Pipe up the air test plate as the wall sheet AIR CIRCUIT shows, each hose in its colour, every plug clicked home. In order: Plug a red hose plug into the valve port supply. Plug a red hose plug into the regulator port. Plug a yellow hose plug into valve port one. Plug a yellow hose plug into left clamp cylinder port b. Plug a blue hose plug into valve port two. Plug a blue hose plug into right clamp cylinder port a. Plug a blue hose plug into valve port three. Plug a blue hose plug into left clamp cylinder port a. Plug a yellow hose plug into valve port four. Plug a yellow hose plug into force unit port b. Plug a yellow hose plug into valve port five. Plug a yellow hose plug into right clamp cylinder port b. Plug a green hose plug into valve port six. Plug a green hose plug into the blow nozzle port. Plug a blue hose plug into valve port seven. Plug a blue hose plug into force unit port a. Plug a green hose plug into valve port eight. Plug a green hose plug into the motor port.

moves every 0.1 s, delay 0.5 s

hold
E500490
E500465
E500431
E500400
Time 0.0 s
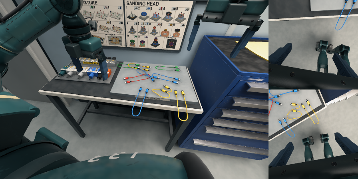C544 R560536331499600500591501458110e594514273 L462558334501600500591500458110e397537315 E525544

E500384
E500386
E500408
E500443
hold
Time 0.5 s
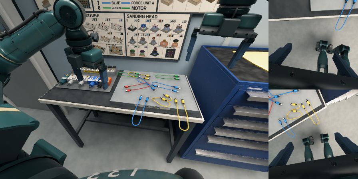C537 R560539330499600500591501458110e594516271 L462561333501600500591500458110e397539314 E525537

hold
hold
hold
hold
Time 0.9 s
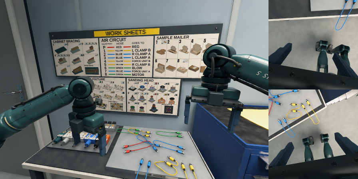C510 R560549328499600500591501458110e594527269 L462571331501600500591500458110e397550311 E525511

hold
E500503
E500521
E500551
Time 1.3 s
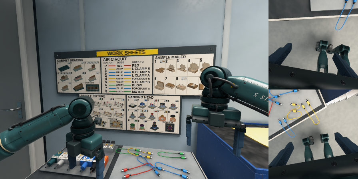C505 R560552328499600500591501458110e594529270 L462574331501600500591500458110e397552311 E525505

E500584
E500607
E500610
E500592
E500559
hold
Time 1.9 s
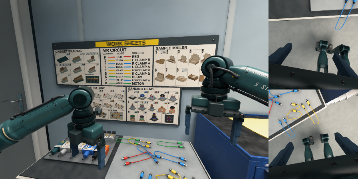C514 R560548328499600500591501458110e594526269 L462570331501600500591500458110e397548311 E525514

hold
hold
hold
hold
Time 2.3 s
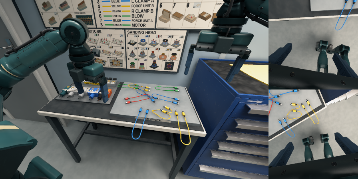C536 R560539330499600500591501458110e594517271 L462561333501600500591500458110e397539313 E525536

hold
E502500
E518498
E546495
E581492
E612489
E630487
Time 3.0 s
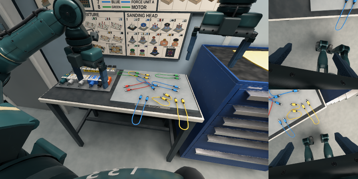C540 R560538330499600500591501458110e594515272 L462560333501600500591500458110e397538314 E525540

E633487
E619488
E590491
E553494
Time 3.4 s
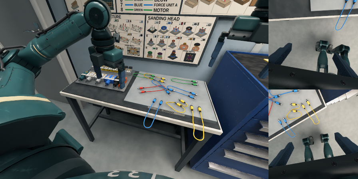C538 R585538310499600500576501435110e602516245 L491560340501600500576500435110e423539338 E540538

hold
hold
hold
hold
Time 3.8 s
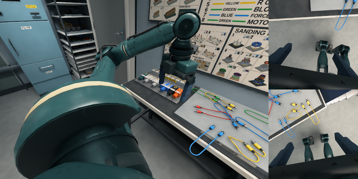C536 R613539263500600500538501408110e599517197 L542561332500600500538500408110e482540361 E567536

hold
hold
hold
B501502500
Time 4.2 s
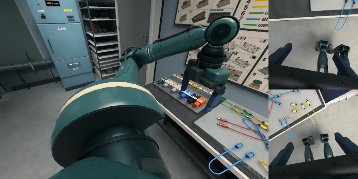C535 R616540248500600501526501403110e594517184 L555562325500600500526500403110e499540362 E575535

B501506500
B502510500
B503514500
B504517500
B505521500
B505524501
B506527501
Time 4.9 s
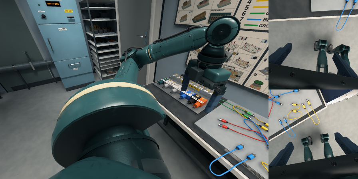C535 R616540248500600501526501403110e594517184 L555562325500600500526500403110e499540362 E575535

B506529500
B507532500
B508534500
B508536501
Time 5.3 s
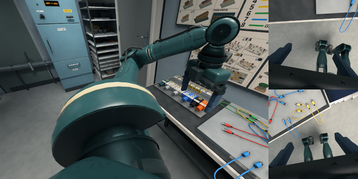C535 R616540248500600501526501403110e594517183 L555562325500600500526500403110e499540361 E575535

B508537500
B509538500
B509539500
B509541501
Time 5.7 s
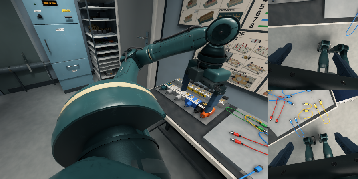C535 R616540248500600501526501403110e594517184 L555562325500600500526500403110e499540362 E575535

B509541501
B509540501
B509539500
B509538500
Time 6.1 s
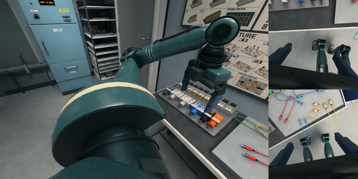C535 R616540248500600501526501403110e594517184 L555562325500600500526500403110e499540362 E575535

B508538500
B508536501
B507534501
B507531500
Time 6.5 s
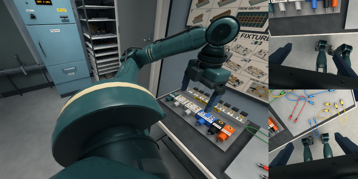C535 R616540248500600500526501403110e594517182 L555562325500600500526499403110e499540360 E575535

B507529500
B506526500
B505523501
B504520500
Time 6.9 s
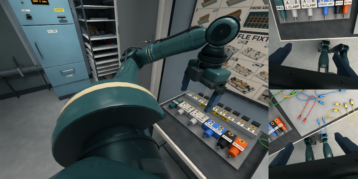C535 R616540248500600500526501403110e594517182 L555562325500600500526499403110e499540360 E575535

B504517500
B503513500
B502509500
B501506500
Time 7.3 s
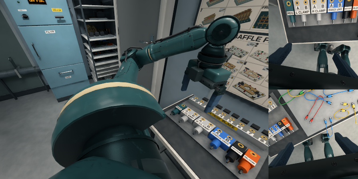C535 R616540248500600500526500403110e594517183 L555562325500600499526499403110e499540361 E575535

B501502502
B500500509
B500500521
B500500534
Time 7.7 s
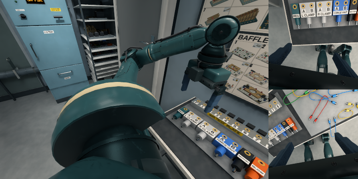C535 R616540248500600500526501403110e594517184 L555562325500600500526499403110e499540362 E575535

B500500547
B500500557
B500500567
B500500573
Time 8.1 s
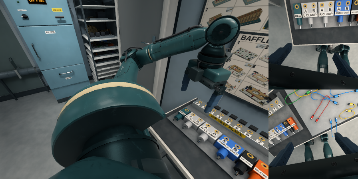C535 R616540248499600501526501403110e593517184 L555562325500600500526500403110e500540362 E575535

B500500577
B500500578
B500500577
B500500574
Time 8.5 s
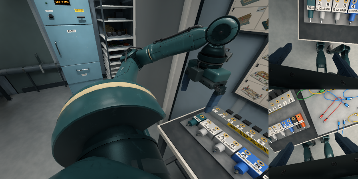C535 R616540248499600501526501403110e593517182 L555562325500600500526500403110e502540362 E575535

B500500568
B500500560
B500500551
B500500540
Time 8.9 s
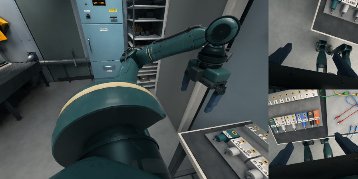C535 R616540248499600500526501403110e592517181 L555562325500600500526499403110e503540362 E575535

B500500527
B500500513
hold
hold
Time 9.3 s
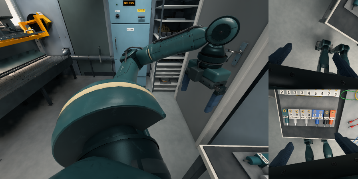C535 R616540248500600500526500403110e593517182 L555562325501600499526499403110e502540362 E575535

hold
hold
E497501
E484502
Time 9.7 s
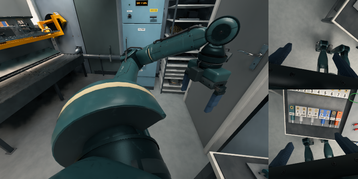C535 R616540248500600500526500403110e594517184 L555562325500600500526499403110e499540362 E575535

E461503
E431505
E401507
E374508
E352510
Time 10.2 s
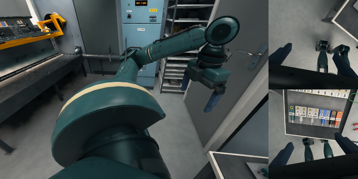C535 R616540249500600501527501404110e594517185 L554562326500600500527500404110e497540362 E574535

E338511
E331512
E329511
E336511
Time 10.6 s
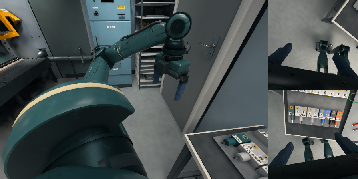C536 R602539288499600500559501419110e603517221 L517561339500600500559500419110e451539353 E554536

E350510
E371509
E397507
E428505
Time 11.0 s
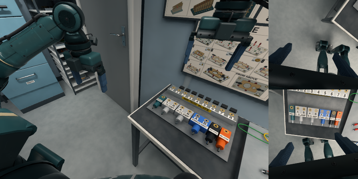C539 R549538336499600500594501467110e590516281 L451560329501600500595500467110e389539303 E519539

hold
hold
hold
hold
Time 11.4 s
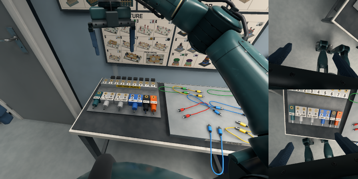C541 R472537343500600500594501534110e537515326 L400559276500600500594500534110e368538217 E480541

hold
hold
hold
hold
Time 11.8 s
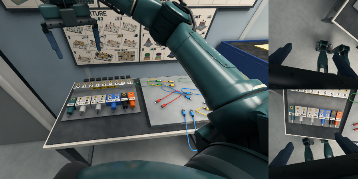C542 R457537338500600499589501546110e524515330 L394559262500600500589500547110e371537199 E472542

R499500499
R498501497498502502500
R496502495496503503500
R494503493495505504500e504501502
R491503489493506506500e505499502
R490502485490508507500e507501502
R489502483487509508500e507503503
R487500480485511508500e508503504
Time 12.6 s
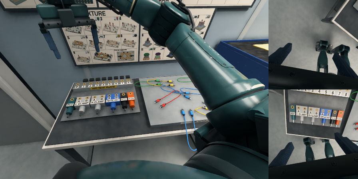C542 R456537337498600498589503545110e523515330 L394559261500600500588499547110e371537198 E472542

R487498477483514508500e509504504
R486495474479516508500e510505504
R486491473475518507500e511506505
R485486471472519506500e511505505
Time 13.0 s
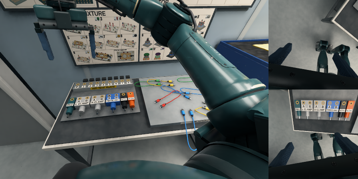C542 R452538332489598487592515535110e525515331 L394559261500600500588500547110e371537198 E472542

R486482470469521504500e513505505
R487477472465522501500e514507505
R488471475460523499500e514507505
R488465479456523496500e516508505
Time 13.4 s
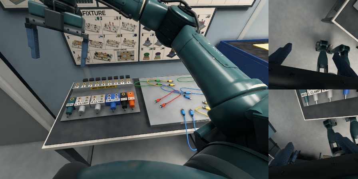C542 R446537322472590465594532509110e529517332 L394559261500600500588500547110e371537198 E472542

R489461485452523492500e516508504
R490457494448523489500e517508504
R491458504445522486500e519509504
R492458514441520483500e519509504
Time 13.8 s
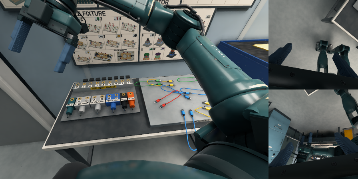C542 R440529310454565440589530464110e534519334 L394559261500600500588499547110e371538198 E472542

R493463525437518481500e519509503
R494470536434516479500e520510502
R495479545432514478500e520510502
R496490551431512478500e520509501
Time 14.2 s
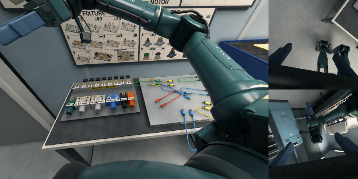C542 R436512305436523427571480432110e540522336 L394559261500600500588500547110e371537198 E472542

R497504556428511478500e521509500
R500520558427510478500e520510500
R503533556426509479500
R507547551425509479500
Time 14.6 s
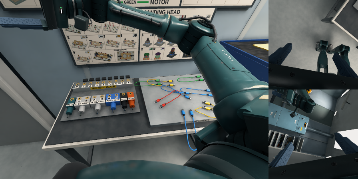C542 R432497320417479449535409480110e550526337 L394559261500600500588499547110e371537198 E472542

R511559542426510480500
R516564533429512481500
R522569524432513481500e519502496
R528568516435515482500e519495495
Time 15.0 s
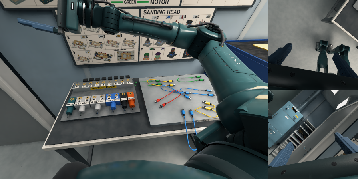C542 R432502340405473485513422562110e557529337 L394559261500600500588499547110e371538198 E472542

R533563509439517483500e519492494
R537556504444519483500e518490494
R539549500448519484500e517489493
R540541495451520485500e516488493
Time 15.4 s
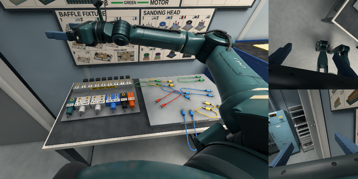C542 R439530358402509517519524595110e567532336 L394559261500600500588500547110e371537198 E472542

R541536490454520485500e516489492
R540529484457520486500e515489492
R538524480459519487500e515492492
R534517479463518488500e513493493
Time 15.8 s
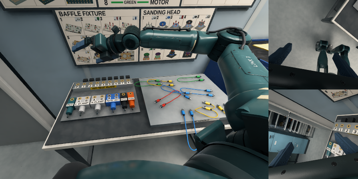C542 R452552360412543519547574549110e573530334 L394559261500600500588499547110e371538198 E472542

R532513478465516489500e512494493
R528508477469514490500e511495493
R525505478472513490500e509496494
R521501479475511491500e508497495
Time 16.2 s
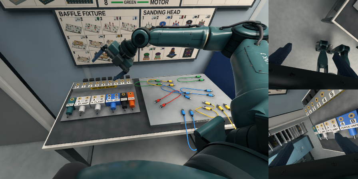C542 R469566355427568506566572481110e580525331 L394559261500600500588499547110e371538198 E472542

R518499481478509493500e507497495
R515499484481507494500e506498496
R512498487484506495500e504499497
R509498490488505496500
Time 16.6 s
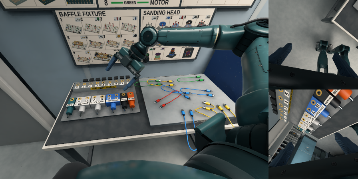C542 R482571345437577485565541436110e585523328 L394559261500600500588500547110e371537198 E472542

R506498492492503497500
R503499495495501498500
R501499498
hold
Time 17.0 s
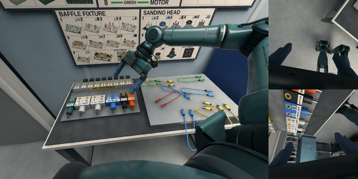C542 R490571337443575468558509419110e589522325 L394559261500600500588499547110e371537198 E472542

R500500500500500500500
hold
R500501500500500500460 L500500500500500500460
R504501500500500500460 L502500504502501501460
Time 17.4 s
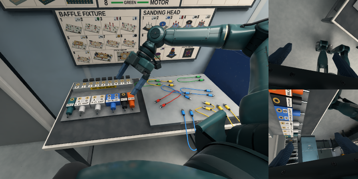C542 R491570335444574463556501417110e590522325 L394559261500600500588500547110e371537198 E472542

R510501501500500500460 L506500509504503502460
R517502502500500500460 L510501516506505503460
R523503503500500500460 L513501522508507504460
R528504504500500500460 L515503527511509505464
R531505505500500500464 L518506529513510505500
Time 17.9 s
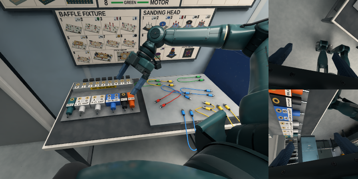C542 R491570335444574463556501417102e590522325 L394559261500600501588499547103e371537198 E472542

R532507505 L519508531513511504500
R531510504 L518507533513511504500
R531512504 L518507533513511503500
R530514504 L519508532513511503500
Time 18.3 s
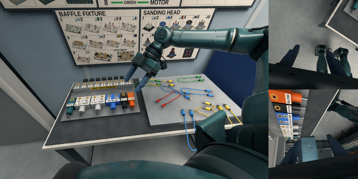C542 R501571336444574463555501417061e597525320 L399560270495599513593500538063e370538204 E472542

R530515504 L520509533513511502500
R528515504 L520510533513512502500
R527517505 L520512533513512501500
R525519505 L521513533513512500500
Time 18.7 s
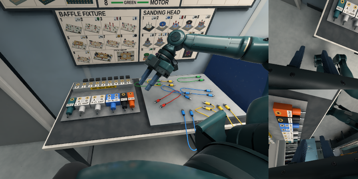C542 R514575338443574463555501417034e605531314 L407563284493594532597500522045e370540211 E472542

R523522504 L521516534513512500500e503513511
R521524504 L520519535512512499500
R519524503 L519520533511511499500
R516522503 L518519530510510499500
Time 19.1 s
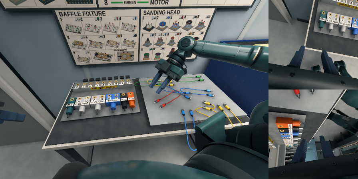C542 R525581339443574463555501417034e610534309 L415566296496588548600500508045e371544216 E472542

R512517503 L514515524509509499500
R509512504 L510511518507507499500
R505507502 L504506510
R502503501 L502503503501501499500
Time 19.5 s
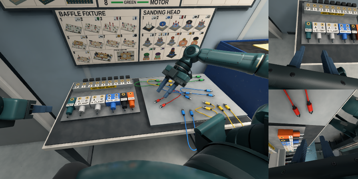C542 R535591341443574463555501417034e613538305 L425574312508577563599499488045e373552223 E472542

hold
hold
R499503500
R499508500500501499500
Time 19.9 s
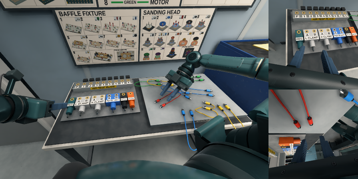C542 R539597342444574463556501417034e614539304 L429579320515571569598500479045e374557225 E472542

R500512499
R500515499500502500500
R500518500
R500519500
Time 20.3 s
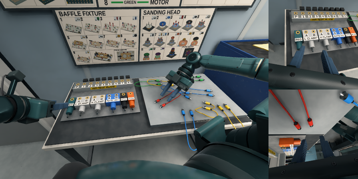C542 R539597342444574463555501417034e613539304 L429579320516570569598499479045e374557225 E472542

R499519500
R499518500
R499514500
R500509499
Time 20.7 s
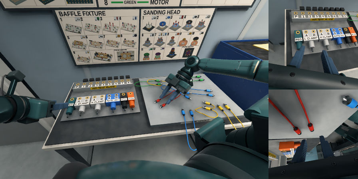C542 R539603342443574464553501416034e613539305 L429579320516570569598499479045e374557225 E472542

R500504500
hold
hold
R500502500500501499465
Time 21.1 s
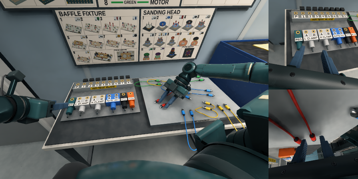C542 R539610342443574464554500416034e612539307 L429579320516571569598499479045e374557225 E472542

hold
hold
hold
hold
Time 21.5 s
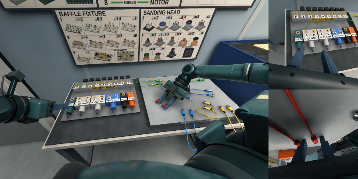C542 R539611342443574464553501416035e611539308 L429579320516570569598499479045e374557225 E472542

hold
hold
hold
hold
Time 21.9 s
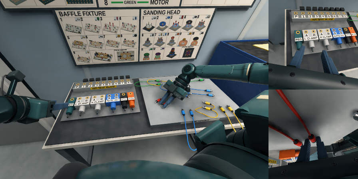C542 R538611343443574465553501415013e611539308 L429579320516570569598499479045e374557225 E472542

hold
hold
hold
R501502499500499500515
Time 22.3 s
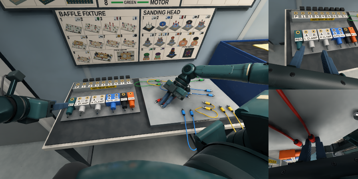C542 R538611343443574465553501415013e611539308 L429579320516570569598499479045e374557225 E472542

hold
hold
hold
hold
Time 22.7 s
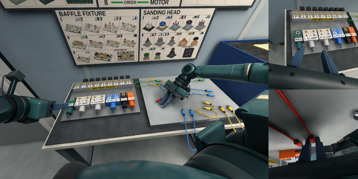C542 R538611343443574465553501415013e611539308 L429579320516570569598499479045e374557225 E472542

R501502498
hold
hold
hold
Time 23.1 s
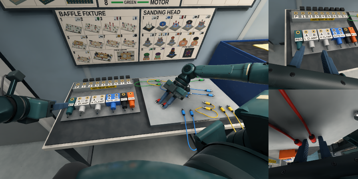C542 R538611343443574465553501415027e611539308 L429579320516570569598499479045e374557225 E472542

hold
hold
hold
hold
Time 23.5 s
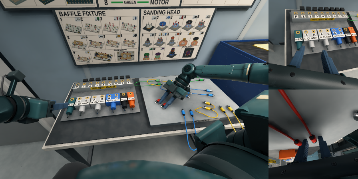C542 R539611343443574465553501415027e611539308 L429579320516570569598499479045e374557225 E472542

hold
hold
hold
hold
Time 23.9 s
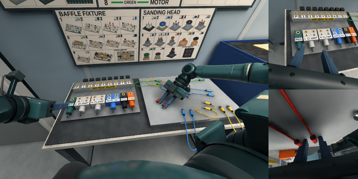C542 R539611343443574465553501415027e611539308 L429579320516570569598499479045e374557225 E472542

hold
hold
hold
hold
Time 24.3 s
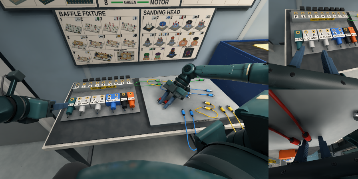C542 R539611343443574465553501415027e611539308 L429579320516570569598499479045e374557225 E472542

hold
R501501502500498500495
R502501506500496500500
R507501511
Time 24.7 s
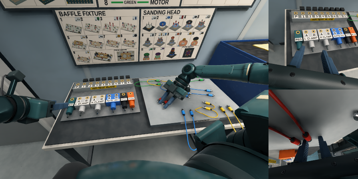C542 R539611343443574465553501415027e611539308 L429579320516570569598499479045e374557225 E472542

R512502513500499499500
R513502511
R512501508500500499478
hold
R504501501
hold
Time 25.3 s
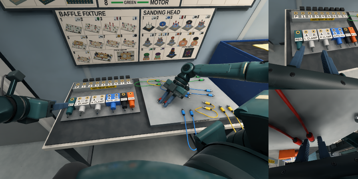C542 R540611345444574463556501417022e609539310 L429579320516570569598499479045e374557225 E472542

hold
hold
hold
hold
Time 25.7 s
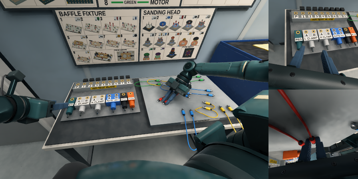C542 R544611348445574462556500417013e609539310 L429579320516570569598499479045e374557225 E472542

R497496497
R492490495
R486482493501499500500
R483476491501498500500
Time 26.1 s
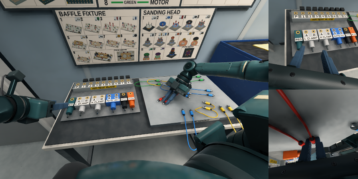C542 R544611348445574462556500417012e609539310 L429579320516570569598499479045e374557225 E472542

R481470490501497499500
R481466490502495498500
R484464492503492496500
R487464495504489495500
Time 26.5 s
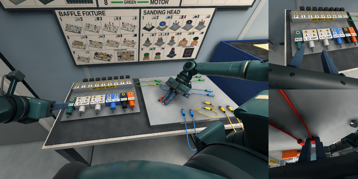C542 R542609346445575463556500417012e610539309 L429579320516571569598499479045e374557225 E472542

R491469498506487494500
R494474500507486493500
R496479501507485493500
R497482502508485493500
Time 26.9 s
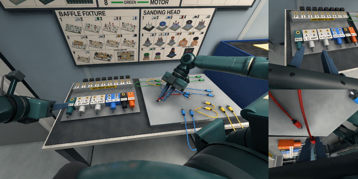C542 R535598343448576462560501420012e610538308 L429579320516570569598499479045e374557225 E472542

R498484503509485494500
R498486502509485494500
R498488502509486494500
R498488502509486495500
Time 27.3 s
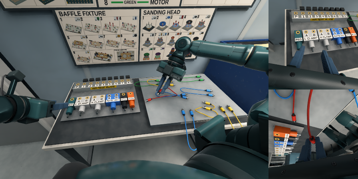C542 R531583342464585461575501434012e605533314 L429579320516570569598499479045e374557225 E472542

R499488502510486496500
R499488502510485496500
R499488502510485496500
R499490502510486497500
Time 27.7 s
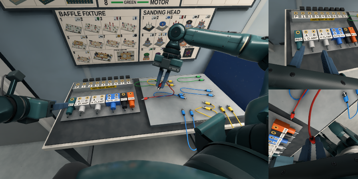C542 R530577343480592466588501452012e601529318 L429579320516570569598499479045e374557225 E472542

R499491501510486498500
R499490501511486499500
R499488501511486499500
R499487501510485499500
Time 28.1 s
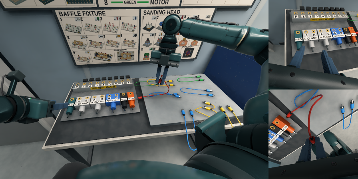C542 R529572344492597477596501471012e598526320 L429579320516570569598499479045e374557225 E472542

R499486501510485500500
R500487501511486501500
R500487500511486501500e507496493
R499487501510486502500
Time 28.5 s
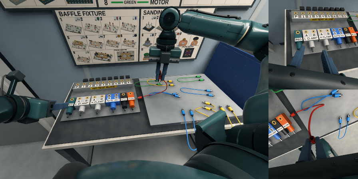C542 R529568344499600491600501492012e598524320 L429579320516570569598499479045e374557225 E472542

R499487501510486502500
R500487501510485503500
R500487501510485503500
R500487501510486504500
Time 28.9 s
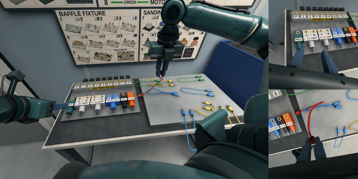C542 R529563344499600504599501510012e599523319 L429579320516570569598499479045e374557225 E472542

R500488502510486505500
R500489502510486505500
R500489502509486506500
R499489501509486506500
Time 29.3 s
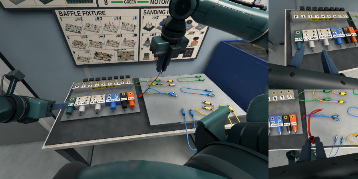C542 R529557345494598518595500531012e602523316 L429579320516571569598499479045e374557225 E472542

R499489501509485506500
R499490501508485507500
R499490502508486508500
R499490502507486508500
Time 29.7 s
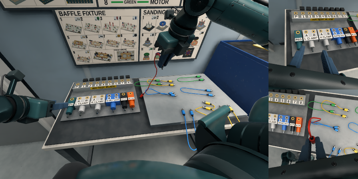C542 R529552345482594530587500550012e606526312 L429579320516570569598499479045e374557225 E472542

R499489500507486508500
R499489500507486509500
R499490500506487508500
R500492501505488507500
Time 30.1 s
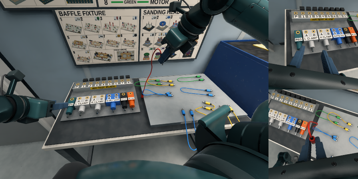C542 R528547346465586536572500569012e613532305 L429579320516570569598499479045e374557225 E472542

R500494501503491506500
R500495500502494505500
R500497500501497503500
hold
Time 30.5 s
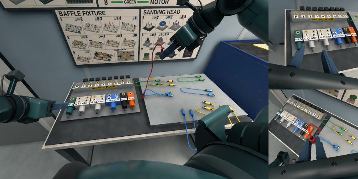C542 R528542346447577536556500583012e617537299 L429579320516570569598499479045e374557225 E472542

R500500500
hold
hold
R502500502
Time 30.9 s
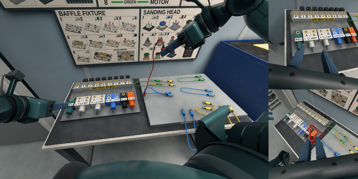C542 R528540347438571532546500589012e618539296 L429579320516570569598499479045e374557225 E472542

R505500504
R508500507
R510500510
R511501512
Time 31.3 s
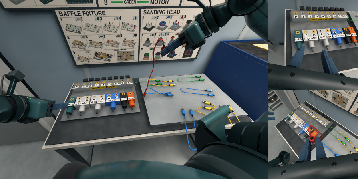C542 R528540347437571532546500589012e618539296 L429579320516571569598499479045e374557225 E472542

R512501512
R510502510
R509502508
R507501507500500499500
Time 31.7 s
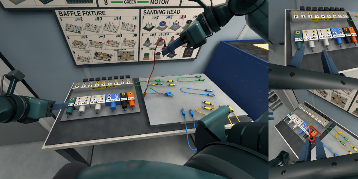C542 R530540349437571532546500589012e619540296 L429579320516570569598499479045e374557225 E472542

R505500506
hold
hold
hold
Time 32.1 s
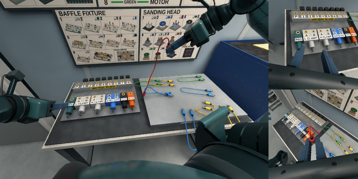C542 R535540353437571532546500589012e619541295 L429579320516570569598499479045e374557225 E472542

hold
hold
hold
hold
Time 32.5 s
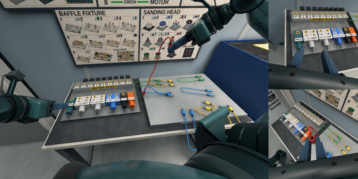C542 R536541355438571532546500589012e619540295 L429579320516571569598499479045e374557225 E472542

hold
hold
R502499497
R504498494
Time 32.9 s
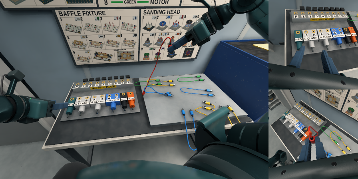C542 R536541355438571532546500589012e619540295 L429579320516570569598499479045e374557225 E472542

R506496490
R508495488
R508492487
R508489486
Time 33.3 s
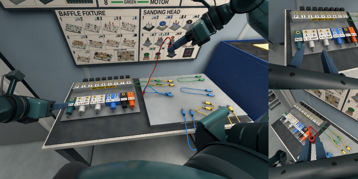C542 R536541355438571532546500589012e619540295 L429579320516570569598499479045e374557225 E472542

R508487487
R507485489500499500500
R506484491
R504483491
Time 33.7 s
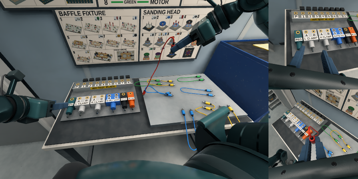C542 R539539352438571532546500589012e620542293 L429579320516570569598499479045e374557225 E472542

R502483493
R501484494
R501487496
R501490498
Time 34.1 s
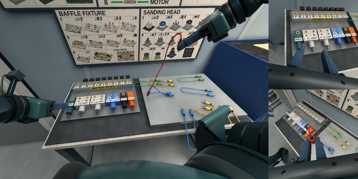C542 R542533346437571532545500589012e620543291 L429579320516570569598499479045e374557225 E472542

R500495499
hold
hold
hold
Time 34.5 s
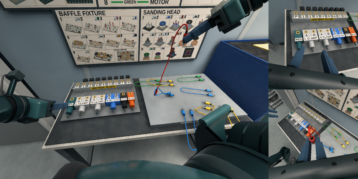C542 R543526343437571532545500589012e620540294 L429579320516570569598499479045e374557225 E472542

hold
hold
hold
hold
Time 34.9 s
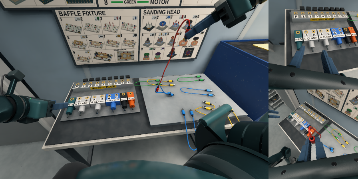C542 R543524342437571532545500589012e619540294 L429579320516571569598499479045e374557225 E472542

hold
hold
hold
hold
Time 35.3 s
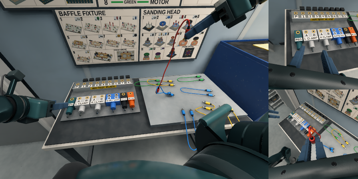C542 R543524342437571532545500589012e619540294 L429579320516570569598499479045e374557225 E472542

hold
R501497499
R501493497
R502489495
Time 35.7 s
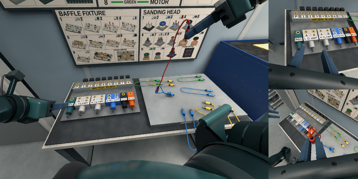C542 R543524342437571532545500589012e619540294 L429579320516570569598499479045e374557225 E472542

R503488494
R504487493
R504486491
R504486491
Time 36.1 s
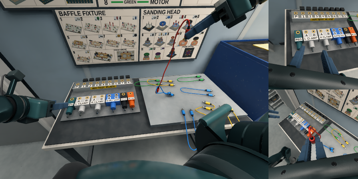C542 R543524342437571532545500589012e619540294 L429579320516571569598499479045e374557225 E472542

R503487492
R502490494
R501493496
R501496498500500501500
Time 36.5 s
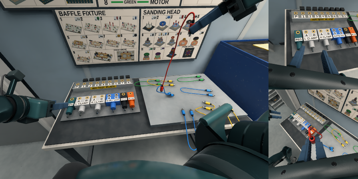C542 R544519340437571532545500589012e619538296 L429579320516570569598499479045e374557225 E472542

hold
hold
hold
hold
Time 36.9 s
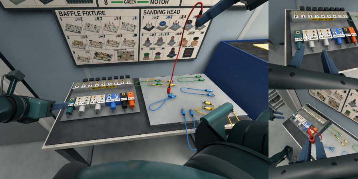C542 R546514336437571532545500589012e618536297 L429579320516570569598499479045e374557225 E472542

hold
hold
hold
hold
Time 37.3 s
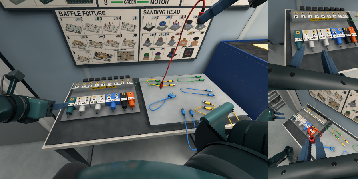C542 R546513336437571532545500589012e618536297 L429579320516571569598499479045e374557225 E472542

hold
hold
hold
hold
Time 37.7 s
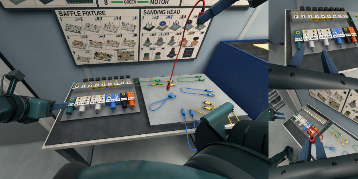C542 R546513336437571532545500589012e618536297 L429579320516570569598499479045e374557225 E472542

hold
hold
hold
hold
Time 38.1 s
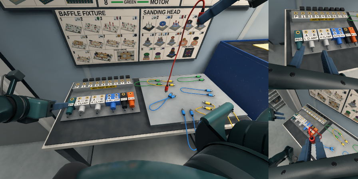C542 R546513336437571532545500589012e618536297 L429579320516570569598499479045e374557225 E472542

hold
hold
hold
hold
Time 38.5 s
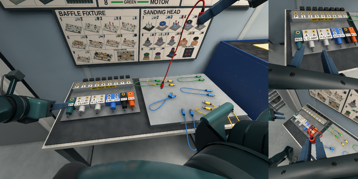C542 R546513336437571532545500589012e618536297 L429579320516570569598499479045e374557225 E472542

hold
hold
hold
hold
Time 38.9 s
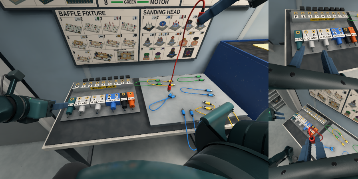C542 R546513336437571532545500589012e618536297 L429579320516570569598499479045e374557225 E472542

hold
hold
hold
hold
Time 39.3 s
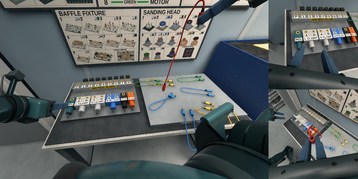C542 R546513336437571532545500589012e618536297 L429579320516570569598499479045e374557225 E472542

hold
hold
hold
hold
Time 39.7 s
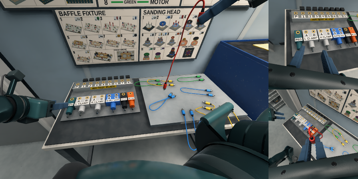C542 R546513336437571532545500589012e618536297 L429579320516570569598499479045e374557225 E472542

hold
hold
hold
hold
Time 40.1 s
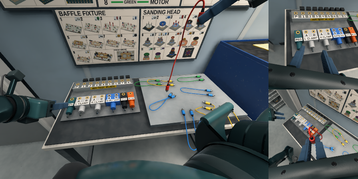C542 R546513336437571532545500589012e618536297 L429579320516570569598499479045e374557225 E472542

hold
hold
hold
hold
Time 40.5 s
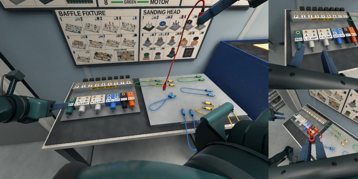C542 R546513336437571532545500589012e618536297 L429579320516570569598499479045e374557225 E472542

hold
hold
hold
hold
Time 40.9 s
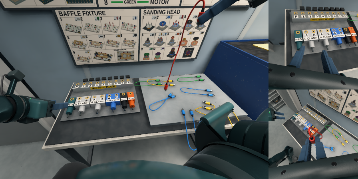C542 R546513336437571532545500589012e618536297 L429579320516570569598499479045e374557225 E472542

hold
hold
hold
hold
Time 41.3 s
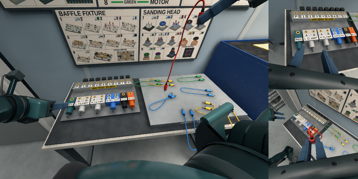C542 R546513336437571532545500589012e618536297 L429579320516570569598499479045e374557225 E472542

hold
hold
R498501500 L504500500500501500500
R497502500 L508501500
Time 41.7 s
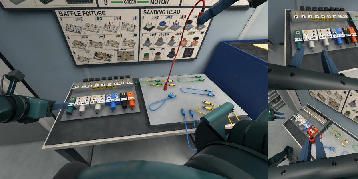C542 R546513336437571532545500589012e618536297 L429579320516570569598499479045e374557225 E472542

R495504500 L514502500500502500500
R494504501 L518503499500503500500
R492506501 L524503499500504500500
R491507501 L529504500500504500500
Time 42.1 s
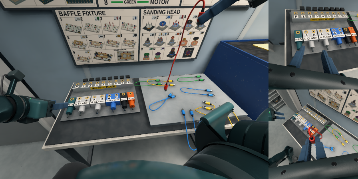C542 R546513336437571532545500589012e618536297 L430579320516570569598499478045e374557225 E472542

R490509502 L532505503500504500500
R488509503 L535506504500505500500
R486511503 L539508505500505500500
R485512503 L543509506500506500500
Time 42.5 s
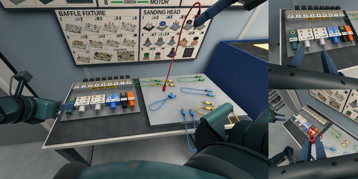C542 R543515336437571532545500589012e618536297 L437580319519570568597499474045e376558230 E472542

R485513503 L543510507500506500500
R484513503 L541510507500505500500e522507529
R484514503 L541510508500504500500e524506529
R484514503 L541510510500504500500e526507528
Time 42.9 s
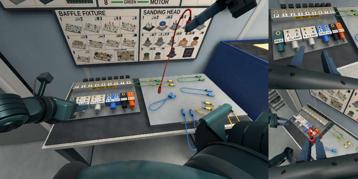C542 R539518337437571532545500589012e618536297 L450582320523571567595499469045e380561237 E472542

R485514502 L542511511500504500500e529509527
R485513500 L542512512500503500500e531509526
R486512501 L539511513500502500500e530507523
R487511502 L535511514500502500500
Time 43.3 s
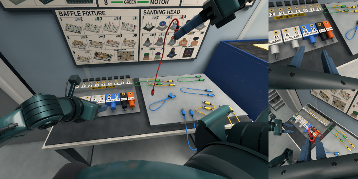C542 R532525339437571532545500589012e617536298 L470587324528571565592500461045e391566253 E472542

R488510502 L530510513501502500500
R489508501 L526509511501502500500
R491507501 L522507508
R493506501 L517506507
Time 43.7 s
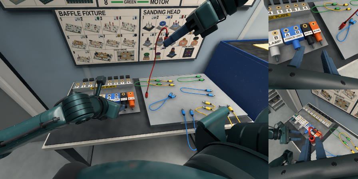C542 R525530339437571532545500589012e616536299 L487591329531571564590500457045e404569264 E472542

R495505501 L512504506500501500500
R496503501 L509503506
R498502501
L501501501
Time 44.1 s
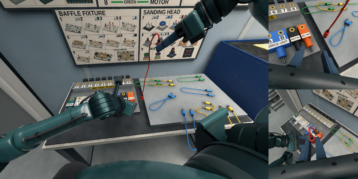C542 R521534340437571532545500589012e616535301 L498595333532571563589500455045e412571269 E472542

hold
hold
hold
hold
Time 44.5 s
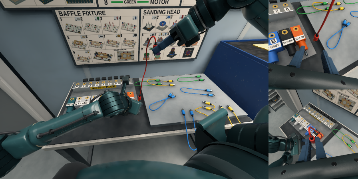C542 R519536340437571532545500589012e615534302 L503597336533571563589500454045e418572271 E472542

hold
hold
hold
hold
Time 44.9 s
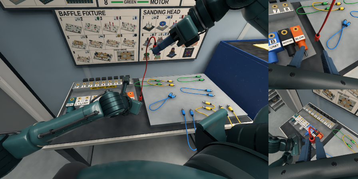C542 R519536340437571532545500589012e615535302 L502597336533571563589500454045e418572271 E472542

hold
hold
hold
hold
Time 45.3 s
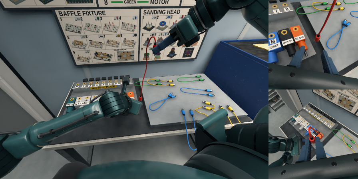C542 R519536340437571532545500589012e615535302 L502597336533571563589500454045e418572271 E472542

hold
hold
hold
L501500500
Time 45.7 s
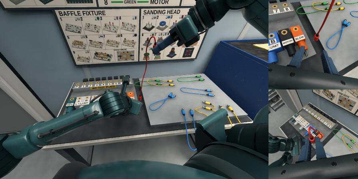C542 R519536340437571532545500589012e615535302 L502597336533571563589500454045e418572271 E472542

L503501503498500500500
L506503507497500501486
L509504511496500502500
L512505514496500502500
L511504516497500501500
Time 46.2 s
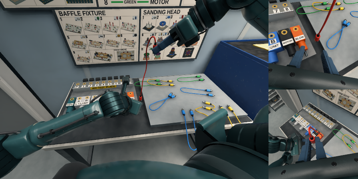C542 R519536340437571532545500589012e615535302 L502597336533571563589500454045e418572271 E472542

L510502517498500501500
L508500515
L506499512
L503500506
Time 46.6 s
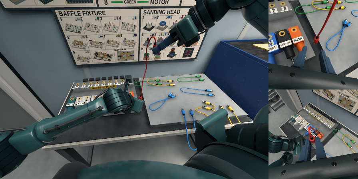C542 R519536340437571532545500589012e615535302 L505598339532573560589500454031e421571273 E472542

hold
hold
L500500500500500500470
hold
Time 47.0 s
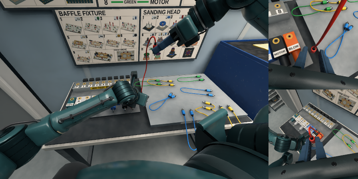C542 R519536340437571532545500589012e615535302 L509599346530576558589499454031e429569277 E472542

hold
hold
hold
hold
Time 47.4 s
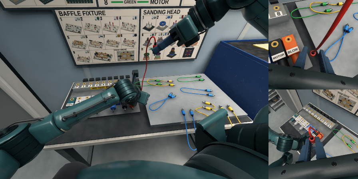C542 R519536340437571532545500589012e615535302 L510599347530576558589499454029e430569277 E472542

hold
hold
R495502503 L496498498500499500500
R489504507 L491496496e490497498
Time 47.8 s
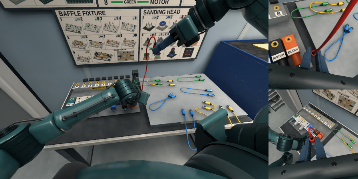C542 R519536340437571532545500589012e615535302 L510599347530576558589499454013e430568277 E472542

R482508512500499500500 L486493494501498499500e484497497
R476512516 L481490493502498499500
R470517520501498501500 L476488491502497499500
R465520522 L471486489502497499500
R463522522501498501500e478490523 L468488490502496499500
R461521521 L466491492502496499500
R460519520501499501500 L466495494502496499500
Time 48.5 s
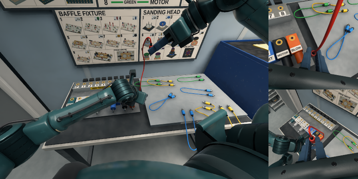C542 R514538344437571531544500590012e611532307 L506597345530575559590499456013e424567276 E472542

R459520519501499502500 L465497495502496500500
R459520517501499502500 L464498497501496500500
R460521515501499502500 L464499498501496500500
R459522513501498501500e467499519 L463499500501496499500
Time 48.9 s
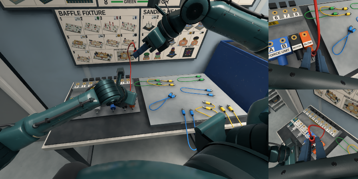C542 R499547353435570530542500591012e602529317 L493592341528572563592499460013e412568270 E472542

R460523512501499501500 L463498501502496499500e477496481
R460522514501499501500 L462499502501495500500
R461520516501499502500 L462500502501495500500
R462520516 L463502503501496500500
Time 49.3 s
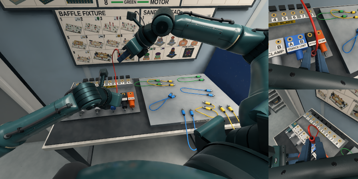C542 R482555361433569529540500591012e588528327 L478590339524571566594500466013e402568263 E472542

R462521514 L463501503501496500500
R461523513500500501500 L463501504501496500500
R460525512 L462501505501496500500
R459526512 L463501506501496500500
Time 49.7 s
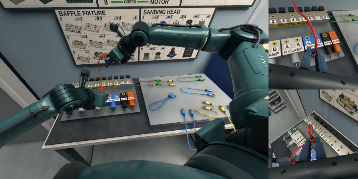C542 R465564367432567529538500592012e574529334 L463590339521569569596499472013e393567255 E472542

R459525511501500500500e455512502 L464501507501496500500
R461525512e456512499 L464503509500496500500
R463526513 L465505511500496500500
R463528513 L468508513500497500500
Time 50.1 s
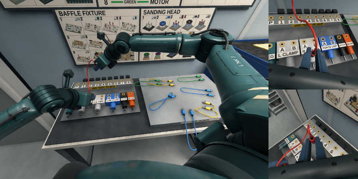C542 R449574372431566528538500593012e557534338 L447590341517568571597500477013e387566247 E472542

R463526512 L471510513500498500500
R468524509 L475511513500498500500
R474519508 L479510513501498500500
R480514507 L485507511
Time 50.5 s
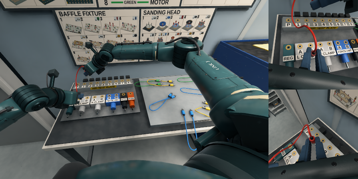C542 R432585377431566528537500593012e538540338 L432592344513568572599500483013e384565243 E472542

R485508505 L489505507500499500500
R492504503 L495502503
hold
hold
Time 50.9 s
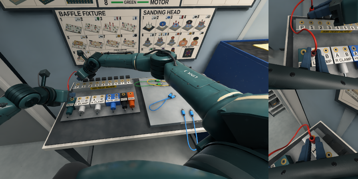C542 R419595381431566528537500593012e525547334 L421595349511568573599499486013e383565242 E472542

L500500500
hold
hold
R499501499500500501500
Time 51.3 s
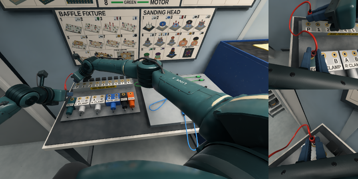C542 R413599383431566528538500593012e514551329 L416598352510568573599499487013e384566243 E472542

R498504498500500502500
R498506498
R499507500
R500506500
R500506500
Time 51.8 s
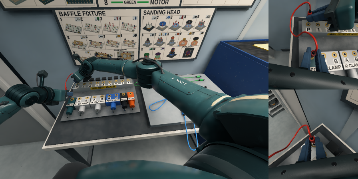C542 R412599383430566529538500593012e514551329 L416598352510568573599499487013e384566243 E472542

R500505500
R500504500
R500504500
R500505500
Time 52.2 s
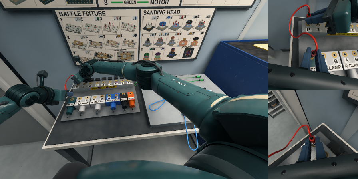C542 R412602383429565529538500593012e514553328 L416598352510568573599499487013e384566243 E472542

hold
hold
R500506500
hold
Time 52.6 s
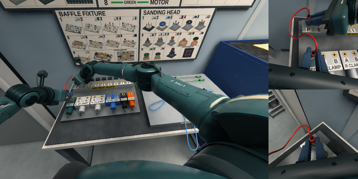C542 R412603383429565529538500593012e514554328 L416598352510568573599499487013e384566243 E472542

R500508500
L500501501
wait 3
R500506499
R501504499
hold
hold
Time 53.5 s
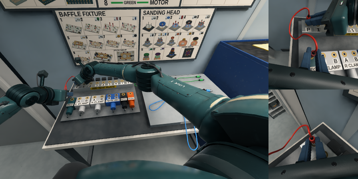C542 R412603383429564529538500593012e514555328 L416598353510568573599499487013e384566243 E472542

hold
R500504500
R500505500
R500506499
R500506499
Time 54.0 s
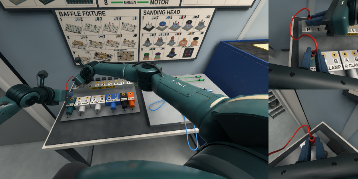C542 R412603383429564529538500593012e514554328 L416598353510568573599499487013e384566243 E472542

hold
hold
R500507500
R500508500
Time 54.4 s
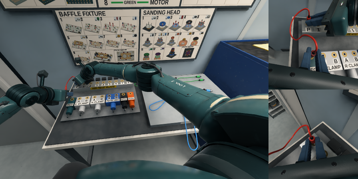C542 R412603383429564529538500593012e514555328 L416598353510568573599499487013e384566243 E472542

R499508500
R499509499
hold
hold
hold
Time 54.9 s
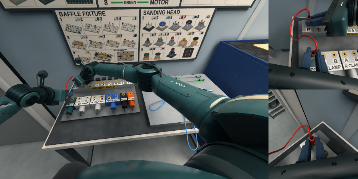C542 R412604383429564529538500593012e514555328 L416598353510568573599499487013e384566243 E472542

R500510500
hold
R499511500
R499510500
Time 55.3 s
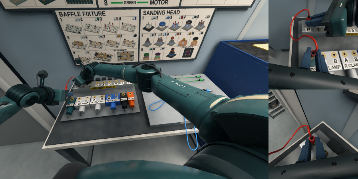C542 R412604383429564529538500593012e514555328 L416598353510568573599499487013e384566243 E472542

hold
hold
R499506500
R499504500
R499502500
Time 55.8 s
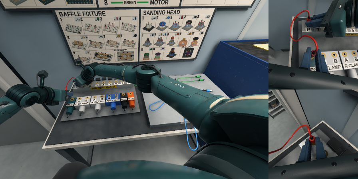C542 R412605383429564529538500593012e513556328 L416597353510568573599499487013e384566243 E472542

R499500500
hold
hold
R499501500 L500502500501500500500
R499502500500500500516 L500504501
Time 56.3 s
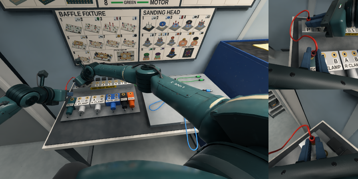C542 R412605383429565529538500593012e514556328 L416598353510568573599499487013e384566243 E472542

L500505501e499499500
L500505500
L499504500
L499504500
L500504500
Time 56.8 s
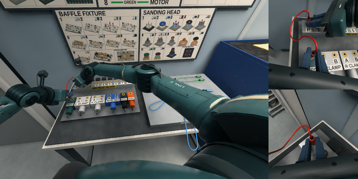C542 R412605383429565529538500593012e513555328 L416598353510567573599499487013e384566243 E472542

L500504500
L500504500
L500504501
hold
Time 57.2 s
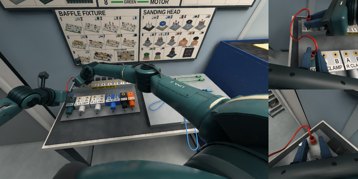C542 R412605383429565529538500593028e513555328 L416599353510567573599499487013e384566243 E472542

hold
L500504501
L500506501
L500506502
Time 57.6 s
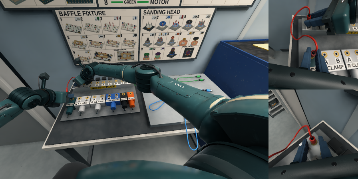C542 R412605383429565529538500593028e513555328 L416601353510567573599499487013e384566242 E472542

L500507502
L500508502
L500509501
L500509502
L501510502
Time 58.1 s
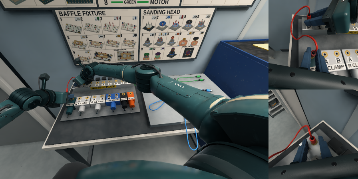C542 R412605383429565529538500593028e513555328 L416601353510567574599500487013e384567242 E472542

hold
hold
L501509502
L501509503
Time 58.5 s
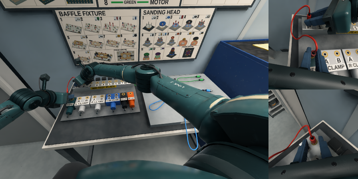C542 R412605383429565529538500593028e513556328 L416601353510567574599500487013e384567242 E472542

L501509503
L500510503
hold
hold
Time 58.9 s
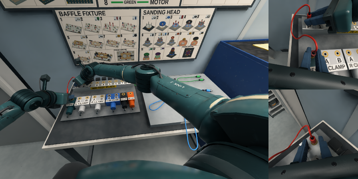C542 R412605383429565529538500593028e513555328 L416602353510567574599500487013e384567242 E472542

L500507502
L500504501
L500501501
L500498500
hold
R500501500500500500500
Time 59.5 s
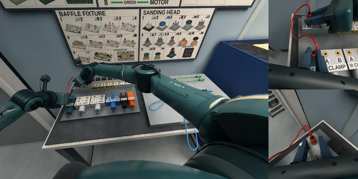C542 R412605383429565529538500593028e513556328 L416602353510567574599500487013e384567243 E472542

hold
hold
L500498500501500500515
hold
hold
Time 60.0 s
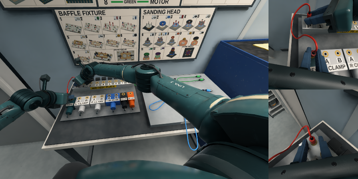C542 R412605383429565529538500593028e513555328 L416602352510567573599499487013e384567242 E472542

hold
hold
hold
hold
hold
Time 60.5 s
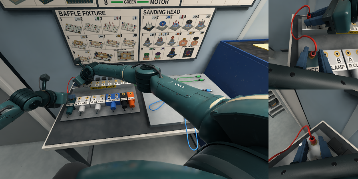C542 R412605383429565529538500593028e513555328 L416602353510567574599500487028e384567242 E472542

R508495497e514490509 L499498497
R517488493 L498495494
R530478490499499499500 L497491490
R538473487499499498500 L498490488
R544470489498499496500 L498489487
R546471490497498493500 L500489486
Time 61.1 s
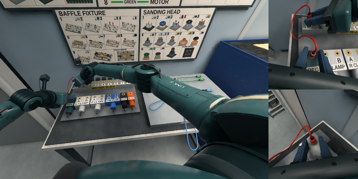C542 R412605383429565529538500593028e513555328 L416602352510567574599500487028e384567242 E472542

R546473492496497491500e540474506 L500490486e496498493
R547474493495496489504 L502491486e494495491
R549476497495496486500 L504492487
R550478500495496485500 L506492488500501500500
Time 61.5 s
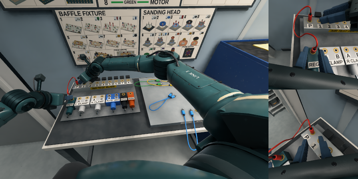C542 R428595378431567527537500593028e535544337 L415598347510567574599500487028e381566238 E472542

R552483502494496484500 L508493489499502500500
R555487503494495483500 L509493489
R556491503494495483500e519486496 L511493490499502500500
R557494503495495483500e518486496 L513494490
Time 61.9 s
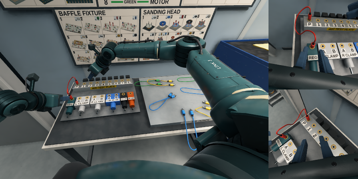C542 R447584375441578520533500594032e550534338 L416593341510567574599500487028e379563233 E472542

R555498504495495482500 L515495491500502500500
R554500506495495481500 L516496492500502500500
R552501505495496482500 L516496493499502500500
R552500503496496482500 L517495493499502500516
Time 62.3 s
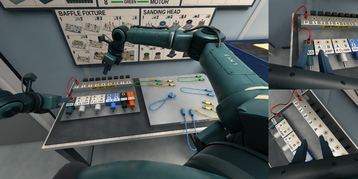C542 R467579376458590512528500596032e557530338 L419591337511567573599500485028e378562232 E472542

R551499503497495481500e507492497 L517494494499503500500
R549498505497495481500e503491498 L516496494499503500500
R550499508497496481500e503493498 L517497495
R552500508497496482500e505496498 L518498495499502500500
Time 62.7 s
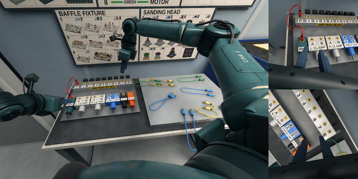C542 R489578378481598504522501597032e564526336 L425589334513568572598499483028e378562231 E472542

R553501507497496482500e507498498 L518498496499503500500
R551502505497497482500e507499498 L515498497
R551505505498497481500e507500498 L515497498500502500500
R550510506498497481500e507503498 L516497498499503500500
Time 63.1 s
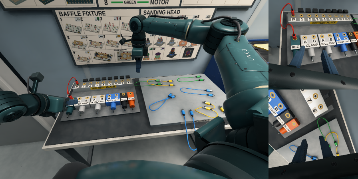C542 R513578380510600498516500599032e567523335 L433587331516569571598499479044e379562234 E472542

R547517505498497482500e506506499 L517497498499503500500
R544524505499498483500 L517498498499502501500
R541531505499498484500 L518499498499502501500
R537534505499498486500 L517499498500502500500
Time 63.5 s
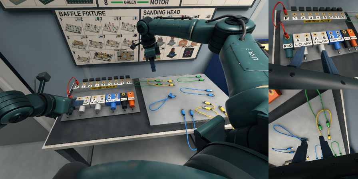C542 R532579382532595495511501599032e570523334 L439586329518569570597499476044e380562236 E472542

R530529504499498489500 L513500499500502500500
R522521503500499492500 L510501499
R511510502 L505500499500501500500
L502500499
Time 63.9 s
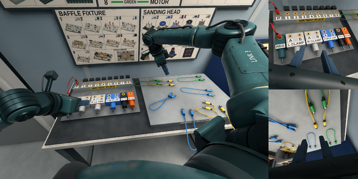C542 R552586384555583495508501600032e573525334 L446585329520570568596500473044e382562241 E472542

R500500500
hold
R500501500
R499504500500499500500
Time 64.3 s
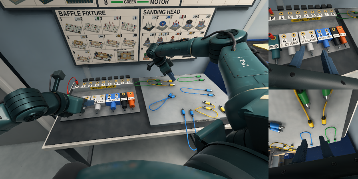C542 R563598385567574495506501600032e573531334 L452585328521570568596500471044e384563244 E472542

R499509501500497500500
R499515501500496500500
R499520500500497499500
R499522500500498500500e495507502
R500521500500498500500e495506502
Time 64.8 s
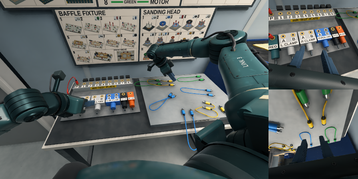C542 R563598386567575495506501600032e573531334 L452585328521570568595500470044e384563244 E472542

R500518500
R500513500
hold
R500502500
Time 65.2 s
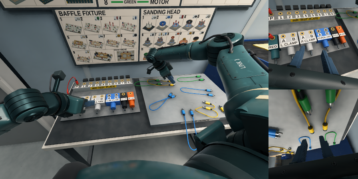C542 R563603386567574498502501600032e572534335 L452585328521570568595500470044e384563244 E472542

hold
R500502500500500500468
hold
hold
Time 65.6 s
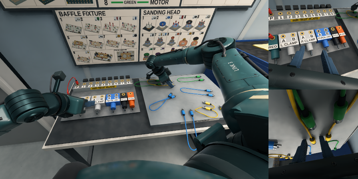C542 R563611386567574499500501600032e570537335 L452585328521570568595500470044e384563244 E472542

hold
hold
hold
hold
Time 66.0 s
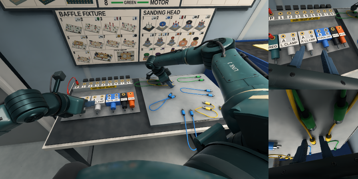C542 R563611386568574499500501600022e570537336 L452585328521570568595500470044e384563244 E472542

hold
hold
R501497501500500501500
R502490501500501501500
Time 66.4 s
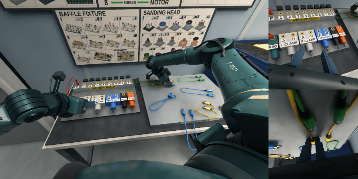C542 R563611386568574499500501600012e570537336 L452585328521570568595500470044e384563244 E472542

R502480501500501502500
R502474500500501502500
R504468501500502503500
R505464502500502504500
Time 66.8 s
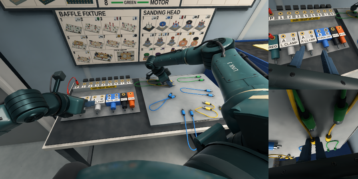C542 R563611386567574499500501600012e571537335 L452585328521570568595500470044e384563244 E472542

R507462503500503506500e514482492
R508463502500503508500
R508466501500503511500
R506469501501503514500
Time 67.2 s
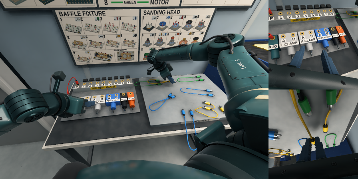C542 R564601386565576498502501600012e575532334 L452585328521570568595500470044e384563244 E472542

R505472501501503515500
R504474501501503516500
R504477500501503517500
R504479500502503518500
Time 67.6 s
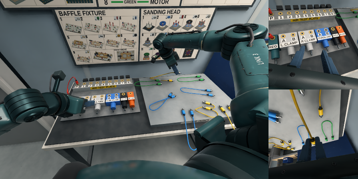C542 R567585387555584496506501600012e582525330 L452585328521570568595500470044e384563244 E472542

R504481500502503518500
R503480500502504518500
R502479500502504518500
R502479500503503518500
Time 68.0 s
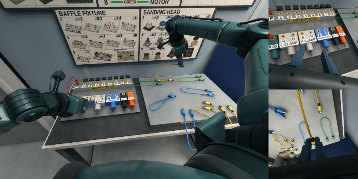C542 R569574387534594496510501599012e590524325 L452585328521570568595500470044e384563244 E472542

R502480500503503518500
R501479500503504517500
R500478500503504517500
R500477499503504517500e511500489
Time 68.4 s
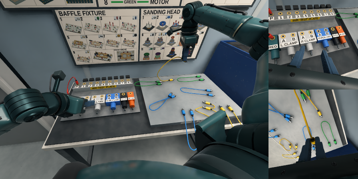C542 R570565387508600498515501599012e596524321 L452585328521570568595500470044e384563244 E472542

R501477497504504518500
R501477497504504518500
R500477496504504517500
R499476496504504516500
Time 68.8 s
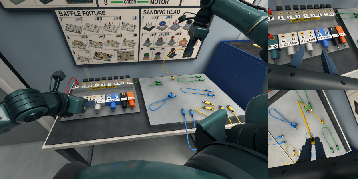C542 R571556387483598503520501598012e601525317 L452585328521570568595500470044e384563244 E472542

R498476496505505517500
R498478497505505517500
R499481497505504515500
R499483496504503512500
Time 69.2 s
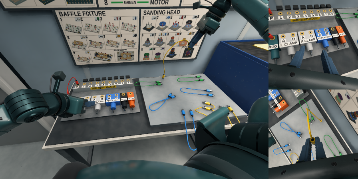C542 R571548386462592509525501597012e605526313 L452585328521570568595500470044e384563244 E472542

R500487497503502509500
R500490497502502507500
R500495499
hold
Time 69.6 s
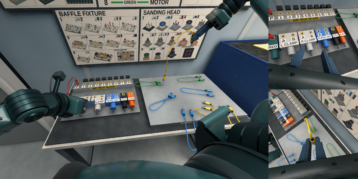C542 R570538384440578520532500595012e611530307 L452585328521570568595500470044e384563244 E472542

hold
hold
hold
hold
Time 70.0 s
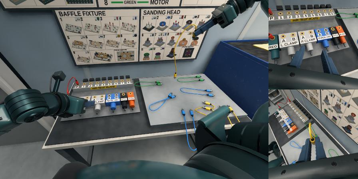C542 R570534383434571524534501594012e613532305 L452585328521570568595500470044e384563244 E472542

hold
hold
hold
hold
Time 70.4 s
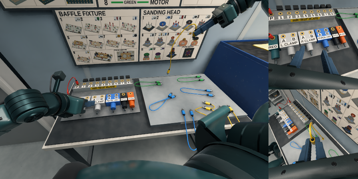C542 R570534383433571524534501594012e613532305 L452585328521570568595500470044e384563244 E472542

hold
hold
hold
hold
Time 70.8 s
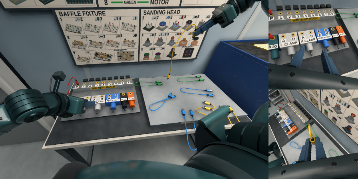C542 R570534383434571524534501594012e613532305 L452585328521570568595500470044e384563244 E472542

hold
hold
hold
hold
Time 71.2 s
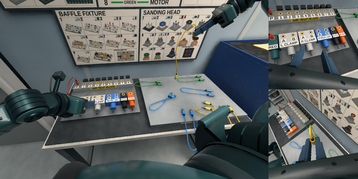C542 R570534383434571524534501594012e613532305 L452585328521570568595500470044e384563244 E472542

hold
hold
hold
hold
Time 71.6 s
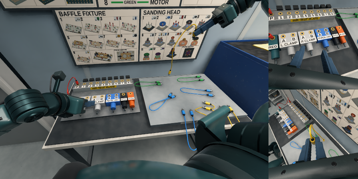C542 R570534383434571524534501594012e613532305 L452585328521570568595500470044e384563244 E472542

hold
hold
hold
hold
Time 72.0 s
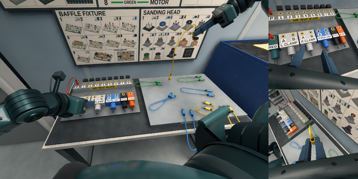C542 R570534383434571524534501594012e613532305 L452585328521570568595500470044e384563244 E472542

hold
hold
hold
hold
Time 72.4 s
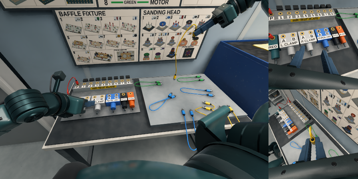C542 R570534383434571524534501594012e613532305 L452585328521570568595500470044e384563244 E472542

hold
hold
hold
hold
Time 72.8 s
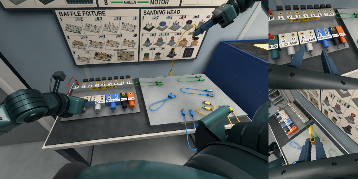C542 R570534383434571524534501594012e613532305 L452585328521570568595500470044e384563244 E472542

hold
hold
hold
hold
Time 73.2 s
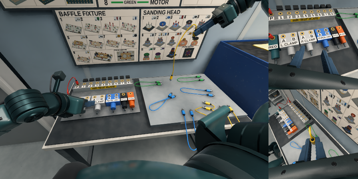C542 R570534383434571524534501594012e613532305 L452585328521570568595500470044e384563244 E472542

hold
hold
hold
hold
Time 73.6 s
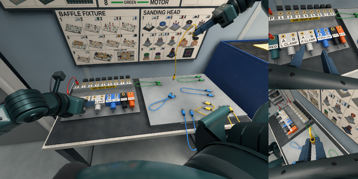C542 R570534383434571524534501594012e613532305 L452585328521570568595500470044e384563244 E472542

hold
hold
hold
hold
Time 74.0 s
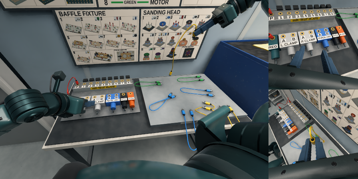C542 R570534383434571524534501594012e613532305 L452585328521570568595500470044e384563244 E472542

hold
hold
hold
hold
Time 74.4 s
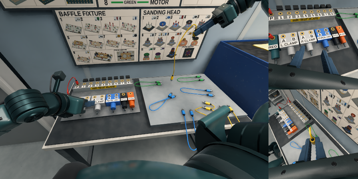C542 R570534383434571524534501594012e613532305 L452585328521570568595500470044e384563244 E472542

hold
hold
hold
hold
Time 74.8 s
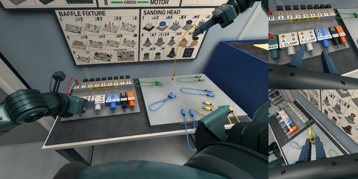C542 R570534383434571524534501594012e613532305 L452585328521570568595500470044e384563244 E472542

hold
hold
hold
hold
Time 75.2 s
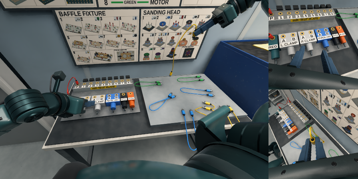C542 R570534383434571524534501594012e613532305 L452585328521570568595500470044e384563244 E472542

hold
hold
hold
hold
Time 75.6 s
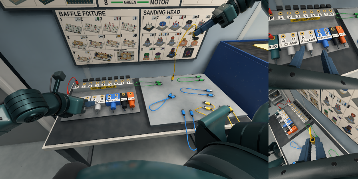C542 R570534383434571524534501594012e613532305 L452585328521570568595500470044e384563244 E472542

hold
hold
hold
hold
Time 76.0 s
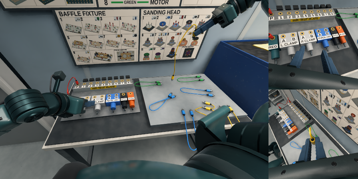C542 R570534383434571524534501594012e613532305 L452585328521570568595500470044e384563244 E472542

hold
hold
hold
hold
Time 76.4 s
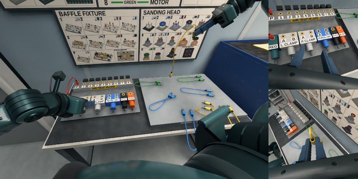C542 R570534383434571524534501594012e613532305 L452585328521570568595500470044e384563244 E472542

hold
hold
hold
hold
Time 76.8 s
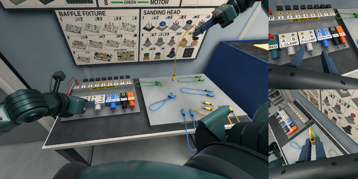C542 R570534383434571524534501594012e613532305 L452585328521570568595500470044e384563244 E472542

hold
hold
hold
hold
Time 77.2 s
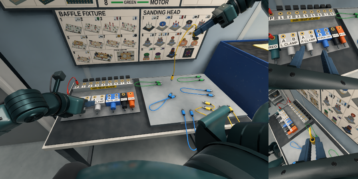C542 R570534383434571524534501594012e613532305 L452585328521570568595500470044e384563244 E472542

hold
hold
hold
hold
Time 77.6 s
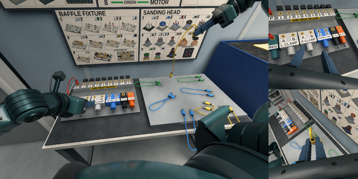C542 R570534383434571524534501594012e613532305 L452585328521570568595500470044e384563244 E472542

hold
hold
hold
hold
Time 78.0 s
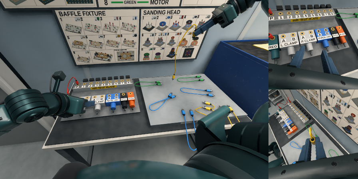C542 R570534383434571524534501594012e613532305 L452585328521570568595500470044e384563244 E472542

hold
hold
hold
hold
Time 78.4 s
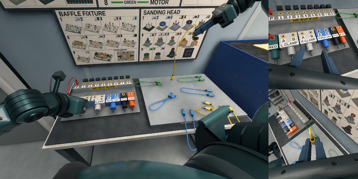C542 R570534383434571524534501594012e613532305 L452585328521570568595500470044e384563244 E472542

hold
hold
hold
hold
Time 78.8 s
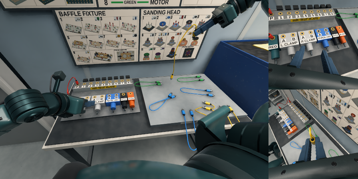C542 R570534383434571524534501594012e613532305 L452585328521570568595500470044e384563244 E472542

hold
R497500498 L503501500
R494500496 L506502500
R492501493 L509503501500501500500
R490500490500501500500 L511503502
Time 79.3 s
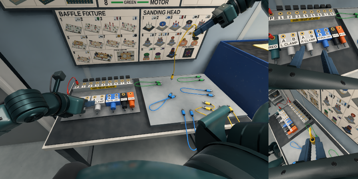C542 R570534383434571524534501594012e613532305 L452585328521570568595500470044e384563244 E472542

R486499487 L514504503499502500500
R482499485500501500500 L517504503
R480500483500501500500 L520505503500502500500
R477500481500502501500 L524506503501502500500
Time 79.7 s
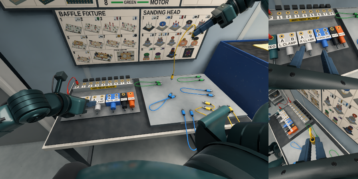C542 R568534382434571524534501594012e613533304 L454586328522570568595500470044e385564245 E472542

R474501477 L527506503500503500500
R471502475500502500500 L529506503500503500500e515503518
R472501474 L530506504500503500500
R473500474500501500500 L530506504500503500500
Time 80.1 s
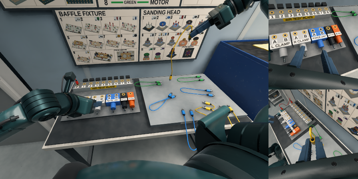C542 R561534376434571525536500593012e615535301 L461588329523571567595499467044e389566250 E472542

R472500474500502501500 L530507504500503500500
R471500473 L530509503500503500500
R470499472499502500500 L530509504500503499500
R471499473499502500500 L529508505500503499500
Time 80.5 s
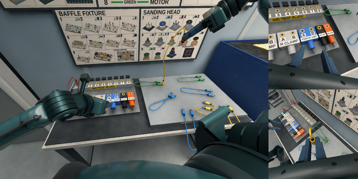C542 R551534367435571527539500592012e617537298 L471590331526571566593499464044e394567255 E472542

R472499475 L528508504500503500500
R475500478500501500500 L525506503500503500500
R478501480 L522504503500502500500
R481501482500501500500 L519502502500502500500
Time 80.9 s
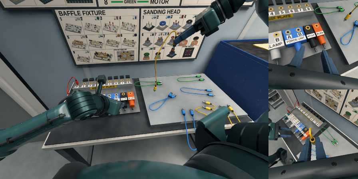C542 R538534355436571529542500591012e618538297 L485593332529571564591499460044e404570264 E472542

R484500486500501501500 L516502502
R487500489 L513503501500501500500e509498505
R490500492 L509504501500501500500
R493500494500500500500 L507502501
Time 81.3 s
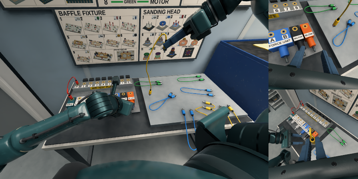C542 R527534345437571531544500590012e617537299 L496596334532571563590499456044e412572268 E472542

R497501496
hold
R500500500 L500500500
hold
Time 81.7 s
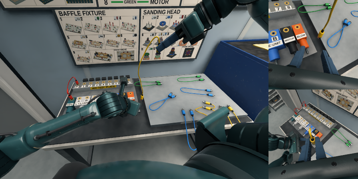C542 R521534340437571531545501589012e616535301 L502597335533571563589499455044e417572270 E472542

hold
hold
hold
hold
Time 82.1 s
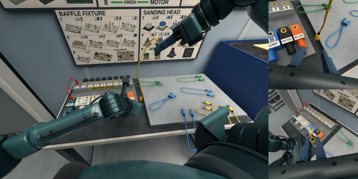C542 R520534339437571531545501589012e616535301 L503598335533571562589499454044e417572271 E472542

hold
hold
hold
hold
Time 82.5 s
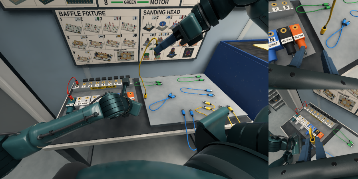C542 R520534339437571531545501589012e616535301 L503598335533571562589499454044e417572271 E472542

hold
hold
hold
hold
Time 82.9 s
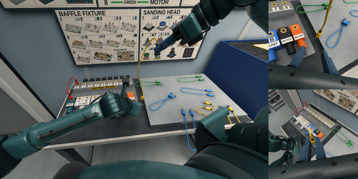C542 R520534339437571531545501589012e616535301 L503598335533571562589499454044e417572271 E472542

hold
hold
hold
hold
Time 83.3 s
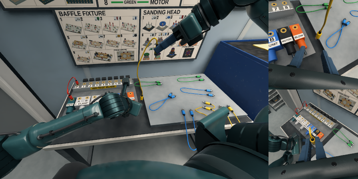C542 R520534339437571531545501589012e616535301 L503598335533571562589499454044e417572271 E472542

hold
hold
hold
hold
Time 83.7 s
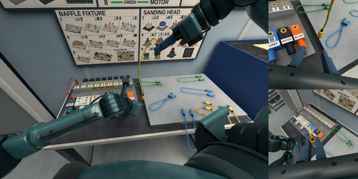C542 R520534339437571531545501589012e616535301 L503598335533571562589499454044e417572271 E472542

hold
hold
hold
hold
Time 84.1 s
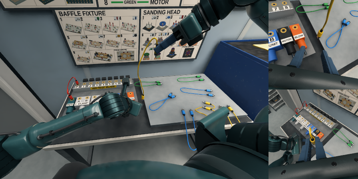C542 R520534339437571531545501589012e616535301 L503598335533571562589499454044e417572271 E472542

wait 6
L503501503
L506501506499500501500
L509502509498500501500
L511502512498500501486
L512502514498500501500
L512500515
L510500517
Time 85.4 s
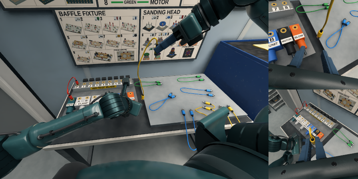C542 R520534339437571531545501589012e616535301 L503598335533571562589499454044e418572271 E472542

L509500518499500500500
L508500514
L507499510
hold
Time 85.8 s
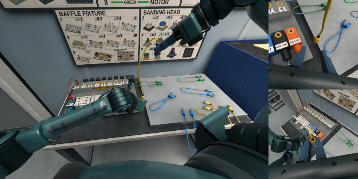C542 R520534339437571531545501589012e616535301 L508599341531573560589499454031e426570275 E472542

hold
hold
L500500500500500500470
hold
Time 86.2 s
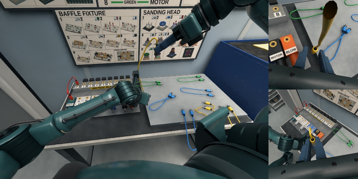C542 R520534339437571531545501589012e616535301 L512599347531574559589499454030e430569277 E472542

hold
hold
hold
hold
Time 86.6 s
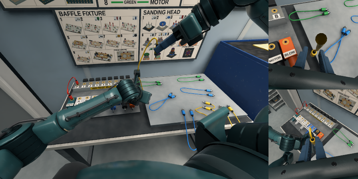C542 R520534339437571531545501589012e616535301 L512599348531574559589499454026e431569277 E472542

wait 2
R497502505 L496498498
R493505510 L493496496501500500500
R488510516 L488493493501499500500
R483513520501499501500 L484491491501498500500
R478515525501498501500 L479490490500497500500e479496495
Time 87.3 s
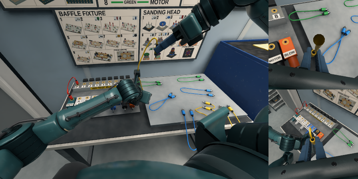C542 R520534339437571531545501589012e616535301 L512599348532574559589499454013e432569277 E472542

R474518528501498501500 L476489488500497500500
R471521529501498501500 L474489488501497500500
R468522527501497501500 L472489489501497499500
R466520524501497501500 L469491491501497499500
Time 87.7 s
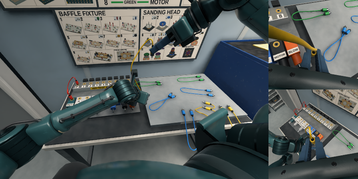C542 R516538345436570531544500590012e613533304 L508596345531573561589499455013e427569276 E472542

R464518520500497501500e475492523 L466494493501496500500
R462519517500496501500 L466497495502496500500
R460520516501495501500 L467499497502496499500
R459521515501496501500 L468500499502496499500
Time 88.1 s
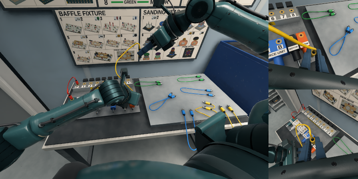C542 R504546357434569529541500591012e606531313 L497591340529572563591499459013e416568272 E472542

R459519514501496501500 L467500500502496499500
R459519512500496501500 L467500501502496500500e479498483
R458521511500496501500 L467500501502495500500e480497483
R460522511501496501500 L467499502502495499500
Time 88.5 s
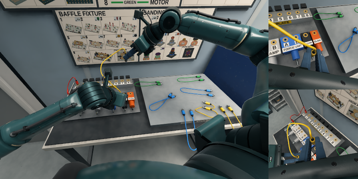C542 R488555365432569525535500594012e594528323 L483590338526571566593499464013e406569266 E472542

R462521511501497501500 L467499503502496499500
R462521511500498500500e463506511 L468500504502496499500
R460521512500498500500e459507510 L468501505502496500500
R460523512e458510508 L468501506502497500500
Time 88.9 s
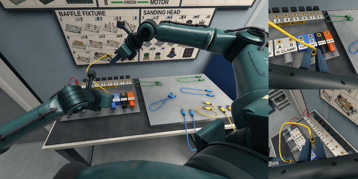C542 R471563370430568521529501596012e579530332 L469590338522568570596500470013e397568259 E472542

R462524512500499501500e460513505 L469501508
R464526511 L472505512501499500500
R465527510 L476507516
R464528511 L480509519e500496500
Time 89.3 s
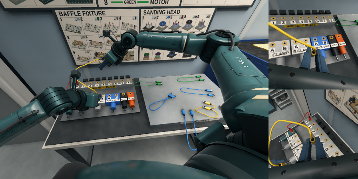C542 R456571374429568519526500597012e568532336 L457589339519566572597499476013e392568253 E472542

R465529512 L483511520
R470526510 L486512519
R475522507 L489511516500499500500
R481515504 L492508513
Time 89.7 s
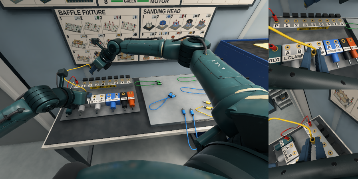C542 R439582380428567517524501597012e546538338 L444590345517565574598500478013e387567247 E472542

R487510502 L495506509
R494506501 L498504505
hold
hold
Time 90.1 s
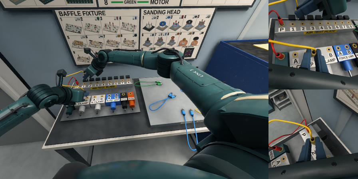C542 R427593383428567517524501597012e533546336 L438595352517565574598499478013e388567248 E472542

hold
R499501500501500501500 L499501499
R498502500501500502500 L499502499501500500500
R499503500 L499503500
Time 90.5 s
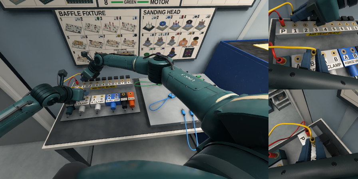C542 R423597384428567518524501597012e524550333 L436598355517565574598499479013e389568250 E472542

R499504500 L500504500
R499505500 L500504499
R499505500 L500505499
R500503500 L500505500
R501503500 L500505501
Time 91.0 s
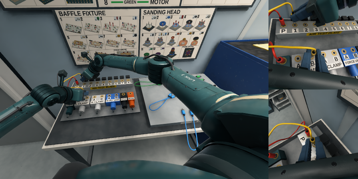C542 R422598384427566518524500597012e525551333 L436598355517564575598500479013e389568249 E472542

R501504501 L500504500
R500504501 L499505500
hold
hold
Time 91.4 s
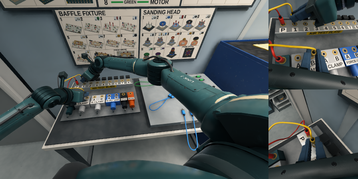C542 R422600384427566518524500597012e524552333 L436600355517564575598500479013e389569249 E472542

hold
R500501501
R500500501
R501500501
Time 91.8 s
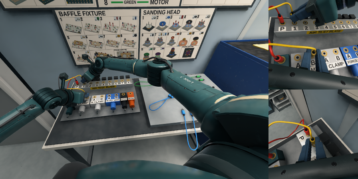C542 R422601384427566518524500597012e524553333 L436601355517564575598500479013e390570249 E472542

R501501501
R501502501
R501503501
hold
hold
R501503501
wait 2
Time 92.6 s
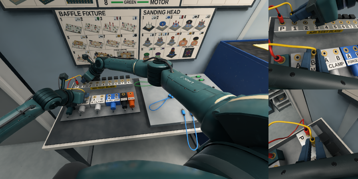C542 R422601384427565518524500597012e524553333 L436601355517564575598499478013e390570249 E472542

R501503500
R501504500
R501505500
R501506501500500499500
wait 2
R501506501 L499504500
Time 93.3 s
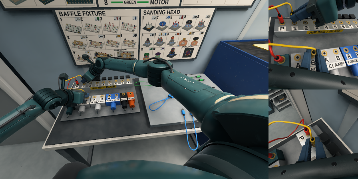C542 R422601384426565518524500597012e524553333 L436601355517564575598500478013e390570249 E472542

R500507501 L499505500
R501508501 L499506501
R501508501 L499507501499500500500
R501509501 L499508501
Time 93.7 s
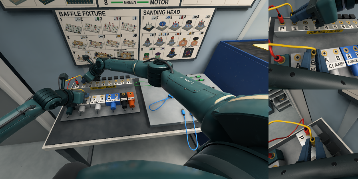C542 R422601384426565518524500597012e524553333 L436601355517564575598500478013e390570249 E472542

R501510501 L499508501
R501511501 L499510501
R501512501 L499511501
L499512501
R501509501 L499512500
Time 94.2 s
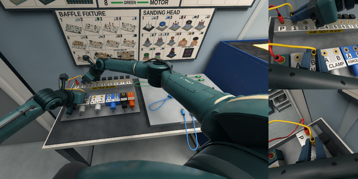C542 R422602385426565519524500597012e524554333 L436601355517563575598500478013e390570249 E472542

hold
L499510500
hold
hold
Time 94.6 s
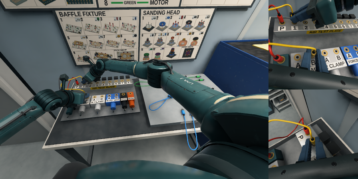C542 R422603385426564519524500597012e524555333 L436602355517563576598500478013e390571249 E472542

R501505501 L499506500
R501502501 L499502500
R502498501 L498499499
R502495500 L498496499
R501494500 L498495499
hold
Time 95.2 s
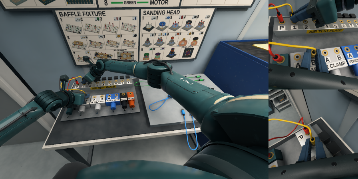C542 R422603385426564519524500597012e524555333 L436602355517563576598500478013e390571249 E472542

hold
R500495501 L499496499
R500497501501500501516 L499497499501500500516
hold
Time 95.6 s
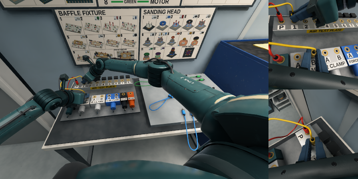C542 R423602384427566518524500597012e525554333 L436602354517564575598499478013e390570248 E472542

hold
hold
hold
hold
R507493498 L499498499
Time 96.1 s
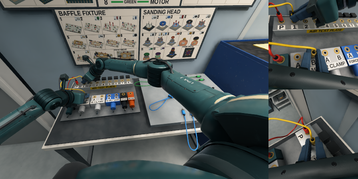C542 R422602384427566518524500597016e524553333 L436602355517564575598499478017e390570248 E472542

R517485496e525484510 L498497497
R530477493500500499500 L497495494
R539475489499500498500 L497495493
R544475489498500496500 L497496492
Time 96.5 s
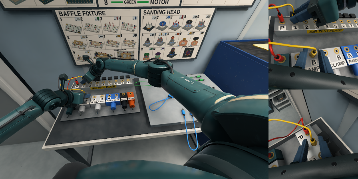C542 R422602384427565519524500597028e525554333 L436602355517564575598499478029e390570248 E472542

R545475490498499494500 L498495492
R547477490498499491500 L499494492
R549478490497499489500e536475498 L499494492
R549480491496500487500 L499494492
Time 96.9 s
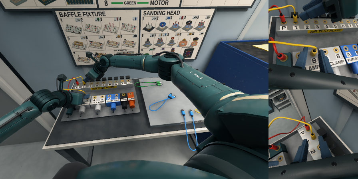C542 R431596382427566519525499597028e534549336 L435601353517564575598499478029e389570247 E472542

R549481492496500486504 L500494492
R551485493496500485500 L500494492
R553489493496499485500 L500494492
R556493494496499485500e526487491 L501494491
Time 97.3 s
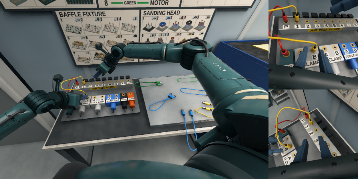C542 R453585377435574517524499597028e557536338 L434598349517564575598499478029e386569244 E472542

R558497495495500484500e524489490 L502494490
R557499496495500483500e520492491 L503494490499500500500e495494497
R556499497495500483500e517493492 L503494491
R556499498495499482500e515493493 L504494492499501500500
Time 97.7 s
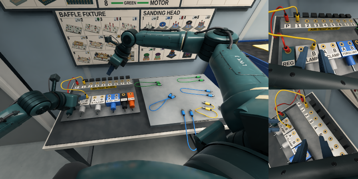C542 R471578374449585513525500597032e566530336 L434596346517564575598499478029e385569242 E472542

R556501499495500481500e512495494 L504496491
R556501500495500481500e510495494 L504495492499501501500
R556501500495500481500 L506497492
R555500500495500481500 L507496493499501500500
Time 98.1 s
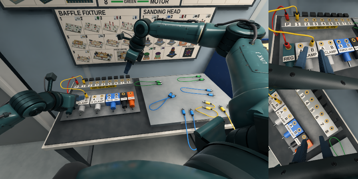C542 R498576372472596507525500597032e578524331 L435592342517564575598499478029e383566240 E472542

R555500500495500481500 L507496493499501500516
R556500501495499481500 L507496493499501500500
R559500500496500481500e512499494 L507496493499501500500
R558500500496500483500e514499492 L507496493499501500500
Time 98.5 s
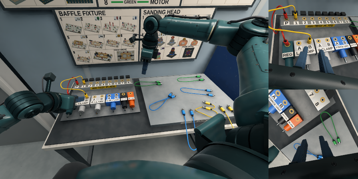C542 R521576372498600500525501597032e584522328 L437590338518565573597499477029e382565239 E472542

R557499500496500484500 L507497493499501500500
R557500500496500486500 L508498494499502500500
R555501500497500487500 L508496494499502501500
R555506500497500488500 L508497494
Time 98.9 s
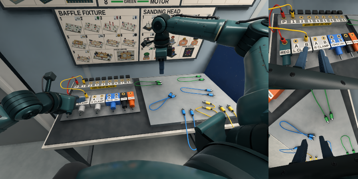C542 R544576371524597494525500597032e589523326 L440589335519566572597499476029e382564239 E472542

R553510500497500489500 L509497494499501500500
R553516501497500490500 L509498494498501500500
R552520503498500491500e513508490 L508497494
R550523503498500492500e511507491 L508497494499501500500
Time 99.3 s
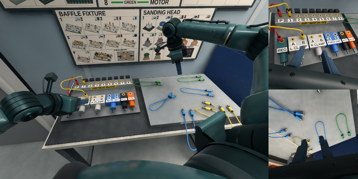C542 R568577371542590489525501597032e595525322 L443588332520567571596499474045e382564240 E472542

R547524502499500492500 L508498494499501500500
R546526500499500493500 L509499494499502501500
R545525499499499494500 L509498494499502501500
R537520499499499495500 L507498495
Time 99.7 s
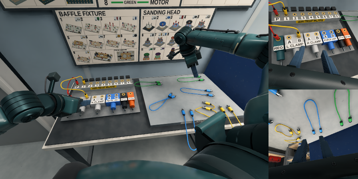C542 R590583372555582485525501597032e602530317 L447587330521569570596499472045e382564241 E472542

R527514499 L505498497499500500500
R513507500500500498500
R505503500
hold
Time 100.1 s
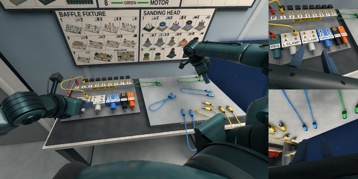C542 R607593372562577483525501597032e604533315 L450586328521570568596500470045e383563242 E472542

hold
R499503500
R498508500500499500500
R498514500
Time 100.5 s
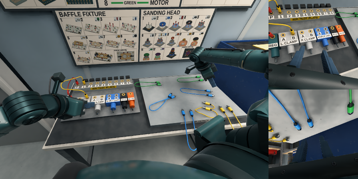C542 R617598372565574483525501597032e606535313 L452585326522571568595499470045e383563243 E472542

R499518500500498501500e499507502
R499520500e500509501
R499520500500499500500
R500517500
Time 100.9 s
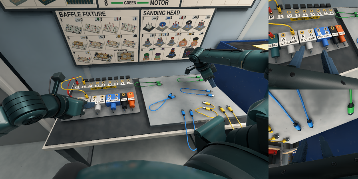C542 R617599372565574483524500597032e606536313 L452586326522571568595499470045e383563243 E472542

R500513500
R500507500
hold
hold
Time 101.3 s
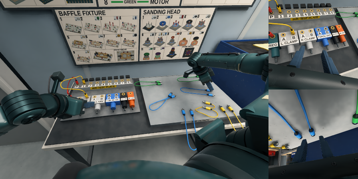C542 R616606372565574484523501597032e605538315 L451585326522571568595499470045e383563243 E472542

R500500500500500500468
hold
hold
hold
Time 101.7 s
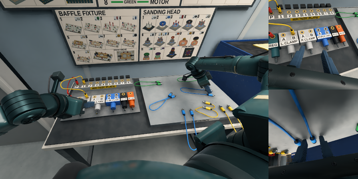C542 R616610372566574485522501597032e604538316 L451585326522571568595499470045e383563243 E472542

hold
hold
hold
hold
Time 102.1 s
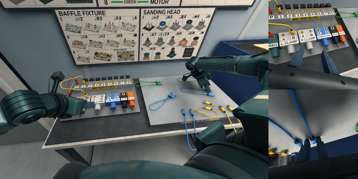C542 R616610372566574485522501597013e604538316 L452585326522571568595499470045e383563243 E472542

R499497500500500501500
R498493501
R498489501501500502500
R498485500501500503500
R497481500501501504500
R496477501501501505500
R496475500501501507500
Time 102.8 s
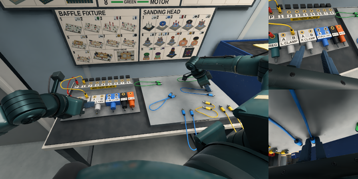C542 R616609372565575485522501597012e605538315 L451585326522571568595499470045e383563243 E472542

R496472499502501509500
R496469500503502511500
R495466501503502512500
R494467500503502513500
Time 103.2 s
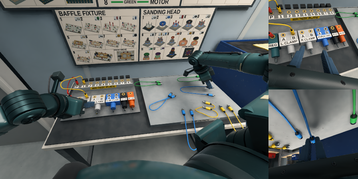C542 R615603372561578485523500597012e607537313 L451585326522571568595499470045e383563243 E472542

R493469498503502514500
R493472498504502515500
R494473499505502516500
R495476499505502517500
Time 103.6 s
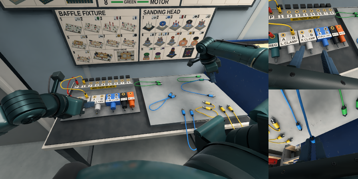C542 R613588372547587488525500597012e611536308 L451585326522571568595499470045e383563243 E472542

R495478499505502517500
R494480499505503517500
R494481498505503517500
R495481498505502518500
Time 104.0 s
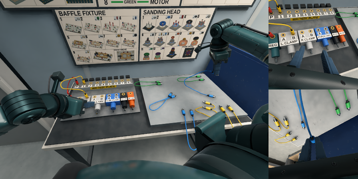C542 R610576371527596492528500596012e614536304 L451585326522571568595499470045e383563243 E472542

R496480498506502518500
R496479498506502517500
R496478498506503517500
R495478497506503517500
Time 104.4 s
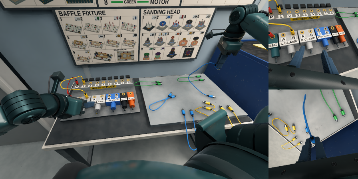C542 R608567371502600499531500595012e616537301 L451585326522571568595499470045e383563243 E472542

R496479496506503517500
R496477495507502517500
R496476495507502517500
R494475494506503516500 L502500499
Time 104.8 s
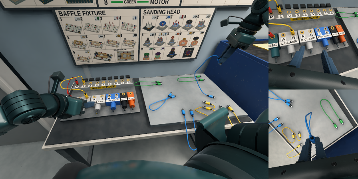C542 R606560370480598507533500594012e617538298 L451585326522571568595499470045e383563243 E472542

R492475492506503515500e502509494 L504501499500501500500
R489476490506503514500e502513493 L507502500
R486479489505502512500e503511492 L509502502500501500500
R482483489504502510500e503510491 L511503503500501500500
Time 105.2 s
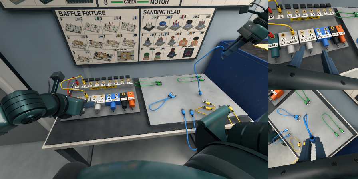C542 R604549368455587519537500593012e619541294 L451585326522571568595499470045e383563243 E472542

R479486488503502508500 L513504503500501500500
R474487487503502506500 L515504503500501500500
R471490485502501504500 L518506503500502500500
R467492485501501503500 L521506504500503500500
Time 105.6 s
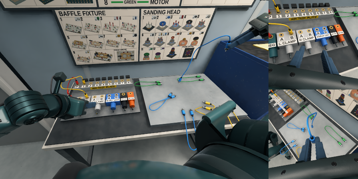C542 R600539364440575528541500591012e620545291 L454585327522571567595499469045e384563245 E472542

R466495485 L523507503
R463498485499500500500e500506498 L525506503500502500500
R461500486499500499500e499503501 L525506504500502500500
R459500487499500498500e499500502 L525506505500503500500
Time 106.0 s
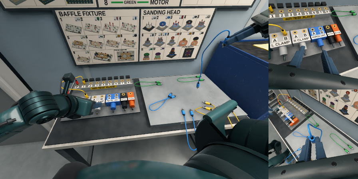C542 R589534359434568533544500590012e621550287 L460588328524571567594499467045e388565249 E472542

R460499487e500497502 L524505504500503500500
R459500488e499495505 L523505504
R459500489499500499500 L523505504500502500500
R458501489 L524505503500503499500
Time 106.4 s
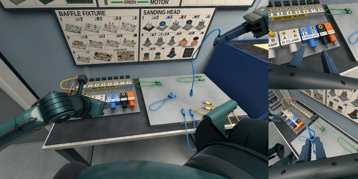C542 R574533353435568533545500589012e621552286 L470590329526571566593499464045e394568255 E472542

R457503489 L524505502500503499500
R458502489 L524504503500502500500
R461501488 L524504504500502500500e517500513
R463500489500500500500 L523505504500502500500e516500511
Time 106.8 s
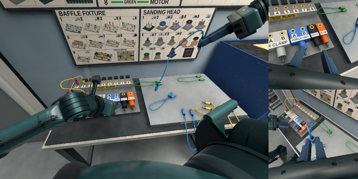C542 R557533348436570533545500589012e621549288 L480592331528571565592499461045e401570261 E472542

R466502491 L520505505501502500500e515501509
R470503493 L518506504500502500500
R474503494500499500500 L515505503500502500500
R478502495 L513503502
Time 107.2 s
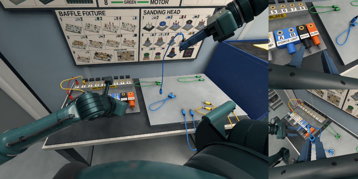C542 R541533344437570532546500589012e620546291 L489594332530571564591499458045e406571265 E472542

R481502496500500500500 L511502501500501500500
R487502497 L508502501500501500500
R491501497 L505502501
R495500498 L502501500
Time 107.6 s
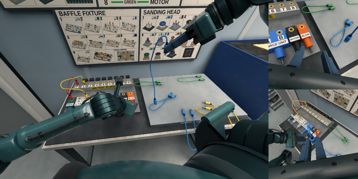C542 R527534340437571532546500589012e618540296 L498596334532571563590499455045e413571269 E472542

L501500500
hold
hold
hold
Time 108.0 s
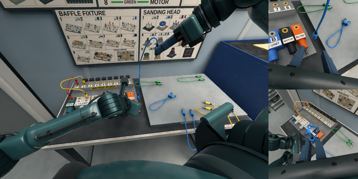C542 R520535338437571532545500589012e616535300 L502597335533571563589499454045e417572270 E472542

hold
hold
hold
hold
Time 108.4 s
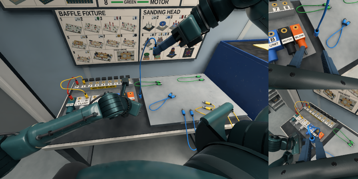C542 R520535338437571532545500589012e616535301 L502597335533571563589499454045e417572271 E472542

hold
hold
hold
hold
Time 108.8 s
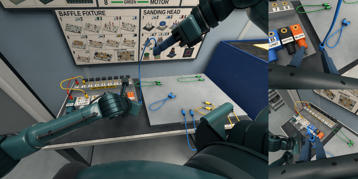C542 R520535338437571532545500589012e616535301 L502597335533571563589499454045e417572271 E472542

hold
hold
hold
hold
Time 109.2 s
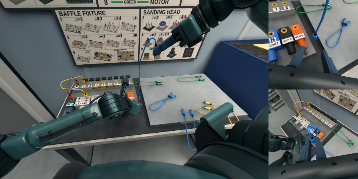C542 R520535338437571532545500589012e616535301 L502597335533571563589499454045e417572271 E472542

hold
hold
hold
hold
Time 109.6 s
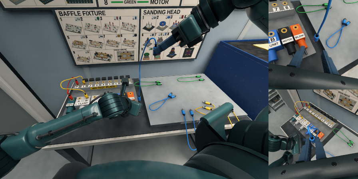C542 R520535338437571532545500589012e616535301 L502597335533571563589499454045e417572271 E472542

hold
hold
hold
hold
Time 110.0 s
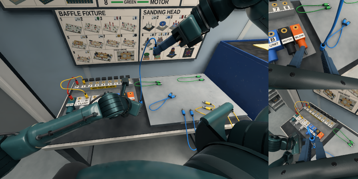C542 R520535338437571532545500589012e616535301 L502597335533571563589499454045e417572271 E472542

hold
hold
hold
hold
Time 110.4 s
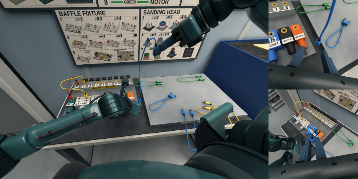C542 R520535338437571532545500589012e616535301 L502597335533571563589499454045e417572271 E472542

hold
hold
hold
hold
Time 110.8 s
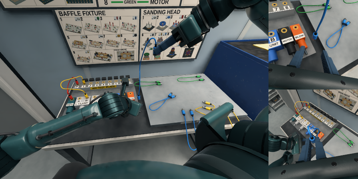C542 R520535338437571532545500589012e616535301 L502597335533571563589499454045e417572271 E472542

hold
hold
hold
hold
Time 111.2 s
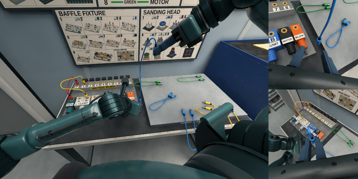C542 R520535338437571532545500589012e616535301 L502597335533571563589499454045e417572271 E472542

hold
hold
hold
hold
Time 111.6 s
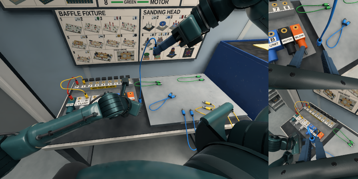C542 R520535338437571532545500589012e616535301 L502597335533571563589499454045e417572271 E472542

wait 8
L504500502499500500500
L509501505499500501486
L513501511499500501500
L514501514498500501500
L511500514
L507500511
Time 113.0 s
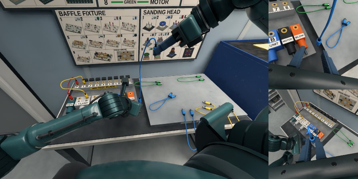C542 R520535338437571532545500589012e616535301 L503598335533571562589499454045e417572271 E472542

L503500507
hold
hold
L500500500500500500470
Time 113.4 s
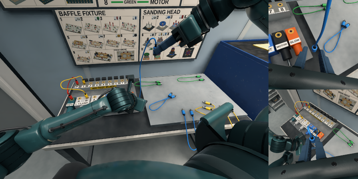C542 R520535338437571532545500589012e616535301 L508598340532573561589499454031e424571274 E472542

L500500500
hold
hold
hold
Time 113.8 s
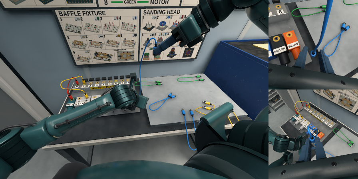C542 R520535338437571532545500589012e616535301 L509598342532573561589499454031e425570275 E472542

hold
hold
hold
R497502505 L497498499
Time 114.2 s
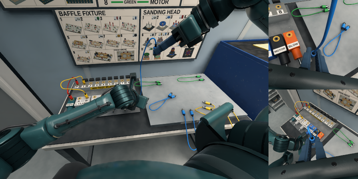C542 R520535338437571532545500589012e616535301 L509598342532573561589499454013e425570275 E472542

R493505511500499500500 L493495499500499500500
R488510518 L488494499500498500500
R485513522500499501500 L484493498500498500500
R479517527501498501500 L480491496501497500500
R474520529501498501500 L476489495501496500500
R471523529501497501500e483486519 L474490496501496500500e479494492
R469523527501497501500 L473492497500496500500
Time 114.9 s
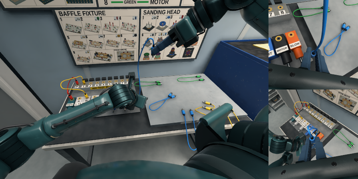C542 R518537341437571531545500590012e615534302 L507597342532573561589499455013e424570275 E472542

R467522526501496501500 L472494498500496500500
R466523524501496501500 L472496499501496499500
R464522522501496502500 L471498500502496499500
R463522520501495502500 L471499500502495500500
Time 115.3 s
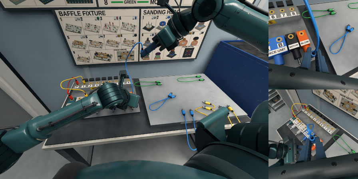C542 R508544352435570530542500591012e611531308 L498593340529572563591499459013e418569272 E472542

R462521519501495502500e467495522 L471499501501495500500
R462522517500495501500 L471499502501495500500
R462522515500496501500 L471498503501495499500
R462523512501496501500 L471498504502495499500e484496487
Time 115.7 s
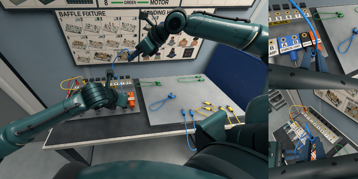C542 R493556364432569526536500593012e598526320 L485591339525571566594499465013e407569267 E472542

R462523512501496501500 L471500506502496500500
R461524514500497501500 L471500508501496500500
R461526514500498501500 L472502510501497500500
R461527513 L473503512501498500500
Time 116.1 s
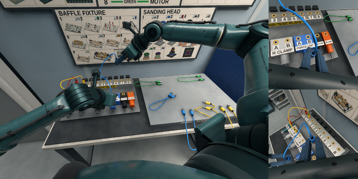C542 R479563371430568522530500596012e588524327 L474590340521570569596499471013e402568263 E472542

R461527512 L475505514
R463527512e459515506 L478507516
R464529511e458517504 L481509518
R465528510e459520501 L484510519
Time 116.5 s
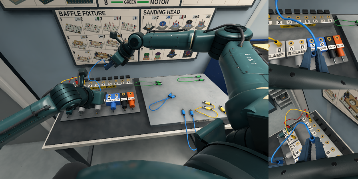C542 R461575377428567518524500597012e568529335 L461590343517568571597499477013e395567257 E472542

R468526507e463520498 L487511517
R474521505e469518497 L490510514
R480514505e475513496 L494505510
R486512504e481511496 L497505507
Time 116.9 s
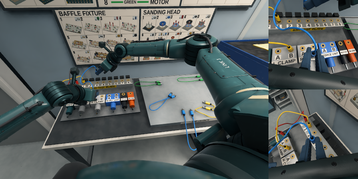C542 R446587382428567518524500597012e551537338 L451593350516568572598499478013e393567255 E472542

R493508503e490507498 L498503504
Re497502499
L500500500
hold
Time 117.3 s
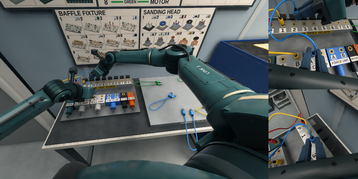C542 R434596385428567518524500597012e537544337 L447597356517568572598499478013e394568256 E472542

R500501500
hold
hold
R500501499500500501500 L501501501501500500500
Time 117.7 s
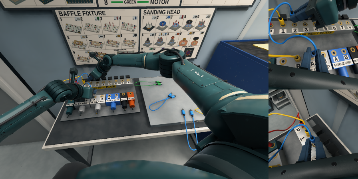C542 R432599386428566518524500597012e535546337 L446598357516568572598499478013e395568256 E472542

R501503499500500502500 L501502501
R502504500500500502500 L501504501
R501504500 L501505500
R500505499 L501506500
R500505499 L500505500
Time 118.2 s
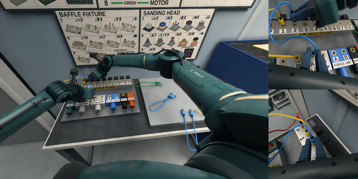C542 R432599385427566518524500597012e535547337 L446598357516567572598500478013e395568256 E472542

R500504500 L500504500
R500504500 L500504500
R500504500 L499504500
L500503500
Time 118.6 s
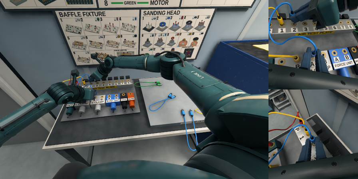C542 R433601385426565518524501597012e536548337 L447600357516567572598500478013e395569256 E472542

R500504500 L500504500
L501504501
hold
R500503500
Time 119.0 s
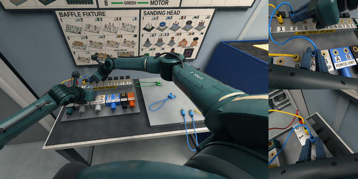C542 R433602385426565518524500597012e536549337 L447602357516567573598500478013e395570256 E472542

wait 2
R500505500 L501505501
R500506500 L501506501
R501508499 L501507501
R501509499 L501507501
R501510500 L501508501
R500511500 L501509501
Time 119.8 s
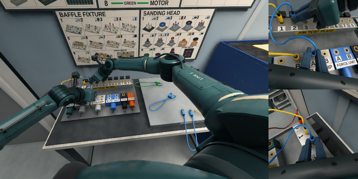C542 R433603386426565518524500597012e536550337 L446602357516567573598500478013e395570256 E472542

R500512500 L501510502
R500512500 L501511502499500499500
R500511500 L501511502
L501509502
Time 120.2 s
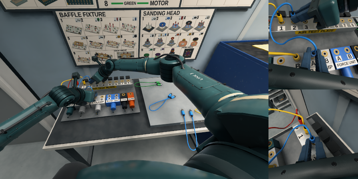C542 R433603386425564519525500597012e536551337 L446603357516567573598500478013e395571256 E472542

hold
hold
R500506501 L500506502
R500502501 L500502501
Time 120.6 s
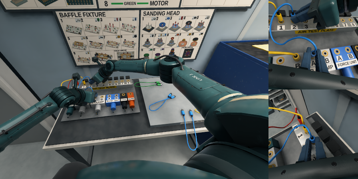C542 R433604386425564519524500597012e535552337 L446604357516566573598500478013e396572256 E472542

R501498501 L500499501
R501495500 L500496501
R501494500
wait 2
R500495501 L500498501
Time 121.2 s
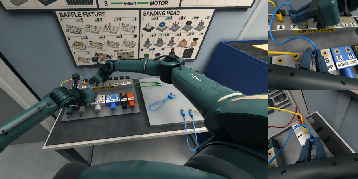C542 R433604385426565518524501597012e535551336 L446604357517567573598499478013e395571255 E472542

R500497501501500501516 L500499501501500500516
L500500501
hold
hold
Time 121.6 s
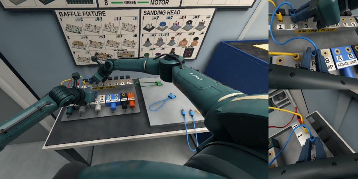C542 R433604385427566518524501597012e536550336 L446604357517568572598499478013e396571255 E472542

hold
hold
R508494497 L499498498
R517487494e522484506 L498496497
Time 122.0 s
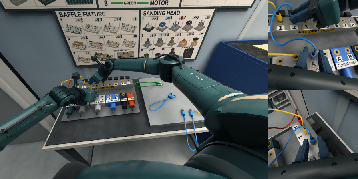C542 R433603386426565519524500597028e535550336 L446604357517567572598499478029e396571255 E472542

R528478493500499499500e534476506 L498494495
R536475491499499498500e539475505 L497495492
R542474489498498495500e542475501 L497494491e492496494
R544477487498496492500e539476498 L497493491
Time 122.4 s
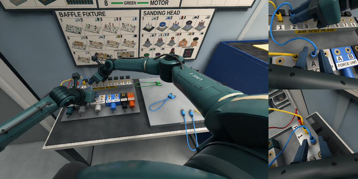C542 R434603385426565518524500597028e537550337 L446604357517567572598499478029e396571255 E472542

R545478487497495489500 L498493492
R546481487497494487500 L498494492
R546482488497494485500 L499493492
R545483490497493484492 L499493491
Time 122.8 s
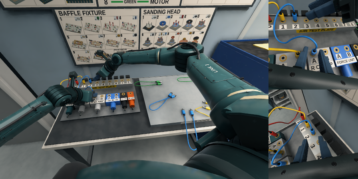C542 R448592381428567517523500597028e553538338 L445600354517567572598499478029e393569253 E472542

R543485491498492483500 L500494490
R541487491498492483500e510482494 L501495490
R542491491498493482500 L502494490
R542494492499493482500 L502494490
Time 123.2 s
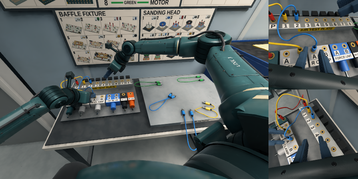C542 R465585377438577511517500599028e563532337 L444598351517567572598499478029e391569252 E472542

R542497493499493482500 L502494491500501500500
R540499493499493483500 L502495492
R537501493500493483500 L502495491
R537502492501494482500e504490496 L503495490499501500500
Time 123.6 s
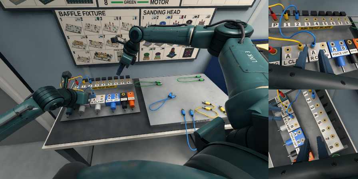C542 R482579373457590503507500600020e571525334 L444595347517567572598499478029e389568249 E472542

R536502492501494482500e504489496 L503495490
R535501493501493483500 L503495490499501500516
R534502494502493483500 L503495490
R533503493502494482500 L503496489499501500500
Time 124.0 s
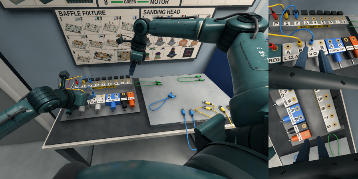C542 R499578370480598499497500600020e575521332 L445592343517567572597499477029e388567248 E472542

R533504493502494483500 L503496490
R534505494503493483500 L503496491499501501500
R535504495504493484500 L503495491
R536503495504493484500e509497495 L503495491499502500500
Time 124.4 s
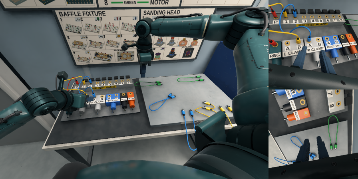C542 R516579366507600501487500599020e578518330 L447591338518568571597499476044e386566246 E472542

R538505496504493484500e511498494 L504496491
R539509497504493484500e512502494 L504496491499501500500
R542516500504493485500e516508494 L505496491499501500500
R543522502504493487500 L505496491499502500500
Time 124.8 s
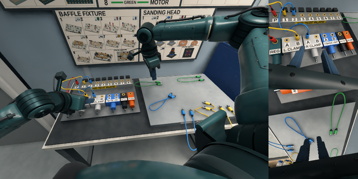C542 R528581364528596506479500598020e580517329 L448589335519569570597499475045e385566245 E472542

R540529502504493489500e520521494 L506497491
R536532502504494490500e519527494 L506497490499501501500
R528526501503495492500e516525494 L505498492499501501500
R521519500502497495500e513520494 L504498494
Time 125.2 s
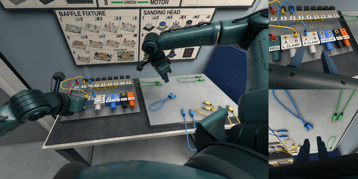C542 R547585362550585517468500595020e587518326 L450587330520570569596499473045e384565244 E472542

R511509500502498497500
L501499499
R500500500500500500500
hold
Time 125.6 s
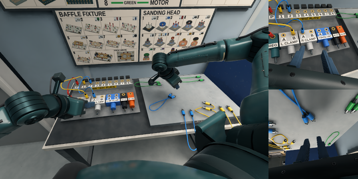C542 R561596363559577525460501592020e593525324 L452586327521570568596499471045e384564243 E472542

hold
R500504500500501500503
R500509499
R499514498500501500496
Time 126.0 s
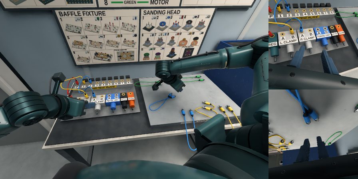C542 R565599363561574528458501591020e596530322 L452585326521571568596499471045e384564244 E472542

R499518497500501500500
R499520498500501500500e496512504
R499519499
R500515499
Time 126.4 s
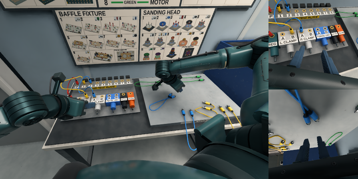C542 R565601363561574527459501591023e596531322 L452585326521571568596499471045e384564244 E472542

R499510499
R499505500
hold
hold
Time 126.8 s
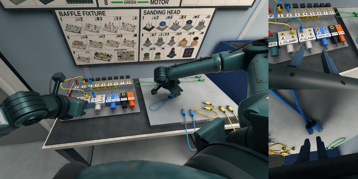C542 R564608362562574526460501592018e594534324 L452585326521571568596499471045e384564244 E472542

hold
R498500499
R496500498
R495500497
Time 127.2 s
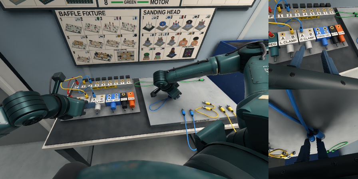C542 R564611362562574526460501592018e593535325 L452585326521571568596499471045e384564244 E472542

R495500497500500500506
R496500498
R496500498500501500513
R497500499
R498500499500500500508
R498500499
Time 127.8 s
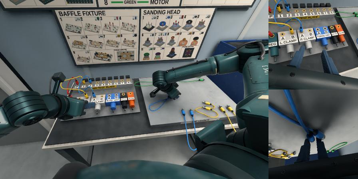C542 R562611361562574526460501592018e592535326 L452585326521571568596499471045e384564244 E472542

R497500498
R496500498
R496500498
R496499498
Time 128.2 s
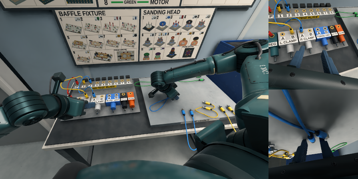C542 R561611360562574526461501592032e591535326 L452585326521571568596499471045e384564244 E472542

R496499498
R497500499
hold
R499500500
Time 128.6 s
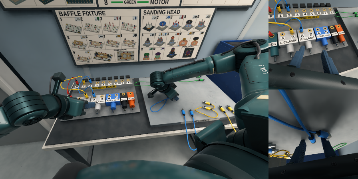C542 R560611360562574526460501592040e590535327 L452585326521571568596499471045e384564244 E472542

hold
hold
hold
R499500499
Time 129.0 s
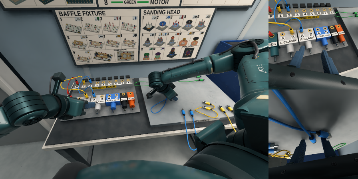C542 R558611359562574526460501592040e589535327 L452585326521571568596499471045e384564244 E472542

R497501499
R496502499
R496502499
hold
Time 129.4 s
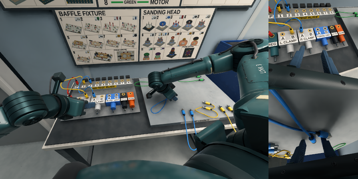C542 R558611359562574526460501592040e589535327 L452585326521571568596499471045e384564244 E472542

hold
hold
R500501499500500501460
hold
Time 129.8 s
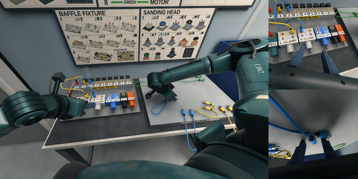C542 R557611359562574526460501592040e588535328 L452585326521571568596499471045e384564244 E472542

hold
hold
R499501502500500500500
hold
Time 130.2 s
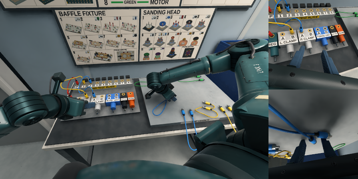C542 R557611359562574526460501592040e587535328 L452585326521571568596499471045e384564244 E472542

hold
hold
hold
hold
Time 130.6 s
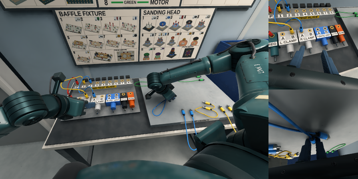C542 R557611358562574526460501592013e588535328 L452585326521571568596499471045e384564244 E472542

R501497501
R501494501499501501500
R501489500499502502500
R502485500499502503500
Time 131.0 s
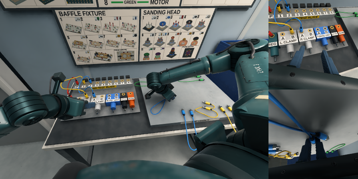C542 R556611358562574526460501592013e587535328 L452585326521571568596499471045e384564244 E472542

R501480501499502504500
R500476501498503505500
R500474501498504506500
R501472501497505507500
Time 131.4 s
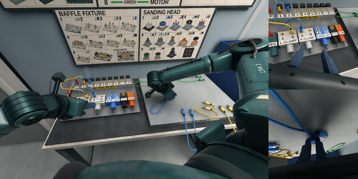C542 R557609359561575525462501592013e589534327 L452585326521571568596499471045e384564244 E472542

R501469501497505509500
R501467502497506511500
R501468502497506512500e514493487
R500471501496507513500e513494488 Le499498500
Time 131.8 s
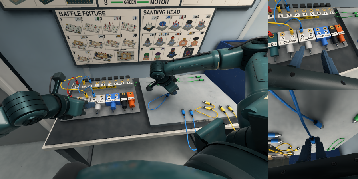C542 R557599359556580521465500594013e594532324 L452585326521571568596499471045e384564244 E472542

R499474500496507514500e512497489
R499476499496507515500
R499480499497507515500
R499481500497507516500
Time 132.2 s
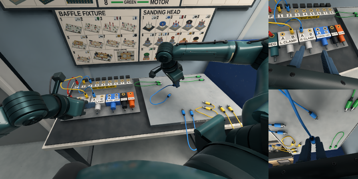C542 R557587359546588514472500596013e599530320 L452585326521571568596499471045e384564244 E472542

R500483500498507516500 L502501501
R500484500498508516500 L504501501500501500500
R500485500499508516500 L506502501
R500485500499508516500 L507502501500501500500
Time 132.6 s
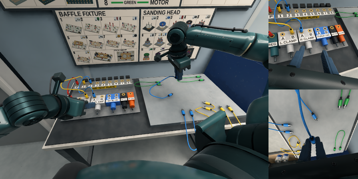C542 R557576359525597504483500599013e605529314 L452585326521571568596499471045e383563244 E472542

R500484500500507517500 L510503502500501500500
R500483500500508517500 L513503503500501500500
R500481500500508516500 L515503503500502500500
R499479501501508516500 L516503504
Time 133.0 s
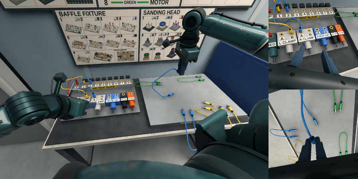C542 R557570359505600500492500600013e608531310 L453585326522571567595499470045e384563244 E472542

R498478501501508515500 L518505504500502500500
R499478500501509515500 L521506504500502500500
R499477499502509515500 L521506504500502500500
R499476499503509515500 L521505504500502500500
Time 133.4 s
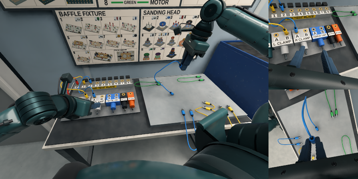C542 R557562359479598501505500600013e614535304 L459587327523571567595499468045e387565248 E472542

R497475499504509515500 L522505503500502500500
R495476498503509514500 L522506503500503500500
R492478496503508513500 L522507504
R489481494503508511500 L521506504501502499500
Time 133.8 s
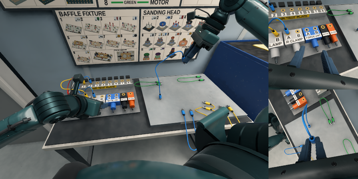C542 R556553359458591508518500598013e617537299 L467589329525571566594499466045e392567253 E472542

R484483491503508509500e502509495 L521505504500502499500e513502511
R481485489503507508500 L521504503500503500500e513500512
R479489487502505506500 L521504503e514501512
R477494486501505504500 L522505503500502500500
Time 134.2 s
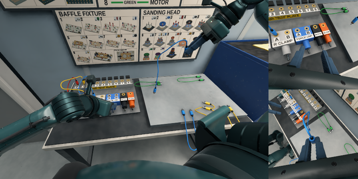C542 R555543358443580518530500595013e619540295 L476592330527571565593499463045e398569259 E472542

R472497485501504503500 L522505504500502500500
R468499484501503502500 L522506504500503500500
R468500484 L520505503
R470500485500501500500 L518505503500502500500
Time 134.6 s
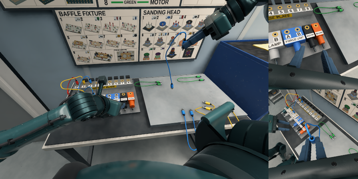C542 R547536354437572527540500592013e620543293 L485593332529571565591499460045e404570263 E472542

R473501486 L516504503500502500500
R477501486 L513503502
R480501488500500500500 L511502502
R483502491 L509502503500501500500
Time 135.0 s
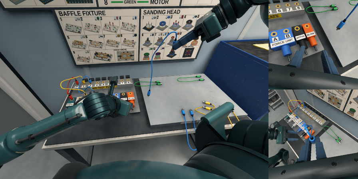C542 R535535348436570531544500590013e619541295 L494595333531571564590499457045e411571267 E472542

R487502494 L507501503
R492502496 L505501501
L503501500
R499500499
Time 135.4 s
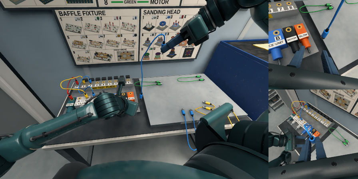C542 R525536343437570532545500589013e618538298 L500597334532571563589499455045e414572269 E472542

hold
hold
hold
hold
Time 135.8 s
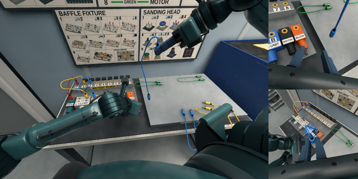C542 R521537340437571532545500589013e616536300 L502597335533571563589499454045e417572271 E472542

hold
hold
hold
hold
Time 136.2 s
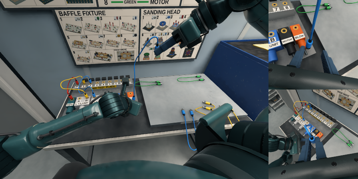C542 R521537340437571532545500589013e616536300 L502598335533571563589499454045e417573271 E472542

hold
hold
hold
hold
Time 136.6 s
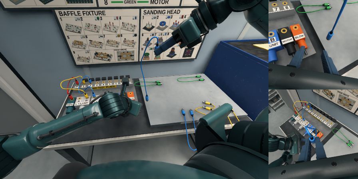C542 R521537340437571532545500589013e616536300 L502598335533571563589499454045e417573271 E472542

hold
hold
hold
hold
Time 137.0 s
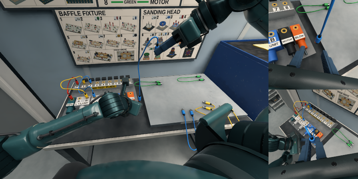C542 R521536340437571532545500589013e616536300 L502598335533571563589499454045e417573270 E472542

hold
hold
hold
hold
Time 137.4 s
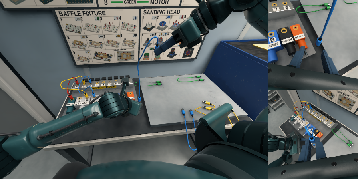C542 R521537340437571532545500589013e616536300 L502598335533571563589499454045e417573270 E472542

hold
hold
hold
hold
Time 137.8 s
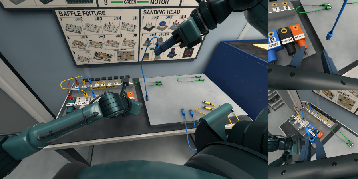C542 R521537340437571532545500589013e616536300 L502598335533571563589499454045e417573271 E472542

hold
hold
hold
hold
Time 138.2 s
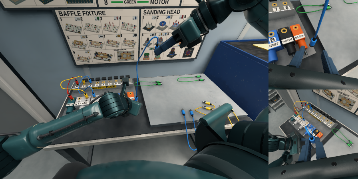C542 R521537340437571532545500589013e616536300 L502598335533571563589499454045e417573271 E472542

hold
hold
hold
hold
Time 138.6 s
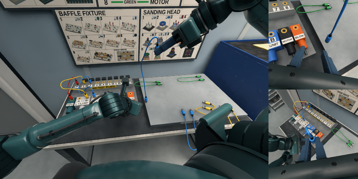C542 R521537340437571532545500589013e616536300 L502598335533571563589499454045e417573271 E472542

hold
hold
hold
hold
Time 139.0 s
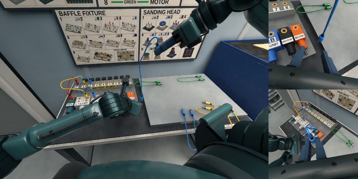C542 R521537340437571532545500589013e616536300 L502598335533571563589499454045e417573271 E472542

hold
hold
hold
hold
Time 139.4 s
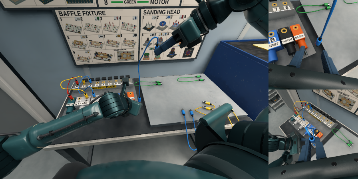C542 R521537340437571532545500589013e616536300 L502598335533571563589499454045e417573271 E472542

hold
hold
hold
hold
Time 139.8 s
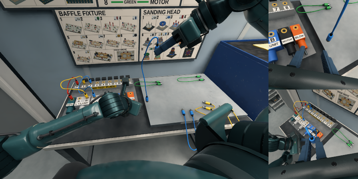C542 R521537340437571532545500589013e616536300 L502598335533571563589499454045e417573271 E472542

hold
hold
hold
hold
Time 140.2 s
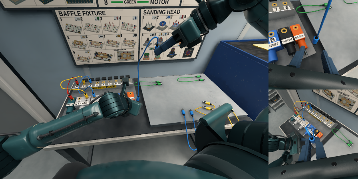C542 R521537340437571532545500589013e616536300 L502598335533571563589499454045e417573271 E472542

hold
hold
hold
hold
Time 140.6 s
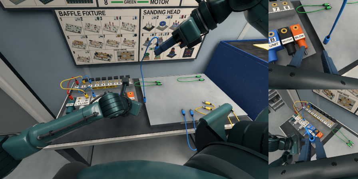C542 R521537340437571532545500589013e616536300 L502598335533571563589499454045e417573271 E472542

hold
hold
hold
hold
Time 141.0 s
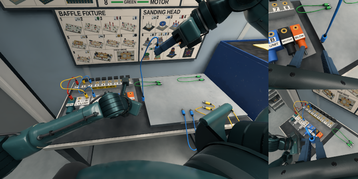C542 R521537340437571532545500589013e616536300 L502598335533571563589499454045e417573271 E472542

hold
hold
hold
hold
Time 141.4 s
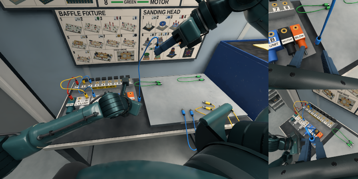C542 R521537340437571532545500589013e616536300 L502598335533571563589499454045e417573271 E472542

hold
hold
hold
hold
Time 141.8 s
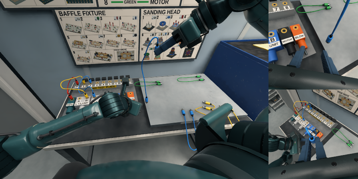C542 R521537340437571532545500589013e616536300 L502598335533571563589499454045e417573271 E472542

hold
hold
hold
hold
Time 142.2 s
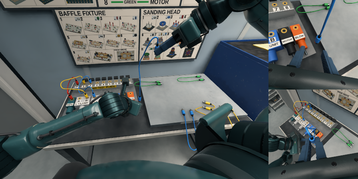C542 R521537340437571532545500589013e616536300 L502598335533571563589499454045e417573271 E472542

hold
hold
hold
hold
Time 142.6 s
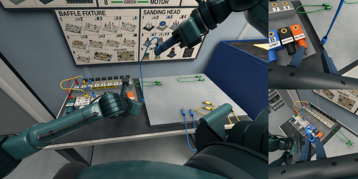C542 R521537340437571532545500589013e616536300 L502598335533571563589499454045e417573271 E472542

hold
hold
hold
hold
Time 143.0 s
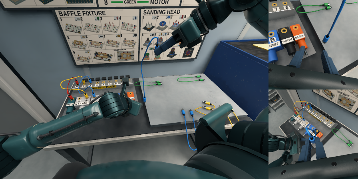C542 R521537340437571532545500589013e616536300 L502598335533571563589499454045e417573271 E472542

hold
hold
hold
hold
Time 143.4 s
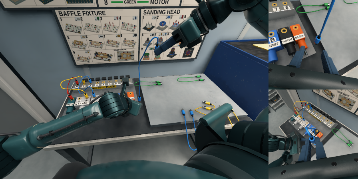C542 R521537340437571532545500589013e616536300 L502598335533571563589499454045e417573271 E472542

hold
hold
hold
hold
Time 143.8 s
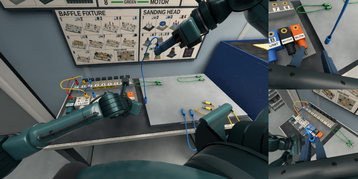C542 R521537340437571532545500589013e616536300 L502598335533571563589499454045e417573271 E472542

hold
hold
hold
hold
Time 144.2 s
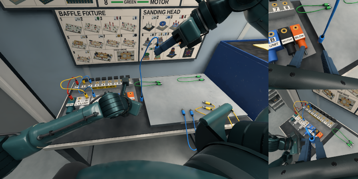C542 R521537340437571532545500589013e616536300 L502598335533571563589499454045e417573271 E472542

hold
hold
hold
hold
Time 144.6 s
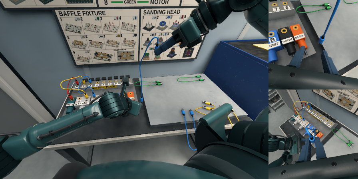C542 R521537340437571532545500589013e616536300 L502598335533571563589499454045e417573271 E472542

hold
hold
hold
hold
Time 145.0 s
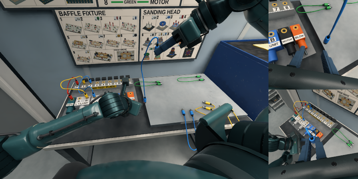C542 R521537340437571532545500589013e616536300 L502598335533571563589499454045e417573271 E472542

hold
hold
hold
hold
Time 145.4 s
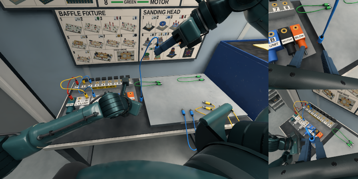C542 R521537340437571532545500589013e616536300 L502598335533571563589499454045e417573271 E472542

hold
hold
hold
hold
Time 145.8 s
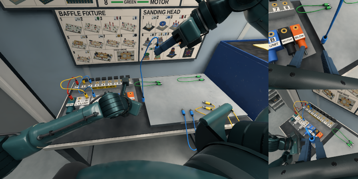C542 R521537340437571532545500589013e616536300 L502598335533571563589499454045e417573271 E472542

hold
hold
hold
hold
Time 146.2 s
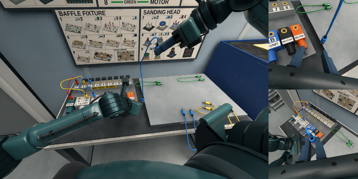C542 R521537340437571532545500589013e616536300 L502598335533571563589499454045e417573271 E472542

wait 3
L504499501
L509498502499500501500
L515498504498501501500
L518497506498501501486
L516497509
L513498512
L509499513e511493507
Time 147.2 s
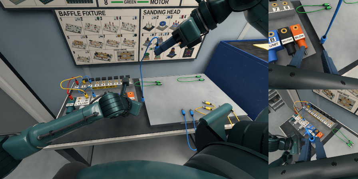C542 R521536340437571532545500589013e616536300 L503597335533571563589499454045e418573271 E472542

L505500511
L502500507
hold
hold
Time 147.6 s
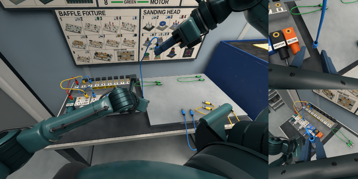C542 R521537340437571532545500589013e616536300 L510596338532573561589499454031e426571275 E472542

L500500499500500500470
hold
hold
hold
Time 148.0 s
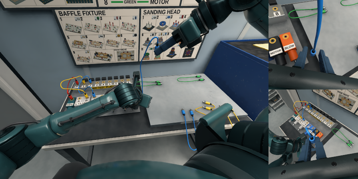C542 R521536340437571532545500589013e616536300 L512596342532573561589499454031e428569276 E472542

hold
hold
hold
hold
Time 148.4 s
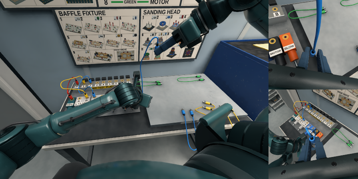C542 R521536340437571532545500589013e616536300 L512596342532573561589499454014e428569276 E472542

R494500503 L495497499500499500500
R487500506 L490494498
R478501510 L483492496500498500500
R473501513500499501500 L478491495500498500500
R466501517501498501500 L471488493500497500500
R461502520501497501500e477477524 L464486492500496500500
R458504522501497501500e473477525 L460488492501496500500
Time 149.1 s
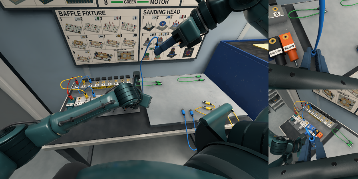C542 R520536340437570532545500589013e616535301 L511596342532573561589499454013e427569276 E472542

R457505522501497502500e471481524 L460491493501496500500
R457509522501496502500e469486524 L461494496501495499500
R457510522501495502500e467489523 L461495497501494499500
R458512523501495502500e466492522 L461496497501493500500
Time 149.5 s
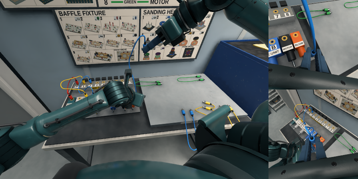C542 R509537346436570531544500590013e610529308 L503592340530572562590499457013e420568274 E472542

R460515523501495502500 L460498497501493500500
R462519524501496501500 L459498497501493500500
R465522524500496501500 L459498497501493500500
R468525525500496501500 L458497497501493500500
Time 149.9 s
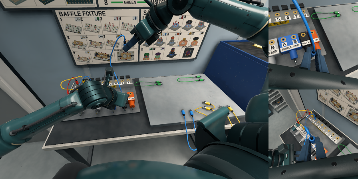C542 R491540355433569528539500592013e597521319 L486588337527571565593499463013e407567267 E472542

R471528524501497501500 L458499498501492500500
R473532523501497500500e470512512 L459500499501492500500
R475536521e471514510 L460502502502492500500
R477538519500498500500e473517509 L461504505502492500500e486497481
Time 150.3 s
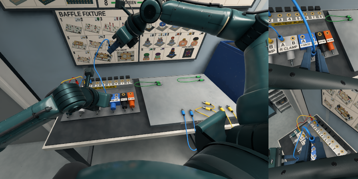C542 R472548366430568523531500595013e579520330 L467587335520570569596499473013e395567257 E472542

R479539518e474521508 L461507507501492500500
R481539516500499501500e476521506 L466509512501493500500
R482540514 L472513516501494500500
R483542512 L477514522501495500500
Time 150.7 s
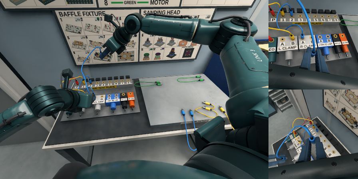C542 R461558375429567520527500596013e570524334 L452586335513569571598499483013e389567249 E472542

R484542509 L481513526501496500500
R486539506501500500500 L486513526
R489532505 L491512523
R492523503 L496509519
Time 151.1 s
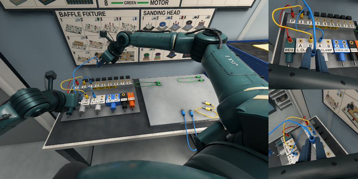C542 R451576383428567518524501597013e556534338 L434590339504567574600499495013e384567243 E472542

R494518501 L498506514
R496510501500500501500 L499502508
Re498499500
hold
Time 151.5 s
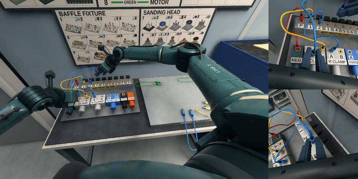C542 R445592386428567518524500597013e549542338 L427594348501567574600499499013e386568245 E472542

hold
R500501500 L500501498501500500500
R499504500500500501500 L500503496502500500500
R499506500 L500504497
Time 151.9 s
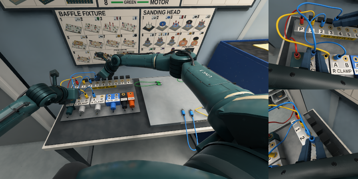C542 R442599387427566518524500597013e545548338 L426597354501567574600499499013e389569248 E472542

R499506500 L500503500501500500500
R500505500 L500504500
R500505500 L500505499
R500504500 L499505499e499499499
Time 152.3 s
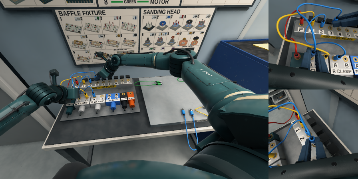C542 R442599387427566518524500597013e544547338 L426597354501566575600499499013e389569247 E472542

R499503500 L499505500e499498499
R499503500 L499504500
R499505500 L500504499
R499505500
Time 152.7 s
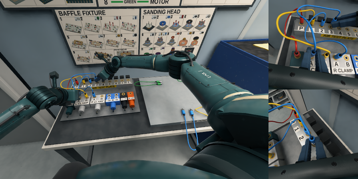C542 R442601387427565518524500597013e544549338 L426599353501565576600499499013e389571247 E472542

R499505500 L500504499
hold
hold
hold
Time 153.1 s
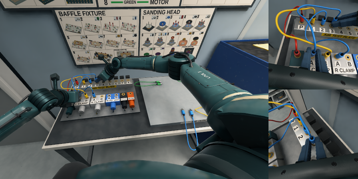C542 R442603387427565518524500597013e544550338 L426600353501565576600499499013e388571247 E472542

R499506500 L500504499
R499508500 L500506499
R499509500 L500507499
R499510500 L500508499
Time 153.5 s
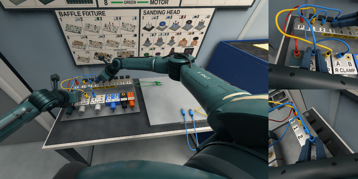C542 R442603387426565518524500597013e544550338 L426600354501564577600500499013e388571247 E472542

R499511500 L500508500
R499512500 L499509500
R499512500 L499510500
R499511500 L499511500
L499512500
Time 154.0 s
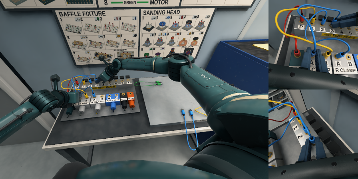C542 R442604387426565518524500597013e544551338 L426601354501564577600500499013e388571247 E472542

L499512499
hold
hold
R499507500 L499507499
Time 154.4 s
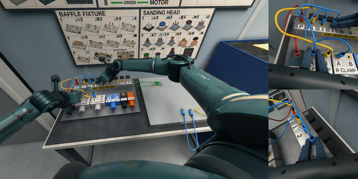C542 R442605387426564518524500597013e543552338 L426602354501564577600499499013e389572247 E472542

R498504500 L499504498
R498500500 L500500498
R498496500 L500498498
L500497498
R498495500
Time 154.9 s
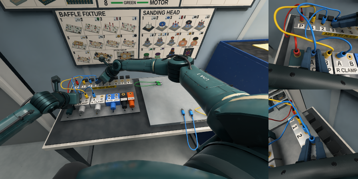C542 R442605387426564518524500597013e544552338 L426602354501563577600500499013e389572246 E472542

hold
hold
R498497500 L500498497
R498498500501500501515 L500500497500500500516
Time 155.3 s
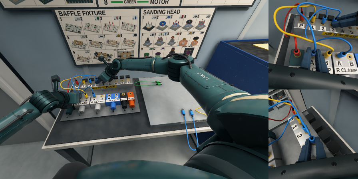C542 R442605387427566518524501597013e544550337 L426602353501565576600499499013e389571246 E472542

R498499500
hold
hold
L500500501
hold
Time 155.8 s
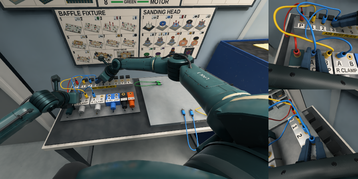C542 R442605387427566518524501597013e543550337 L426602353501565576600499499018e389572246 E472542

hold
hold
R508499498 L500498492
R516497496 L499495482
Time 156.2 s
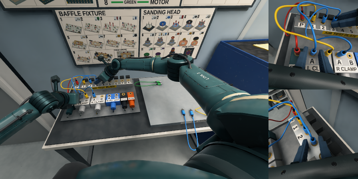C542 R441604387427566518524500597027e543551337 L426602353501565576600499499029e389572246 E472542

R524493494 L499493470
R529492493 L499493465
R527492494 L499495469
R520494495e521491499 L499495477
R510498496 L500498488
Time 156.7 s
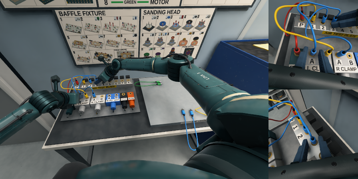C542 R443604386427566518524500597028e545550337 L426602352501565576600499499029e388571245 E472542

L500499496
hold
hold
hold
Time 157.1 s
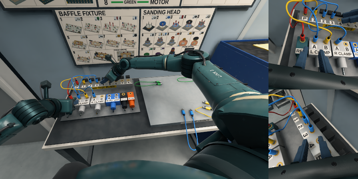C542 R453601384427566519524500597028e557547338 L425599339501565576600499499029e383571236 E472542

R500496500e501496500 L500496500e499493501
R500489500e501489500 L500488500e499485501
R500480500e501480500 L500480500e499479501
R500475500e501477500 L500476500e500478501
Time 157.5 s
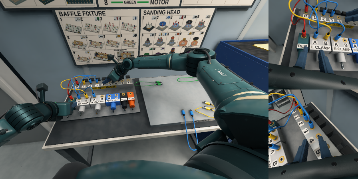C542 R456601383427566518524500597028e560546337 L425598336501565576600499499029e382571233 E472542

R500473500e501476500 L500474500e500477501
R500477500e501478500 L500476500e500478500
R500479500e500479500 L500479500e500478500
R500479500e500478500 L500479500e500478500
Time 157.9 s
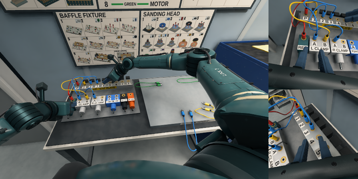C542 R456601383427566518524500597028e560547337 L425598336501565576600499499029e382571233 E472542

R500478500e500478500 L500479500e500478500
R500478500e500478500 L500478500e500478500
R500481500e500480500 L500481500e500479500
R500488500e499484500 L500488500e501484499
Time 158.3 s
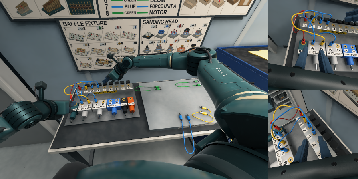C542 R456599383427566518524500597028e560545337 L425596336501565576600499499029e381569234 E472542

hold
L500500500
hold
hold
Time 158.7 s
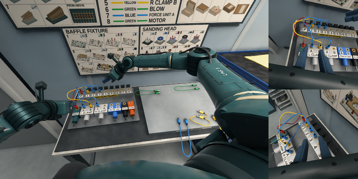C542 R456599383427566518524500597028e560546337 L425597336501565576600499499029e381571234 E472542

hold
R510498498499502497500 L501500500
R522496495498505494500 L502501499499501500500
R535492492497507490500 L504502498
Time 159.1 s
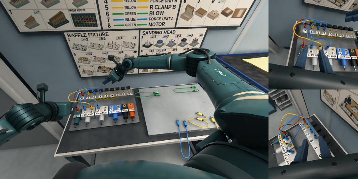C542 R456601383427566518524500597028e560546337 L425598336501565576600499499029e382570233 E472542

R543490490496509487500 L505502498500501500500
R546490490495511486500 L506501498500501500500
R545492490494511485500e521476492 L506501498500502500500
R545492489493511485500e520478491 L506501498
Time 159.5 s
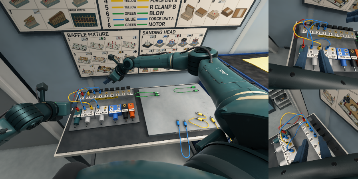C542 R460600382430569519527500596028e563542337 L426599336502565576600499499029e382570233 E472542

R544491489493512486500e519482491 L505501498499502500500
R543493489492513487500e518487491 L505501499
R541496489492513488500e515490492 L505501499500501500500
R538498490492513489500e513493493 L505503498500501500500
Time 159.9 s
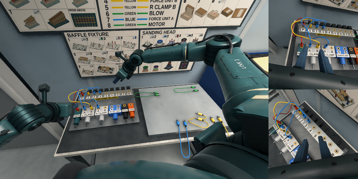C542 R479596378448582523541500591028e573531334 L428599335503565576600499497029e382571234 E472542

R537498491492513490500e512494493 L505502498500502500500
R537499492491514491500 L506503499
R536500493491515491500 L506502499499502500500
R534500494491515491500 L506502499
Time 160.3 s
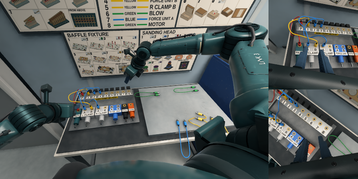C542 R494593374465591522555500584028e579526331 L430599334504566575600499495029e382570234 E472542

R533500494491515492503 L505502499
R531502493491515493500 L505502498500501500500
R530503493491515494495 L505501498500502500500
R529503495491516495500 L505501499
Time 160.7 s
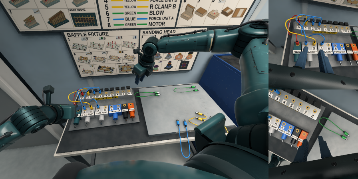C542 R512593370484597515572501569028e586524327 L433600333506566575600499492029e383571234 E472542

R529503496491516495500e507500496 L505502499499502500500
R528504496491516495500e507500496 L506502499
R527503496491516496500 L505502499500501500500
R527503495491516497500 L505502498500501500500
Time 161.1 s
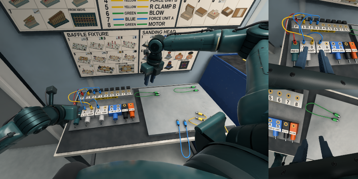C542 R525593367496600505586501552026e590524325 L435601333508567574600499490029e383572235 E472542

R526502495491516498500e512510493 L505501498500502500500
R525502495491516498500 L506502498
R524504495491516499500 L506503498499501500500
R524504496492516499500 L506503498499501500500
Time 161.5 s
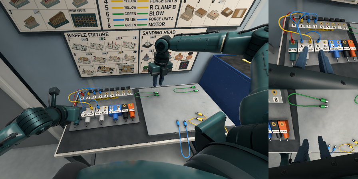C542 R535595365502600494594501533025e592525324 L437603332509567573599499489029e383572235 E472542

R524504496492516500500 L506502498500502500500
R523503496492517500500 L506503498500502500500
R522504496492517501500 L505503498
R521505495493517501500 L505502498499501500500
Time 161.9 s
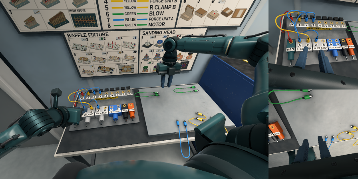C542 R546596363501598480600501510025e596529322 L439603332510567573599499487029e384573235 E472542

R521506494493517502500 L506502498499502500500
R521505495494517502500 L506502498
R521505496494517502500 L505503498500501500516
R521505496494518502500 L504502498500501500500
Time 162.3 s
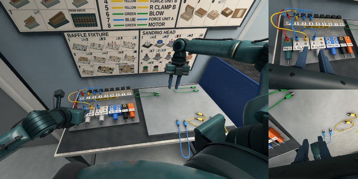C542 R557598361493595468598501482025e602532318 L442604331512568573599499484029e385574236 E472542

R520506495495518503500 L504501499500502500500
R519506495496518503500 L505501499
R517506495496517503500 L506501499499501500500
R516506495496517503500 L507501499499502500500
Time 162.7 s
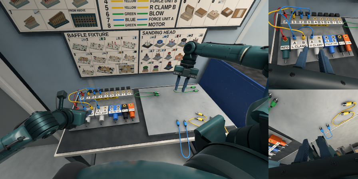C542 R565600359483591463592501461025e605534314 L444605330513568572598499483029e385574236 E472542

R517507494497518503500 L506501499
R518507494497519503500 L505502498500501500500
R518507495497518503500 L505502498500501500500
R517507497498518504500 L505502498500502500500
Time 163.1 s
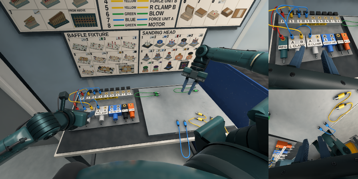C542 R574602357468587463577501436025e611538307 L446606329515569571598499480045e386575237 E472542

R516508496498518504500 L506502498
R516508495498518503500e509510479 L506502498499501500500
R516509494498518503500 L505502499499501500500
R515510494499518504500 L505502499500502500500
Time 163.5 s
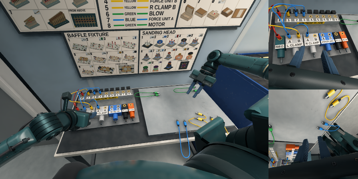C542 R581605354455584469557501418025e616540300 L448607329516569571598499478045e386576238 E472542

R515511493499518503500 L505502498500502500500
R515510493500518503500 L506503497
R514509495500518503500 L506503498499501500500
R513510495500518503500e506509475 L505502498499502500500
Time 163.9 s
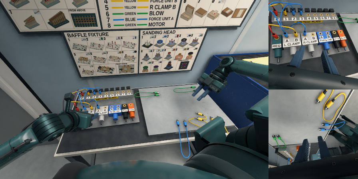C542 R588608353444580480534500406025e620543291 L451607328518570570597499476045e387576238 E472542

R512512494500519502500e505510474 L504502499
R512512494500519502500e504510473 L504502498500501500500
R511511495500519502500 L505502498500501501500
R511512495500518502500 L505503498500502501500
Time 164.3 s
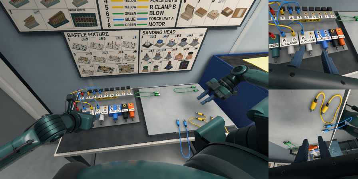C542 R594613350437577496508501400025e624546282 L453608327519570569597499474045e388577239 E472542

R511512495501518502500 L505501499500502500500
R508510496501515501500 L504501499
R505507497500511500500 L503501499
hold
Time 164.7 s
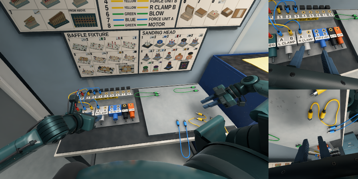C542 R599618348436575513481500402025e625550271 L455609326520570568596499472045e388577239 E472542

R501502499500502500500
hold
R500500500
R500500501500500500496
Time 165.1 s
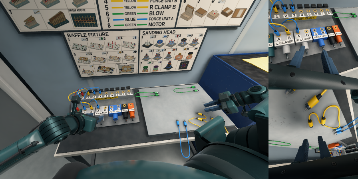C542 R602622346439574527460501408025e626552263 L456610326521570568596499471045e389578240 E472542

R499504501 L500500500
R497510502
R495516504500501500500
R495519504
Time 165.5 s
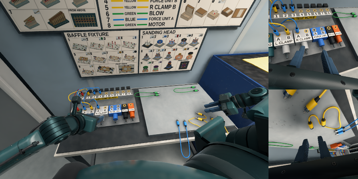C542 R602622346439574529458501409025e626552262 L457610326521570568596499471045e389578240 E472542

R497521503500501500500
R498522502
R499518501
R500513499
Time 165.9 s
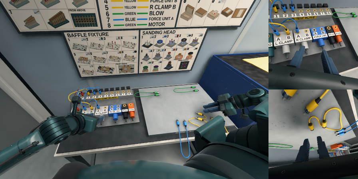C542 R601626347439574529458501409021e625553264 L457610326521570568596499471045e389578240 E472542

R500507499
R500503499
hold
hold
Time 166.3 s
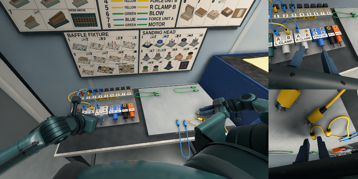C542 R600634348439574529457500410021e624556267 L457610326521570568596499471045e389578240 E472542

R500501500500501500478
hold
hold
hold
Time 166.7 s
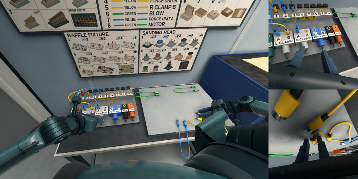C542 R600636347439574529457501410021e624557268 L457610326521570568596499471045e389578240 E472542

hold
hold
R499498500500499499500
R499495500499498498500
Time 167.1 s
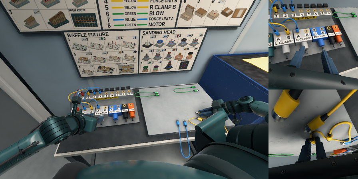C542 R600636347440574530456501410012e624557267 L457610326521570568596499471045e389578240 E472542

R499489500499497498500
R499484500499496497500
R498479501498495496500
R497475501498494495500
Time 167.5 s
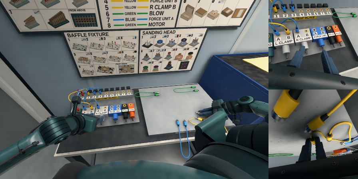C542 R600636347440574530457501410012e624557267 L457610326521570568596499471045e389578240 E472542

R498472502498493494500e502488501
R498471503498491493500e501489503
R497470503498490492500e501488506
R496469502498489491500e500488507 Le499497501
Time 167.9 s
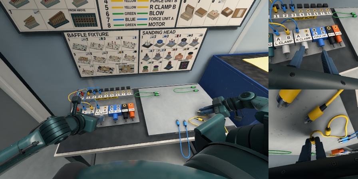C542 R600631347441577526461501408012e625554268 L457610326521570568596499471045e389578240 E472542

R496470501498487490500e500490508
R496471502498486489500e499491511
R496477501498487489500
R496478501499486489500
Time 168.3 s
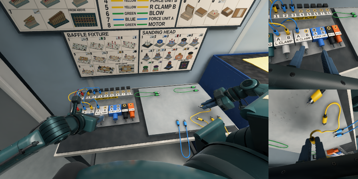C542 R599617348448584516473502404012e626546269 L457609326521570568596499471045e389578240 E472542

R498482500500485489500
R499484501500485489500
R499486501501485489500
R499487501501485489500
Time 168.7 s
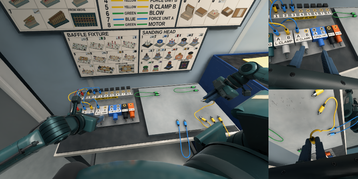C542 R597607349458590506489502401012e626544272 L457610326521570568596499471045e388577240 E472542

R499488500502485489500
R499489500503485489500
R499490500503485490500
R498490500504485490500
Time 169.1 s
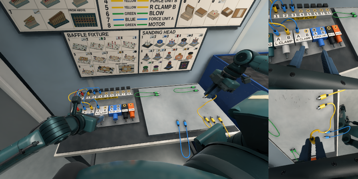C542 R596598349474597498514502401012e625541277 L457610326521570568596499471045e388577240 E472542

R499491501504485491500
R499491501505485491500
R499491501505485491500e500503499
R499490501506484492500
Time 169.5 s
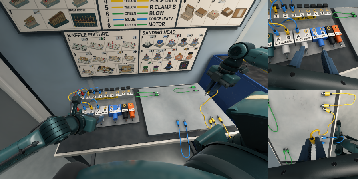C542 R596594349490600498535502407012e625540279 L457610326521570568596499471045e388577240 E472542

R499490501506484492500
R499489501506485492500
R498489501506485493500
R497489502507484494500
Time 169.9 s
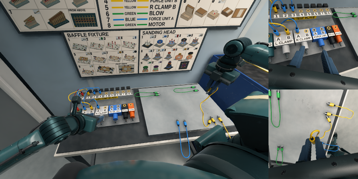C542 R596590350504600504555502417012e625539279 L457610326521570568596499471045e388577240 E472542

R498487502508484494500
R498486502508484494500
R499486503508485495500
R499486503508485495500e502505487
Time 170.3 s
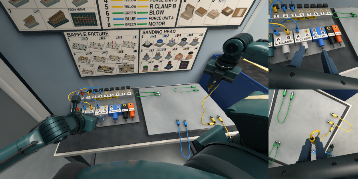C542 R595585350513598515573501431012e625539277 L457609326521570568596499471045e388577240 E472542

R499485504509484496500
R498486504509485497500
R499491502506491498500
R499496501
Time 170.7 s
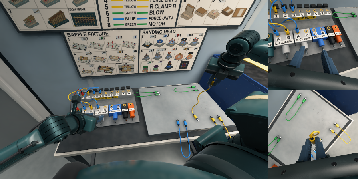C542 R594579351516594529587501450012e626539273 L457609326521570568596499471045e388577240 E472542

hold
hold
hold
hold
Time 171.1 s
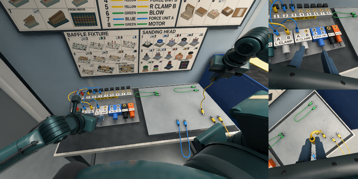C542 R594574352513590542594501467012e626541269 L457609326521570568596499471045e388577240 E472542

hold
hold
R499493501503493499500
R498487502507487498500
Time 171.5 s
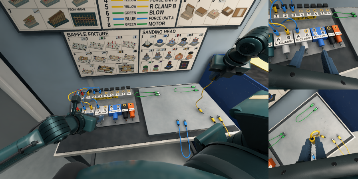C542 R594574352513589543595501468012e626541268 L457609326521570568596499471045e388577240 E472542

R498484502510484498500
R497484503510484498500
R497483504509484499500e499510487
R497484504509484500500
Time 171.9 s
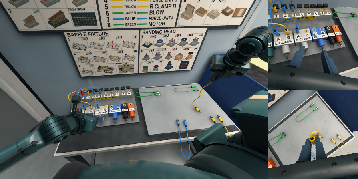C542 R594573353512589545596501472012e627541267 L457609326521570568596499471045e388577240 E472542

R497486504508484500500 L502501501500501500500
R497488502507483500500 L504502501
R496489502507483501500 L507502502
R495490501506482501500 L509502502500501500500
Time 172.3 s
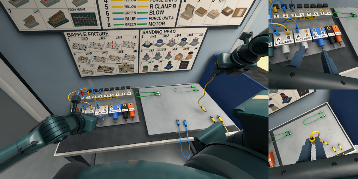C542 R593567354504582557600501492012e627542261 L457609326521570568596499471045e388577240 E472542

R492492501505482501500 L510503502
R490493500504482501500e499509502 L512503503500501500500
R487495499503482501500 L515504503499502500500
R483496499502482501500 L517504503
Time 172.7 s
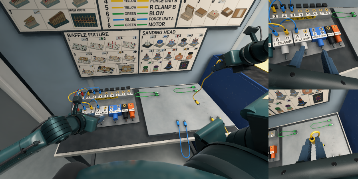C542 R591561355487575565598501519012e626548255 L458610326522570568595499470045e389578241 E472542

R479498498501482501500 L520505504500502500500
R475499496500482500500 L522507504500503500500
R472499495500482500500 L522506505
R467499496500483500500 L521505504500502500500
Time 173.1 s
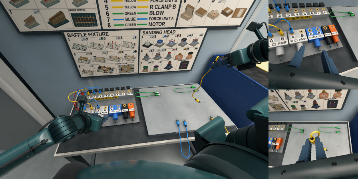C542 R587558355469570564590500544012e626550255 L463611328523571567595499468045e392579244 E472542

R464500495500485500500e499499518 L521505503500503500500
R460501494500486500500e499498519 L521505503
R458501493500487500500e499496519 L522505503501502500500
R458502493500489500500e499494520 L521506503500502500500
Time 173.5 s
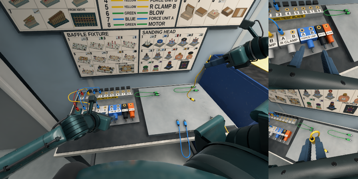C542 R579557354455570555577500563012e626551258 L471613329525571566594499465045e396581248 E472542

R457501492500491500500e499493520 L521506504500503500500
R456502490500492500500 L521507504500503500500
R456502489500494500500 L521505504500503500500
R458504489499495500500 L521505503500502500500
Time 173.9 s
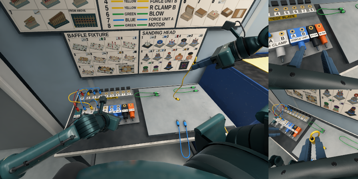C542 R561559352443570543560500580012e626550268 L481617331527571565592499462045e404584253 E472542

R461505490499496500500 L520506503500502500500
R466505492500497500500 L517506503500502500500
R469503491 L515505503500502500500e510499507
R472502492500499500500 L514504503500502500500
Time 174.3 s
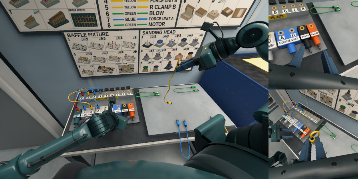C542 R545559348439570537551500586012e625547274 L489619332530571564591499459045e409585256 E472542

R477501493500499500500 L512503503
R482501494 L510502502
R487500495500499500500 L507502501500501500500
R491500496 L505502501
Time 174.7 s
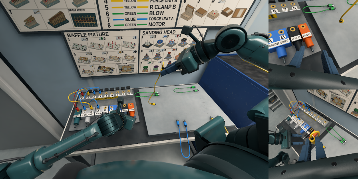C542 R527561344437571533547500588012e622542286 L497621334532571563590499456045e416587260 E472542

hold
hold
hold
hold
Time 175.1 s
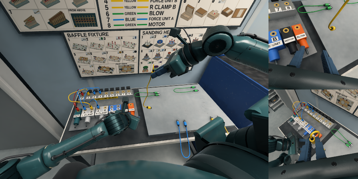C542 R519561342437571532546500589012e620540293 L502622335533571563589499454045e420587262 E472542

hold
hold
hold
hold
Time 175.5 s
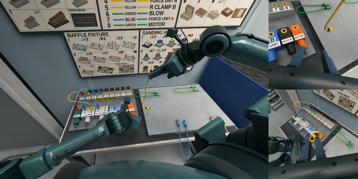C542 R518561341437571532545500589012e620540293 L502623335533571563589499454045e420587262 E472542

hold
hold
hold
hold
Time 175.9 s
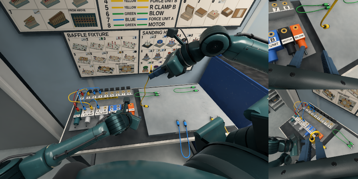C542 R518561341437571532545500589012e620540293 L502623335533571562589499454045e420587262 E472542

hold
hold
hold
hold
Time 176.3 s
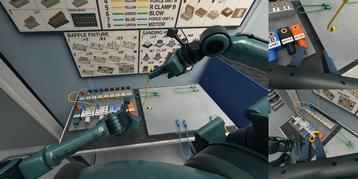C542 R518561341437571532545500589012e620540293 L502623335533571562589499454045e420587262 E472542

hold
hold
hold
hold
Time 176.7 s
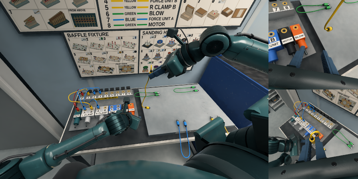C542 R518561341437571532545500589012e620540293 L502623335533571562589499454045e420587262 E472542

hold
hold
hold
hold
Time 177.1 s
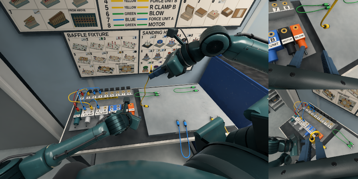C542 R518561341437571532545500589012e620540293 L502623335533571562589499454045e420587262 E472542

hold
hold
hold
hold
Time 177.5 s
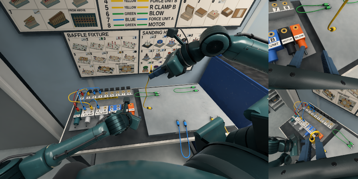C542 R518561341437571532545500589012e620540293 L502623335533571562589499454045e420587262 E472542

hold
hold
hold
hold
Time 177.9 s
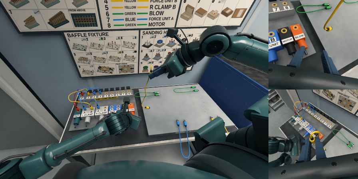C542 R518561341437571532545500589012e620540293 L502623335533571562589499454045e420587262 E472542

hold
hold
hold
hold
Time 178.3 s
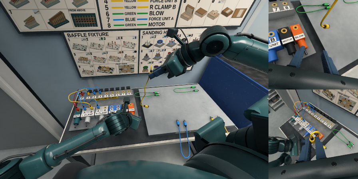C542 R518561341437571532545500589012e620540293 L502623335533571562589499454045e420587262 E472542

hold
hold
hold
hold
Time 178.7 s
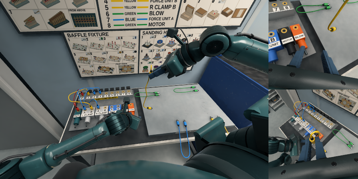C542 R518561341437571532545500589012e620540293 L502623335533571562589499454045e420587262 E472542

hold
hold
hold
hold
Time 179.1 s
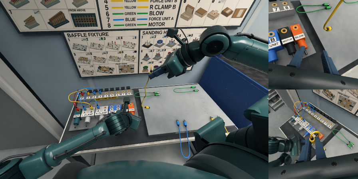C542 R518561341437571532545500589012e620540293 L502623335533571562589499454045e420587262 E472542

hold
hold
hold
hold
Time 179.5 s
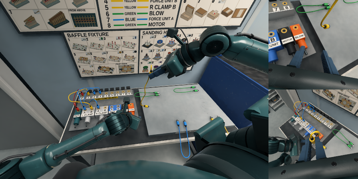C542 R518561341437571532545500589012e620540293 L502623335533571562589499454045e420587262 E472542

hold
hold
hold
hold
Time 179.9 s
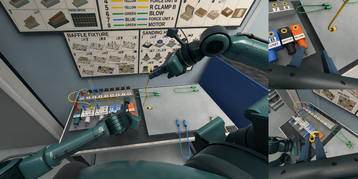C542 R518561341437571532545500589012e620540293 L502623335533571562589499454045e420587262 E472542

hold
hold
hold
hold
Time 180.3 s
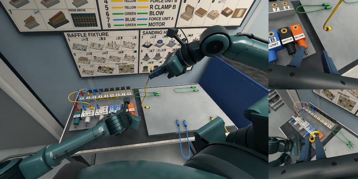C542 R518561341437571532545500589012e620540293 L502623335533571562589499454045e420587262 E472542

hold
hold
hold
hold
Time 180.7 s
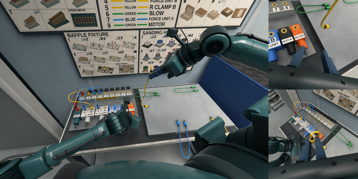C542 R518561341437571532545500589012e620540293 L502623335533571562589499454045e420587262 E472542

hold
hold
hold
hold
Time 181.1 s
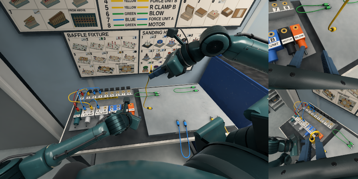C542 R518561341437571532545500589012e620540293 L502623335533571562589499454045e420587262 E472542

hold
hold
hold
hold
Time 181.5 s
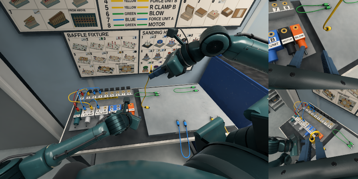C542 R518561341437571532545500589012e620540293 L502623335533571562589499454045e420587262 E472542

hold
hold
hold
hold
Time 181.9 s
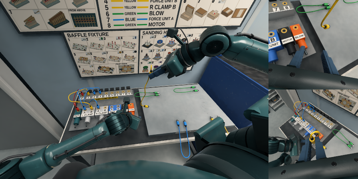C542 R518561341437571532545500589012e620540293 L502623335533571562589499454045e420587262 E472542

hold
hold
hold
hold
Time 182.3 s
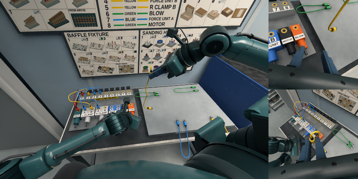C542 R518561341437571532545500589012e620540293 L502623335533571562589499454045e420587262 E472542

hold
hold
hold
hold
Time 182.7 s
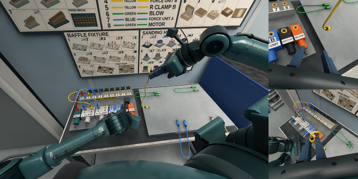C542 R518561341437571532545500589012e620540293 L502623335533571562589499454045e420587262 E472542

hold
hold
hold
hold
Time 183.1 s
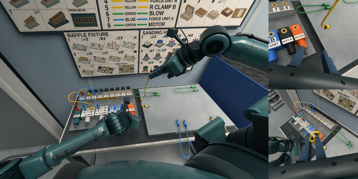C542 R518561341437571532545500589012e620540293 L502623335533571562589499454045e420587262 E472542

hold
hold
hold
hold
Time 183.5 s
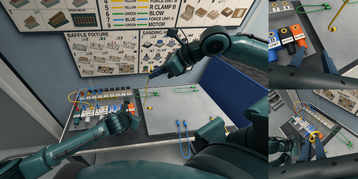C542 R518561341437571532545500589012e620540293 L502623335533571562589499454045e420587262 E472542

hold
hold
hold
hold
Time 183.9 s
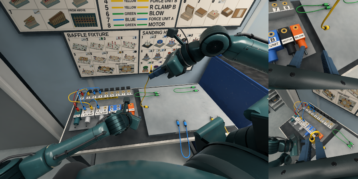C542 R518561341437571532545500589012e620540293 L502623335533571562589499454045e420587262 E472542

hold
hold
hold
hold
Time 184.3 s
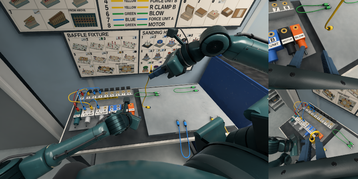C542 R518561341437571532545500589012e620540293 L502623335533571562589499454045e420587262 E472542

hold
hold
hold
hold
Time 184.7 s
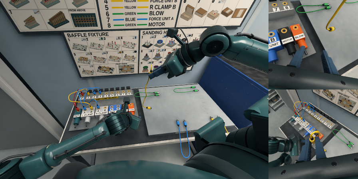C542 R518561341437571532545500589012e620540293 L502623335533571562589499454045e420587262 E472542

hold
hold
hold
hold
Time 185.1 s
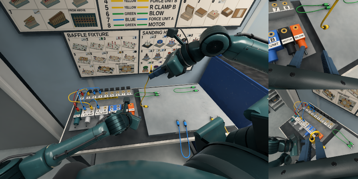C542 R518561341437571532545500589012e620540293 L502623335533571562589499454045e420587262 E472542

hold
hold
hold
hold
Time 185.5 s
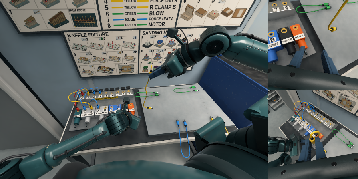C542 R518561341437571532545500589012e620540293 L502623335533571562589499454045e420587262 E472542

hold
hold
hold
hold
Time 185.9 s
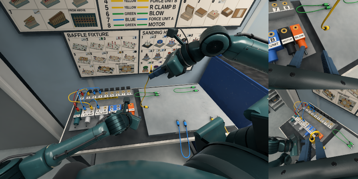C542 R518561341437571532545500589012e620540293 L502623335533571562589499454045e420587262 E472542

hold
hold
hold
hold
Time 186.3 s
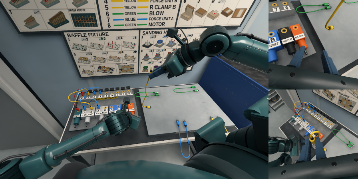C542 R518561341437571532545500589012e620540293 L502623335533571562589499454045e420587262 E472542

hold
L500500500500500500540
hold
hold
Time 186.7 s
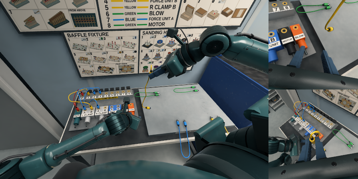C542 R518561341437571532545500589012e620540293 L502623335533571562589499454045e420587262 E472542

hold
hold
hold
hold
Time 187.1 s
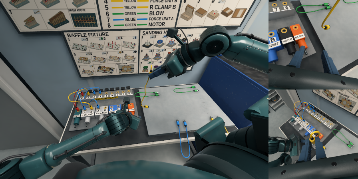C542 R518561341437571532545500589012e620540293 L502623335533571562589499454050e420587262 E472542

hold
hold
hold
hold
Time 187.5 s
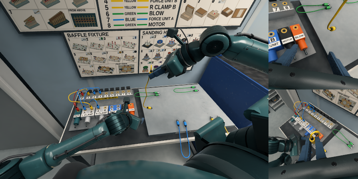C542 R518561341437571532545500589012e620540293 L502623335533571562589499454085e420587262 E472542

hold
hold
hold
hold
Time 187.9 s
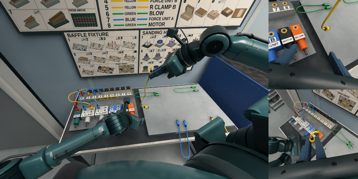C542 R518561341437571532545500589012e620540293 L502623335533571562589499454085e420587262 E472542

hold
hold
hold
hold
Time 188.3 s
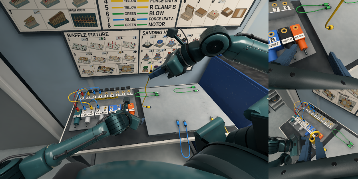C542 R518561341437571532545500589012e620540293 L502623335533571562589499454085e420587262 E472542

hold
hold
hold
hold
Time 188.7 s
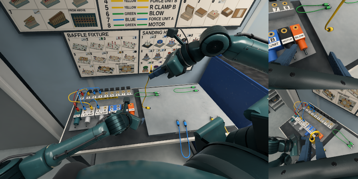C542 R518561341437571532545500589012e620540293 L502623335533571562589499454085e420587262 E472542

hold
hold
hold
hold
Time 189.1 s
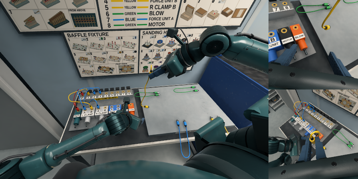C542 R518561341437571532545500589012e620540293 L502623335533571562589499454085e420587262 E472542

hold
hold
hold
hold
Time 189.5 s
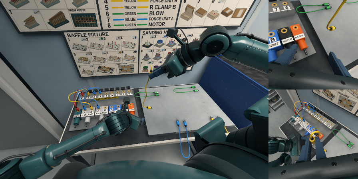C542 R518561341437571532545500589012e620540293 L502623335533571562589499454085e420587262 E472542

hold
hold
hold
hold
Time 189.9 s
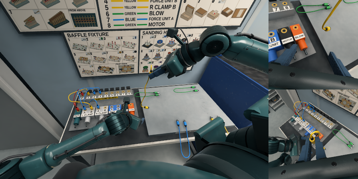C542 R518561341437571532545500589012e620540293 L502623335533571562589499454085e420587262 E472542

hold
hold
hold
hold
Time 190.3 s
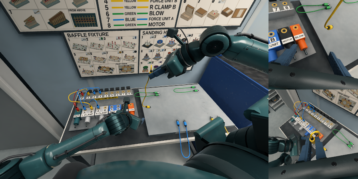C542 R518561341437571532545500589012e620540293 L502623335533571562589499454085e420587262 E472542

hold
hold
hold
hold
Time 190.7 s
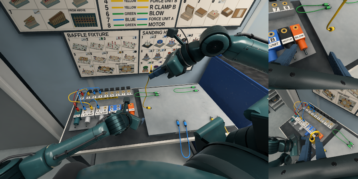C542 R518561341437571532545500589012e620540293 L502623335533571562589499454085e420587262 E472542

hold
hold
hold
hold
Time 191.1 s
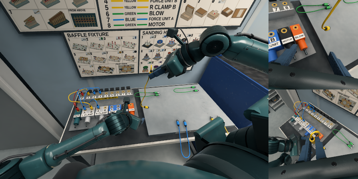C542 R518561341437571532545500589012e620540293 L502623335533571562589499454085e420587262 E472542

hold
hold
hold
hold
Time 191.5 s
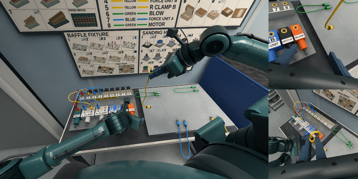C542 R518561341437571532545500589012e620540293 L502623335533571562589499454085e420587262 E472542

hold
hold
hold
hold
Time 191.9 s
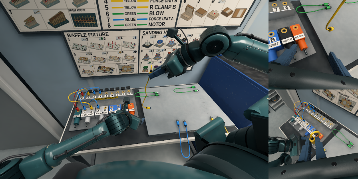C542 R518561341437571532545500589012e620540293 L502623335533571562589499454085e420587262 E472542

hold
hold
hold
hold
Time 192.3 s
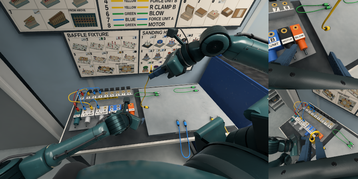C542 R518561341437571532545500589012e620540293 L502623335533571562589499454085e420587262 E472542

hold
hold
hold
hold
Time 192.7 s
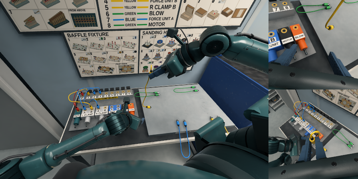C542 R518561341437571532545500589012e620540293 L502623335533571562589499454085e420587262 E472542

hold
hold
hold
hold
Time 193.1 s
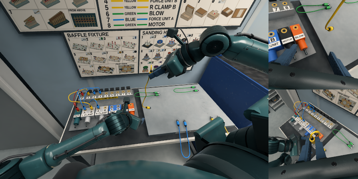C542 R518561341437571532545500589012e620540293 L502623335533571562589499454085e420587262 E472542

hold
hold
hold
hold
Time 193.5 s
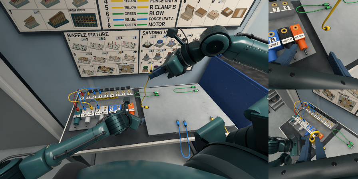C542 R518561341437571532545500589012e620540293 L502623335533571562589499454085e420587262 E472542

hold
hold
hold
hold
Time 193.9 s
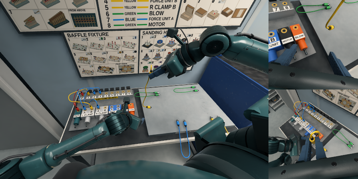C542 R518561341437571532545500589012e620540293 L502623335533571562589499454085e420587262 E472542

hold
hold
hold
hold
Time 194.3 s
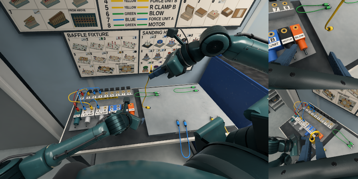C542 R518561341437571532545500589012e620540293 L502623335533571562589499454085e420587262 E472542

hold
hold
hold
hold
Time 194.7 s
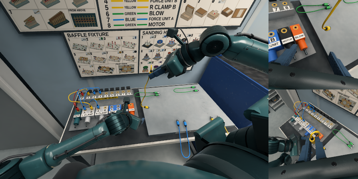C542 R518561341437571532545500589012e620540293 L502623335533571562589499454085e420587262 E472542

hold
hold
hold
hold
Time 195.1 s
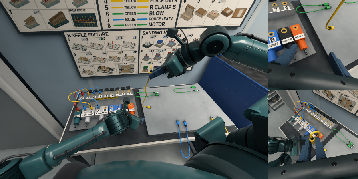C542 R518561341437571532545500589012e620540293 L502623335533571562589499454085e420587262 E472542

hold
hold
hold
hold
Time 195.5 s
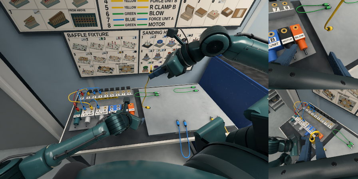C542 R518561341437571532545500589012e620540293 L502623335533571562589499454085e420587262 E472542

hold
hold
hold
hold
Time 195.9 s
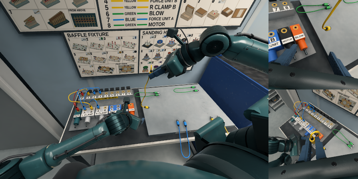C542 R518561341437571532545500589012e620540293 L502623335533571562589499454085e420587262 E472542

hold
Le496493505
Le492480513
Le490469519
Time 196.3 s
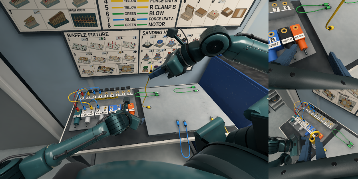C542 R518561341437571532545500589012e620540293 L502623335533571562589499454085e420587262 E472542

Le492464520
Le495462520
Le499462519
Le502462517
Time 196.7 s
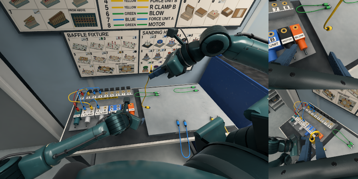C542 R518561341437571532545500589012e620539294 L502622335533571563589499454085e419583264 E472542

Le505462517
Le508462515
L501500499500500499463e510465513
L503499501500499497500e507482507
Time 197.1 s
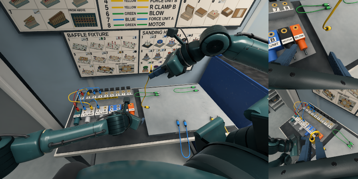C542 R518561341437571532545500589012e620539294 L502623335533571563589500454085e417568272 E472542

L506501502500497493500e501505500
L509500503501495489500e497520494
L510500503502493486500e496528491
L510500504502492485500
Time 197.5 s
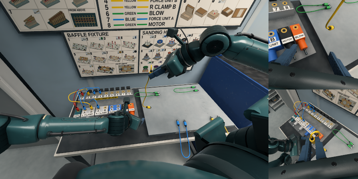C542 R518561341437571532545500589012e620540293 L502623335533571563589499454085e419557277 E472542

L511500504502492484500
L511500504502492484500
L510501503503493485500
L510501504503493485500
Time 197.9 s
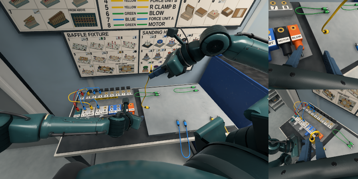C542 R518561341437571532545500589012e620540293 L506623336538564566591487460048e419559277 E472542

L510501504502492484500
L511500504502492484500e510531482
L511501504502492484500e513530482
L512501504502493484500
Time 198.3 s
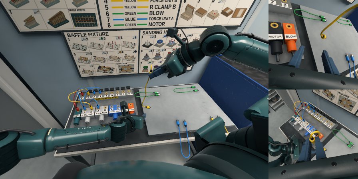C542 R518561341437571532545500589012e620539293 L510623337544553572589467470048e419573271 E472542

L511502504502493485500
L512500503503492485500
L512500503503492484500
L511500503502492484500
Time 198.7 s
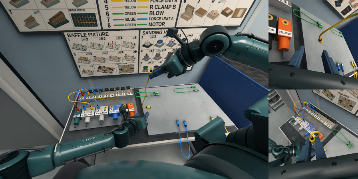C542 R518561341437571532545500589012e620540293 L514623339546541579583448479048e423586264 E472542

L510500503502492485500e527521478
L509501502502494487500e524515481
L507501501501495490500
L504501501501497494500
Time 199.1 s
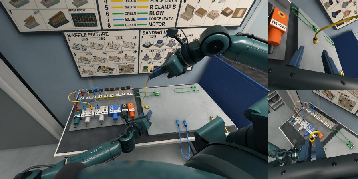C542 R518561341437571532545500589012e620540293 L519624340545530584573433484048e429596257 E472542

hold
hold
hold
hold
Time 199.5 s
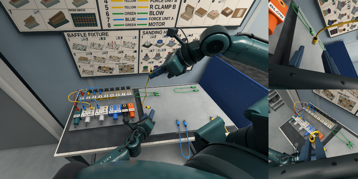C542 R518561341437571532545500589012e620540293 L523625341541518589558419490048e442606246 E472542

hold
hold
hold
hold
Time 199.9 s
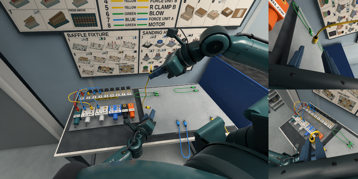C542 R518561341437571532545500589012e620540293 L523625342541517590556418490048e444607245 E472542

hold
hold
hold
hold
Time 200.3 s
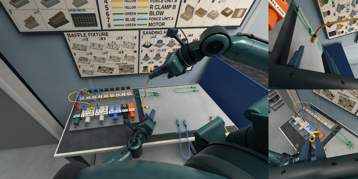C542 R518561341437571532545500589012e620540293 L523625342541517590556418490048e444607245 E472542

hold
hold
hold
hold
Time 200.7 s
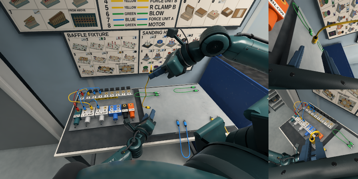C542 R518561341437571532545500589012e620540293 L523625342541517590556418490048e444607245 E472542

hold
hold
hold
hold
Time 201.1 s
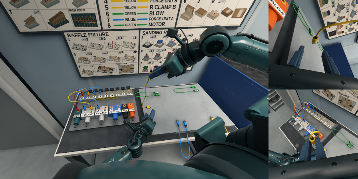C542 R518561341437571532545500589012e620540293 L523625342541517590556418490048e444607245 E472542

hold
hold
hold
hold
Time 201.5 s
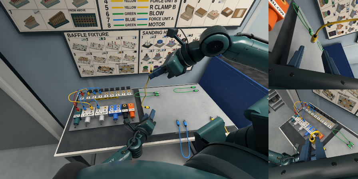C542 R518561341437571532545500589012e620540293 L523625342541517590556418490048e444607245 E472542

hold
hold
hold
hold
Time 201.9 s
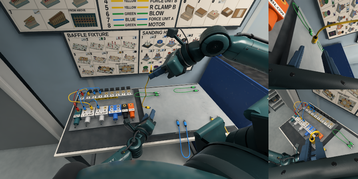C542 R518561341437571532545500589012e620540293 L523625342541517590556418490048e444607245 E472542

hold
hold
hold
hold
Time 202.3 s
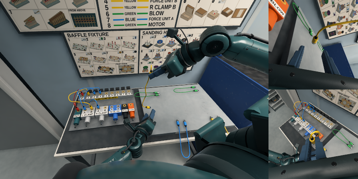C542 R518561341437571532545500589012e620540293 L523625342541517590556418490048e444607245 E472542

hold
hold
hold
hold
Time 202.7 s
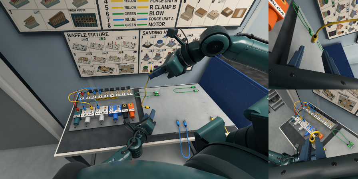C542 R518561341437571532545500589012e620540293 L523625342541517590556418490048e444607245 E472542

hold
hold
hold
hold
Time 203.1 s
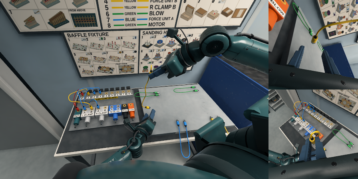C542 R518561341437571532545500589012e620540293 L523625342541517590556418490048e444607245 E472542

hold
hold
hold
hold
hold
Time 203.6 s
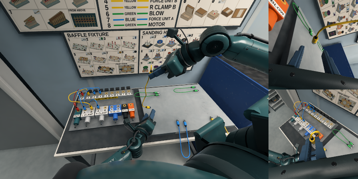C542 R518561341437571532545500589012e620540293 L523625342541517590556418490048e444607245 E472542

hold
hold
hold
hold
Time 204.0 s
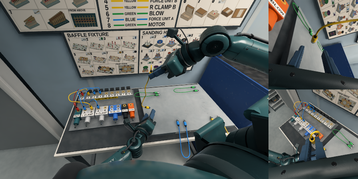C542 R518561341437571532545500589012e620540293 L523625342541517590556418490048e444607245 E472542

hold
hold
hold
hold
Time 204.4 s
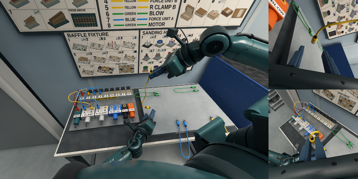C542 R518561341437571532545500589012e620540293 L523625342541517590556418490048e444607245 E472542

hold
hold
hold
hold
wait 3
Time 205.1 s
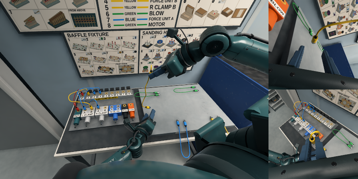C542 R518561341437571532545500589012e620540293 L523625342541517590556418490048e444607245 E472542

hold
hold
hold
hold
hold
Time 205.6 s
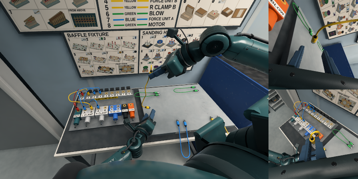C542 R518561341437571532545500589012e620540293 L523625342541517590556418490048e444607245 E472542

hold
hold
hold
hold
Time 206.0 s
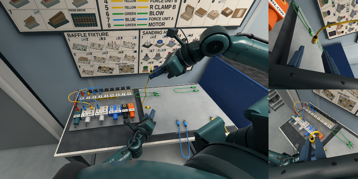C542 R518561341437571532545500589012e620540293 L523625342541517590556418490048e444607245 E472542

hold
hold
hold
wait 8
L497499503
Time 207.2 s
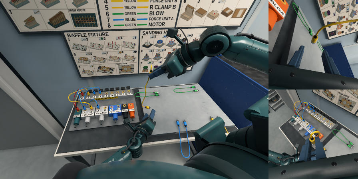C542 R518561341437571532545500589012e620540293 L523625342541517590556418490048e444607245 E472542

L493497508500500500487
L493496511
L495495513
L497495513
L498497513
L499498510
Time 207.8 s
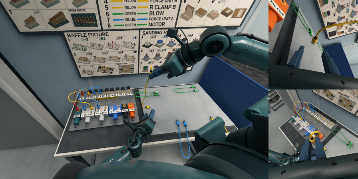C542 R518561341437571532545500589012e620540293 L522624343541517590556418490047e443606246 E472542

L498498508
hold
hold
L500500500
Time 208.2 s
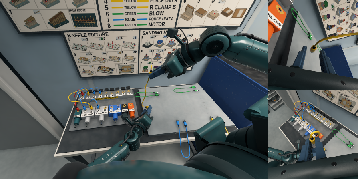C542 R518561341437571532545500589012e620540293 L521622348541517590556418490035e443604249 E472542

L500500500500500500466
hold
hold
hold
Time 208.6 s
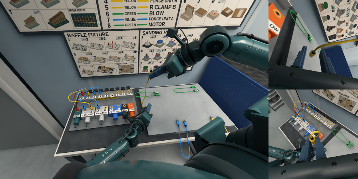C542 R518561341437571532545500589012e620540293 L520622350541517590556418490035e444603250 E472542

hold
hold
hold
hold
R497501506500499500500 L499499499499501502500
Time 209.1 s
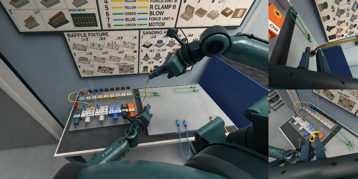C542 R518561341437571532545500589012e620540293 L520622350541517590556418490014e444603250 E472542

R495503513500498500500 L498497498498501504500
R492507520500497501500 L496496498498502507500
R489509525500497501500 L495496497498503509500e480484517
R484512532501495501500 L494494496497504511500
R480515536501494501500 L491493496496505513500
R478518535501494501500 L489493495496505515500
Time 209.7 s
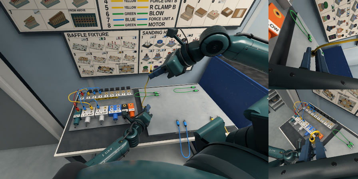C542 R518561343437571531544500590012e619539296 L520621350541518589558419490013e442602252 E472542

R477519532501493502500 L487493495496504516500
R475522529501493502500e476497527 L486493496496504515500e489484512
R472526526501493502500 L485494497496505515500e481468519
R471527524501494501500 L483496497495505514500e481461522
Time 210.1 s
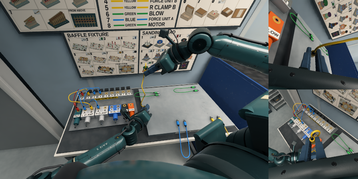C542 R513565352434570528540500592012e615538302 L518620349542525587566426490013e435597257 E472542

R470529522500494501500 L479497498495504515500e483461518
R469529521501495502500 L479499498495504515500e487468512
R468529519501495502500 L479499498495504514500e489469511
R467532518501495501500 L479500499495504514500
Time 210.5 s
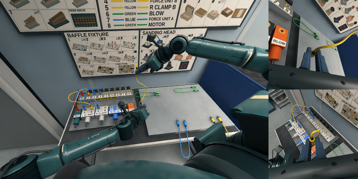C542 R503574366430569521530501595012e605537314 L513616347540539583580441489013e427587264 E472542

R467533517501496501500 L478501499496505515500
R467533515 L475501501497505515500
R467532513500498501500 L473500503498504515500
R467531511 L472502507499503513500
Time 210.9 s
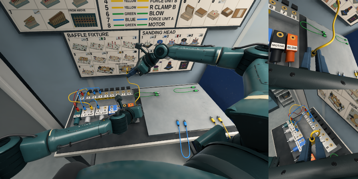C542 R489587377427567515521500598012e589540327 L504615346535554577591461486013e418569273 E472542

R467533510500498501500 L471504511500502511500e494483502
R468532508e460521504 L472507517501501509500e497488502
R470532506 L476509521501501507500e502493502
R473527504501500500500 L482511523500501505500
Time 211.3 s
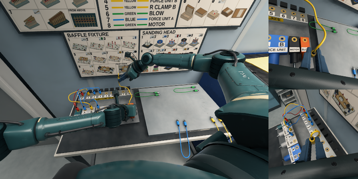C542 R476601383426566511515500599012e573549334 L494615346527564572596480482013e414559275 E472542

R477524501 L486513523500500503500
R482517501 L490512518
R487511501 L493508512
R493505501 L496504506
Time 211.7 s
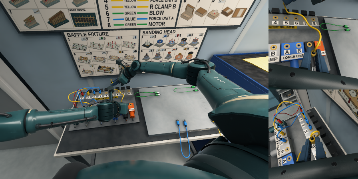C542 R462614387425565509513501599012e557558336 L483617351519568571598495479013e413553276 E472542

R498502500500500500500
L500500500
hold
L499499500
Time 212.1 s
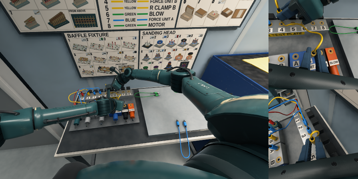C542 R453624388425565509512500599012e546564334 L477623360516568571598499479013e416556276 E472542

L496494496
L492487490
R500500500 L487479483501500500500e477484492
L484474478
L480472477
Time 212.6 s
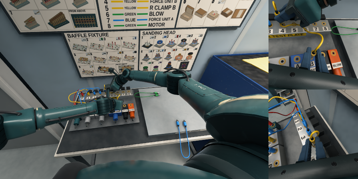C542 R452625388425565509512500599012e545565334 L476623361516568571598499479013e416556276 E472542

L477473479
L475474481
L472474483e474476480
L471476485e477475479
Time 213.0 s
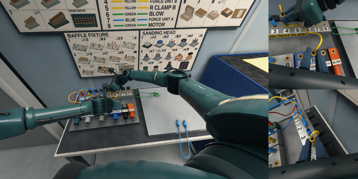C542 R452624388425565509512500599012e545564334 L472616356516567572598499479013e407549273 E472542

L469478486
L468479487
L467480488
L472484491
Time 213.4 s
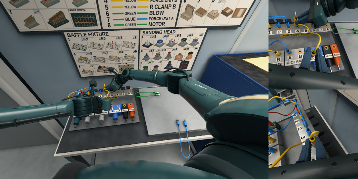C542 R452624388425565509512500599012e545564334 L463605347516567572598499479013e396541265 E472542

L479489494
L489494497
hold
hold
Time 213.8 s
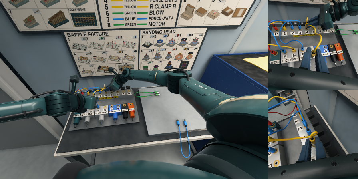C542 R452623388424565509512500599012e545564334 L449595341516567572598499479013e386532254 E472542

hold
R500501500500500501500
R500503500
R501504500500500501500
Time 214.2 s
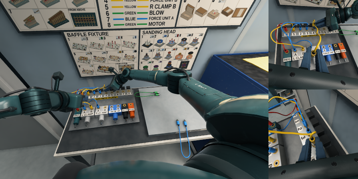C542 R452623388424565509512500599012e545564334 L442591339517567572598499478013e383529250 E472542

R500504500
R500504500
R499504500
R499504501
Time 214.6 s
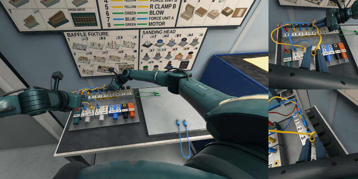C542 R452624388424564509512500599012e545565334 L442591339516568572598499479013e383529250 E472542

R500504500
R500504500
R501504500
R500505500
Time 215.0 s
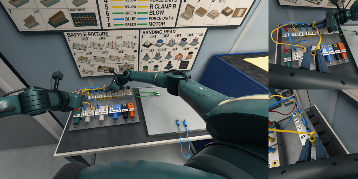C542 R452625388424564509512500599012e545566333 L442591339516568572598499479013e383530250 E472542

R500505499
hold
hold
R500503499
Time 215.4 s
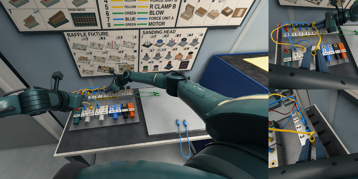C542 R452626388423564509512500599012e544567333 L442591339516568572598499479013e383530250 E472542

R501501499
hold
R501501500
R501502500
R501503500
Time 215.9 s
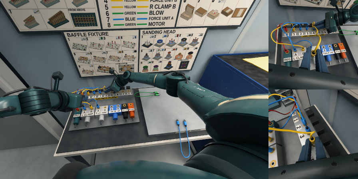C542 R452626388423563510512500599012e544567333 L442591339516567572598499479013e383530250 E472542

R501504500
R501505500
hold
hold
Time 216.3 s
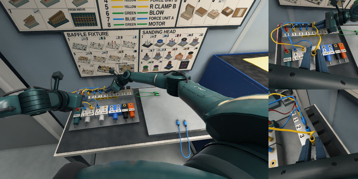C542 R452626388423564509512500599012e545567333 L442591339516568572598499479013e383530250 E472542

hold
R500505500
R500506500
R499507500
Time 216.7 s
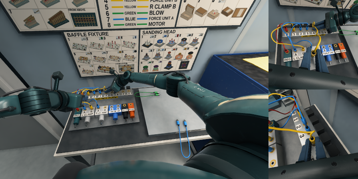C542 R452627388423563509512500599012e545567333 L442591339516567572598499479013e383530250 E472542

R499508500
R499509500
R499510500
R499511500
R499510500
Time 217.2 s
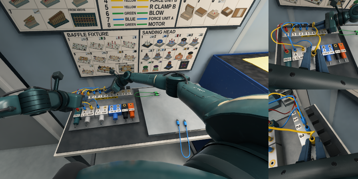C542 R452627388423563509512500599012e544568333 L442591339516567572598499479013e383530250 E472542

hold
hold
R499506500
R499502499
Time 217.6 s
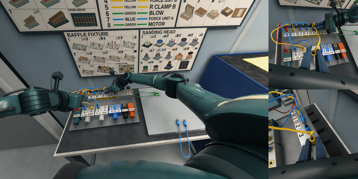C542 R452628389423563509512500599012e543568333 L442591339516567572598499479013e383530250 E472542

R499498499
R499495499e500492502
R498494499e499493502
hold
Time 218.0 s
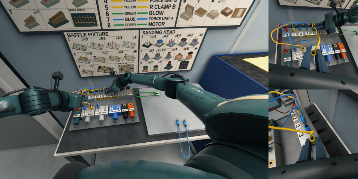C542 R452628389423563509512500599012e543569333 L442591339516567572598499479013e383530250 E472542

hold
hold
R499495499
R499497499500500502516
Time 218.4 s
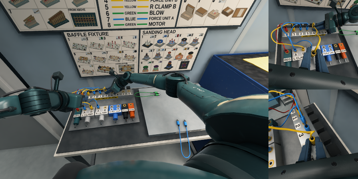C542 R452629388424564509512500599012e544568332 L442592339516568572598499479013e383530250 E472542

hold
hold
hold
hold
hold
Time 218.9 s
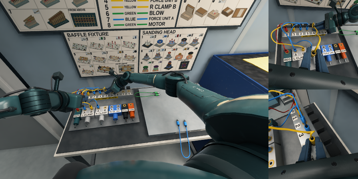C542 R452629388424564510512500599012e544567333 L442591339516568572598499479013e383530250 E472542

hold
R508493499
R518486497
R529479496500500499500
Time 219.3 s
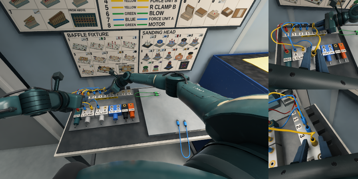C542 R451628388423564509512500599028e544567333 L442592339516568572598499479013e383530250 E472542

R536477493500499498500
R539474492499498496500
R540473490499497494500e539470500
R540472489499496491500
R541473488499495488500
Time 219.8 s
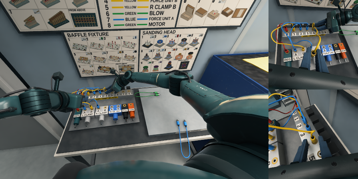C542 R456624387423564510513500599028e553564334 L442591339516568572598499478013e383530250 E472542

R541474488499494485500
R541474489499493484500
R541477489499493483500
R541481488499493482504
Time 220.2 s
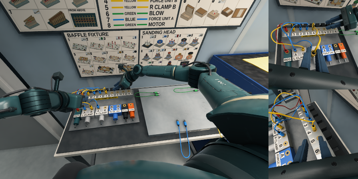C542 R470615384427568508511500599028e567556334 L442592339516568572598499478013e383530250 E472542

R542486488500492483500e514481493 L502501500
R544490489500491483500 L505503501
R546494489501491484500 L509507502
R547497489502490484500 L511509503
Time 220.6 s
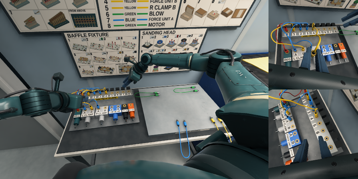C542 R487604379441580502503499600028e578544333 L442592339516568572598499478013e383530250 E472542

R546500490502490484500 L512510504
R544501492502489485500 L512510505
R543501494503489485500 L511511505e508506511
R543501495504489485500 L511510504
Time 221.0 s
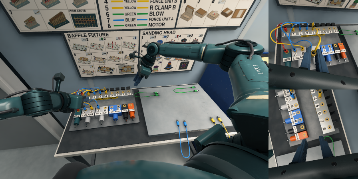C542 R507598374464593496490500600032e587536329 L444593340516568572598499478013e384532252 E472542

R541501495504488486500 L512509503
R540502496504488487500 L512510504
R539502497505488488500 L511510505
R539503497506488488500 L511510504
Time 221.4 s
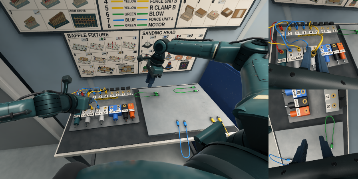C542 R526597370485599496476500597032e594534324 L449597341516568572598499479013e387535256 E472542

R539503496506487488500 L511509504
R538503495506487489500 L512509505
R537503494507487490500 L513509505
R535503494507487490500 L512509505
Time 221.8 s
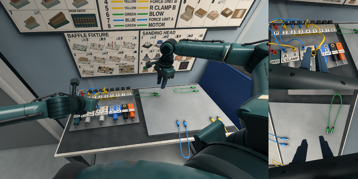C542 R542598368503600501462500592032e599535321 L453601343516568572598499478013e390538259 E472542

R535503493507486491500 L512509505
R535504492507486492500 L511509505e512505510
R535504492507485493500e522513463 L512509505
R533505493507485493500e520515460 L512509506
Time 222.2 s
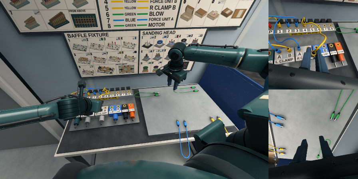C542 R560599366520597513443500582032e609537311 L458606345516568572598499478013e394543264 E472542

R532506491507485494500e519515455 L512509506
R531507488507484495500 L512508506
R529510486507484496500 L511508506
R529512485507484496500 L511509506
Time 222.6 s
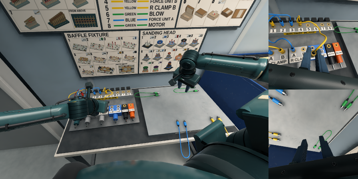C542 R573600363527593526430500571032e616539301 L463609347516568572598499479013e397545266 E472542

R527512486506484497500 L511508507
R526514486506483498500 L510509506
R525517485506483499500e500500451 L509510507
R525518482505483499500e498497453 L508510509
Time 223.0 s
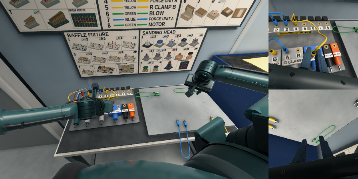C542 R586602359527587542416500554032e623545283 L467612349516568572598499479013e402548270 E472542

R524519480505482499500 L507510509
R522519479505482499500 L505509510
R521519479504483500500e498468488 L504507512
R519519480503483500500e500461504 L503506513
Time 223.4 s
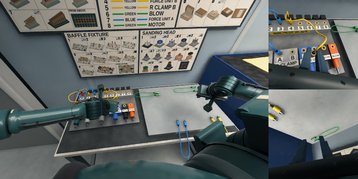C542 R599609353517581556404500529032e626546256 L473616352516568572598499478013e408552273 E472542

R515516484503486500500e500467513 L502505511
R510512490502490501500e501479515 L501504508
R504506495501494501500e500490510 L500502505
Re500496504
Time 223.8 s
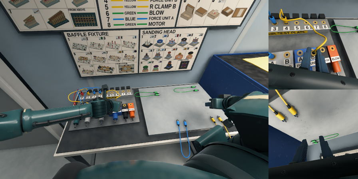C542 R608616344503576565400501504032e625538244 L475620357516568572598499478013e412554275 E472542

hold
hold
hold
L500502499
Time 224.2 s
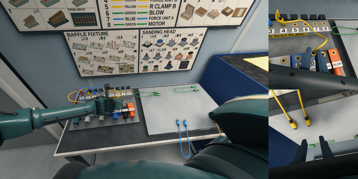C542 R614623338491574566401500486032e625528249 L476622361517567572598499478013e416556276 E472542

L500503498
R500500500 L500505498
L500507499
L500507500e503501501
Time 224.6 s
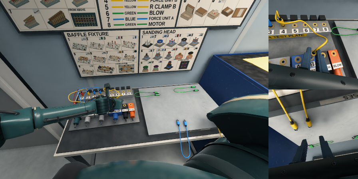C542 R614622338490574566401500485032e625527249 L476622361516567572598499478013e415555276 E472542

L500506500500500501500
L500504500
L500504500
L499504499
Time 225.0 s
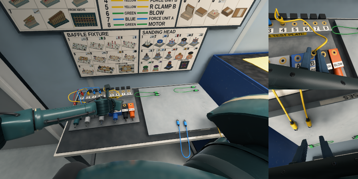C542 R614622338490574566401500485032e625527249 L476624361516567572598499479013e415557276 E472542

L499504499
hold
L499504499
hold
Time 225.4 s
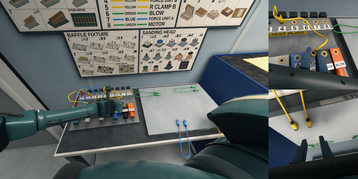C542 R614622338490574566401500485032e625528249 L476626361516567572598500478013e416557276 E472542

hold
L499504499
L499505500
L499506500
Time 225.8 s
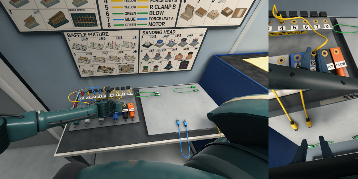C542 R614622338490574566401500485032e625528249 L476626361516567572598500478013e416558276 E472542

L499507500
L499508501
L499509501
L499509501
L499508500
L499509500
L499510500
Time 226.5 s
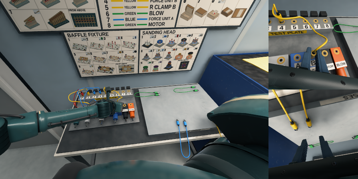C542 R614622338490574567401500485032e625528250 L476627361516567573598500478013e417559276 E472542

hold
hold
L499507500
L499504499
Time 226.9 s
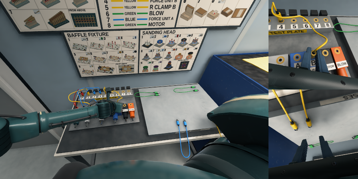C542 R614622338490574567401500485032e625528250 L476628361516567573598500478013e417559276 E472542

L499500499
L499498499
L499497499
hold
hold
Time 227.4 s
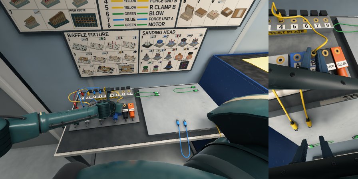C542 R614622338490574567401500485032e625528250 L476628361516567573598500478013e417559276 E472542

L499498498
L499499498500500500515
hold
hold
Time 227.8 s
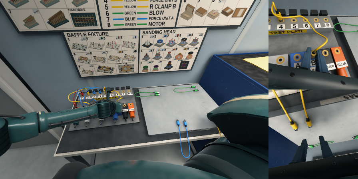C542 R614622338490574566401500485032e625528249 L476628361516568572598500478013e417559276 E472542

L500500500
hold
hold
hold
L499493492
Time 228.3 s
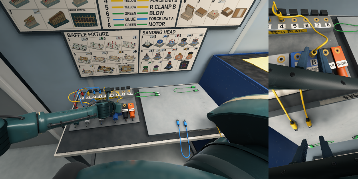C542 R614622338490574567401500485032e625528249 L476627360516567572598499478027e416559276 E472542

L497486482
L496480471e478486492
L499479463499502500516
L503482457498504500500
L506486455497505501500
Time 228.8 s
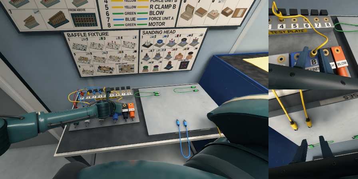C542 R614622338490574566401500485032e625528249 L476627360516568572598500479028e416559276 E472542

L507490461497505501500e487490493
L505493470498504501500e491490495
L502497484498502500500
L501499494
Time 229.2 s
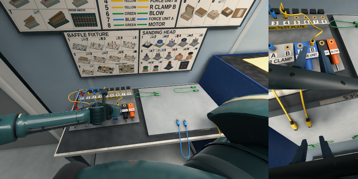C542 R614622338490574567401500485032e625528249 L475619347517568571597500477036e408554272 E472542

hold
hold
R501504499500501500500
R502510498
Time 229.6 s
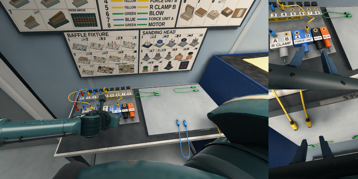C542 R614623338490574567401500485032e625529249 L477616332521571568596500471044e401550269 E472542

R503516498500502500500
R502520497
R501521498500501500500
R501521499
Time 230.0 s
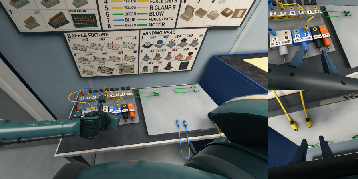C542 R614624338490574566401500485032e625529249 L477616332521571567596499471044e401550269 E472542

R500517499
R500512499
R501506499
hold
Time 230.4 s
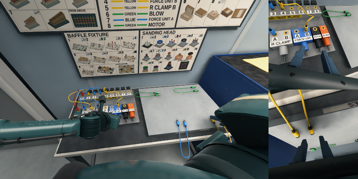C542 R615631337492574567401500487032e626538247 L477616332521571567596499471044e401550269 E472542

hold
R500501501500501500468
hold
R499501500500500500500
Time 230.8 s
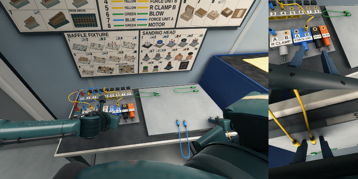C542 R615636337492574567401500487032e625543247 L477616332521571567596499471044e401550269 E472542

hold
hold
hold
hold
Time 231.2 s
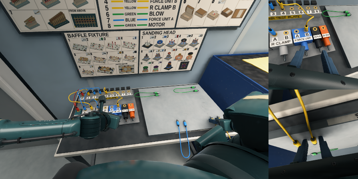C542 R616636337493574567401501489020e625544246 L477616332521571567596499471044e401550269 E472542

hold
R499498501499500500500
R499494502498501500500
R499488503497502500500
R499484502497502500500
R499479502496503500500
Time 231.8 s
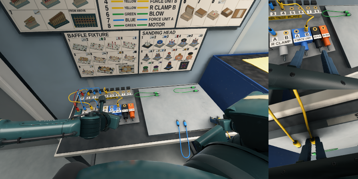C542 R615636337493574567401501488012e625544246 L477616332521571567596499471044e401550269 E472542

R500476503495504500500
R499473505493505500500
R499470506492506500500
R499469506491508500500e495467513
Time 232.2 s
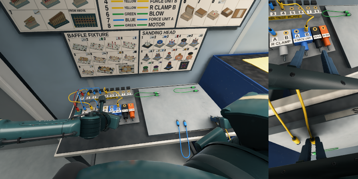C542 R615633337494576565401500490012e626541247 L477616332521571567596499471044e401550269 E472542

R500468506490509500500e494471511
R501469506489510500500e494477510
R501470507488511501500e495483510
R500473505488511502500e497491509
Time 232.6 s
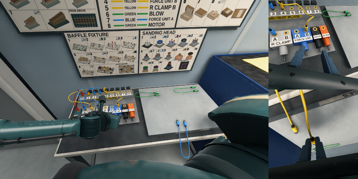C542 R615623339497581558400500496012e626529251 L477616332521571567596499471044e401550269 E472542

R499476504488512502500
R499480502488513503500
R499483502487513504500
R499485503488513504500
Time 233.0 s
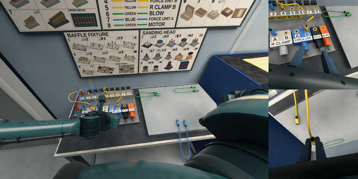C542 R615607341505590543401500512012e623514257 L477615332521571567596499471044e401550269 E472542

R499487504488513504500
R500489504488514505500
R500490504489513505500
R500489503490513506500
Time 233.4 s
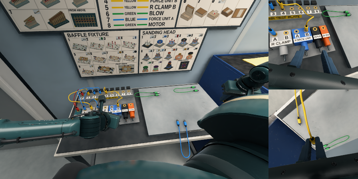C542 R614598343507597525405499530012e622513262 L477615332521571567596499471044e401550269 E472542

R499488502490514506500
R499487502490514507500
R499488503490514507500
R499488503491514507500
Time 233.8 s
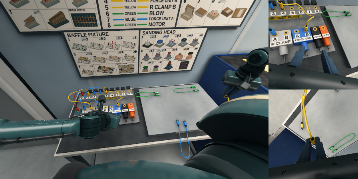C542 R614593344503600507412500548012e623515269 L477615332521571567596499471044e401550269 E472542

R499487502492514508500
R500486502492514509500
R500485502492514509500
R499485502492514509500
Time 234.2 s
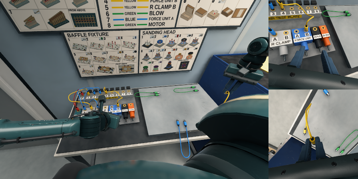C542 R614588345493600493424499565012e622517275 L477615332521571567596499471044e401550269 E472542

R498484502493514509500
R498483503494514510500
R498482503495514510500
R498481504495514511500
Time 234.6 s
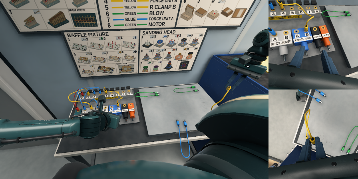C542 R614582346479596484439499579012e622520280 L477615332521571567596499471044e401550269 E472542

R498481504496513510500
R499488502497508506500
R499496500499503502500
hold
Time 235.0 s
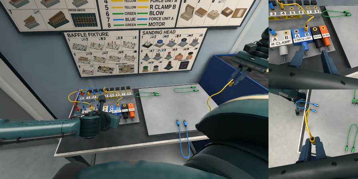C542 R613575347462591482456500590012e622522283 L477615332521571567596499471044e401550269 E472542

R500500500
hold
hold
hold
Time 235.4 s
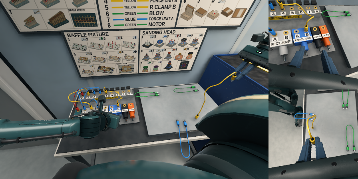C542 R612570348451586484468500595012e622523284 L477615332521571567596499471044e401550269 E472542

hold
R499492502499506505500
R498484503498512509500
R497481504497515510500
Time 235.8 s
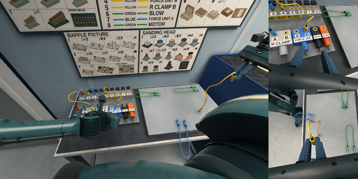C542 R612570348452586484468500595012e622523284 L477615332521571567596499471044e401550269 E472542

R495483503498516510500
R491485504499516509500
R488487504499515508500 L501500501
R484489504499514506500 L502501501500501500500
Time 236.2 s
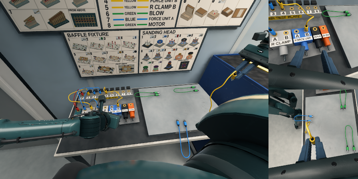C542 R612567349445583487476499597012e622523283 L477615332521571567596499471044e401550269 E472542

R480491504500515505500 L504502501
R475492503500514504500e504499478 L505502501500501500500
R472493501500512503500e505506478 L506502501500502500500
R468496500500511503500e504506479 L508502502
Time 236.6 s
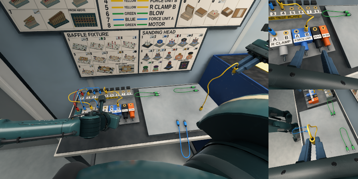C542 R609561350435576497496500600012e622522280 L477615332521571567596499471044e401550269 E472542

R465498499500511502500e502501480 L509502502500502500500
R462499499500509501500e500496484 L511503501500502500500
R460499498501508500500 L512504501501502500500
R457500497500506500500 L512505501501502500500
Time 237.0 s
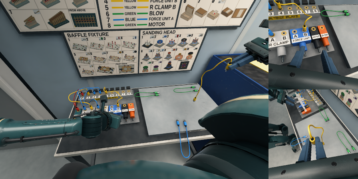C542 R599557352430571512518501598012e624521270 L479616332523571567595499469044e402551270 E472542

R455501496500505500500 L511504501500503500500
R455501496500505500500 L512503500500503500500
R456500496500505500500 L512503501500503500500
R457499497500504500500 L511503502500502500500
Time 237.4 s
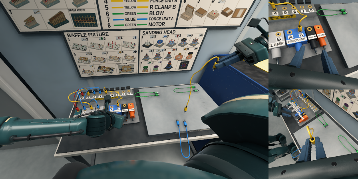C542 R585557352431570521530501595012e625521265 L483617333524571566594499466044e405551271 E472542

R456500497e497491511 L511503502500502500500
R455502495500502500500 L512503501500502500500
R457503493500503500500 L511503501500503500500
R459503492 L511503501
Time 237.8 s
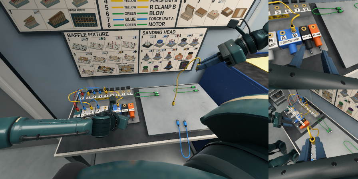C542 R566557350434570527538501592012e624518263 L488619333527571566593500463044e408553273 E472542

R460503491500501500500 L512503501500502500500e509499505
R463502491500501500500 L511502502500502500500
R466502492e491487518 L510502502500502500500
R470501493500501500500e491487518 L509502500500502500500
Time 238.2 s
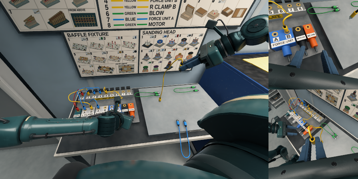C542 R548557348435570529542501591012e623514267 L493620334528571565592500460044e411554274 E472542

R474502494500501500500e491488517 L508502500500502500500
R478501495 L507502500
R482502496 L505502501500501500500
R486501497 L503501501
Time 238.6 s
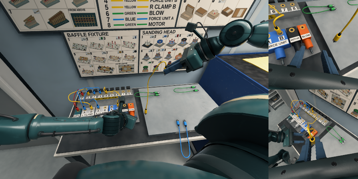C542 R530559344436571531544500590012e619509276 L498621335531571564590500457044e416555277 E472542

R490501498 L502501501500501500500
hold
R498500500
R500500500
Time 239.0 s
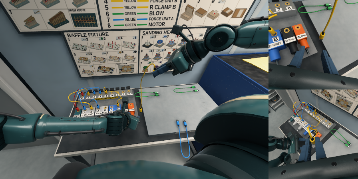C542 R521560342437571532545500589012e616506282 L501622335532571563589500455044e418555277 E472542

hold
hold
hold
hold
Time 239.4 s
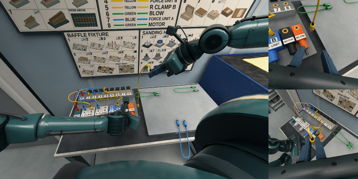C542 R518560342437571532545500589012e614503285 L501623335533571563589500454044e418556277 E472542

hold
hold
hold
hold
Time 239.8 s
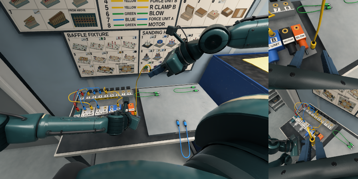C542 R518560342437571532545500589012e614504285 L501623335533571563589500454044e418556277 E472542

hold
hold
hold
hold
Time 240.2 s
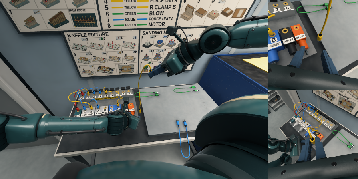C542 R518560342437571532545500589012e614504285 L501623335533571563589500454044e418556277 E472542

hold
hold
hold
hold
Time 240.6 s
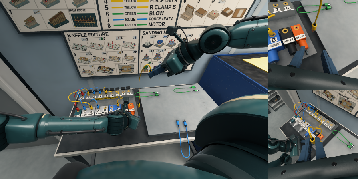C542 R518560342437571532545500589012e614504285 L501623335533571563589500454044e418556277 E472542

hold
hold
hold
hold
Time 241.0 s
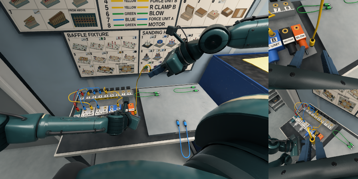C542 R518560342437571532545500589012e614504285 L501623335533571563589500454044e418556277 E472542

hold
hold
hold
hold
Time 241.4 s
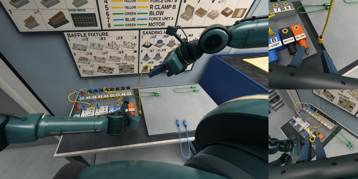C542 R518560342437571532545500589012e614504285 L501623335533571563589500454044e418556277 E472542

hold
hold
hold
hold
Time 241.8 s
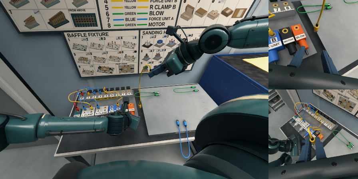C542 R518560342437571532545500589012e614504285 L501623335533571563589500454044e418556277 E472542

hold
hold
hold
hold
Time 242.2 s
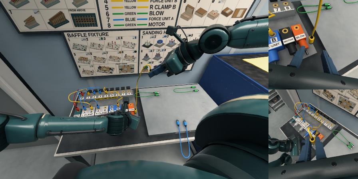C542 R518560342437571532545500589012e614504285 L501623335533571563589500454044e418556277 E472542

hold
hold
hold
hold
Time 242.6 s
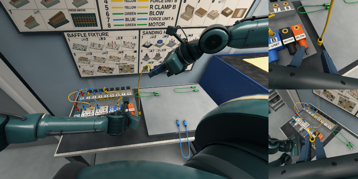C542 R518560342437571532545500589012e614504285 L501623335533571563589500454044e418556277 E472542

hold
hold
hold
hold
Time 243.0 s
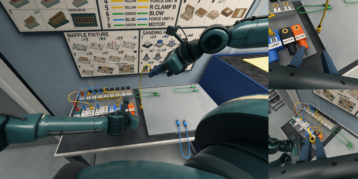C542 R518560342437571532545500589012e614504285 L501623335533571563589500454044e418556277 E472542

hold
hold
hold
hold
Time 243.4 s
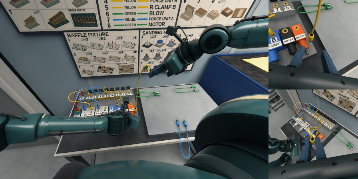C542 R518560342437571532545500589012e614504285 L501623335533571563589500454044e418556277 E472542

hold
hold
hold
hold
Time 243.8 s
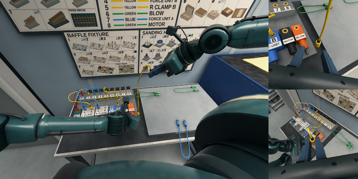C542 R518560342437571532545500589012e614504285 L501623335533571563589500454044e418556277 E472542

hold
hold
hold
hold
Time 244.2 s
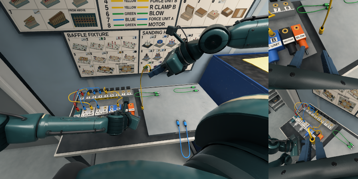C542 R518560342437571532545500589012e614504285 L501623335533571563589500454044e418556277 E472542

hold
hold
hold
hold
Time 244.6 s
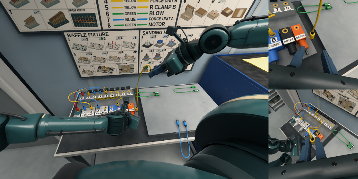C542 R518560342437571532545500589012e614504285 L501623335533571563589500454044e418556277 E472542

hold
hold
hold
hold
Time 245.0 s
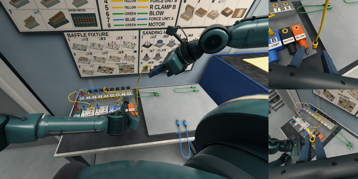C542 R518560342437571532545500589012e614504285 L501623335533571563589500454044e418556277 E472542

hold
hold
hold
hold
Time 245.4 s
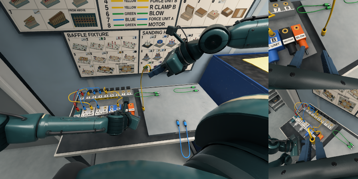C542 R518560342437571532545500589012e614504285 L501623335533571563589500454044e418556277 E472542

hold
hold
hold
hold
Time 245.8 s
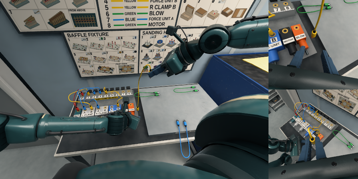C542 R518560342437571532545500589012e614504285 L501623335533571563589500454044e418556277 E472542

hold
hold
hold
hold
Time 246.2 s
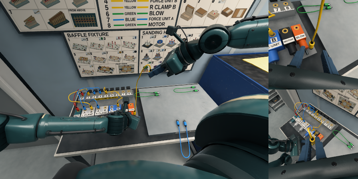C542 R518560342437571532545500589012e614504285 L501623335533571563589500454044e418556277 E472542

hold
hold
hold
hold
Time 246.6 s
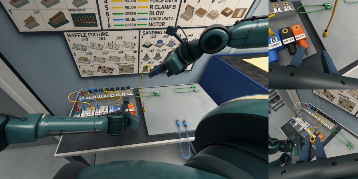C542 R518560342437571532545500589012e614504285 L501623335533571563589500454044e418556277 E472542

hold
hold
hold
hold
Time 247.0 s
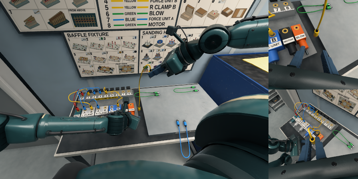C542 R518560342437571532545500589012e614504285 L501623335533571563589500454044e418556277 E472542

hold
hold
hold
hold
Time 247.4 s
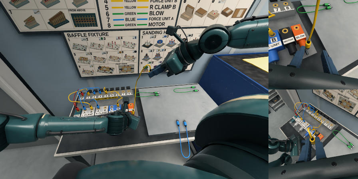C542 R518560342437571532545500589012e614504285 L501623335533571563589500454044e418556277 E472542

hold
hold
hold
hold
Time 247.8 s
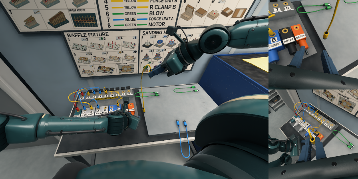C542 R518560342437571532545500589012e614504285 L501623335533571563589500454044e418556277 E472542

hold
hold
hold
hold
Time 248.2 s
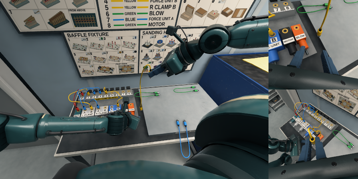C542 R518560342437571532545500589012e614504285 L501623335533571563589500454044e418556277 E472542

hold
hold
hold
hold
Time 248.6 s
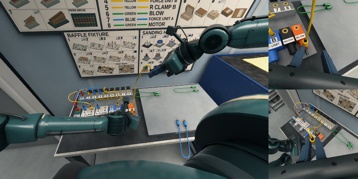C542 R518560342437571532545500589012e614504285 L501623335533571563589500454044e418556277 E472542

hold
hold
hold
hold
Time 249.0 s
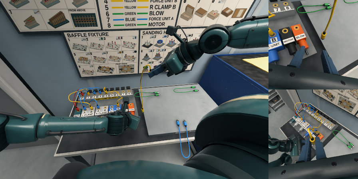C542 R518560342437571532545500589012e614504285 L501623335533571563589500454044e418556277 E472542

hold
hold
hold
hold
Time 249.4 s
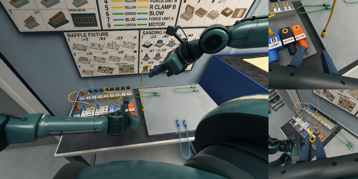C542 R518560342437571532545500589012e614504285 L501623335533571563589500454044e418556277 E472542

hold
hold
hold
hold
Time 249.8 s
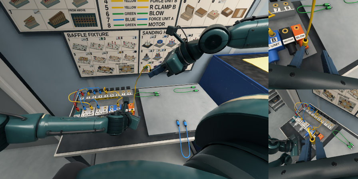C542 R518560342437571532545500589012e614504285 L501623335533571563589500454044e418556277 E472542

hold
hold
hold
hold
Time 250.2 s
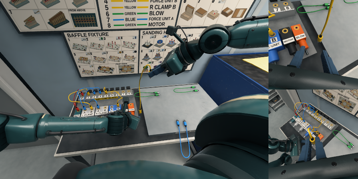C542 R518560342437571532545500589012e614504285 L501623335533571563589500454044e418556277 E472542

hold
hold
hold
hold
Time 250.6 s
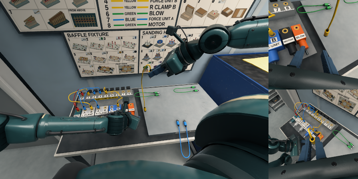C542 R518560342437571532545500589012e614504285 L501623335533571563589500454044e418556277 E472542

hold
hold
hold
hold
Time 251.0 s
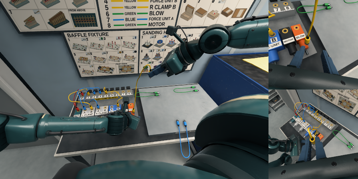C542 R518560342437571532545500589012e614504285 L501623335533571563589500454044e418556277 E472542

hold
hold
hold
hold
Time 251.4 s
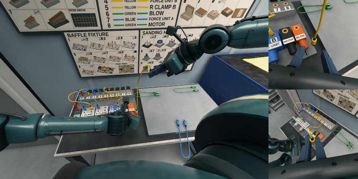C542 R518560342437571532545500589012e614504285 L501623335533571563589500454044e418556277 E472542

hold
hold
hold
hold
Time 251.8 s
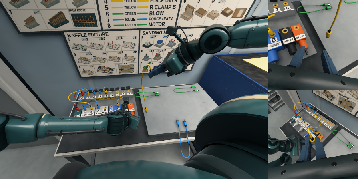C542 R518560342437571532545500589012e614504285 L501623335533571563589500454044e418556277 E472542

hold
hold
hold
hold
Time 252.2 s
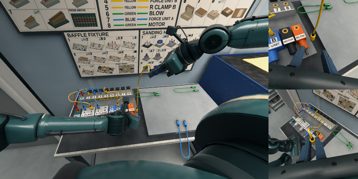C542 R518560342437571532545500589012e614504285 L501623335533571563589500454044e418556277 E472542

hold
hold
hold
hold
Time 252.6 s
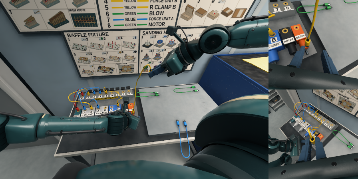C542 R518560342437571532545500589012e614504285 L501623335533571563589500454044e418556277 E472542

hold
hold
hold
hold
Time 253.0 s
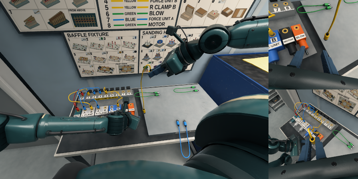C542 R518560342437571532545500589012e614504285 L501623335533571563589500454044e418556277 E472542

hold
hold
hold
hold
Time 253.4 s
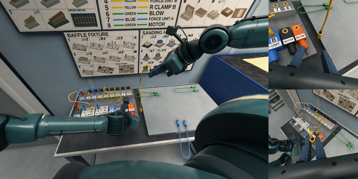C542 R518560342437571532545500589012e614504285 L501623335533571563589500454044e418556277 E472542

hold
hold
hold
hold
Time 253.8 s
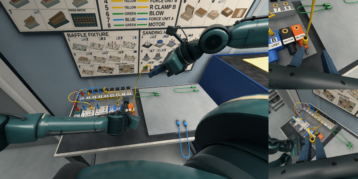C542 R518560342437571532545500589012e614504285 L501623335533571563589500454044e418556277 E472542

hold
hold
hold
hold
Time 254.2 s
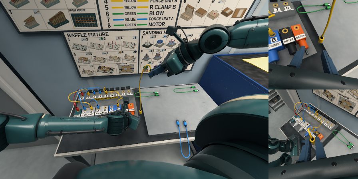C542 R518560342437571532545500589012e614504285 L501623335533571563589500454044e418556277 E472542

hold
hold
hold
hold
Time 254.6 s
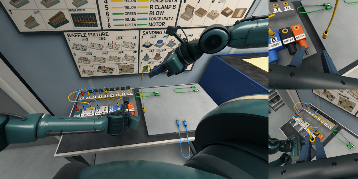C542 R518560342437571532545500589012e614504285 L501623335533571563589500454044e418556277 E472542

hold
hold
hold
hold
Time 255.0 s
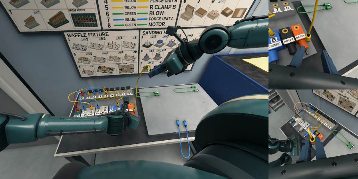C542 R518560342437571532545500589012e614504285 L501623335533571563589500454044e418556277 E472542

hold
hold
hold
hold
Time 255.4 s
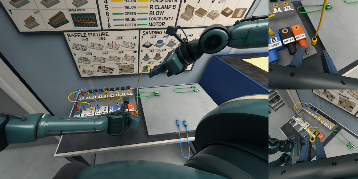C542 R518560342437571532545500589012e614504285 L501623335533571563589500454044e418556277 E472542

hold
hold
hold
hold
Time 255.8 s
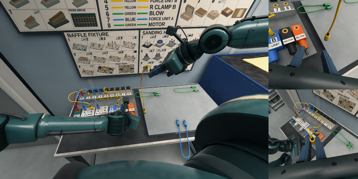C542 R518560342437571532545500589012e614504285 L501623335533571563589500454044e418556277 E472542

hold
hold
hold
hold
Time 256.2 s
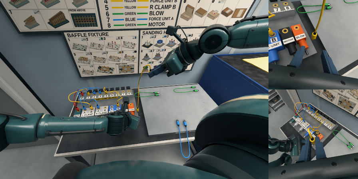C542 R518560342437571532545500589012e614504285 L501623335533571563589500454044e418556277 E472542

hold
hold
hold
hold
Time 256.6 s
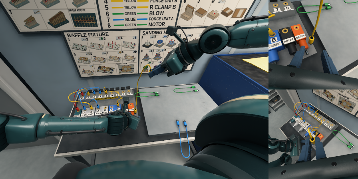C542 R518560342437571532545500589012e614504285 L501623335533571563589500454044e418556277 E472542

hold
hold
hold
hold
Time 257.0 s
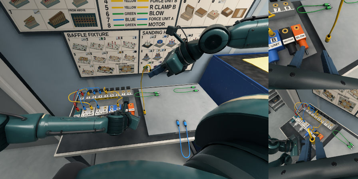C542 R518560342437571532545500589012e614504285 L501623335533571563589500454044e418556277 E472542

hold
hold
hold
hold
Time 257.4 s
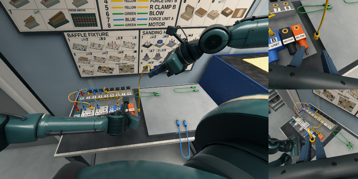C542 R518560342437571532545500589012e614504285 L501623335533571563589500454044e418556277 E472542

hold
hold
hold
hold
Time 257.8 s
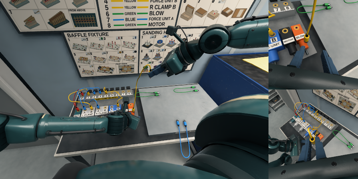C542 R518560342437571532545500589012e614504285 L501623335533571563589500454044e418556277 E472542

hold
hold
hold
hold
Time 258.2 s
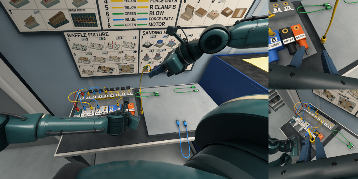C542 R518560342437571532545500589012e614504285 L501623335533571563589500454044e418556277 E472542

hold
hold
hold
hold
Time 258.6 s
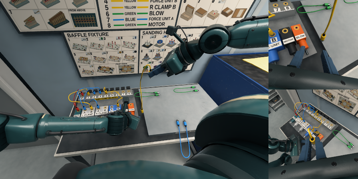C542 R518560342437571532545500589012e614504285 L501623335533571563589500454044e418556277 E472542

hold
hold
hold
hold
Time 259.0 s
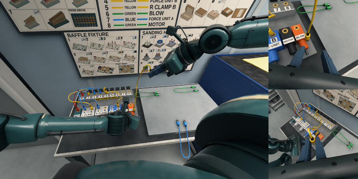C542 R518560342437571532545500589012e614504285 L501623335533571563589500454044e418556277 E472542

hold
hold
hold
hold
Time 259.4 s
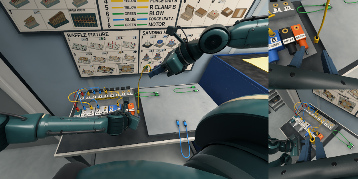C542 R518560342437571532545500589012e614504285 L501623335533571563589500454044e418556277 E472542

hold
hold
hold
hold
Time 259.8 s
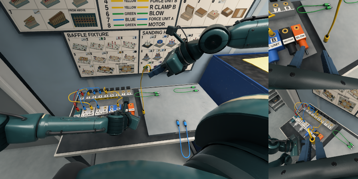C542 R518560342437571532545500589012e614504285 L501623335533571563589500454044e418556277 E472542

hold
hold
hold
hold
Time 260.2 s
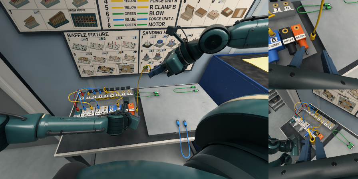C542 R518560342437571532545500589012e614504285 L501623335533571563589500454044e418556277 E472542

hold
hold
hold
hold
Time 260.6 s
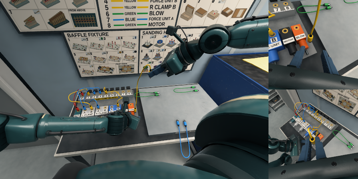C542 R518560342437571532545500589012e614504285 L501623335533571563589500454044e418556277 E472542

hold
hold
hold
hold
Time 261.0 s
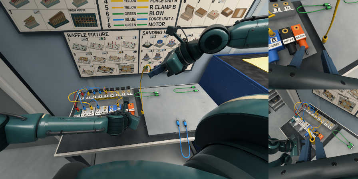C542 R518560342437571532545500589012e614504285 L501623335533571563589500454044e418556277 E472542

hold
hold
hold
hold
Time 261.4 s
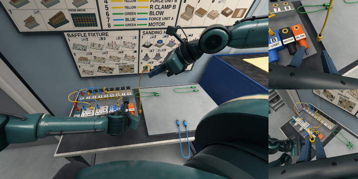C542 R518560342437571532545500589012e614504285 L501623335533571563589500454044e418556277 E472542

hold
hold
hold
hold
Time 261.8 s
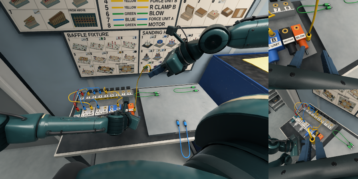C542 R518560342437571532545500589012e614504285 L501623335533571563589500454044e418556277 E472542

hold
hold
hold
hold
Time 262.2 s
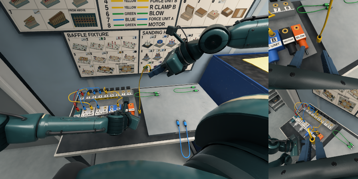C542 R518560342437571532545500589012e614504285 L501623335533571563589500454044e418556277 E472542

hold
hold
hold
hold
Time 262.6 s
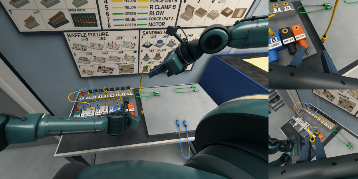C542 R518560342437571532545500589012e614504285 L501623335533571563589500454044e418556277 E472542

hold
hold
hold
hold
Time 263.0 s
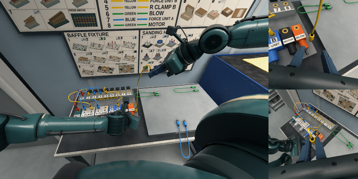C542 R518560342437571532545500589012e614504285 L501623335533571563589500454044e418556277 E472542

hold
hold
hold
hold
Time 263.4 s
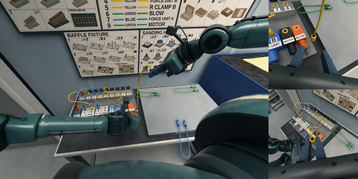C542 R518560342437571532545500589012e614504285 L501623335533571563589500454044e418556277 E472542

hold
hold
hold
hold
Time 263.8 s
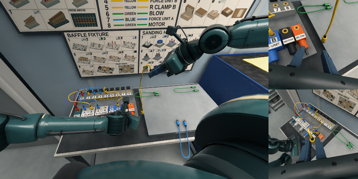C542 R518560342437571532545500589012e614504285 L501623335533571563589500454044e418556277 E472542

hold
hold
hold
hold
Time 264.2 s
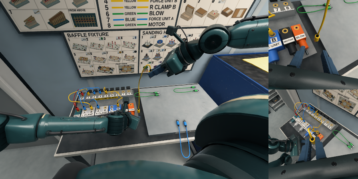C542 R518560342437571532545500589012e614504285 L501623335533571563589500454044e418556277 E472542

hold
hold
hold
hold
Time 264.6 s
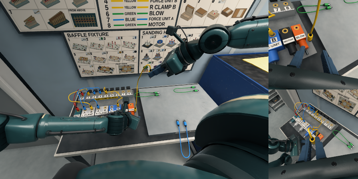C542 R518560342437571532545500589012e614504285 L501623335533571563589500454044e418556277 E472542

hold
hold
hold
hold
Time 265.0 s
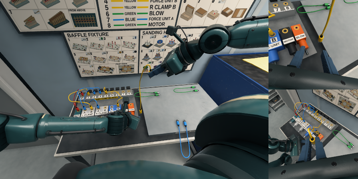C542 R518560342437571532545500589012e614504285 L501623335533571563589500454044e418556277 E472542

hold
hold
hold
hold
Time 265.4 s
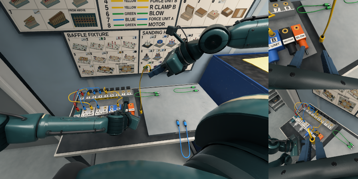C542 R518560342437571532545500589012e614504285 L501623335533571563589500454044e418556277 E472542

hold
hold
hold
hold
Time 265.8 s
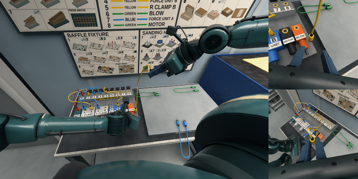C542 R518560342437571532545500589012e614504285 L501623335533571563589500454044e418556277 E472542

hold
hold
hold
hold
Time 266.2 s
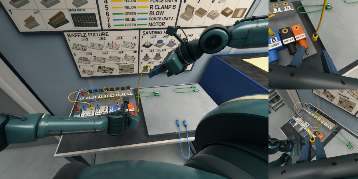C542 R518560342437571532545500589012e614504285 L501623335533571563589500454044e418556277 E472542

hold
hold
hold
hold
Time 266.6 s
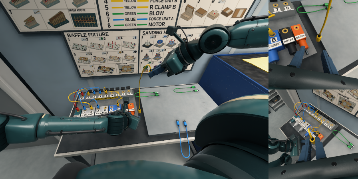C542 R518560342437571532545500589012e614504285 L501623335533571563589500454044e418556277 E472542

hold
hold
hold
hold
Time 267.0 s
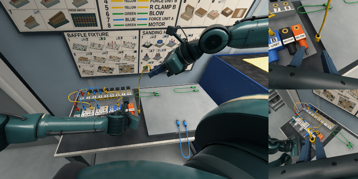C542 R518560342437571532545500589012e614504285 L501623335533571563589500454044e418556277 E472542

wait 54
L503501503
L505502506
L509502509499500500500
L510502512499500500486
L511501515
L509501516
L507500514
L505500511
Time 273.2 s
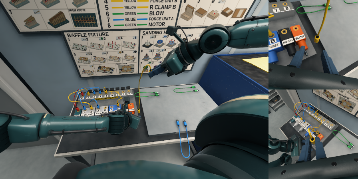C542 R518560342437571532545500589012e614504285 L503623336533571563589500454044e420556278 E472542

hold
hold
hold
L500500500500500500470
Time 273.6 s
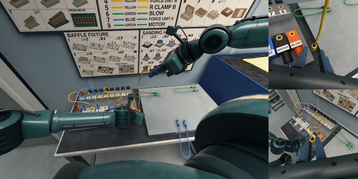C542 R518560342437571532545500589012e614504285 L507624342533571562589499454030e426556280 E472542

hold
hold
hold
hold
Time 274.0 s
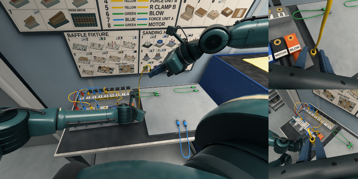C542 R518560342437571532545500589012e614504285 L508624345533571562589499454030e428556281 E472542

hold
hold
hold
Re502504501
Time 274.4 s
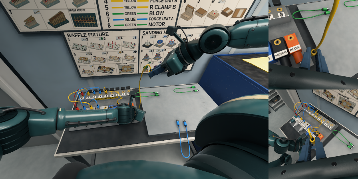C542 R518560342437571532545500589012e614504285 L508624345533571562589499454013e428556281 E472542

Re506515504
Re509524507
R500500501500501500500e509528508
Re508529508
R500500500e506528507
R500500501e504525508 L499499500
R498501505500499500500e501522511 L497497499500499500500
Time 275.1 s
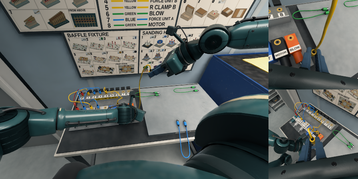C542 R518560342437571531545500589012e616509286 L508624345533571562589499454012e428556281 E472542

R495501512500497500500e498521516 L494494498
R492503520500496500500e493536527 L491491496500498500500e491492499
R488505527500495501500e486557536 L487488495500497500500e487489498
R483507534501493501500 L481486494500496500500e482489496
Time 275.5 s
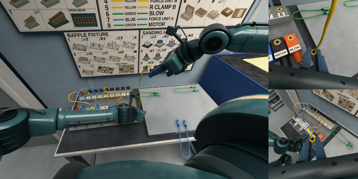C542 R518560342437571532546500589012e619520290 L508624345533571562589499454012e428556281 E472542

R481511537501493501500 L477485494500496500500e478490494
R477514537501492501500 L474485494501495500500e477491492
R476518535501492501500 L474489493501494500500e478494491
R476520533501492502500 L473493495501494499500e479496490
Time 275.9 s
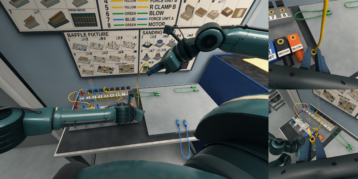C542 R516561346436571530542501591012e618529296 L506621344532571563589499455013e426554280 E472542

R475522531501492502500e464526520 L471496497501493499500e479498490
R473523529501493502500 L470498499501493500500
R472525526501494502500 L469499501502492500500
R473527524501495502500 L470499501502492499500
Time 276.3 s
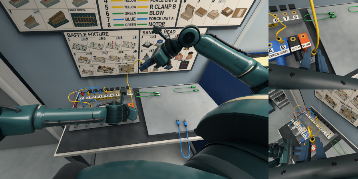C542 R507566363431569521530501595012e601558315 L495615341527571565592500462013e415550277 E472542

R473531522501495502500 L469500501502492499500
R473534519501496502500 L470501503502492500500
R474535515501497502500 L472502506501492500500e490499492
R475534512 L474504509501493500500
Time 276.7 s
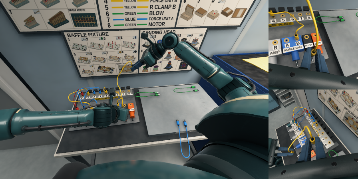C542 R496575375427567514519501598012e586568322 L483613340521569569596500471012e407549273 E472542

R476534511501499501500 L475506512501494500500
R477536509500499501500 L478510514500496500500
R477538507500499501500 L482511517500497500500
R477538506 L486512520500497500500
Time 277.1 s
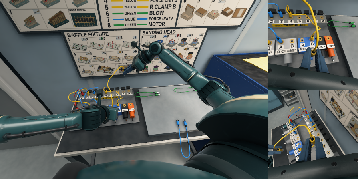C542 R484588384424565508512501599012e573574326 L471613341513567573598499483012e401551268 E472542

R477538505 L489512522e508504506
R480532504 L493511520e509502507
R483527502 L495508517
R486519500 L497505512
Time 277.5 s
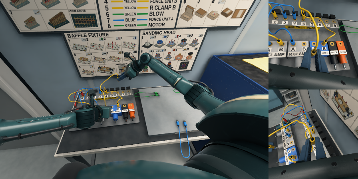C542 R475602388423564507509501600012e565578326 L462616345508567574599499490012e399552266 E472542

R490514499 L498504509
R495508500
hold
hold
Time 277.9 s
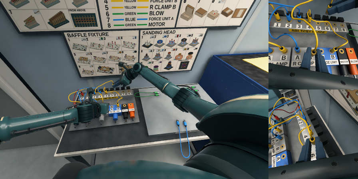C542 R466617390423564506509501600012e553581325 L457621354506567574600499492012e402554268 E472542

hold
R500501499500500501500 L500502500502500500500
R501502499501500502500 L501504500503500500500
R501503499 L501505500
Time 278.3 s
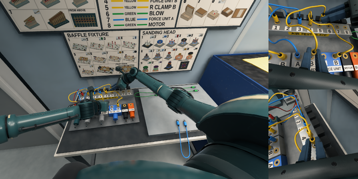C542 R462624390423564507509500600012e547583325 L456622358506567574600499492012e404555269 E472542

R501503499500500501500 L500505500
R501504499 L500505500
R501504499 L501504501
L501502501
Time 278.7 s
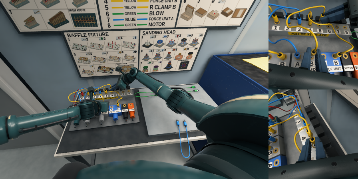C542 R462624390422563507509500600012e548583324 L456623358506565576600499492012e404557269 E472542

hold
hold
R499502501 L499501500
R499504502 L499502499
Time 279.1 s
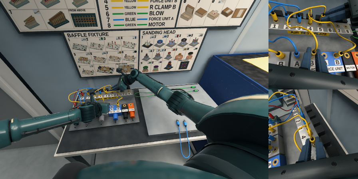C542 R462625389422562507509500600012e548584324 L456625358506565576600499492012e404558269 E472542

R499505501 L499502499
R500504500 L499502500
R500505501 L500503502
R500505501 L500504502
R500505500 L500504502
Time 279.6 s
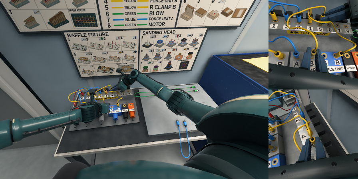C542 R462626390422562507509500600012e547584324 L456626358506565576600499492012e404559269 E472542

L500504501
R500505500500500499500
hold
hold
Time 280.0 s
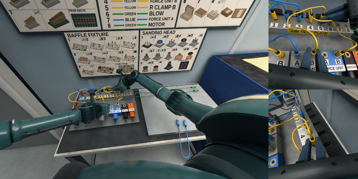C542 R462627390422562507509500600012e547584324 L456626358507565576600499492012e404559269 E472542

R500506500 L500505501
R500507500 L500506501
R500509500 L500507502
R500510500 L499508502
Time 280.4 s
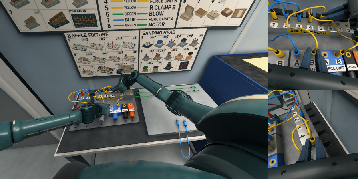C542 R462627390421561507509500600012e547584324 L456627358506565576600499492012e404560269 E472542

R500511500 L499508502
R500513500 L499509502
R500514500 L499510502
R500512499 L499510502
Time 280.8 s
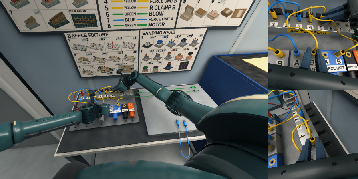C542 R462627390421561507509499600012e546584324 L456627358506564576600499492012e404560269 E472542

L499509502
L499510502
hold
hold
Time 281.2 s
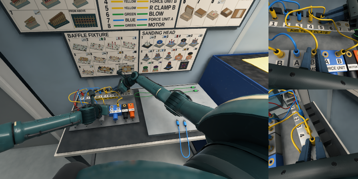C542 R462629390421561507509500600012e546585324 L456628358507564576600499492012e404561269 E472542

R500508500 L499507502e503499503
R500505501 L499504501
R500502501 L499501501
R500498500 L499498500
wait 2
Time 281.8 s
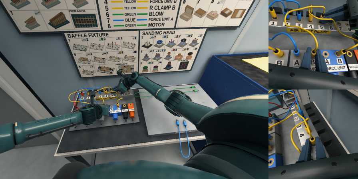C542 R462629390421561508509499600012e546585324 L456628358506564577600499492012e404561269 E472542

hold
hold
R501499500 L499499500
R501500500500500500516 L499500501501500501516
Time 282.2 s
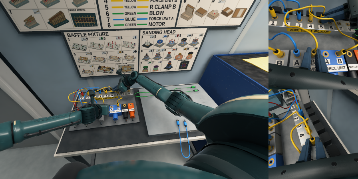C542 R462628389422562507509500600012e546584323 L456628357507565576600499492012e404560268 E472542

hold
hold
hold
R500502500
R500502500500500500500
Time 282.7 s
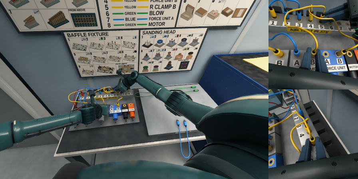C542 R462628389422562507509500600012e546585323 L456628357507565576600499492012e404560268 E472542

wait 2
R507493500 L500499498
R515484499 L499497495
R526474500500500498500 L498494493
R534472499499499496500e535490504 L498493491
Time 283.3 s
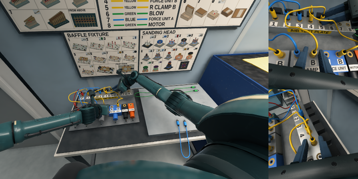C542 R462628390422562507509500600028e546584324 L456628358506565576600500492028e404560269 E472542

R540472499499498493500e536484506 L498493490
R541475498499498489500 L499493490
R539479498499498485500 L499492490
R536483498498497483494 L500493490
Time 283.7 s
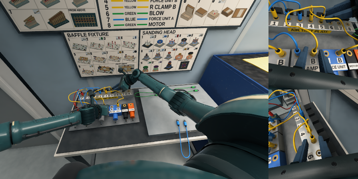C542 R468622389423563507509500600028e553584324 L455627356506565576600500492028e403559268 E472542

R532488498498497482500 L501493490
R529491498499497482500 L501493490
R528493498499497481500 L501492490
R528493498499497481500 L502492490e495493498
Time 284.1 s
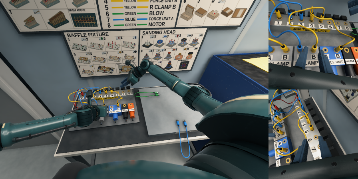C542 R484612389433574505507500600028e567577326 L455623352506565576600500492028e400558266 E472542

R528495498500497482500 L502493489e496492498
R528497499500497482500 L503494489499501500500e496494497
R527498500500497482500 L503494490499502500500e495495497
R527500501500497481500 L503495490499502500516
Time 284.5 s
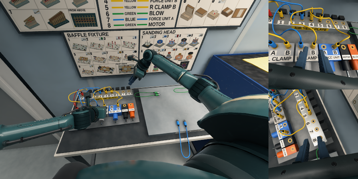C542 R497607388454589501503500600022e570569329 L455620347506565576600500492028e397556264 E472542

R526500500500497481500 L503495490499502500500
R524500499501497482500 L505494490499503500500
R524502499501497482500 L505495489499504500500
R523504500501497482500 L505495489498504500500
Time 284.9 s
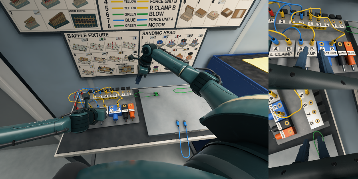C542 R509606387479598500499500600022e570564331 L456618343507565576600500491028e395554263 E472542

R522504500501497482500 L505495490498504500500
R522504500501496482500 L505494491499505500500
R523506500502497481500 L505495491499505500500
R523507501502498481500 L506496492498504501500
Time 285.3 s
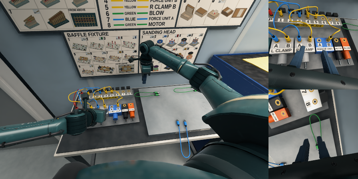C542 R520606387505600500495500600022e568560333 L458615339510566574599500487044e393551261 E472542

R523509501502498482500 L507497492498504501500e500490502
R523512501502498482500 L507497492498504500500
R521521501502499482500 L506497492499504500500
R519528502502500483500 L505497492499504500500
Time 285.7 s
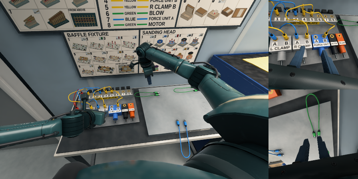C542 R528607387528596502490501600022e567559333 L460613335515567572598499481044e392549260 E472542

R515529501502500486500 L505497493499504500500
R511523501502500490500 L504498495499503500500
R506513501501500495500
R502505500
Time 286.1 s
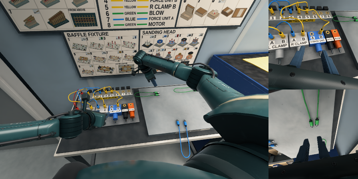C542 R537612388552585506488500599022e565560334 L462611331518569570597499475044e391546261 E472542

hold
hold
R500505500
R500510500500501500500
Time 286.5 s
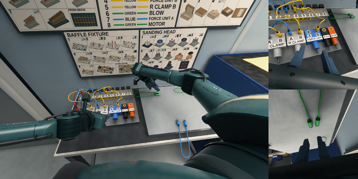C542 R543622388566574508488500599022e560565333 L464610329521570568596499471044e391544260 E472542

R500516499500503500500
R500519498500504500500
R500517498500503500500
R500513498500502500500
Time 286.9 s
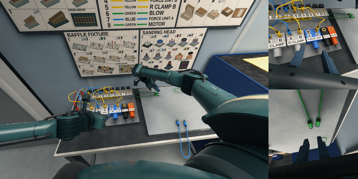C542 R543623388566574508488500599022e560566333 L464610329521570568596499471044e391544260 E472542

R500506499
L500500499
hold
R500500500
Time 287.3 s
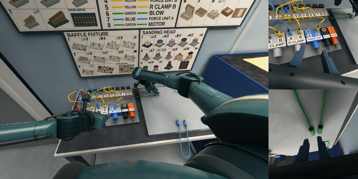C542 R543630387567574505492501600022e557568332 L464610329521570568596499471044e391544260 E472542

hold
R500501499
R500502499
R500504499
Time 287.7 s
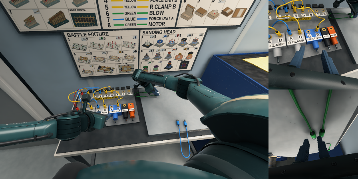C542 R543632387567574504494501600022e556570332 L464610329521570568596499471044e391544260 E472542

R500505500
R500505500
R500504500
R500505500
R500505500
hold
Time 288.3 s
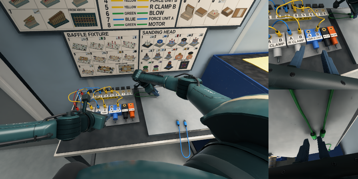C542 R543633387567574504494501600022e555570331 L464610329521570568596499471044e391544260 E472542

hold
hold
hold
hold
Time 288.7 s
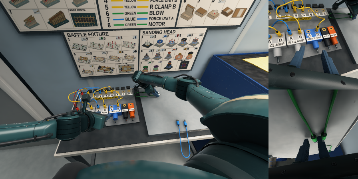C542 R544635387567574504494501600022e555571331 L464610329521570568596499471044e391544260 E472542

R499500501
R499500501500500500478
hold
hold
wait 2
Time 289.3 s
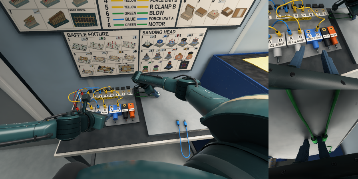C542 R543635387567574504493501600022e554571331 L464610329521570568596499471044e391544260 E472542

hold
R501497500e502495502
R502492501500500501500
R502487501500501502500
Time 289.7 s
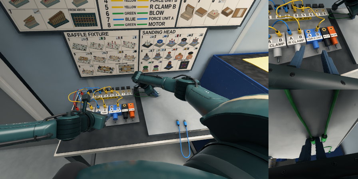C542 R543635387567574504493501600012e554571331 L464610329521570568596499471044e391544260 E472542

R503485500500501503500
R504480500500501504500
R505475500500501505500
R504472500499502507500
R505471502499502509500
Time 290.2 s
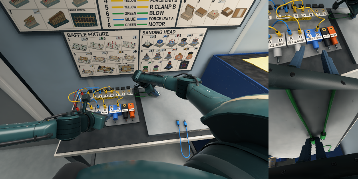C542 R544633387566575504494501600012e556569332 L464610329521570568596499471044e391544260 E472542

R506470502499502510500
R507470502500503512500
R507470501500503513500
R508470501500504515500
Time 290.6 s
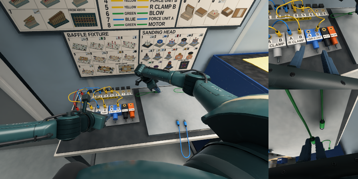C542 R545624387561579503495500600012e562566332 L464610329521570568596499471044e391544260 E472542

R507474500500504516500
R507478500500504517500
R506482500500504517500
R506484501500504517500
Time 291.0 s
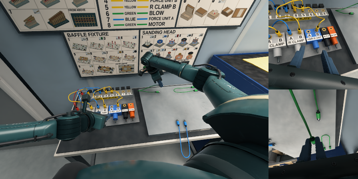C542 R548612388548588501499500600012e571560332 L464610329521570568596499471044e391544260 E472542

R505485501501504517500
R505486501502505517500
R505487500502505518500
R505487500502505518500
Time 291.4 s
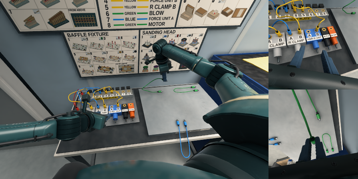C542 R551600388523597499505500600012e583555329 L464610329521570568596499471044e391544260 E472542

R505486500502505517500
R504485500503505517500
R504484501503505517500e520491485 L502500500
R504483502503506517500 L503501501500501501500
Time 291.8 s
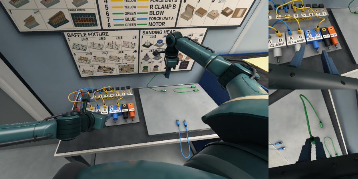C542 R553595388498600500511500599012e592553324 L464610329521570568596499471044e391544260 E472542

R504481503504507517500 L505502501
R504481502504507517500 L506502501
R504479501504506516500 L508502501500501500500
R503477500504506515500 L509502501
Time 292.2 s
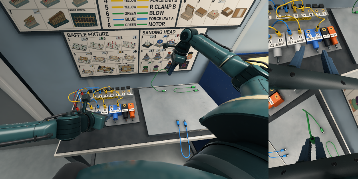C542 R555589388474596505519500598012e600551318 L464610329521570568596499471044e391545260 E472542

R501475500504507513500 L511503502500502499500
R501474499504507511500 L513504502
R499473497504506510500 L515505503500502500500
R498473495503505509500 L516504504500502500500e512501511
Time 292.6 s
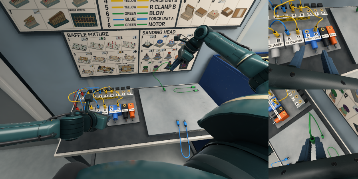C542 R557580389453587514528500596012e607547312 L467611329522570568595500469044e393545262 E472542

R496473492502504507500 L516504504500502500500
R494474489502504505500 L515505504500502500500
R490476486501503503500 L515506502500503500500
R487480482501502502500 L517506502
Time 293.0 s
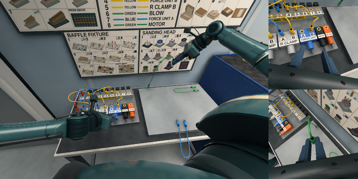C542 R557570389441577524537499593011e613542305 L472613330524570567594500467044e396548265 E472542

R483485478500502501500 L517506503500502500500
R481490475 L518506503500502500500
R478495473 L516505502500502500500
R475499472500500500500 L516505502500502500500
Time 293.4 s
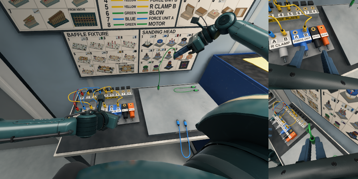C542 R554559384437572530543500590012e616536300 L479615332526570566593499464044e401548269 E472542

R474501470 L516504503500503500500e513501507
R474501468 L517505502500503500500e513501507
R475502467 L517505501500502500500
R475505467 L516506500500502500500
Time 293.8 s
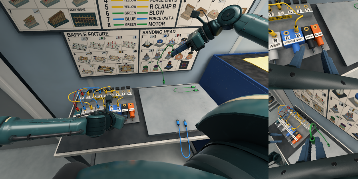C542 R548554376437571531545500589012e618532295 L485617333528571565592499461044e405551271 E472542

R475506469 L515504502500502500500
R477506471 L514504501500502500500
R480506476500500501500 L513504501
R484505481 L512503501500501500500
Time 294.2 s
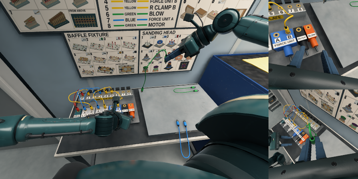C542 R537555363437571532545500589012e620527290 L492620334530571564591500458044e410553274 E472542

R486504484500500500500 L509502502500501500500
R488503486 L507502502
R491503489 L504502502500501500500
R494502492 L503501501
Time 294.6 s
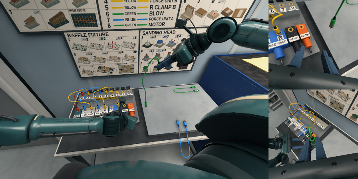C542 R527558350437571532545500589012e621524287 L498622334532571563590500456044e415555276 E472542

R497501495 L502501500
hold
hold
hold
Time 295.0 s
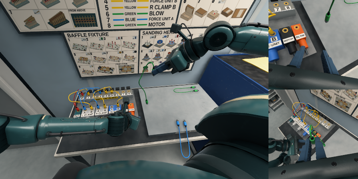C542 R521559343437571532545500589012e620524288 L502623335532571563589500455044e419557277 E472542

hold
hold
hold
hold
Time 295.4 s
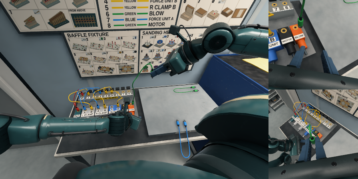C542 R520560342437571532545500589012e620524288 L502623335533571563589500454044e419557277 E472542

hold
hold
hold
hold
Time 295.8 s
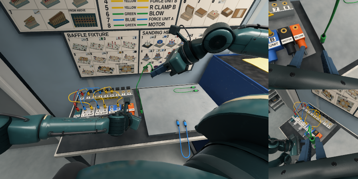C542 R520560342437571532545500589012e620524288 L503623335533571563589500454044e419557277 E472542

hold
hold
hold
hold
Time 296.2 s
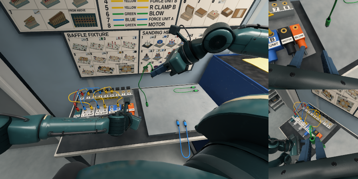C542 R520560342437571532545500589012e620524288 L502623335533571563589500454044e419557277 E472542

hold
hold
hold
hold
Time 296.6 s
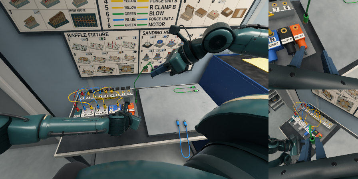C542 R520560342437571532545500589012e620524288 L502623335533571563589500454044e419557277 E472542

hold
hold
hold
hold
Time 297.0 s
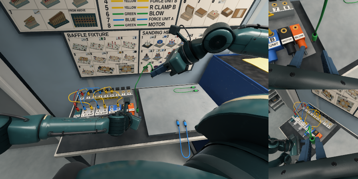C542 R520560342437571532545500589012e620524288 L502623335533571563589500454044e419557277 E472542

hold
hold
hold
hold
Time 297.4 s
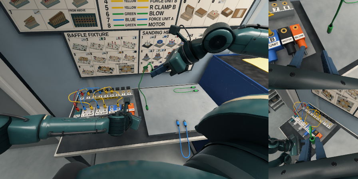C542 R520560342437571532545500589012e620524288 L502623335533571563589500454044e419557277 E472542

hold
hold
hold
hold
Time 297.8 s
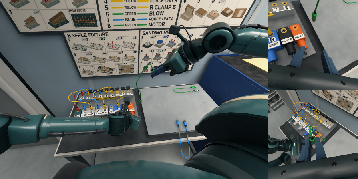C542 R520560342437571532545500589012e620524288 L502623335533571563589500454044e419557277 E472542

hold
hold
hold
hold
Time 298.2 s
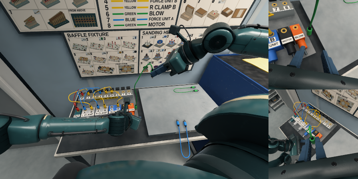C542 R520560342437571532545500589012e620524288 L502623335533571563589500454044e419557277 E472542

hold
hold
hold
hold
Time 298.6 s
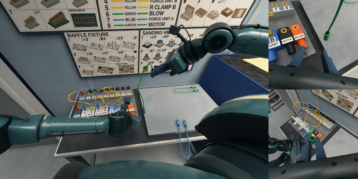C542 R520560342437571532545500589012e620524288 L502623335533571563589500454044e419557277 E472542

hold
hold
hold
hold
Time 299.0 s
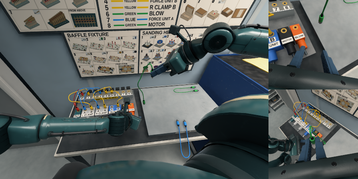C542 R520560342437571532545500589012e620524288 L502623335533571563589500454044e419557277 E472542

hold
hold
hold
hold
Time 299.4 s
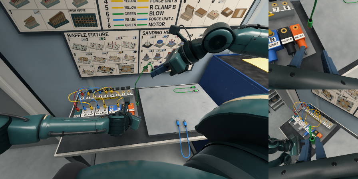C542 R520560342437571532545500589012e620524288 L502623335533571563589500454044e419557277 E472542

hold
hold
hold
hold
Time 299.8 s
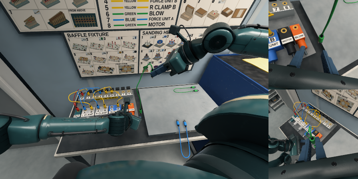C542 R520560342437571532545500589012e620524288 L502623335533571563589500454044e419557277 E472542

hold
hold
hold
hold
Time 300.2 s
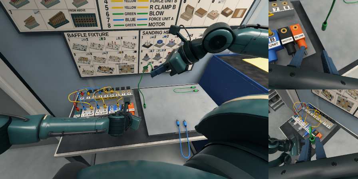C542 R520560342437571532545500589012e620524288 L502623335533571563589500454044e419557277 E472542

hold
hold
hold
hold
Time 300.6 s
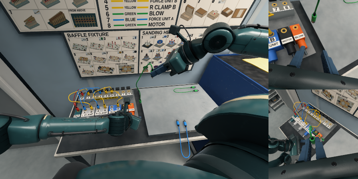C542 R520560342437571532545500589012e620524288 L502623335533571563589500454044e419557277 E472542

hold
hold
hold
hold
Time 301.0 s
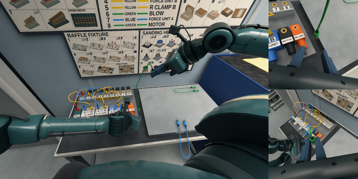C542 R520560342437571532545500589012e620524288 L502623335533571563589500454044e419557277 E472542

hold
hold
hold
hold
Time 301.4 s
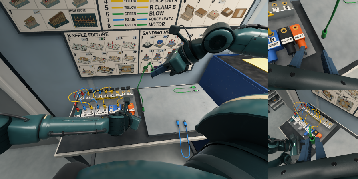C542 R520560342437571532545500589012e620524288 L502623335533571563589500454044e419557277 E472542

hold
hold
hold
hold
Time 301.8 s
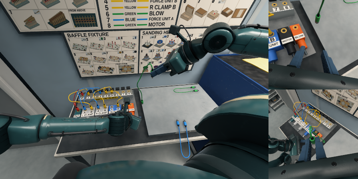C542 R520560342437571532545500589012e620524288 L502623335533571563589500454044e419557277 E472542

hold
hold
hold
hold
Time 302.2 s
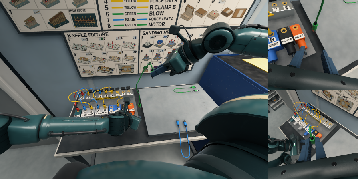C542 R520560342437571532545500589012e620524288 L502623335533571563589500454044e419557277 E472542

hold
hold
hold
hold
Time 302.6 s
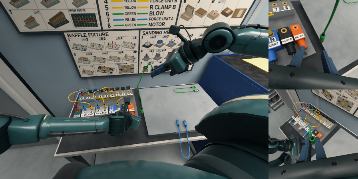C542 R520560342437571532545500589012e620524288 L502623335533571563589500454044e419557277 E472542

hold
hold
hold
hold
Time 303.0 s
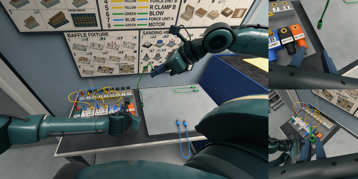C542 R520560342437571532545500589012e620524288 L502623335533571563589500454044e419557277 E472542

hold
hold
hold
hold
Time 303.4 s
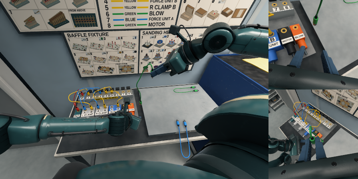C542 R520560342437571532545500589012e620524288 L502623335533571563589500454044e419557277 E472542

hold
hold
hold
hold
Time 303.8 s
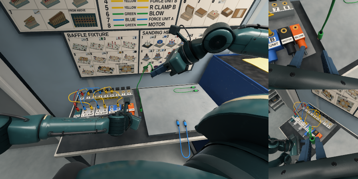C542 R520560342437571532545500589012e620524288 L502623335533571563589500454044e419557277 E472542

hold
hold
hold
hold
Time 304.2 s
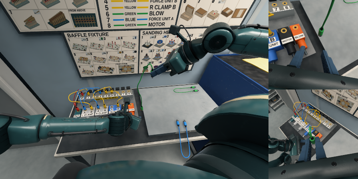C542 R520560342437571532545500589012e620524288 L502623335533571563589500454044e419557277 E472542

hold
hold
hold
hold
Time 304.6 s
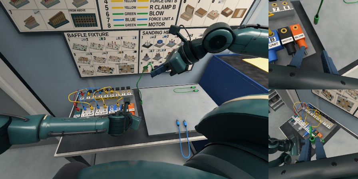C542 R520560342437571532545500589012e620524288 L502623335533571563589500454044e419557277 E472542

hold
hold
hold
hold
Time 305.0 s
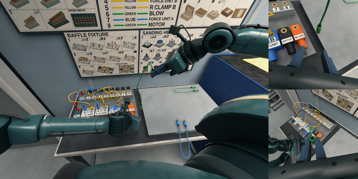C542 R520560342437571532545500589012e620524288 L502623335533571563589500454044e419557277 E472542

hold
hold
hold
hold
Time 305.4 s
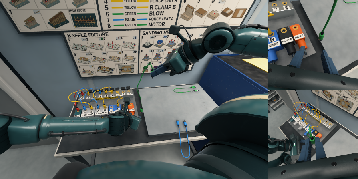C542 R520560342437571532545500589012e620524288 L502623335533571563589500454044e419557277 E472542

hold
hold
hold
hold
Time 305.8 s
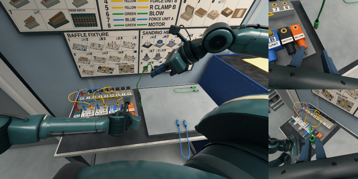C542 R520560342437571532545500589012e620524288 L502623335533571563589500454044e419557277 E472542

hold
hold
hold
hold
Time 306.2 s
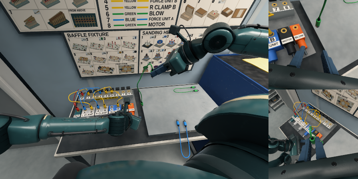C542 R520560342437571532545500589012e620524288 L502623335533571563589500454044e419557277 E472542

hold
hold
hold
hold
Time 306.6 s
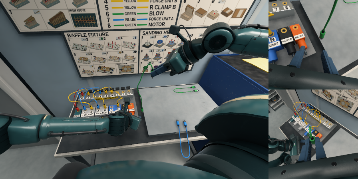C542 R520560342437571532545500589012e620524288 L502623335533571563589500454044e419557277 E472542

hold
hold
hold
hold
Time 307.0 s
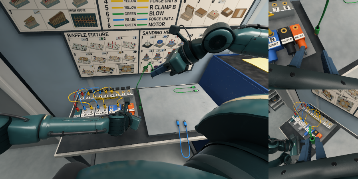C542 R520560342437571532545500589012e620524288 L502623335533571563589500454044e419557277 E472542

hold
hold
hold
hold
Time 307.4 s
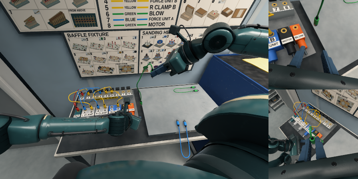C542 R520560342437571532545500589012e620524288 L502623335533571563589500454044e419557277 E472542

hold
hold
hold
hold
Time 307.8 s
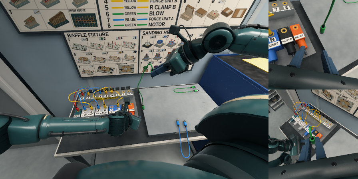C542 R520560342437571532545500589012e620524288 L502623335533571563589500454044e419557277 E472542

hold
hold
hold
hold
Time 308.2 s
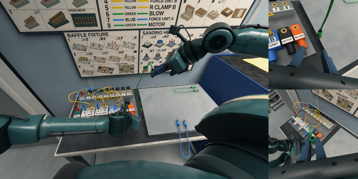C542 R520560342437571532545500589012e620524288 L502623335533571563589500454044e419557277 E472542

hold
hold
hold
hold
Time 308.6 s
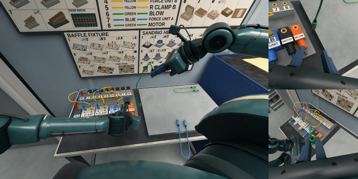C542 R520560342437571532545500589012e620524288 L502623335533571563589500454044e419557277 E472542

hold
hold
hold
hold
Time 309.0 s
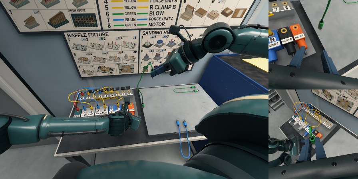C542 R520560342437571532545500589012e620524288 L502623335533571563589500454044e419557277 E472542

hold
hold
hold
hold
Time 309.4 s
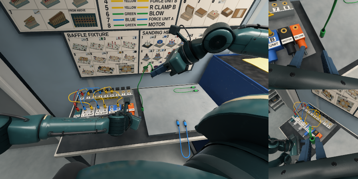C542 R520560342437571532545500589012e620524288 L502623335533571563589500454044e419557277 E472542

hold
hold
hold
hold
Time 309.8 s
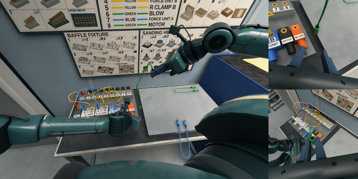C542 R520560342437571532545500589012e620524288 L502623335533571563589500454044e419557277 E472542

hold
hold
hold
hold
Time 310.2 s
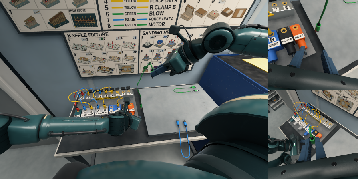C542 R520560342437571532545500589012e620524288 L502623335533571563589500454044e419557277 E472542

hold
hold
hold
hold
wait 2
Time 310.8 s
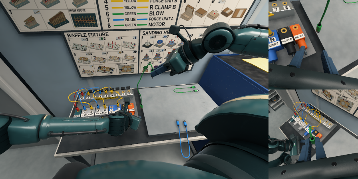C542 R520560342437571532545500589012e620524288 L502623335533571563589500454044e419557277 E472542

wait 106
L502499504
L505498508e507496504
L509497514501500499500e511495506
L511497518
L512497520
L512497520501500500486
L512498520
L512499520
L509499517
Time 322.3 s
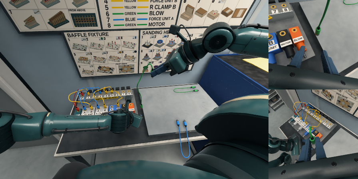C542 R520559342437571532545500589012e620524288 L505622339533570563589499454044e423555280 E472542

L506498513
hold
L501499502
hold
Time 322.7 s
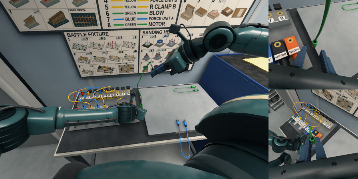C542 R520559342437571532545500589012e620524288 L510621346533569564589500454032e429555281 E472542

L500500500500500500470
hold
hold
hold
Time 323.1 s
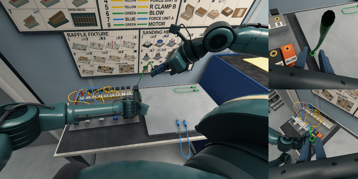C542 R520559342437571532545500589012e620524288 L512620352533569564589500454030e434554282 E472542

hold
hold
hold
hold
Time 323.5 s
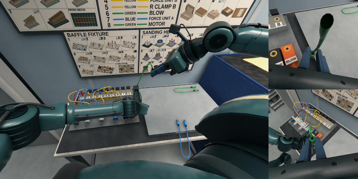C542 R520559342437571532545500589012e620524288 L513620352533569564589500454013e434554282 E472542

R499501506500499500500 L499500500
R498504512500498500500 L498499500
R498507519500496501500 L496498501500499500500
R498509524500495501500 L495497502
R497512531501494501500 L493495503500498500500
R495516536501493500500 L492493503500498500500e496493500
R492521539501492501500 L492493503500497500500e496493500
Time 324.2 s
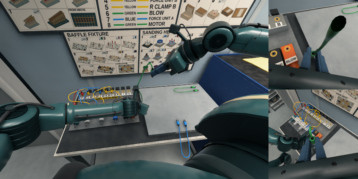C542 R520559343437571532545500589012e620525289 L512620352533569564589500454013e434555282 E472542

R490523539501492501500 L493494503500497500500e497495500
R487525537501492501500 L492497504500497500500e496498500
R483523534501492502500e471536527 L491497505500497500500e496498500
R480525530500492502500 L491499504500497500500e496499499
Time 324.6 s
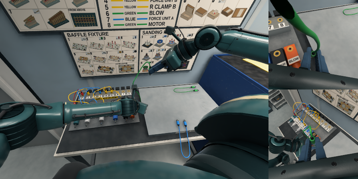C542 R519564355434570526537500593012e616536300 L510618353532569565590500456013e432553282 E472542

R480524527501493502500 L492499505
R478526524501494502500 L492502506500498500500
R475527521501495501500 L491503506500497500500
R472529518501495501500 L492503506500497500500
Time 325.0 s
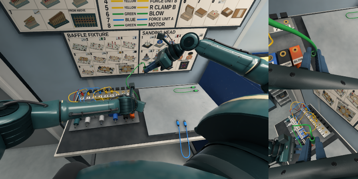C542 R515572369430569519527500596012e609549309 L507617354530569566591500459013e431552282 E472542

R471530514500496501500 L492503506501498500500
R471531511500497500500 L493503506501498500500
R471532509 L493503507
R470534508501499500500 L493503507500498500500
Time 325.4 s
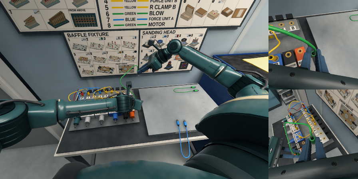C542 R505584382426566511514500599012e592563321 L503617356527569567593500463013e429552282 E472542

R471535508 L493504507500498499500
R471535506500499500500 L495505506
R471534505 L495506506501498500500
R475530503 L497506504
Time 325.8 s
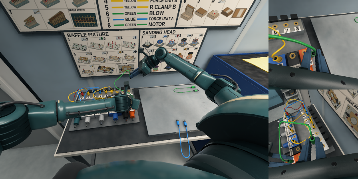C542 R494595387425566506509501600012e582569324 L500618358525569568594500466013e429553282 E472542

R480525502 L498504504
R486519501 L498503503
R489514500 L498502502500499500500
R494508500
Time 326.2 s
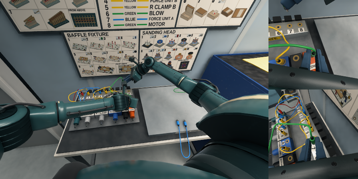C542 R480612390425566505507500600012e565576327 L497620362524569569595499468013e429555281 E472542

hold
hold
hold
R501501500500500502500 L501502500
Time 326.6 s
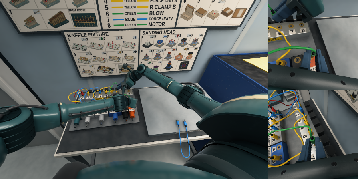C542 R473622391425566505507500600012e557579327 L496622363523568570595500469013e430556281 E472542

R502503500501500503500 L501503501
R503505500501500503500 L500505501
R501504500 L499504500e502499501
R500504500 L499504500
R500504499 L500504501
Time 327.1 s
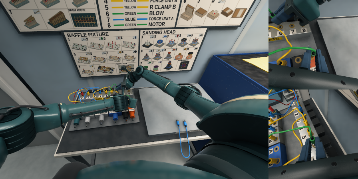C542 R472623391425566505507500600012e556579327 L496622363522568570595500470013e430556281 E472542

hold
hold
hold
R499500501499500500500 L499500499500500501500
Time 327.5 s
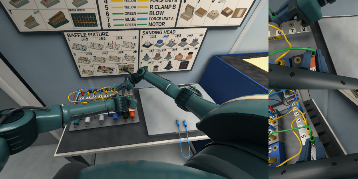C542 R472625391423563506507499600012e557581326 L496624364522568570595499470013e431557281 E472542

R498501502
R498502501 L499501500
R500503501 L499502501
R500504501 L500503500
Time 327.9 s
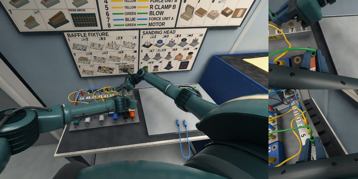C542 R472626391423563506507499600012e556581325 L496625364522568570595500470013e432558281 E472542

R500504501 L501503500
R500504501 L499503501
R500505501
hold
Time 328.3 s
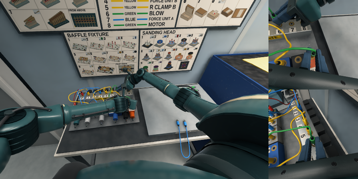C542 R472626391423563505507500600012e555581326 L496625364521568570595500470013e432558281 E472542

hold
R499505501 L499504501
R499506501 L499505500
R499508501 L499506500
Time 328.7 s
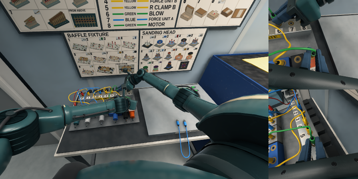C542 R472627391422563505506500600012e554581326 L496626364522568570595500470013e432558281 E472542

R499509501 L499507501
R499510501 L499508501
R499511501 L499509501
R499513500 L499510501
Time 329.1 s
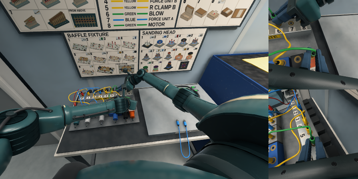C542 R472627391422563505507501600012e554581326 L496626364522568570595500470013e432558281 E472542

R499512500 L499510501
R499511499 L499509501
L499509501
hold
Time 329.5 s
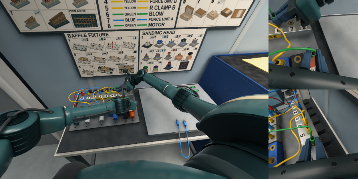C542 R472628392422562505506500600012e553582326 L496627364522568570595501470013e432560282 E472542

hold
R499507499 L499506500
R499504499 L498503500
R499500499 L498500500
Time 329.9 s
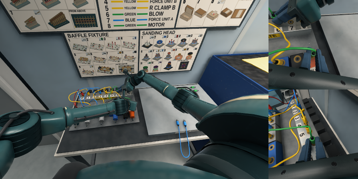C542 R472628392422562506507500600012e554582326 L496627364522567571595501470013e432560282 E472542

R499497499 L498496500
R499496499
hold
hold
R500497499 L499497500
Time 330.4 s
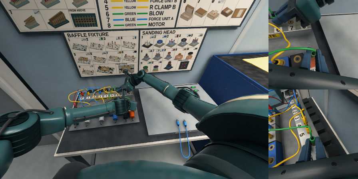C542 R472628391422562505507500600012e554582325 L496627364522568570595500470013e432560281 E472542

R500498500500500501516 L499498500501500501516
R500499500
R500500500500500500500
R501503499
hold
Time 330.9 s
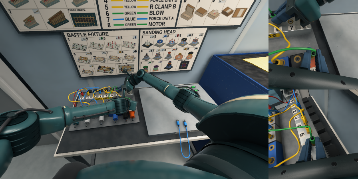C542 R472628391423564505507500600012e555582325 L496627363522569569595500470013e432559280 E472542

hold
hold
hold
hold
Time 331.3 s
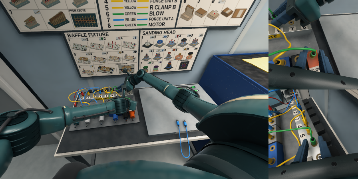C542 R472628391423563505507500600028e554582325 L496627364521568570595501470029e432559281 E472542

R507493501 L500499499
R515484501e518493503 L499497497
R527476500500499499500 L498495496
R536472498500498498500 L498495495
R543473494499497495500 L498495494500500499500
R545475491499495492500 L497494493
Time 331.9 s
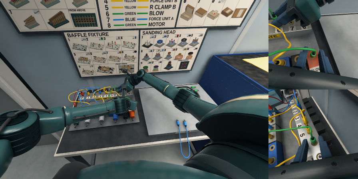C542 R472628391423563505507500600028e556582325 L496627363521568570595501470029e432559281 E472542

R545478489500493488500 L496494494
R544481488500492486500 L497494494
R543484486500491485500 L498494495e494492500
R541488485500490484505 L499494494500501500500
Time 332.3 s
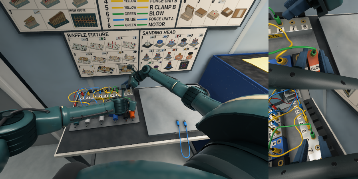C542 R484618390424565504506500600028e570577325 L495625362522568570595501470029e429558280 E472542

R538490486501490484500 L498494494
R536491486502490484500 L498494493
R534492486502490485497 L498495493
R534493486503489484500 L498496492
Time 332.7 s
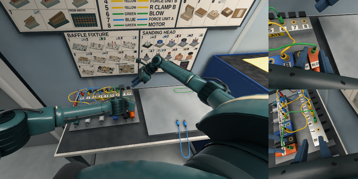C542 R503609386437577498496500600028e582569325 L494622359522568570595500470029e426556280 E472542

R533494486503489485500 L498496492
R532497486504489486500 L498497492
R532499486504489486500e516486493 L498497493
R530500486505489486500 L499497493
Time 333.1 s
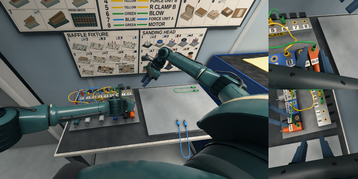C542 R519604379456590492482500598033e588562323 L493620356522568570595500469029e423554280 E472542

R528501488505489486500 L499497492
R526503490506488487500 L499498491
R525504490506488488500 L499498490499501500500
R524504490507488488500 L499498490499501500516
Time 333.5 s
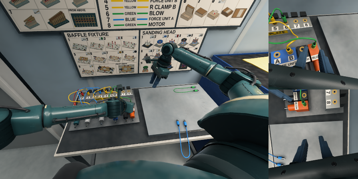C542 R531603374475596492469500595030e593559322 L492618353522568570595500469029e421554279 E472542

R523504491507488489500 L499498491
R522505491507487489500 L499499491
R521506491508487490500 L498499492500501500500
R520506490508487490500 L498498492
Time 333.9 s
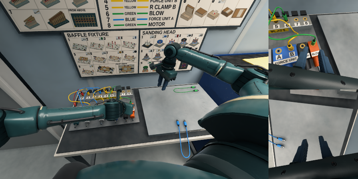C542 R543603369495600497454501589030e599554318 L492617350523568570595500469029e418553278 E472542

R519507488509487491500 L497498492499501500500e495494499
R518507488509487491500 L498499491499501500500
R517508486509487492500 L499499491
R514509485509487493500 L499499490500501500500
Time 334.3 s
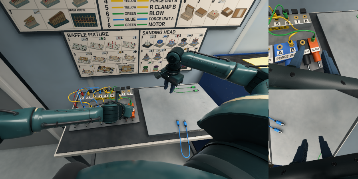C542 R553605365513599510437501578030e606550312 L491616345523569569595500468045e415553277 E472542

R513509482509486494500 L499499491499502500500
R512509482509485494500 L499499491
R511510481509485495500 L500498491
R510512479509485496500 L499499491500501501500
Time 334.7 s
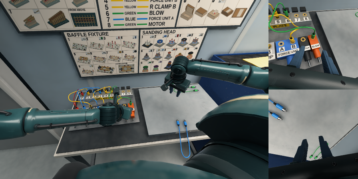C542 R561608360523594526423501564030e613544305 L490615342524569568594500467045e413551276 E472542

R509514475509485496500 L499499491499502501500
R509515472508484497500 L499500491
R509517469508484498500 L500500490499502500500
R508518469508484498500 L500500491
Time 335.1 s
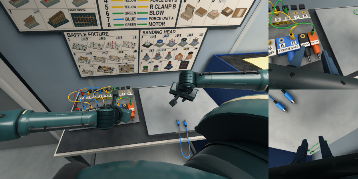C542 R566611353524588541413501550030e617538299 L490615339525570567594499465045e411551275 E472542

R505515475506487499500 L499500493500501500500
R504511483504490500500 L499501495
R502505491
R501502497501498500500 L500501499
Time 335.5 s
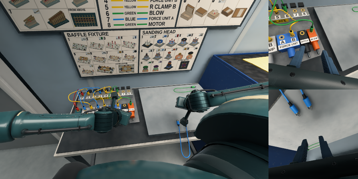C542 R570617341517580558403501526030e620528292 L489614334526570566593500463045e409550274 E472542

hold
hold
R500503500
R500508500
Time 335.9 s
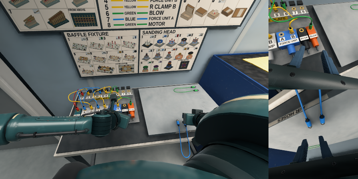C542 R573623332507575566400501509030e619526291 L489614332527570566592500462045e408550273 E472542

R501514499
R501518498
R501519498
R500518499
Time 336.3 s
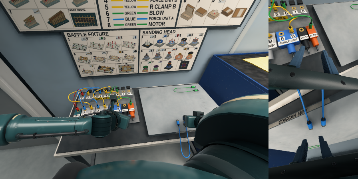C542 R573623332506574567400500509030e619527292 L489615331527571566592500462045e408550273 E472542

R499514500
R499511499
R500506499500500499500
hold
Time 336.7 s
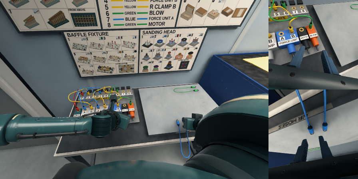C542 R573630331506574567400500509030e619533294 L489615331527571565592500462045e408550273 E472542

R500500500
hold
R500500500500500500470
hold
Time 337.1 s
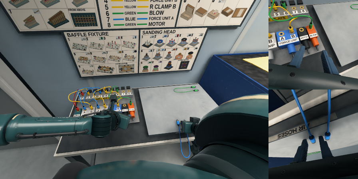C542 R573635331506574567400500509030e618537296 L489615331527571565592500462045e408550273 E472542

hold
hold
hold
hold
hold
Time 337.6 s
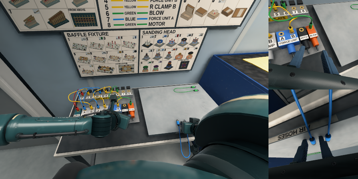C542 R573635331507574567400501509022e618537296 L489615331527571566592500462045e408550273 E472542

hold
R500497501499501500500
R500494503498502501500
R500490505497503501500
R500487506496504501500
R501483508495505501500
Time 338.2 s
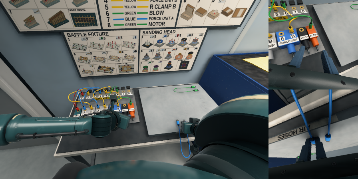C542 R573635331507574567400501509012e618537296 L489615331527571565592500462045e408550273 E472542

R501480509494506501500
R501477509492507501500
R501476509491508502500
R500474509490510503500
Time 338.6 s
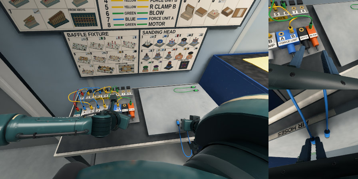C542 R573632332508577564401501512012e619535295 L489615331527571566592500462045e408550273 E472542

R500474508488511504500e503488488
R501474508487511504500
R501475508487511505500
R500477506487512505500
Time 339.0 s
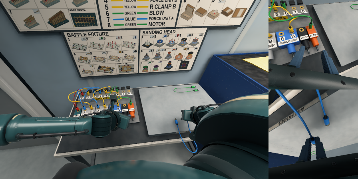C542 R573622336513584553403501523012e620526291 L489615331527571566592500462045e408550273 E472542

R499478504487512506500
R500480503487512507500
R500482503488512507500
R500483502488512508500
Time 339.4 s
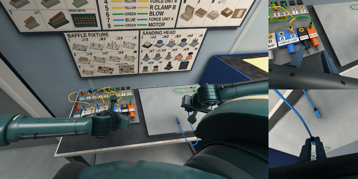C542 R574612340515592536407500538012e620522287 L489615331527571565592500462045e408551273 E472542

R500483502488512508500
R500484502488512509500
R499486502489513509500
R499486502490513509500
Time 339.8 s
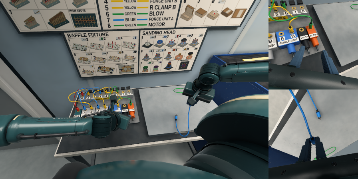C542 R574604341511598519414500551012e621521286 L489615331527571565592500462045e408551273 E472542

R500485502490512510500
R500484501491512511500
R500485500492513510500
R500485499492513510500
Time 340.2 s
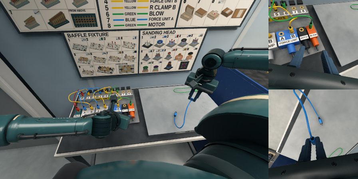C542 R573597342499600499426500567012e621523286 L489615331527571565592500462045e408551273 E472542

R500486500492513511500
R501487500493513511500
R501488500494513511500
R500487500495514512500
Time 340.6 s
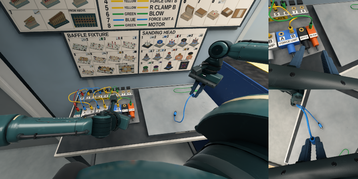C542 R573590343483598487440500580012e621523286 L489615331527571566592500462045e408551273 E472542

R500487500495514512500
R501487499496514512500
R501486499496514511500 L501500500
R501484498497515510500 L502500500500501500500
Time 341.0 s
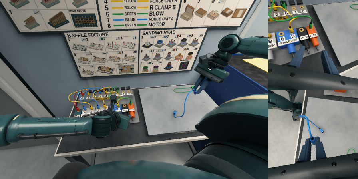C542 R574585343467593483454500589012e621522284 L489615331527571565592500462045e408551273 E472542

R500482499498515510500 L503501500
R500481498499515509500 L503502500
R500480498499516508500 L504503501
R498478497499516506500 L505502501500501500500
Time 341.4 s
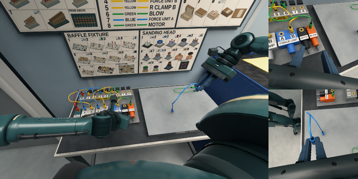C542 R574579342446583486475500597012e622520278 L489615331527571565592500462045e408551273 E472542

R497476498500516505500e501497474 L506502501
R493477499500516504500e501502476 L506503501500501500500
R490479499500515503500e502505478 L507503501500501500500e506499504
R486481499500514502500e501506483 L507503501
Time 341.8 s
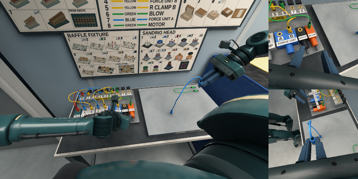C542 R574571342434575499498500600012e623517269 L491616332528571565592500461045e409552274 E472542

R482483500500513501500e501506487 L507503502500501500500
R479486501500511500500e501505493 L507504502500502500500
R475488501501509500500 L508503502
R471491501501507500500 L507503501500501500500
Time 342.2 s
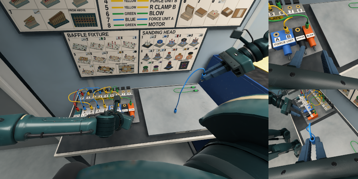C542 R571561341432572514521501598012e623516259 L493617332529571565591500460045e411552275 E472542

R468495500500506500500 L507503501500501500500
R464499500500504501500 L507503501
R463503500500503501500 L507503501500501500500
R462505500 L506503502500502500500
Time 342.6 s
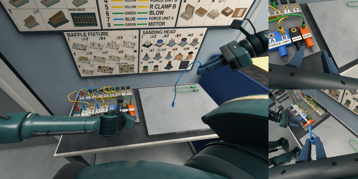C542 R564555341434571525536501593012e624517256 L496618333530571564591500458045e413552276 E472542

R461505500500501500500 L507503502
R463505500500501500500 L507503501
R467505500e493488525 L506503501500501500500
R472504500500501501500e492489522 L505503501
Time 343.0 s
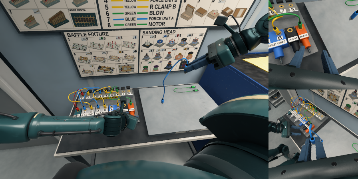C542 R548554341436571530543500590012e623513261 L499619333531571564590500457045e416554277 E472542

R475504500e493492520 L505503500
R479503500e494495518 L505502500
R483502499e494495515 L504501500500501500500
R487502499e495496511 L502501500
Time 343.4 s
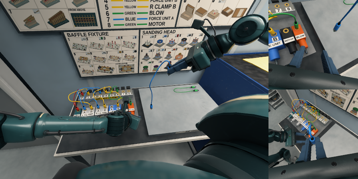C542 R533557341437571531545501589012e620509271 L502621334532571563589500455045e418555278 E472542

R491502499e496497508
Re498498504
hold
hold
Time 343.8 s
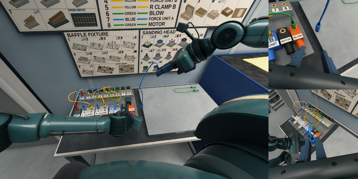C542 R524558341437571531545501589012e617506279 L504622334533571563589500454045e420556278 E472542

hold
hold
hold
hold
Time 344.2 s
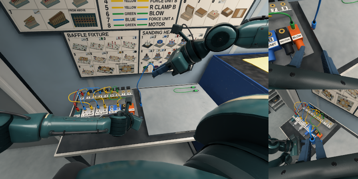C542 R521559341437571531545501589012e616506281 L504622334533571563589500454045e420556278 E472542

hold
hold
hold
hold
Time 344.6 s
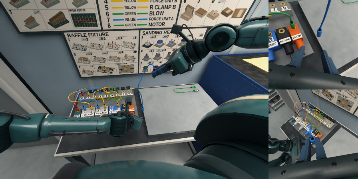C542 R521559341437571531545501589012e616506281 L504622334533571563589500454045e420556278 E472542

hold
hold
hold
hold
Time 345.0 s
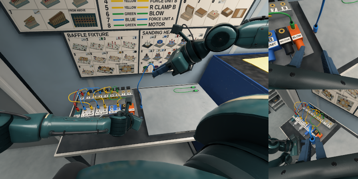C542 R521559341437571531545501589012e616506281 L504622334533571563589500454045e420556278 E472542

hold
hold
hold
hold
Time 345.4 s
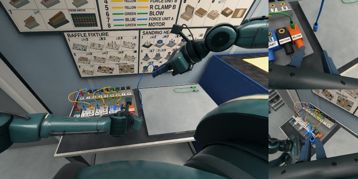C542 R521559341437571531545501589012e616506281 L504622334533571563589500454045e420556278 E472542

hold
hold
hold
hold
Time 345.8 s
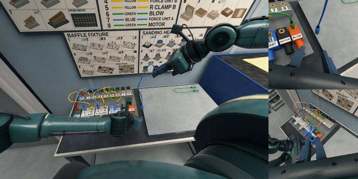C542 R521559341437571531545501589012e616506281 L504622334533571563589500454045e420556278 E472542

hold
hold
hold
hold
hold
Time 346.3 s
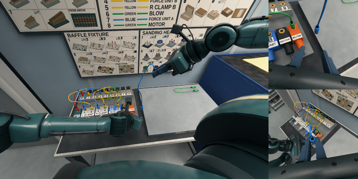C542 R521559341437571531545501589012e616506281 L504622334533571563589500454045e420556278 E472542

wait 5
L502500505
L505500510500500499500
L508500514501500499500
L510500517
L511500520501500499500
L511500521501500499486e517498506
L511500521
L510499520
L508500516
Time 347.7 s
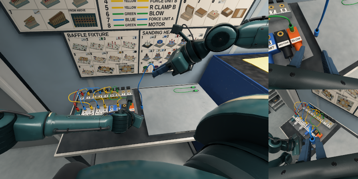C542 R521559341437571531545501589012e616506281 L506622338533570563589500454045e424556279 E472542

L505501511
L502501506
hold
hold
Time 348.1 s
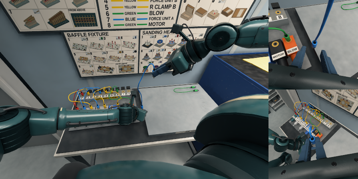C542 R521559341437571531545501589012e616506281 L511622346534569564589499454035e430555281 E472542

L500500499501500500470
hold
L500500500
hold
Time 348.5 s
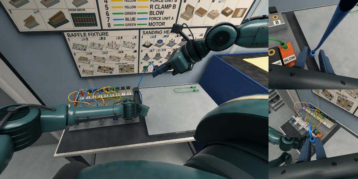C542 R521559341437571531545501589012e616506281 L513622351534569564589499454031e434555282 E472542

hold
hold
hold
hold
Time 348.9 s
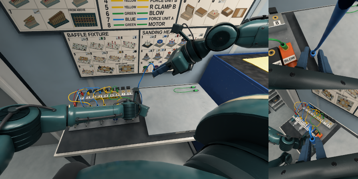C542 R521559341437571531545501589012e616506281 L513622351534568564589500454020e434556282 E472542

Re502504502
Re505513504
Re507520506
Re507524507
Re506523507
R499500505 L498498499499499500500
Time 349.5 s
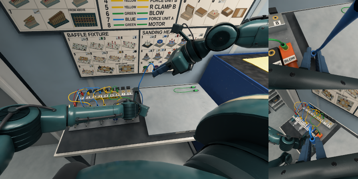C542 R521559341437571531545501589012e617507281 L513622351534568564589500454013e434556282 E472542

R498501512501498500500 L496495497
R496502520501496500500 L491492495499498500500
R494503526500494500500 L487489493499498501500
R491505535501492501500 L483486492499497501500
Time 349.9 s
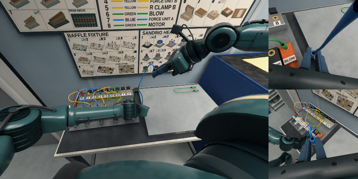C542 R521559341437571531545501589012e619514283 L513623351534568564589499454013e434556282 E472542

R489509543501491502500 L478484491499495501500e479486497
R487515544501491502500 L474485491499494500500e478487496
R485520541501491502500 L472488491500493500500e477490494
R483523537501491501500 L470491492500492500500
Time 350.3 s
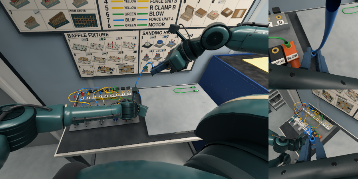C542 R520560347436571529542500591012e619521289 L511620350533569564590499456013e432555282 E472542

R482525534501491501500 L469494494501492500500
R481529531501492502500 L468496496502491500500
R480532527501494502500 L468498496502490499500
R479534523501496502500 L468499498502490499500e482501490
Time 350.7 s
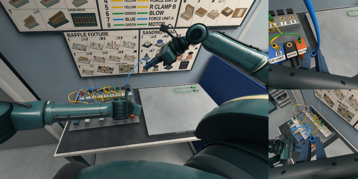C542 R515565366430568519527501596012e608552310 L499613345527570566593499463013e421548280 E472542

R478536520501496502500 L467501500502490500500
R478537518501497502500 L469505503501491500500
R478538516501498502500 L472509505501491500500
R478539514501499501500 L477512510501493500500
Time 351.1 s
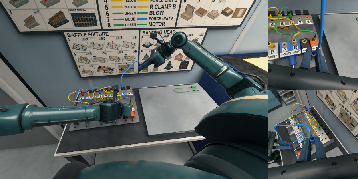C542 R507577379426567511515501599012e594565319 L486611343518569570597499476013e412549276 E472542

R479541512500499501500 L480514514500494500500
R480542509 L485515519499496500500e505505502
R481542506 L490514523e509503505
R482538505501500500500 L494512523500499500500e511504506
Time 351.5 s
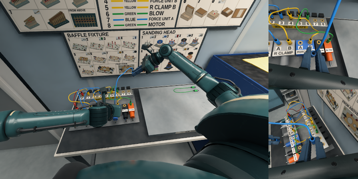C542 R499591386424564508510501599012e585571322 L475612344510567573599499487013e407550273 E472542

R483533504 L495510520499499500500
R486524504 L497507516
R490518502 L499505512
R494511501 L500503507
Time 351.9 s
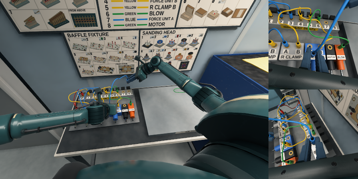C542 R489610391423563506509501600012e571579323 L467619352504568574600499495013e408554272 E472542

hold
hold
hold
R501500500500500501500
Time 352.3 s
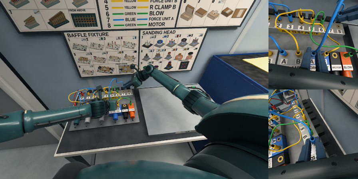C542 R483622392423563506508500600012e563583323 L465623359504568573600499496013e411555274 E472542

hold
R500501500 L500500500
R499502501500500502500 L501502500
R498504501500500503500 L502503500
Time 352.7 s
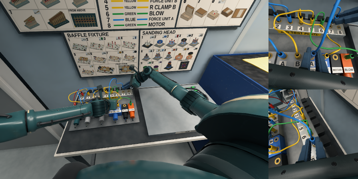C542 R482623392423563507509500600012e562583323 L465623359504568573600499496013e412556274 E472542

R498505500 L502504500
R499506500 L501504500500500501500
R499505501 L500505500
R499504501 L500504500
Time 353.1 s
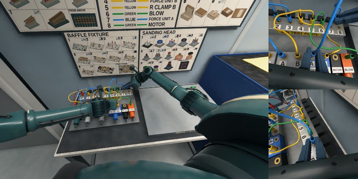C542 R482623392422562507509500600012e562583323 L465623359503568573600499496013e412556274 E472542

hold
hold
R501501499 L500502499501500499500
L499503499
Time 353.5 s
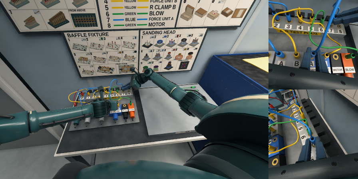C542 R482625393421560507509500600012e561584323 L466625360503568573600500496013e413557275 E472542

R501502500 L499503500
R501503501 L500503500
R500503501 L499503500
R500503500 L499504500
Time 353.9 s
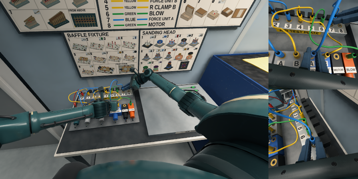C542 R482626392421560507509500600012e560584322 L466625359503568573600500496013e413558274 E472542

R500504500
R500505500 L500504501
hold
hold
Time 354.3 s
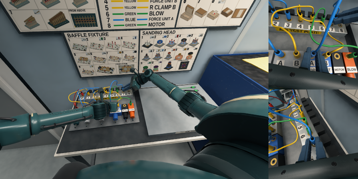C542 R482626392420560506508500600012e560585323 L466626359504567574600499496013e413559274 E472542

hold
hold
R500505500 L499504500
R500507500 L499505500
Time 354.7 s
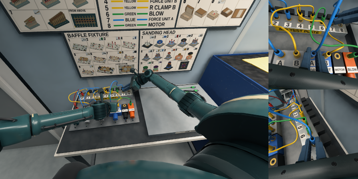C542 R482627393420560507509500600012e560585323 L466627360504567574600499496013e413559274 E472542

R500508500 L500506501
R500509500 L500507501
R500510499500500499500 L500508501
R499511499 L500509501
R499513500 L500509501
R499512500 L500510501
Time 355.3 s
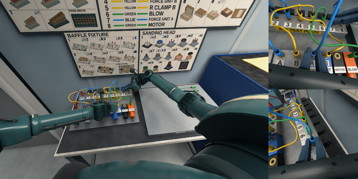C542 R482627393420560507509500600012e560585323 L466627360504567574600499496013e413560274 E472542

R499510500 L500509501
L500510501
hold
hold
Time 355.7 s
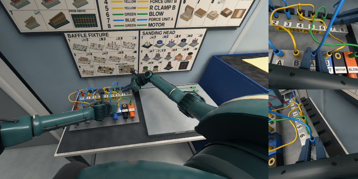C542 R482628393420559507509499600012e559586322 L466628360503567574600499496013e413560274 E472542

R499507500 L500507501
R499503500 L500504501e501496502
R499500500 L500501501
R499497500 L500498501
R499496500
hold
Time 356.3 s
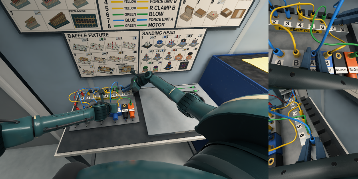C542 R482629393420559507509499600012e559586323 L466628360503567575600499496013e413561275 E472542

hold
R499497500 L499499501
R499498500500500501516 L499500501501500500515
hold
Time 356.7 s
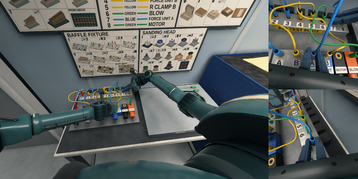C542 R482628392421560507509500600012e560585322 L466628359504568573600499496013e413559274 E472542

hold
hold
hold
R501501499
hold
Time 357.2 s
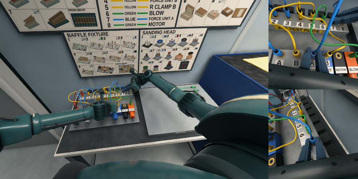C542 R482628392421561507509500600012e560585322 L465628360504568574600499496020e413559274 E472542

hold
hold
hold
R500501500
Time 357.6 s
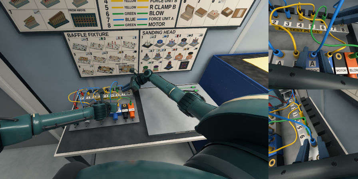C542 R481627393421560507509500600026e560585322 L465628360504567574600499496028e413559274 E472542

hold
R500501500
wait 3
R506493500e510496501 L500498498
R514484500 L499496496
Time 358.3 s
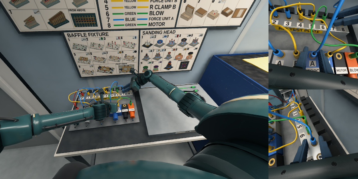C542 R482628392421560507509500600028e560585322 L465628360504567574600499496028e413559274 E472542

R526476500500500499500 L498493493
R534474498500500497500 L498491491
R540475498500499494500 L497491491
R543480498499498491500 L498492492
R543486498498498487500 L500493491
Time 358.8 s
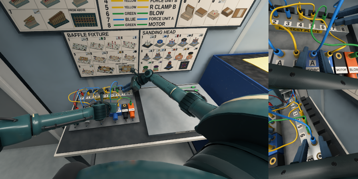C542 R484625392421560507509500600028e564584322 L465627359504567574600499496028e412559274 E472542

R542489497499498484500 L500493490
R538490496499498483500 L501492490
R537491497499497483504 L501492490
R535494497499497483500 L501493489e494494498
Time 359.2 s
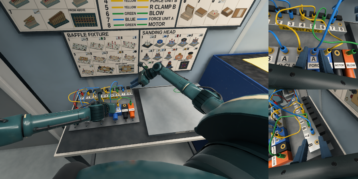C542 R500615391426567506508500600028e577578322 L464624355504567574600499496028e409557272 E472542

R536495498499498482500e508482503 L501495488e494494498
R536497499499498482500 L503496487500501500500
R537497500499498482500 L503497487
R538501501499498483500 L504498488499502500500
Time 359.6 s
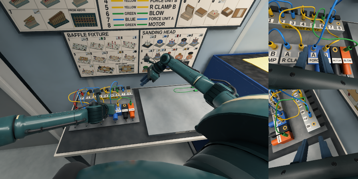C542 R517610390443582503505500600032e584571322 L465620351504567574600499496028e406555271 E472542

R540501502500498483500 L506497489499503500500
R540501502500498482500 L507497489500503500500
R539500502500498482500 L508497489500504500500
R539500503500499482500 L509497490499504500500
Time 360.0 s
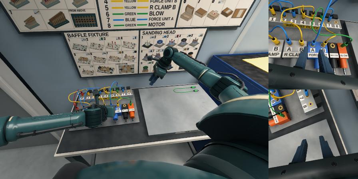C542 R532609389466594500502500600032e587564324 L465619346504567574600499495028e404554270 E472542

R539501504500499482500 L511497492499505500516
R538502504501498482500 L512498492499505500500e501495502
R538503504501498482500 L510498492500505500500e501495502
R538503504501499482500 L509499493500504500500
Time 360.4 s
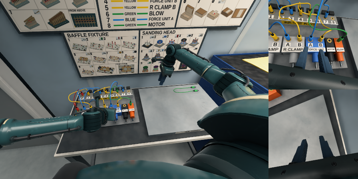C542 R548609390491600500499500600032e589561324 L468617341508568573600499490028e402554269 E472542

R540502504501499482500 L510499494499504500500
R543503505500499482500 L510498494499505500500
R546505505501499483500 L510498494500505500500
R547507506501498484500 L510499494499505500500
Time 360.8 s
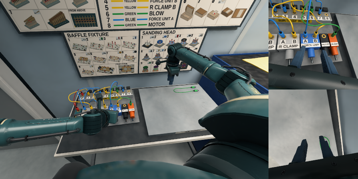C542 R565610392516599500497500600032e590559324 L473616337513568572599499484044e402552269 E472542

R548508506501498484500 L510499495499505500500
R549510505501499486500 L509499495500505501500
R549513503501499488500 L509500495500504500500
R549516503501499490500 L510500495499504500500
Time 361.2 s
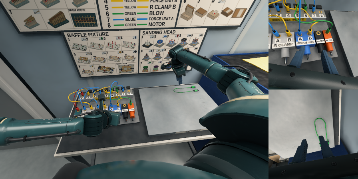C542 R582611394541591501495500600032e591558324 L477615335517569570597499477044e403551270 E472542

R545517505501499491500 L510500495499505500500
R536516505501499493500 L508500495
R526514504501499496500 L505500496500502500500
R514508502501500498500 L503500498
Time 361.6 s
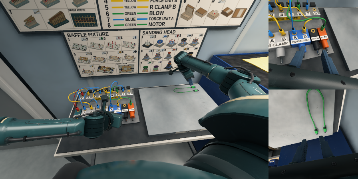C542 R603615396558581503494501600032e592559322 L481615333522569569596499471044e404550270 E472542

R505503501500500499500 L501500499500501500500
hold
R499500500
hold
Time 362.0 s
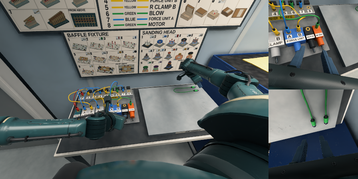C542 R619622397566575505492500600032e591561322 L484615331525570567594499466044e405550271 E472542

hold
R499505502
R497510503500499500500
R495516505500498500500
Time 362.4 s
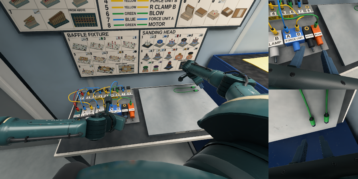C542 R620623397567574505492501600032e591561322 L484615330525570567594499465044e405550271 E472542

R495519506
R496521505500499500500
R497522503
R499518500
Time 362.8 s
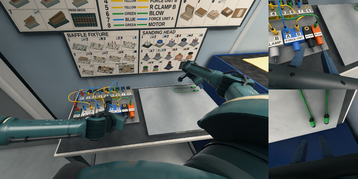C542 R620625398567574505492501600032e589563323 L484615330525570567594499465044e404550271 E472542

R499513500
R499506500
hold
hold
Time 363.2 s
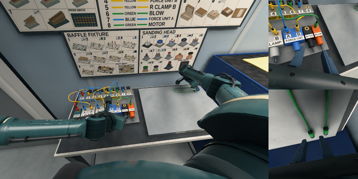C542 R618633400567574506490501600032e582567325 L484615330525570567594499465044e405550271 E472542

R500503500500499501468
hold
hold
hold
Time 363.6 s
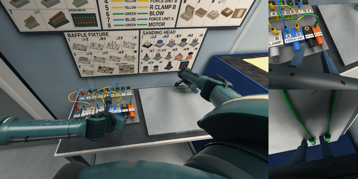C542 R618636400567574506490501600032e579568326 L484615331525570567594499465044e405550271 E472542

R500503501
hold
hold
hold
R500500500
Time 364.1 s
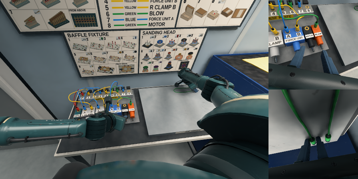C542 R618636400567574506490501599013e580568326 L484615331525570567594499465044e405550271 E472542

R500497500500501501500
R500492499500501502500
R499486498500501502500e514489497
R500482496500501503500
R499479496500502504500
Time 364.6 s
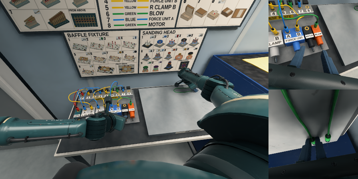C542 R618636400567574506490501599012e580568326 L484615331525570567594499465044e405550271 E472542

R499476495499503506500
R498473495499503507500 L500500500
R498470495500504509500
R497469495500504511500
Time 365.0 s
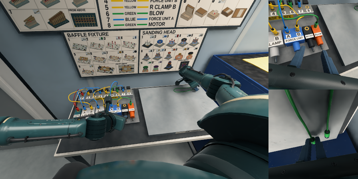C542 R617631399564576506491500600012e585564324 L484615330525570567594499465044e404550271 E472542

R497470494499504512500
R496473493499505513500
R495476493500505515500
R495478493501505516500
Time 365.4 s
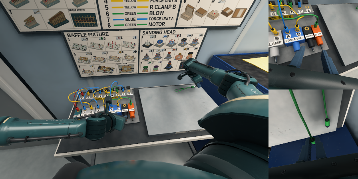C542 R617622397558581503494500600012e591560323 L484615330525570567594499465044e404550271 E472542

R495479494501505517500
R495481494501506517500
R495484494501506517500
R495485494501505518500
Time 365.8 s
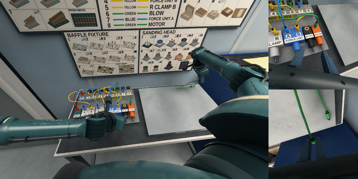C542 R615610395542591499501500600012e597554320 L484615330525570567594499465044e405550271 E472542

R494487494502505518500
R494487494502506518500
R492487493503506517500
R491487493503505517500
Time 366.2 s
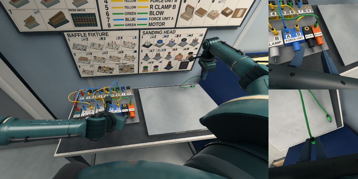C542 R613601392519598499509499600012e601550317 L484615330525570567594499465044e405550271 E472542

R491487493504505517500
R492488493504506518500
R491488491504506518500
R490488490504506517500
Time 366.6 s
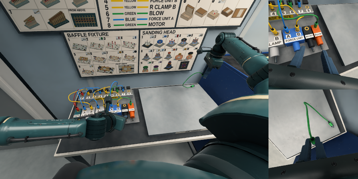C542 R611595389493600501517500599012e604548315 L484615330525570567594499465044e405550271 E472542

R489486489505506516500
R489484488505506516500
R489481488505506515500
R489479489504506513500
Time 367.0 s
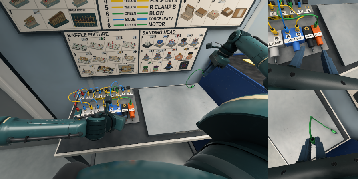C542 R606590386467594510526499597012e612544306 L484615330525570567594499465044e404550271 E472542

R488477489504506511500
R489477490503505509500
R494485493502503505500
hold
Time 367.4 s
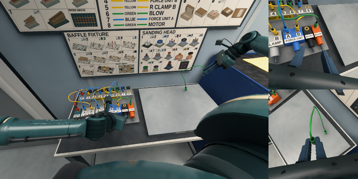C542 R602583381448583520535499594012e618532296 L484615330525570567594499465044e404550271 E472542

hold
hold
hold
hold
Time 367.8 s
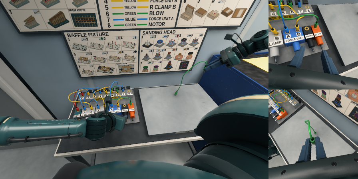C542 R598575377440575528542500591012e620523288 L484615331525570567594499465044e405550271 E472542

hold
hold
R496488496501501503500e503498492
R492476491502503505500e505496483
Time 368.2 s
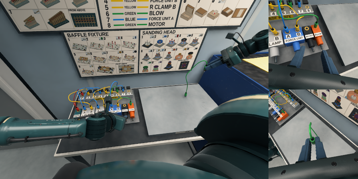C542 R598575377440575528542500591012e620523288 L484615330525570567594499465044e405550271 E472542

R489470489502503504500e505494480 L501500500e502497502
R487473489501502503500e504494483 L502500501
R484476489e503495485 L503501502500501500500
R482481488500501501500e503498486 L504503500
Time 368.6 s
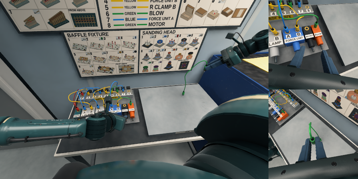C542 R597574377439574528542500591012e621523287 L484615330525570567594499465044e405550271 E472542

R480483488 L505502500
R479484489 L506502501500501500500
R476489488 L506503501
R473492487 L506503501500501500500
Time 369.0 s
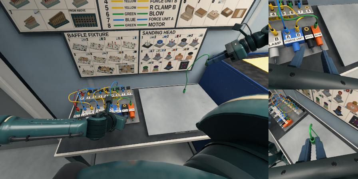C542 R592562372437571532545500589012e622521279 L485616331526570567594499465044e405550272 E472542

R468497485 L508502501500502500500
R466500485 L509503502
R465502485 L509503502500502500500
R466502485 L509503503
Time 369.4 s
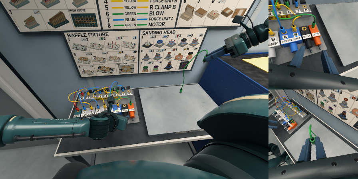C542 R583556367437571532546500589012e623519274 L487617331526570566593499464044e407551273 E472542

R466502485e498491496 L510503502500502500500
R467502485e497490498 L510503502
R467503485e497492499 L509503502500501500500
R466503485e497494501 L510503502500502500500
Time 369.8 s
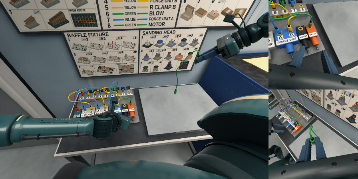C542 R571555362437571532546500589012e623517271 L490618332528570566592499462044e409551274 E472542

R466504486e497493504 L510503503
R466503487e496492507 L510503502500502500500
R467503487e495491508 L509504501500502500500
R469503487 L508504501
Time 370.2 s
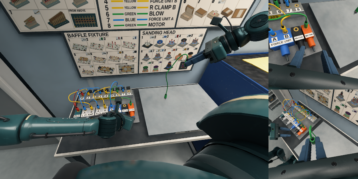C542 R555556355437571532546500589012e622513269 L495619333529570565591499459044e413553276 E472542

R471502488 L508503501500501500500
R472502489 L508502502500502500500
R475503491 L507502502
R478503492 L506502500500501500500
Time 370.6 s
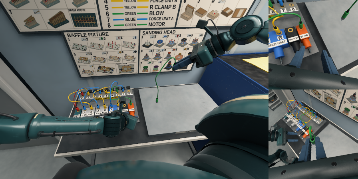C542 R542557350437571532546500589012e621510271 L499620334531570564590499457044e416553277 E472542

R482502493 L505502500500501500500
R486502494 L504502501
R489501495
R492501496e494491503 L502500500e503496502
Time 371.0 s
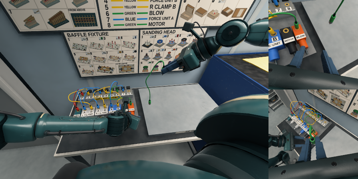C542 R529559345437571532546500589012e617505277 L502621334532570563589499455044e419555278 E472542

R496500498 Le502495501
R499501499e499498501
hold
hold
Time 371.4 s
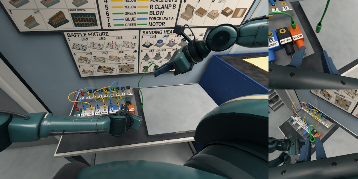C542 R522560342437571532546500589012e614501280 L504622334533570563589499454044e420555278 E472542

hold
hold
R500499500
hold
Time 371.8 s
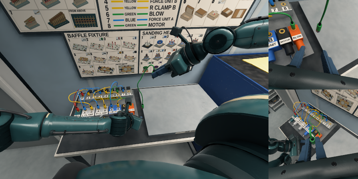C542 R521560342437571532546500589012e613499281 L504623335533570563589499454044e421555279 E472542

R500499500
hold
hold
hold
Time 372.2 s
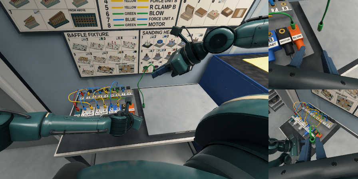C542 R521560342437571532546500589012e614500281 L504622335533570563589499454044e421555279 E472542

hold
hold
hold
hold
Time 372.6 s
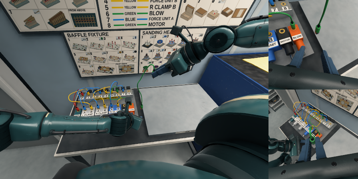C542 R521560342437571532546500589012e614500280 L504622335533570563589499454044e421555279 E472542

hold
hold
hold
hold
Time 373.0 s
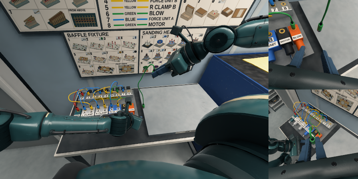C542 R521560342437571532546500589012e614500280 L504622334533570563589499454044e421555279 E472542

hold
hold
hold
hold
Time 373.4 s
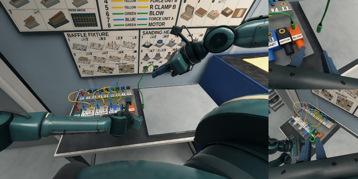C542 R521560342437571532546500589012e614500280 L504622334533570563589499454044e421555279 E472542

hold
hold
hold
hold
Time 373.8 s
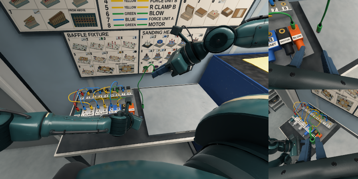C542 R521560342437571532546500589012e614500280 L504622335533570563589499454044e421555279 E472542

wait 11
L501500501
L503499503
L506498507
L509497513
L511496518
L512496519501501500500
L512498520501501500486
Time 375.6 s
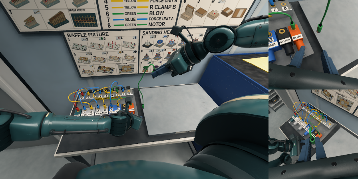C542 R521560342437571532546500589012e614500280 L505622335533570563589499454044e421555279 E472542

L511499520
L511498520e519496505
L509499516e516496504
L507500513
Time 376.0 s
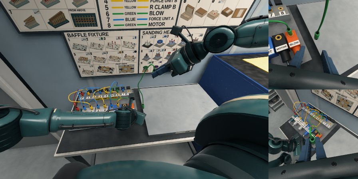C542 R521560342437571532546500589012e614500280 L509621342533570563589500454044e427554281 E472542

L503501507
hold
hold
L500500500500500499470
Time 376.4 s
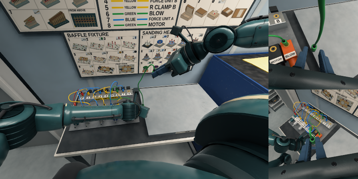C542 R521560342437571532546500589012e614500280 L513620349533570563589500454030e432554282 E472542

L500500500
hold
hold
hold
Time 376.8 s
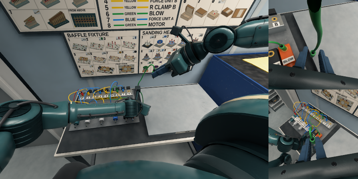C542 R521560342437571532546500589012e614500280 L514621351533570563589500454030e436553283 E472542

hold
Re502505501
Re507514503
Re510522505
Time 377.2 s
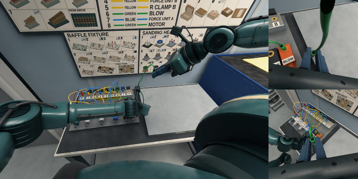C542 R521560342437571532546500589012e614500280 L514620351534570563589499454013e436553283 E472542

Re510525506
R500500502e509526507 L499500500
R500500508500499500500e506524511 L497498498500499501500
R500502515500498500500e503521515 L494496497500498501500
R501503523501496500500 L492493496499497500500
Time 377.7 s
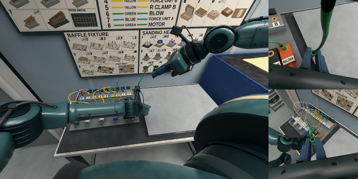C542 R521560342437571532546500589012e616505282 L514620351534570563589499454013e436553283 E472542

R500505530501495501500 L488491496499496500500
R498507536501494502500 L485489494499495500500
R495509539501493502500 L482490493500494500500
R492514540501492501500 L480492494500493500500e485493497
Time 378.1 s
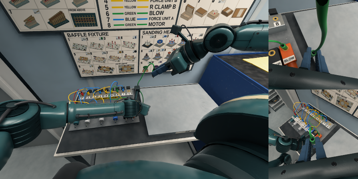C542 R521560344436571531545500589012e619513284 L514620351533570564589500454013e435553283 E472542

R489520538501493502500 L480496495500493500500
R486524536501493502500 L480499496501492500500
R484527533501494502500 L479501496502492500500
R483529530501494501500 L481502497502492500500
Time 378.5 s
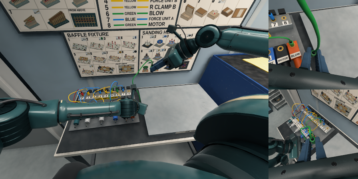C542 R520563359432569526536500593012e617532299 L507615348528570565592499461013e429550282 E472542

R485532528501495501500 L482503500502491500500
R484534526501497501500 L483505503502491500500
R483537523501498501500 L484507506502492500500
R481539519501498501500 L486507508501493500500e501505499
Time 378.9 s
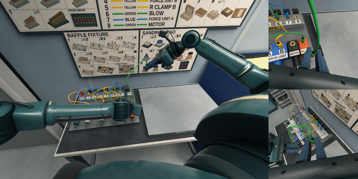C542 R515573374428567518525501597012e604559312 L498615346521569569596499472013e423550280 E472542

R481539516 L489508511501494500500e503504501
R480540514 L492509514501495500500e506505501
R479541513500500501500 L493509517500496500500e507506501
R479540510 L494506520e508503502
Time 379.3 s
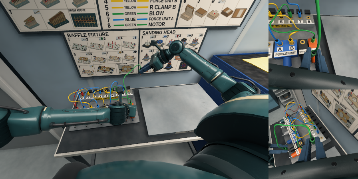C542 R508587385426565514519500598012e592569318 L491617347512567573599500484013e421554279 E472542

R481541506 L496505520500499500500e508503502
R483535504 L498503518e508502502
R487528503 L499503514e507502502
R491521502 L498502510e505501501
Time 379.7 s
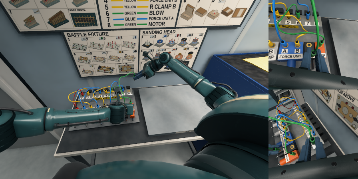C542 R500604391425564513518500598012e581577320 L487620353507567574600500491013e423556279 E472542

R494514501 L498501507e503500500
R497506501 Le501500500
hold
hold
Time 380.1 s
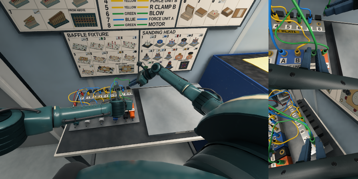C542 R493618393424564513518500598012e572582321 L486621360506567574600500492013e426556280 E472542

hold
R502501500 L500501500501500499500
R504503500501500501500 L501503500502500499500
R504505500 L501505500
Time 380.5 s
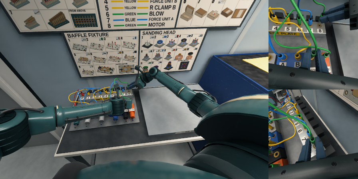C542 R491623394424564513518500598012e570584321 L486622362506567574600500492013e427557280 E472542

R502505500500500501500 L500505500
R500505500 L499505500
R499504500 L499504500
L500503500
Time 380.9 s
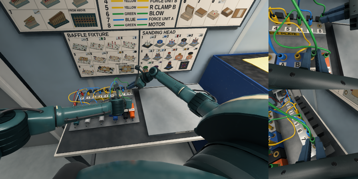C542 R491623394424564514518500598012e570584321 L485622362506566575600499492013e427557280 E472542

hold
hold
hold
R499502500 L500500500
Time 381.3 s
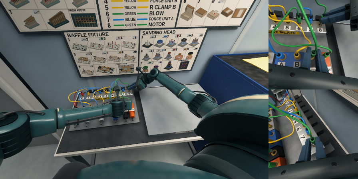C542 R492625394424563514518500598012e570585320 L485625362507565575600499492013e427559280 E472542

R499504500 L500502499
R499505500 L500503499
R500504500 L500503499
R499504500 L500503500
R500504500 L500503500
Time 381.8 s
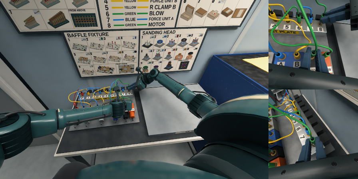C542 R492625394424563514518500598012e570585320 L486625362507566575600499492013e427560280 E472542

R500505500 L500503500
L500504500
R500505500
hold
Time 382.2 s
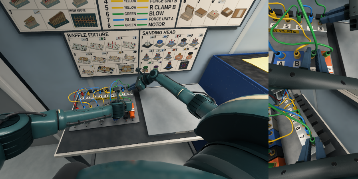C542 R492627394423563514518500598012e569585320 L486626362506565575600499492013e427560279 E472542

hold
R499506500 L500504501
R499507500 L500505501
R499509501 L500506501
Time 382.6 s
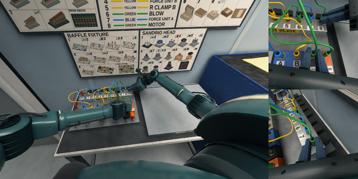C542 R492627394423563514518500598012e569585320 L486626362506565576600499492013e427561280 E472542

R499510501 L500507501
R499511500 L500508501
R499512500 L500509501
R499512500 L500510502
R499511500 L500510502
L500509502
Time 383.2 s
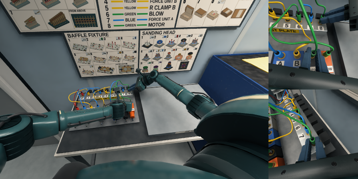C542 R492628394423562514517500598012e568586320 L485627362506565576600499492013e428561280 E472542

L500510502
hold
hold
R498508501 L501507501
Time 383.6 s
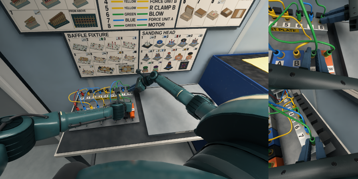C542 R492628394423562514518499598012e568586320 L485628363506565576600499492013e428562280 E472542

R498504501 L501503500e501497502
R498500501 L501500500
R499497501 L500497500
R499496501
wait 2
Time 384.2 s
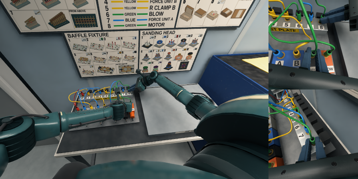C542 R492628394423563514518500598012e568586320 L485628362506565576600499492013e428562280 E472542

R499497501 L500498500
R499498500500500501516 L500499500501500500515
hold
hold
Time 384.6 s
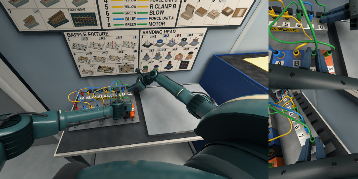C542 R492628393424564513517500598012e569585320 L486627362507566575600499492013e428561279 E472542

hold
L500502500
hold
hold
hold
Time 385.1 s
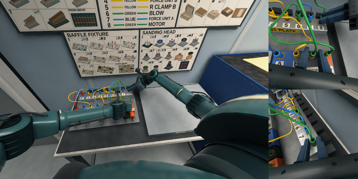C542 R491627394424563513517500598027e568585320 L486627362507565575600499492028e428561279 E472542

hold
R500501500
hold
R500501500
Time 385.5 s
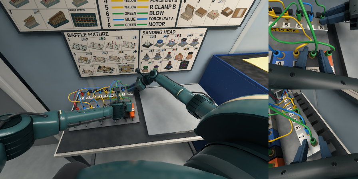C542 R491628394424563513518501598028e568585320 L486627362507565575600499492028e428561279 E472542

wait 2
R504497499 L500495492
R508493498 L500488483
R514488498 L498480473
R517486498 L495475467e475482496
R520486498 L491473464499501500500
R519486497 L487473465498502501500
R520486495 L483474466497504501500
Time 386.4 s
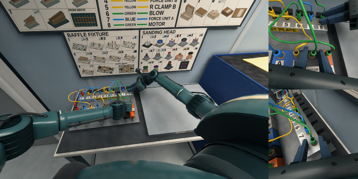C542 R493627393424563513518501598028e570585319 L486626360507565575600499492028e425560279 E472542

R521487494 L479475466497505500500e467475484
R521487494 L475476467497505500500
R521487494500500499532 L472478469497506501500
R521487494 L468482472498506501500e464478471
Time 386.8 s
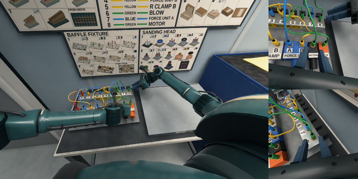C542 R500621392424563513518500598028e577583318 L483615346507566575600499491028e414552276 E472542

R522487493500500498500e512495496 L463485474498505500532e463479465
R521487493e520487494 L460489475498504500500e464482460
R520488492500501498500 L458491476499504500500e466484455
R521488492499501498500 L457492478500504500500e469486451
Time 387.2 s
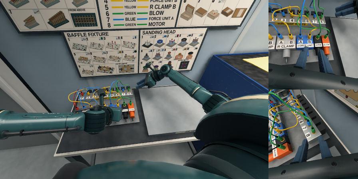C542 R507616390424563513518500598028e584581316 L475606334511568572599499485028e403544271 E472542

R520487491499500498500 L457491479500503500500e473486449
R521488491499500498500 L457494482500503500500e479488450
R521488491499501497500 L456497485
R521489491499501497500 L455499487500502500500
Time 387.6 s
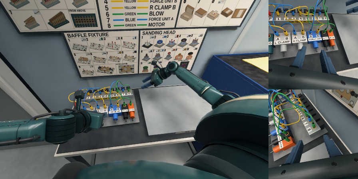C542 R516611388425565513518500598059e591578313 L461600322516570569598499478042e387536256 E472542

R521489492500501497500 L456499488
R518491493 L463499491500501500500e495498464
R512494495500500499500 L474499494e497503475
R506498498499500499500 L486500498e498504486
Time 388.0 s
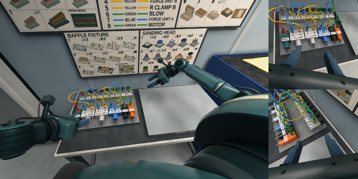C542 R526606383428568514519500598060e602569309 L440597313520570569596499473060e374530230 E472542

Le500501497
hold
L500499500
hold
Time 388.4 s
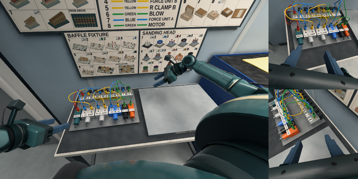C542 R534601380430570515520500598060e608563305 L424596308522570568596499471060e371529214 E472542

hold
hold
hold
hold
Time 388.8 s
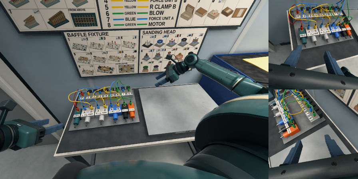C542 R535600380431571514521500598060e608562305 L422595308522570568596499471060e371529213 E472542

hold
hold
hold
hold
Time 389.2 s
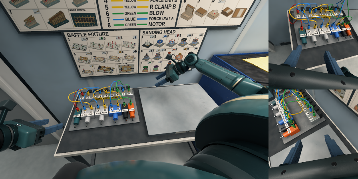C542 R535600380431571514521500598060e608562305 L421595308522570568596499471060e371529213 E472542

hold
hold
hold
hold
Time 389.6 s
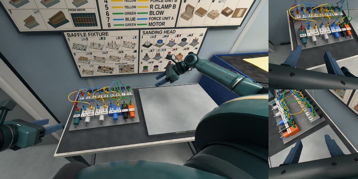C542 R535600380431571514521500598060e608562305 L421595308522570568596499471060e371529213 E472542

done
